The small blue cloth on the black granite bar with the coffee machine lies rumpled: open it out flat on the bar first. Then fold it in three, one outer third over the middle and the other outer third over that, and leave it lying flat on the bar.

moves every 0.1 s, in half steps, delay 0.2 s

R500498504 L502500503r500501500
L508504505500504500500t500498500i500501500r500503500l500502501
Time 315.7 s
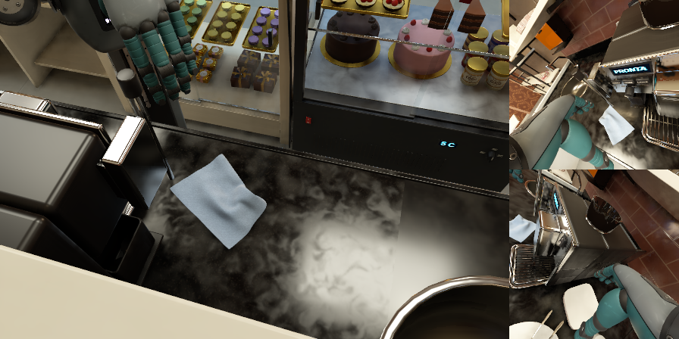C557 R368592336500600500549500413096t515488623i521606624m504606625r487607622l472604602e323583399 L457594348499600503455497589096t515512623i521394624m504394625r487393622l472396602e493575411

L516512507500512500500t500490503i500505502m500503501r500506500l500504502e524508509
R502500503 L521518508500518500500t500498501i500502501m500503500r500502500l500501501e534508517
L523520507500518500500t500496501i500505501m500505500r500504500l500501501e534506522
L522520505500520500500t500497499i500505500r500505500l500505502e532510518
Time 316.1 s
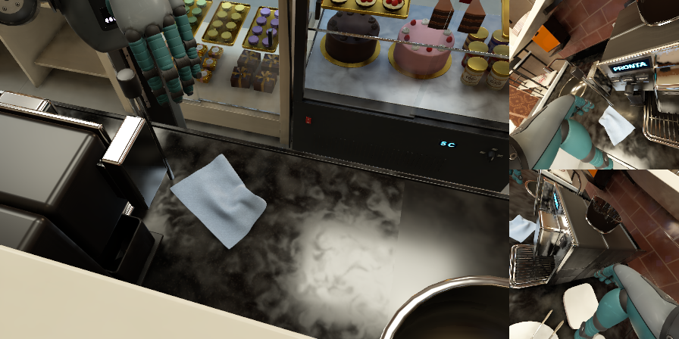C557 R368592336500600500549500413096t515488623i521606624m504606625r487607622l472604602e323582399 L460597348500600504462497593095t515506625i521397625m504396626r488398622l472399604e498576413

L522522505500522500500t500496500i500503500m500505500e532520514
L521526504500522500500t500492500i500504499m500509500r500505500e532528511
L524528502498522501500t500492500i500502498m500505500r500506500l500503501e532530511
L525530499498524501500i500503498m500508500l500504502
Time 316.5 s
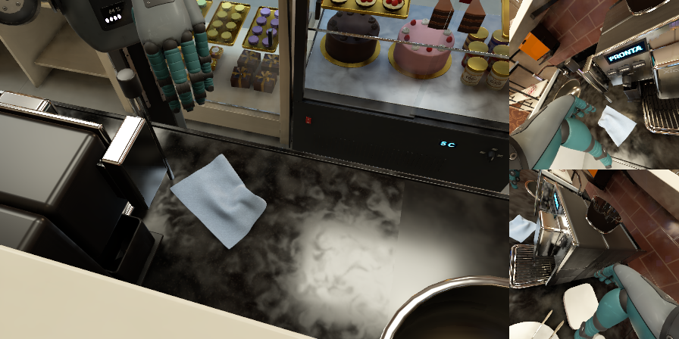C557 R368593336500600500549500413096t515488623i521606624m504606625r487607622l472604602e323583399 L464601349500600504476496597086t515504624i521406627m504401625r488402622l473406607e504579416

L524532497500526500500t500495499i500506499r500505500
L522532494500528500500t500497500i500509500m500510500r500505500l499504500
L519534493500528500500t500495500i500504500m500505500r500506500l500504500
L515538491500528500500t500491500i500504500m500505500r500509500l500505500
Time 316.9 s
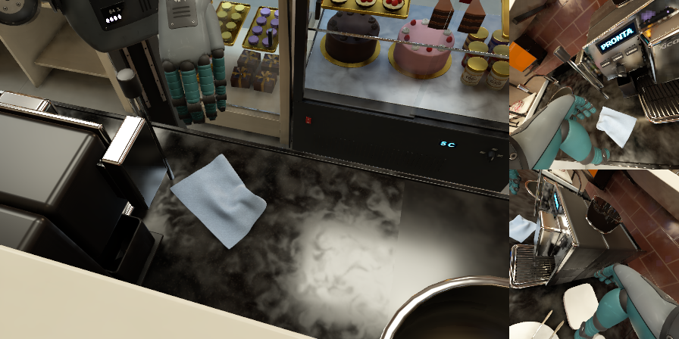C557 R368592336500600500549500413096t515488623i521606624m504606625r487607622l472604602e323583399 L469609348501600503498497600067t515494625i521413626m504411626r488410622l473412609e512588419

L515540486500528500500t500491500i500504500m500506500r500505500l500505500
L513542483500528500500t500491500i500510500m500507500r500505500l500505500
L511540479498528501500t500493499i500505499m500503499r500505500
L513540478498526501500t500500499i500501500m500502500r500503500l500502500
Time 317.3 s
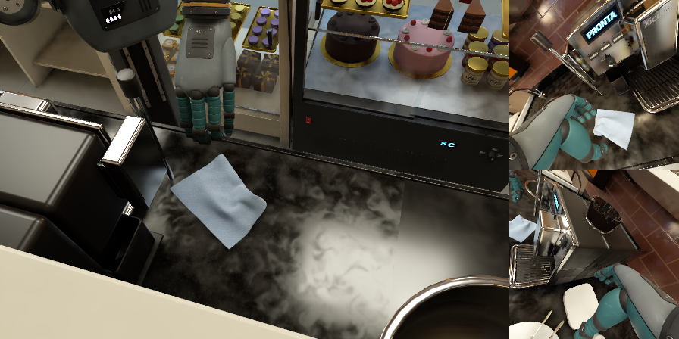C557 R368592336500600500549500413096t515488623i521606624m504606625r487607622l472604602e323583399 L472617345502600503517496598053t515486625i521418626m504418626r488417622l473418609e515593419

L514540480500524500500t500497500i500504500m500505500r500505500l500505500
L513540478500524500500m500510500r500505500
L510538478498524501500t500496501i500505500m500505500r500505500l500505500
L508536479500522500500t500496500i500506500m500505500r500505500l500505500
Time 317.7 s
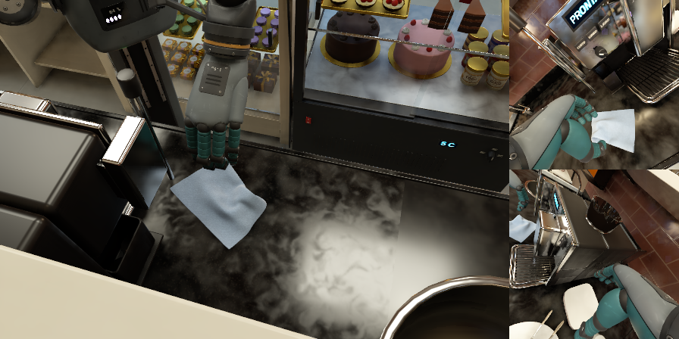C557 R368592336500600500549500413096t515488623i521606624m504606625r487607622l472604602e323583399 L475628340502600503539496592041t515481624i521425626m504425625r488423622l473424609e515602417

L508534479500518500500t500496500i500506500m500505500r500505500l500505500
L507532477500518500500t500495500i500506500r500505500l500505500
L505530478497518499500t500496500i500504500m500504500r500505500
L502522485497512499500t500496500r500504500l500502500
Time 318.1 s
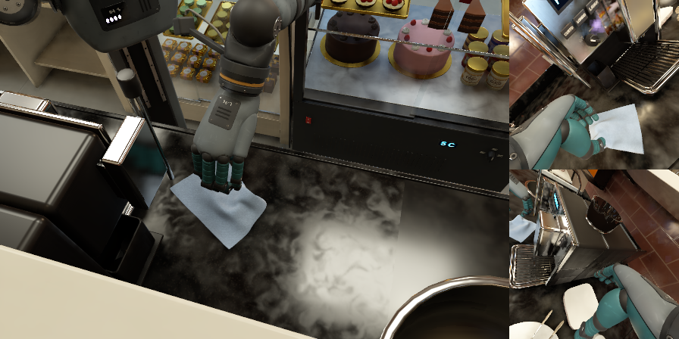C557 R368592336500600500549500413096t515488623i521606624m504606625r487607622l472604602e323583399 L476635335502600503551496586031t515477624i521431626m504431625r488429622l473429609e513606414

Lt500493499i500505499m500502500
Lt500498500i500501500m500501500
L502498503500500500500i500499500
L502500503
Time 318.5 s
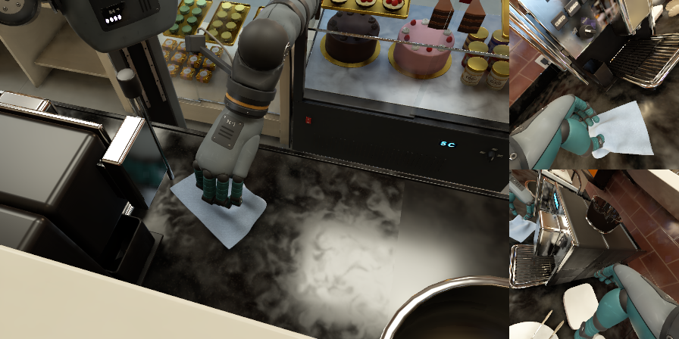C557 R368592336500600500549500413096t515488623i521606624m504606625r487607622l472604602e323583399 L476638332503600502558497582020t515471624i521436625m504434625r488434622l472431609e510609411

hold
hold
L500498504
L501498506
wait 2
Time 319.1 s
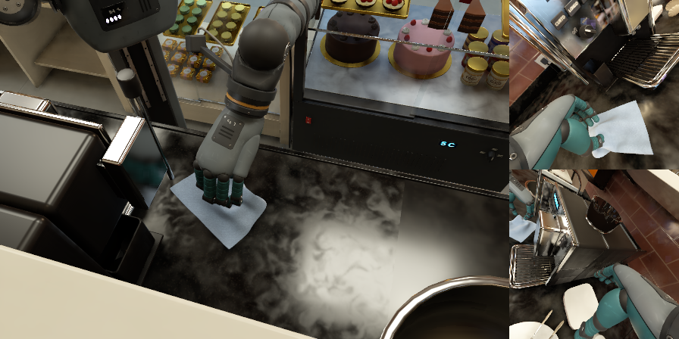C557 R368592336500600500549500413096t515488623i521606624m504606625r487607622l472604602e323583399 L477638332503600502558497582023t515472624i521434625m504434625r488434622l472431609e511609411

hold
L499502498500504500500
L497506490500506500500
L495510487500506500500
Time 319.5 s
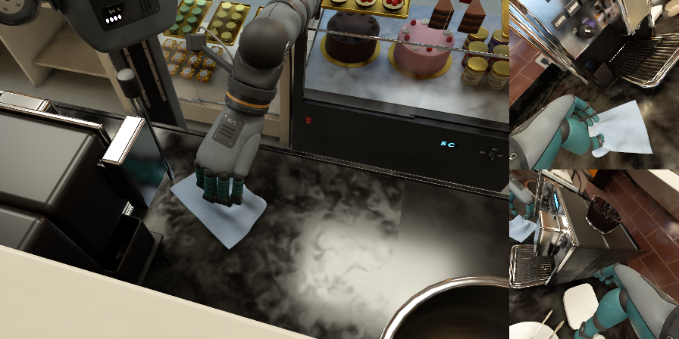C557 R368592336500600500549500413096t515488623i521606624m504606625r487607622l472604602e323583399 L477639332503600502558497581023t515472624i521434625m504434625r488434622l472431609e510609411

L493510488500506500500
L493512488498506501500
L493514488498508501500
L493516488500508500500
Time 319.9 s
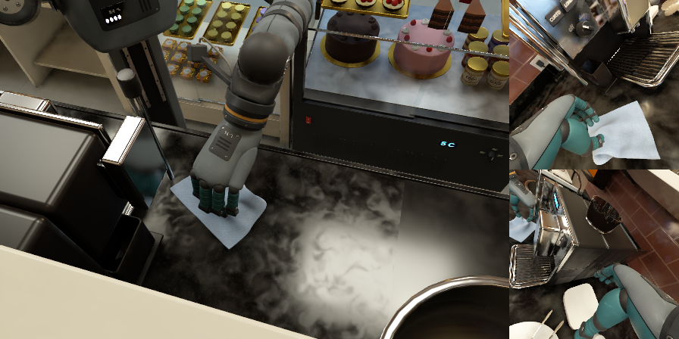C557 R368592336500600500549500413096t515488623i521606624m504606625r487607622l472604602e323583399 L475641329503600503562496578023t515472624i521434625m504434625r488434622l472431609e507609408

L489516490499506498500
L489518493499506498500
L488518496500506500500
L487518498500506500500
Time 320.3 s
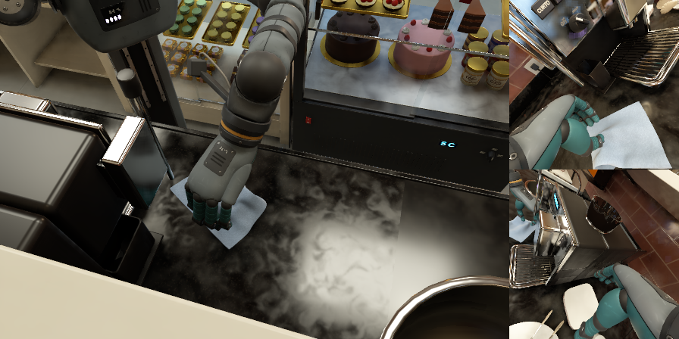C557 R368592336500600500549500413096t515488623i521606624m504606625r487607622l472604602e323583399 L473645325503600502567496575023t515472624i521434625m504434625r488434622l472431609e503611405

L488518500498506501500
L492518502
L493516504500502500500
L498512504
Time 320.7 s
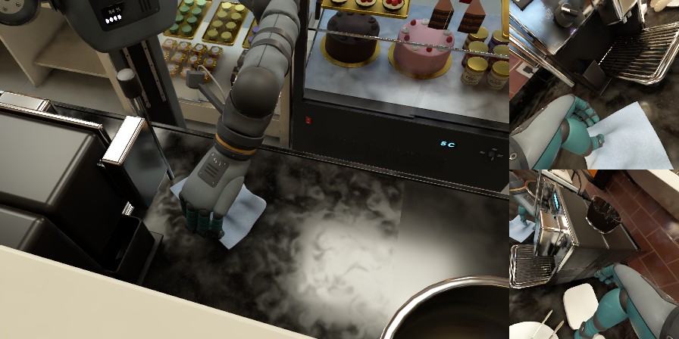C557 R368592336500600500549500413096t515488623i521606624m504606625r487607622l472604602e323583399 L470649324502600502569497572023t515472624i521434625m504434625r488434622l472431609e501613403

L500510504e499498498
L500508504
L500502504
L500504504
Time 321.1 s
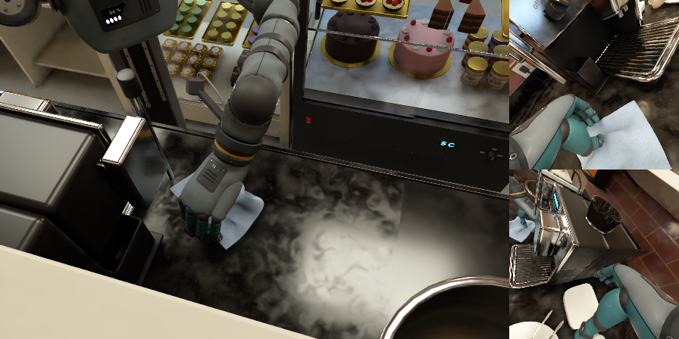C557 R368593336500600500549500413096t515488623i521606624m504606625r487607622l472604602e323583399 L470652325503600502570496571023t515472624i521434625m504434625r488434622l472431609e501614404

hold
Lt500501500
hold
Lt499500500r500502500l500502500
L501504506t500495499i500503499m500501500r500506500l500506500
L502504508t501488497i500506498m500503499
L504504507t502479493i500511497m500505498
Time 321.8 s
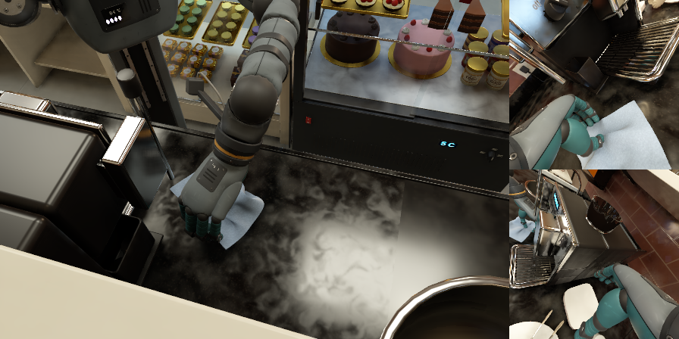C557 R368592336500600500549500413096t515488623i521606624m504606625r487607622l472604602e323583399 L470652325503600502570497571023t515472624i521434625m504435625r488435622l472432609e501614404

L504504507t503473489i500514496m500507498l500502500
Lt503476489i500513496m500507498r500501500
L502500508i499512495m500506498r500502500l500502500
Lt503483492i499514495m500505499r500503500l500503500
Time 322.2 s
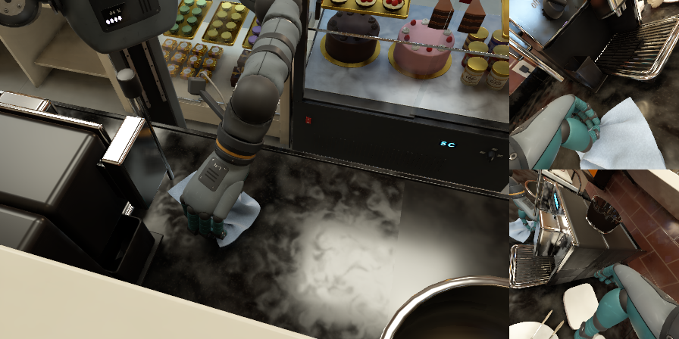C557 R368592336500600500549500413096t515488623i521606624m504606625r487607622l472604602e323583399 L470652325503600502570497571000t516453619i521442624m504442623r488440622l472438609e502614404

L503500505t503483491i499515494r500504500l500503500
L503500505i499517494m500506499l500503500
L503502505t503482491r500503500l500503500
L504502507t503481490i498518493m501506498
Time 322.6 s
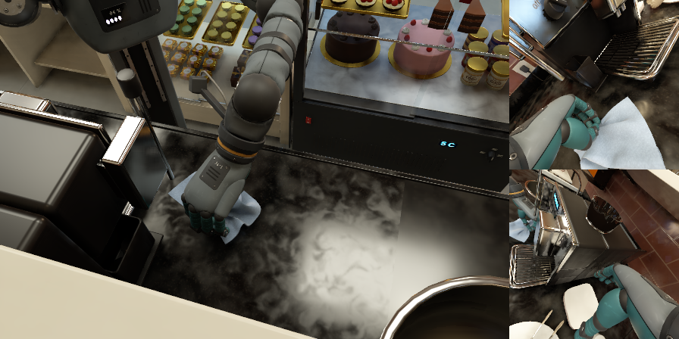C557 R368592336500600500549500413096t515488623i521606624m504606625r487607622l472604602e323583399 L471652326503600502570497571000t516451619i522441624m504444623r488444622l472441609e503614405

L504502507i499519493m501507498r500502500l500502500
Lt504480489m501507497r500502500l500502500
Li499520492m500508497
Lt503479489i498520492r500502500l500502500
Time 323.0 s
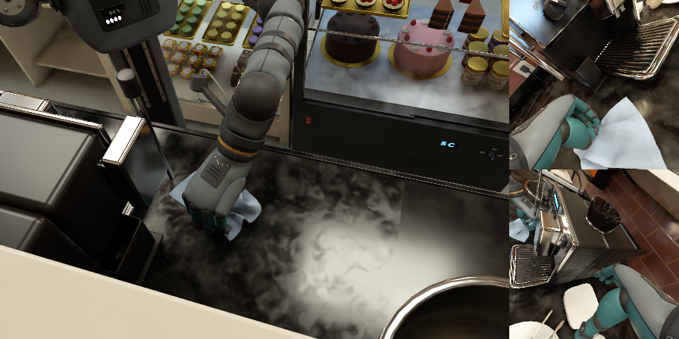C557 R368592336500600500549500413096t515488623i521606624m504606625r487607622l472604602e323583399 L471652326503600502570497571000t516451620i521441625m504444624r488446622l472444609e503614405

Lt504479488
Lt504478488
Li498521491m501508496r500501500l500501500
hold
hold
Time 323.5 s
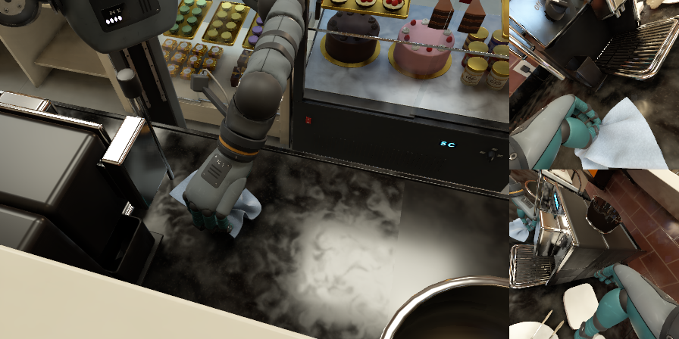C557 R368592336500600500549500413096t515488623i521606624m504606625r487607622l472604602e323583399 L471652326503600502570497571000t516451620i522442626m504445624r488448622l472446609e503614405

L502504503
hold
hold
hold
L505496501500498500500
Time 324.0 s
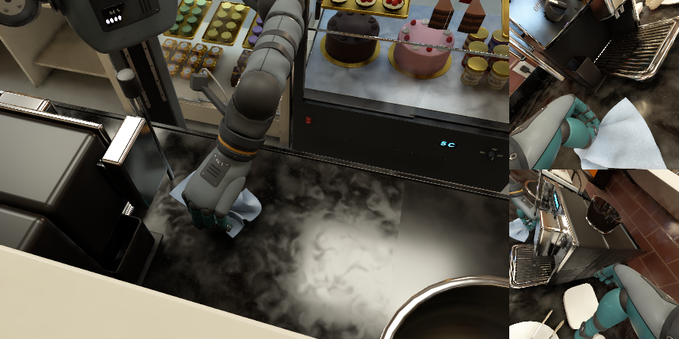C557 R368592336500600500549500413096t515488623i521606624m504606625r487607622l472604602e323583399 L471652327502600502570497571000t514451620i519441626m504445624r488449622l472447609e503614405

L510488501
L511484498500496500500
L510484497498494501500
L511486491495490503500m501509496
L513488487493488504500
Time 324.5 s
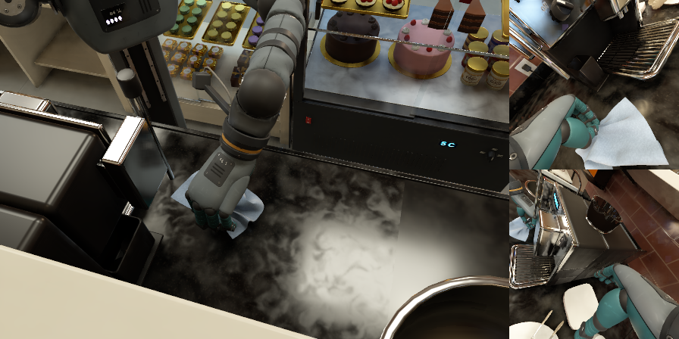C557 R368592336500600500549500413096t515488623i521606624m504606625r487607622l472604602e323583399 L473650326502600502568497573000t514451620i518441626m504445624r488449622l472447609e503613405

L514492485491486505500
L513496483488486507500i502522491r500501500
L511498484488486507500t506478488
L509498488490486506500l501501500
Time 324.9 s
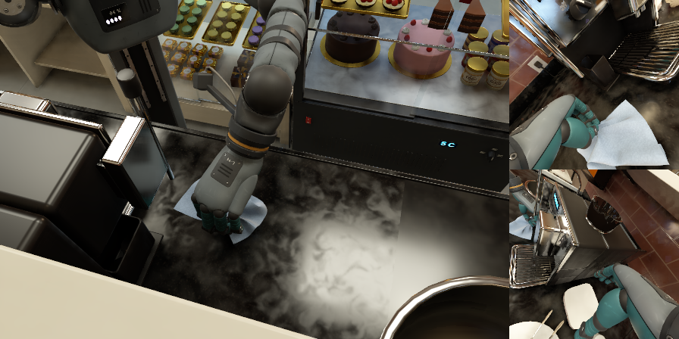C557 R368592336500600500549500413096t515488623i521606624m504606625r487607622l472604602e323583399 L475648322499600498562502578000t514451620i518441626m504445625r488449622l472447609e504613405

L506498494493492504500t501477487r500501500
Li491517493m500507497l500502500
Lt502483490r500501500
hold
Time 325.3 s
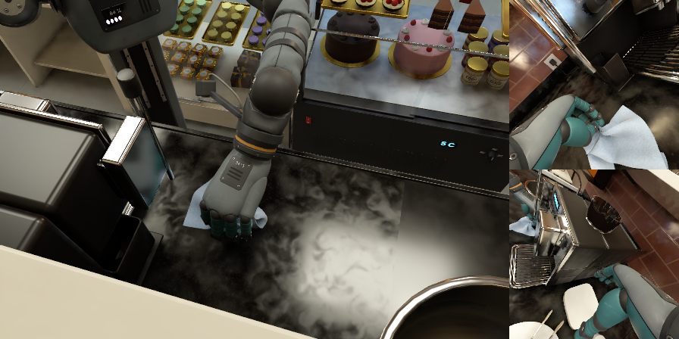C557 R368592336500600500549500413096t515488623i521606624m504606625r487607622l472604602e323583399 L477648318495599491555510583000t517445618i528449624m504448623r488450622l473447609e505615407

Lr500501500
hold
Lt503490494m501506497l500501500
hold
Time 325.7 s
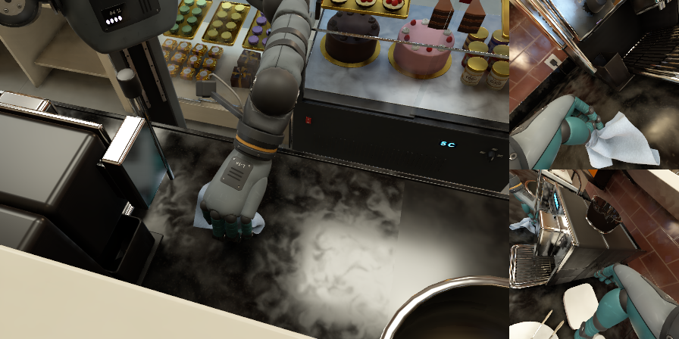C557 R368592336500600500549500413096t515488623i521606624m504606625r487607622l472604602e323583399 L477648318495599490555511583000t516438615i524454622m503450623r488451622l472449609e505615407

hold
Li496509496r500501500
L502496503
L505490504500496500500m501505498
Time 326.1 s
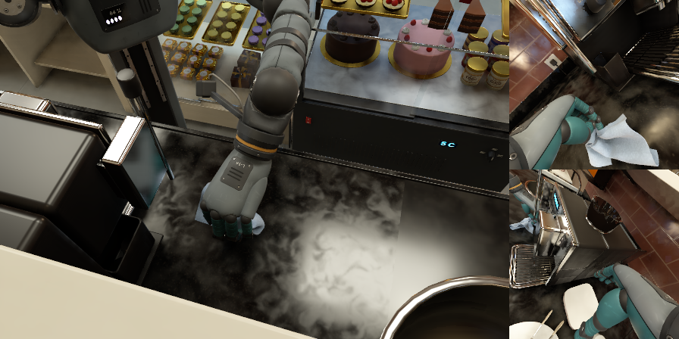C557 R368592336500600500549500413096t515488623i521606624m504606625r487607622l472604602e323583399 L477648318495599490555511583000t516438615i524454622m503450623r488451622l472450609e505615407

L507482508500494500500t502491494
L510478508500494500500m501504498l500501500
L511476510500492500500t502490494
L512476512500492500500
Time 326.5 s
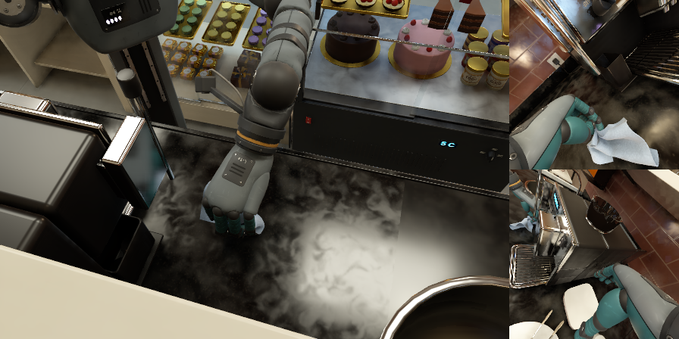C557 R368592336500600500549500413096t515488623i521606624m504606625r487607622l472604602e323583399 L478645318495599491552510585000t517437615i525455622m504452623r488452622l472450609e506614407

L512476512500492500500
L510474508500492500500m501505498r500501500
L510476508500492500500
L510480508500494500500
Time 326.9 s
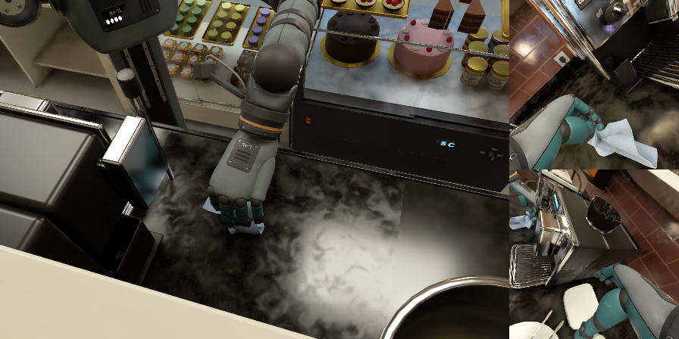C557 R368592336500600500549500413096t515488623i521606624m504606625r487607622l472604602e323583399 L480640320496599490547510588000t517437615i525455622m504452623r488452622l472451609e508612409

L509484507500494500500
L503490505
hold
L500500504m500506497
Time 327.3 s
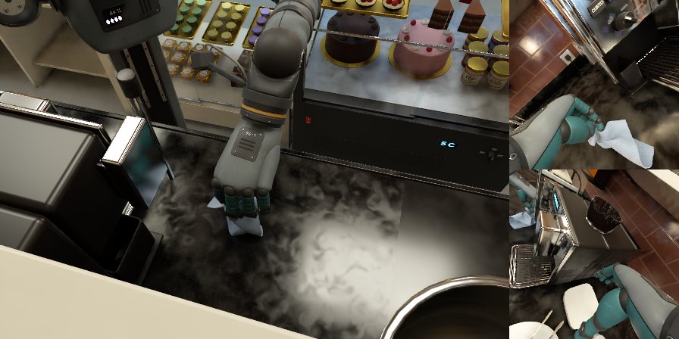C557 R368592336500600500549500413096t515488623i521606624m504606625r487607622l472604602e323583399 L482636320497599490542510590000t517437615i525455622m505451623r488453622l472451609e509609410

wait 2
Lt502490493i495509495
hold
L503492505500498500500
L506484510502496499500i499512494
L507480515502496499500
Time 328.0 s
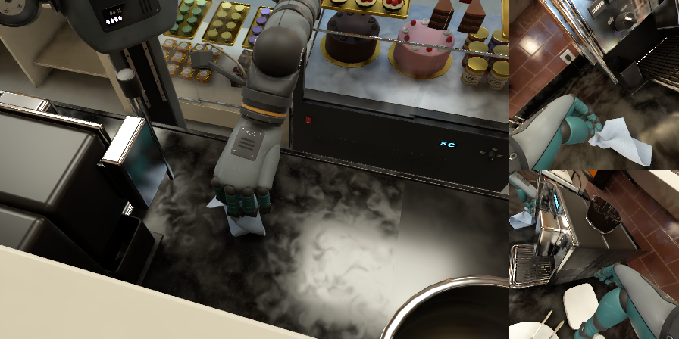C557 R368592336500600500549500413096t515488623i521606624m504606625r487607622l472604602e323583399 L482636321497599490542510590000t513437615i520454622m504453623r488453622l472451609e510609410

L508478516502496499500
L510476520503494498500
L511476522504494500500e506478506
L512476523506494499500
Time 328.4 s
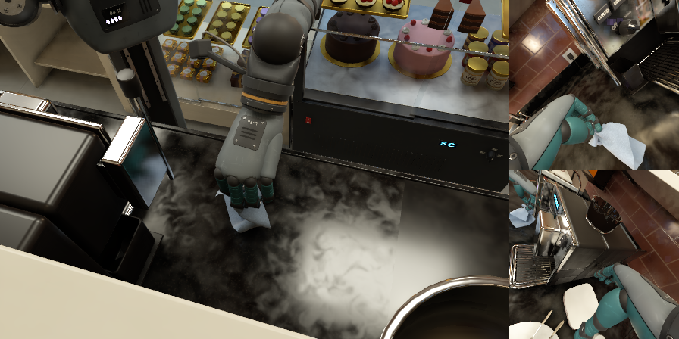C557 R368592336500600500549500413096t515488623i521606624m504606625r487607622l472604602e323583399 L484631323498600492539508592000t514437615i521455622m504453623r488453622l472451609e511606412

L512478523
L510480524503496498500
L513480525506496499500
L512482528506496499500
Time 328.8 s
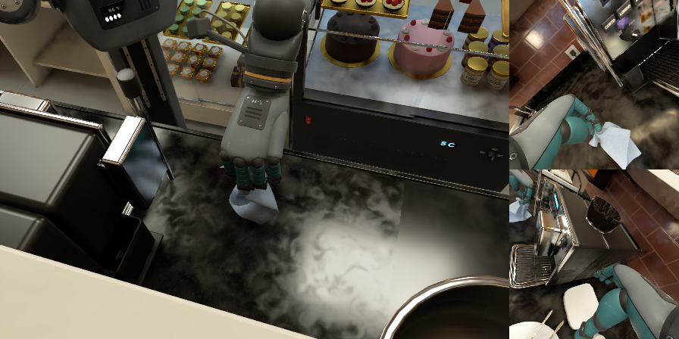C557 R368593336500600500549500413096t515488623i521606624m504606625r487607622l472604602e322583399 L486627328499600495535505593000t514437615i521455622m504453623r488453622l472451609e513602414

L511482526504496500500
L512484528503498498500
L510486529503498498500
L509486527504498500500
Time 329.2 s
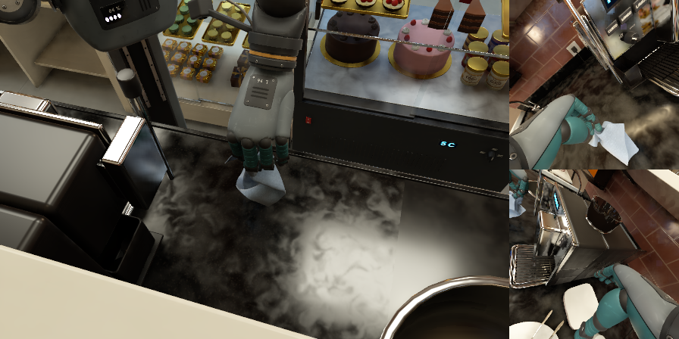C557 R368592336500600500549500413096t515488623i521606624m504606625r487607622l472604602e322583399 L489623333501600499532501595000t514437615i521455622m504453623r488453622l472451609e515600417

L509488527
L508492525502500499500
L508494525503500498500
L504494519
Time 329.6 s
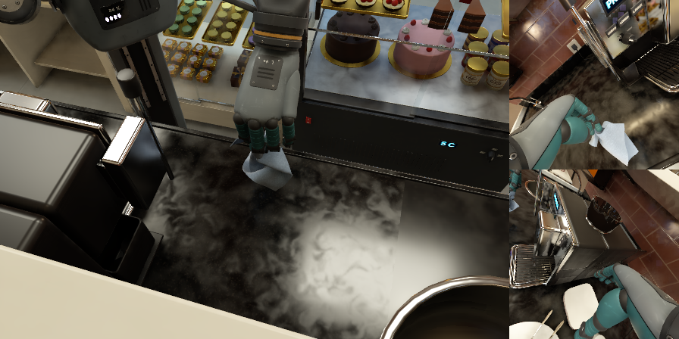C557 R368592336500600500549500413096t515488623i521606624m504606625r487607622l472604602e322583399 L490620338501600501531498595000t514437615i521455622m504453623r488453622l472451609e517599420

hold
hold
hold
hold
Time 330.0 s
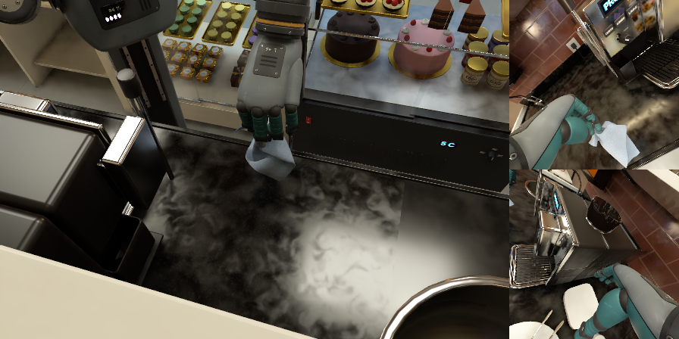C557 R368592336500600500549500413096t515488623i521606624m504606625r487607622l472604602e322583399 L492619341502600503531497595000t514437615i521455622m504453623r488453622l472451609e518599421

hold
hold
hold
hold
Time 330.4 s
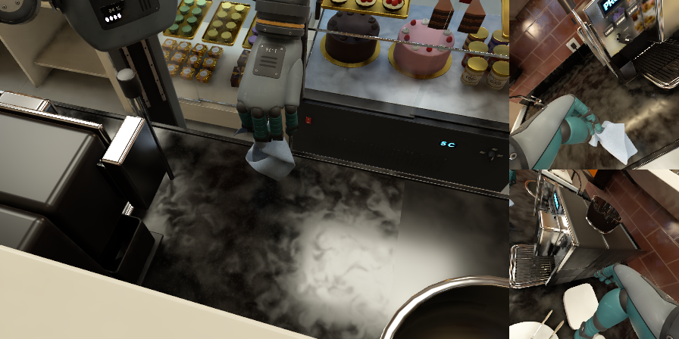C557 R368592336500600500549500413096t515488623i521606624m504606625r487607622l472604602e322583399 L492619341502600503531496595000t514437615i521455622m504453623r488453622l472451609e518599421

hold
hold
hold
L502500503
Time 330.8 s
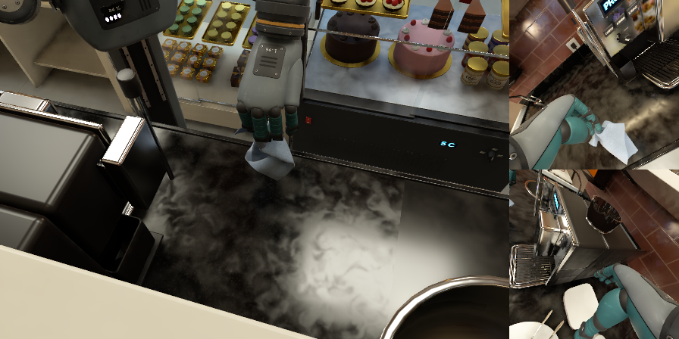C557 R368592336500600500549500413096t515488623i521606624m504606625r487607622l472604602e322583399 L492619341502600503531496595000t514437615i521455622m504453623r488453622l472451609e518599421

hold
hold
hold
hold
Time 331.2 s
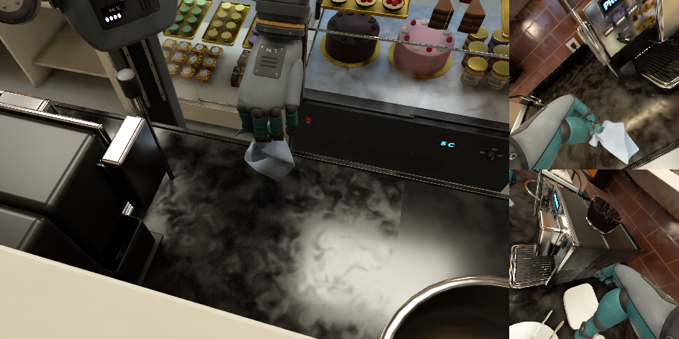C557 R368592336500600500549500413096t515488623i521606624m504606625r487607622l472604602e322583399 L492619341502600503531496595000t514437615i521455622m504453623r488453622l472451609e518599421

hold
hold
hold
hold
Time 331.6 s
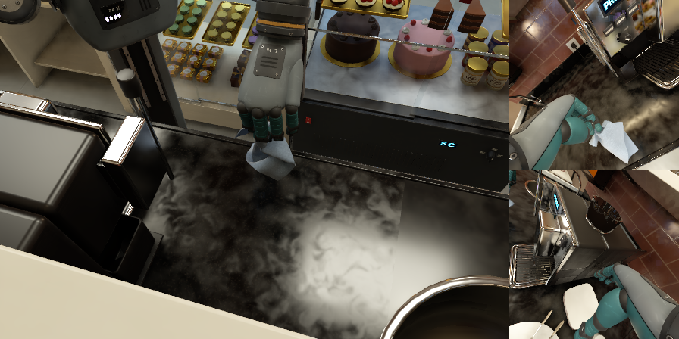C557 R368592336500600500549500413096t515488623i521606624m504606625r487607622l472604602e322583399 L492619341502600503531496595000t514437615i521455622m504453623r488453622l472451609e518599421

hold
L503504512
L504510523
L506512525
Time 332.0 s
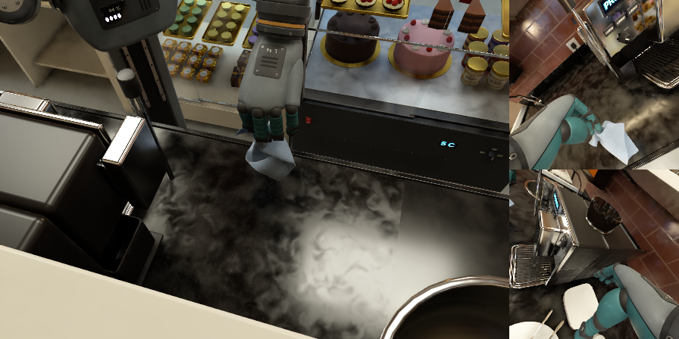C557 R368592336500600500549500413096t515488623i521606624m504606625r487607622l472604602e322583399 L492619341502600503531496595000t514437615i521455622m504453623r488453622l472451609e519599422

L506510522
L504512519
L504516514
L503516510
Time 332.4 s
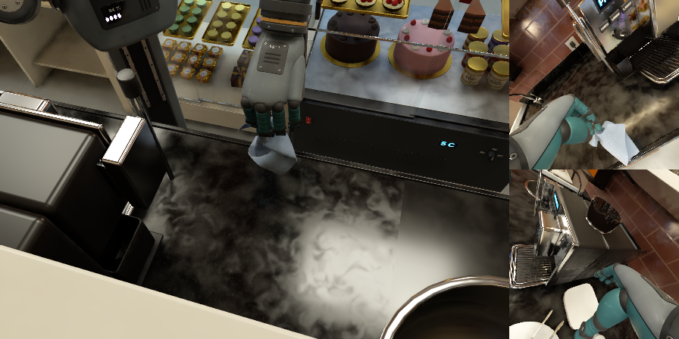C557 R368592336500600500549500413096t515488623i521606624m504606625r487607622l472604602e322583399 L493622346502600503531497595000t514437615i521455622m504453623r488453622l472451609e521601426

L500518504
L499520498498500501500
L498522492497500502500
L496522486497500502500
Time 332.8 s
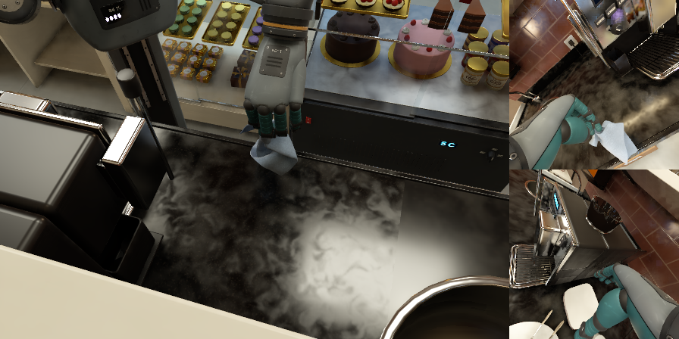C557 R368592336500600500549500413096t515488623i521606624m504606625r487607622l472604602e322583399 L493626347502600503531497595000t514437615i521455622m504453623r488453622l472451609e522603427

L494524483497500502500e496508493
L496524481494500501500
L495522484494500501500
L495524484496500500500
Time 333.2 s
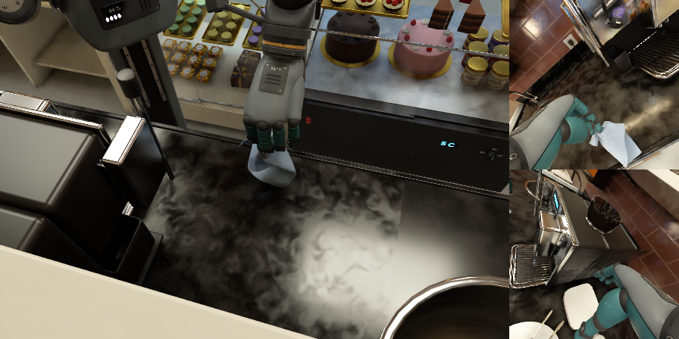C557 R368593336500600500549500413096t515488623i521606624m504606625r487607622l472604602e323583399 L492631343501600501531499595000t514437615i521455622m504453623r488453622l472451609e522606426

L494524483496500500500
L495522484497500502500
L495520484497500502500
L495522484496500500500
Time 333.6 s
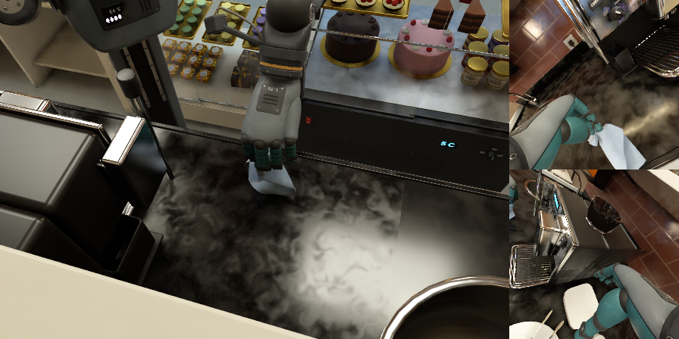C557 R368592336500600500549500413096t515488623i521606624m504606625r487607622l472604602e323583399 L491637338500600497531503595000t514437615i521455622m504453623r488453622l472451609e521609424

L496520486496500500500
L496518486496500500500
L496514486
L496512486497500502500
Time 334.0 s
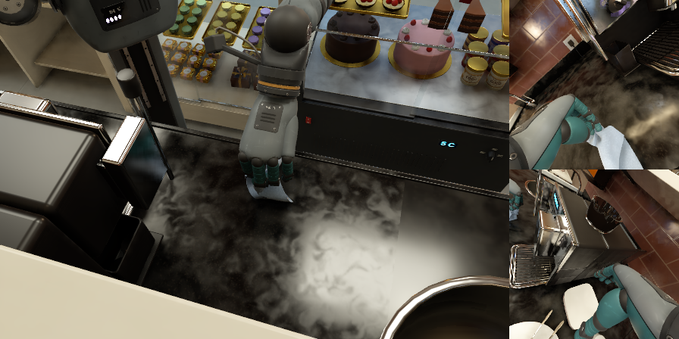C557 R368592336500600500549500413096t515488623i521606624m504606625r487607622l472604602e323583399 L490642334499600494531506595000t514437615i521455622m504453623r488453622l472451609e520612422

L496512486
L495510487496500500500
L495508487496500500500
L496508486497500502500
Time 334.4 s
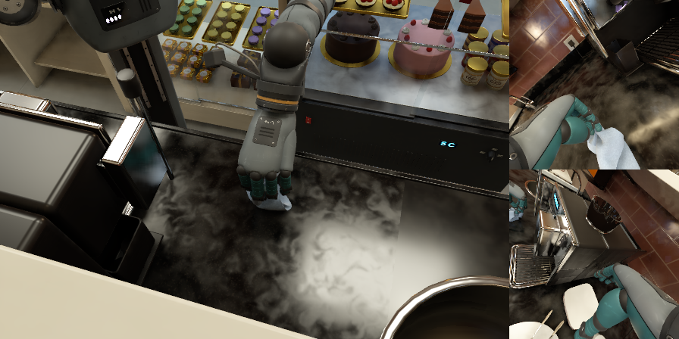C557 R368592336500600500549500413096t515488623i521606624m504606625r487607622l472604602e323583399 L489644330498600493531508595000t514437615i521455622m504453623r488453622l472451609e519613421

L497508488497500502500
L499506494
L500502500
hold
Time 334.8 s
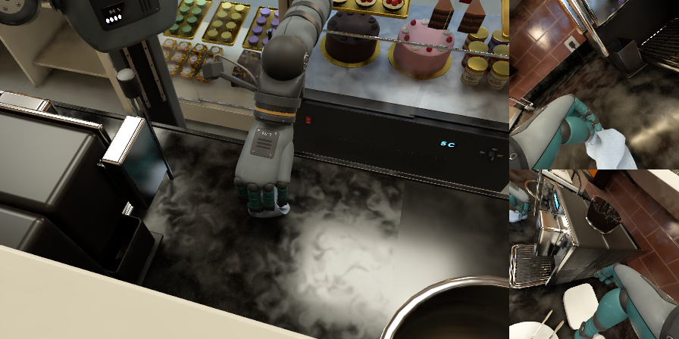C557 R368592336500600500549500413096t515488623i521606624m504606625r487607622l472604602e323583399 L487646327498599490531510594000t514437615i521455622m504453623r488453622l472451609e517615418

hold
Lt505493496i499509495m501503498r500499500l500499500
Lt503507503i500500499m500497500r499494500l499495500
Lt502523509i500490503m500491502r500493500l500491500
Lt501529510i500487503m500488503r500489500l500489500
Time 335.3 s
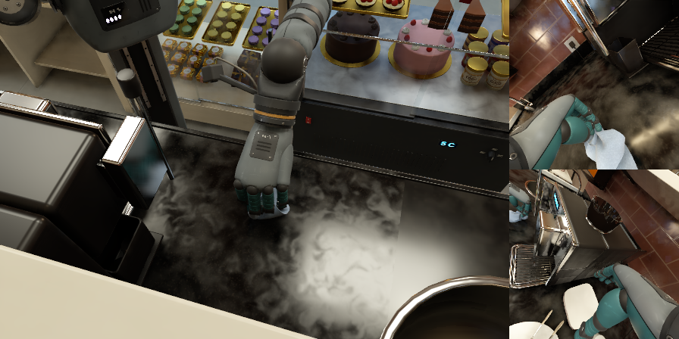C557 R368592336500600500549500413096t515488623i521606624m504606625r487607622l472604602e323583399 L487647326498599490531511594000t514437615i521454622m504453623r488452622l472450609e517615418

Lt502535511i500486503m500487503l501493500
Lt502541512i500484503m501485504l501496500
Lt503546513i499482505m501482506
Lt504552513i499478506m501480507
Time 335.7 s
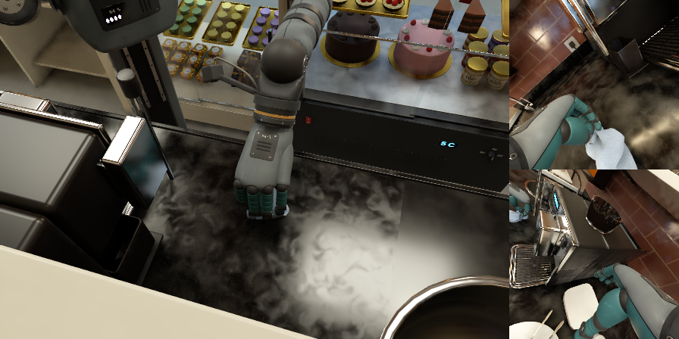C557 R368592336500600500549500413096t515488623i521606624m504606625r487607622l472604602e323583399 L487647326498599490531511594000t514438613i521454620m504452620r488441622l472439609e517615418

Lt506557512i500473507m501475507r500497500l500497500
L501498502502500499500t507558512i500469507m502472508
L501496502503500498500t509561511i499464507m502471508r500496500l500496500
L499494503504500500500t511566509i499460506m502462507r500492500l500492500
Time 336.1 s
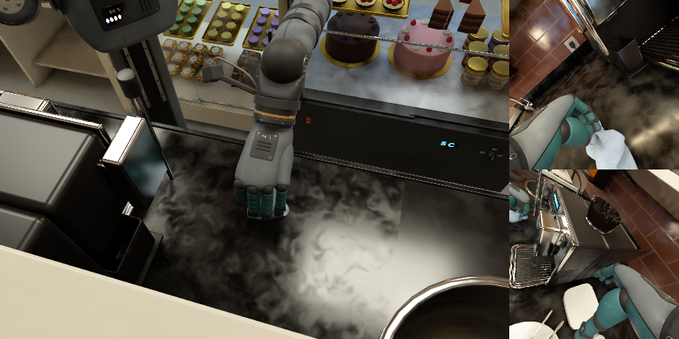C557 R368592336500600500549500413096t515488623i521606624m504606625r487607622l472604602e323583399 L487647326498600490531510594000t514441614i521455620m505451619r488438622l473436609e516615418

L499492503504500500500t512562510i499455506m502462508r500497500l500497500
L501490502505500497500t514566509i498454506m503453507r500494500l500494500
L501490502505500497500t516564510i498453506m502458509r500501500l500501500
L499488503506500499500t516567509i495447504m502456508r500496500l500496500
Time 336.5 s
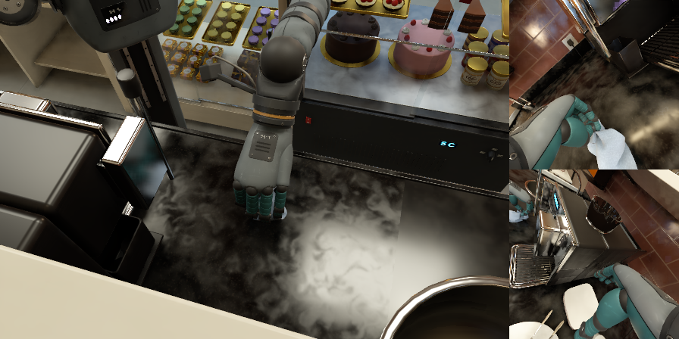C557 R368592336500600500549500413096t515488623i521606624m504606625r487607622l472604602e323583399 L488645326499600494532506595000t514440614i521453619m505449619r488433622l473431609e515613416

L499486503506500499500t512573507i496441502m502450506r500491500l500491500
L502482503504500500500t515573507i493435500m502444505r500488500l500487500
L505478504504500500500t517578505i494434499m503437503r500488500l500487500
L508472505i493434499r500491500
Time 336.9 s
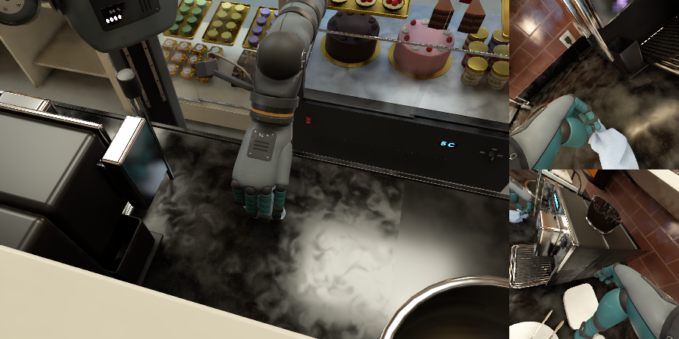C557 R368592336500600500549500413096t515488623i521606624m504606625r487607622l472604602e323583399 L487643326501600499532501595000t514440614i520453619m505449619r487426622l472424610e514611414

L509468507502500499500t516580504i491434498m503437502
L511466510503500498500t515580504m503437502
L512462509503500498500t514579504
L514460508i490435497m503437501
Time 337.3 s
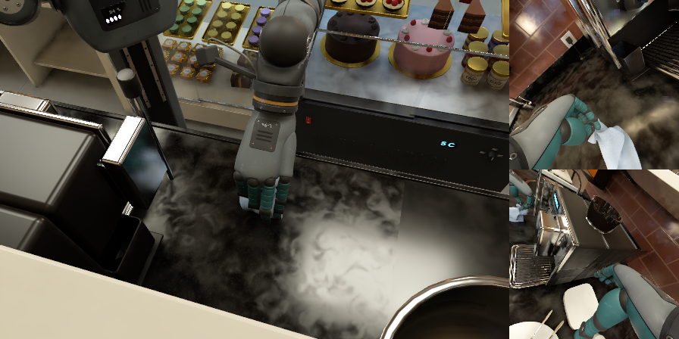C557 R368592336500600500549500413096t515488623i521606624m504606625r487607622l472604602e323583399 L489636327502600502532498595000t514439615i520452621m505448621r487415622l472414609e512606413

L510468508t513579504
L504484507t512579504
L502496503t512580504m504436501
Lt511580504
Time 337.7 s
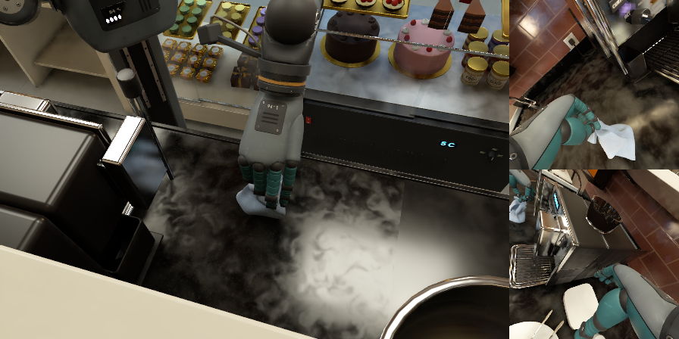C557 R368592336500600500549500413096t515488623i521606624m504606625r487607622l472604602e323583399 L491629328502600502532497595000t514439615i520451621m504447621r487415622l472414609e511603413

Lt510579504
Lt510580504i491435498
Lt509580504i492434498
Lt508580504m505439500
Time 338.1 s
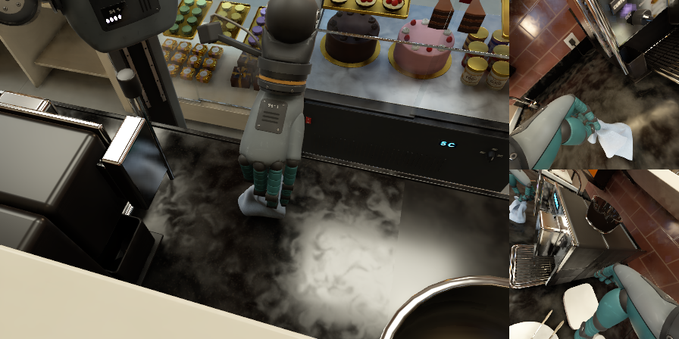C557 R368592336500600500549500413096t515488623i521606624m504606625r487607622l472604602e323583399 L491629328502600502532497595000t513440615i520452621m504444622r487415622l472414609e511603413

Lt506581504i493435497
Lt505581504
Lt504581503i494435497
Lt501578504
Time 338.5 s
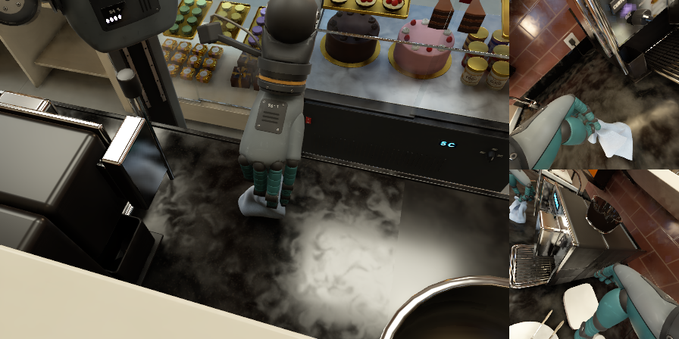C557 R368592336500600500549500413096t515488623i521606624m504606625r487607622l472604602e323583399 L491630328502600502532497595000t513440615i519451621m504444622r487415622l472414609e511603413

Lt501577504
Lt500577504i495435497
Lt499578505m506440500
Lt498577505
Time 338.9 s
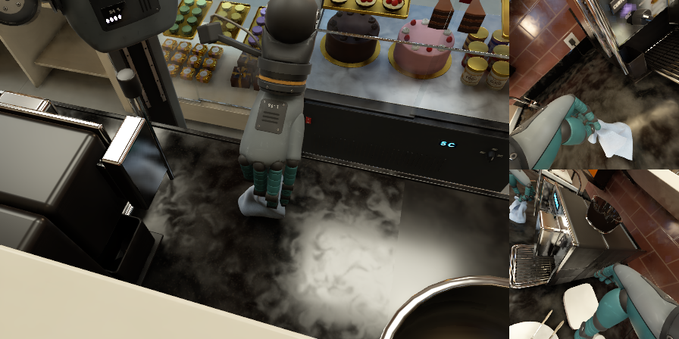C557 R368592336500600500549500413096t515488623i521606624m504606625r487607622l472604602e323583399 L491630328502600502532497595000t513440615i520452621m505444622r487415622l472414609e511603413

hold
Lt499575503i496434498m504456497
Lt505514497i503496499m496514501
Lt505484502i502518503m496523504
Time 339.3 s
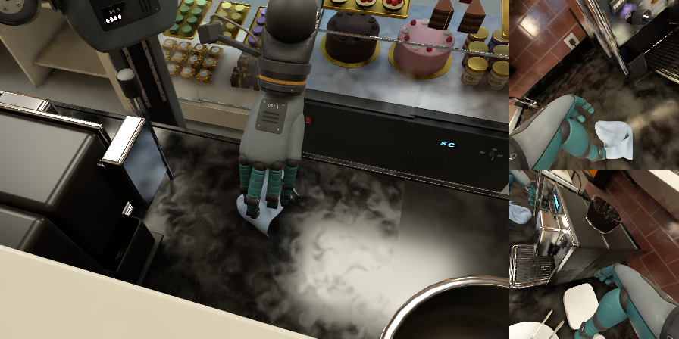C557 R368592336500600500549500413096t515488623i521606624m504606625r487607622l472604602e323583399 L491630328502600502532497595096t510505624i516398623m509386623r487415622l472414609e511603413

Lt504478503i502520503m498521503
Lt502484501i502513501m499515499
hold
Lt500497500i502502500
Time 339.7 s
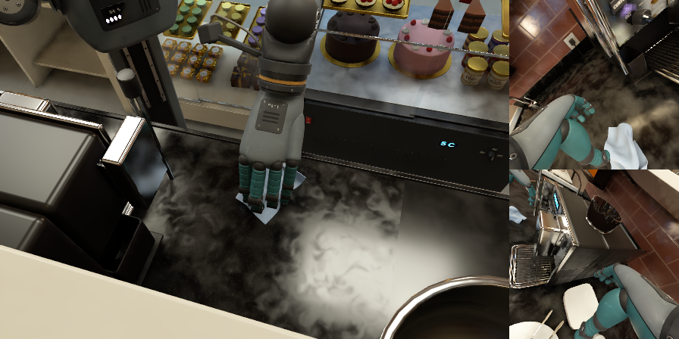C557 R368592336500600500549500413096t515488623i521606624m504606625r487607622l472604602e323583399 L491630328502600502532497595068t515494624i519413625m505408626r487415622l472414609e511603413

Lm499502500
Lt500501501i500499501m499503500
Lt500506501i499493501m500515494r500510498l501503500
Lt500514500i496485500m501532477r501528486l503523498
Lt500518498i495486499m502535460r502542463l506544481
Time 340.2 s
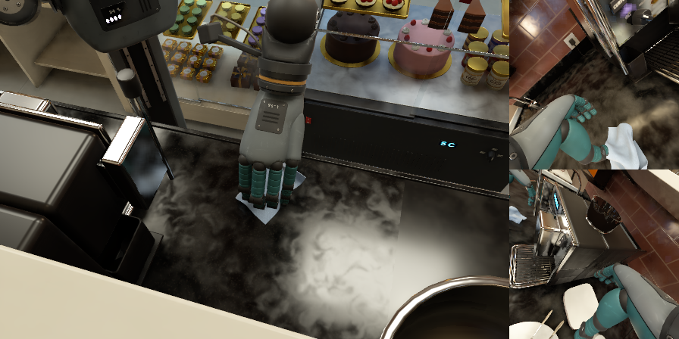C557 R368592336500600500549500413096t515488623i521606624m504606625r487607622l472604602e323583399 L491630328502600502532497595061t515492625i521414626m504417625r487415622l472414609e511603413

Lt500515498i496487498m502524459r502533452l506541461
Ll501523457
hold
Lm500500496l500499488
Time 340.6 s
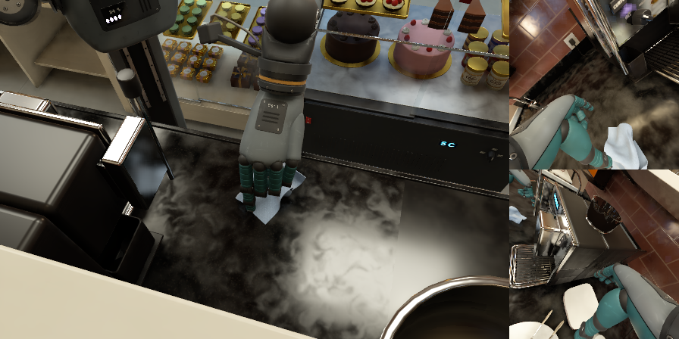C557 R368592336500600500549500413096t515488623i521606624m504606625r487607622l472604602e323583399 L491630328502600502532497595070t515511623i516397624m506455581r489460579l477461581e511603413

Lt500499500i499505501m500500498r500499495l501499494
L508500509t500496501
L519498519500502500500t500495502i500505502e511496510
L524500525501504502500t500485503i500514503m500500498r500500498l500500499e515498517
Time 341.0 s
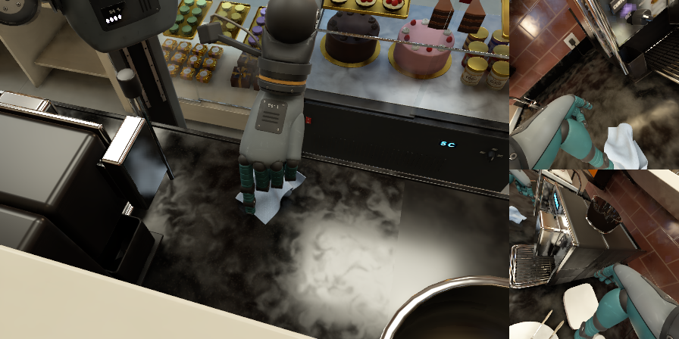C557 R368592336500600500549500413096t515488623i521606624m504606625r487607622l472604602e323583399 L492630328502600502532497595069t515511623i515398625m506456575r490460568l478461560e512603413

L525502527500504500500t500495500i500505500m500500499r501500500l500500501
L525506527500506500500t500492499i500508499m500500501l500500501
L525508527500508500500t500495499i500505498m500500501
L524510525500506500500i500509500r499500500
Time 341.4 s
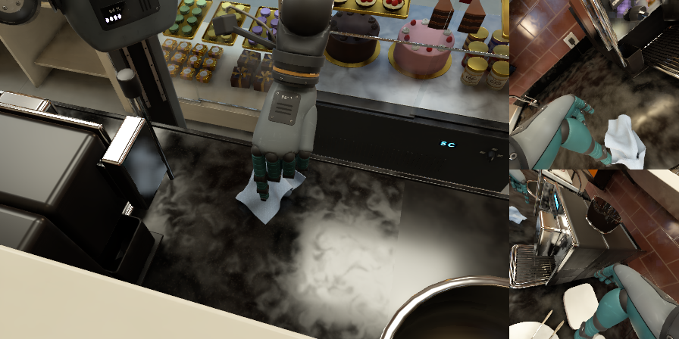C557 R368592336500600500549500413096t515488623i521606624m504606625r487607622l472604602e323583399 L496630332502600503534497594054t515502625i515409627m506456573r490460566l479461559e515603417

L522512524500506500500t500496499i500505500r499500500
L517514520500508500500t500491499i500508500
L516514516500508500500t500490500i500511500
L513516513500508500500t500490500i500512500
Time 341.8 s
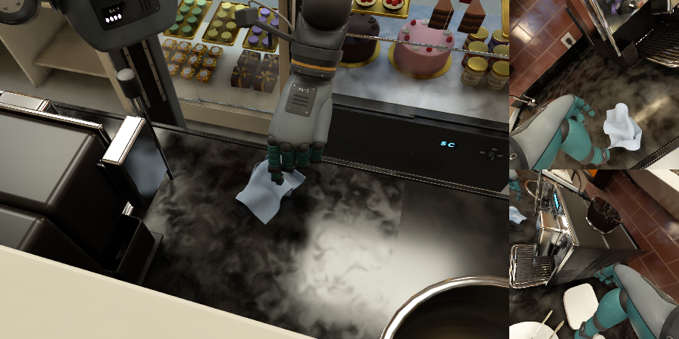C557 R368592336500600500549500413096t515488623i521606624m504606625r487607622l472604602e323583399 L501632337502600502539497592045t515496625i515416626m506456574r490460566l479461560e519605421

L510522513500508500500t500489500i500505500
L506524510500508500500t500491500i500506500
L505526509500506500500t500491500i500505500
L504518507500504500500t500497500i500505500
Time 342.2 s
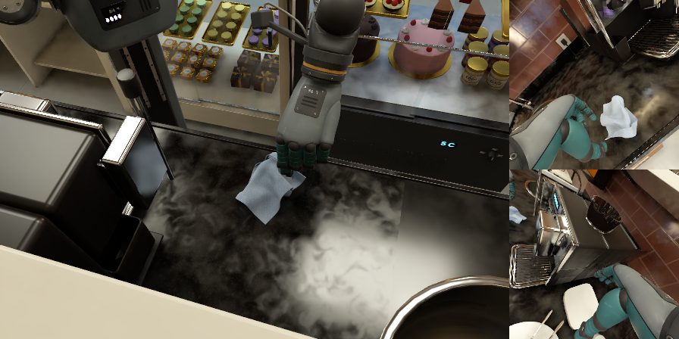C557 R368592336500600500549500413096t515488623i521606624m504606625r487607622l472604602e323583399 L505637340503600502545497589025t515482625i515427626m506456574r490460566l479461560e520609423

Lt500496500i500503500
Lt500496499i500506499l500500499
Lt500499500i500501500
Lt500499500
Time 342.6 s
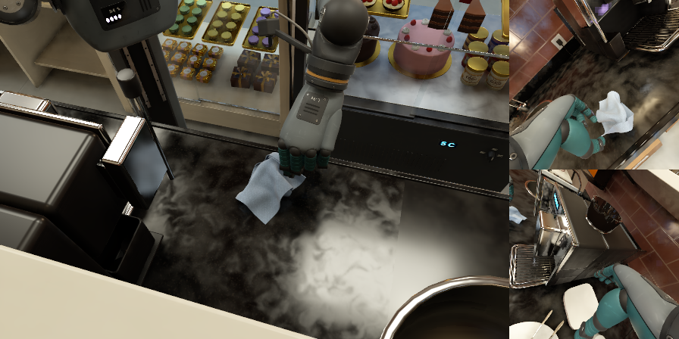C557 R368592336500600500549500413096t515488623i521606624m504606625r487607622l472604602e323583399 L505640341503600502547497588016t515476625i515432626m506456574r490460566l479461560e521610424

hold
Li499500500
L500506504t500499500
L502514503i500502500
L502522503t500497499i501504499
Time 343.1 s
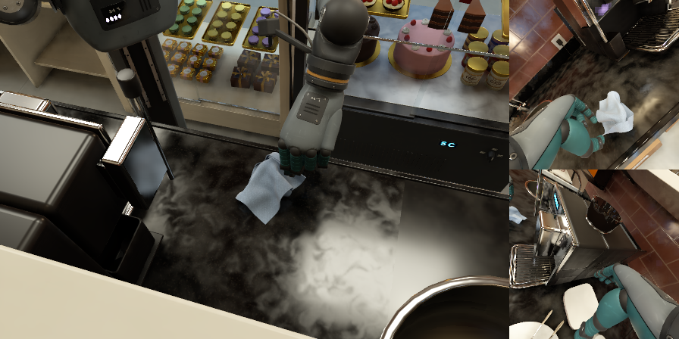C557 R368592336500600500549500413096t515488623i521606624m504606625r487607622l472604602e323583399 L505640341503600502547497588014t515474624i515433626m506456574r490460566l478461559e521610424

L502524503t500499500i500501500
L502526503t500498500i500502500
L502526503t500495499i500505499m500500498r500500498l501500499
L499524503t500499500i500501500m499500500r501500500l501500500
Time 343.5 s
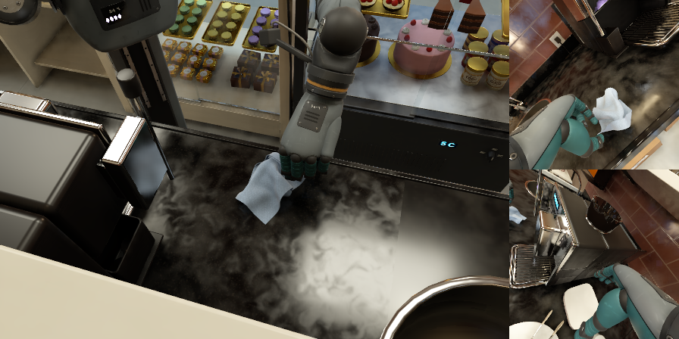C557 R368592336500600500549500413096t515488623i521606624m504606625r487607622l472604602e323583399 L506646341502600503547497588011t515472624i515435625m506456574r490460566l478461559e521613425

L499520503m500500501r500500501
L499512503m500500501r500500501l500500501
hold
hold
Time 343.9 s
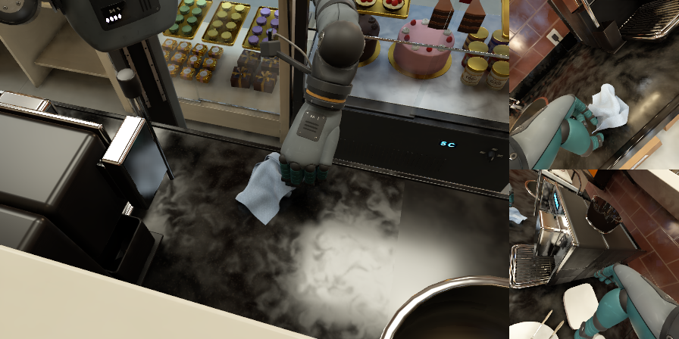C557 R368592336500600500549500413096t515488623i521606624m504606625r487607622l472604602e323583399 L505650341503600502547497588009t515470624i515437625m506457574r490460566l479461559e521615425

Lt500497500i500502500
L501500502t500496499i500504499r500500499
Lt500499500i500501500r500500499
L499500503t500499500i500501500
Lt500496499i500504499m500500499r500500499l500500499
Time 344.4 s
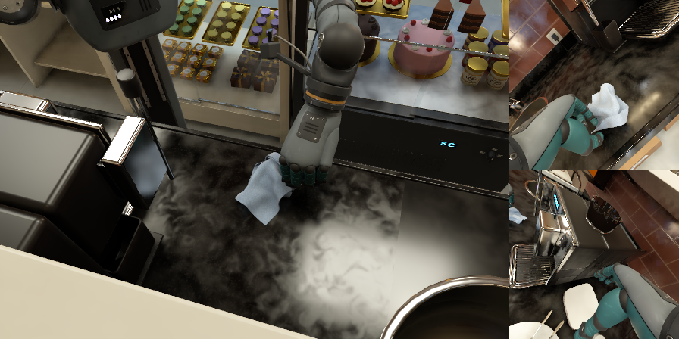C557 R368592336500600500549500413096t515488623i521606624m504606625r487607622l472604602e323583399 L505651341503600502547497588006t515468624i516439625m506456574r490460566l479461560e521616425

Lt500501500i499500500l500501500
Lt500500501i500501500m500500501r500500501
Lt500497499i500504499m500500499r500500499l500500499
Lt500499500i500502500m500500501r500500501l500499500
Lt500499500i500500501
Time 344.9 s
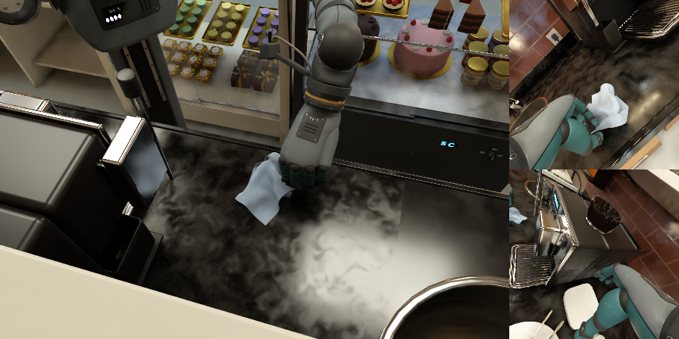C557 R368592336500600500549500413096t515488623i521606624m504606625r487607622l472604602e323583399 L505651341503600502547497588004t515467624i516441625m506457574r490460565l478461559e521616425

Lt500496499i500502499m500500499r500500499l501500499
Lt500499501i500500501m499500500r500500501l501500500
Lt500499500i500503499m500500499r500499500
Lt500496499i501505499m500500498r500499498l500500499
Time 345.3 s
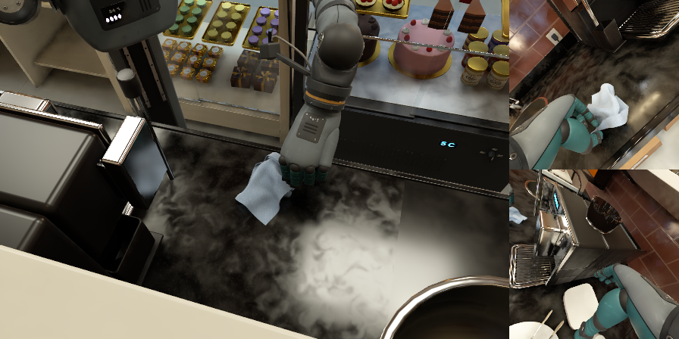C557 R368592336500600500549500413096t515488623i521606624m504606625r487607622l472604602e323583399 L505651341503600502547497588000t515464623i516443625m506456573r490460565l479461559e521616425

Lt501493498i502509497m501500497r500500497l500500497
Lt500502501i500497501m500500499r500501500l500500499
Lt499503501i499496501m500500503r500500502l500500502
Lt500498500i500501500m500500502r500500501l500500502
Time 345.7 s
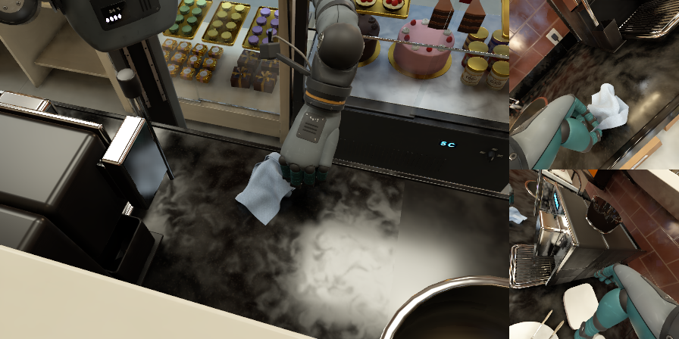C557 R368592336500600500549500413096t515488623i521606624m504606625r487607622l472604602e323583399 L505651341503600502547497588000t516462623i517447624m506456571r490460563l479461557e521616425

Lt501493498i501507498m500500497r500500497l500499498
Lm500500497r500500497l501500497
Lt500494498i500505498m500500497r500500497l501499497
Lm500500497r500500497l501499498
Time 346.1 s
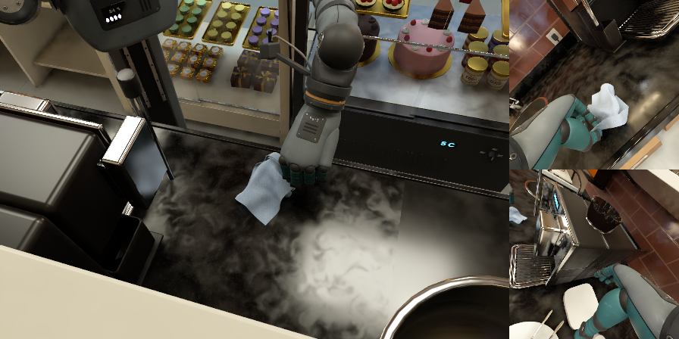C557 R368592336500600500549500413096t515488623i521606624m504606625r487607622l472604602e323583399 L505651341503600502547497588000t516461624i517447624m506456571r490460563l479460557e521616425

Li501505498l500500498
Lm500500497r500500497l500500498
Lm500500497r500499497l500500498
Lm500500497l500499498
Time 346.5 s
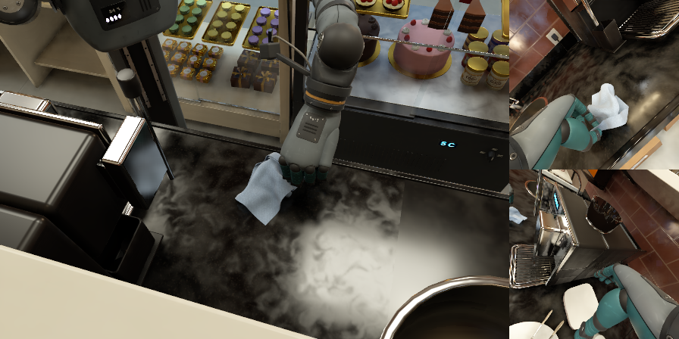C557 R368592336500600500549500413096t515488623i521606624m504606625r487607622l472604602e323583399 L505651341503600502547497588000t515461623i517447624m506456568r491460560l479460554e521616425

Lm500500497l500499498
Lr499499498
Lm500499498l500499499
Lr499499499
Lr500498499
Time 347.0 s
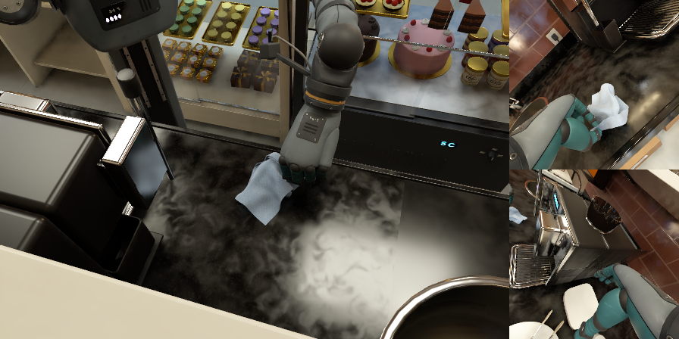C557 R368592336500600500549500413096t515488623i521606624m504606625r487607622l472604602e323583399 L505651341503600502547497588000t515461623i517446624m506456564r490459557l478459552e521616425

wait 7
L499488503
L497476502
L494470501500498500500
L494470501e497480495
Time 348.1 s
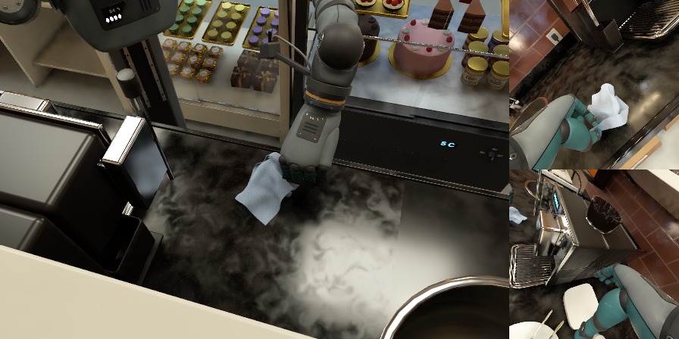C557 R368592336500600500549500413096t515488623i521606624m504606625r487607622l472604602e323583399 L505650341503600502547497588000t515461623i517446624m506455563r490457556l478458551e521615425

L494468501500498500500
L494468501
L493466504500496500500
L495462503
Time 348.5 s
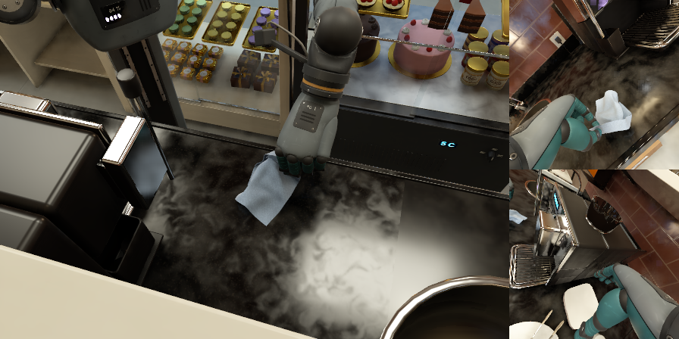C557 R368592336500600500549500413096t515488623i521606624m504606625r487607622l472604602e322583399 L504642340503600503546496589000t515461623i517447624m506455563r490457556l478458551e521611424

L495462503500494500500
L490462503500492500500
L488458503498494501500
L489456502498492501500
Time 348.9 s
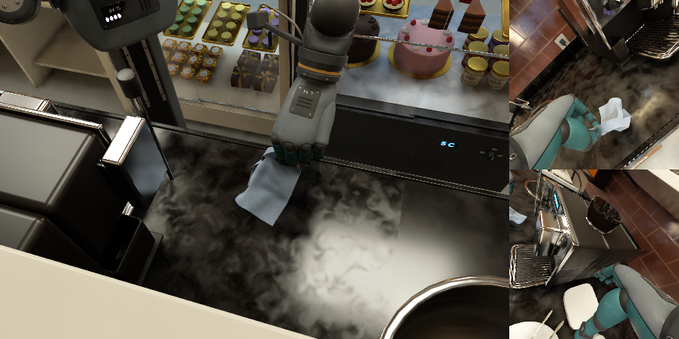C557 R368592336500600500549500413096t515488623i521606624m504606625r487607622l472604602e322583399 L502635340502600503543496590000t515461623i517447624m506455563r490457556l478458551e520608423

L489458502500492500500
L489458502500492500500
L490456503500490500500
L488456503500490500500
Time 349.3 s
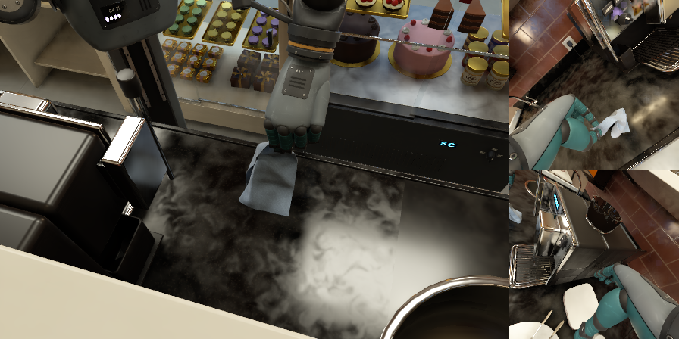C557 R368592336500600500549500413096t515488623i521606624m504606625r487607622l472604602e322583399 L500626340502600503538497593000t515461623i517447624m506455563r490457556l478458551e519603422

L489458504500492500500e487470494
L489460504500492500500
L490460506500492500500
L489460509500492500500
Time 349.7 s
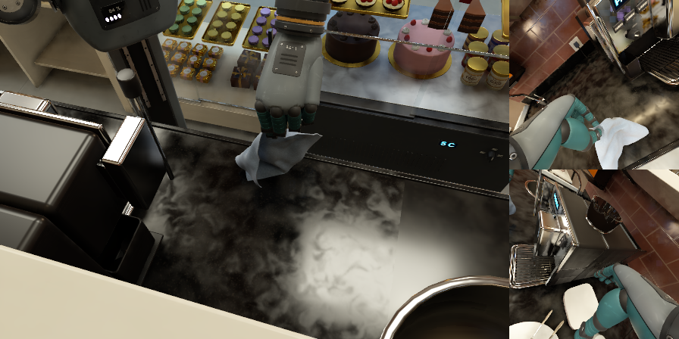C557 R368592336500600500549500413096t515488623i521606624m504606625r487607622l472604602e323583399 L497616340502600503531497595000t515461623i517447624m506455563r490457556l478458551e517597421

L491460508500490500500
L491462508500492500500
L490466506498492501500
L491470508500492500500
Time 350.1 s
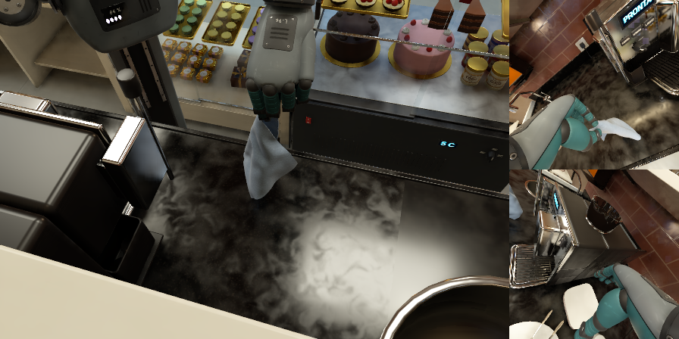C557 R368592336500600500549500413096t515488623i521606624m504606625r487607622l472604602e323583399 L495608340502600503524496597000t515461623i517447624m506455563r490457556l478458551e514592420

L491472508500494500500
L491472508500494500500
L493474509500492500500
L493476509500494500500
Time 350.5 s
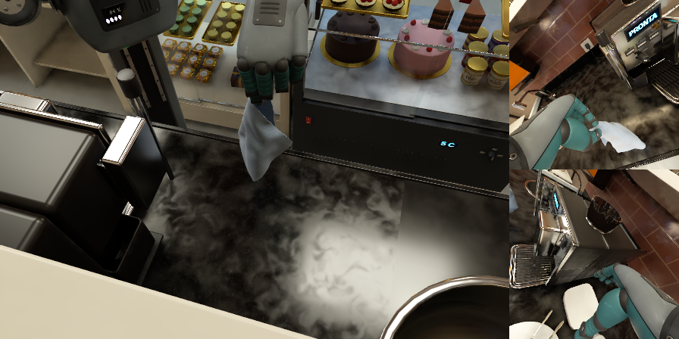C557 R368592336500600500549500413096t515488623i521606624m504606625r487607622l472604602e323583399 L492601341501600503519497598000t515461623i517447624m506455563r490457556l478458551e512587419

L497486507500496500500
hold
hold
hold
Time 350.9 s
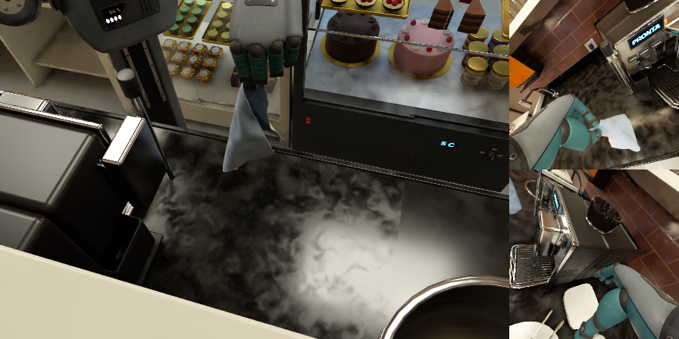C557 R368592336500600500549500413096t515488623i521606624m504606625r487607622l472604602e323583399 L491596342501600503514496599000t515461623i517447624m506455563r490457556l478458551e510584419

hold
hold
hold
L500498504
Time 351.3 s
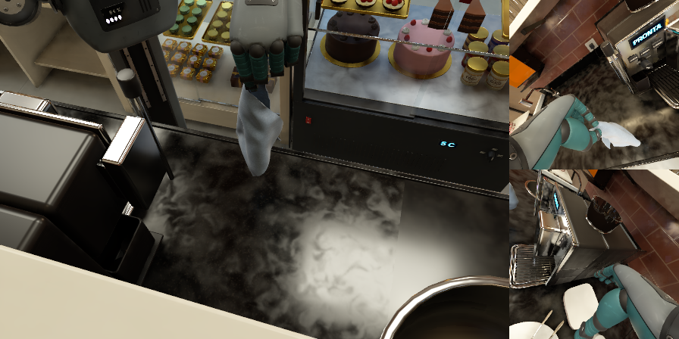C557 R368592336500600500549500413096t515488623i521606624m504606625r487607622l472604602e323583399 L491596342501600503514496599000t515461623i517447624m506455563r490457556l478458551e510584419

hold
hold
hold
hold
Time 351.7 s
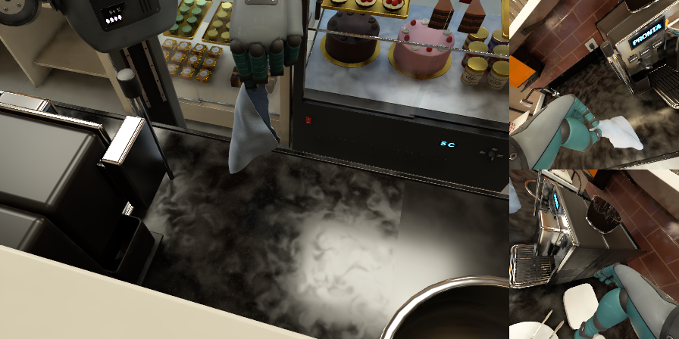C557 R368592336500600500549500413096t515488623i521606624m504606625r487607622l472604602e323583399 L491596342501600503514496599000t515461623i517447624m506455563r490457556l478458551e510584419

hold
hold
hold
hold
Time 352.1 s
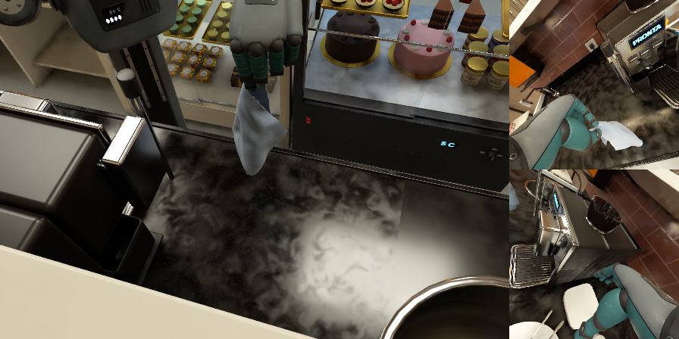C557 R368592336500600500549500413096t515488623i521606624m504606625r487607622l472604602e323583399 L491596342501600503514496599000t515461623i517447624m506455563r490457556l478458551e510584419

hold
hold
hold
hold
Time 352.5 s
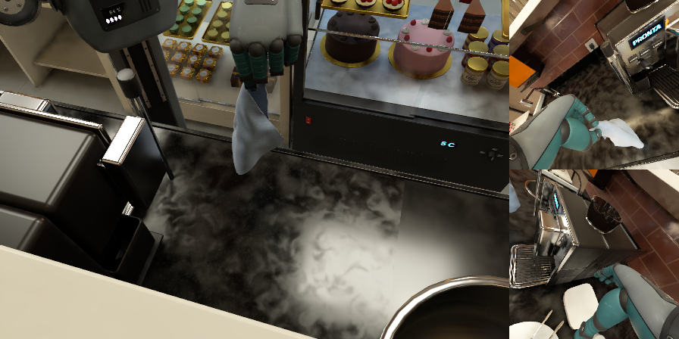C557 R368592336500600500549500413096t515488623i521606624m504606625r487607622l472604602e323583399 L491596342501600503514496599000t515461623i517447624m506455563r490457556l478458551e510584419

hold
hold
hold
hold
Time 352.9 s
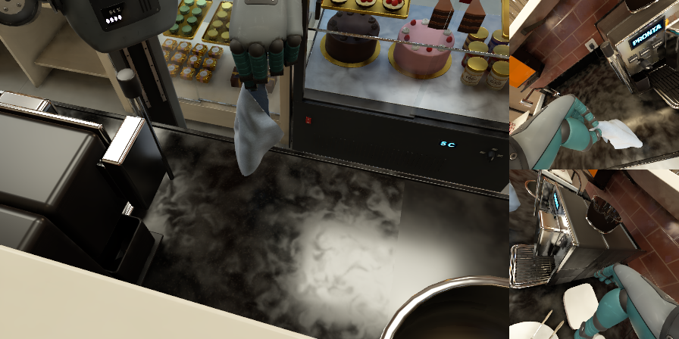C557 R368592336500600500549500413096t515488623i521606624m504606625r487607622l472604602e323583399 L491596342501600503514496599000t515461623i517447624m506455563r490457556l478458551e510584419

hold
hold
hold
hold
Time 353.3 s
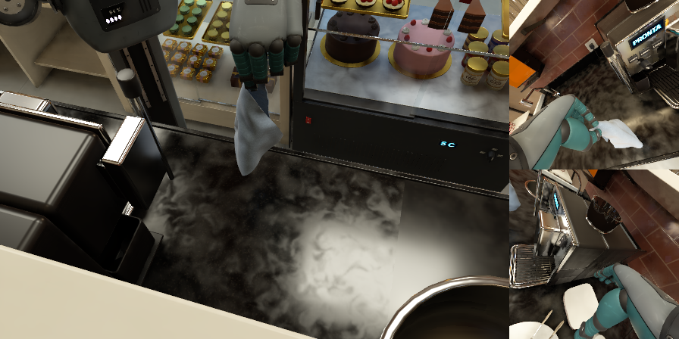C557 R368592336500600500549500413096t515488623i521606624m504606625r487607622l472604602e323583399 L491596342501600503514496599000t515461623i517447624m506455563r490457556l478458551e510584419

hold
hold
hold
hold
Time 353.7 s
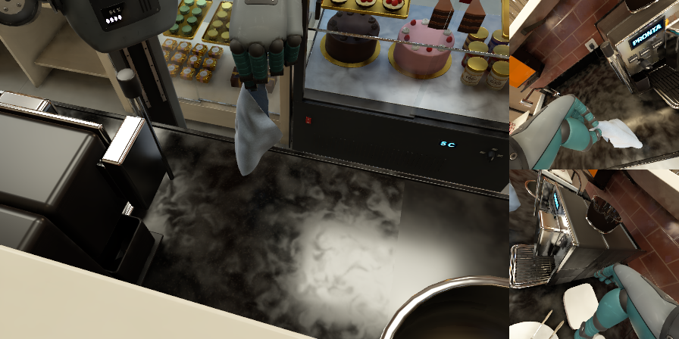C557 R368592336500600500549500413096t515488623i521606624m504606625r487607622l472604602e323583399 L491596342501600503514496599000t515461623i517447624m506455563r490457556l478458551e510584419

hold
hold
hold
hold
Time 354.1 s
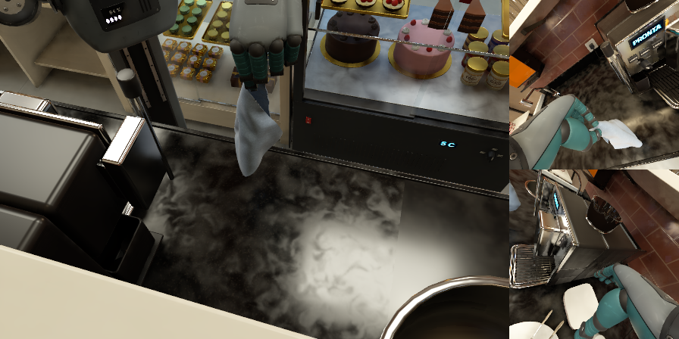C557 R368592336500600500549500413096t515488623i521606624m504606625r487607622l472604602e323583399 L491596342501600503514496599000t515461623i517447624m506455563r490457556l478458551e510584419

hold
hold
hold
hold
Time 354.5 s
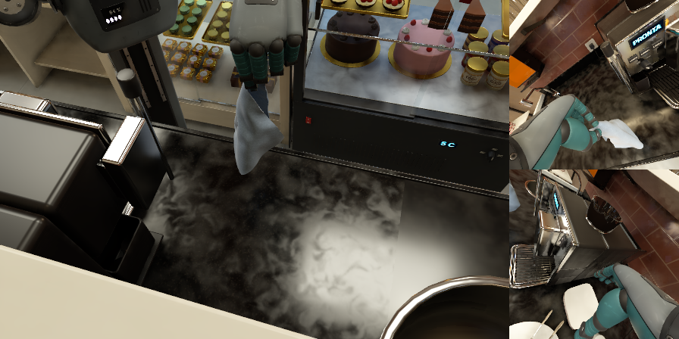C557 R368592336500600500549500413096t515488623i521606624m504606625r487607622l472604602e323583399 L491596342501600503514496599000t515461623i517447624m506455563r490457556l478458551e510584419

hold
hold
hold
hold
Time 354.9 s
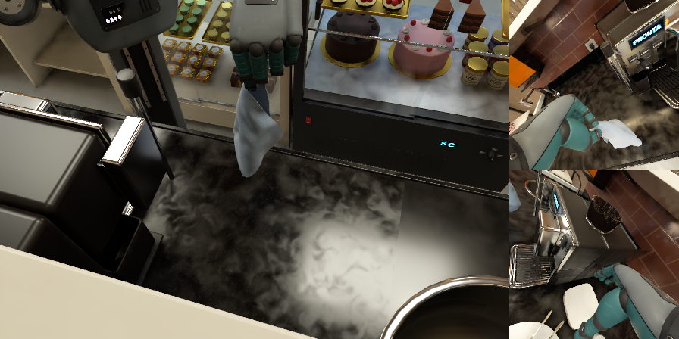C557 R368592336500600500549500413096t515488623i521606624m504606625r487607622l472604602e323583399 L491596342501600503514496599000t515461623i517447624m506455563r490457556l478458551e510584419

hold
hold
hold
hold
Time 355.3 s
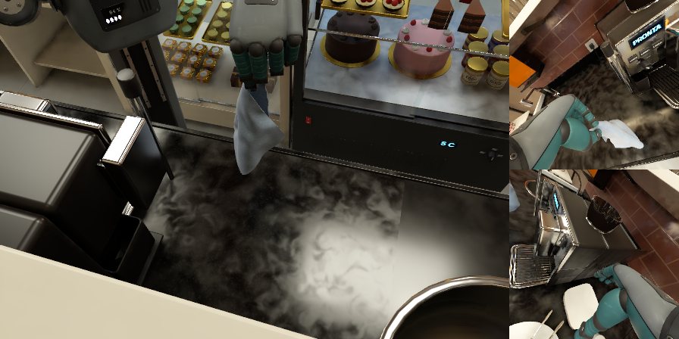C557 R368592336500600500549500413096t515488623i521606624m504606625r487607622l472604602e323583399 L491596342501600503514496599000t515461623i517447624m506455563r490457556l478458551e510584419

hold
hold
hold
hold
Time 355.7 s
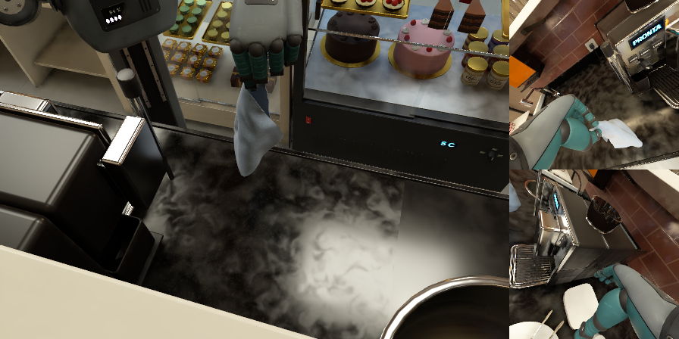C557 R368592336500600500549500413096t515488623i521606624m504606625r487607622l472604602e323583399 L491596342501600503514496599000t515461623i517447624m506455563r490457556l478458551e510584419

hold
hold
hold
hold
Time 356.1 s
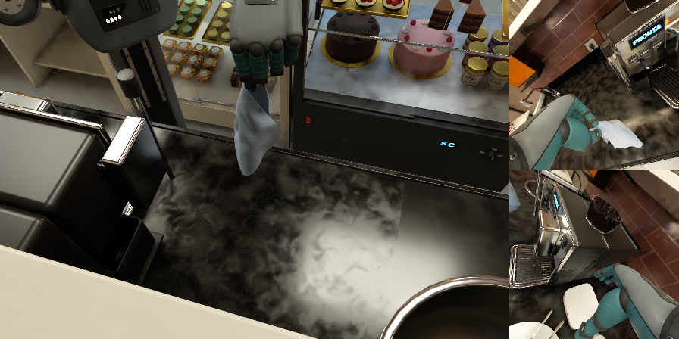C557 R368592336500600500549500413096t515488623i521606624m504606625r487607622l472604602e323583399 L491596342501600503514496599000t515461623i517447624m506455563r490457556l478458551e510584419

hold
hold
hold
hold
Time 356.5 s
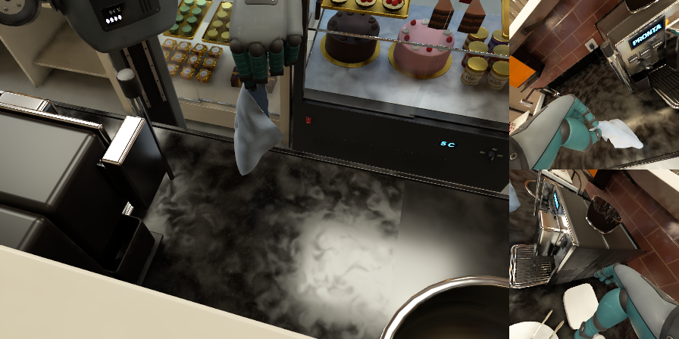C557 R368592336500600500549500413096t515488623i521606624m504606625r487607622l472604602e323583399 L491596342501600503514496599000t515461623i517447624m506455563r490457556l478458551e510584419

hold
hold
hold
hold
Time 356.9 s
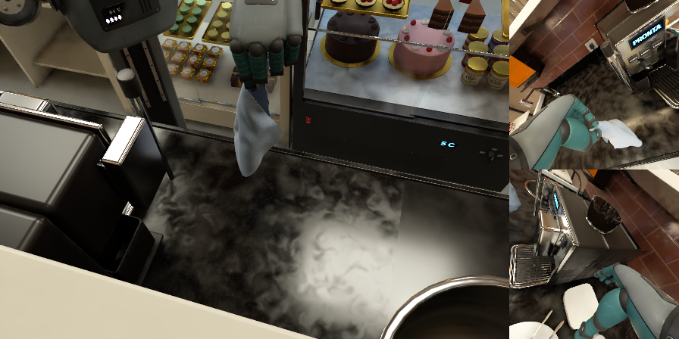C557 R368592336500600500549500413096t515488623i521606624m504606625r487607622l472604602e323583399 L491596342501600503514496599000t515461623i517447624m506455563r490457556l478458551e510584419

hold
hold
hold
hold
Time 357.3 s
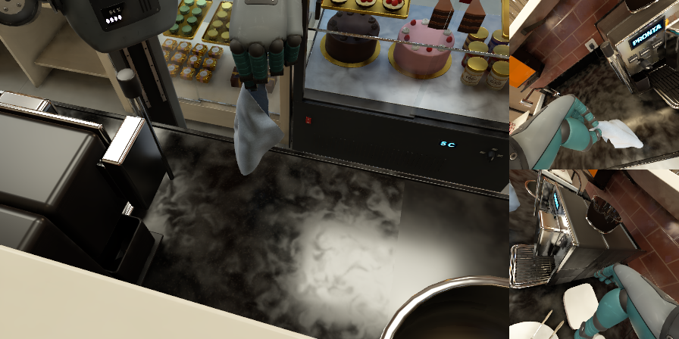C557 R368592336500600500549500413096t515488623i521606624m504606625r487607622l472604602e323583399 L491596342501600503514496599000t515461623i517447624m506455563r490457556l478458551e510584419

L509500504
L519500505500498500500
L525500506500496500500
L526500508500494500500
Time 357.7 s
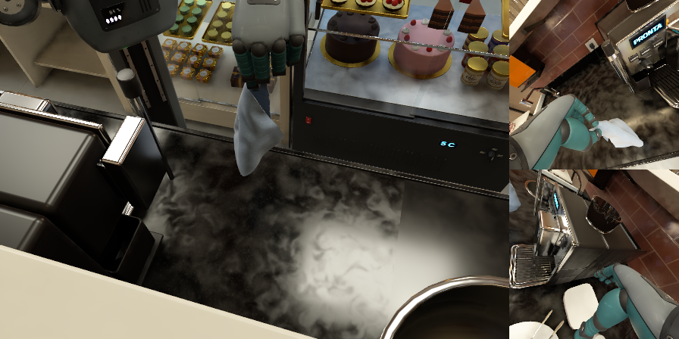C557 R368592336500600500549500413096t515488623i521606624m504606625r487607622l472604602e323583399 L493596342501600504513496599000t515461623i517447624m506455563r490457556l478458551e511584419

L526498508
L527498507500496500500
L530500508498494501500
L531502509499494498500
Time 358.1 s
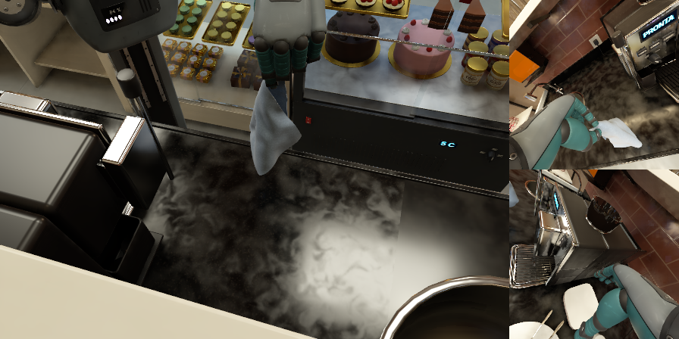C557 R368592336500600500549500413096t515488623i521606624m504606625r487607622l472604602e323583399 L498596343501600504511496599000t515461623i517447624m506455563r490457556l478458551e511585420

L533502508499494498500
L533500508500494500500e504496507
L536500509500494500500e504494507
L536498509500494500500
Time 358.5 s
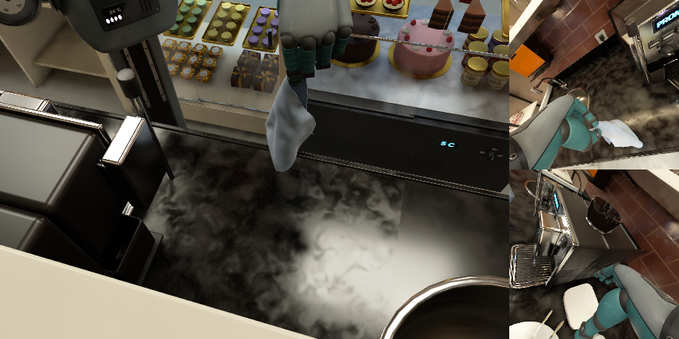C557 R368592336500600500549500413096t515488623i521606624m504606625r487607622l472604602e323583399 L506596344501600504505496600000t515461623i517447624m506455563r490457556l478458551e513585422

L534500510500494500500
L534502510500494500500
L535502512500494500500
L533502513500492500500
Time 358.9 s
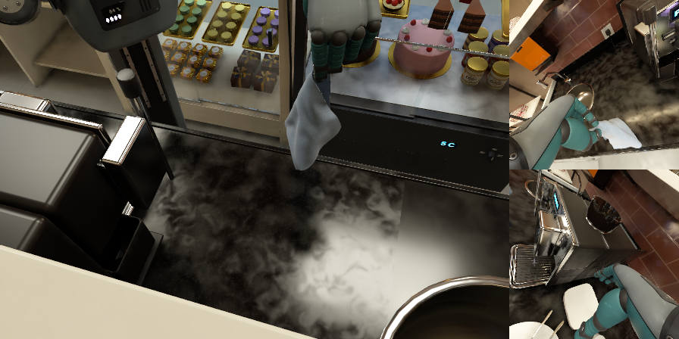C557 R368592336500600500549500413096t515488623i521606624m504606625r487607622l472604602e323583399 L513596345501600504501496600000t515461623i517447624m506455563r490457556l478458551e514584423

L532502511
L531506509499494498500
L531508509500494500500
L531508512500494500500
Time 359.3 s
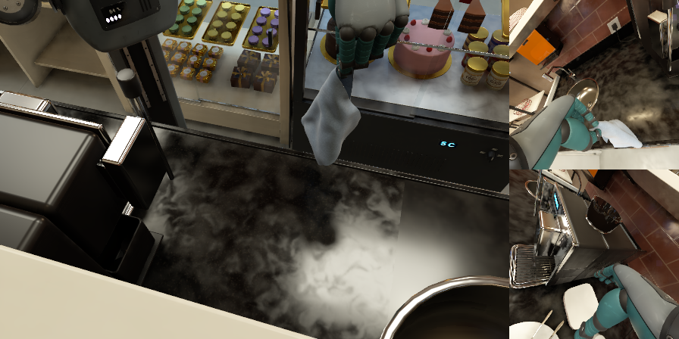C557 R368592336500600500549500413096t515488623i521606624m504606625r487607622l472604602e323583399 L521597346501600504496496600000t514461623i517447624m506455563r490457556l478458551e516585425

L528508511498494501500
L525508511
L524508509500496500500
L524508509
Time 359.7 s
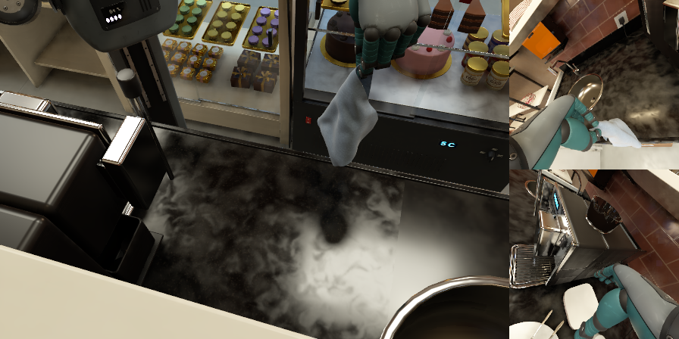C557 R368592336500600500549500413096t515488623i521606624m504606625r487607622l472604602e323583399 L527599348500600503492497600000t514461623i517447624m506455563r490457556l478458551e517586426

L522508510499496498500
L520506509499496498500
L510504505500498500500
hold
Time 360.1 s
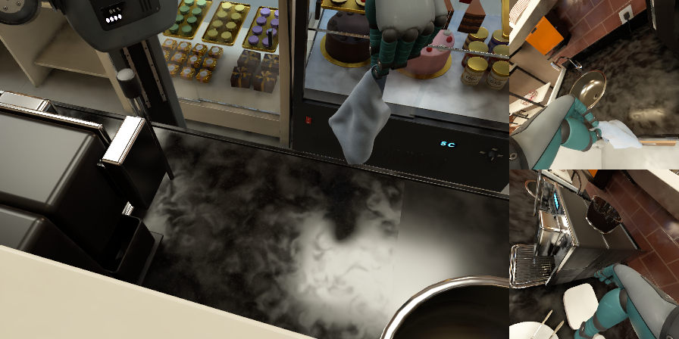C557 R368592336500600500549500413096t515488623i521606624m504606625r487607622l472604602e323583399 L532600349501600503489497599000t514461623i517447624m506455563r490457556l478458551e518587427

L499500503
hold
hold
hold
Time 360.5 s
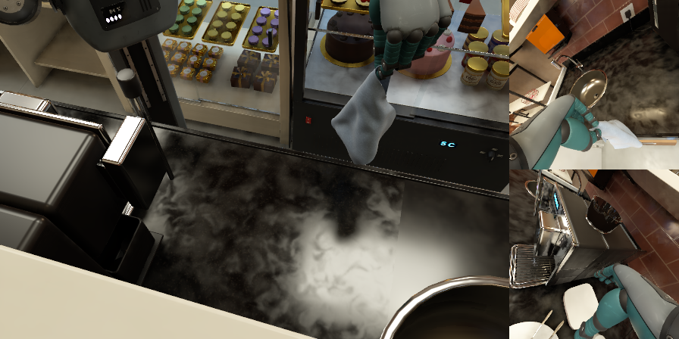C557 R368592336500600500549500413096t515488623i521606624m504606625r487607622l472604602e323583399 L533601349500600503489497599000t514461623i517447624m506455563r490457556l478458551e518587427

hold
hold
hold
hold
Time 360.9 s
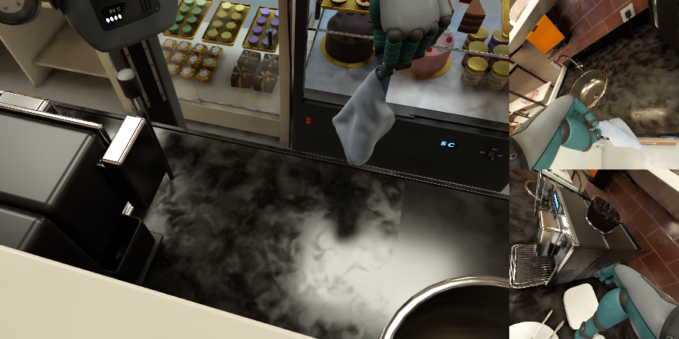C557 R368592336500600500549500413096t515488623i521606624m504606625r487607622l472604602e323583399 L533601349500600503489497599000t514461623i517447624m506455563r490457556l478458551e518587427

hold
hold
hold
hold
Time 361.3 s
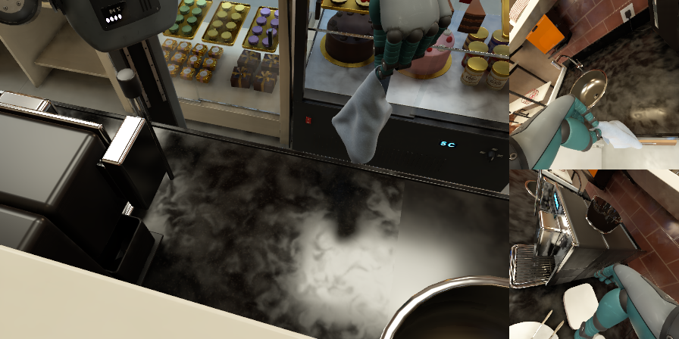C557 R368592336500600500549500413096t515488623i521606624m504606625r487607622l472604602e323583399 L533601349500600503489497599000t514461623i517447624m506455563r490457556l478458551e518587427

hold
hold
hold
hold
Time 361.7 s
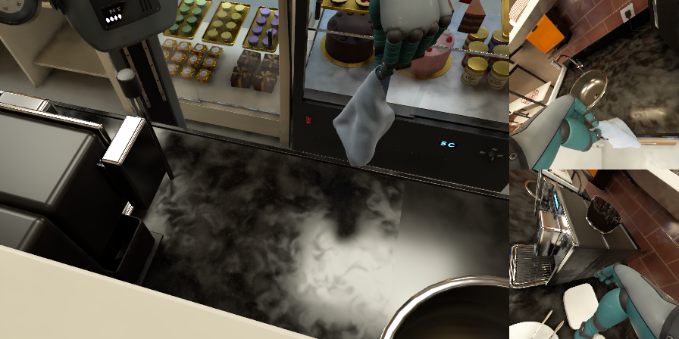C557 R368592336500600500549500413096t515488623i521606624m504606625r487607622l472604602e323583399 L533601349500600503489497599000t514461623i517447624m506455563r490457556l478458551e518587427

hold
hold
hold
hold
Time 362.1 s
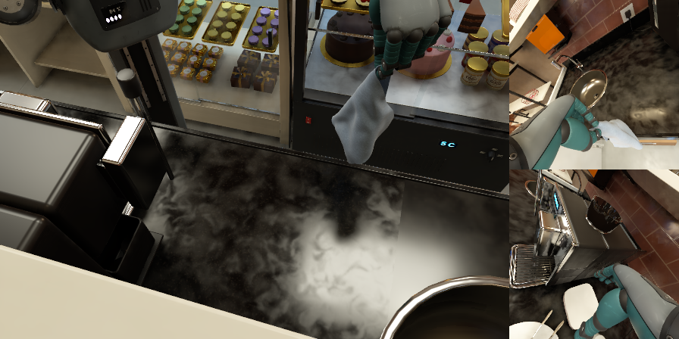C557 R368592336500600500549500413096t515488623i521606624m504606625r487607622l472604602e323583399 L533601349500600503489497599000t514461623i517447624m506455563r490457556l478458551e518587427

hold
hold
hold
hold
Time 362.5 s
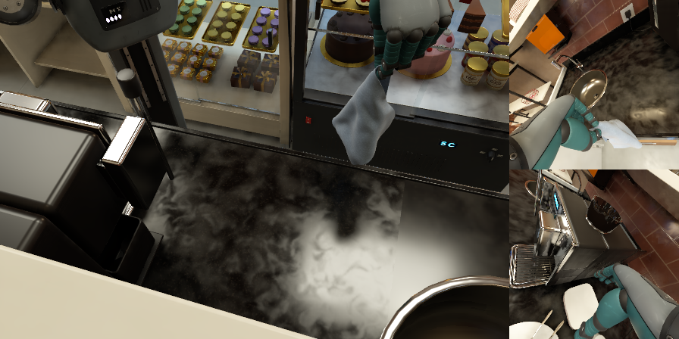C557 R368592336500600500549500413096t515488623i521606624m504606625r487607622l472604602e323583399 L533601349500600503489497599000t514461623i517447624m506455563r490457556l478458551e518587427

hold
hold
hold
hold
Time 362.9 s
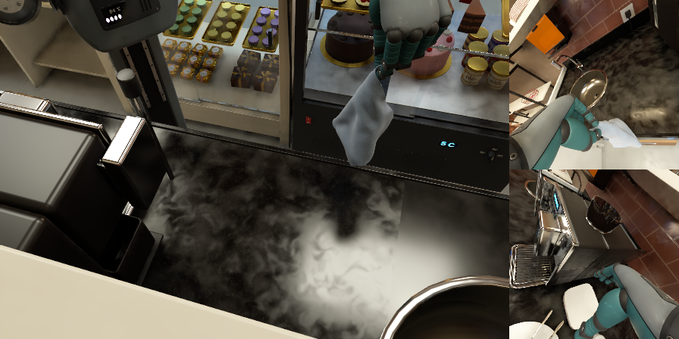C557 R368592336500600500549500413096t515488623i521606624m504606625r487607622l472604602e323583399 L533601349500600503489497599000t514461623i517447624m506455563r490457556l478458551e518587427

hold
hold
hold
L494508501
L489516497499500503500
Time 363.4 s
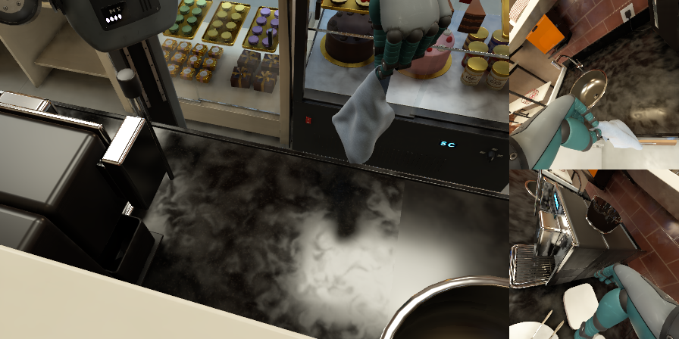C557 R368592336500600500549500413096t515488623i521606624m504606625r487607622l472604602e323583399 L533601349500600503489497599000t514461623i517447624m506455563r490457556l478458551e518587427

L486518497
L485518495499500503500
L485518495499500503500
L485518495499500503500
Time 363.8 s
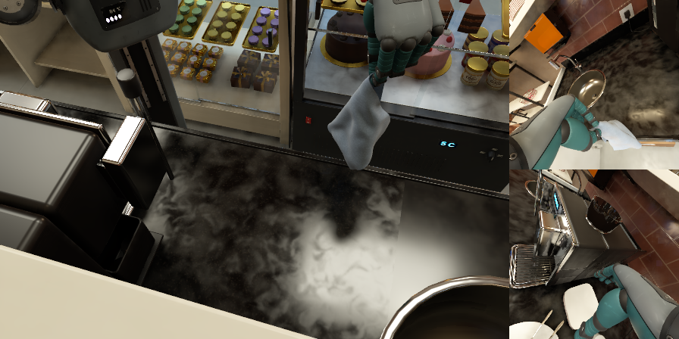C557 R368592336500600500549500413096t515488623i521606624m504606625r487607622l472604602e323583399 L531603348499600503489497599000t514461623i517447624m506455563r490457556l478458551e519589428

L483518494500500504500
L481516492499500505500
L480516491e499504498
L481516492499498503500
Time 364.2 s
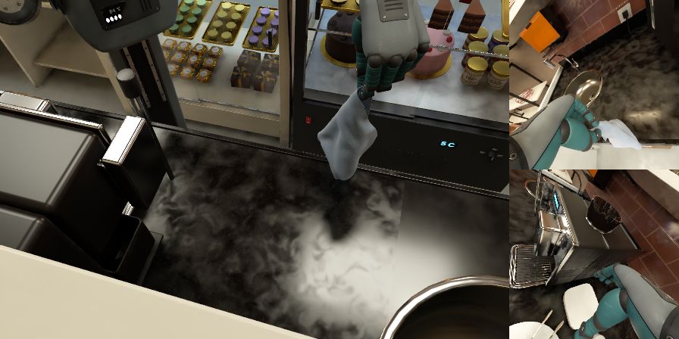C557 R368592336500600500549500413096t515488623i521606624m504606625r487607622l472604602e323583399 L527608346497600503489496599000t514461623i517447624m506455563r490457556l478458551e520592427

L480514491499498505500
L478514490499500505500
L476516491499500505500
L476516491499498505500
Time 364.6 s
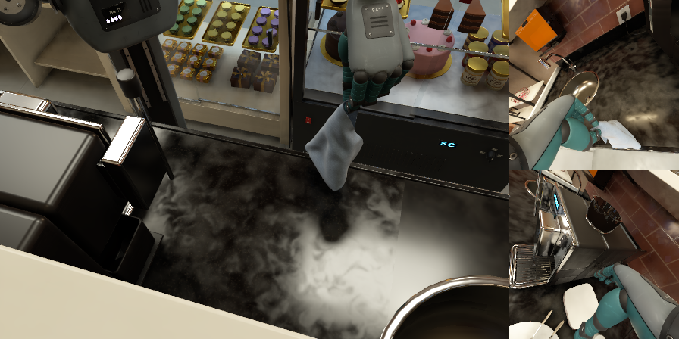C557 R368592336500600500549500413096t515488623i521606624m504606625r487607622l472604602e323583399 L522612343493600502488497599000t514461623i517447624m506455563r490457556l478458551e520594427

L476516491499498505500
L475518489499498505500
L475520489500498507500
L475524489500498507500
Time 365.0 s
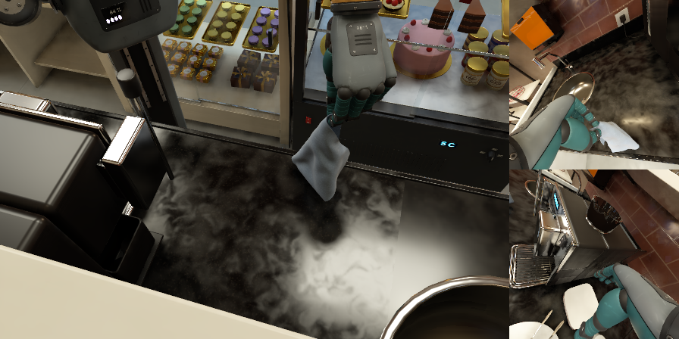C557 R368592336500600500549500413096t515488623i521606624m504606625r487607622l472604602e323583399 L517615340490599502487497599000t514461623i517447624m506455563r490457556l478458551e520596426

L475524489497498507500
L476524491497500507500
L478524490498498508500
L477526488498498508500
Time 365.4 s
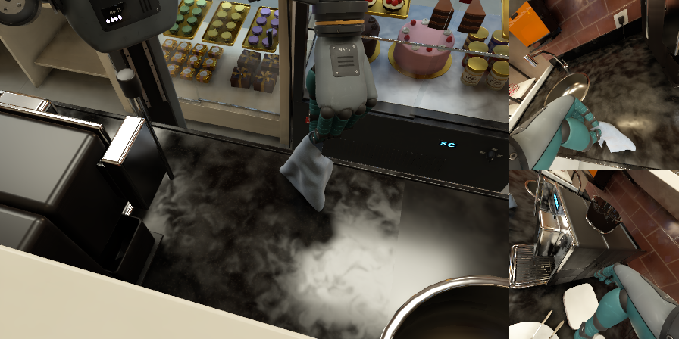C557 R368592336500600500549500413096t515488623i521606624m504606625r487607622l472604602e323583399 L510620337484599501486497599000t514461623i517447624m506455563r490457556l478458551e520600424

L477528488498498508500
L478526490498498508500
L476524491498498508500
L476524491498498508500
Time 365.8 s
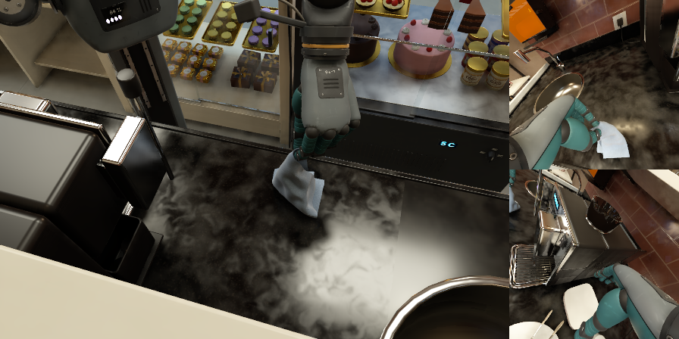C557 R368592336500600500549500413096t515488623i521606624m504606625r487607622l472604602e323583399 L504626333478598499484497599000t514461623i517447624m506455563r490457556l478458551e520604423

L477524488498498508500
L477524488498498508500
L478524490498498508500
L476524491498498508500e496510493
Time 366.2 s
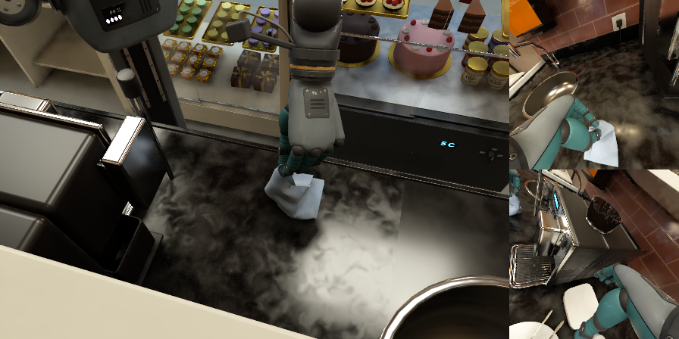C557 R368592336500600500549500413096t515488623i521606624m504606625r487607622l472604602e323583399 L499631331473596498483497599000t514461623i517447624m506455563r490457556l478458551e519606422

L478524490496498509500
L478522490496498509500
L476522491498498508500
L476520491499498505500
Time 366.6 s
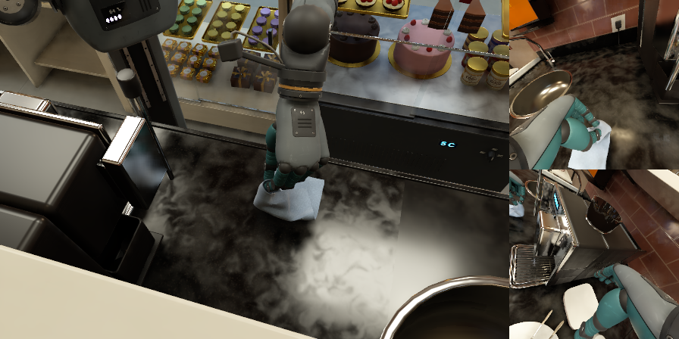C557 R368592336500600500549500413096t515488623i521606624m504606625r487607622l472604602e323583399 L493637327465594496482498598000t514461623i517447624m506455563r490457556l478458551e518610420

L479518492499498505500
L480516491497498507500
L480516491497498507500
L480514493
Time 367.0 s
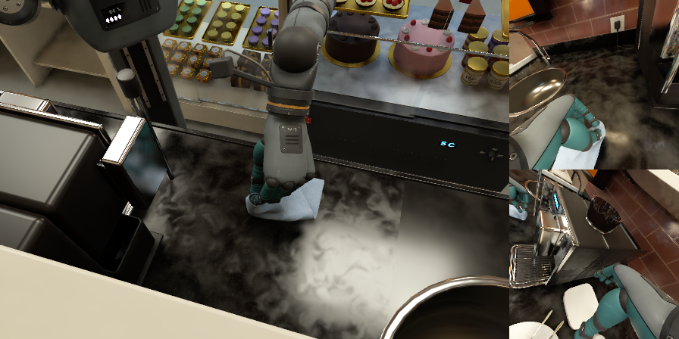C557 R368592336500600500549500413096t515488623i521606624m504606625r487607622l472604602e323583399 L488641325461592494481498598000t514461623i517447624m506455563r490457556l478458551e517613418

L481512492499500503500
L480510491499500505500
L480510491
L480510493499498503500
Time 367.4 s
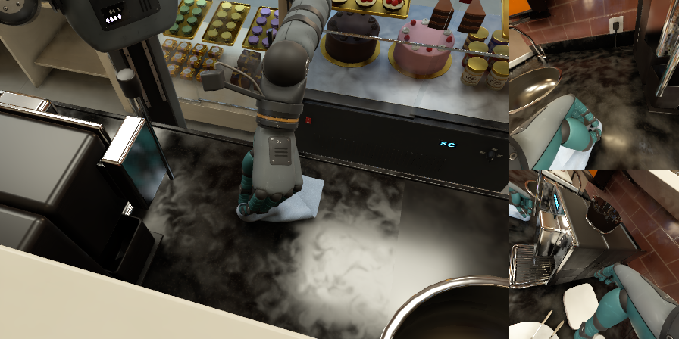C557 R368592336500600500549500413096t515488623i521606624m504606625r487607622l472604602e323583399 L483644322458590493480498598000t514461623i517447624m506455563r490457556l478458551e515615416

L480510493499498503500
L481510492
L483510494499500503500
L483508494498500504500
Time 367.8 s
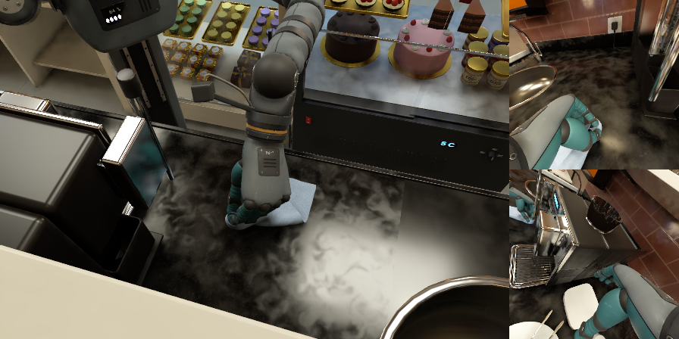C557 R368592336500600500549500413096t515488623i521606624m504606625r487607622l472604602e323583399 L478647320456589492479498598000t514461623i517447624m506455563r490457556l478458551e513617414

L490504499
hold
hold
L501500502
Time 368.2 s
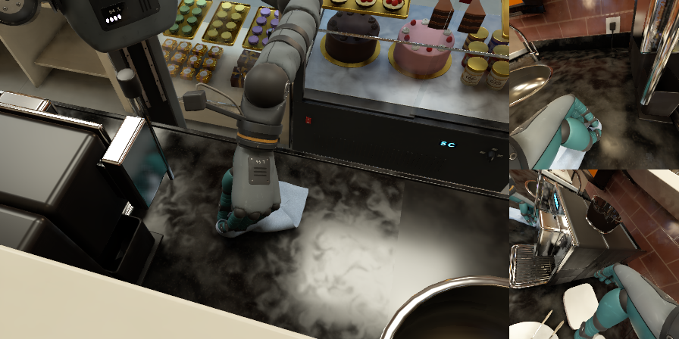C557 R368592336500600500549500413096t515488623i521606624m504606625r487607622l472604602e323583399 L475648318454589492479498598000t514461623i517447624m506455563r490457556l478458551e512618413

hold
hold
L500498504
Lt501498499i500502499m500500502r500501502l501501501
Lt501502500i499497500m500503504r500503504l501501503
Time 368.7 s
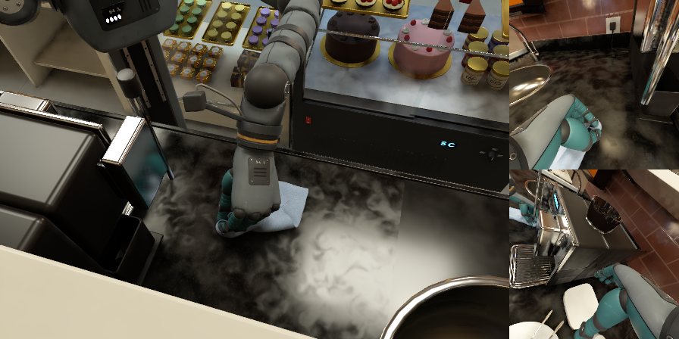C557 R368592336500600500549500413096t515488623i521606624m504606625r487607622l472604602e323583399 L475648318454589492479498598000t514461623i517447624m506455563r490457556l478458551e512618413

Lt501505501i499494501m500501509r500503510l501503506
Lt501506501i499493501l501502507
Li499495501m500499506
Lt500501501i500499501l500500502
Lt500499500
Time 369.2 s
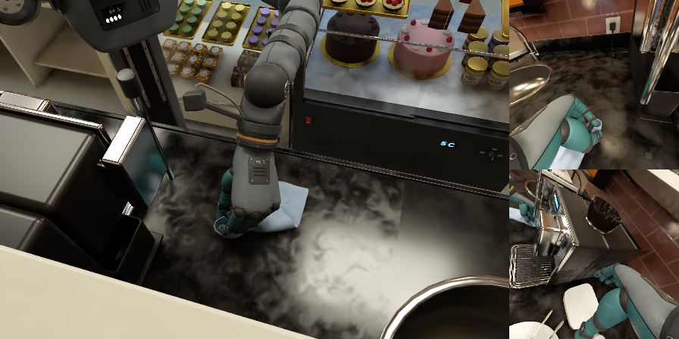C557 R368592336500600500549500413096t515488623i521606624m504606625r487607622l472604602e323583399 L475648318454589492479498598002t515466624i516440625m507456572r490460565l479461558e512618413

Lt501494499i501505499r500500499
Lt501491498i501508498m500500497r500500497l500500497
L502498503t500494498i500505498m500500498r500500498l500500498
L502494503t500499500i500500499
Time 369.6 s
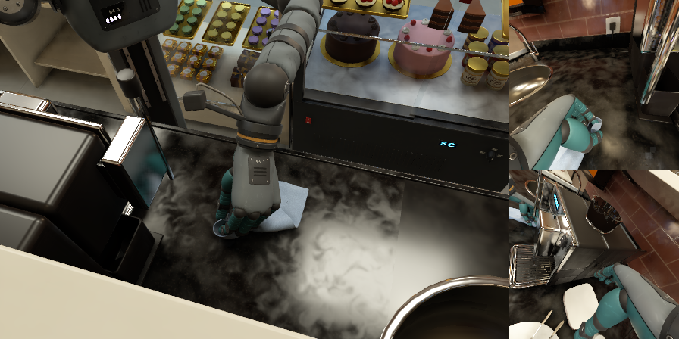C557 R368592336500600500549500413096t515488623i521606624m504606625r487607622l472604602e323583399 L475648318454589492479498598000t516462624i516444625m507456573r490460565l479461558e512618413

L502488503501500497500t499504501i499496501m500500501r500500501l500500502
L503474505503500493500t500512501i499489501m500500502r500500502
L507462508503500489500t500513501i499488501
L513460511503498486500m500500502l500500501e500462496
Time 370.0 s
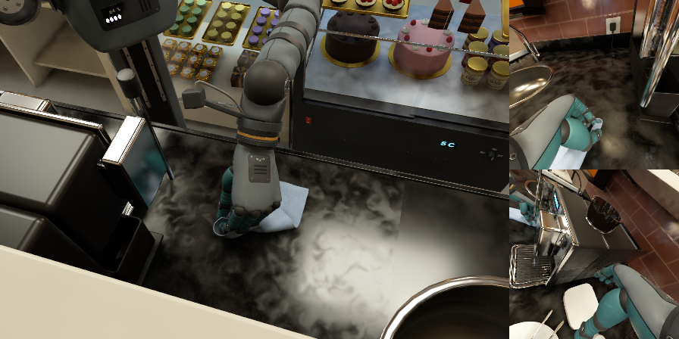C557 R368592336500600500549500413096t515488623i521606624m504606625r487607622l472604602e323583399 L476646318456590493479498598001t515465624i516441625m507456573r490460565l479461558e512616413

L518466515504498484500r500500501
L525470518505498478500
L531474521506496475500
L532478523507496477500
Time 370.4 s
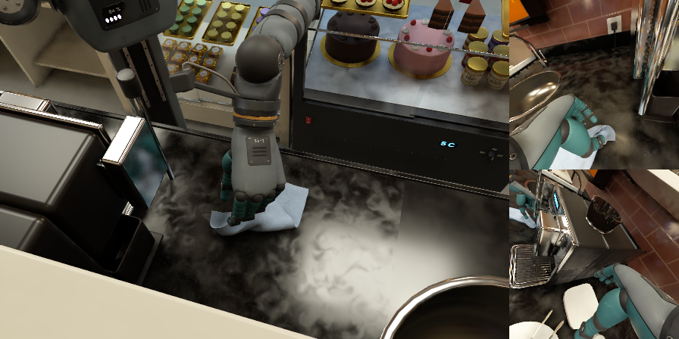C557 R368592336500600500549500413096t515488623i521606624m504606625r487607622l472604602e323583399 L480638321469595495478498597015t515474624i515432625m507456574r490460566l479461559e512608413

L532484523507496480500
L530488519505496481500
L529490517506498483500
L527492519507498484500
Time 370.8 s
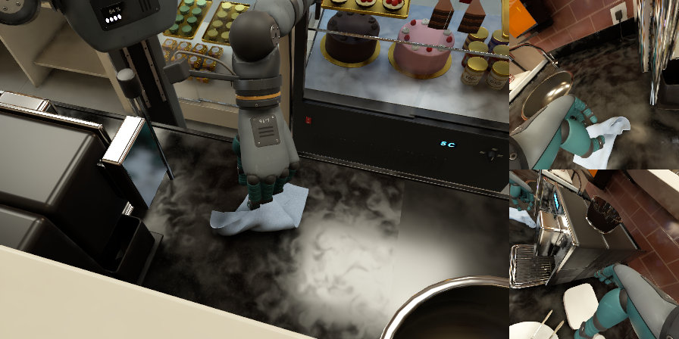C557 R368592336500600500549500413096t515488623i521606624m504606625r487607622l472604602e323583399 L487635324483599498474497597015t515474624i515432625m507456574r490460566l479461559e513604414

L527492519505498485500
L525494518503498486500
L521496515503498489500
L513498511502498492500
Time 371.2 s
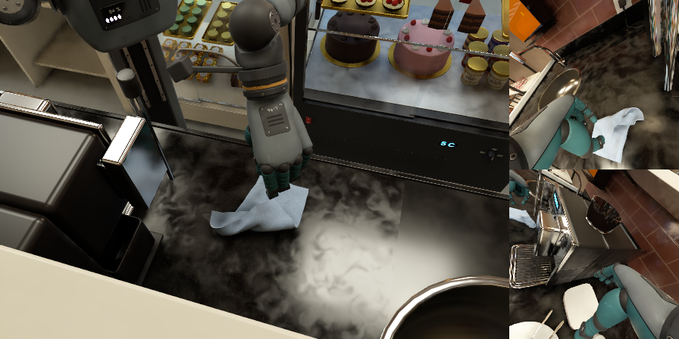C557 R368592336500600500549500413096t515488623i521606624m504606625r487607622l472604602e323583399 L494634328495600502472497596015t515474624i515432625m507456574r490460566l479461559e513601415

hold
hold
hold
hold
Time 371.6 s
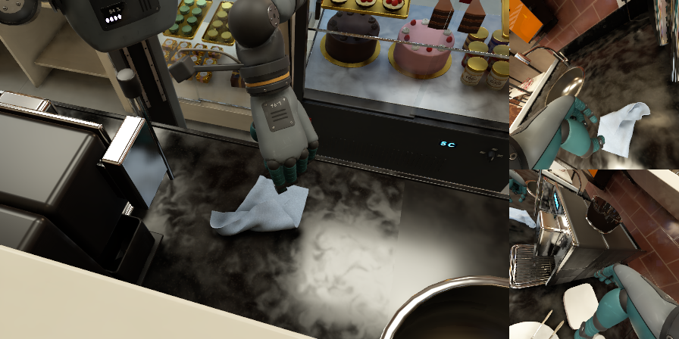C557 R368592336500600500549500413096t515488623i521606624m504606625r487607622l472604602e323583399 L496634329500600503471497596015t515474624i515432625m507456575r490460566l479461559e514600416

L501504502498510501500t500498500i500501500
L501510502498522501500t500493499i500505499m500500498r500500498l500500499
L502514503498526501500t500496500i500504500m499500500r500499500l500500501
L502514503497526499500t500497499m499500500l501500500
L501518502497526499500t500500501i500499501m500500501r500500501l500500501
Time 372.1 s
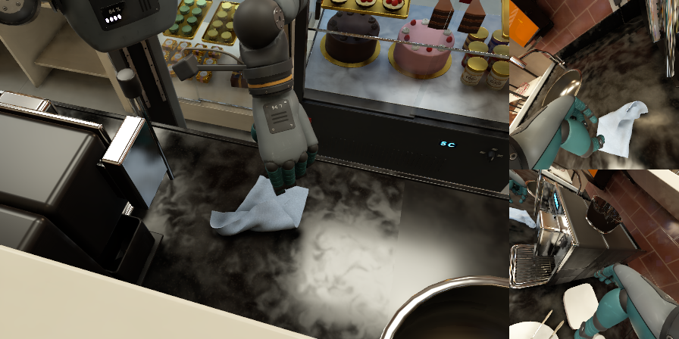C557 R368592336500600500549500413096t515488623i521606624m504606625r487607622l472604602e323583399 L496635329500600503482497598010t515471624i515435625m507456574r490460565l479461559e515602417

L500520500497528499500t499497500i500504500
L501524502497528499500t500499500i500503499l500500499e505516504
L502524503497526502500t500494498i501508498m500500497r500500497l500500497e506516506
L502526503497524502500t500499500i500501500m499500500r500500499l501500500
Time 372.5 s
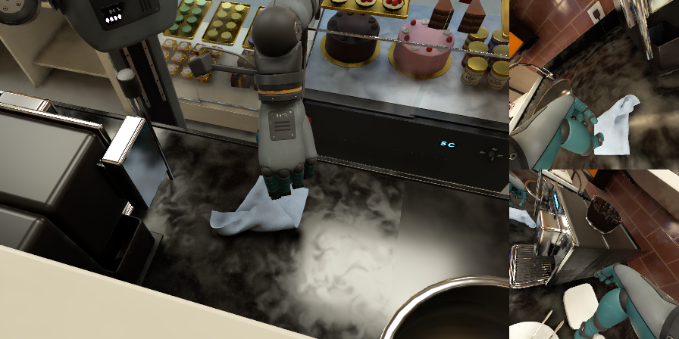C557 R368592336500600500549500413096t515488623i521606624m504606625r487607622l472604602e323583399 L496640329501600501503499600007t515468624i515437625m506456574r490460566l479461560e517606419

L502526503496520500500t500497500i500502500m499500500l500500501
L502526503496518500500t500494499i500505499m500500498r500499498l500499499
L502524503497516502500t500500501i500500501m500500501r500500501l500500501
L500522504498512501500t500499500i500500501m500500501
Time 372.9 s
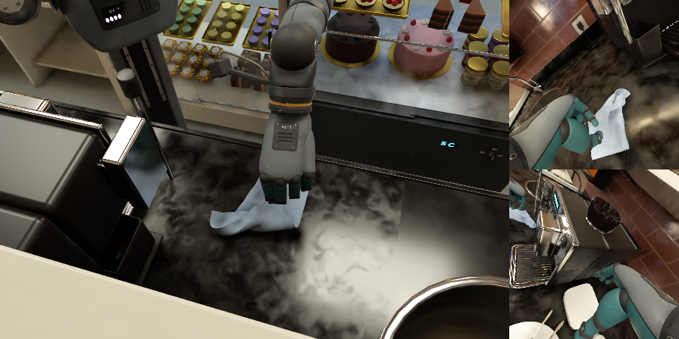C557 R368592336500600500549500413096t515488623i521606624m504606625r487607622l472604602e323583399 L496645329501600499518501598003t515466624i516440625m506456573r490460565l479461559e518609420

L499522503497508499500t500496499i500504499m500500499r500500499l500500499
L499514503t500502500i500499500m500500501r500500501l500500501
L499508503
L500504504l500500501
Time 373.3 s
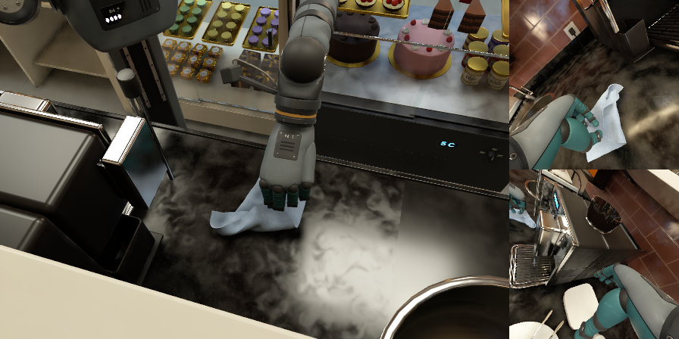C557 R368592336500600500549500413096t515488623i521606624m504606625r487607622l472604602e323583399 L496650329500600496528503596000t515463624i516443625m506456573r490460565l479461559e518613420

hold
Lt500502501
hold
Li499498501
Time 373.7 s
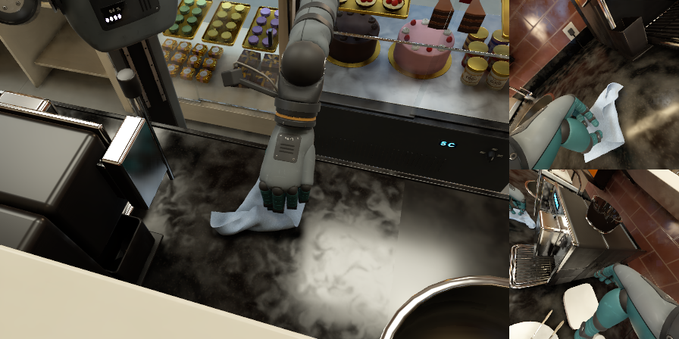C557 R368592336500600500549500413096t515488623i521606624m504606625r487607622l472604602e323583399 L496651330500600496528504596001t515464624i516440626m506456574r490460566l479461560e519614421

Lt500503501
hold
Lt500504501
Lt500506501i499497500
L499502503503490501500
L498504501504476500500t500506501
L497504502506470499500t500508500i499494499
L497504502506468499500t500506500i499496499
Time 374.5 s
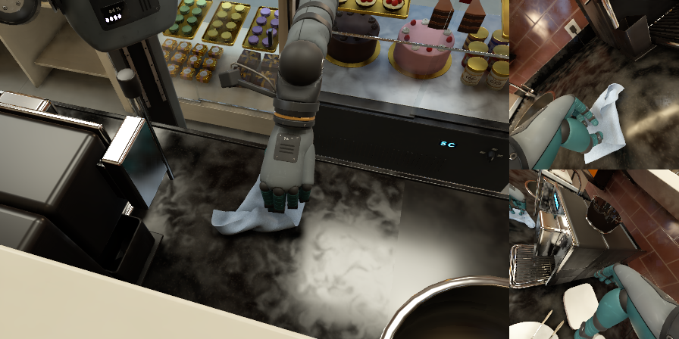C557 R368592336500600500549500413096t515488623i521606624m504606625r487607622l472604602e323583399 L496651329500600498520502598005t515468625i515438626m506456575r490460566l479461560e518613420

L497504502504470500500t501512500i499491499
L497504502503472501500t501509500i500496500
L497504502503476501500t501513500i500493501e492490491
L498504501500480500500t501510500i500497501
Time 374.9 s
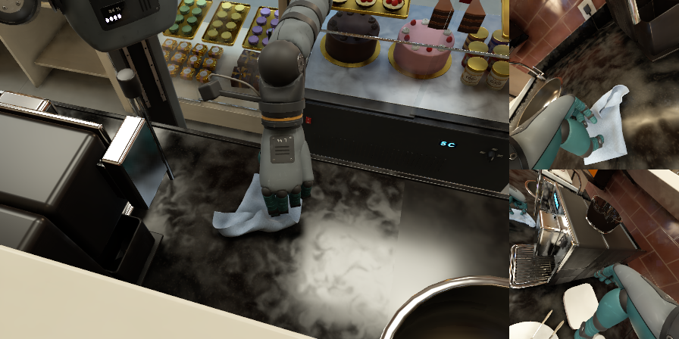C557 R368592336500600500549500413096t515488623i521606624m504606625r487607622l472604602e323583399 L496652329501600501500499600015t514475624i515432625m506456575r490460566l479461560e517611419

L498504501500482500500t502514499i500491500
L498504504502486499500t501509500i500494500
L497504502502488499500t501512500i500488500
L497502502501490502500i500489500
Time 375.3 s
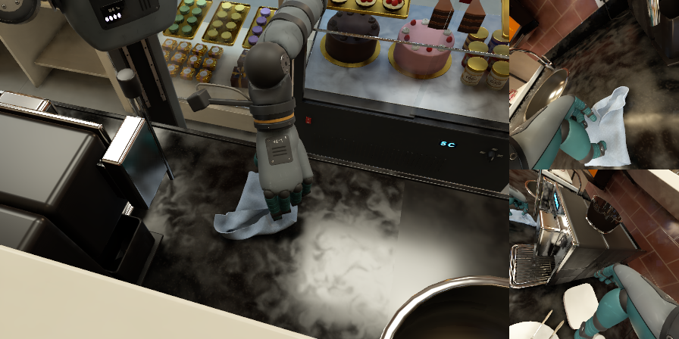C557 R368592336500600500549500413096t515488623i521606624m504606625r487607622l472604602e322583399 L495652328501600502484498599032t516488623i515426625m506456574r490460566l479461560e516609417

L497504502501492502500t501512499i500483499
L498504501500492500500t501507499i500488499
L498504501500492500500t500510499i500486499
L497504502500494500500t500508500i500490499
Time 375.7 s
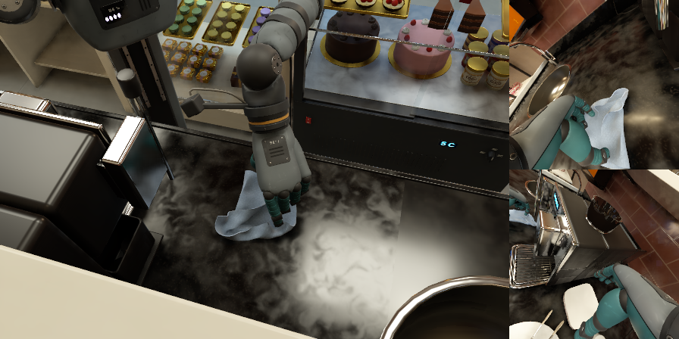C557 R368592336500600500549500413096t515488623i521606624m504606625r487607622l472604602e322583399 L495652328500600503478497597047t516497623i515413625m506456574r490460566l479461560e515609416

L497502502502496499500t500512500i500486499
L497502502502496499500t500508499i500492499
L497502502500496500500t500510498i500490498
hold
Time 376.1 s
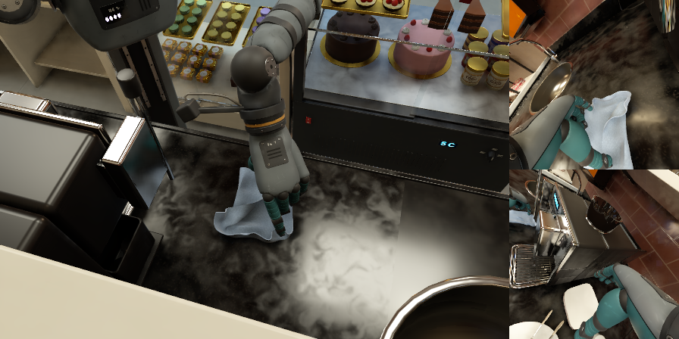C557 R368592336500600500549500413096t515488623i521606624m504606625r487607622l472604602e322583399 L494652327500600504474496596066t515508623i515397624m506456574r490460566l479461560e514609415

L499500503500498500500t501509497i501491496
L498500501i500499500
Lt500502499i500504502
Lt499495502i500507503
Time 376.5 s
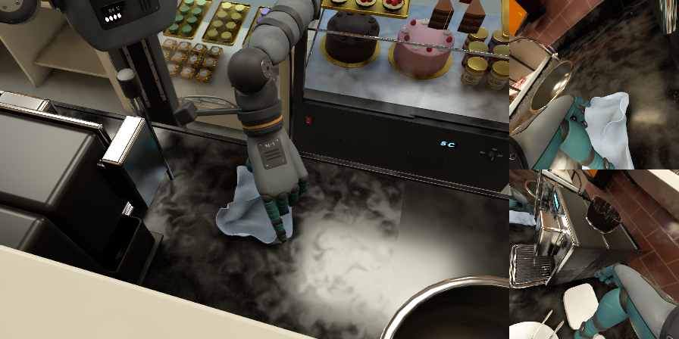C557 R368592336500600500549500413096t515488623i521606624m504606625r487607622l472604602e322583399 L494653327500600504472496596081t516518620i515388621m506456574r490460566l479461560e514609414

Lt499493503
Li500504502
Li500503501
Lt500498501
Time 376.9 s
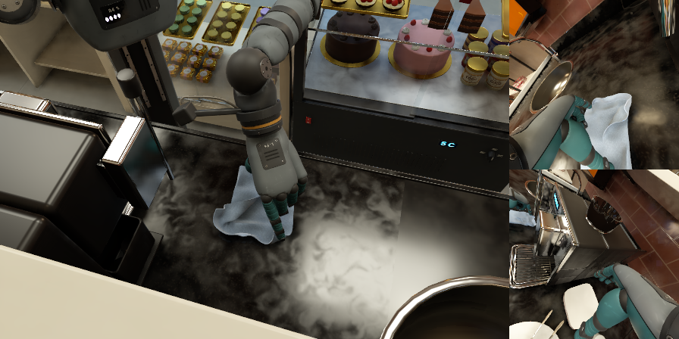C557 R368592336500600500549500413096t515488623i521606624m504606625r487607622l472604602e322583399 L493652327500600504472496596074t515514622i515394623m506456574r490460566l479461560e513609414

Lt500498501
Lt500498501
L500502504501498502500
Li500497499
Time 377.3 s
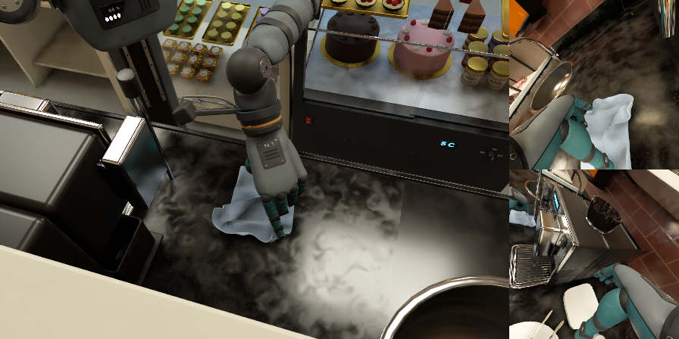C557 R368592336500600500549500413096t515488623i521606624m504606625r487607622l472604602e322583399 L494652327500600503472497596070t515512623i515398625m506456574r490460566l479461560e513609414

L502496503500500500500i500496499
L502488503i500495498
L501478502t500501500
L499472503t500499500i500501500
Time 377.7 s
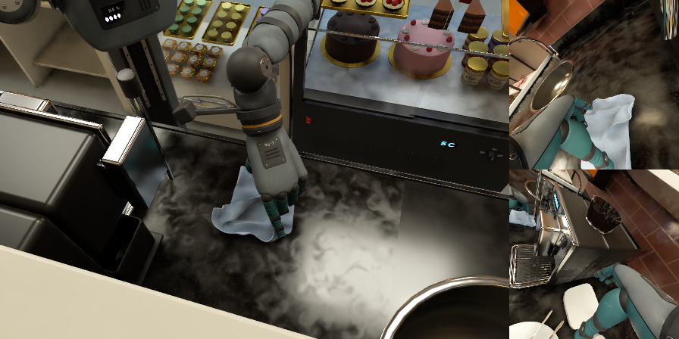C557 R368592336500600500549500413096t515488623i521606624m504606625r487607622l472604602e322583399 L494652327500600504471496596070t515511623i515396624m506456574r490460566l479461560e514609414

L500470504i500503501
L503468505500502500500t500497501i500507502
L503468505500506500500t500493501i500509502
L502468508500506500500t500492501i500508501
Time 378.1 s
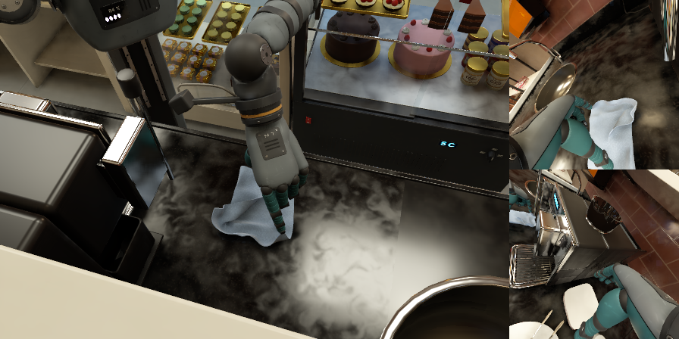C557 R368592336500600500549500413096t515488623i521606624m504606625r487607622l472604602e322583399 L494645327500600504472496596068t515510624i515397624m506456574r490460566l479461560e513606414

L503472510500506500500t500489500i500506500
L502476511498506501500t500491500i500505500
L502478511498504501500t500490500i500509500e502486508
L502482511500504500500t500499500i500504500
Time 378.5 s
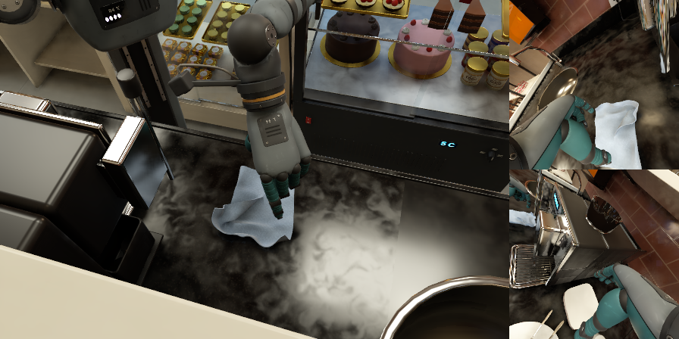C557 R368592336500600500549500413096t515488623i521606624m504606625r487607622l472604602e322583399 L494639328500600504476496597053t515499625i515406625m506456574r490460566l479461560e514604415

L502486508500504500500i499500500
L502488508500504500500t500497500i500503500
L501492506t500490500
Li500510500
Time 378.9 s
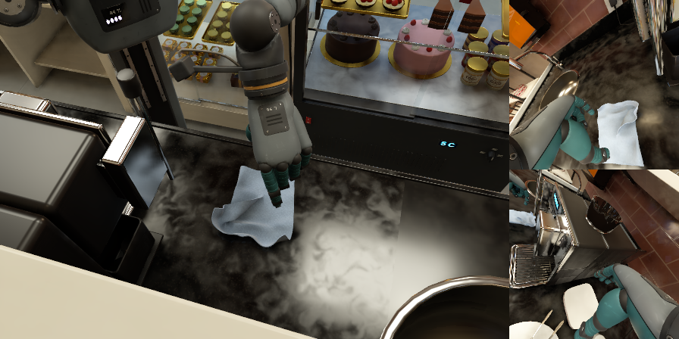C557 R368592336500600500549500413096t515488623i521606624m504606625r487607622l472604602e323583399 L494635330500600503479497598046t515495625i515411626m506456574r490460566l479461560e515601417

Lt500498500i500504500m500500499r500500499
L500500504i500501500m501500500r499500500
Li500501500m501500500r499500500
Lt500497500i500505500m500500499r500500499
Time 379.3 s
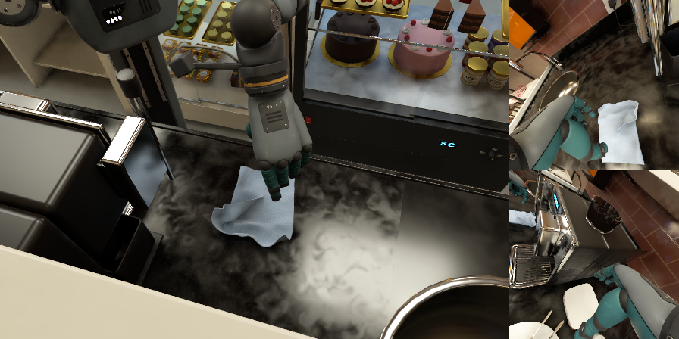C557 R368592336500600500549500413096t515488623i521606624m504606625r487607622l472604602e323583399 L494635330500600504480497598035t515487625i515419626m506456574r490460566l479461560e515601417

Lt500500499i500502500m499500500r501500500
Li500501500
L497504502499500505500t500500499i500501500r500500501
L492508502497500511500t500499500i500501500
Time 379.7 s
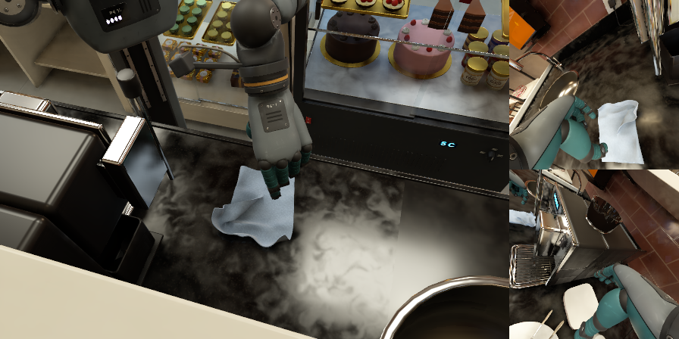C557 R368592336500600500549500413096t515488623i521606624m504606625r487607622l472604602e323583399 L494635330500600504480497598034t515488624i515421626m506456574r490460566l479461559e515601417

L490512503496500516500t500494500i500506499m500500499r500500499l500500499
L489516502493500520500t500496501i500504500m501500500r499500500l500501500
L487520501495500522500t500492500i500505500r499500500
L485522502495500522500t500495500i500504500m500500501r500500501l500500501
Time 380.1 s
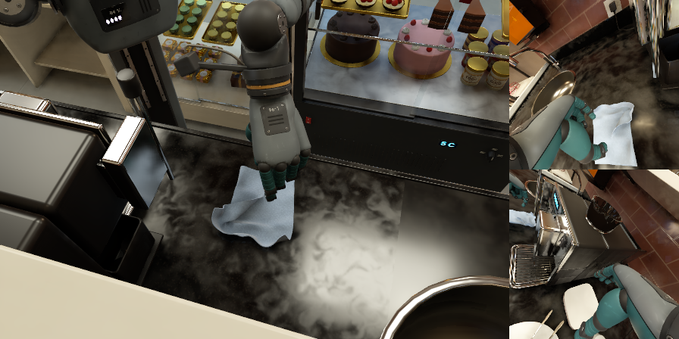C557 R368592336500600500549500413096t515488623i521606624m504606625r487607622l472604602e323583399 L492637330488599500480497598029t515484624i515425625m506457573r490460566l479461559e516605418

L484518500493500523500t500491500i500505500
L484516500495500522500t500496500i500505500
L487516501495500519500t500496500i500504500
L489516502496500516500t500496500i500505500
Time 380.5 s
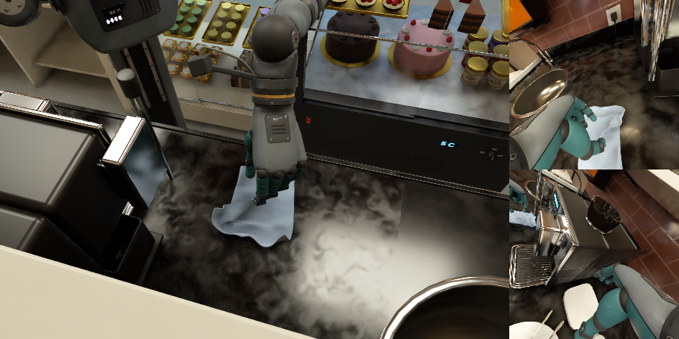C557 R368592336500600500549500413096t515488623i521606624m504606625r487607622l472604602e323583399 L488641329474596497481498598019t515477624i515429625m506457574r490460566l478461560e518609420

L494510501497500511500i500504500
Lt500496500
Lt500497499i500504499r500500499l501500499
Lt499500500i500501500l501500500
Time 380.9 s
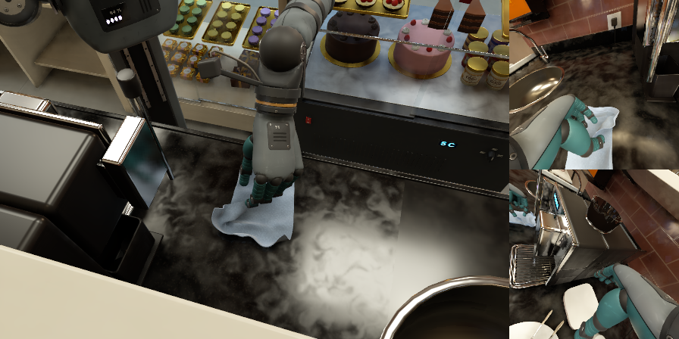C557 R368592336500600500549500413096t515488623i521606624m504606625r487607622l472604602e323583399 L485644329464593495481498598013t515473624i515434625m506457574r490460566l478461560e519613421

Lt500499500i500502500
Lt500495499i500505499m500500498r500500499l500500499
Lt500499500i499500500m500499500r500500501l499500500
L499502503m500500501r500500501l499500500
L498508501500502500500i500498501m500500501l500500501
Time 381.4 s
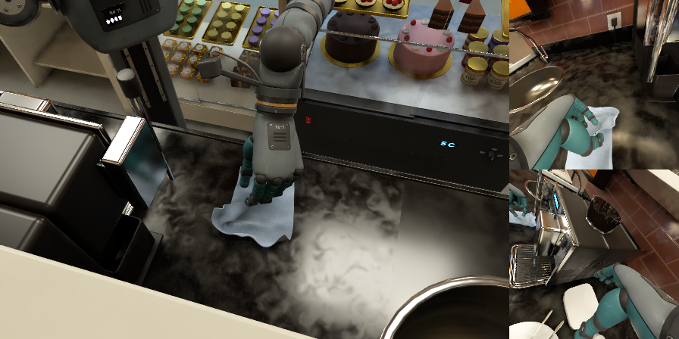C557 R368592336500600500549500413096t515488623i521606624m504606625r487607622l472604602e323583399 L485644329464593495481498598006t515469624i516439625m506456573r490460565l479461559e519614421

L497514499500504500500t500499500i500502500r500500499l501500500
L497516499498504501500t500500501i500501500r500500499
L496516500498504501500t500499500
L496516500
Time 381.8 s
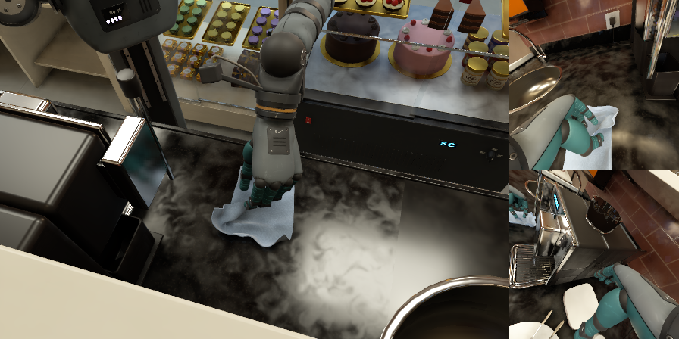C557 R368592336500600500549500413096t515488623i521606624m504606625r487607622l472604602e323583399 L485646328464593496483498599008t515470624i515438625m506456574r490460566l479461560e519615421

L494516501t500499500
L495514503
L498508504
hold
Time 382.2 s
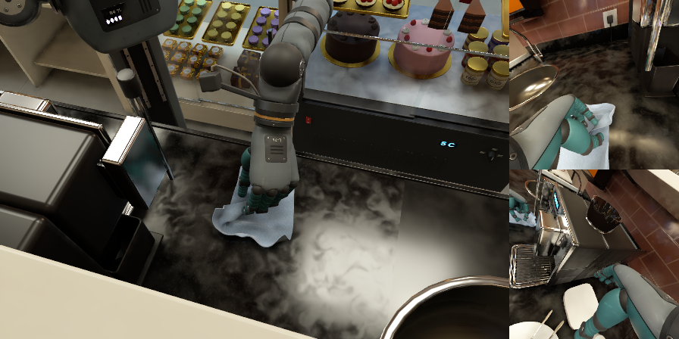C557 R368592336500600500549500413096t515488623i521606624m504606625r487607622l472604602e323583399 L483650328463593496484498599007t515469624i515438625m506456574r490460566l479461559e518617421

hold
Lt500497500i501503500
Lt500495499i501504499
Lt500491497i501509497m500500497r500500497l500500498
Lt501491497i501508497
Lm500500497r500500497l501500497
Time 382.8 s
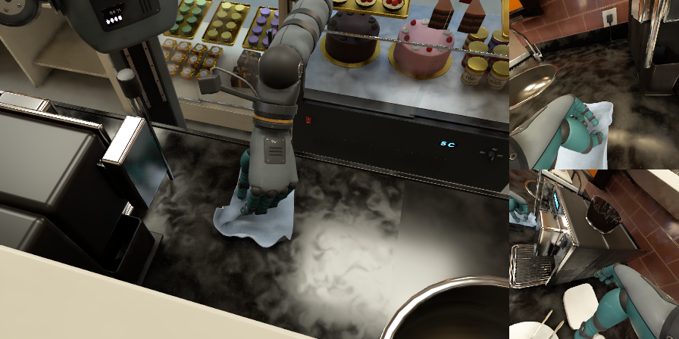C557 R368592336500600500549500413096t515488623i521606624m504606625r487607622l472604602e323583399 L483650328463593496484498599002t515466624i516441625m506456574r490460566l479461559e518617421

Li500502500m500500497r500500497
Lm500500497l501499498
Lm500500497r500500497l500500498
Li500503499m500500497l500500498
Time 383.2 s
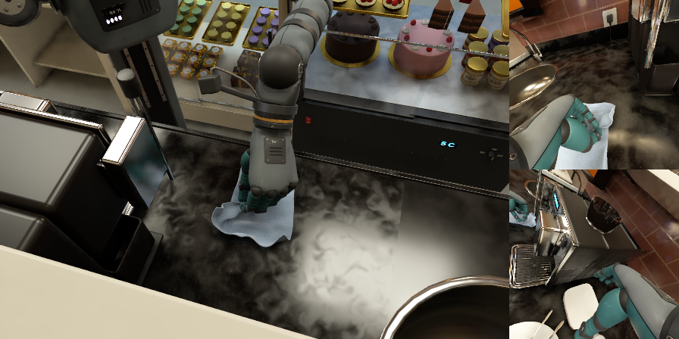C557 R368592336500600500549500413096t515488623i521606624m504606625r487607622l472604602e323583399 L483650328463593496484498599000t516461622i516445624m506456570r490460562l479461556e518617421

Lm500500497r500499497l500500498
Lm500500497l500499498
Lm500500497r500499498l500499498
Lr500499498
Lm500499498l500499499
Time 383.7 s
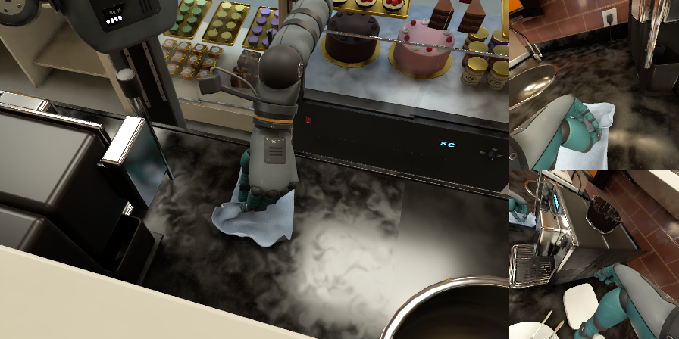C557 R368592336500600500549500413096t515488623i521606624m504606625r487607622l472604602e323583399 L483650328463593496484498599000t516461623i517446624m506456565r490459558l479460553e518617421

Lr499499499l500499499
Lr499499499
Lr499498499
L499498503
L496494505499498503500
L492488507499494505500
L491486508499490505500
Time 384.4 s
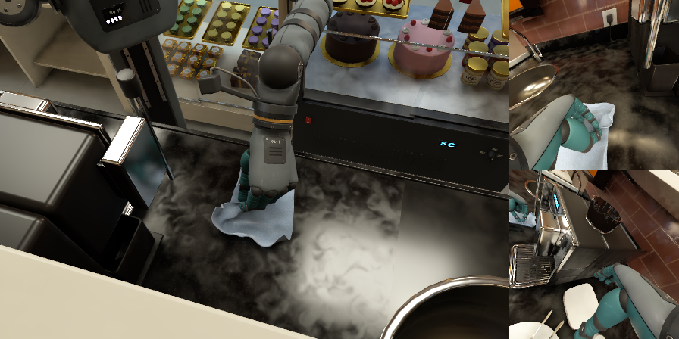C557 R368592336500600500549500413096t515488623i521606624m504606625r487607622l472604602e323583399 L483650328463593495483498599000t516461623i516446624m507455563r490457556l478459551e518617421

L487486510499488505500
L485486509499486505500e503490505
L485486509497486507500
L485488509499486505500
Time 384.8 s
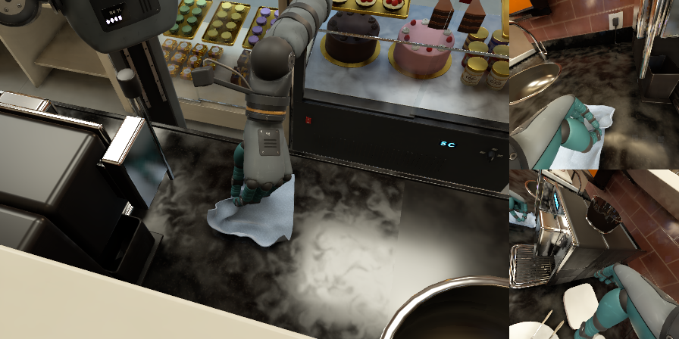C557 R368592336500600500549500413096t515488623i521606624m504606625r487607622l472604602e323583399 L480647329460591492476498597000t516461622i516446624m507455563r490457556l478459551e519617422

L482494509499484505500
L482492509499484505500
L486494508499488503500
hold
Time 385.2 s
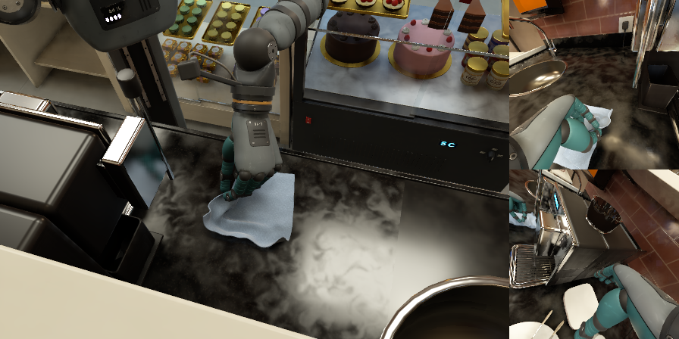C557 R368592336500600500549500413096t515488623i521606624m504606625r487607622l472604602e323583399 L476645330457589485463498593000t516461622i516446624m507455563r490457556l478459551e520615422

L498498504
hold
hold
L496496505497494502500
L491490505494490501500
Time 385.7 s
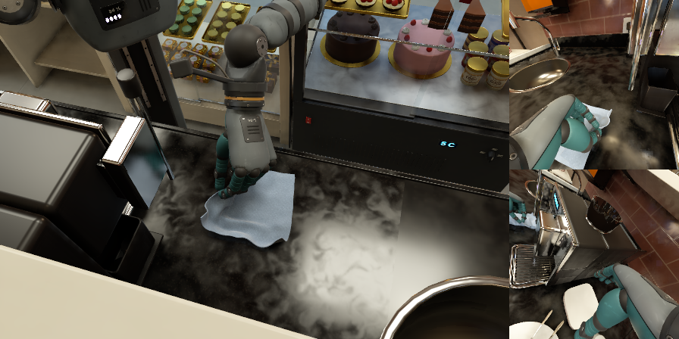C557 R368592336500600500549500413096t515488623i521606624m504606625r487607622l472604602e323583399 L475644330457589484461498592000t516461622i516446624m507455563r490457556l478459551e520615422

L491490505493488500500
L490490506490486499500
L488492507490486499500
L490494506489486497500
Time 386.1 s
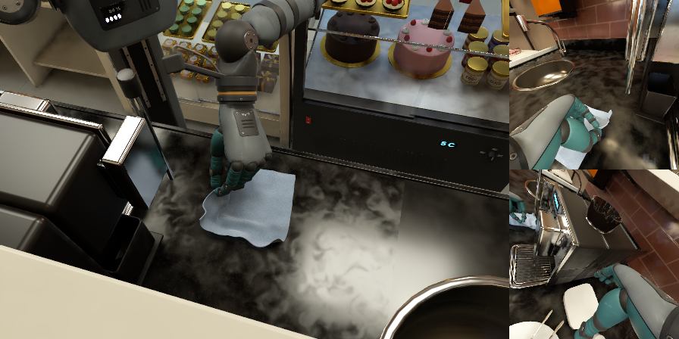C557 R368592336500600500549500413096t515488623i521606624m504606625r487607622l472604602e323583399 L473642330459588475453503588000t516461622i516446624m507455563r490457556l478459551e520615422

L487496505489484497500
L485498507491482496500e492498486
L483502506489482493500
L479506503488482491500
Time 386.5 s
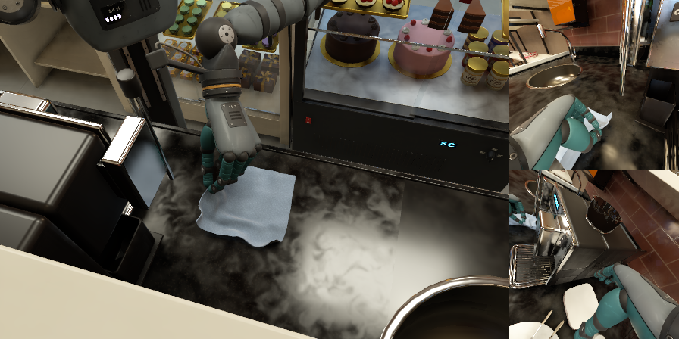C557 R368592336500600500549500413096t515488623i521606624m504606625r487607622l472604602e323583399 L471641331464586464444510582000t516461622i516446624m507455563r490457556l478459551e519616422

L479512503489484493500
L479514503489484493500
L480514502490486492500
L483514503493488492500
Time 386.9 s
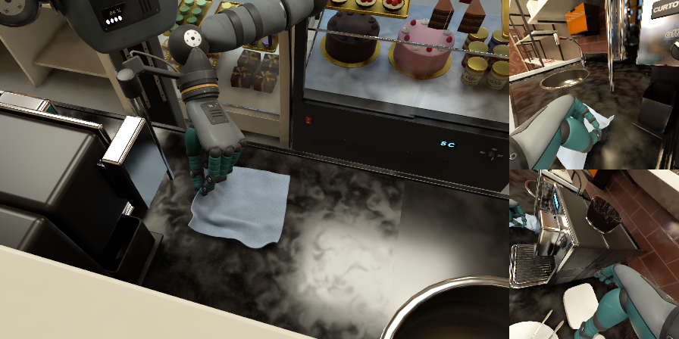C557 R368592336500600500549500413096t515488623i521606624m504606625r487607622l472604602e323583399 L467643330474584452434521572000t516461622i516446624m507455563r490457556l478459551e516617417

L488516503495490496500
L489514502495492496500
L492514502498494497500
L494512501499496498500
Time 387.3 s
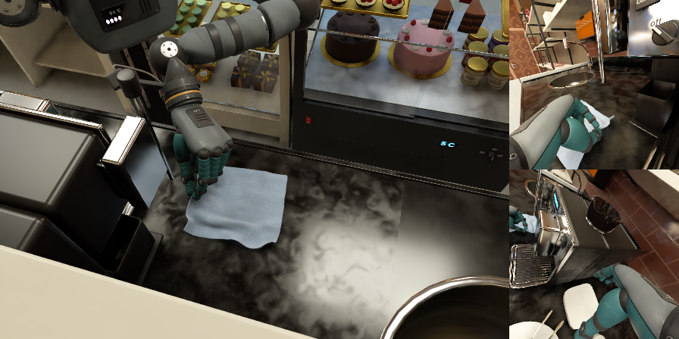C557 R368592336500600500549500413096t515488623i521606624m504606625r487607622l472604602e323583399 L464646330484582446429528564000t516461622i516446624m507455563r490457556l478459551e510621412

hold
hold
hold
hold
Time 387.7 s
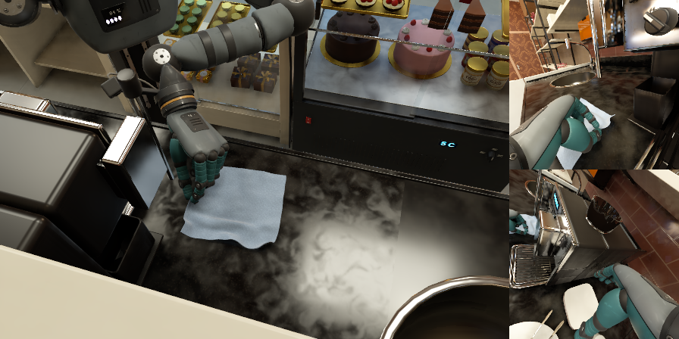C557 R368592336500600500549500413096t515488623i521606624m504606625r487607622l472604602e323583399 L463648330485582445428529563000t515461623i516445624m507455563r490457556l478459551e509622410

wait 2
Lt500498500i500501500
Lt500499500r500500501
L500498504i500501500m500500501r500501501l500500501
L501496506t500503501i500497501m500499503r500500503l501502502
L503486512501502502500t500508501i499492501m500500505r500501504l501502505
L506474517502506503500t500511501i499489501m500501506r500502507l500501504
L509470518502508503500t500507501i499494501r500501504l500501503
L511472514505510504500t500506500i499495500m500500503l500500502
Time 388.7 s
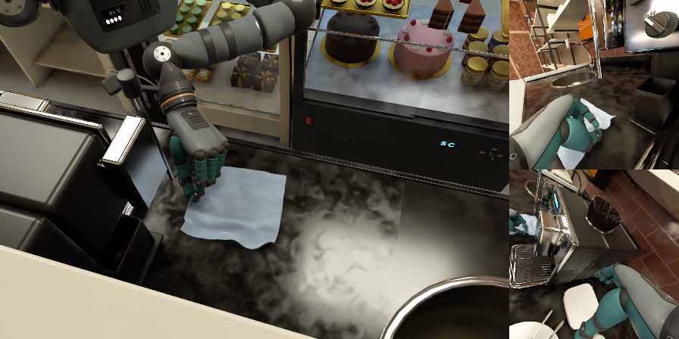C557 R368592336500600500549500413096t515488623i521606624m504606625r487607622l472604602e323583399 L463646331484582446429528564003t515465624i516440625m507455567r490458560l479460555e511621412

L513474511507512503500t500504500i500497500m500500502r500500502e522476522
L517476509508516502500t500503500i500497500m500500502l501500502
L521478508513520502500m499500502
L523476507516522500500r500500501l500500502
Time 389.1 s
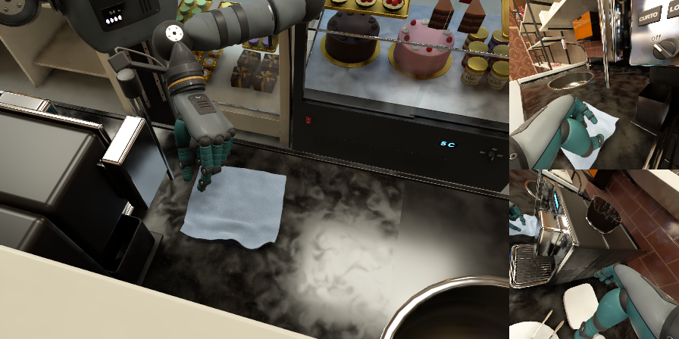C557 R368592336500600500549500413096t515488623i521606624m504606625r487607622l472604602e323583399 L466640334477584451434524571013t515473624i515434625m507456571r490459564l478461557e515616417

L523474507517524497500t500501500m500500502r500501501l500500501
L523476507517526494500l500500501
L523478507516526492500m500501501
L523480507515528491500
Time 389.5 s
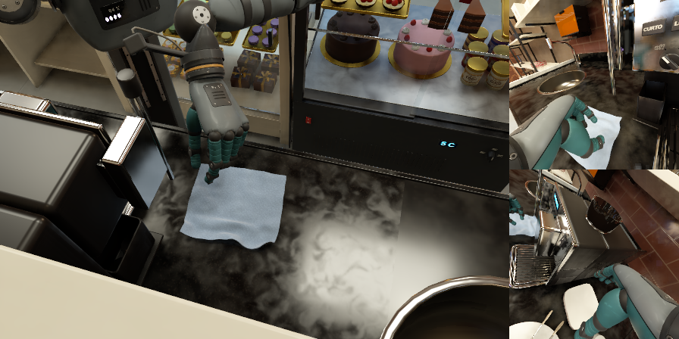C557 R368592336500600500549500413096t515488623i521606624m504606625r487607622l472604602e323583399 L470636336471590466448515584015t515474624i515432626m506456573r490460565l478461559e520611422

L523482507514528489500
L523484507513526490500
L520486507510524489500
L520486507509524488500
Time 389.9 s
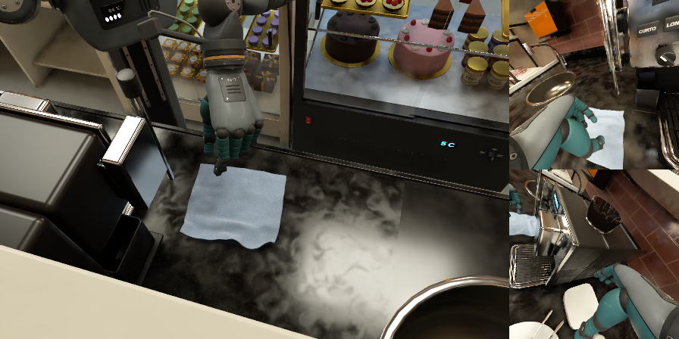C557 R368592336500600500549500413096t515488623i521606624m504606625r487607622l472604602e323583399 L474632337472594482465508593015t515474624i515432626m506456574r490460566l478461560e521607424

L519488505509524488500
L519490505508522486500
L516492504506522487500
L515490502504522488500
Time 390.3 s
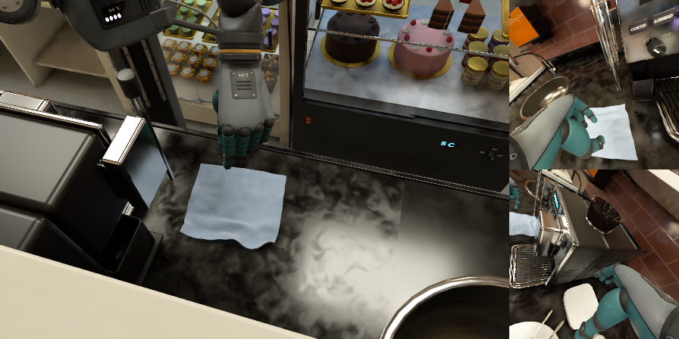C557 R368592336500600500549500413096t515488623i521606624m504606625r487607622l472604602e323583399 L478630339478597494484503599015t515474624i515432626m506456574r490460566l478461560e520604424

L515490502504520488500
L514492503503518486500
L514494503502518487500
L514496503501518490500
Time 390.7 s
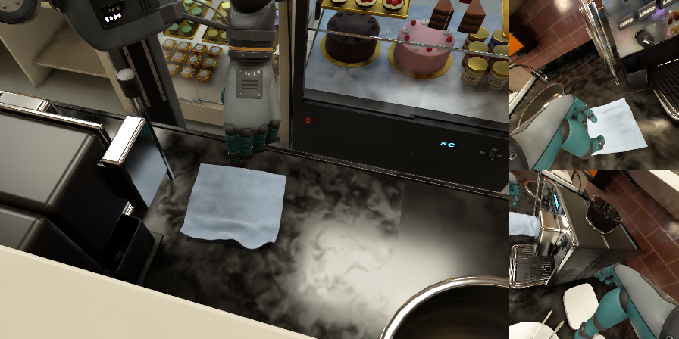C557 R368592336500600500549500413096t515488623i521606624m504606625r487607622l472604602e322583399 L482628339488599501500499600015t515474624i515432626m506456574r490460566l478461560e519603422

L511496503501516490500
L511496503500516488500
L509496504499514491500
L507498503500506496500
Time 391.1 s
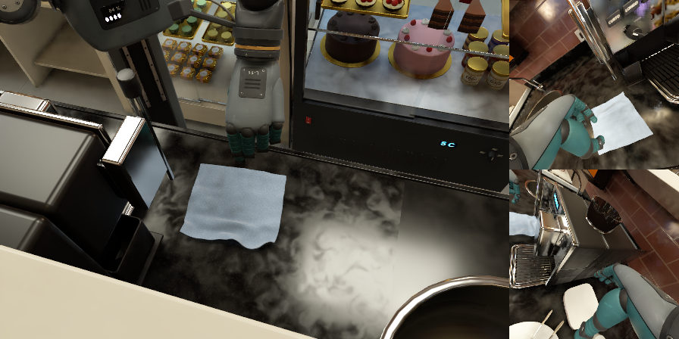C557 R368592336500600500549500413096t515488623i521606624m504606625r487607622l472604602e322583399 L485627340498600503515497599015t515474624i515432626m506456574r490460566l478461560e518601421

hold
hold
L505506497t500502500i500497500
L511512491498502501500t500503500
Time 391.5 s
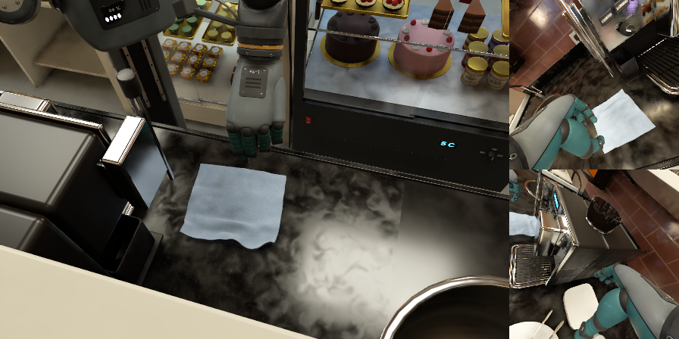C557 R368592336500600500549500413096t515488623i521606624m504606625r487607622l472604602e322583399 L487627340501600503520496598015t515474624i515432626m506456574r490460566l478461560e518601421

L513516487t500508500i499492500
L516518488500502500500t500503500i499498500
L515520486t500506500i499494500
L514518485498502501500t500502501i500498500
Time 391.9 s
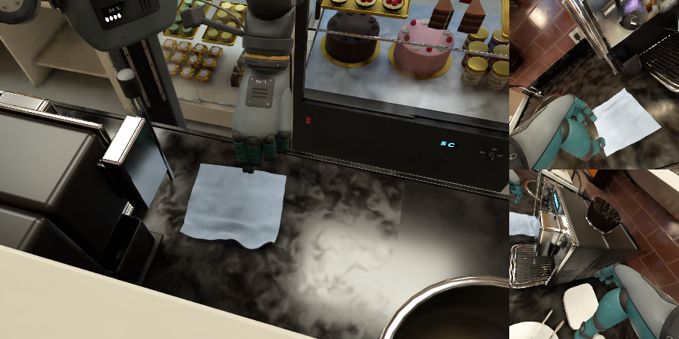C557 R368592336500600500549500413096t515488623i521606624m504606625r487607622l472604602e322583399 L489630337501600503521497598023t515479624i515427626m506457574r490460566l478461560e518603420

L514520485497502499500t500507501i500493500
L513522483t500501500i500499500
L513524483500502500500t500506500i500494500
L511526484t500501500i500499500
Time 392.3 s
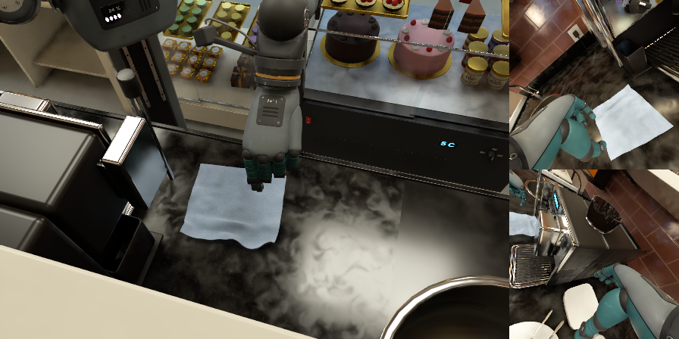C557 R368592336500600500549500413096t515488623i521606624m504606625r487607622l472604602e322583399 L492635332501600502522497597031t515485625i515422626m506457574r490460566l478461560e516606418

L511528487t500506500i500494500
L511528487t500502500i500498500
L509526488t500507500i500493500e490508492
L507526489t500509500i500491500e491506489
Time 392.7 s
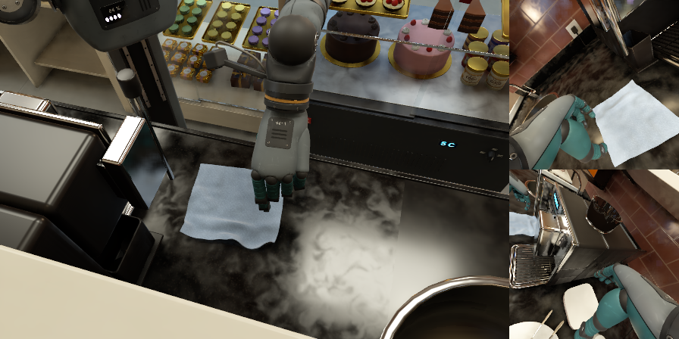C557 R368592336500600500549500413096t515488623i521606624m504606625r487607622l472604602e322583399 L495642328501600503523497597037t515489625i515417626m506457574r490460566l478461560e515609415

L503524489
L497524488
L496524489
L496520489
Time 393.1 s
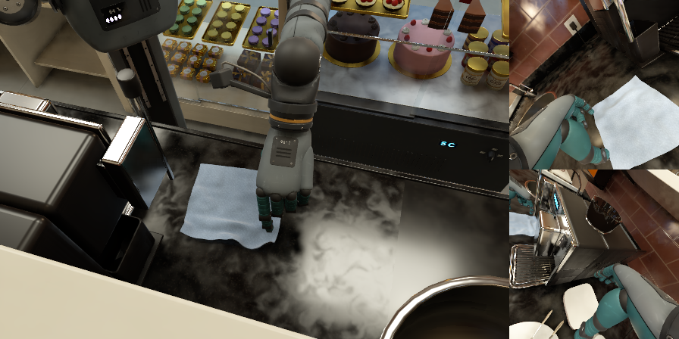C557 R368592336500600500549500413096t515488623i521606624m504606625r487607622l472604602e323583399 L495647325501600503523497597049t514497625i515409626m506457574r490460566l478461560e513610414

L497518490
L498516492
L500510496
L500504500
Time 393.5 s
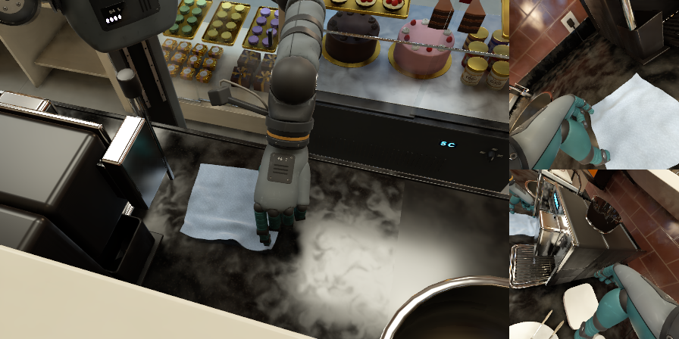C557 R368592336500600500549500413096t515488623i521606624m504606625r487607622l472604602e323583399 L494651322501600503523497597051t514498625i515408626m506457574r490460566l478461560e511612411

L499506503t501495500i501504500m500500499r500500499l500500499
Lt501491501i501508501m500500497r500500497l501500497
L500506504500502500500
Lt501492500i500506500m500500497r500500497l501499497
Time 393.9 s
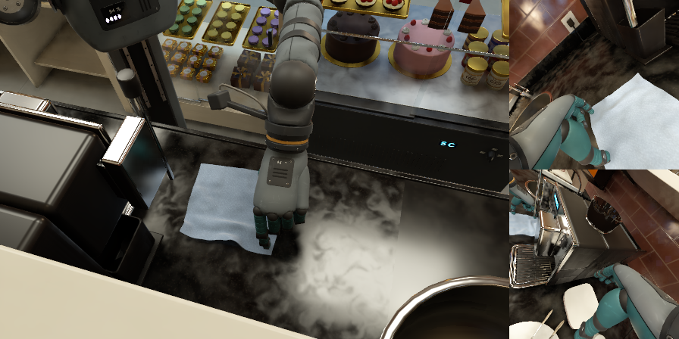C557 R368592336500600500549500413096t515488623i521606624m504606625r487607622l472604602e323583399 L494652321501600502523497597050t514499624i515410626m506457573r490460565l478461559e510612410

Lt501496500i500502500m500500497r500500497l501500498
Lm500500497l500500498
Lt501497500i500501500m500500497r500499498l500499498
Lt501498500i500500499r500499499l500499499
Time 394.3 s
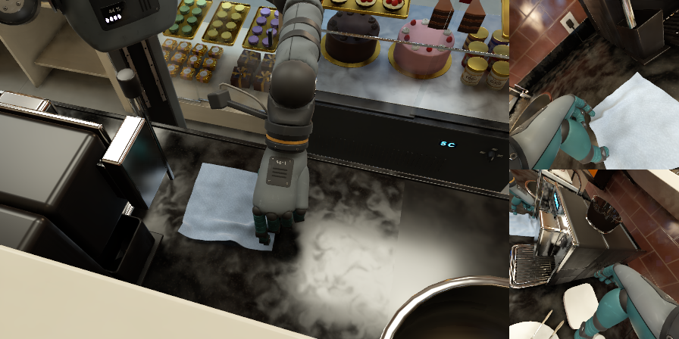C557 R368592336500600500549500413096t515488623i521606624m504606625r487607622l472604602e323583399 L494652321502600502524497597042t515493625i515415626m506456569r490460561l479461555e510612410

L502506508t501500500i500498500m500500501r500499501l500500501
L503504510500502500500t500502500i500496500m500500504r500500503l500500503
L504504511t500509500i499490500m500500506r500500504l500500503
L504504511t500505500i500496500m500500505r500501505l500500503
L506504510t500510499i500492499r500500502
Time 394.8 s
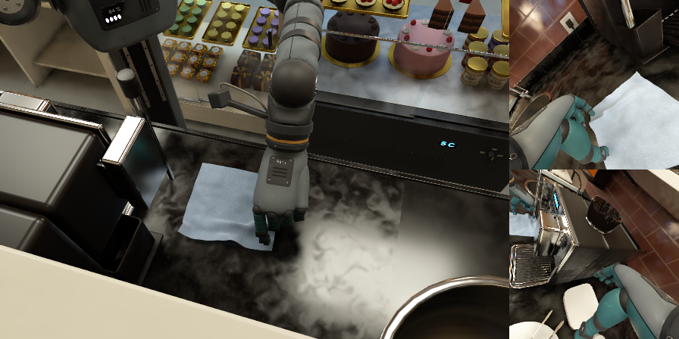C557 R368593336500600500549500413096t515488623i521606624m504606625r487607622l472604602e323583399 L494652322502600502525497597043t515493625i515413626m506457570r490459562l479460556e510613411

L508504509t500508499i500494499r500500502
L511504510t500512499i500490499l500501501
L513502511t500507499i500494499
L515502510t500509498i500493498
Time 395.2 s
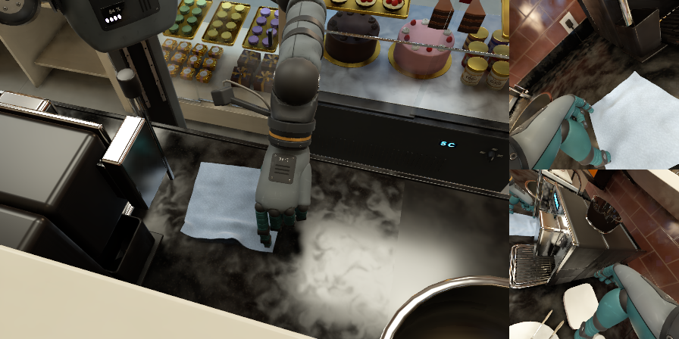C557 R368592336500600500549500413096t515488623i521606624m504606625r487607622l472604602e323583399 L495652323502600502525497597058t515503624i515403625m506457574r490460566l478460558e512613412

L515502510i500497499
L515502510i500499500
L516502507t500501500i500503501
L517500506i500502501
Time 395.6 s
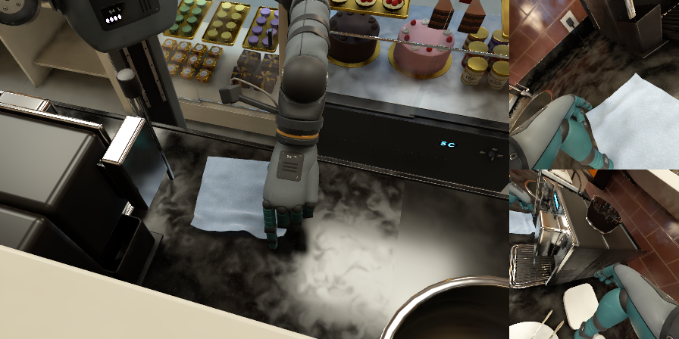C557 R368592336500600500549500413096t515488623i521606624m504606625r487607622l472604602e323583399 L498652324502600503525497597072t515513623i515395624m506457574r490460566l478461559e513613414

L519500508t500498500
L517502506t500497500
L519502505t500497500
L516500504t499497500
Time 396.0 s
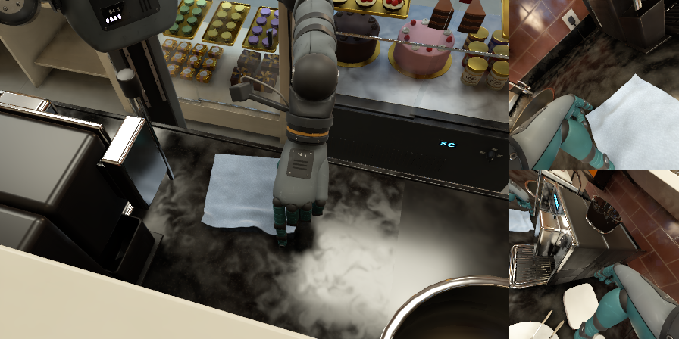C557 R368592336500600500549500413096t515488623i521606624m504606625r487607622l472604602e323583399 L502652325502600503525497597071t516513623i515397625m506457574r490460566l478461559e513613414

L515500505t499496501
L515500505t499495501
L515500505t500494502
L510502505
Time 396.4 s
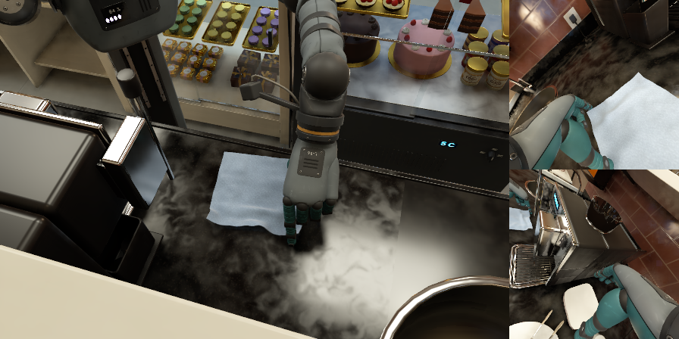C557 R368592336500600500549500413096t515488623i521606624m504606625r487607622l472604602e323583399 L505652325502600503525497597069t515510622i515397625m506457574r490460566l478461559e513613414

L507502503
hold
L502504503t498498500
hold
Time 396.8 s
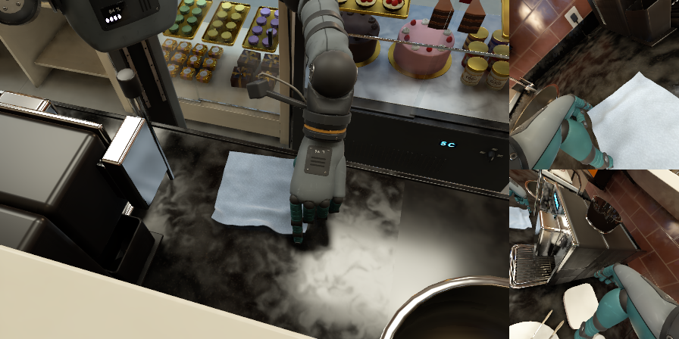C557 R368592336500600500549500413096t515488623i521606624m504606625r487607622l472604602e323583399 L507652326502600503525497597065t516506624i515397625m506457574r490460566l478461559e514613414

hold
hold
L500490500
L499478498
L497470499t499500500
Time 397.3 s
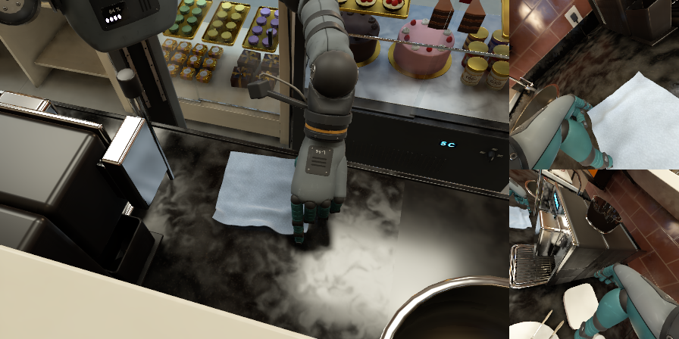C557 R368592336500600500549500413096t515488623i521606624m504606625r487607622l472604602e323583399 L508652326502600503525497597064t515505624i515397625m506457574r490460566l478461559e513613414

L499470505498500501500t500501501i500502501
L498468513494500501500
L498466520488500503500t501497500e524492528
L498466527483502503500t501499500i500502500
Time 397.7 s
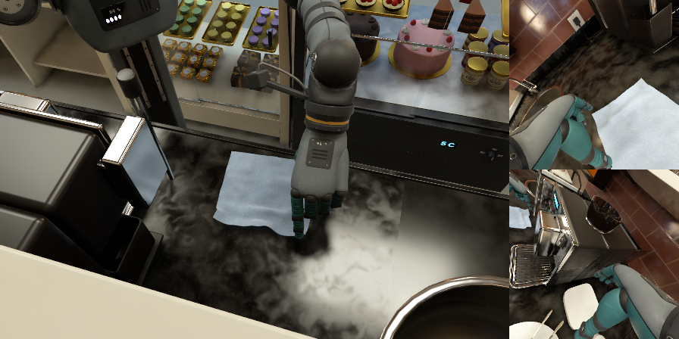C557 R368592336500600500549500413096t515488623i521606624m504606625r487607622l472604602e323583399 L507645326501600501525499597064t514507625i515399625m506457574r490460566l478461559e514611415

L497470534480502505500t500496501i500505502m500500499r500500498l501500499
L495480538478502506500t500500499i500502500m500500501r500501500l501500500
L491490540478502506500t500497500i500504500r500500501
L487498545478502506500m500500501r500500501l500500501
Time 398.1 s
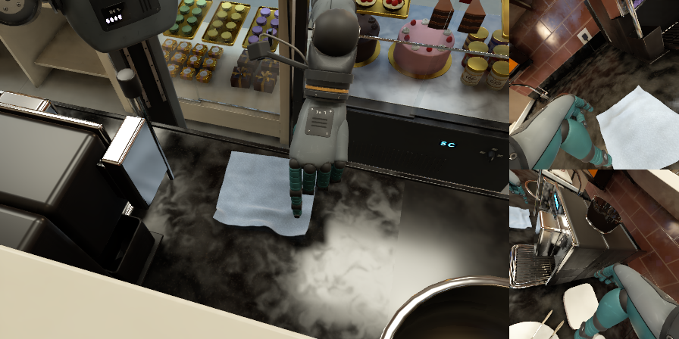C557 R368592336500600500549500413096t515488623i521606624m504606625r487607622l472604602e323583399 L507639331498599488526512596059t515504625i515403626m506457573r490460565l479461559e520611423

L485504549476502507500t500496500i500503500
L482508555476504507500i500503500
L482508560476504507500i500504500
L482510560476502507500t500497500
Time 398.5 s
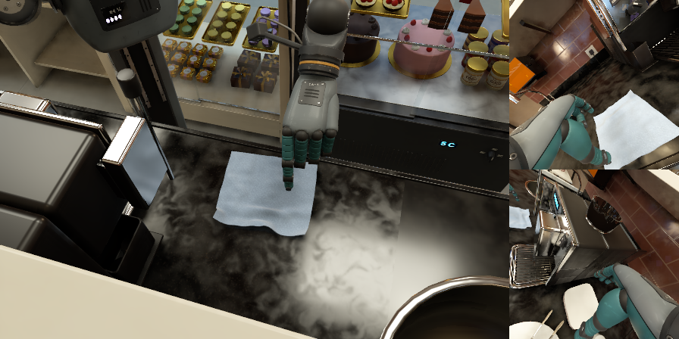C557 R368592336500600500549500413096t515488623i521606624m504606625r487607622l472604602e323583399 L503639341493595468526532591053t515499625i515407626m506457575r490460566l479461560e529618443

L483512557478502506500t500497500i500503500
L484514547481502507500t500497500i500503500
L488514538483502506500t500497500i500503500
L492516526486502504500t500497500i500503500
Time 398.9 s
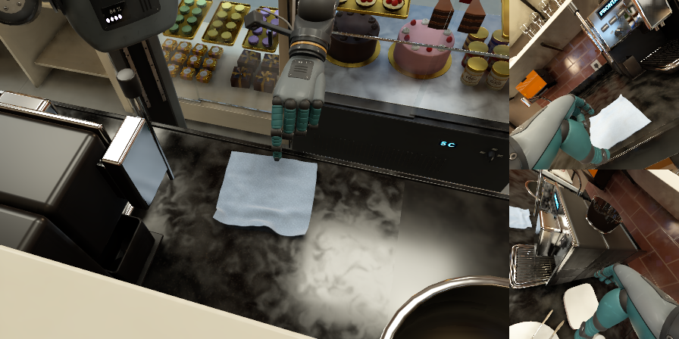C557 R368592336500600500549500413096t515488623i521606624m504606625r487607622l472604602e323583399 L499641352489588454526547584048t515496625i515410626m506457575r490460566l479461560e530621457

L496516516488502503500t500499500i500501500
L496520509490502503500t500495500i500505500m500500498r500500498l500500499
L498524504493500504500t500502500i500499500m500500499r500500499l501500500
L498528501494500501500t500497500i500504500l500500499
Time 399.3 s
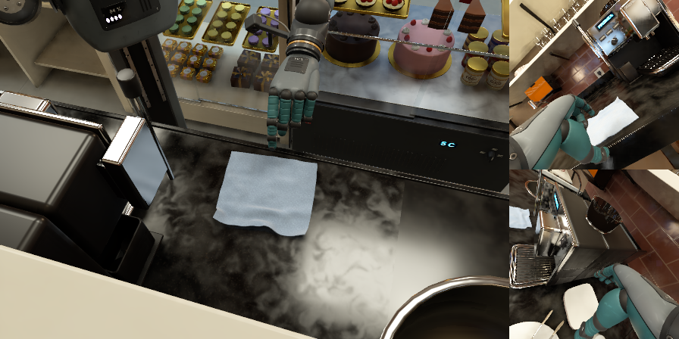C557 R368592336500600500549500413096t515488623i521606624m504606625r487607622l472604602e323583399 L498644356485582445525557578044t515494625i515413626m506457575r490460566l479461560e530622466

L497530502496500500500t500501500i500498500m500500501r500500501l500500501
L494532501497500502500
L496532500497500502500
L498520501
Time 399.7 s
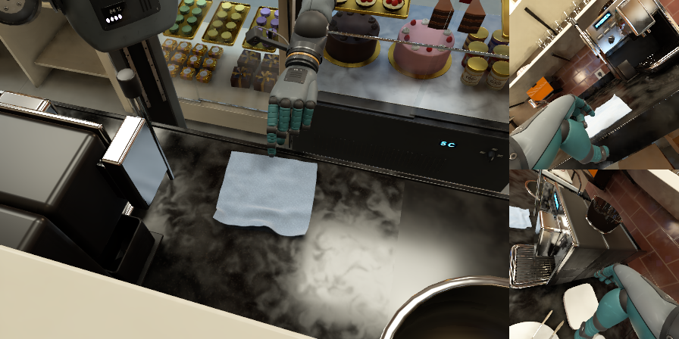C557 R368592336500600500549500413096t515488623i521606624m504606625r487607622l472604602e323583399 L497650356484580441524561576042t515492625i515415626m506457574r490460566l479461559e529625468

hold
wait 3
L498498501
hold
hold
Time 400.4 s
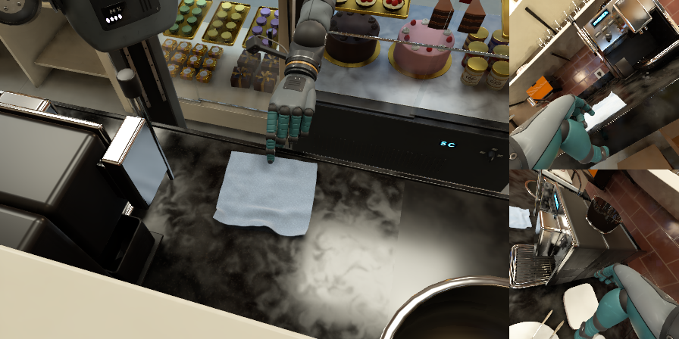C557 R368592336500600500549500413096t515488623i521606624m504606625r487607622l472604602e323583399 L497654356484579441524561575043t515493625i515414626m506457574r490460566l479461560e529626467

hold
L500506500
L501514502e501498495
L502518503e501498497
L500514504e499502498
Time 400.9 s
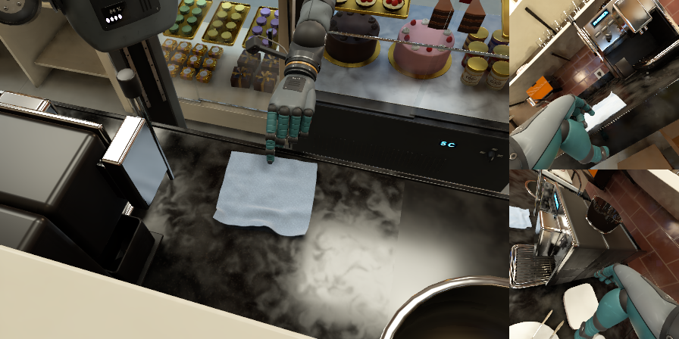C557 R368592336500600500549500413096t515488623i521606624m504606625r487607622l472604602e323583399 L497654355484579441524561575043t515493625i515414626m506457574r490460566l479461560e529627467

L499512505e499502498
L499508503e499500498
L501502502
L500500504
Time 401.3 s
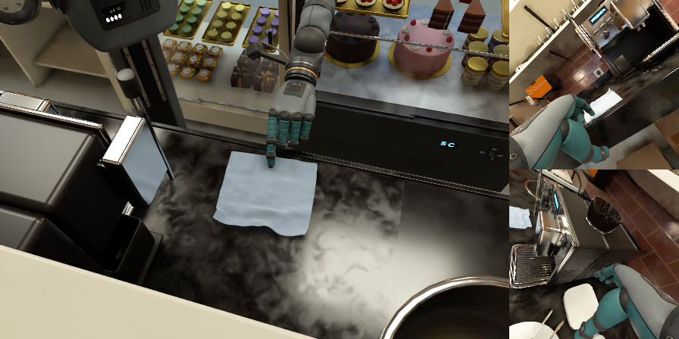C557 R368592336500600500549500413096t515488623i521606624m504606625r487607622l472604602e323583399 L497658356484579441524561575043t515493625i515414626m506457574r490460566l479461560e529627467

L502500508
L502500511
L501500513
L502498515i500501500
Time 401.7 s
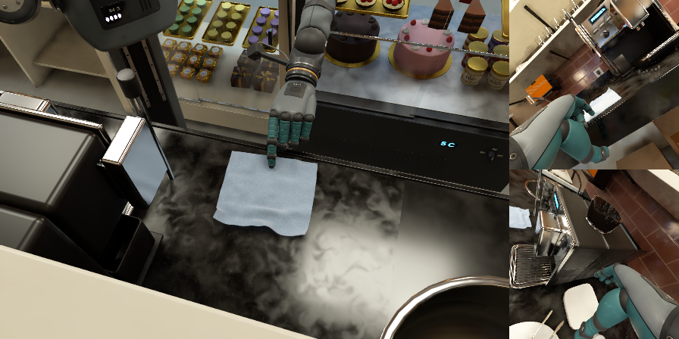C557 R368592336500600500549500413096t515488623i521606624m504606625r487607622l472604602e323583399 L497658356484579441524562575043t515493625i515413626m506457574r490460566l479461560e529626467

Re503498501 L501498518e504474507
Re501498502 L503500521e506464506
Re501498502 L505500520e504466507
L504500519e501476506
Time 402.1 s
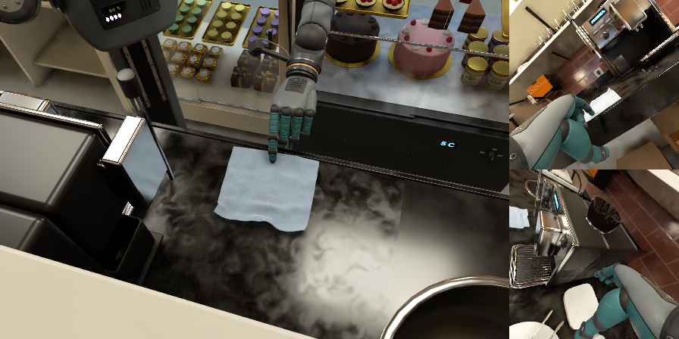C557 R368592336500600500549500413096t515488623i521606624m504606625r487607622l472604602e323583399 L498658359484579441524561575043t515493625i515413626m506457574r490460566l479461560e529622469

L505500516
L505500516
L503502512
L501502509
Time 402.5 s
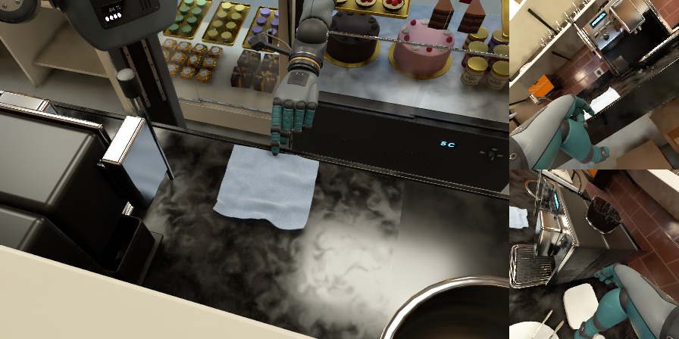C557 R368592336500600500549500413096t515488623i521606624m504606625r487607622l472604602e323582399 L499658363484579440524562575044t515493625i515412626m506457574r490460566l479461560e530615472

Li500503500
L500500504
hold
Li500504500
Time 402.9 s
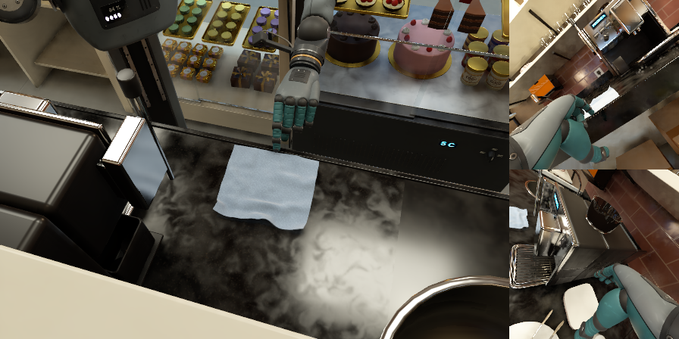C557 R368592336500600500549500413096t515488623i521606624m504606625r487607622l472604602e323582399 L499658364484579441524562575044t515493625i515412625m506457574r490460566l479461560e530615473

L498498501i500501500
L500490500503500498500i500502500
L499480498508500498500t500495500i501506500m500500498r500500498l500500498
L495472496512500497500t500493500i501508500m500500497r500500497
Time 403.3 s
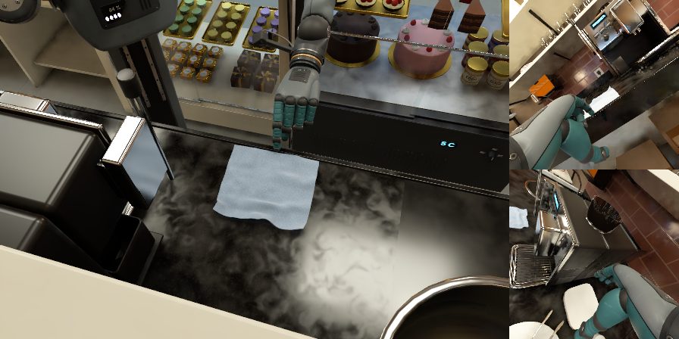C557 R368592336500600500549500413096t515488623i521606624m504606625r487607622l472604602e323582399 L499658365484579441524562575044t515493625i515413625m506457574r490460566l479461560e530615473

Re503498501 L495472496514500496500t500501500i500501500m500500501r500500501l501500500e504446479
L499472494514500496500t500499500i500504500m500500502r500500502l500500501e502426473
L500468493516500495500t500497500r500500502
L507470491516498492500t500491500i500505500
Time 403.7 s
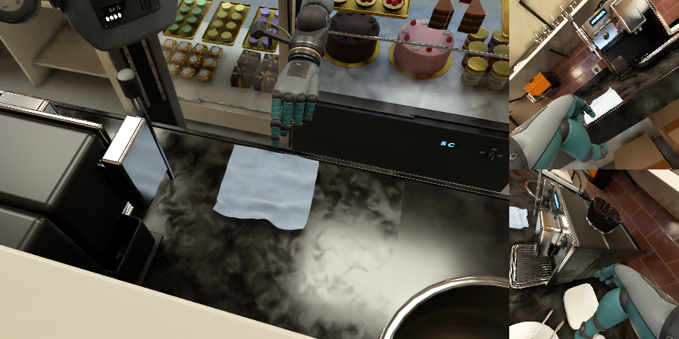C557 R368593336500600500548500413096t515488623i521606624m504606625r487607622l472604602e323582399 L499653364486584448525554580038t515490625i515418625m506457573r490460565l479461559e530605469

L507478491515496493500t500491500i500505500e493456476
L499486494512500497500t500496500i500505500e498488485
L492486495512502497500t500501500i499500500e500492484
L492484491514502496500t500496499i500505499m500500499r500500499
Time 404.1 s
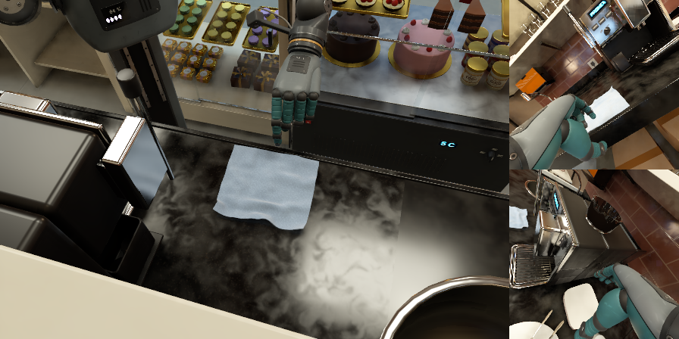C557 R368592336500600500549500413096t515488623i521606624m504606625r487607622l472604602e323582399 L500648362490590458526543586027t515482625i515424625m506457574r490460566l478461559e529593464

L493486485520500495500t500497500i500503500m501500500r500499500
L493488481525500494500t500495500i500505500m501500500r500499500e494482455
L493492476526500493500t500496500i500503500m500500501r500500501e492490449
L493500476525500492500t500495500i500504500m499500500e492492444
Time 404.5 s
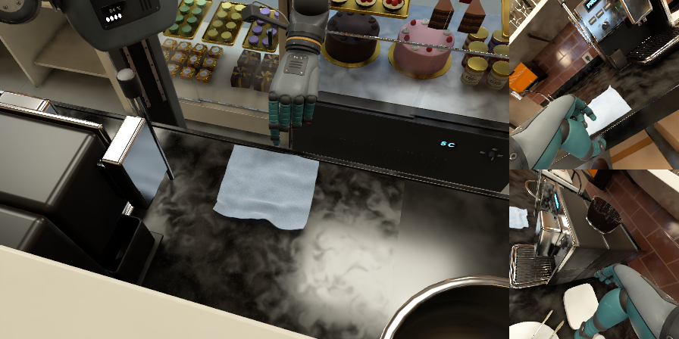C557 R368592336500600500549500413096t515488623i521606624m504606625r487607622l472604602e323582399 L498646359493595471528530591022t515479625i515428625m507457574r490460566l478461559e528590457

L492500479524500493500t500495500i500504500e490494445
L493502481520500495500t500495500i500504500e491496450
L495506484519500496500t500496500i500504500r500500499
L497512488517500494500t500496499i500504499
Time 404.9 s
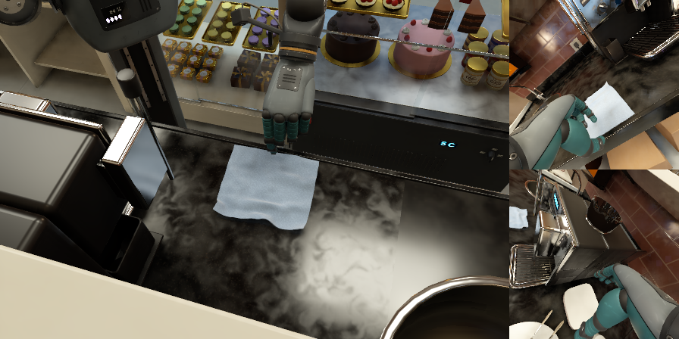C557 R368593336500600500549500413096t515488623i521606624m504606625r487607622l472604602e323582399 L497646355498599490530510595014t515474625i515432625m506457574r490460567l478461559e526588446

L498518489517500494500t500498500i500502500
L499520494516500495500t500497499i500502499
L499516498t500493498i500507498m500500498r500500498l501500498
L498512501t500499500i499500500m500499500r499500500l501500500
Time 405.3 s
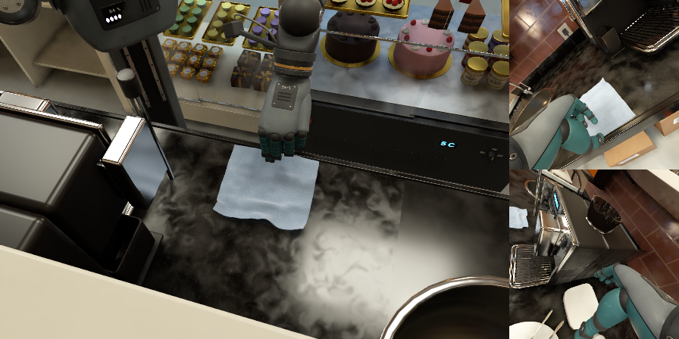C557 R368592336500600500549500413096t515488623i521606624m504606625r487607622l472604602e323582399 L496649352502600504530495595009t516470624i516436625m506457574r490460566l478461559e522587437

L501508502t500496499i500503499m500500499r500500499l501500500
Lt500493498i501507498m500500497r500500497l500499498
L502504503t501490497i502511497l500500497
Li501508498m500500497r500500497l501500497
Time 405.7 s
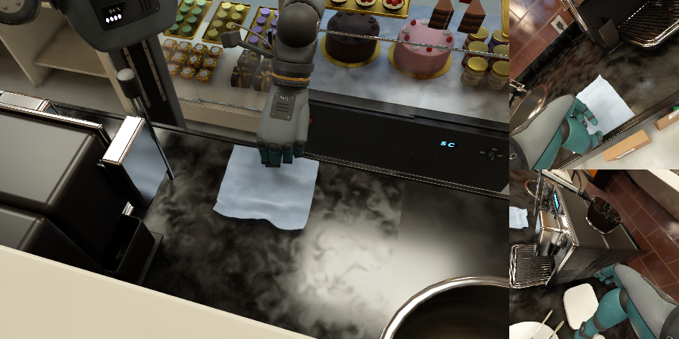C557 R368592336500600500549500413096t515488623i521606624m504606625r487607622l472604602e323582399 L496651352503600506530493595003t516466623i516439624m506456573r490460565l479461559e522588436

Lt499509503i498492503m500500502r500500502l500500502
Li498490503m500501503r500500502
Lm500501503r500500502
Lt499507501i499495501m500500502r500500502l500500502
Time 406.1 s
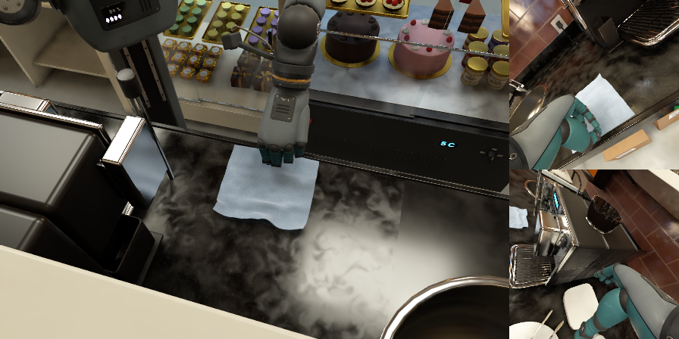C557 R368592336500600500549500413096t515488623i521606624m504606625r487607622l472604602e323582399 L496652351503600506530493595000t516463623i516443624m506457571r490460563l479461557e522588436

Lt499507501i499496501
Lt499508501m500499501
Lt499509502
Li500497501
Lt500510502
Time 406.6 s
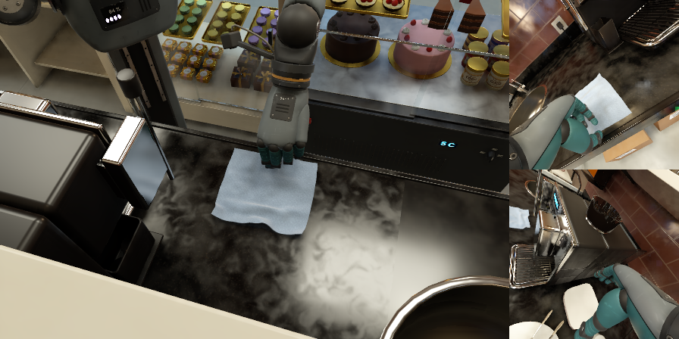C557 R368592336500600500549500413096t515488623i521606624m504606625r487607622l472604602e323582399 L496652351502600506530494595005t515466623i515436626m506456574r490460566l479461560e522588436

L501500506
L501494506498500501500t499511502
L500490504496500500500t499513502i499498500
L500488500492500502500i500500499
L498492497490500503500t501498499
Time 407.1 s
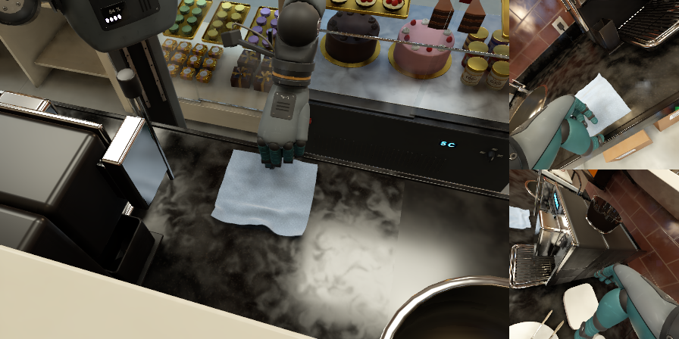C557 R368592336500600500549500413096t515488623i521606624m504606625r487607622l472604602e323582399 L496651351502600504530495595016t514476625i515434626m506456574r490460566l479461560e523588437

L498498492490500503500t501494499
L497502490494500501500
L498504492
L499506498t500498500
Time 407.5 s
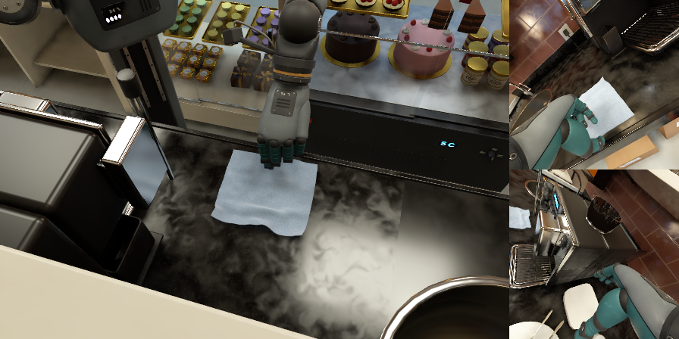C557 R368592336500600500549500413096t515488623i521606624m504606625r487607622l472604602e323582399 L496650349500600498530502595013t515473625i515435625m506456574r490460566l479461560e523588437

L499508503
L499508503
L499506503
L499504503
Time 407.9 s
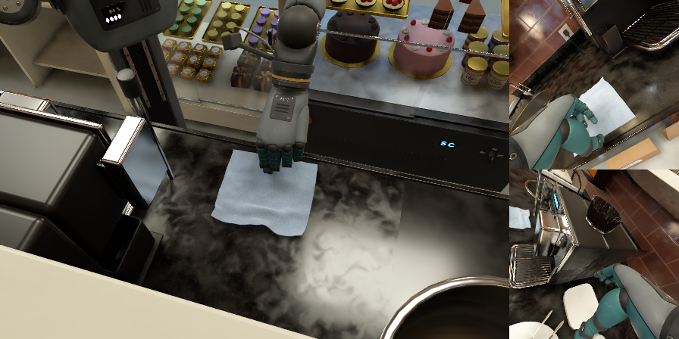C557 R368592336500600500549500413096t515488623i521606624m504606625r487607622l472604602e323582399 L495651349500600498530501595011t515472625i515435625m506456574r490460566l479461560e523589437

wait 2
Lt500498500i500502500
Lt500495499i500503499l500500499
Lt501490497i501508498m500500497r500499498l500500498
Lt501485496i501511497r500500497l501500497
Lt501493498i501505499m500500497r500500497
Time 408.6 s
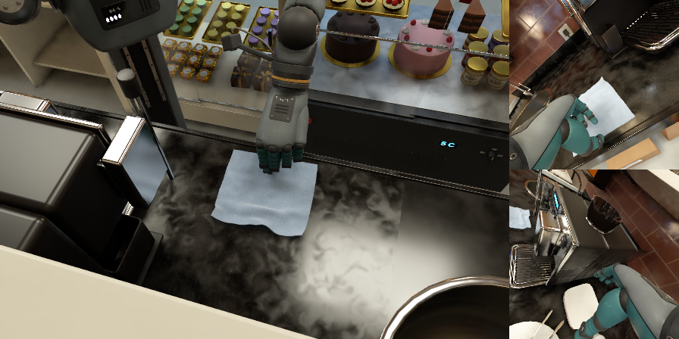C557 R368592336500600500549500413096t515488623i521606624m504606625r487607622l472604602e323582399 L495652349500600498530501596009t515471624i516437625m506456574r490460566l478461559e523589436

Lt500495499i500504499m500500497r500500497l501499497
Lt500496499i500504499m500500497r500500497
Lm500500497r500500497l500500498
Lt500496499m500500497r500500497l500500498
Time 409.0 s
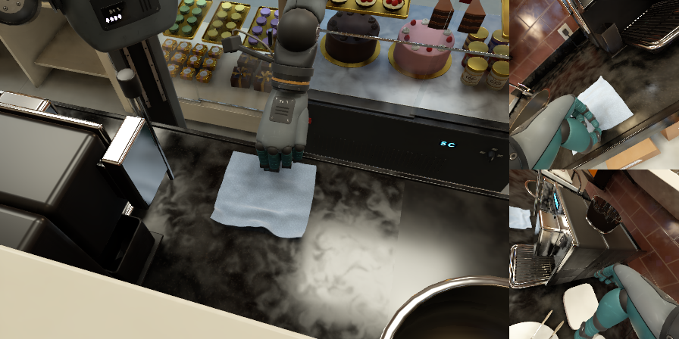C557 R368592336500600500549500413096t515488623i521606624m504606625r487607622l472604602e323582399 L495652348500600498530501595000t516460622i517445623m506456570r490460562l479460556e523589436

Lt501495499i501505499m500500497l500500498
Lm500500497r500499497l500499498
Lt500494498m500500497l500499498
Lt500493498i501506498
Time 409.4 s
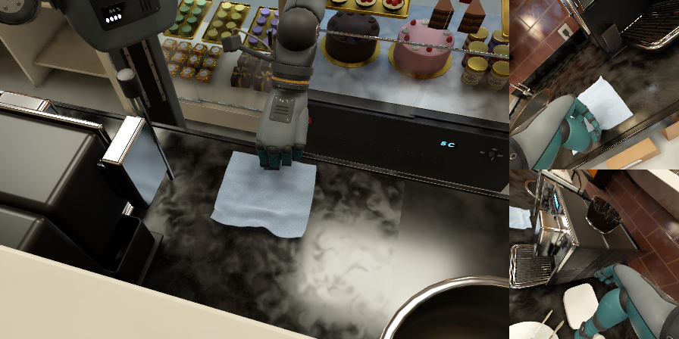C557 R368592336500600500549500413096t515488623i521606624m504606625r487607622l472604602e323582399 L495652348500600498530502595000t516459622i517446623m507456567r490460559l479460554e523589436

Lm500499498r499499499l500499499
hold
Li501505498r499499499
Lr500498499
hold
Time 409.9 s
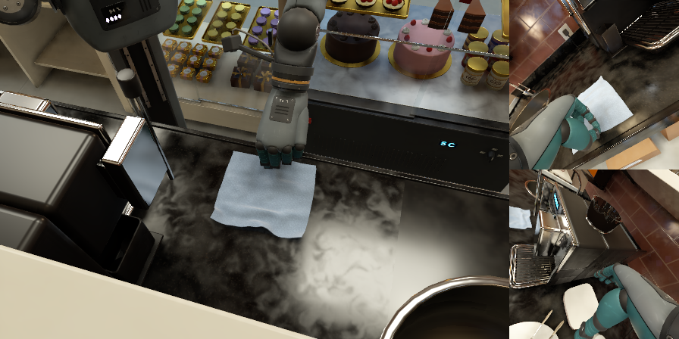C557 R368592336500600500549500413096t515488623i521606624m504606625r487607622l472604602e323582399 L495652348500600498530502595000t516457622i517448623m507455563r490458556l478458551e523589436

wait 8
L500496504
L502492503i500505498
L501490502498500501500t500498500i500502500m500500502r500501502l501501501
L501490502t500506501i499495501m500503505r500501504l500501503
L499494503497500499500t499512502i498490502m500501509r500504507l500502504
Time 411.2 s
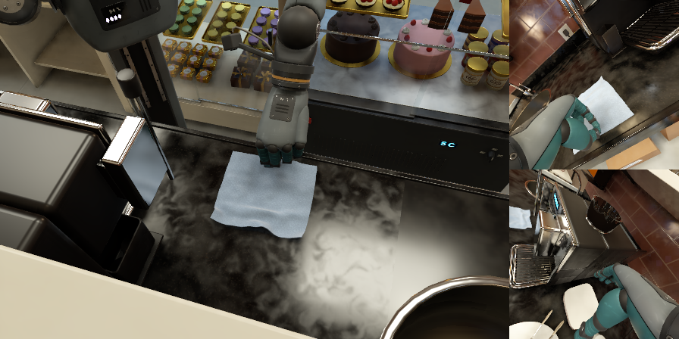C557 R368592336500600500549500413096t515488623i521606624m504606625r487607622l472604602e323582399 L495651348500600498530502595000t515457622i517448623m507455563r490457556l478458551e523589437

L499498503496500500500t500510502i499492502m500501508r500502507
L500500500498500501500t500511501i499491501r500501505l501502504
L501500497t500506501r500499503
Lm500500502r500500502l501501503
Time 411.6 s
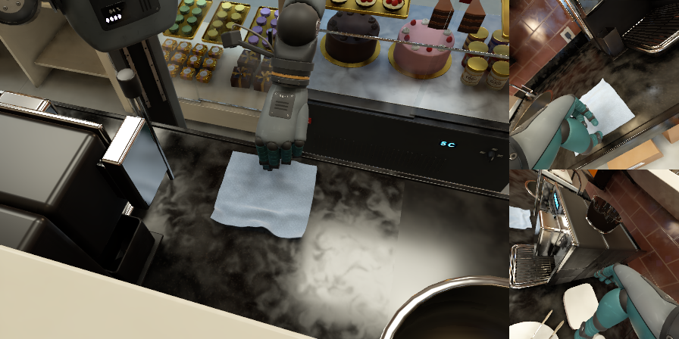C557 R368592336500600500549500413096t515488623i521606624m504606625r487607622l472604602e323582399 L495650348500600496530504595006t515468624i516438625m507457573r490460564l478461556e523589437

hold
hold
L500502500l500499501
L498506497
L498508497
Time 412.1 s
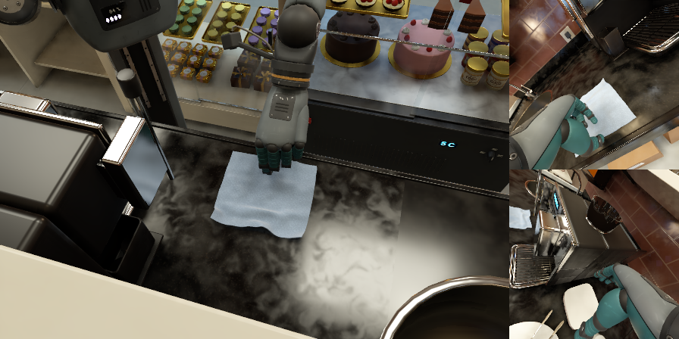C557 R368592336500600500549500413096t515488623i521606624m504606625r487607622l472604602e323582399 L495650348500600496530503595012t515472625i515435625m507457574r490460566l479462559e523589437

L500508500
L501506502
L502508503t500498500i500501500
L501508502t500495499i500503499m500500499
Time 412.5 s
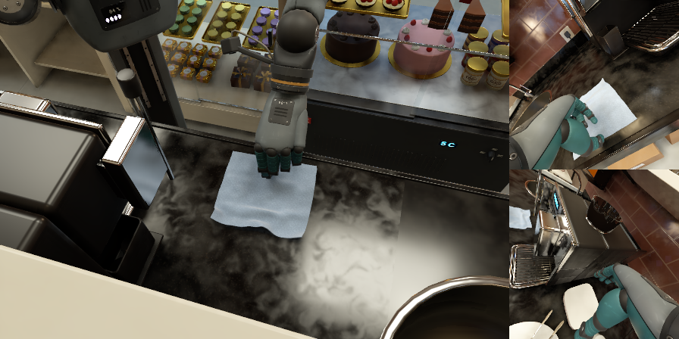C557 R368592336500600500549500413096t515488623i521606624m504606625r487607622l472604602e323582399 L495651346500600496530504595012t515472625i515434625m507457575r490460566l479461560e523590435

Lt501490497i501507498m500500497r500500497l500500497
L500508500498500501500t501486496i501510497
L499508498t501492498i501505499m500500497r500500497l501500497e498498497
Lt500494499i500504499m500500497r500500497l501499498
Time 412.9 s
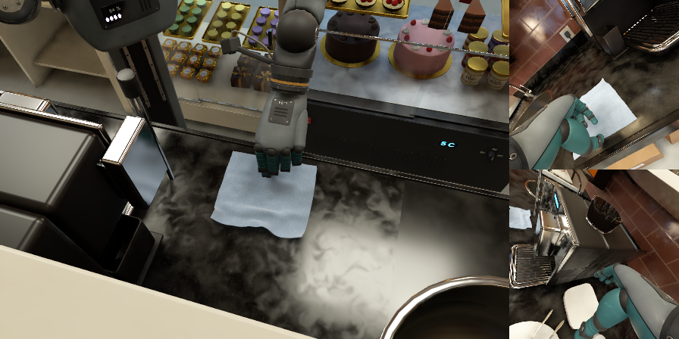C557 R368592336500600500549500413096t515488623i521606624m504606625r487607622l472604602e323582399 L495652346500600496530504595004t515467623i516439624m507457573r490460564l479461558e523590435

L498502501497500499500t500496499i500504499m500500497r500500497l501499498
L498504501496500500500t500495499m500500497r500500497l500500498
L498504501495500503500t500499500i500500501m500500497r500500497l500500498
L501502502495500503500t500497500i500503500m500500497l500500498
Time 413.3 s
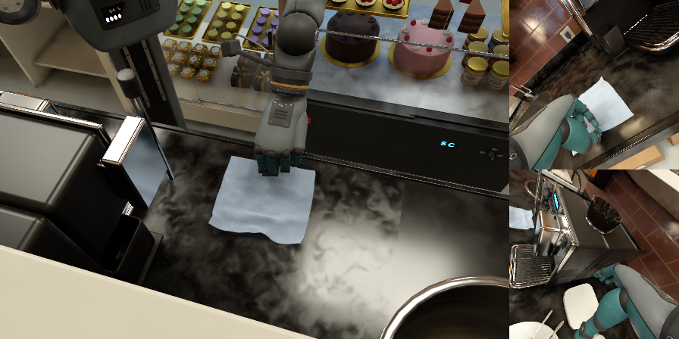C557 R368592336500600500549500413096t515488623i521606624m504606625r487607622l472604602e323582399 L494652345500600495530505595000t516459621i517446622m507457569r490460561l479460555e523589435

L501502502496500500500t501496499m500500497r500499497l500499498
L500504500496500500500t501495499i501505498m500500497l500499498
L500504500496500500500m500499498
L501504502497500502500r499499499l500499499
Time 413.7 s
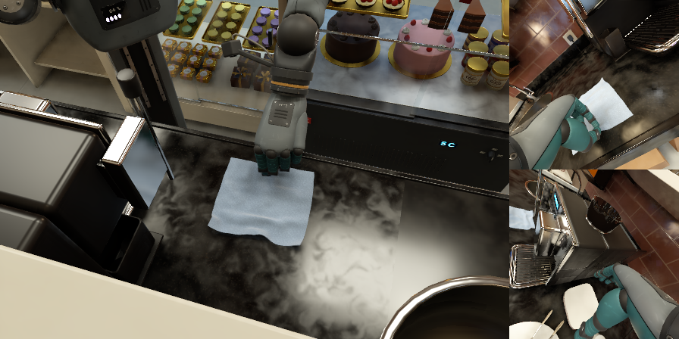C557 R368592336500600500549500413096t515488623i521606624m504606625r487607622l472604602e323582399 L494652345499600491530509595000t516458621i517447623m507457566r490460558l479460553e523590436

L501504502497500502500t500496499m500499499
Lr500498499
hold
hold
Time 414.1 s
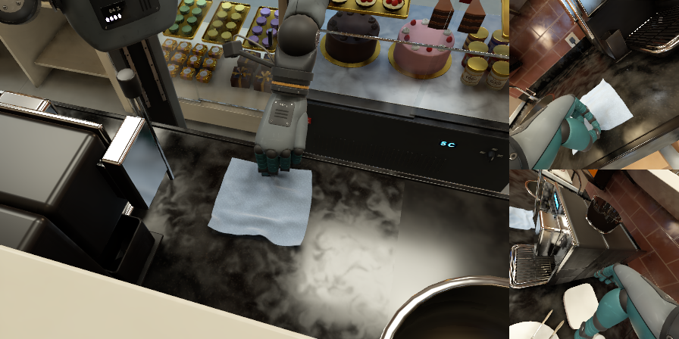C557 R368592336500600500549500413096t515488623i521606624m504606625r487607622l472604602e323582399 L494652344497599488529512595000t516457621i517448622m507456564r490459557l478458551e524591436

hold
L501504502
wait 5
L501500502t501491497i501509497
L501496502t501490496i502511496
L501486502503504498500t501495498i501506498m499500502r500501502l500501501
L499478503510508497500t500505501i500497501m499500504r500502506l500501503
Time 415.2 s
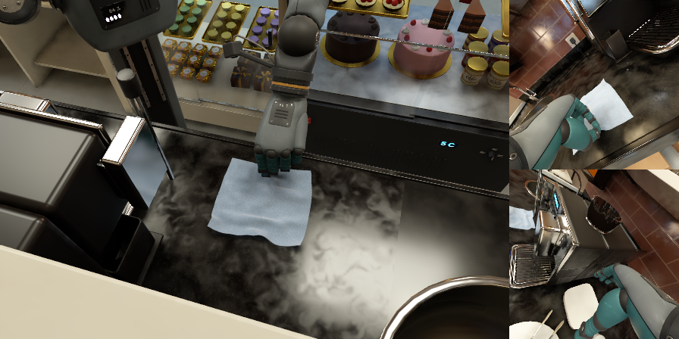C557 R368593336500600500549500413096t515488623i521606624m504606625r487607622l472604602e323582399 L494652344497599488529512595000t516456621i517448623m507455563r490457556l478458551e524591436

L499478505508512498500t499516503i498486503m499500507r500502508l501502506
L500480504504516495500t499511503i498490503m500501505r500502506l500501505
L502482503501522495500t499513502i498489502m500500503r499500503
L499484503501528495500t500503500i499498500m500500502r500500502l500500502
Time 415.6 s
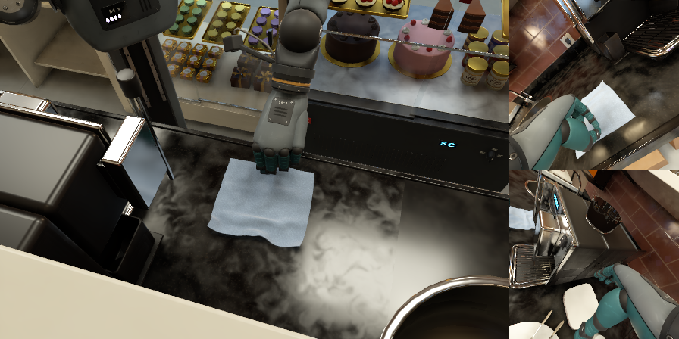C557 R368592336500600500549500413096t515488623i521606624m504606625r487607622l472604602e323582399 L494649344499600493535507593000t515461623i517444624m506456567r490459561l478460554e523591435

L500484504499530494500t500507500i499494500m500500502r500500502l501501503
L500486504498532492500t501500500i500500499m500500502
L500490504497534490500t500505500i500494500m500500502
L500492504495536491500t500501500i500499500m500500502e495508484
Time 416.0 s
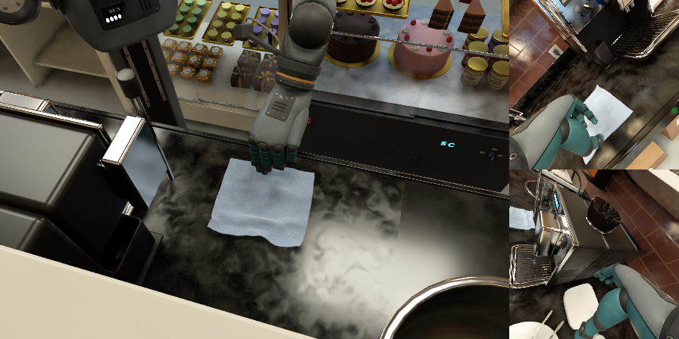C557 R368592336500600500549500413096t515488623i521606624m504606625r487607622l472604602e323582399 L494645345503600493556504583013t515473624i515434626m506456572r490460566l479461559e523594433

L500494504495536491500t500507500i500493500
L500494504495534491500t500502500i500498500
L500498504494532494500t500507500i500493500
L500500504494530494500t500502500i500498500
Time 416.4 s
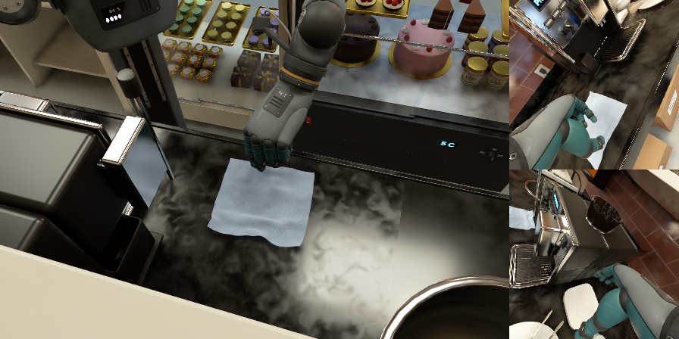C557 R368592336500600500549500413096t515488623i521606624m504606625r487607622l472604602e323582399 L494643346507599489574502567017t515475624i515431625m506456574r490460566l479461560e523595431

L500500504494530494500t500507500i500493500
L500500504494530494500t501502500i500499500
L500502504494530494500t501507500i500494500
L500502504492530495500t500502500i500499500
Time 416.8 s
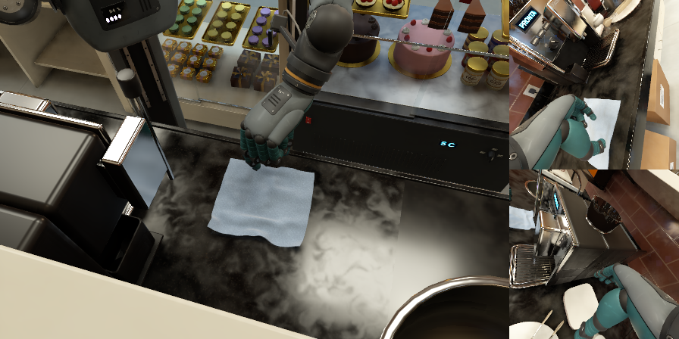C557 R368592336500600500549500413096t515488623i521606624m504606625r487607622l472604602e323582399 L495643346508598482589501545027t515482624i515424625m506456574r490460566l479461560e522599427

L500502504493530497500t500507500i500493500
L500502504493530497500t500501500i500498500
L500502504491530496500t500506500i500493500e490502483
L503502505492530498500t500510500i500490500
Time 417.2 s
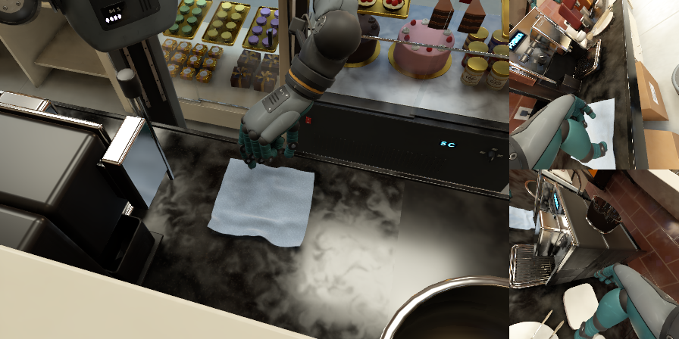C557 R368592336500600500549500413096t515488623i521606624m504606625r487607622l472604602e323582399 L495644347507597476597499525033t515486624i515421626m506456574r490460566l479461560e521601425

L503502505492530498500t500512500i500488500
L500504504492530498500t500509500
L503508505493530500500
L502510503493530500500
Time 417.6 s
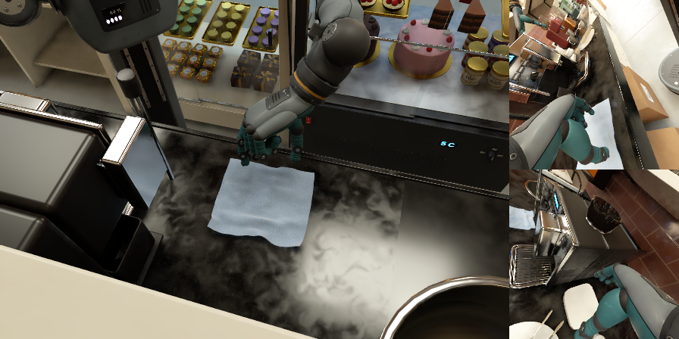C557 R368592336500600500549500413096t515488623i521606624m504606625r487607622l472604602e323583399 L495645347502595468600498499051t515498625i515408626m506456574r490460566l479461560e518603421

L502516503493530500500
L500516504493528500500
L500510504496516500500
hold
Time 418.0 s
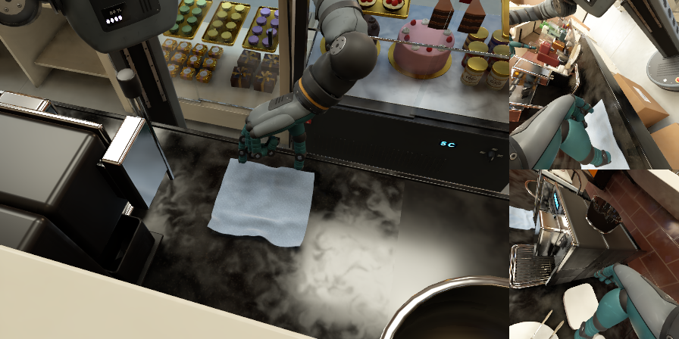C557 R368592336500600500549500413096t515488623i521606624m504606625r487607622l472604602e323583399 L496647347493593463597497476055t515501624i515406626m506456574r490460566l479461560e515606416

hold
L499506503
L501514502
L501516502
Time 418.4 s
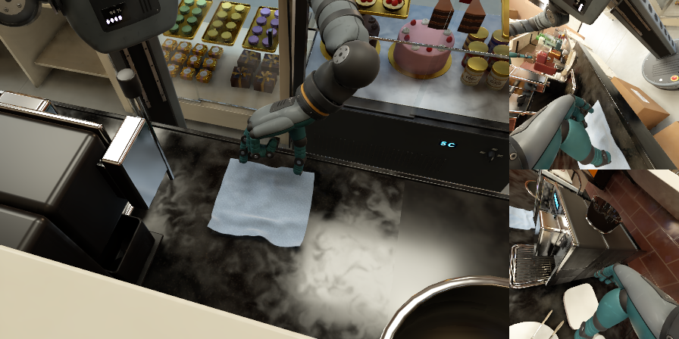C557 R368592336500600500549500413096t515488623i521606624m504606625r487607622l472604602e323583399 L496648347491592463596497472055t515501625i515406626m506456574r490460566l479461560e515606416

L499514503
L499512505
L500508504
L500506504
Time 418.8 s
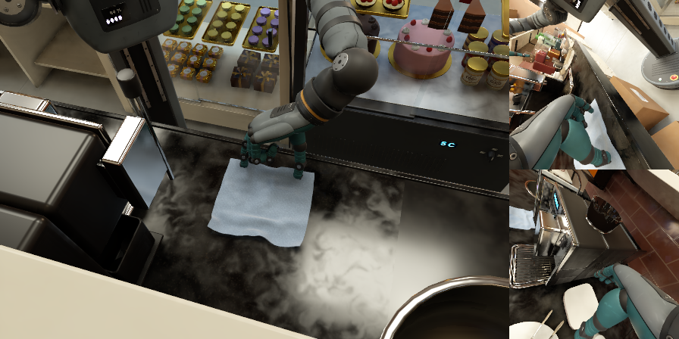C557 R368592336500600500549500413096t515488623i521606624m504606625r487607622l472604602e323583399 L496652347492592463596497472055t515501625i515406626m506456574r490460566l479461560e515608416

hold
hold
Lt501498500i500502500
L500502504t501492501i500507501r500500499l500500499
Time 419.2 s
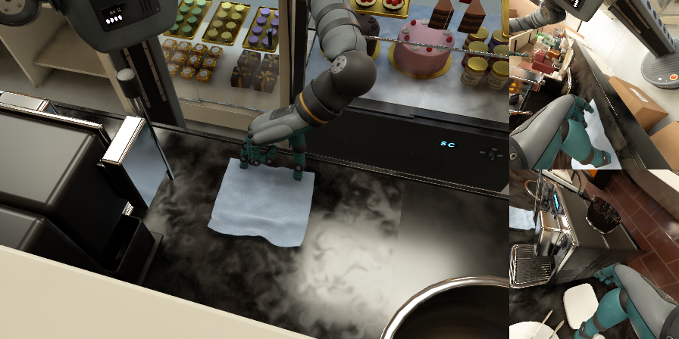C557 R368592336500600500549500413096t515488623i521606624m504606625r487607622l472604602e323583399 L496653347492592462596497472055t514501624i515406626m506456574r490460566l479461560e515608416

L502502508t501483501i500516501m500500497r500500497l500500497
L502502511t502475500i501522500
L503502512i501519499m500500497r500500497l501500497e504494502
L503504512t503481497i502517497m500500497r500500497l501499497
L503504512t502484496i501515496l501500498
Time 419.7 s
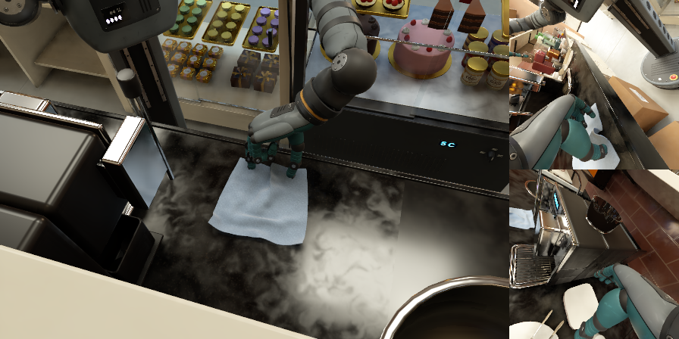C557 R368592336500600500549500413096t515488623i521606624m504606625r487607622l472604602e323582399 L496652348492592462596497472025t514481625i515426626m506456571r490460563l479461557e516607418

L503502512t501494498i500504498m500500499r499500500l501500500
L502502511t500511501i499487501m500501503r500500502l500500502
Lt500523503i499477503m500500505l500501502
Lt500524502i499480502m500501504r500500502l500500502
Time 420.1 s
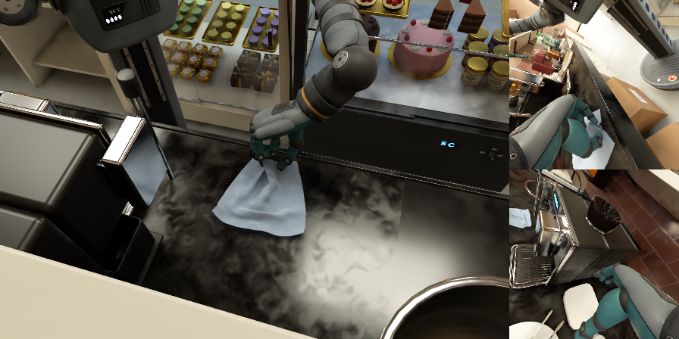C557 R368592336500600500549500413096t515488623i521606624m504606625r487607622l472604602e323582399 L497653350492592462596497472011t515471622i516433624m506456569r490460562l480461556e518607419

L502502503t501520500i499486500m500500503r500500502l500500502
Lt502513499i500493499r500500502
Lt502509500i500499500r500500502l500500502
Lt502505500
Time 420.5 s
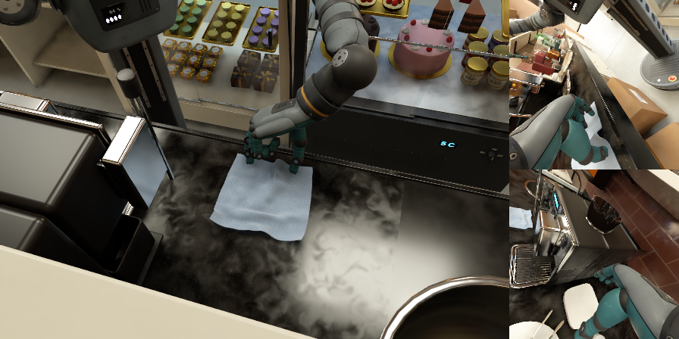C557 R368592336500600500549500413096t515488623i521606624m504606625r487607622l472604602e323582399 L496653350492592462596497472044t514494624i515413625m506457574r490460564l479461558e518607420

Lt502495501i501506501
Lt502485500i501512500m500500497r500499498l500499498
Lt502476499i502520498r500500497l500500497
Lt502475498i502521497m500500497r500500497
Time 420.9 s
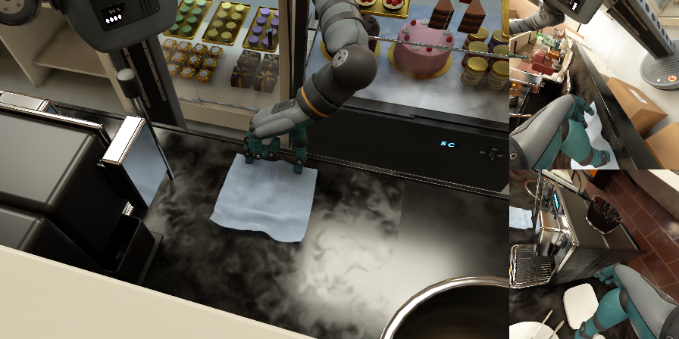C557 R368592336500600500549500413096t515488623i521606624m504606625r487607622l472604602e323582399 L497653350492592462596497472048t514498624i515414626m506457574r490460566l479461560e518607420

Li501514498m500500497r500500497l501500498
Li500505500m500500497r500500497l501499498
Lt501497500i499500501m500500497r500500497l501499498
Lt501500501m500500497r500500497l500500498
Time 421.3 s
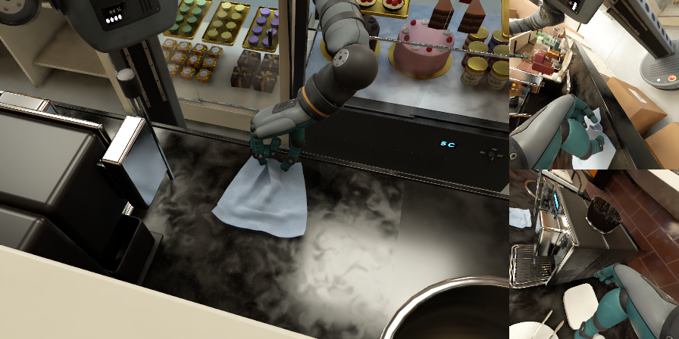C557 R368592336500600500549500413096t515488623i521606624m504606625r487607622l472604602e323582399 L497653350492592462596497472012t515473623i517436623m506457569r490460561l479460556e518607420

Li499498501m500500497r500499498l500500498
Lm500499499l500499499
Lm500500501r499499501l500499501
Lt500501501m500500503r499499502l500500502
Lm500500503r500500503l500501503
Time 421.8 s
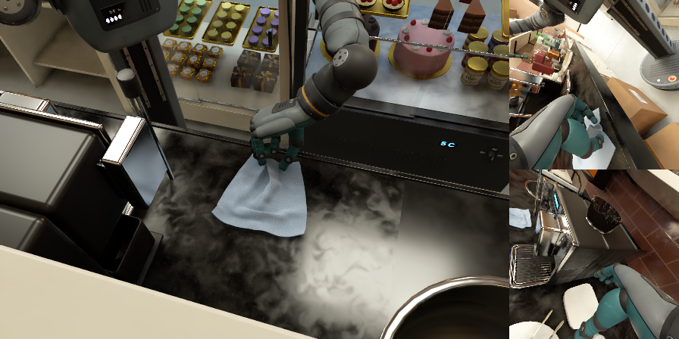C557 R368592336500600500549500413096t515488623i521606624m504606625r487607622l472604602e323582399 L497653350492592462596497472012t515472623i516435624m506456566r491459559l479460553e518607420

Lt500502501i499499501m500500503r500500503
Lm500500503l500501502
Lr500500502
Lt500501500i500501500m500500502
Lt500505501i500497500l501500501
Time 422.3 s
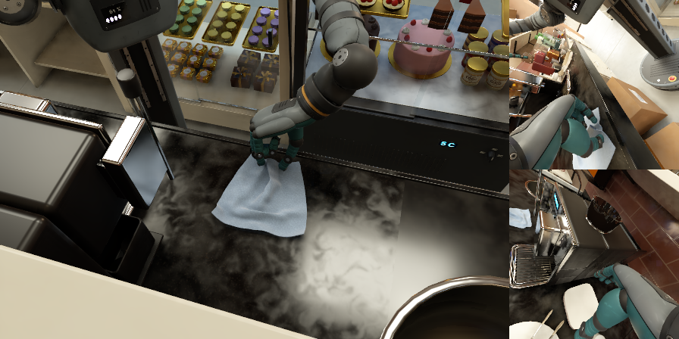C557 R368592336500600500549500413096t515488623i521606624m504606625r487607622l472604602e323582399 L497652350492592463596497472012t515472624i515434625m507457571r490459563l478461557e518607420

Lt500514501i500488501m500500502r500500502l501500502
Lt500521500i500480500m500500502l500500502
Lt501521500i500480500
Lt501517499i500484499
Lt502512500i500490499
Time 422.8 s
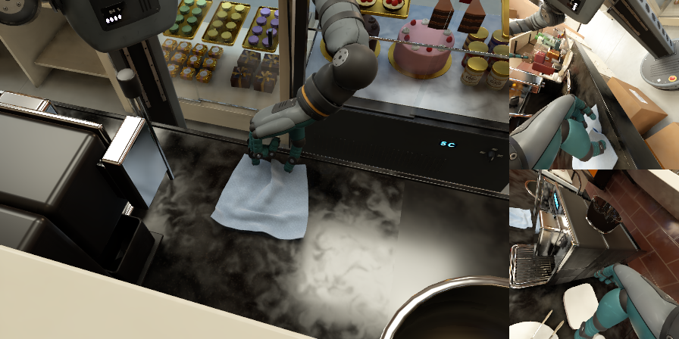C557 R368593336500600500549500413096t515488623i521606624m504606625r487607622l472604602e323582399 L497653350492592462596497472037t514489624i515417626m507457574r490459565l479461559e518607420

Lt502508499i500497499
Lt503505500i500502500
L502496503t502498501i500504501
L502492503t501490501i500508501m500500498r500500499l501500499
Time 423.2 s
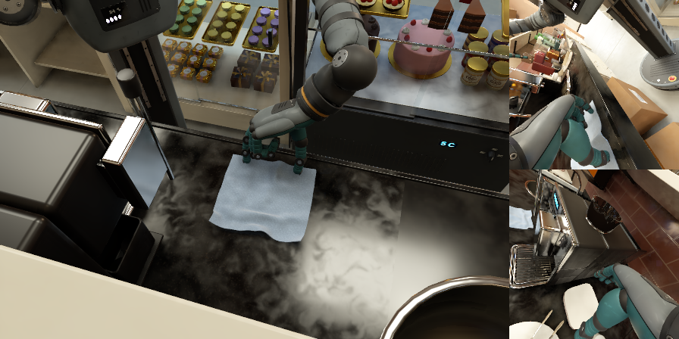C557 R368592336500600500549500413096t515488623i521606624m504606625r487607622l472604602e323582399 L497653350492592463596497472052t514500624i515409625m507457574r490459565l478461559e518607420

L500486504t500487501i500509501m500500497r500500497l501500497
L499482503m500500497
L499480503t500503499i500496499m500500502r500500502l500500501
L499482503r500500502l500500502
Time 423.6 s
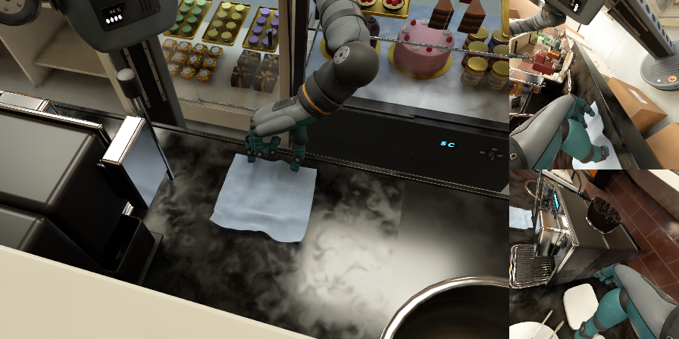C557 R368592336500600500549500413096t515488623i521606624m504606625r487607622l472604602e323582399 L497651350492592463596497472038t515490625i515417626m507457572r490459564l479461558e518607420

L499486503
L500490504t500502500i500498500r500500501l500500501
L500494504
hold
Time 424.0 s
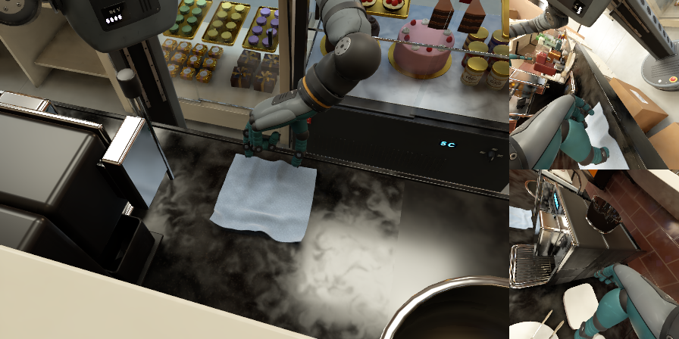C557 R368592336500600500549500413096t515488623i521606624m504606625r487607622l472604602e323582399 L497647350492592463596497472045t515494624i515412625m507457574r490459565l479461559e517605419

hold
hold
L502498503503494501500t500499500i500501500
L503498505504486502500t500497500i500503500
L503496505505482504500t500496500i500504500
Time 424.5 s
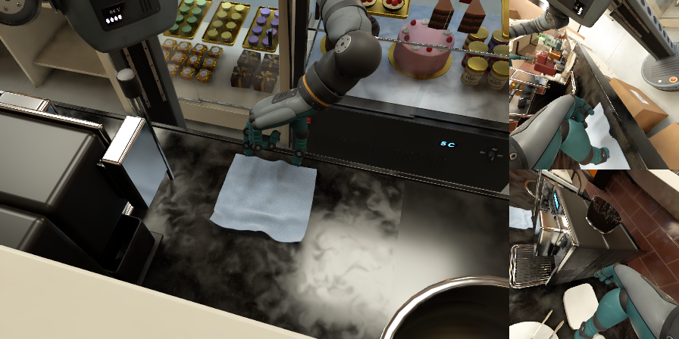C557 R368592336500600500549500413096t515488623i521606624m504606625r487607622l472604602e323582399 L497647350492593463596498474045t515494624i515412625m507457574r490459566l479461560e517605419

L502496503505480504500t500498500i500502500
L502496503505480504500t500498500i500503500
L502496503504480507500t500493500i501507500m500500498r500500498l500500498
L504498502504478507500t500499500i500501500m499500500r500501500l501500500
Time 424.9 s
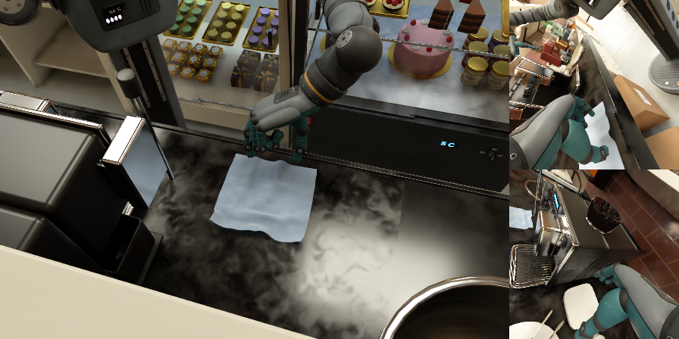C557 R368592336500600500549500413096t515488623i521606624m504606625r487607622l472604602e323582399 L497646350495594466599501488040t515491624i515415625m507457574r490459566l479461560e520605422

L504498502506478506500t500495500i500505500m500500499r500500499l500500499
L505498504504478507500t500499500i499500500m500500501r500500501l500500501e508496514
L505498504504478507500t500498500i500504500
L503498505504476507500t500493499i501508499m500500498r500500498l500500499
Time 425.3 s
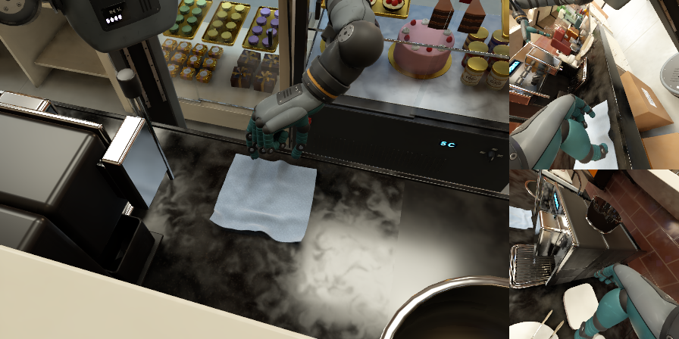C557 R368592336500600500549500413096t515488623i521606624m504606625r487607622l472604602e323582399 L498646350495595469600507505033t515487624i515421625m506457573r490460565l479461559e522605426

L503498505505474509500t500496500i500503500m500500501r500500501l500500501
L504500507503474510500t500496500i500503500m500500501r499500500l501500500
L503500505503474510500t500500501r500500502l500500501
L503500505503472510500t500499500
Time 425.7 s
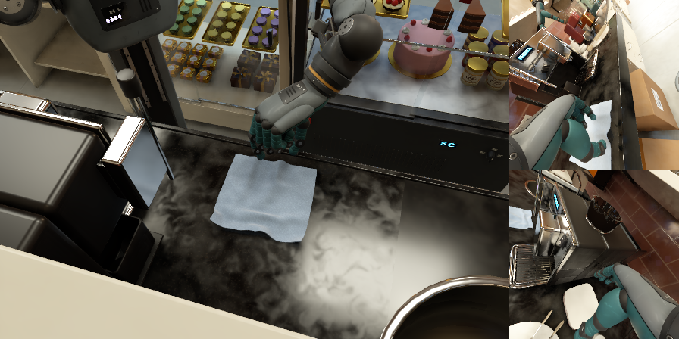C557 R368592336500600500549500413096t515488623i521606624m504606625r487607622l472604602e323582399 L498645350495596472597511523026t515482624i515425625m506457573r490460565l478461559e524605429

L503500505503472512500t500494499i500506499m500500498r500500498l500500499
L503500505503474512500t500496500i500503500m500499500r499500500l501500500
L503500505502474511500t500497500i500503500r500500499e507496524
L503502505500472512500t500500501i500500501m500500501r500500501l500500501e508496525
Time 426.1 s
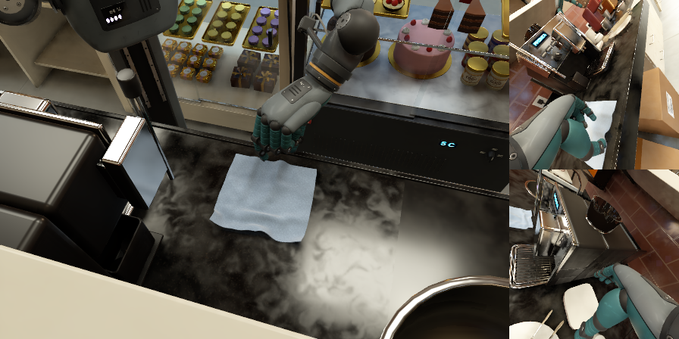C557 R368592336500600500549500413096t515488623i521606624m504606625r487607622l472604602e323582399 L498645351493596473588518543021t515479624i515429625m506457573r490460565l479461559e526606435

L503500505500472512500t500496500i500504500
L504502507500474512500i500504500
L501504506498476513500t500495500i500505500
L501504506497476511500t500498500i500502500
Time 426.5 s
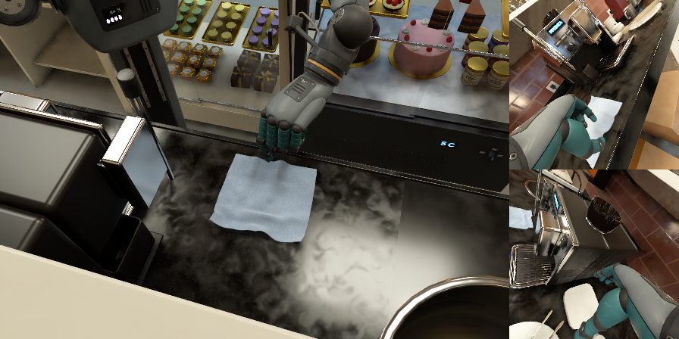C557 R368592336500600500549500413096t515488623i521606624m504606625r487607622l472604602e323582399 L498646351491596472576525560018t515476624i515431625m506457574r490460566l478461560e528605441

L503504505499476510500t500496499i500504499m500500499r500500499l501500499
L503504505498478508500t500499500i500502500m500500501r500500501l501500500
L501504506496478509500t500498500i500502500r501500500
L500502504496478509500t500495499i501505499m500500499r500500498l500500499
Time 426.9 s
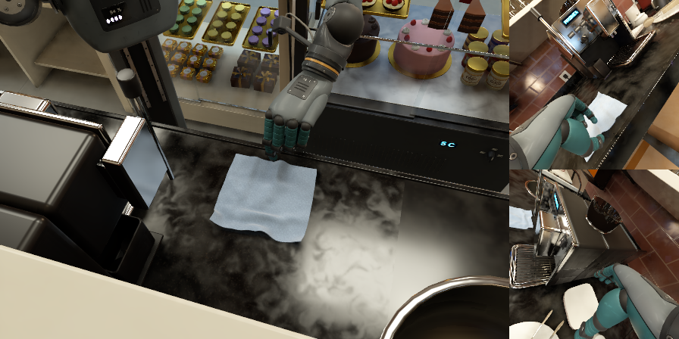C557 R368592336500600500549500413096t515488623i521606624m504606625r487607622l472604602e323583399 L499646351488594470561531573011t516472624i515435625m506457573r490460566l479461559e530606447

L502504503497480507500t500499500i500501500m499500500r499500500l499500500
L501504502497482507500t500498500i500502500r499500500l500500499e500486507
L501504502495482508500t500496499i500504499m500500498r500500499l500500499
L501506502496482505500t500499500i499500500m500499500r501500500l501500500
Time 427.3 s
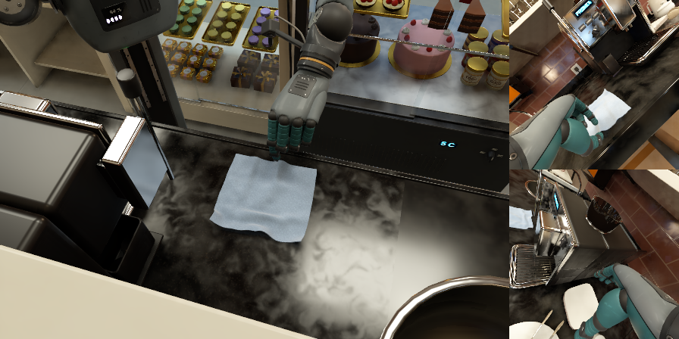C557 R368592336500600500549500413096t515488623i521606624m504606625r487607622l472604602e323582399 L499647351487593465544537582007t516469624i516437625m506457574r490460566l478461559e530604452

L503508501498482504500t499502501i499498501m500500501r500500501
L503508498496482505500m500500502
L502506499496484505500l500500501
Le496476493
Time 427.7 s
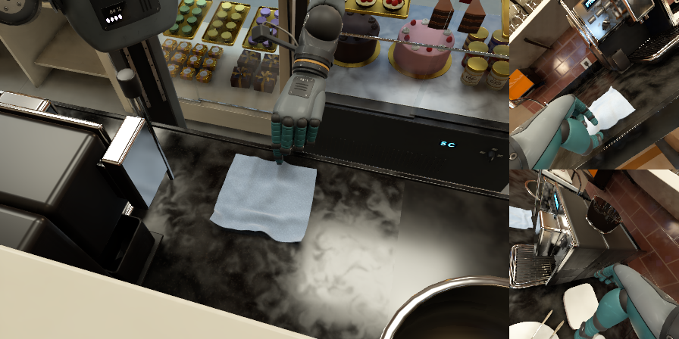C557 R368592336500600500549500413096t515488623i521606624m504606625r487607622l472604602e323582399 L500649350489591461533540585007t515469624i515437625m506457574r490460566l479461559e530601453

L499500503498498501500
L500502504
hold
hold
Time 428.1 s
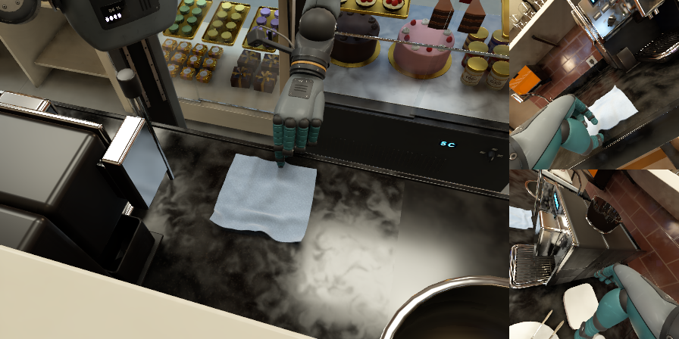C557 R368592336500600500549500413096t515488623i521606624m504606625r487607622l472604602e323582399 L500649349489590459527543586009t515470625i515436626m506457574r490460566l479461560e529596453

L497500499e499502494
L495502499e498502492
L493502497e499502491
L495502496e500502488
L496504493t501500500e499502487
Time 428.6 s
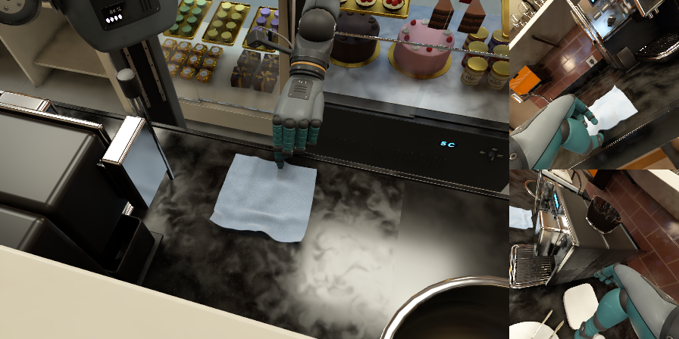C557 R368592336500600500549500413096t515488623i521606624m504606625r487607622l472604602e323583399 L499649349489590459527543586008t514470625i515436626m506457574r490460566l479461560e529596452

L496504493e499504487
L498502492e500508488
L498500492e501508490
L497500495t501502500e500508493
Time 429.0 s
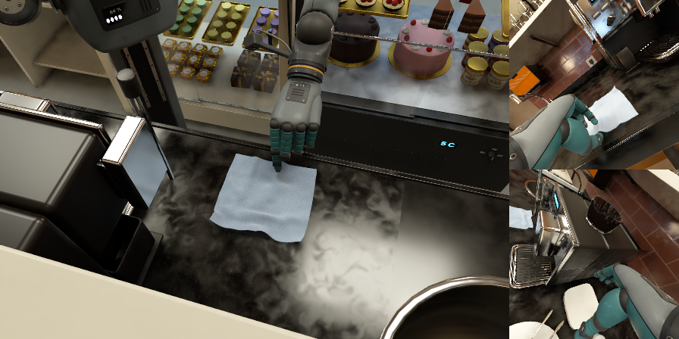C557 R368592336500600500549500413096t515488623i521606624m504606625r487607622l472604602e323582399 L498650347489590459527543586007t515469624i515436626m506457574r490460566l479461560e529597450

L498500497e501508495
Le500506496
hold
Lt500501500
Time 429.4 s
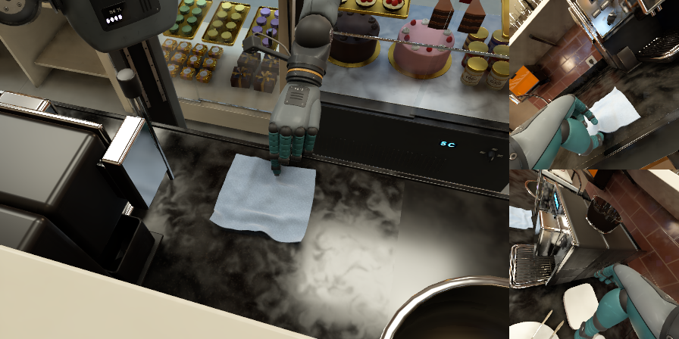C557 R368592336500600500549500413096t515488623i521606624m504606625r487607622l472604602e323583399 L498650345489591459527542586008t515470624i515436626m506457574r490460566l479461560e529598449

hold
Lt499502500
hold
L499500505492500502500e506518506
L498500508484500505500e509536518
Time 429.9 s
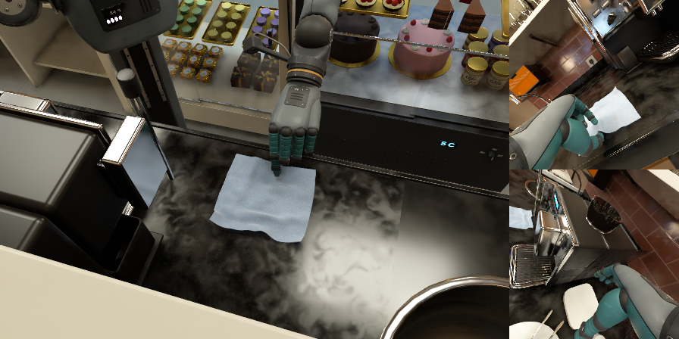C557 R368592336500600500549500413096t515488623i521606624m504606625r487607622l472604602e323583399 L498650345489590459527543586008t516470624i515436626m506457574r490460566l479461560e529598449

L498500508481500507500e509552523
L498500508480500505500t500501501e508562525
Re501498497 L499500505480500505500e503560521
L500500504483500506500e499554514
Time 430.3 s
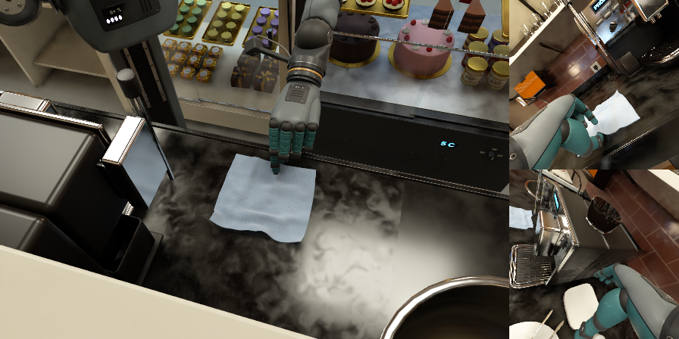C557 R368592336500600500549500413096t515488623i521606624m504606625r487607622l472604602e323583399 L498649346486585449526553581009t514470624i515436626m506457574r490460566l479461560e530605453

L501500502486500504500e498540513
L500500500489498502500t500501500e499528505
L500500500494498501500e498516501
Le499506498
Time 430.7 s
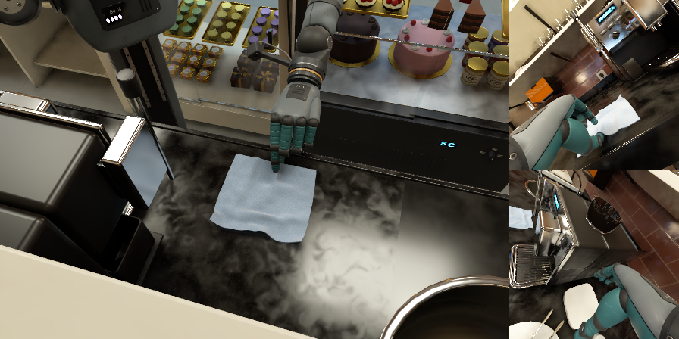C557 R368592336500600500548500413096t515488623i521606624m504606625r487607622l472604602e323582399 L498649346484577439524563574009t515470625i515436626m506457574r490460566l479461560e531618457

hold
hold
L499500498
L497500495t501500501
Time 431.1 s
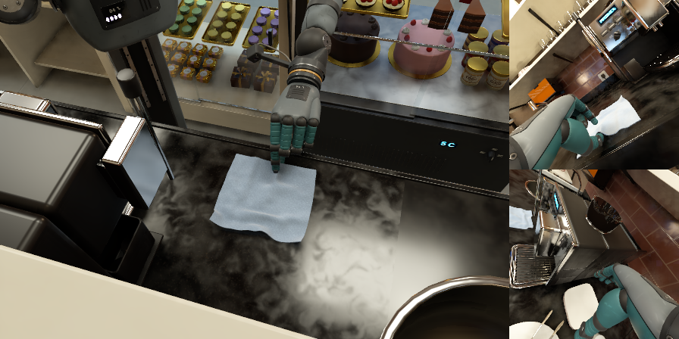C557 R368592336500600500549500413096t515488623i521606624m504606625r487607622l472604602e323583399 L497649346484577438523564573009t515470624i515436626m506457574r490460566l479461560e531619457

L497500495
L498500497
hold
Lt500501500
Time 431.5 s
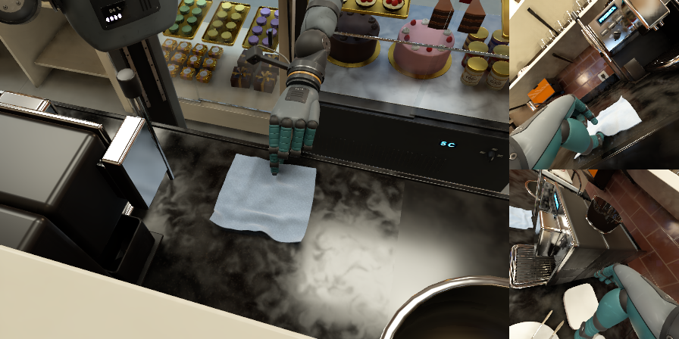C557 R368592336500600500549500413096t515488623i521606624m504606625r487607622l472604602e323583399 L497649344484577438523564573008t515470625i515436626m506457574r490460566l479461560e530619456

hold
Lt500501499
Lt500496500i501504500
L502500503t500494500i501507500
L501500506
L501498506t500494500i501507500
L501498506t500494500i501507500
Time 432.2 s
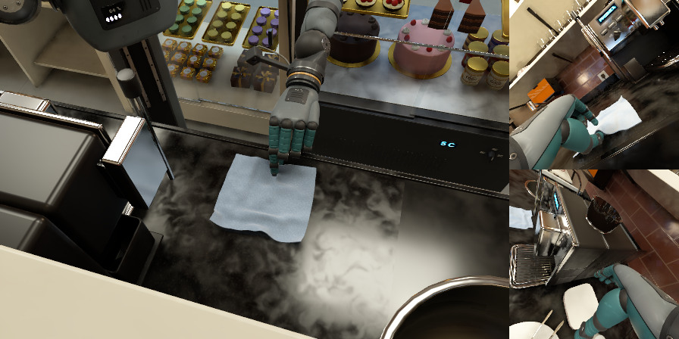C557 R368592336500600500549500413096t515488623i521606624m504606625r487607622l472604602e323583399 L497649344484577438523564573002t516466625i516441626m506457574r490460566l479461560e530619456

Li501507499
L499500503t500494500i501507498
Lt499492499
Li501506498
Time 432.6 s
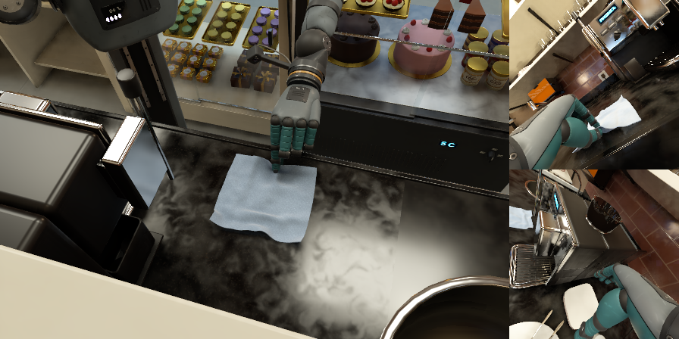C557 R368592336500600500549500413096t515488623i521606624m504606625r487607622l472604602e323583399 L497649345484577438523564573000t516461625i517447626m506457574r490460566l479461560e531619457

Lt500493497i501507498m500500499r500500499l500500499
Lt501490496i502512496m500500497r500500497l500500498
Lt501489495i502513495l501500497
Lm500500497r500500497l501499497
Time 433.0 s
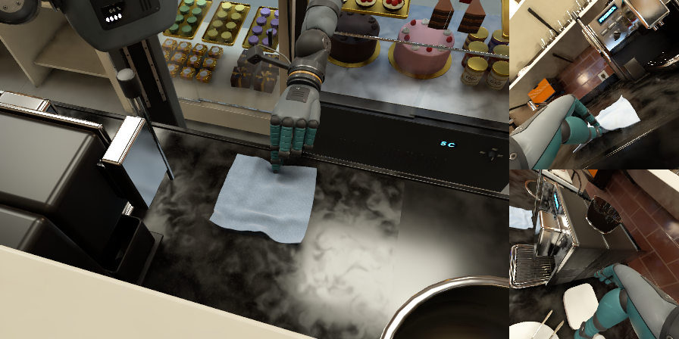C557 R368592336500600500549500413096t515488623i521606624m504606625r487607622l472604602e323583399 L497649345484577438523564573000t515460626i517446626m506457574r490460566l478461559e531619457

Lm500500497r500500497
Lm500500497r500500497l501499498
L499498503m500500497r500500497l500500498
L498496501504502500500m500500497l500500498
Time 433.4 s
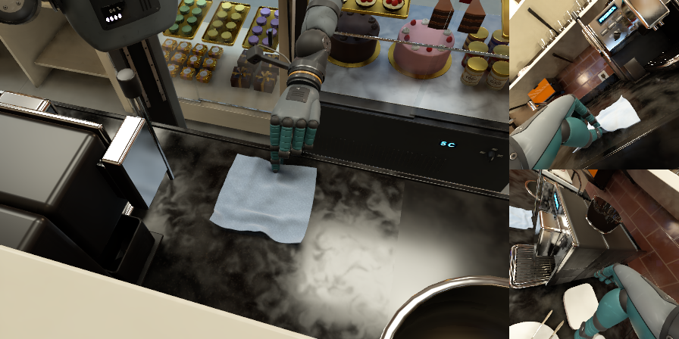C557 R368592336500600500549500413096t515488623i521606624m504606625r487607622l472604602e323583399 L497649345484577438523564573000t516461625i517447626m506457570r490460562l479460556e531619457

L499492498511502498500m500500497r500499497l500500498
L498490497514500496500m500500497l500499498
L496492498514500496500m500500497r500499498l500499498
L496492498514502496500m500499498r500499498l500499498
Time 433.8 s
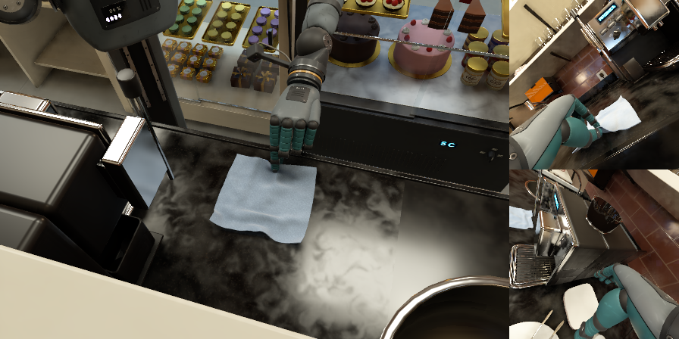C557 R368592336500600500549500413096t515488623i521606624m504606625r487607622l472604602e323583399 L497648344484580442524560576000t516461625i517447626m506456566r490460559l479460553e531611454

L498492497516500495500m500499498
L495492496516500495500m500499499r500499499l500499499
L499492498516500495500r500498499
L503492498516500495500
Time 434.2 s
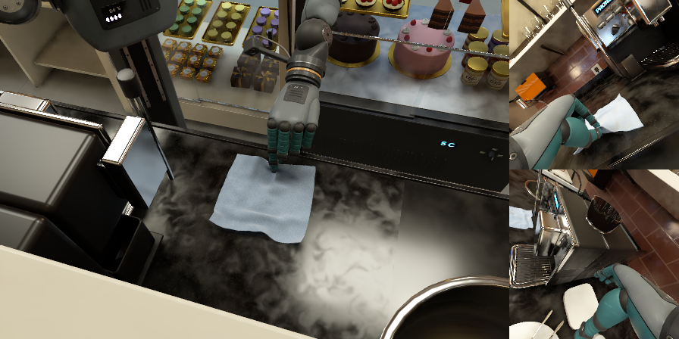C557 R368592336500600500549500413096t515488623i521606624m504606625r487607622l472604602e323583399 L497647344486587452526550583000t516461625i517447626m506455563r490459556l478459551e528596448

L503492498513500495500e464432463
L501494497511500496500e476462475
L499496498511500498500e482478483
L499496498511498498500e486486485
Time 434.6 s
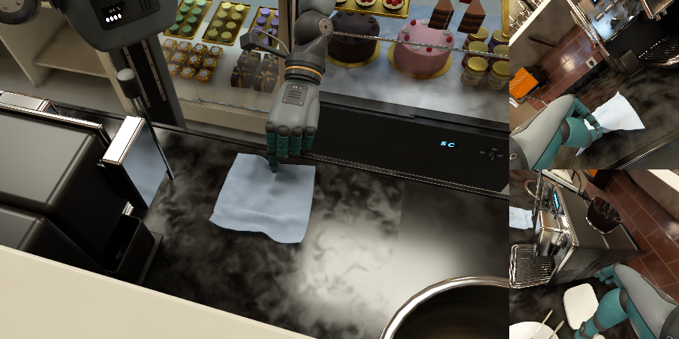C557 R368592336500600500549500413096t515488623i521606624m504606625r487607622l472604602e323582399 L497645343489591460528541587000t516461625i517447626m506455563r490457556l478458551e522582442

L499494498508500498500e490490487
L499492498508500498500e493492488
L499494498511500498500t500487496e488490484
L499494494517500497500e480484475
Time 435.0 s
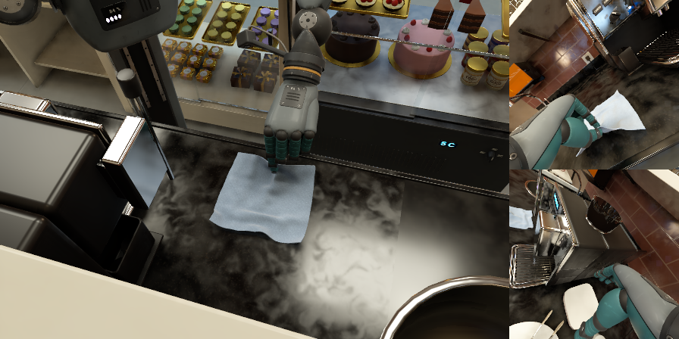C557 R368592336500600500549500413096t515488623i521606624m504606625r487607622l472604602e323583399 L497645342491594467529534589000t516461625i517448626m506455563r490457556l478458551e519579439

L499492491520498495500e474480469
L498490489521498492500e470480466
L497492490522500494500
L496494489520500495500
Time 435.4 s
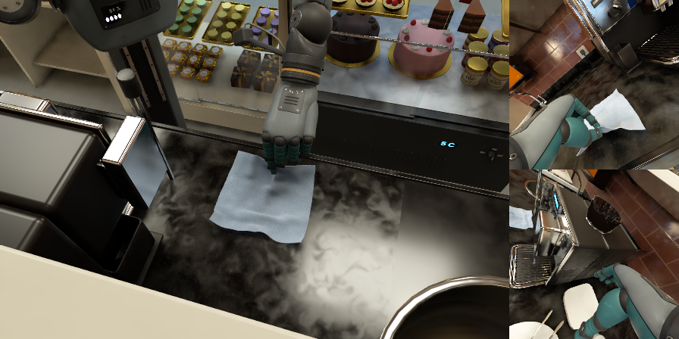C557 R368592336500600500549500413096t515488623i521606624m504606625r487607622l472604602e323583399 L496643341495598481530520593000t516461625i517448626m506455563r490457556l478458551e514574433

L497498488522500494500
L496500486522500494500
L496500489517500494500
hold
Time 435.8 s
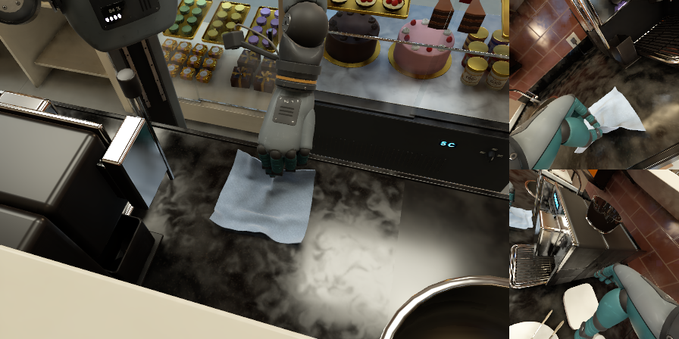C557 R368592336500600500549500413096t515488623i521606624m504606625r487607622l472604602e323583399 L496643338500600498531502595000t516461625i517448626m506455563r490457556l478458551e506572424

hold
hold
hold
L501500502
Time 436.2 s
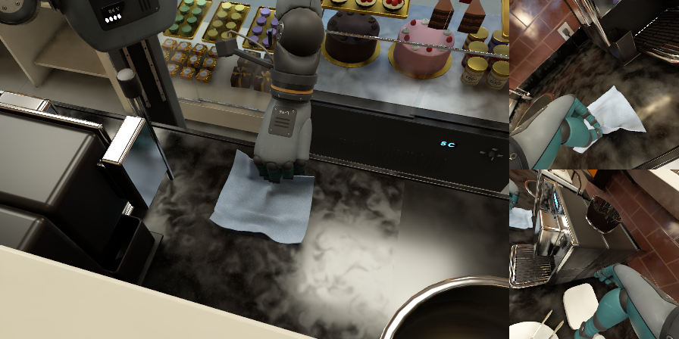C557 R368593336500600500549500413096t515488623i521606624m504606625r487607622l472604602e323582399 L495643337502600504531496595000t516461625i517448626m506455563r490457556l478458551e504572422

L500500500502500499500
L499500498506498499500
L500502496508496498500
L499502494508494498500
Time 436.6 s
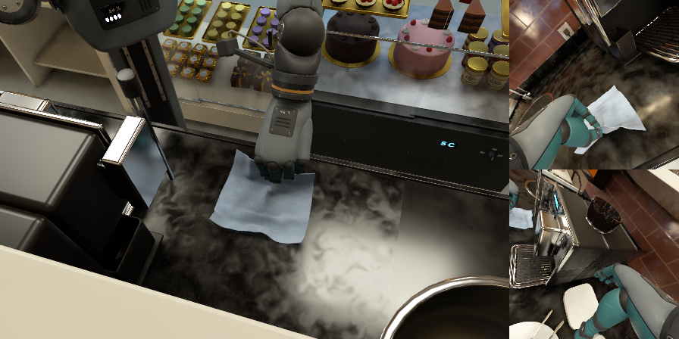C557 R368592336500600500549500413096t515488623i521606624m504606625r487607622l472604602e323583399 L495643337502600504531495595000t516461625i517448626m506455563r490457556l478458551e504572422

L499502494511494498500
L499502491511494498500
L499502491510494497500
L498502492510494497500e486520473
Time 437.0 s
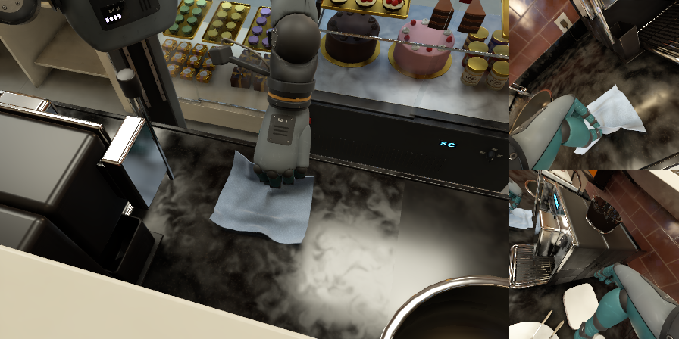C557 R368592336500600500549500413096t515488623i521606624m504606625r487607622l472604602e323583399 L495644335504599511527488596000t516461625i517448626m506455563r490457556l478458551e501573417

L498504492512494497500e487526471
L498504492512494497500e483528468
L497504490512496497500e483530468
L499506491511496498500e483534468
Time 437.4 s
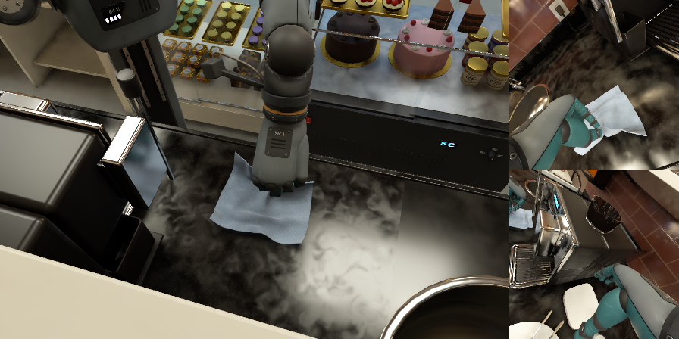C557 R368592336500600500549500413096t515488623i521606624m504606625r487607622l472604602e323583399 L495645333505598520522479595000t515461625i517448626m506455563r490457556l478458551e498577412

L500506493511496498500e481534469
L499506494511496498500e480538470
L496504493508496498500
L497506495508498498500
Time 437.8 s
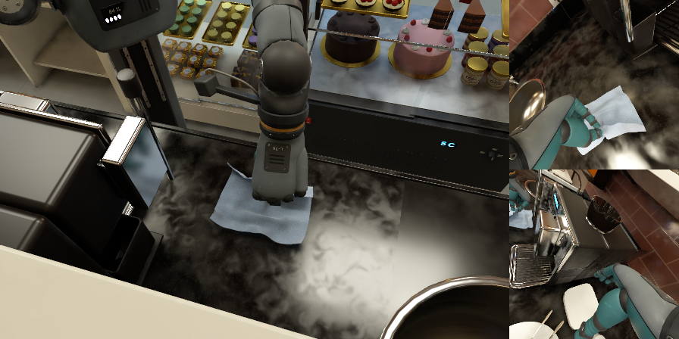C557 R368592336500600500549500413096t515488623i521606624m504606625r487607622l472604602e323582399 L495646330506595531518469593000t515461625i517448626m506455563r490457556l478458551e493585405

L500506496508498498500
L499506498507498500500
L498506501504498500500
L498504504502500499500
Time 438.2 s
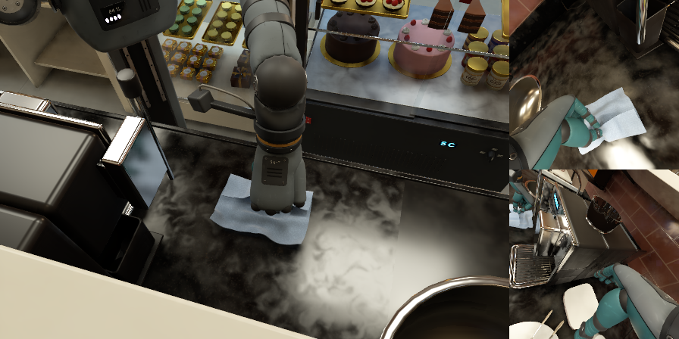C557 R368592336500600500549500413096t515488623i521606624m504606625r487607622l472604602e323583399 L494647328506593537515463592000t515461625i517448626m506455563r490457556l478458551e487593399

hold
hold
hold
hold
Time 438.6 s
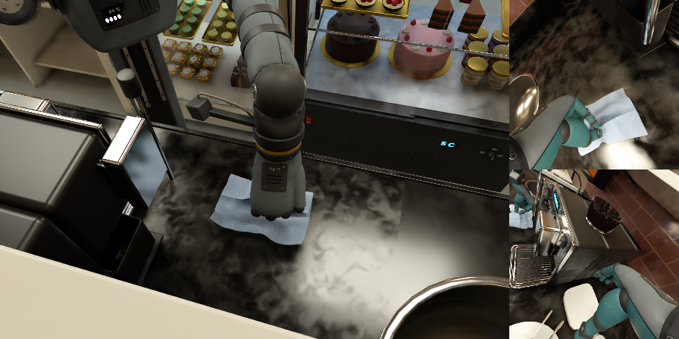C557 R368592336500600500549500413096t515488623i521606624m504606625r487607622l472604602e323582399 L494648328507592538515461591000t515461625i517448626m506455563r490457556l478458551e486595398

hold
L499504505500504500500
L499506505500506500500
L499506505500506500500
L500504507500508500500
L498506508500508500500
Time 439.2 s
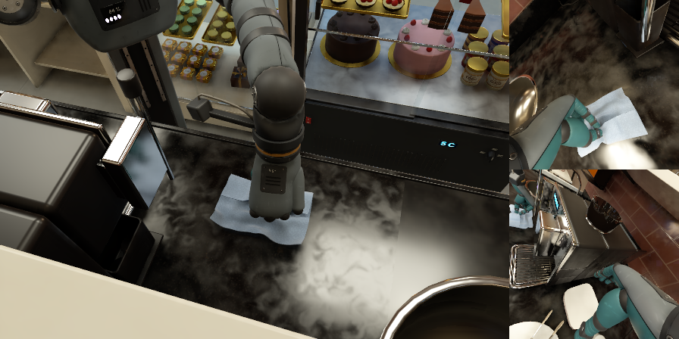C557 R368592336500600500549500413096t515488623i521606624m504606625r487607622l472604602e323583399 L494649328507592538517461590000t515461625i517448626m506455563r490457556l478458551e485597397

L500506507498508501500
L500506507498506501500
L500504507500504500500
hold
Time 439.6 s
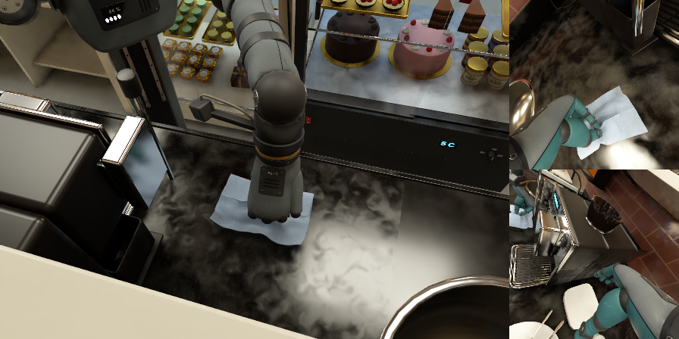C557 R368592336500600500549500413096t515488623i521606624m504606625r487607622l472604602e323582399 L494650328510592537523461589000t515461625i517448626m506455563r490457556l478458551e485599397

L498500508
hold
hold
hold
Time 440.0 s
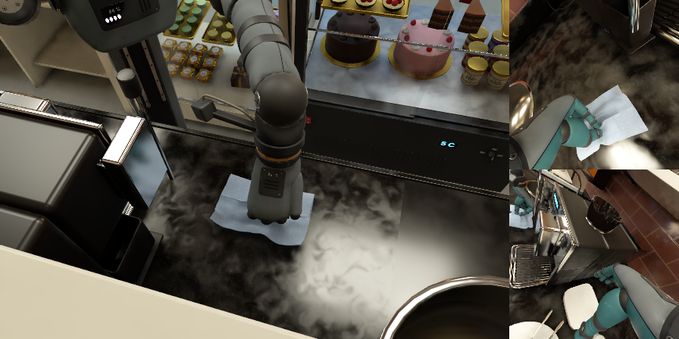C557 R368592336500600500549500413096t515488623i521606624m504606625r487607622l472604602e323583399 L494651328510592538524461589000t515461625i517448626m506455563r490457556l478458551e485599397

hold
L500494507498500501500t500489496i501509497m500500501r499500501l500500501
L500490507497500502500t500493498i500505499m500501505r500501502l501502502
L500492507494502501500t500503499i499495500m500501509r500502505l501501505
L499494505492502502500t500510499i498486500m500499507r500502508l501502504
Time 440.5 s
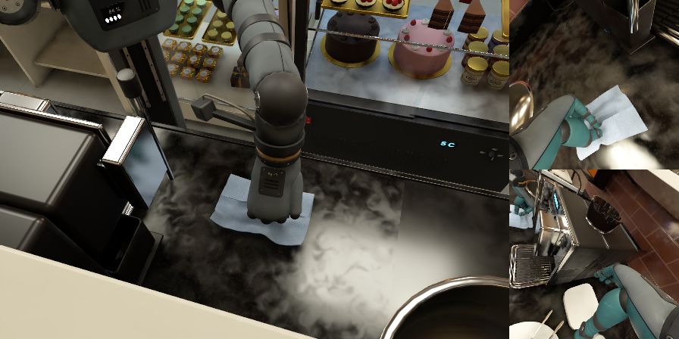C557 R368592336500600500549500413096t515488623i521606624m504606625r487607622l472604602e323583399 L494650328510592537525462589000t515461625i517448626m506455563r490457556l478458551e486597397

L500494504492502502500t500512499i499485499m500500506l500501503
L499496503492502502500i499489499r500501505l500500502e522492513
L498496501489502502500t500503500i500497500m500501502r500500502l500500502e524494513
L497494499488500503500e519494512
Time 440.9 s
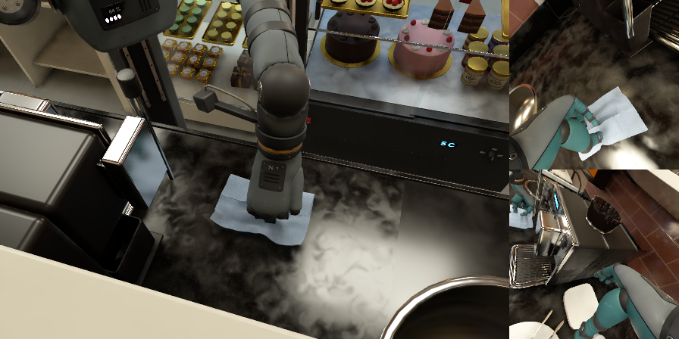C557 R368592336500600500549500413096t515488623i521606624m504606625r487607622l472604602e323583399 L494649328509594533526466590007t515469624i515437625m506455572r490459564l479460556e490592400

L496492498488502503500r500500501l500500502e515496510
L497490495488502503500e515496510
L495490491486502504500e513500506
L493492488486502504500l501501501e509506504
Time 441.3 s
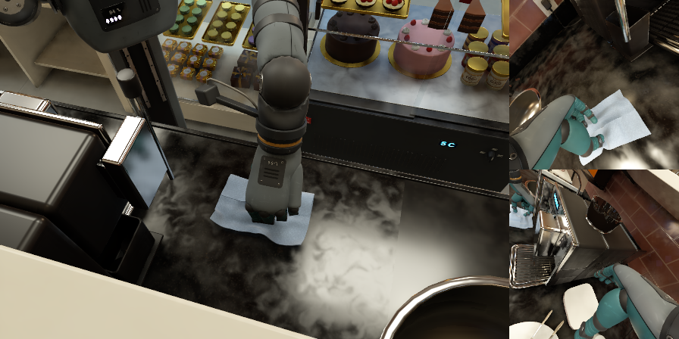C557 R368592336500600500549500413096t515488623i521606624m504606625r487607622l472604602e323582399 L493647326508597523528475593012t515472624i515434625m506456574r490460566l478460558e496589404

L492492486486502504500
L493492488487500505500
L494494490489502504500
L496496493492502502500
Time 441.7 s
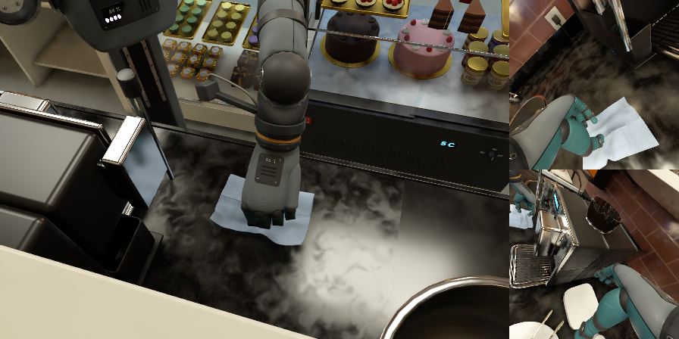C557 R368592336500600500549500413096t515488623i521606624m504606625r487607622l472604602e323583399 L491646322505599514530485594012t515472624i515434625m506456574r490460566l479461559e498589405

L496498498494500501500
hold
L500498504500500500500
hold
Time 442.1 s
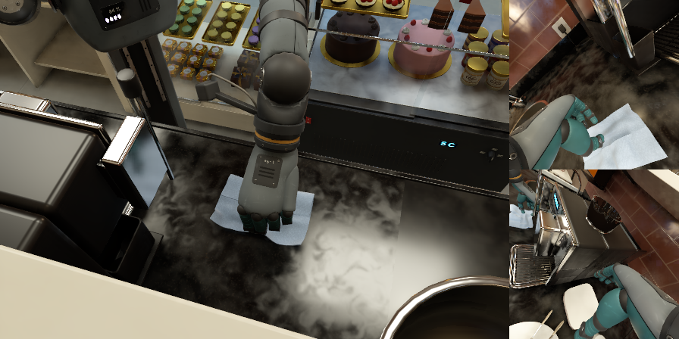C557 R368592336500600500549500413096t515488623i521606624m504606625r487607622l472604602e323583399 L490645320503600508531492595012t515472624i515434625m506456574r490460566l479461559e499589406

hold
hold
L500500504
hold
L500502504
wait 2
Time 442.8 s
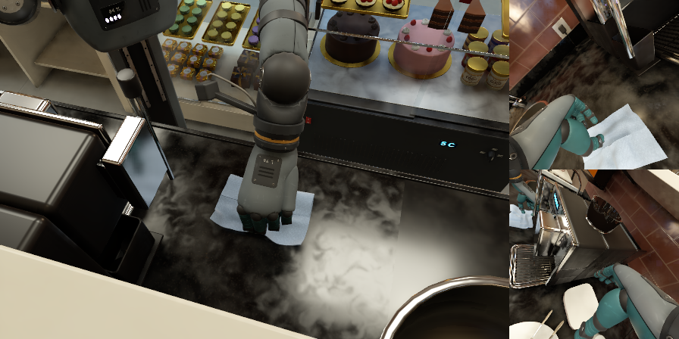C557 R368592336500600500549500413096t515488623i521606624m504606625r487607622l472604602e323583399 L490645320503600508531491595012t515472624i515434625m506456574r490460566l479461559e499590406

hold
L502502499t500498500i500502500
L502504492t500494499i500506499m500500499r500500498l500500499
L501506490502500499500t500499500i500501500m500500501r500500499l500500501
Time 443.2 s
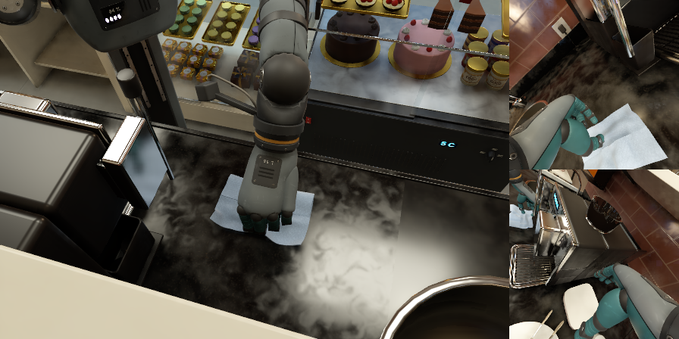C557 R368592336500600500549500413096t515488623i521606624m504606625r487607622l472604602e323583399 L490645319503600508531491595011t515472624i515434625m506456574r490460566l479461559e498590405

L502508492t500495499i500505499m500500499r500500499l500500499
L502512496502500499500t500501500i500499500m500500501r500500501l500500501
L500514500503500501500
L499514503502500499500
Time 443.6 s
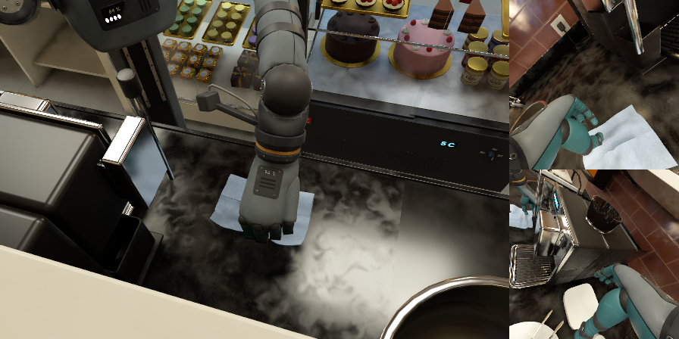C557 R368592336500600500549500413096t515488623i521606624m504606625r487607622l472604602e323583399 L490647317504599509531490595005t515468624i516438625m506456573r490460565l479461559e495593403

L500512504502500499500
L500510504
L500508504
L500506504
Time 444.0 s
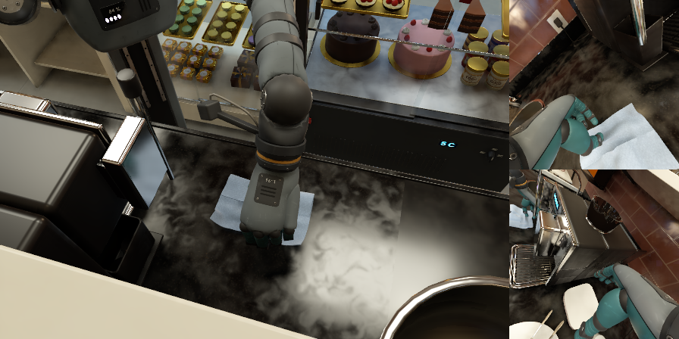C557 R368592336500600500549500413096t515488623i521606624m504606625r487607622l472604602e323583399 L490651316504599511531488594008t515469624i516437625m506456574r490460566l479461560e493597400

hold
hold
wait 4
L500498507
hold
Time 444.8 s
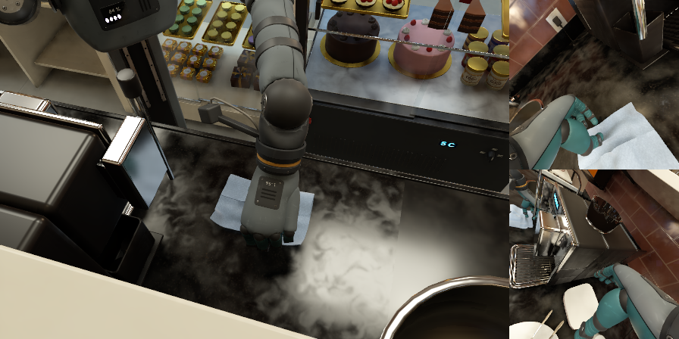C557 R368592336500600500549500413096t515488623i521606624m504606625r487607622l472604602e323583399 L490651316504599511531488594008t515469624i516437625m506456574r490460566l479461560e493598400

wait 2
L500500504
L500502504t500499500i500501500
L501504506t500498500i500502500r500500499l500500499
Lt500495499i500505499m500500497r500500497l500500497
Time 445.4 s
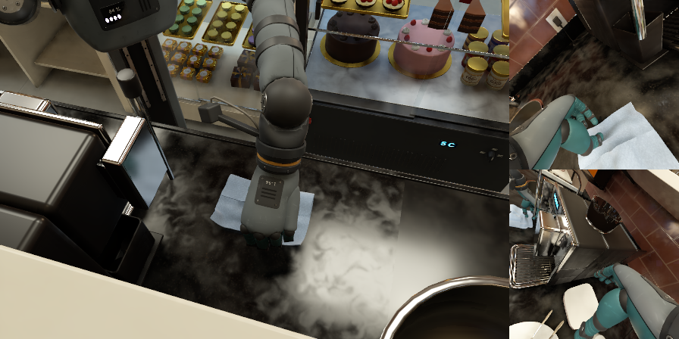C557 R368592336500600500549500413096t515488623i521606624m504606625r487607622l472604602e323583399 L491651316504599511531488594008t515469624i516437625m506456574r490460566l479461560e493597401

L502502511t501493498i501507498l501500497
L502502511t501493498i501507498m500500497r500500497
Lm500500497r500500497l501499497
Lt500498500m500500497
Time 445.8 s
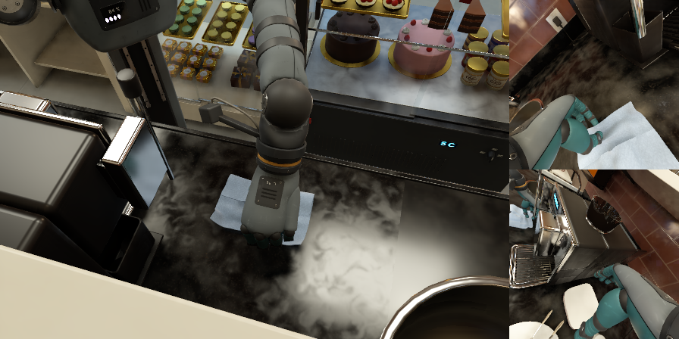C557 R368592336500600500549500413096t515488623i521606624m504606625r487607622l472604602e323583399 L491652317504599511531488594000t516464623i516443624m506456572r490460563l479461557e495597401

Lt500499500m500500497r500500497
Lt500498500i500501500m500500497r500500497l500500498
Lm500500497l500500498
Li500502500m500500497r500499497l500500498
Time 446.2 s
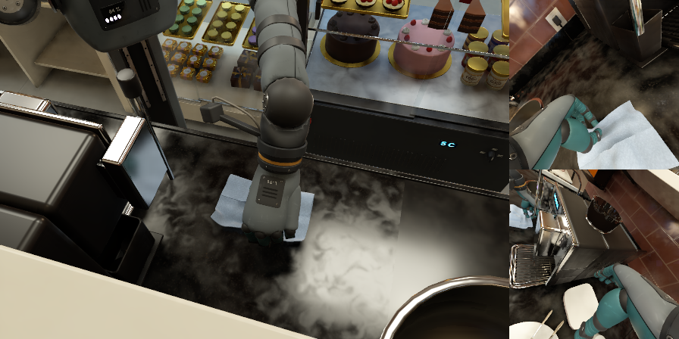C557 R368592336500600500549500413096t515488623i521606624m504606625r487607622l472604602e323583399 L491652317504599511531488594000t516461622i517445623m507456568r490460560l479460555e495597401

Lm500500497l500499498
Lt500497499m500500497
Li501503499m500499498r499499499
Ll500499499
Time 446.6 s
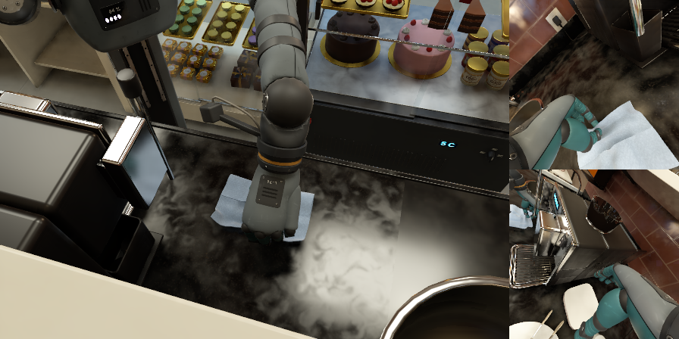C557 R368592336500600500549500413096t515488623i521606624m504606625r487607622l472604602e323583399 L491652317504599511531488594000t516461623i516445624m507456565r490459557l479460552e495597401

Li500502499r500498499
Lt500497500
Lr500499500
Ll500500501
hold
Lt499499500i500501500m500500501r500500501
Lt500501500i500500501m500501503r500501502l501501502
Li500499501m500501504r500501503
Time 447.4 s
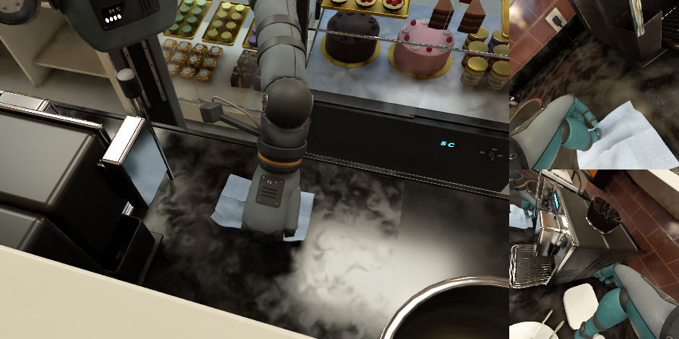C557 R368592336500600500549500413096t515488623i521606624m504606625r487607622l472604602e323583399 L491652317504599511531488594000t516460623i516445624m507455563r490457557l478458552e495597401

Lt500502500m500501504r500501503l501501503
Lm500500504r500501503l501501503
Lt499500500i499500500r500501503
Lt500495499i500504499m500500501r500500501l500500501
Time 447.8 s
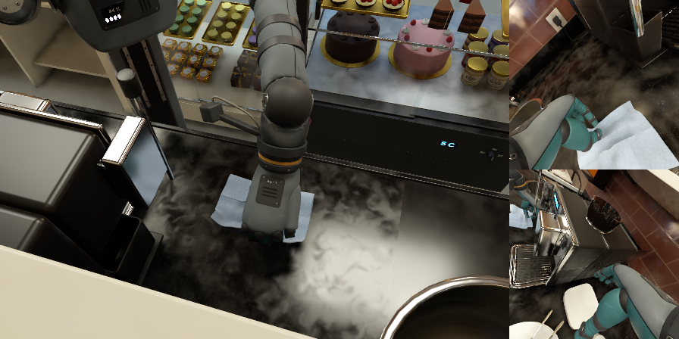C557 R368592336500600500549500413096t515488623i521606624m504606625r487607622l472604602e323583399 L491652317504599511531488594000t516462623i517445625m507456568r490459560l479460555e495597401

Lt501494498i501505498m500500497r500499498l500499498
Lr500500497
Lt501495498i501505498m500500497r500500497
L500500507t500495499m500500497r500499497l500499498
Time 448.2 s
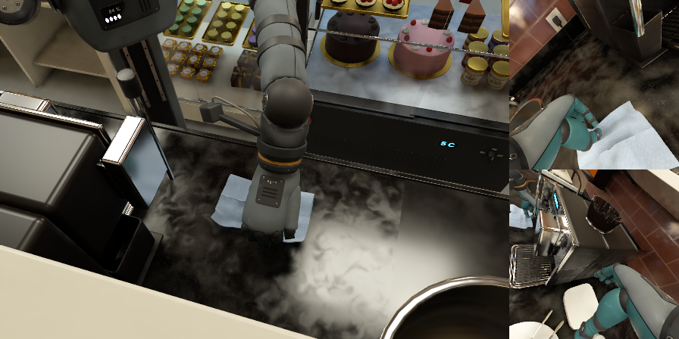C557 R368592336500600500549500413096t515488623i521606624m504606625r487607622l472604602e323583399 L491652317504599511531488594000t516461623i517446624m507456567r490458560l479459554e495597401

Lr500499497
Lm500499498l500499498
L500500504m500499498r500499498
hold
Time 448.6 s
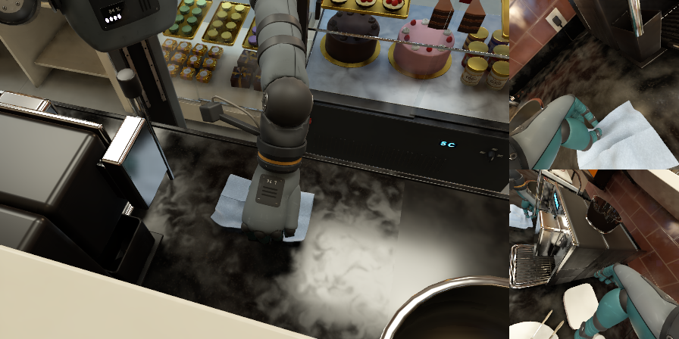C557 R368592336500600500549500413096t515488623i521606624m504606625r487607622l472604602e323583399 L491652317504599511531488594000t516460623i517445624m507456564r490458557l478458552e495596402

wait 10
L500496504502500499500
L501492506
L501488506502500499500
L502488508
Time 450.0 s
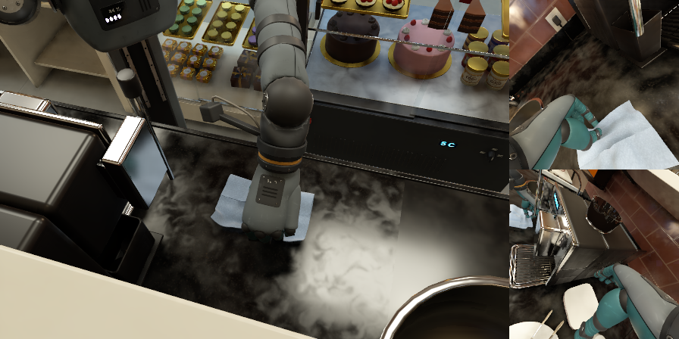C557 R368592336500600500549500413096t515488623i521606624m504606625r487607622l472604602e323583399 L491652317504599512531487594000t515460623i517445624m507455563r490457556l478458551e494597401

L501488509
L502488511
L503490512
L503490512
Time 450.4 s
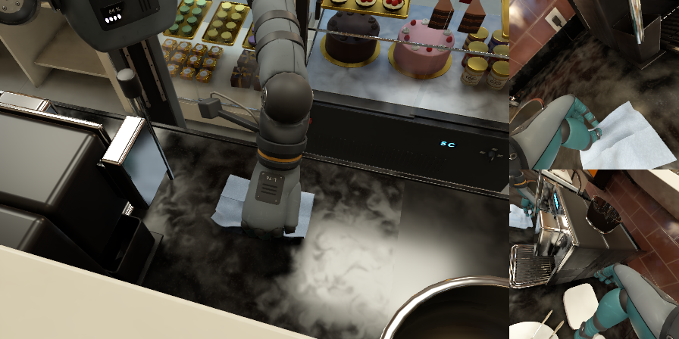C557 R368592336500600500549500413096t515488623i521606624m504606625r487607622l472604602e323583399 L491649318505599513531486594000t515460623i517445624m507455563r490457556l478458551e494595401

L503488512497500502500
L504488514492500502500
L505486516490500503500
L504488519490502503500
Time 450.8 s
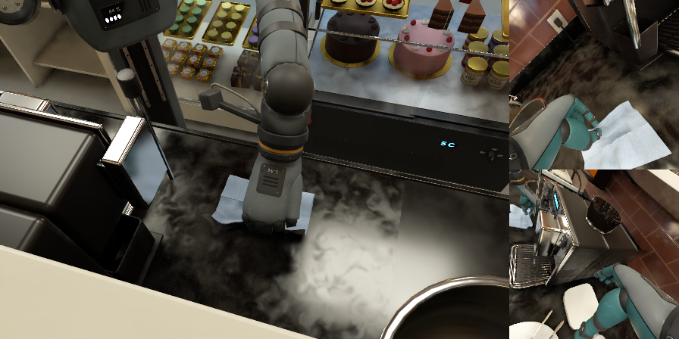C557 R368592336500600500549500413096t515488623i521606624m504606625r487607622l472604602e323583399 L492647319504599511531488594000t515460623i517445624m507455563r490457556l478458551e498591405

L504488519488502503500
L505492520486500504500
L505494520484500505500
L505496520484500505500
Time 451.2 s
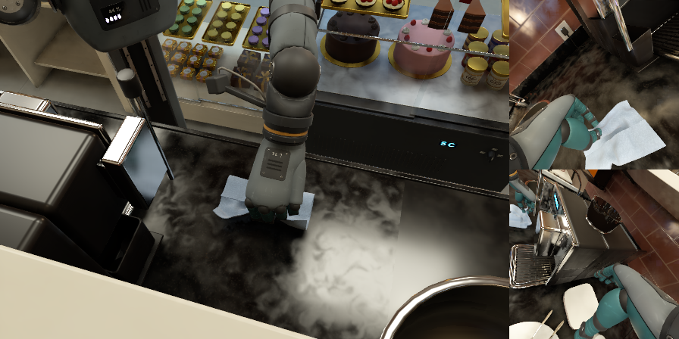C557 R368592336500600500549500413096t515488623i521606624m504606625r487607622l472604602e323583399 L492645322502600504532496595000t515460623i517445624m507455563r490457556l478458551e503588410

L505500520485502507500
L505500520485502507500
L506500522483502506500
L505500520483502506500
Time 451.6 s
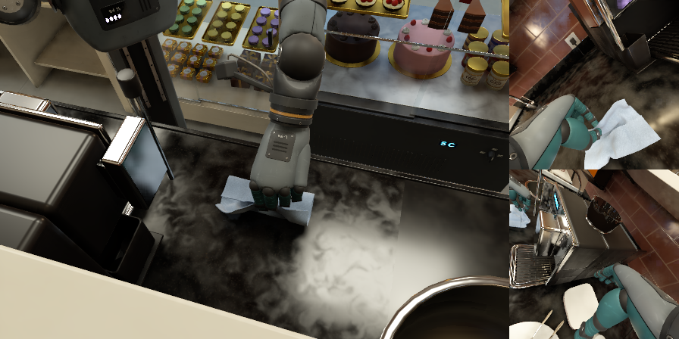C557 R368592336500600500549500413096t515488623i521606624m504606625r487607622l472604602e323583399 L493644325498600491533510594000t515460623i517445624m507455563r490457556l478458551e512586420

L502500515490502503500
hold
hold
hold
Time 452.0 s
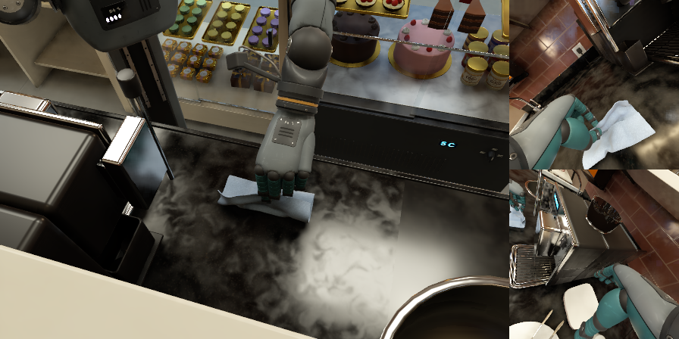C557 R368592336500600500549500413096t515488623i521606624m504606625r487607622l472604602e323583399 L494644328494598481533520592000t515460623i517445624m507455563r490457556l478458551e516587425

hold
hold
L504500502
L503502501
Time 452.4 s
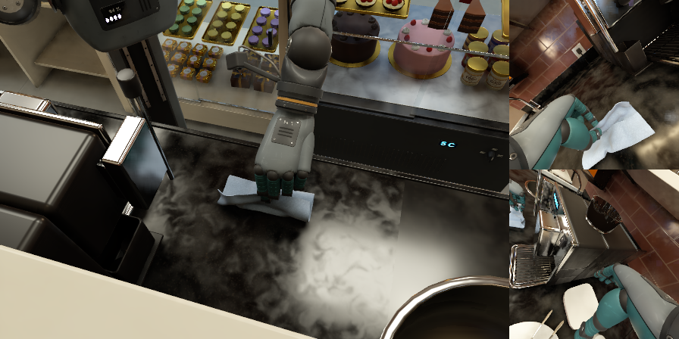C557 R368593336500600500549500413096t515488623i521606624m504606625r487607622l472604602e323583399 L494644328494598481533519592000t515460623i517445624m507455563r490457556l478458551e516587425

hold
hold
hold
hold
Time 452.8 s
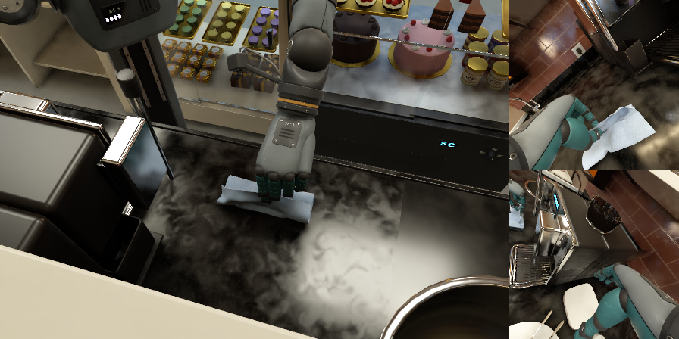C557 R368592336500600500549500413096t515488623i521606624m504606625r487607622l472604602e323583399 L494644328494598481533519592000t515460623i517445624m507455563r490457556l478458551e516588424

hold
hold
hold
hold
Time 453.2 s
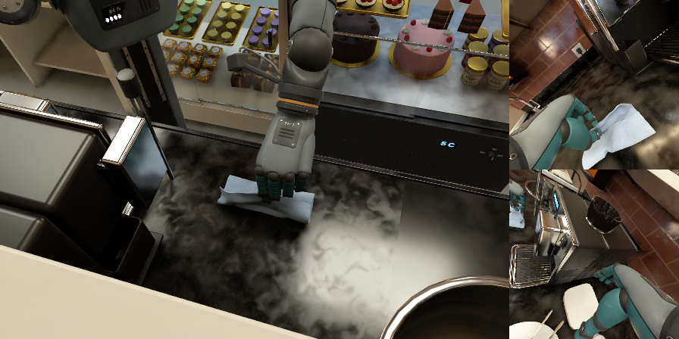C557 R368592336500600500549500413096t515488623i521606624m504606625r487607622l472604602e323583399 L494644328494598481533519592000t515460623i517445624m507455563r490457556l478458551e516588424

hold
hold
hold
L502498508494500501500
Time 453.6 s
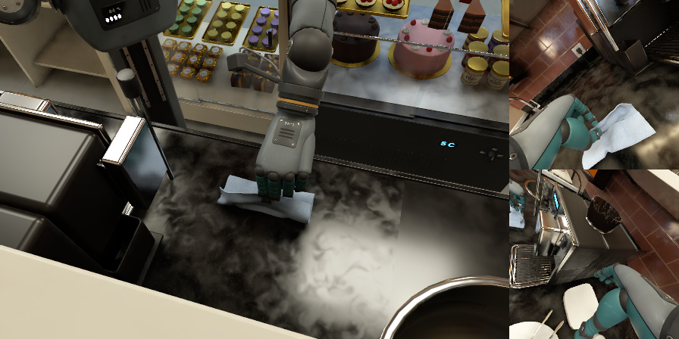C557 R368592336500600500549500413096t515488623i521606624m504606625r487607622l472604602e323583399 L494644328494598481533519592000t515460623i517445624m507455563r490457556l478458551e516588424

L503500512488500503500
L504500514488500503500
L505502516489500504500
L505502516487502505500
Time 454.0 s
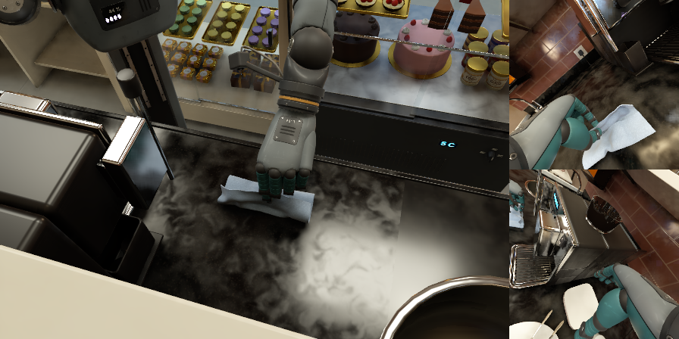C557 R368592336500600500549500413096t515488623i521606624m504606625r487607622l472604602e323583399 L495644329493597476533525591000t515460623i517445624m507455563r490457556l478458551e519588428

L503502517484502505500
L503504517484502505500
L503504517485502507500
L503506517485500507500
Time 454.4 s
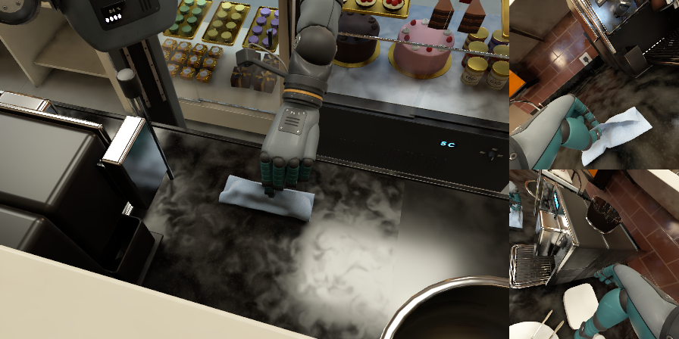C557 R368592336500600500549500413096t515488623i521606624m504606625r487607622l472604602e323583399 L495644331489593466533536587000t515460623i517445624m507455563r490457556l478458551e523593434

L503506517485500507500
L504506514486502504500
L504508511486502504500
L502508511489502504500
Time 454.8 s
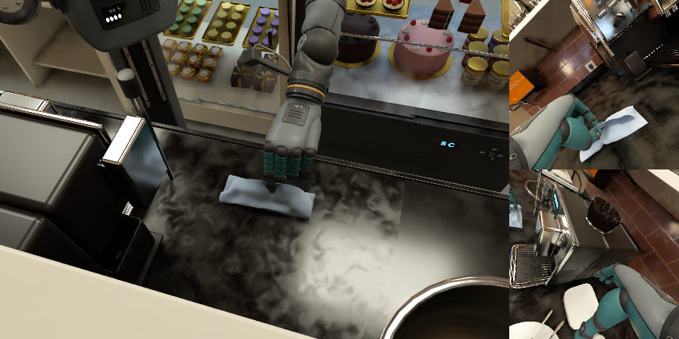C557 R368592336500600500549500413096t515488623i521606624m504606625r487607622l472604602e323583399 L496645333486589457531546583000t515460623i517445624m507455563r490457556l478458551e527599438

L502506511490502503500
hold
L500502504498500501500
hold
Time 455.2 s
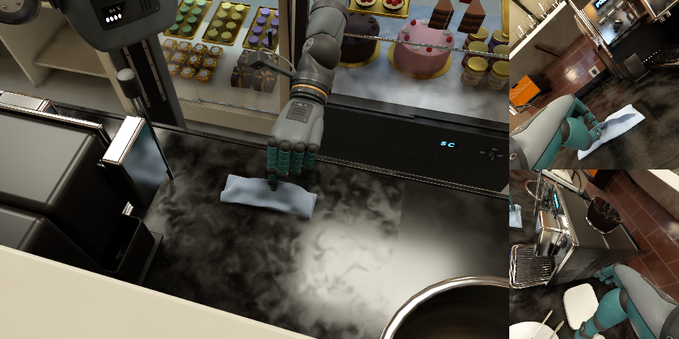C557 R368592336500600500549500413096t515488623i521606624m504606625r487607622l472604602e323583399 L497647335482584449531554578000t515460623i517445624m507455563r490457556l478458551e529608443

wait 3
L499498503
L498498501
hold
hold
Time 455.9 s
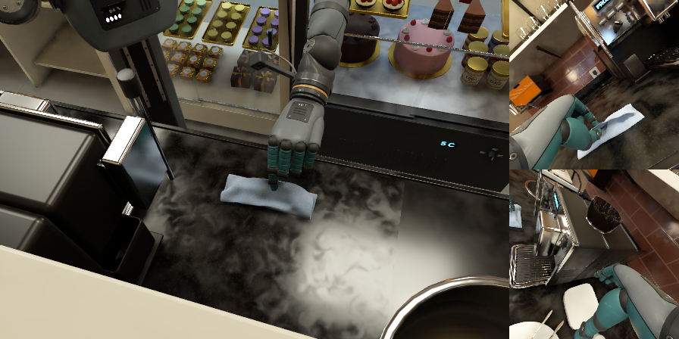C557 R368592336500600500549500413096t515488623i521606624m504606625r487607622l472604602e323583399 L496647335482584449531554578000t515460623i517445624m507455563r490457556l478458551e529609443

hold
L501498506498498501500
L501498509496498500500
L501498509494498501500
L501500509495498503500
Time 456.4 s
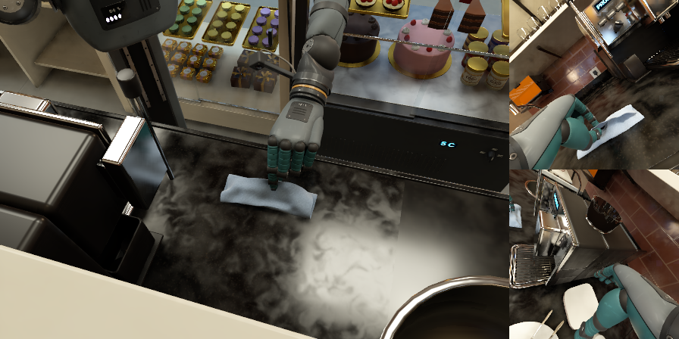C557 R368592336500600500549500413096t515488623i521606624m504606625r487607622l472604602e323583399 L496647335482583448530555578000t515460623i517445624m507455563r490457556l478458551e529608443

L501502509497496502500
L502504508496496500500
L500506504
L498508504
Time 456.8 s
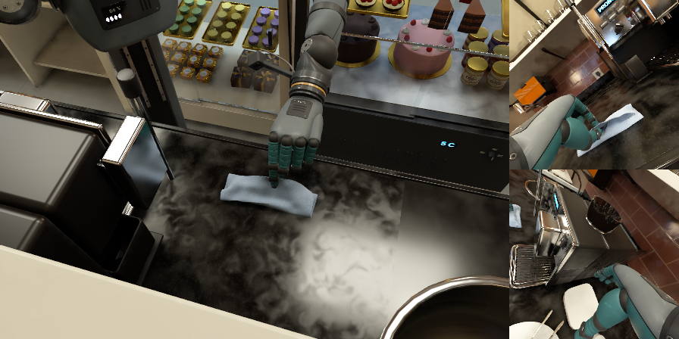C557 R368592336500600500549500413096t515488623i521606624m504606625r487607622l472604602e323583399 L497647336483581445528558577000t515460623i517445624m507455563r490457556l478458551e530610445

L498504501
L498502501
hold
hold
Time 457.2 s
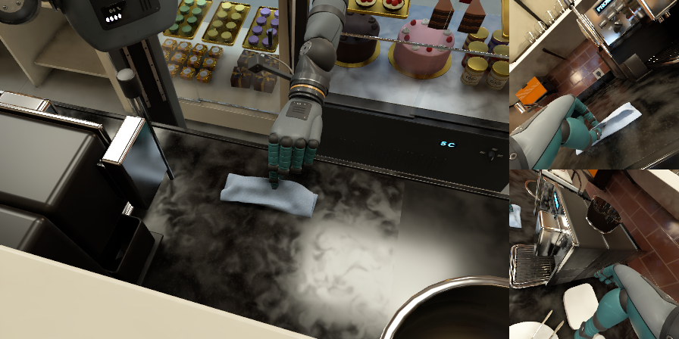C557 R368592336500600500549500413096t515488623i521606624m504606625r487607622l472604602e323583399 L497648336483581444528559576000t515460623i517445624m507455563r490457556l478458551e530611446

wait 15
L502496503
L502494503t500498499i500502499m500500502r500501502l501501501
L501494506t500506501i499494501m499501504r500502506l501501503
L502496508t500511501i499490501m499503508l501502507
L503496510t500511501i499490501m499501509r500502508
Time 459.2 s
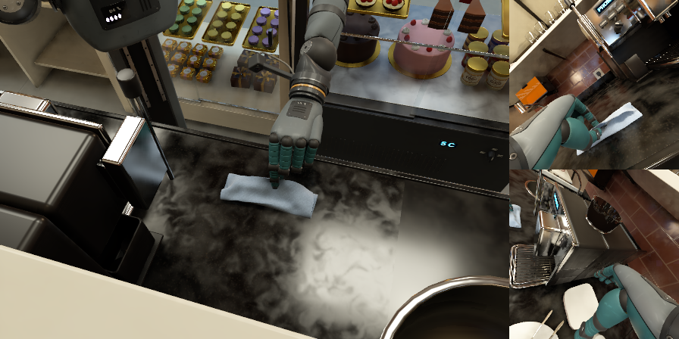C557 R368592336500600500549500413096t515488623i521606624m504606625r487607622l472604602e323583399 L497648337483581444528559576000t515461623i516444624m507455565r490458558l479459552e530611446

L504498514m500500506l500501504
L503498517m500499503r500501503
L503496517504500500500m500500502r500500501l500501501
L501490518508500498500
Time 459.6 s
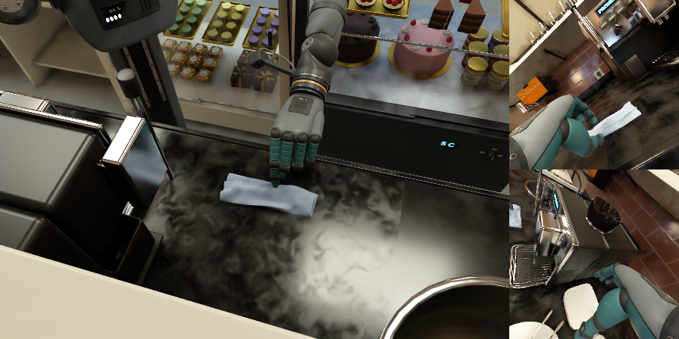C557 R368592336500600500549500413096t515488623i521606624m504606625r487607622l472604602e323583399 L498648339483581444528559576011t515471624i515435625m506457573r490460566l479460558e530611449

L500486516512500497500m500500501l500500501
L501482513516502495500
L499478510519504493500
L497476507522504494500
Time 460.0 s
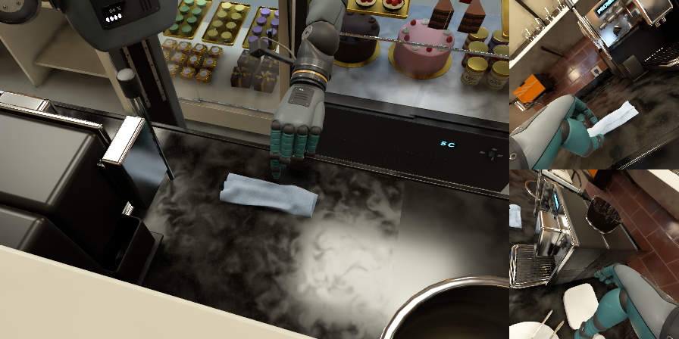C557 R368592336500600500549500413096t515488623i521606624m504606625r487607622l472604602e323583399 L498646342484585450529552580011t515472624i515434625m506457574r490460566l479461559e530604449

L496476505521504492500
L498486504513502495500
L499496503
hold
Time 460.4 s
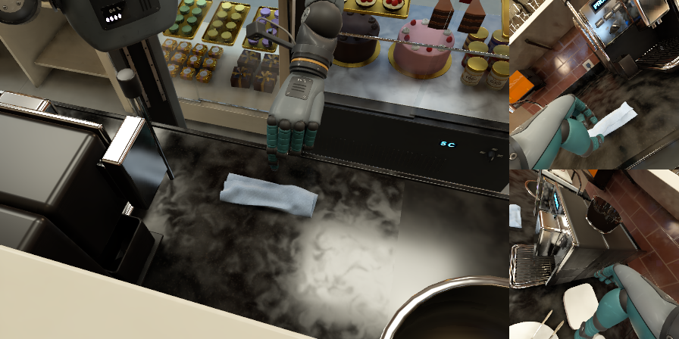C557 R368592336500600500549500413096t515488623i521606624m504606625r487607622l472604602e323583399 L498641344488592464534538586011t515472624i515434625m506457574r490460566l479461560e527591446

hold
L490500499503500498500t500502500i500498500
L481500495510500497500
L477498493511498496500t500502500
L478500495511498496500
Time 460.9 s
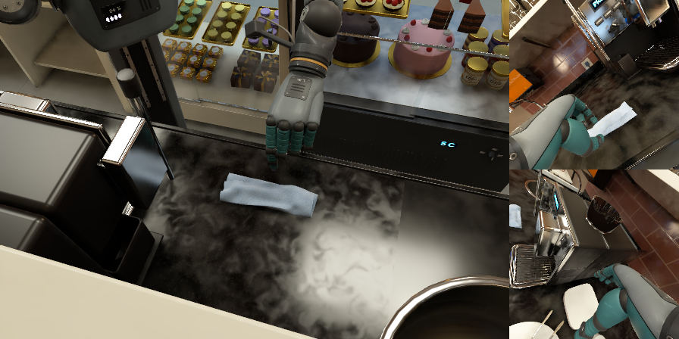C557 R368592336500600500549500413096t515488623i521606624m504606625r487607622l472604602e323583399 L497642343488593466534536587012t515472624i515434625m506457574r490460566l479461560e526589445

L478502495513498495500e477476469
L475504494514498496500e475474466
L473504493514498496500e467470461
L468506494515498493500e462470460
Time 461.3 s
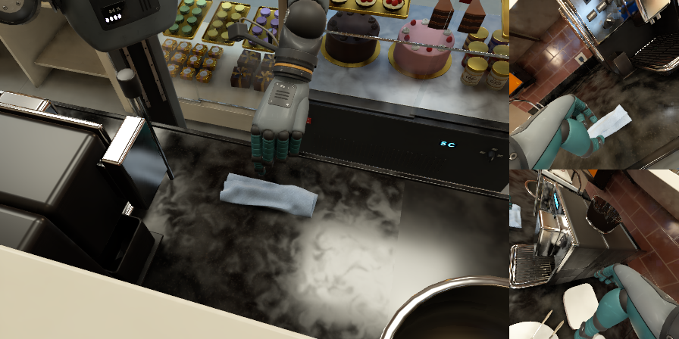C557 R368592336500600500549500413096t515488623i521606624m504606625r487607622l472604602e323583399 L491642342493597476534525591014t515474624i516433625m506457575r490460566l479461560e519580437

L466508495516498495500e460474461
L468508494516496495500e459476459
L470510492516496495500e457480460
L472512496513498495500e458484462
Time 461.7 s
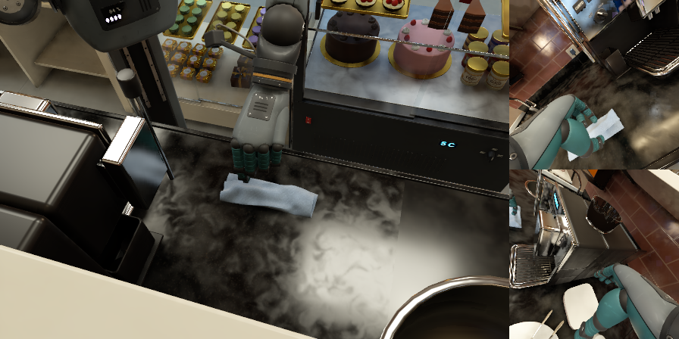C557 R368592336500600500549500413096t515488623i521606624m504606625r487607622l472604602e323583399 L485644340496599486533514593014t515474624i516433625m506457575r490460566l479461560e512575430

L478514499510498497500e466490471
L487512501508498498500e475496478
L490514503506500499500e484502481
L495516503504500500500
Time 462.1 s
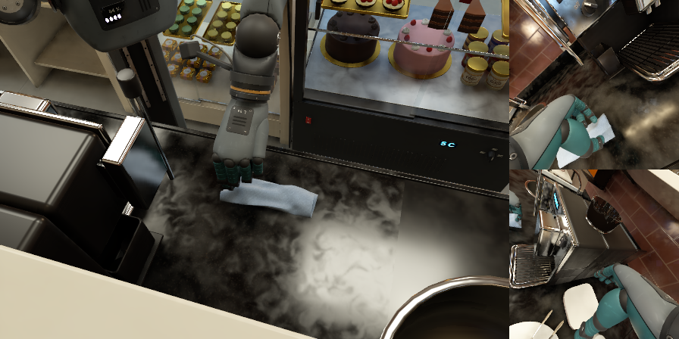C557 R368593336500600500549500413096t515488623i521606624m504606625r487607622l472604602e323583399 L479647339500600498531502595014t515474624i516433625m506457575r490460566l479461560e502570422

L498516501502500499500
L499512503
L499506503
L501504502
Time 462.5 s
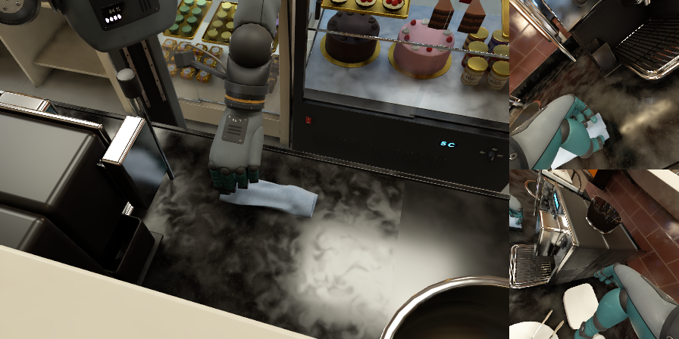C557 R368592336500600500549500413096t515488623i521606624m504606625r487607622l472604602e323582399 L478650339501600501531499595014t515474624i516433625m506457575r490460566l479461560e501571420

hold
Li499499500
hold
hold
hold
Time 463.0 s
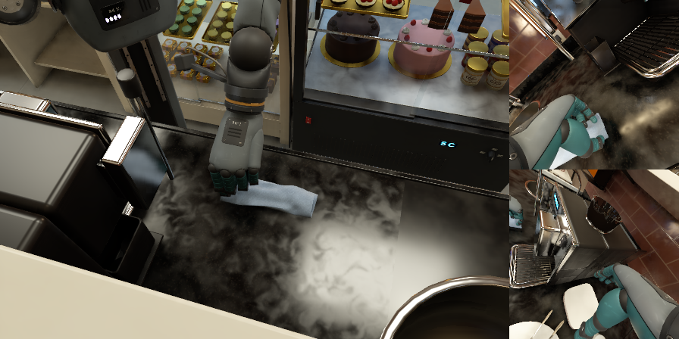C557 R368592336500600500549500413096t515488623i521606624m504606625r487607622l472604602e323583399 L478651339501600500531499595014t515474624i515433625m506457575r490460566l479461560e501571420

L500502504
Lt500498500i500501500
L501504506t500497500i500502500m500500499
L502504508t501493499i501506499m500500497r500500498l500500498
L502504511t501493499i501506499r500500497
L502504511i501506499m500500497l501500497
Lt500496499m500500497r500500497
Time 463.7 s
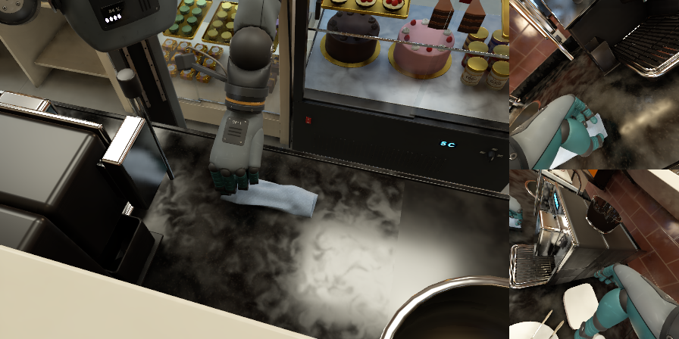C557 R368592336500600500549500413096t515488623i521606624m504606625r487607622l472604602e323582399 L478652340501600500531500595007t516468624i516437624m506457572r491460564l479461558e501571420

L501502506i500503499m500500497r500500497l501500498
L501498506t500498499m500500497l500500498
L501494506i500502500m500500497r500500497l500500498
L502488503t500499500m500500497l500500498
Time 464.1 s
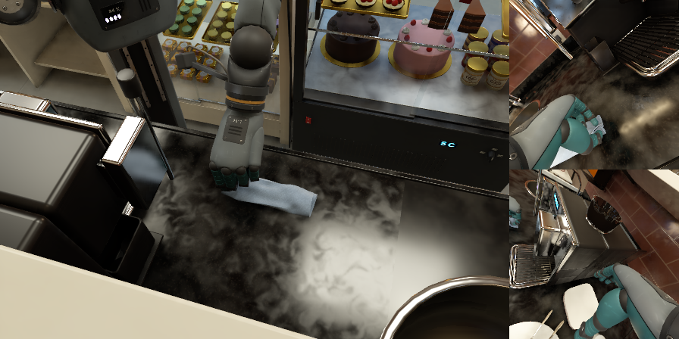C557 R368592336500600500549500413096t515488623i521606624m504606625r487607622l472604602e323582399 L478652340501600500531500595001t516465623i516440624m506457569r491460561l480461556e501571421

L501482502r499499498l500499498
L498482501t500498500i500501500m500499498
L499488503i500502500
L501494502t499506502i499496502m500500508r500500507l500501506
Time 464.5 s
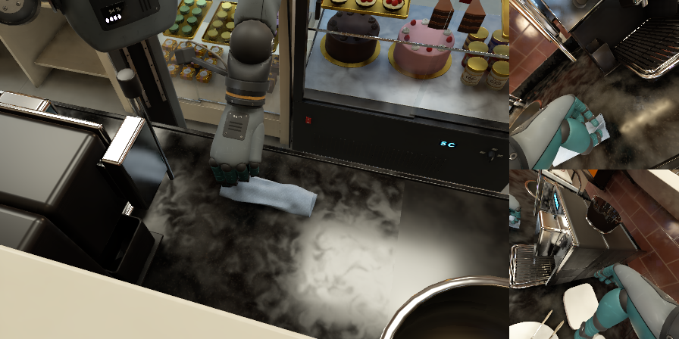C557 R368592336500600500549500413096t515488623i521606624m504606625r487607622l472604602e323583399 L478649340501600500531499595000t516464623i516442624m506456566r490460559l479460553e501570422

L501496502t499506502
Li499496501
Lr500500502
Lt500501500m500500501r500500501l500500501
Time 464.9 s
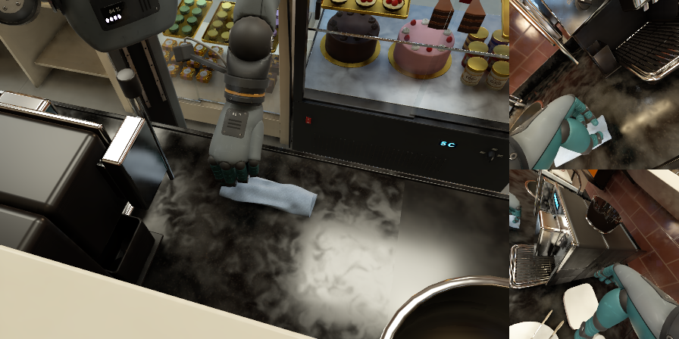C557 R368592336500600500549500413096t515488623i521606624m504606625r487607622l472604602e323583399 L478648340501600500531499595006t515468624i515438625m507456573r490460565l479461559e501569422

L502498503
L510492508496500500500
L517484513490500503500
L525480515487500505500
L530482515486500504500
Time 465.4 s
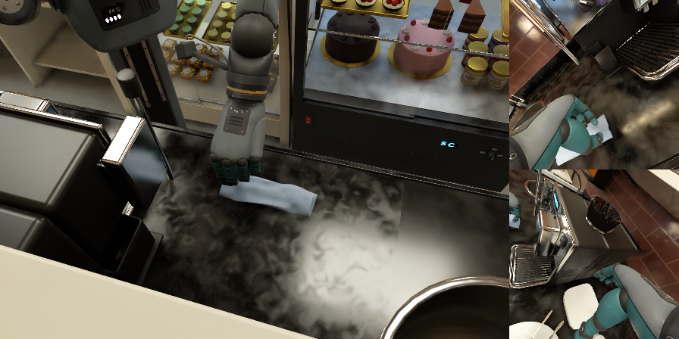C557 R368593336500600500549500413096t515488623i521606624m504606625r487607622l472604602e323583399 L479647341501600498531502595007t515469624i515438625m507456574r490460566l479461560e502569423

L537486515486500504500
L544488515484500505500
L545492517484500505500
L544496515483500506500
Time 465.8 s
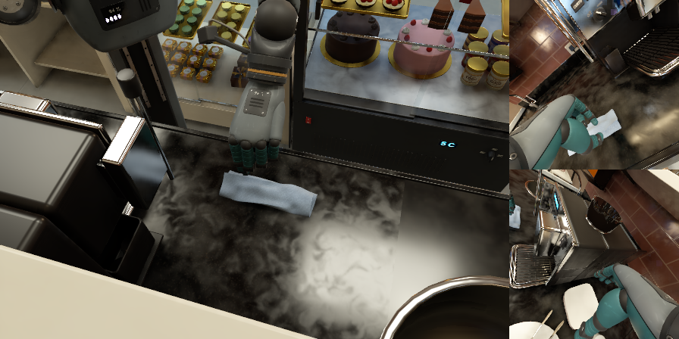C557 R368592336500600500549500413096t515488623i521606624m504606625r487607622l472604602e323583399 L486643343497599487531513594007t515469624i515438625m507456574r490460566l479461560e509570431

L540500513483500506500
L538500512484500505500
L532500511486500504500
L527500510486500504500
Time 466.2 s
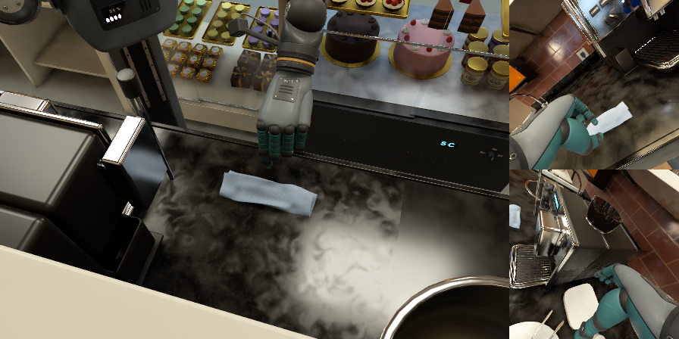C557 R368592336500600500549500413096t515488623i521606624m504606625r487607622l472604602e323583399 L496642345493596474530527592007t515469624i515438625m507456574r490460566l479461560e519577441

L516500507
hold
L501500502
hold
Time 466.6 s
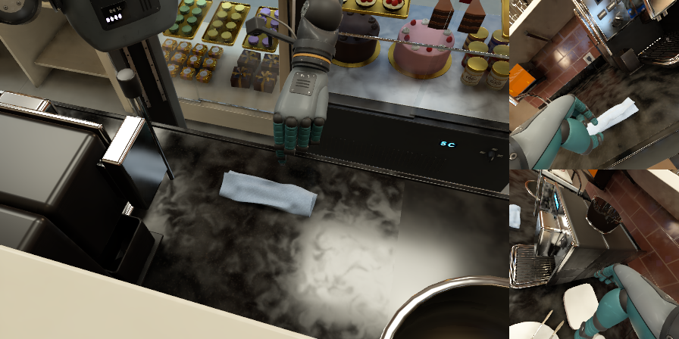C557 R368592336500600500549500413096t515488623i521606624m504606625r487607622l472604602e323583399 L500642346491594467530534589007t515469624i515438625m507456574r490460566l479461560e525585447

Li500499500
Lt512495500i499489501m499500502r500500501
Lt536479493i498461498m498492529r500501513l500501503
Lt548462478i505438486m496452551r497477546l497494527
Lt538448463i511436474m496407535r493427549l488462544
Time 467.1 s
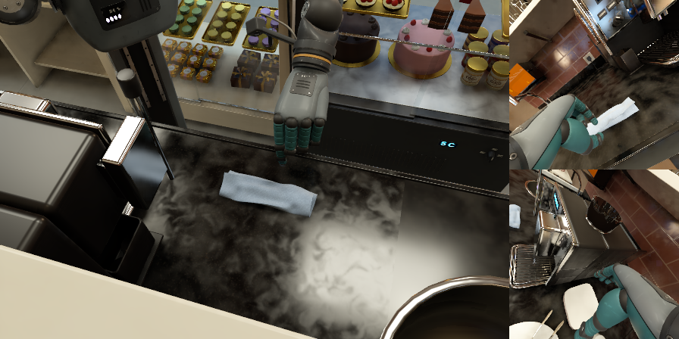C557 R368592336500600500549500413096t515488623i521606624m504606625r487607622l472604602e323583399 L500642346491594467529534589007t517468625i515435626m506456574r490460566l479461560e525585446

Lt507446456i509460478m500405502r493397515l479426527
Lt490462468i507483487m502440481l482425499
Lt489482485i503494494r499463479l496452482
Lt494494495m501491492r500490490l500488491
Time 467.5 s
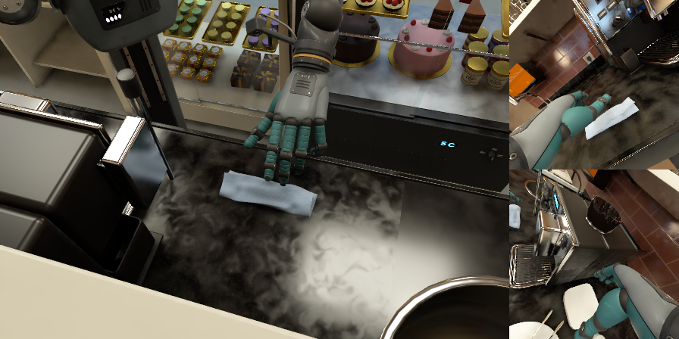C557 R368592336500600500549500413096t515488623i521606624m504606625r487607622l472604602e323583399 L500642346491594467529534589030t566408583i524362603m503363615r483376614l461408604e525585446

Lt497498500i501496495m500494494l501495494
hold
hold
Lt501501501
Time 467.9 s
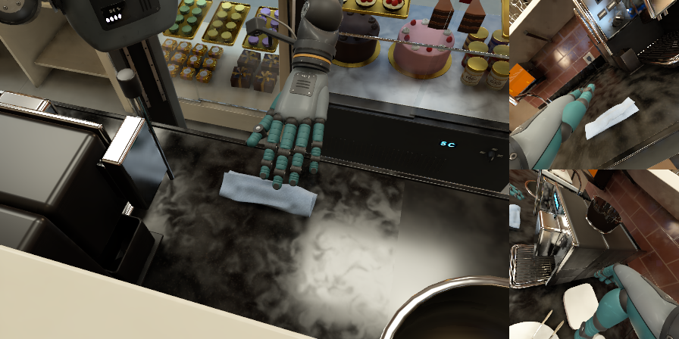C557 R368592336500600500549500413096t515488623i521606624m504606625r487607622l472604602e323583399 L500642346491594467529534589029t556396574i526357598m504348603r483356598l460380587e525585446

Lt501500500
hold
L504510502496500500500t501500499
L508524502494500501500t499500500
L511536503494500501500
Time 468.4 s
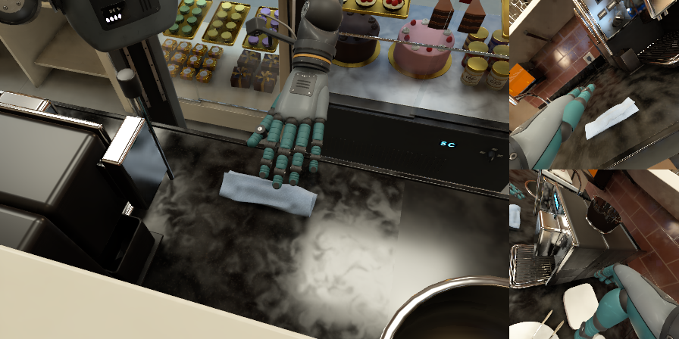C557 R368592336500600500549500413096t515488623i521606624m504606625r487607622l472604602e323583399 L501642346491594467529534589030t557397575i526356597m504347602r483355597l460377585e525585446

L513542502494500501500t499500500
L510546501495500503500
L508550502495500503500
L508548502494500501500
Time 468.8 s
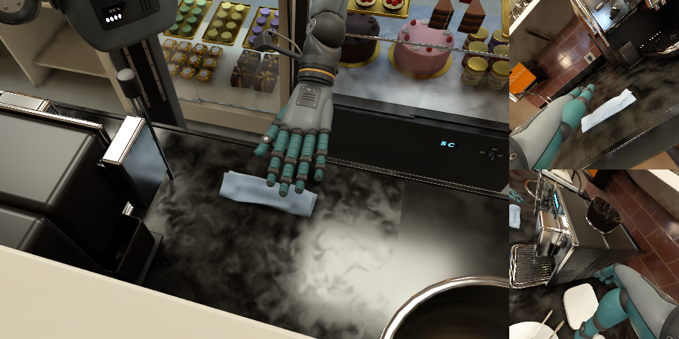C557 R368592336500600500549500413096t515488623i521606624m504606625r487607622l472604602e323583399 L503652345489592463529539587030t556397574i526356596m504347602r483355597l460377585e528596447

L509546504
L508542505497500499500
L505536504
L502528503498500501500
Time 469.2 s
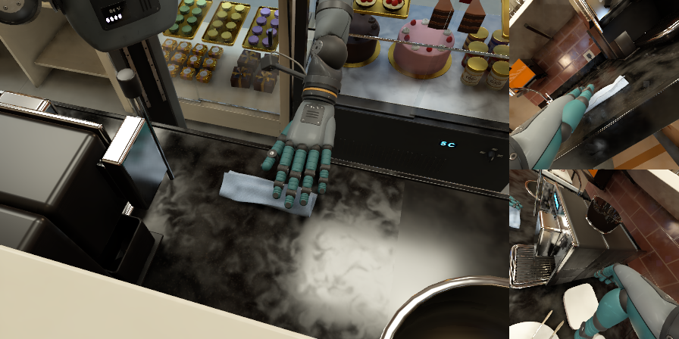C557 R368592336500600500549500413096t515488623i521606624m504606625r487607622l472604602e323583399 L505661345489591460529541586030t556397574i526356597m504347602r483355597l460377585e530605448

L501520502
L501514502
L499508503
L499506503
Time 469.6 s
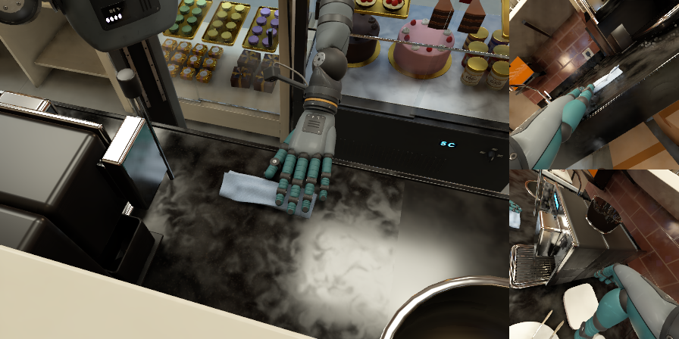C557 R368592336500600500549500413096t515488623i521606624m504606625r487607622l472604602e323583399 L505668345489591459529542586030t556397574i526356596m504347602r483355597l460377585e530612448

L499504503
hold
Li501501501
hold
Lr499500501
hold
L499502503
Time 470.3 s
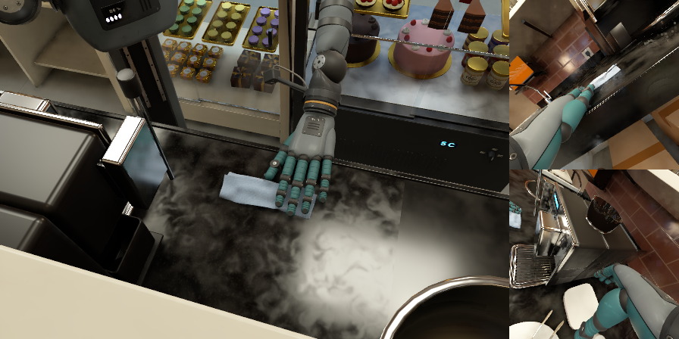C557 R368592336500600500549500413096t515488623i521606624m504606625r487607622l472604602e323583399 L505668345489590459529543586030t556397574i527356596m504347602r483355597l460377585e530613448

Lt501500500i500501501r500501501
L499496503
L499490503t499499500
L502484508
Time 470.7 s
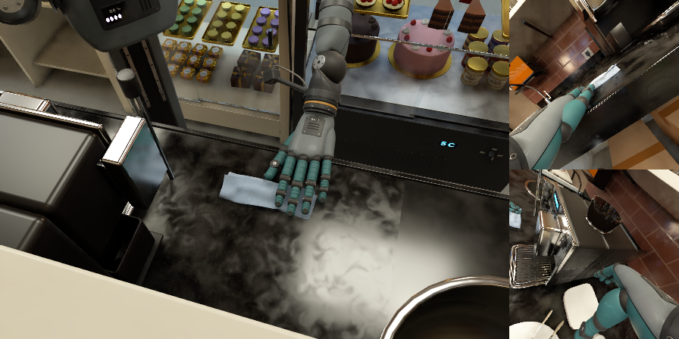C557 R368592336500600500549500413096t515488623i521606624m504606625r487607622l472604602e323583399 L505669345488590459529543586030t557397574i527357597m504347602r482355597l460377585e530613448

L507484515
L509492518t501500500i500499500
L507504519
L503510512t499500500
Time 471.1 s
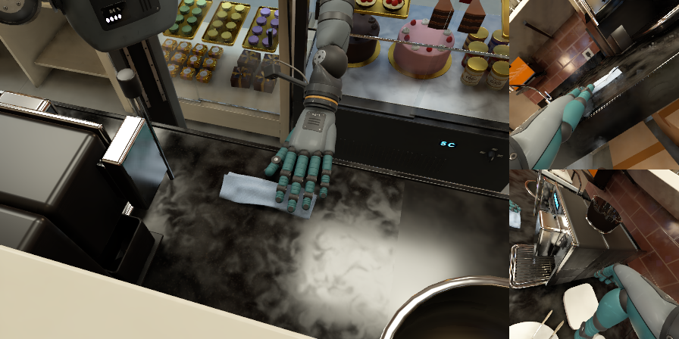C557 R368592336500600500549500413096t515488623i521606624m504606625r487607622l472604602e323583399 L506666347489591459529542586029t555396574i527357597m504347602r482355598l460377585e530611451

L503510505t497499500
L501508502
L498506501t499499500
L499498503
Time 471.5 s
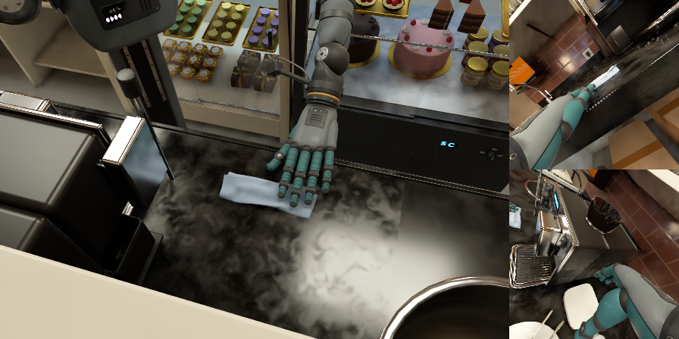C557 R368592336500600500549500413096t515488623i521606624m504606625r487607622l472604602e323583399 L507668349488591459529542586029t555396574i527356597m504347602r482355598l460377585e531613452

L500490504
L503486510t498499500
L505486516t496499500
L507494519
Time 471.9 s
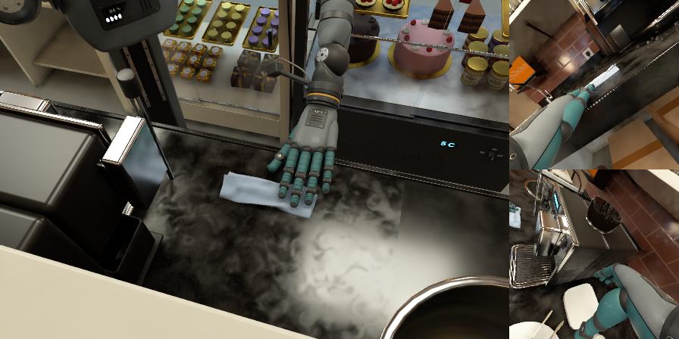C557 R368592336500600500549500413096t515488623i521606624m504606625r487607622l472604602e323583399 L507667349488591459529542586030t556396574i527356597m504347602r482355598l460377585e531612453

L507502519t500501500
L504510511t503501500
L502512503
L501510502
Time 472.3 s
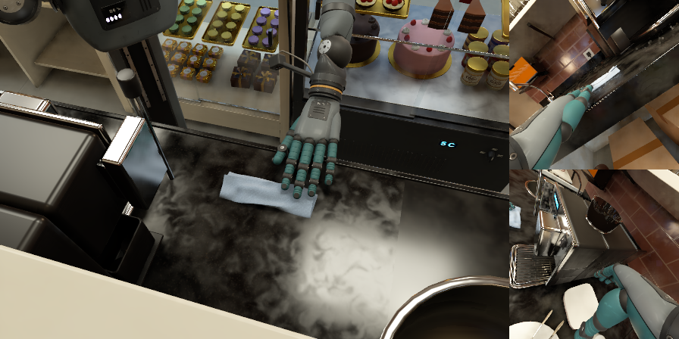C557 R368592336500600500549500413096t515488623i521606624m504606625r487607622l472604602e323583399 L508667353489591459529542586029t553395574i527356597m504347602r482355598l460377585e531613456

L500506500
hold
L499502503
L498494504i500500499
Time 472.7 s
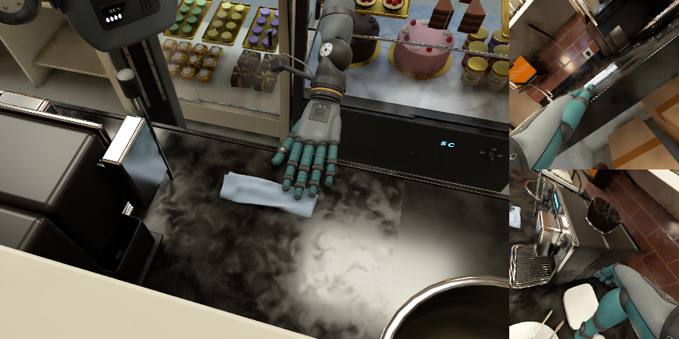C557 R368592336500600500549500413096t515488623i521606624m504606625r487607622l472604602e323583399 L509669352489591459529542586030t555396574i527356597m504347602r482355597l460377585e531614456

L498486504
L492478502i500500499
L484478500i500501500
L465482496i500501500
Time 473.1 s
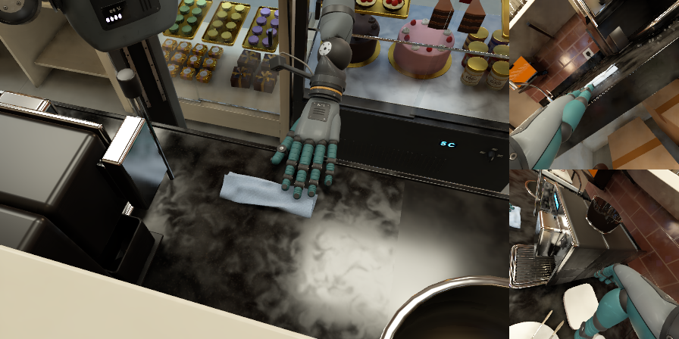C557 R368592336500600500549500413096t515488623i521606624m504606625r487607622l472604602e323583399 L508667353488591459529542586029t555396574i527358599m504347602r482355598l460377585e531613456

L449490493i500501500
L435494492i500496495
L430496496
L434500500
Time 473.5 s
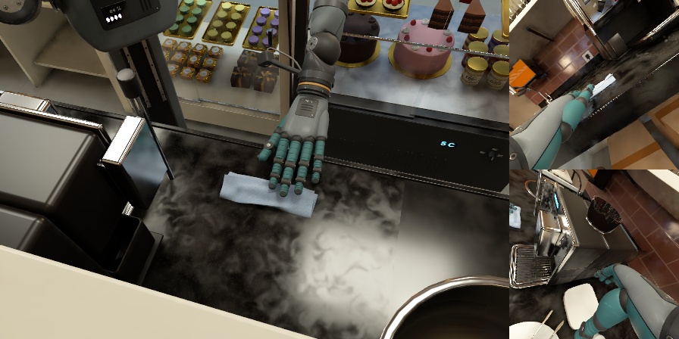C557 R368592336500600500549500413096t515488623i521606624m504606625r487607622l472604602e323583399 L499664351488591459528542586027t555396574i526362604m504347602r482355598l460377585e530602449

L444502503
L459504506
L476504507
L487502505
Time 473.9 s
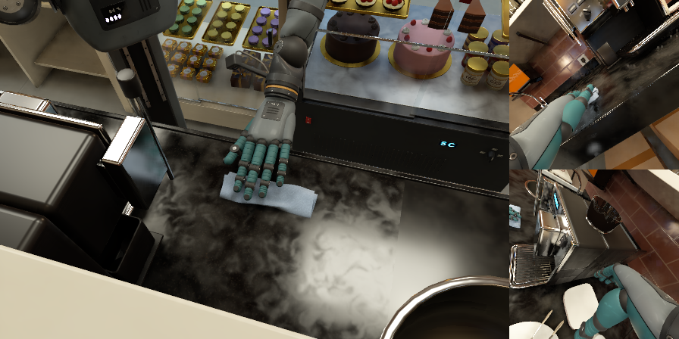C557 R368592336500600500549500413096t515488623i521606624m504606625r487607622l472604602e323583399 L486664351489591459529542586028t555396574i526360601m504347602r482355598l460377585e526594441

hold
L499500503
hold
hold
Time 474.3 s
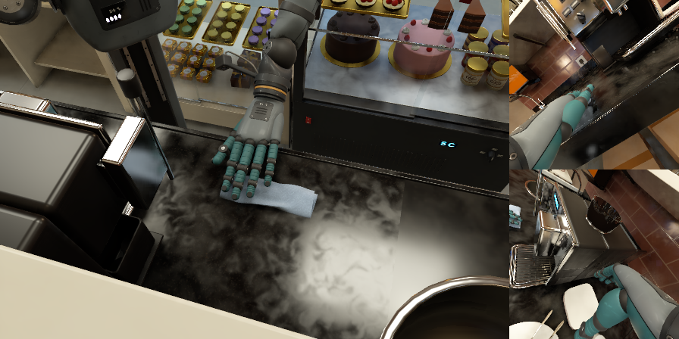C557 R368592336500600500549500413096t515488623i521606624m504606625r487607622l472604602e323583399 L483665352489591459529542586028t555396574i526360601m504347602r482355598l460377585e526593440

L501506502e505514501
L500512500e506524499
L500516500e503522498
L501514502e504520500
L502510503e504518502
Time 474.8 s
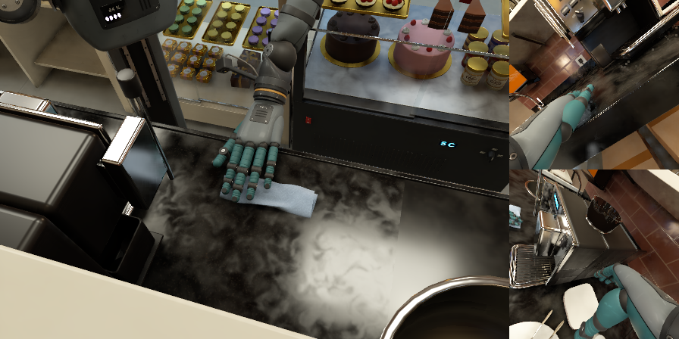C557 R368593336500600500549500413096t515488623i521606624m504606625r487607622l472604602e323583399 L483667351489591459529542586028t555396574i526360601m504347602r482355598l460377585e527597440

L502508503i500500499e503514501
Li500500499
Li500500498
L502496503i500500498
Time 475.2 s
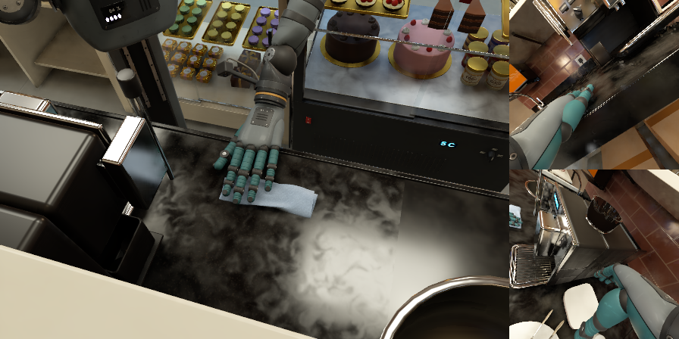C557 R368592336500600500549500413096t515488623i521606624m504606625r487607622l472604602e323582399 L483668351488590459529543586029t555396574i526358599m504347602r482355598l460377585e527600441

L503488505i500499497
L503484510i500499496
L502484515i500500498e503496517
L504494519i500499497
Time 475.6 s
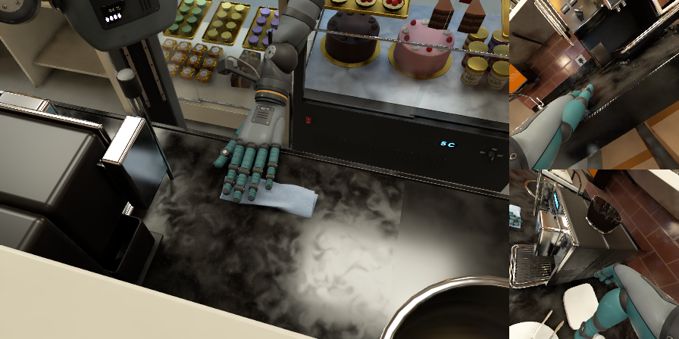C557 R368593336500600500549500413096t515488623i521606624m504606625r487607622l472604602e323583399 L484666352488591459529542586029t555396574i526358599m504347602r482355598l460377585e527598442

L504504519i500498499
L504510511i500500501
L501514506i500499500
L501512502
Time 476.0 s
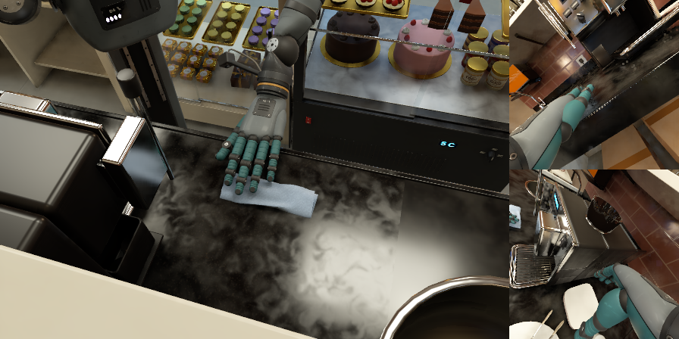C557 R368592336500600500549500413096t515488623i521606624m504606625r487607622l472604602e323583399 L484666355489591459529542586030t555396574i527356596m504347602r482355598l460377585e528599445

L501506502i500499499
L501496502
L500486504
L501482509
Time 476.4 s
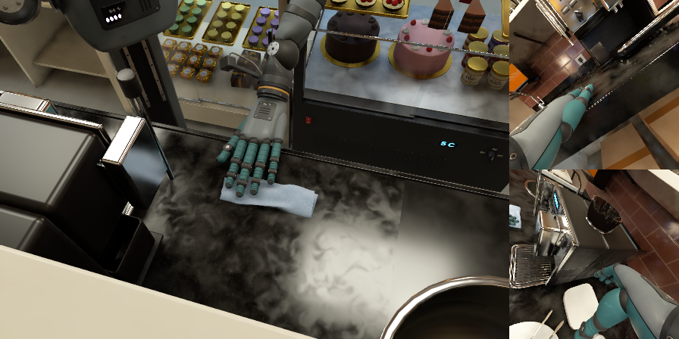C557 R368592336500600500549500413096t515488623i521606624m504606625r487607622l472604602e323583399 L485668355489591459529542586030t555396574i527356597m504347602r482355598l460377585e529601445

L502484515
L505494516
L507506515
L504512511
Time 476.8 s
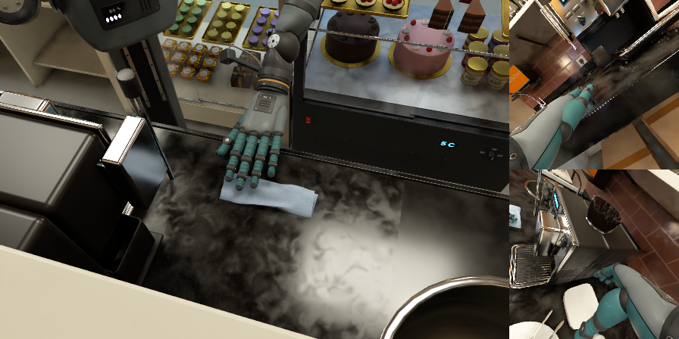C557 R368592336500600500549500413096t515488623i521606624m504606625r487607622l472604602e323583399 L485665357489591459529542586030t555396574i526356597m504347602r482355598l460377585e529599448

L501514506
L499512503
L499508503
hold
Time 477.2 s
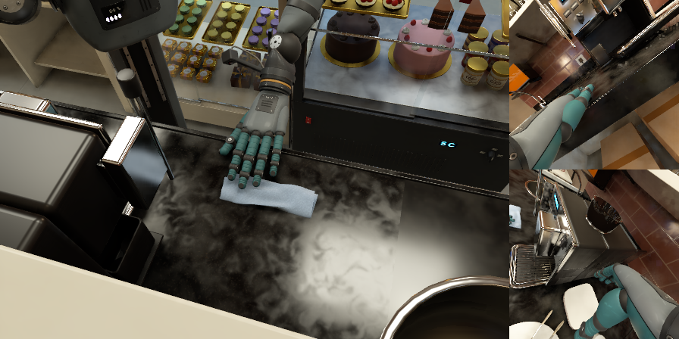C557 R368592336500600500549500413096t515488623i521606624m504606625r487607622l472604602e323583399 L486668358488591459529542586030t555396574i526356597m504347602r482355598l460377585e530601449

L501500502
L501492502
L501482502
L507478496
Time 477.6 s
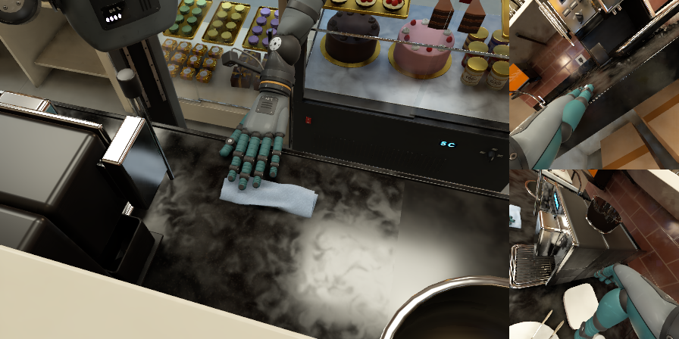C557 R368592336500600500549500413096t515488623i521606624m504606625r487607622l472604602e323583399 L486668358489591459529542586030t555396574i526356596m504347602r482355598l460377585e530601449

L513480487
L522486478
L530492468
L531500470
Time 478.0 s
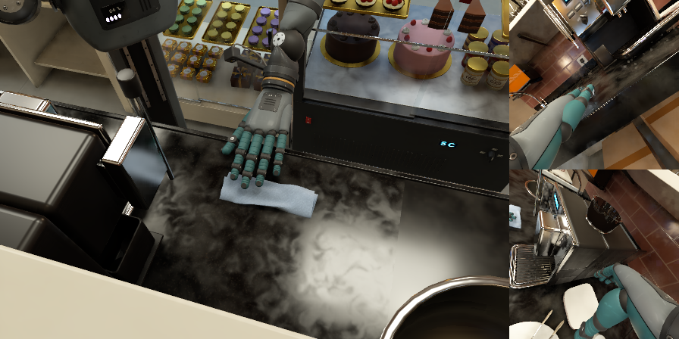C557 R368592336500600500549500413096t515488623i521606624m504606625r487607622l472604602e323583399 L488664355489591459529542586030t555396574i526356596m504347602r482355598l460377585e529599449

L528506476
L519510484
L510516494
L504516500
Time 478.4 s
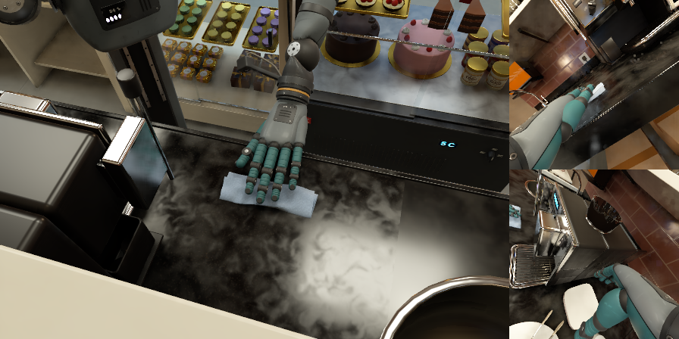C557 R368592336500600500549500413096t515488623i521606624m504606625r487607622l472604602e323583399 L494665349488591460529542586030t555396574i526356596m504347602r482355598l460377585e529603446

L503512501
L501508502
L499506503
L499502503
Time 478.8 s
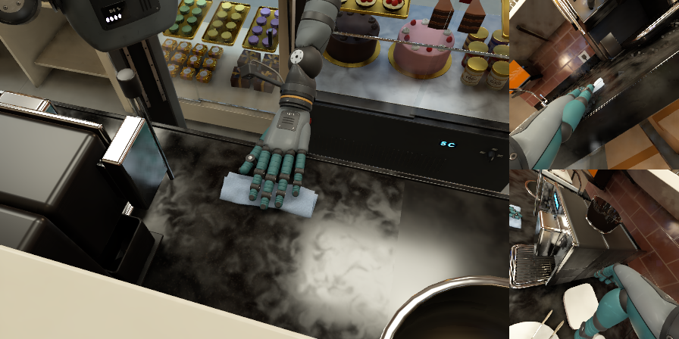C557 R368592336500600500549500413096t515488623i521606624m504606625r487607622l472604602e323583399 L495668348488591459529542586030t555396574i526356596m504347602r482355598l460377585e529606446

hold
L501494502
L502484503
L504476511
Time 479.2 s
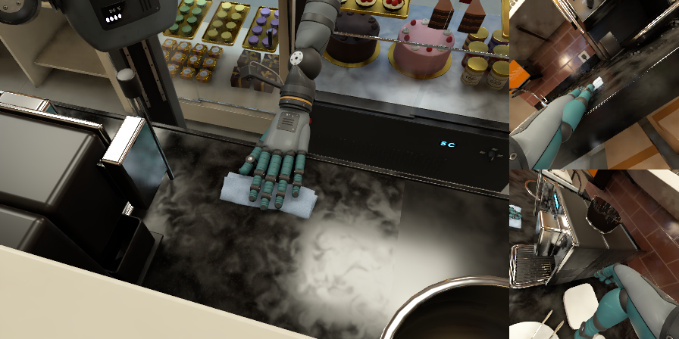C557 R368592336500600500549500413096t515488623i521606624m504606625r487607622l472604602e323583399 L495668348489591459529542586030t555396574i526356596m504347602r482355597l460377585e529606446

L508472521
L513472534
L520476544
L524482551
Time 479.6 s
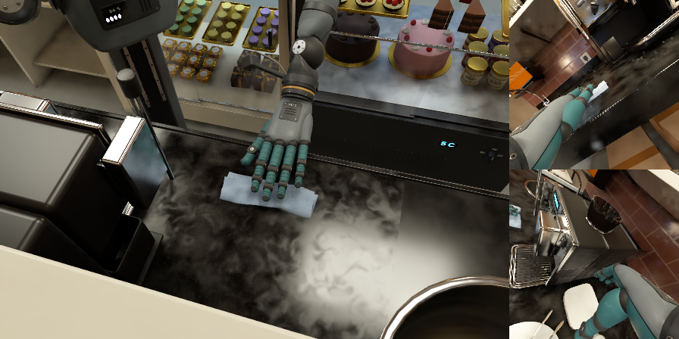C557 R368592336500600500549500413096t515488623i521606624m504606625r487607622l472604602e323583399 L497663352489591459529542586030t555396574i526356596m504347602r482355598l460377585e530601451

L525486553
L517492536
hold
hold
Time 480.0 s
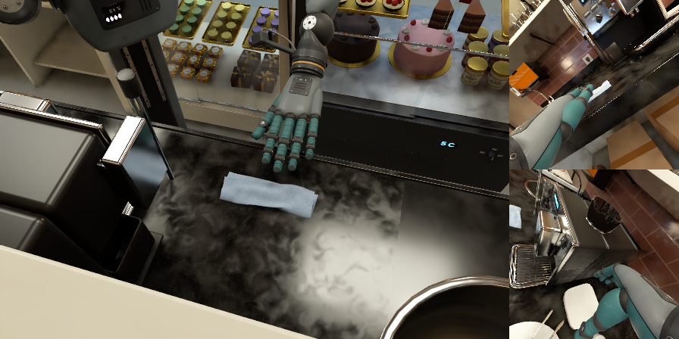C557 R368592336500600500549500413096t515488623i521606624m504606625r487607622l472604602e323583399 L501659362489590459528543586030t555396574i526356596m504347602r482355598l460377585e530600462

hold
L506492510
L512484521502500499500
L513480525503500498500
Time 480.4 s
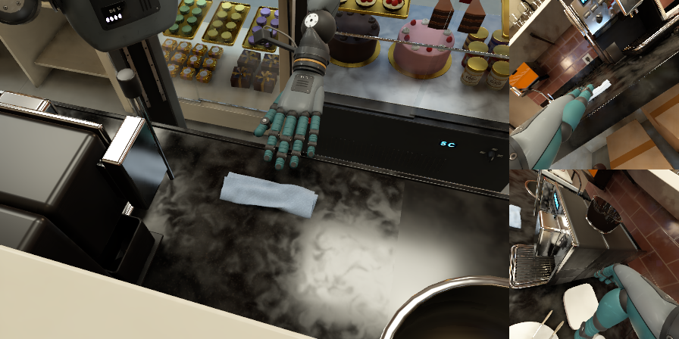C557 R368592336500600500549500413096t515488623i521606624m504606625r487607622l472604602e323583399 L502659363489591459529542586030t555396574i526356596m504347602r482355598l460377585e530600463

L512478523504500500500e495486522
L514476524504500500500e497500530
L516474527504500500500e496506533
L518470526504500500500e495508534
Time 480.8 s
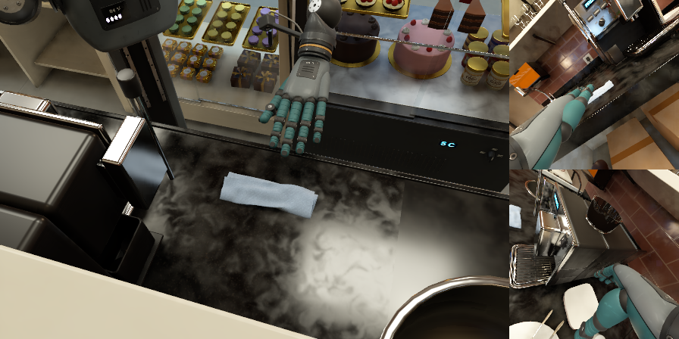C557 R368592336500600500549500413096t515488623i521606624m504606625r487607622l472604602e323583399 L505654368489592462529540587030t555396574i526356596m504347602r482355598l460377585e529597469

L518470526506500499500e495510531
L516468523506500499500e497512525
L513466522505500497500e496512524
L512468521505500497500e497514518
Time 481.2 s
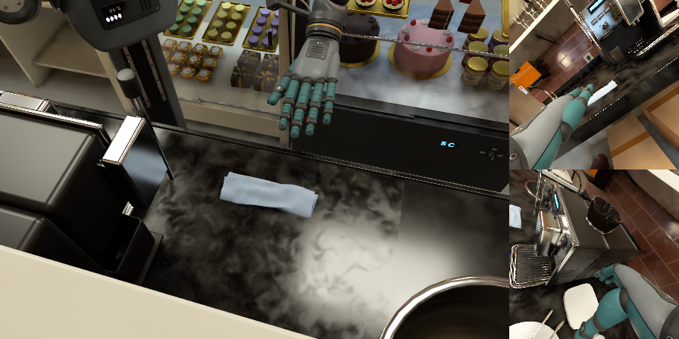C557 R368592336500600500549500413096t515488623i521606624m504606625r487607622l472604602e323582399 L509648373490593466529536589030t555396574i526356596m504347602r482355598l460377585e528600477

L510472517504500500500e498512513
L509476515504500500500e499508505
L510476513504500500500e499506503
L507484508
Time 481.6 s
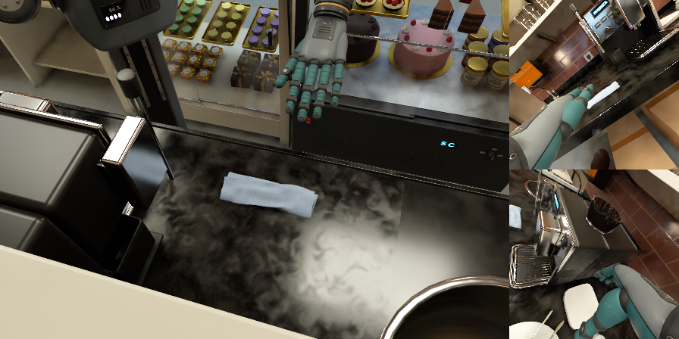C557 R368592336500600500549500413096t515488623i521606624m504606625r487607622l472604602e323582399 L512642377491594468530533590030t555396574i526356596m504347602r482355598l460377585e527602480

hold
hold
hold
hold
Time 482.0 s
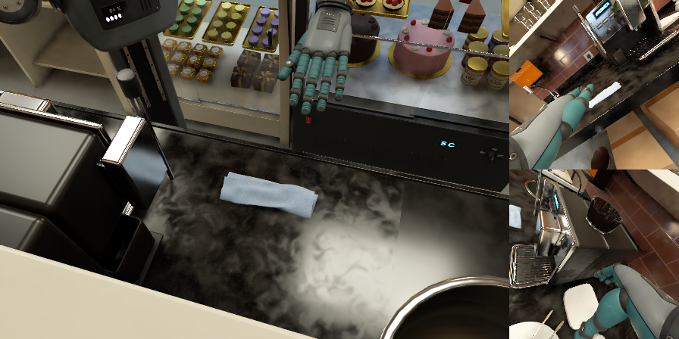C557 R368592336500600500549500413096t515488623i521606624m504606625r487607622l472604602e323583399 L513640378491595470530531590030t555396574i526356596m504347602r482355598l460377585e527603481

hold
hold
hold
hold
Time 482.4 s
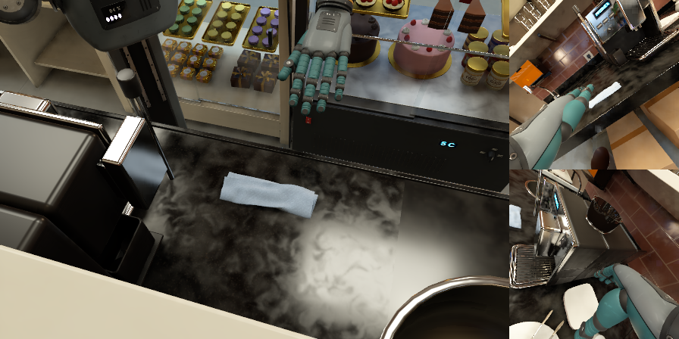C557 R368592336500600500549500413096t515488623i521606624m504606625r487607622l472604602e323583399 L513640378491595470530531590030t555396574i526356596m504347602r482355598l460377585e527603481

hold
hold
hold
hold
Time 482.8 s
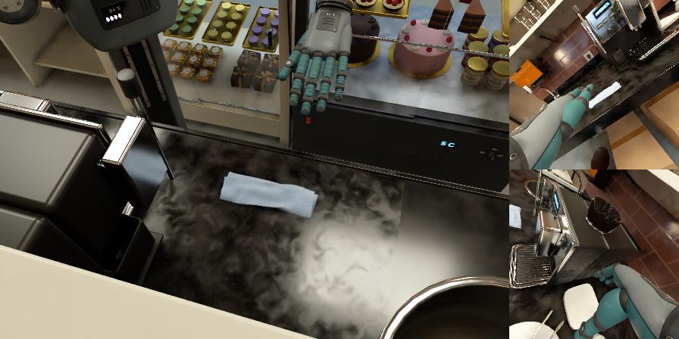C557 R368592336500600500549500413096t515488623i521606624m504606625r487607622l472604602e323583399 L513640378491595470530531590030t555396574i526356596m504347602r482355598l460377585e527603481

done
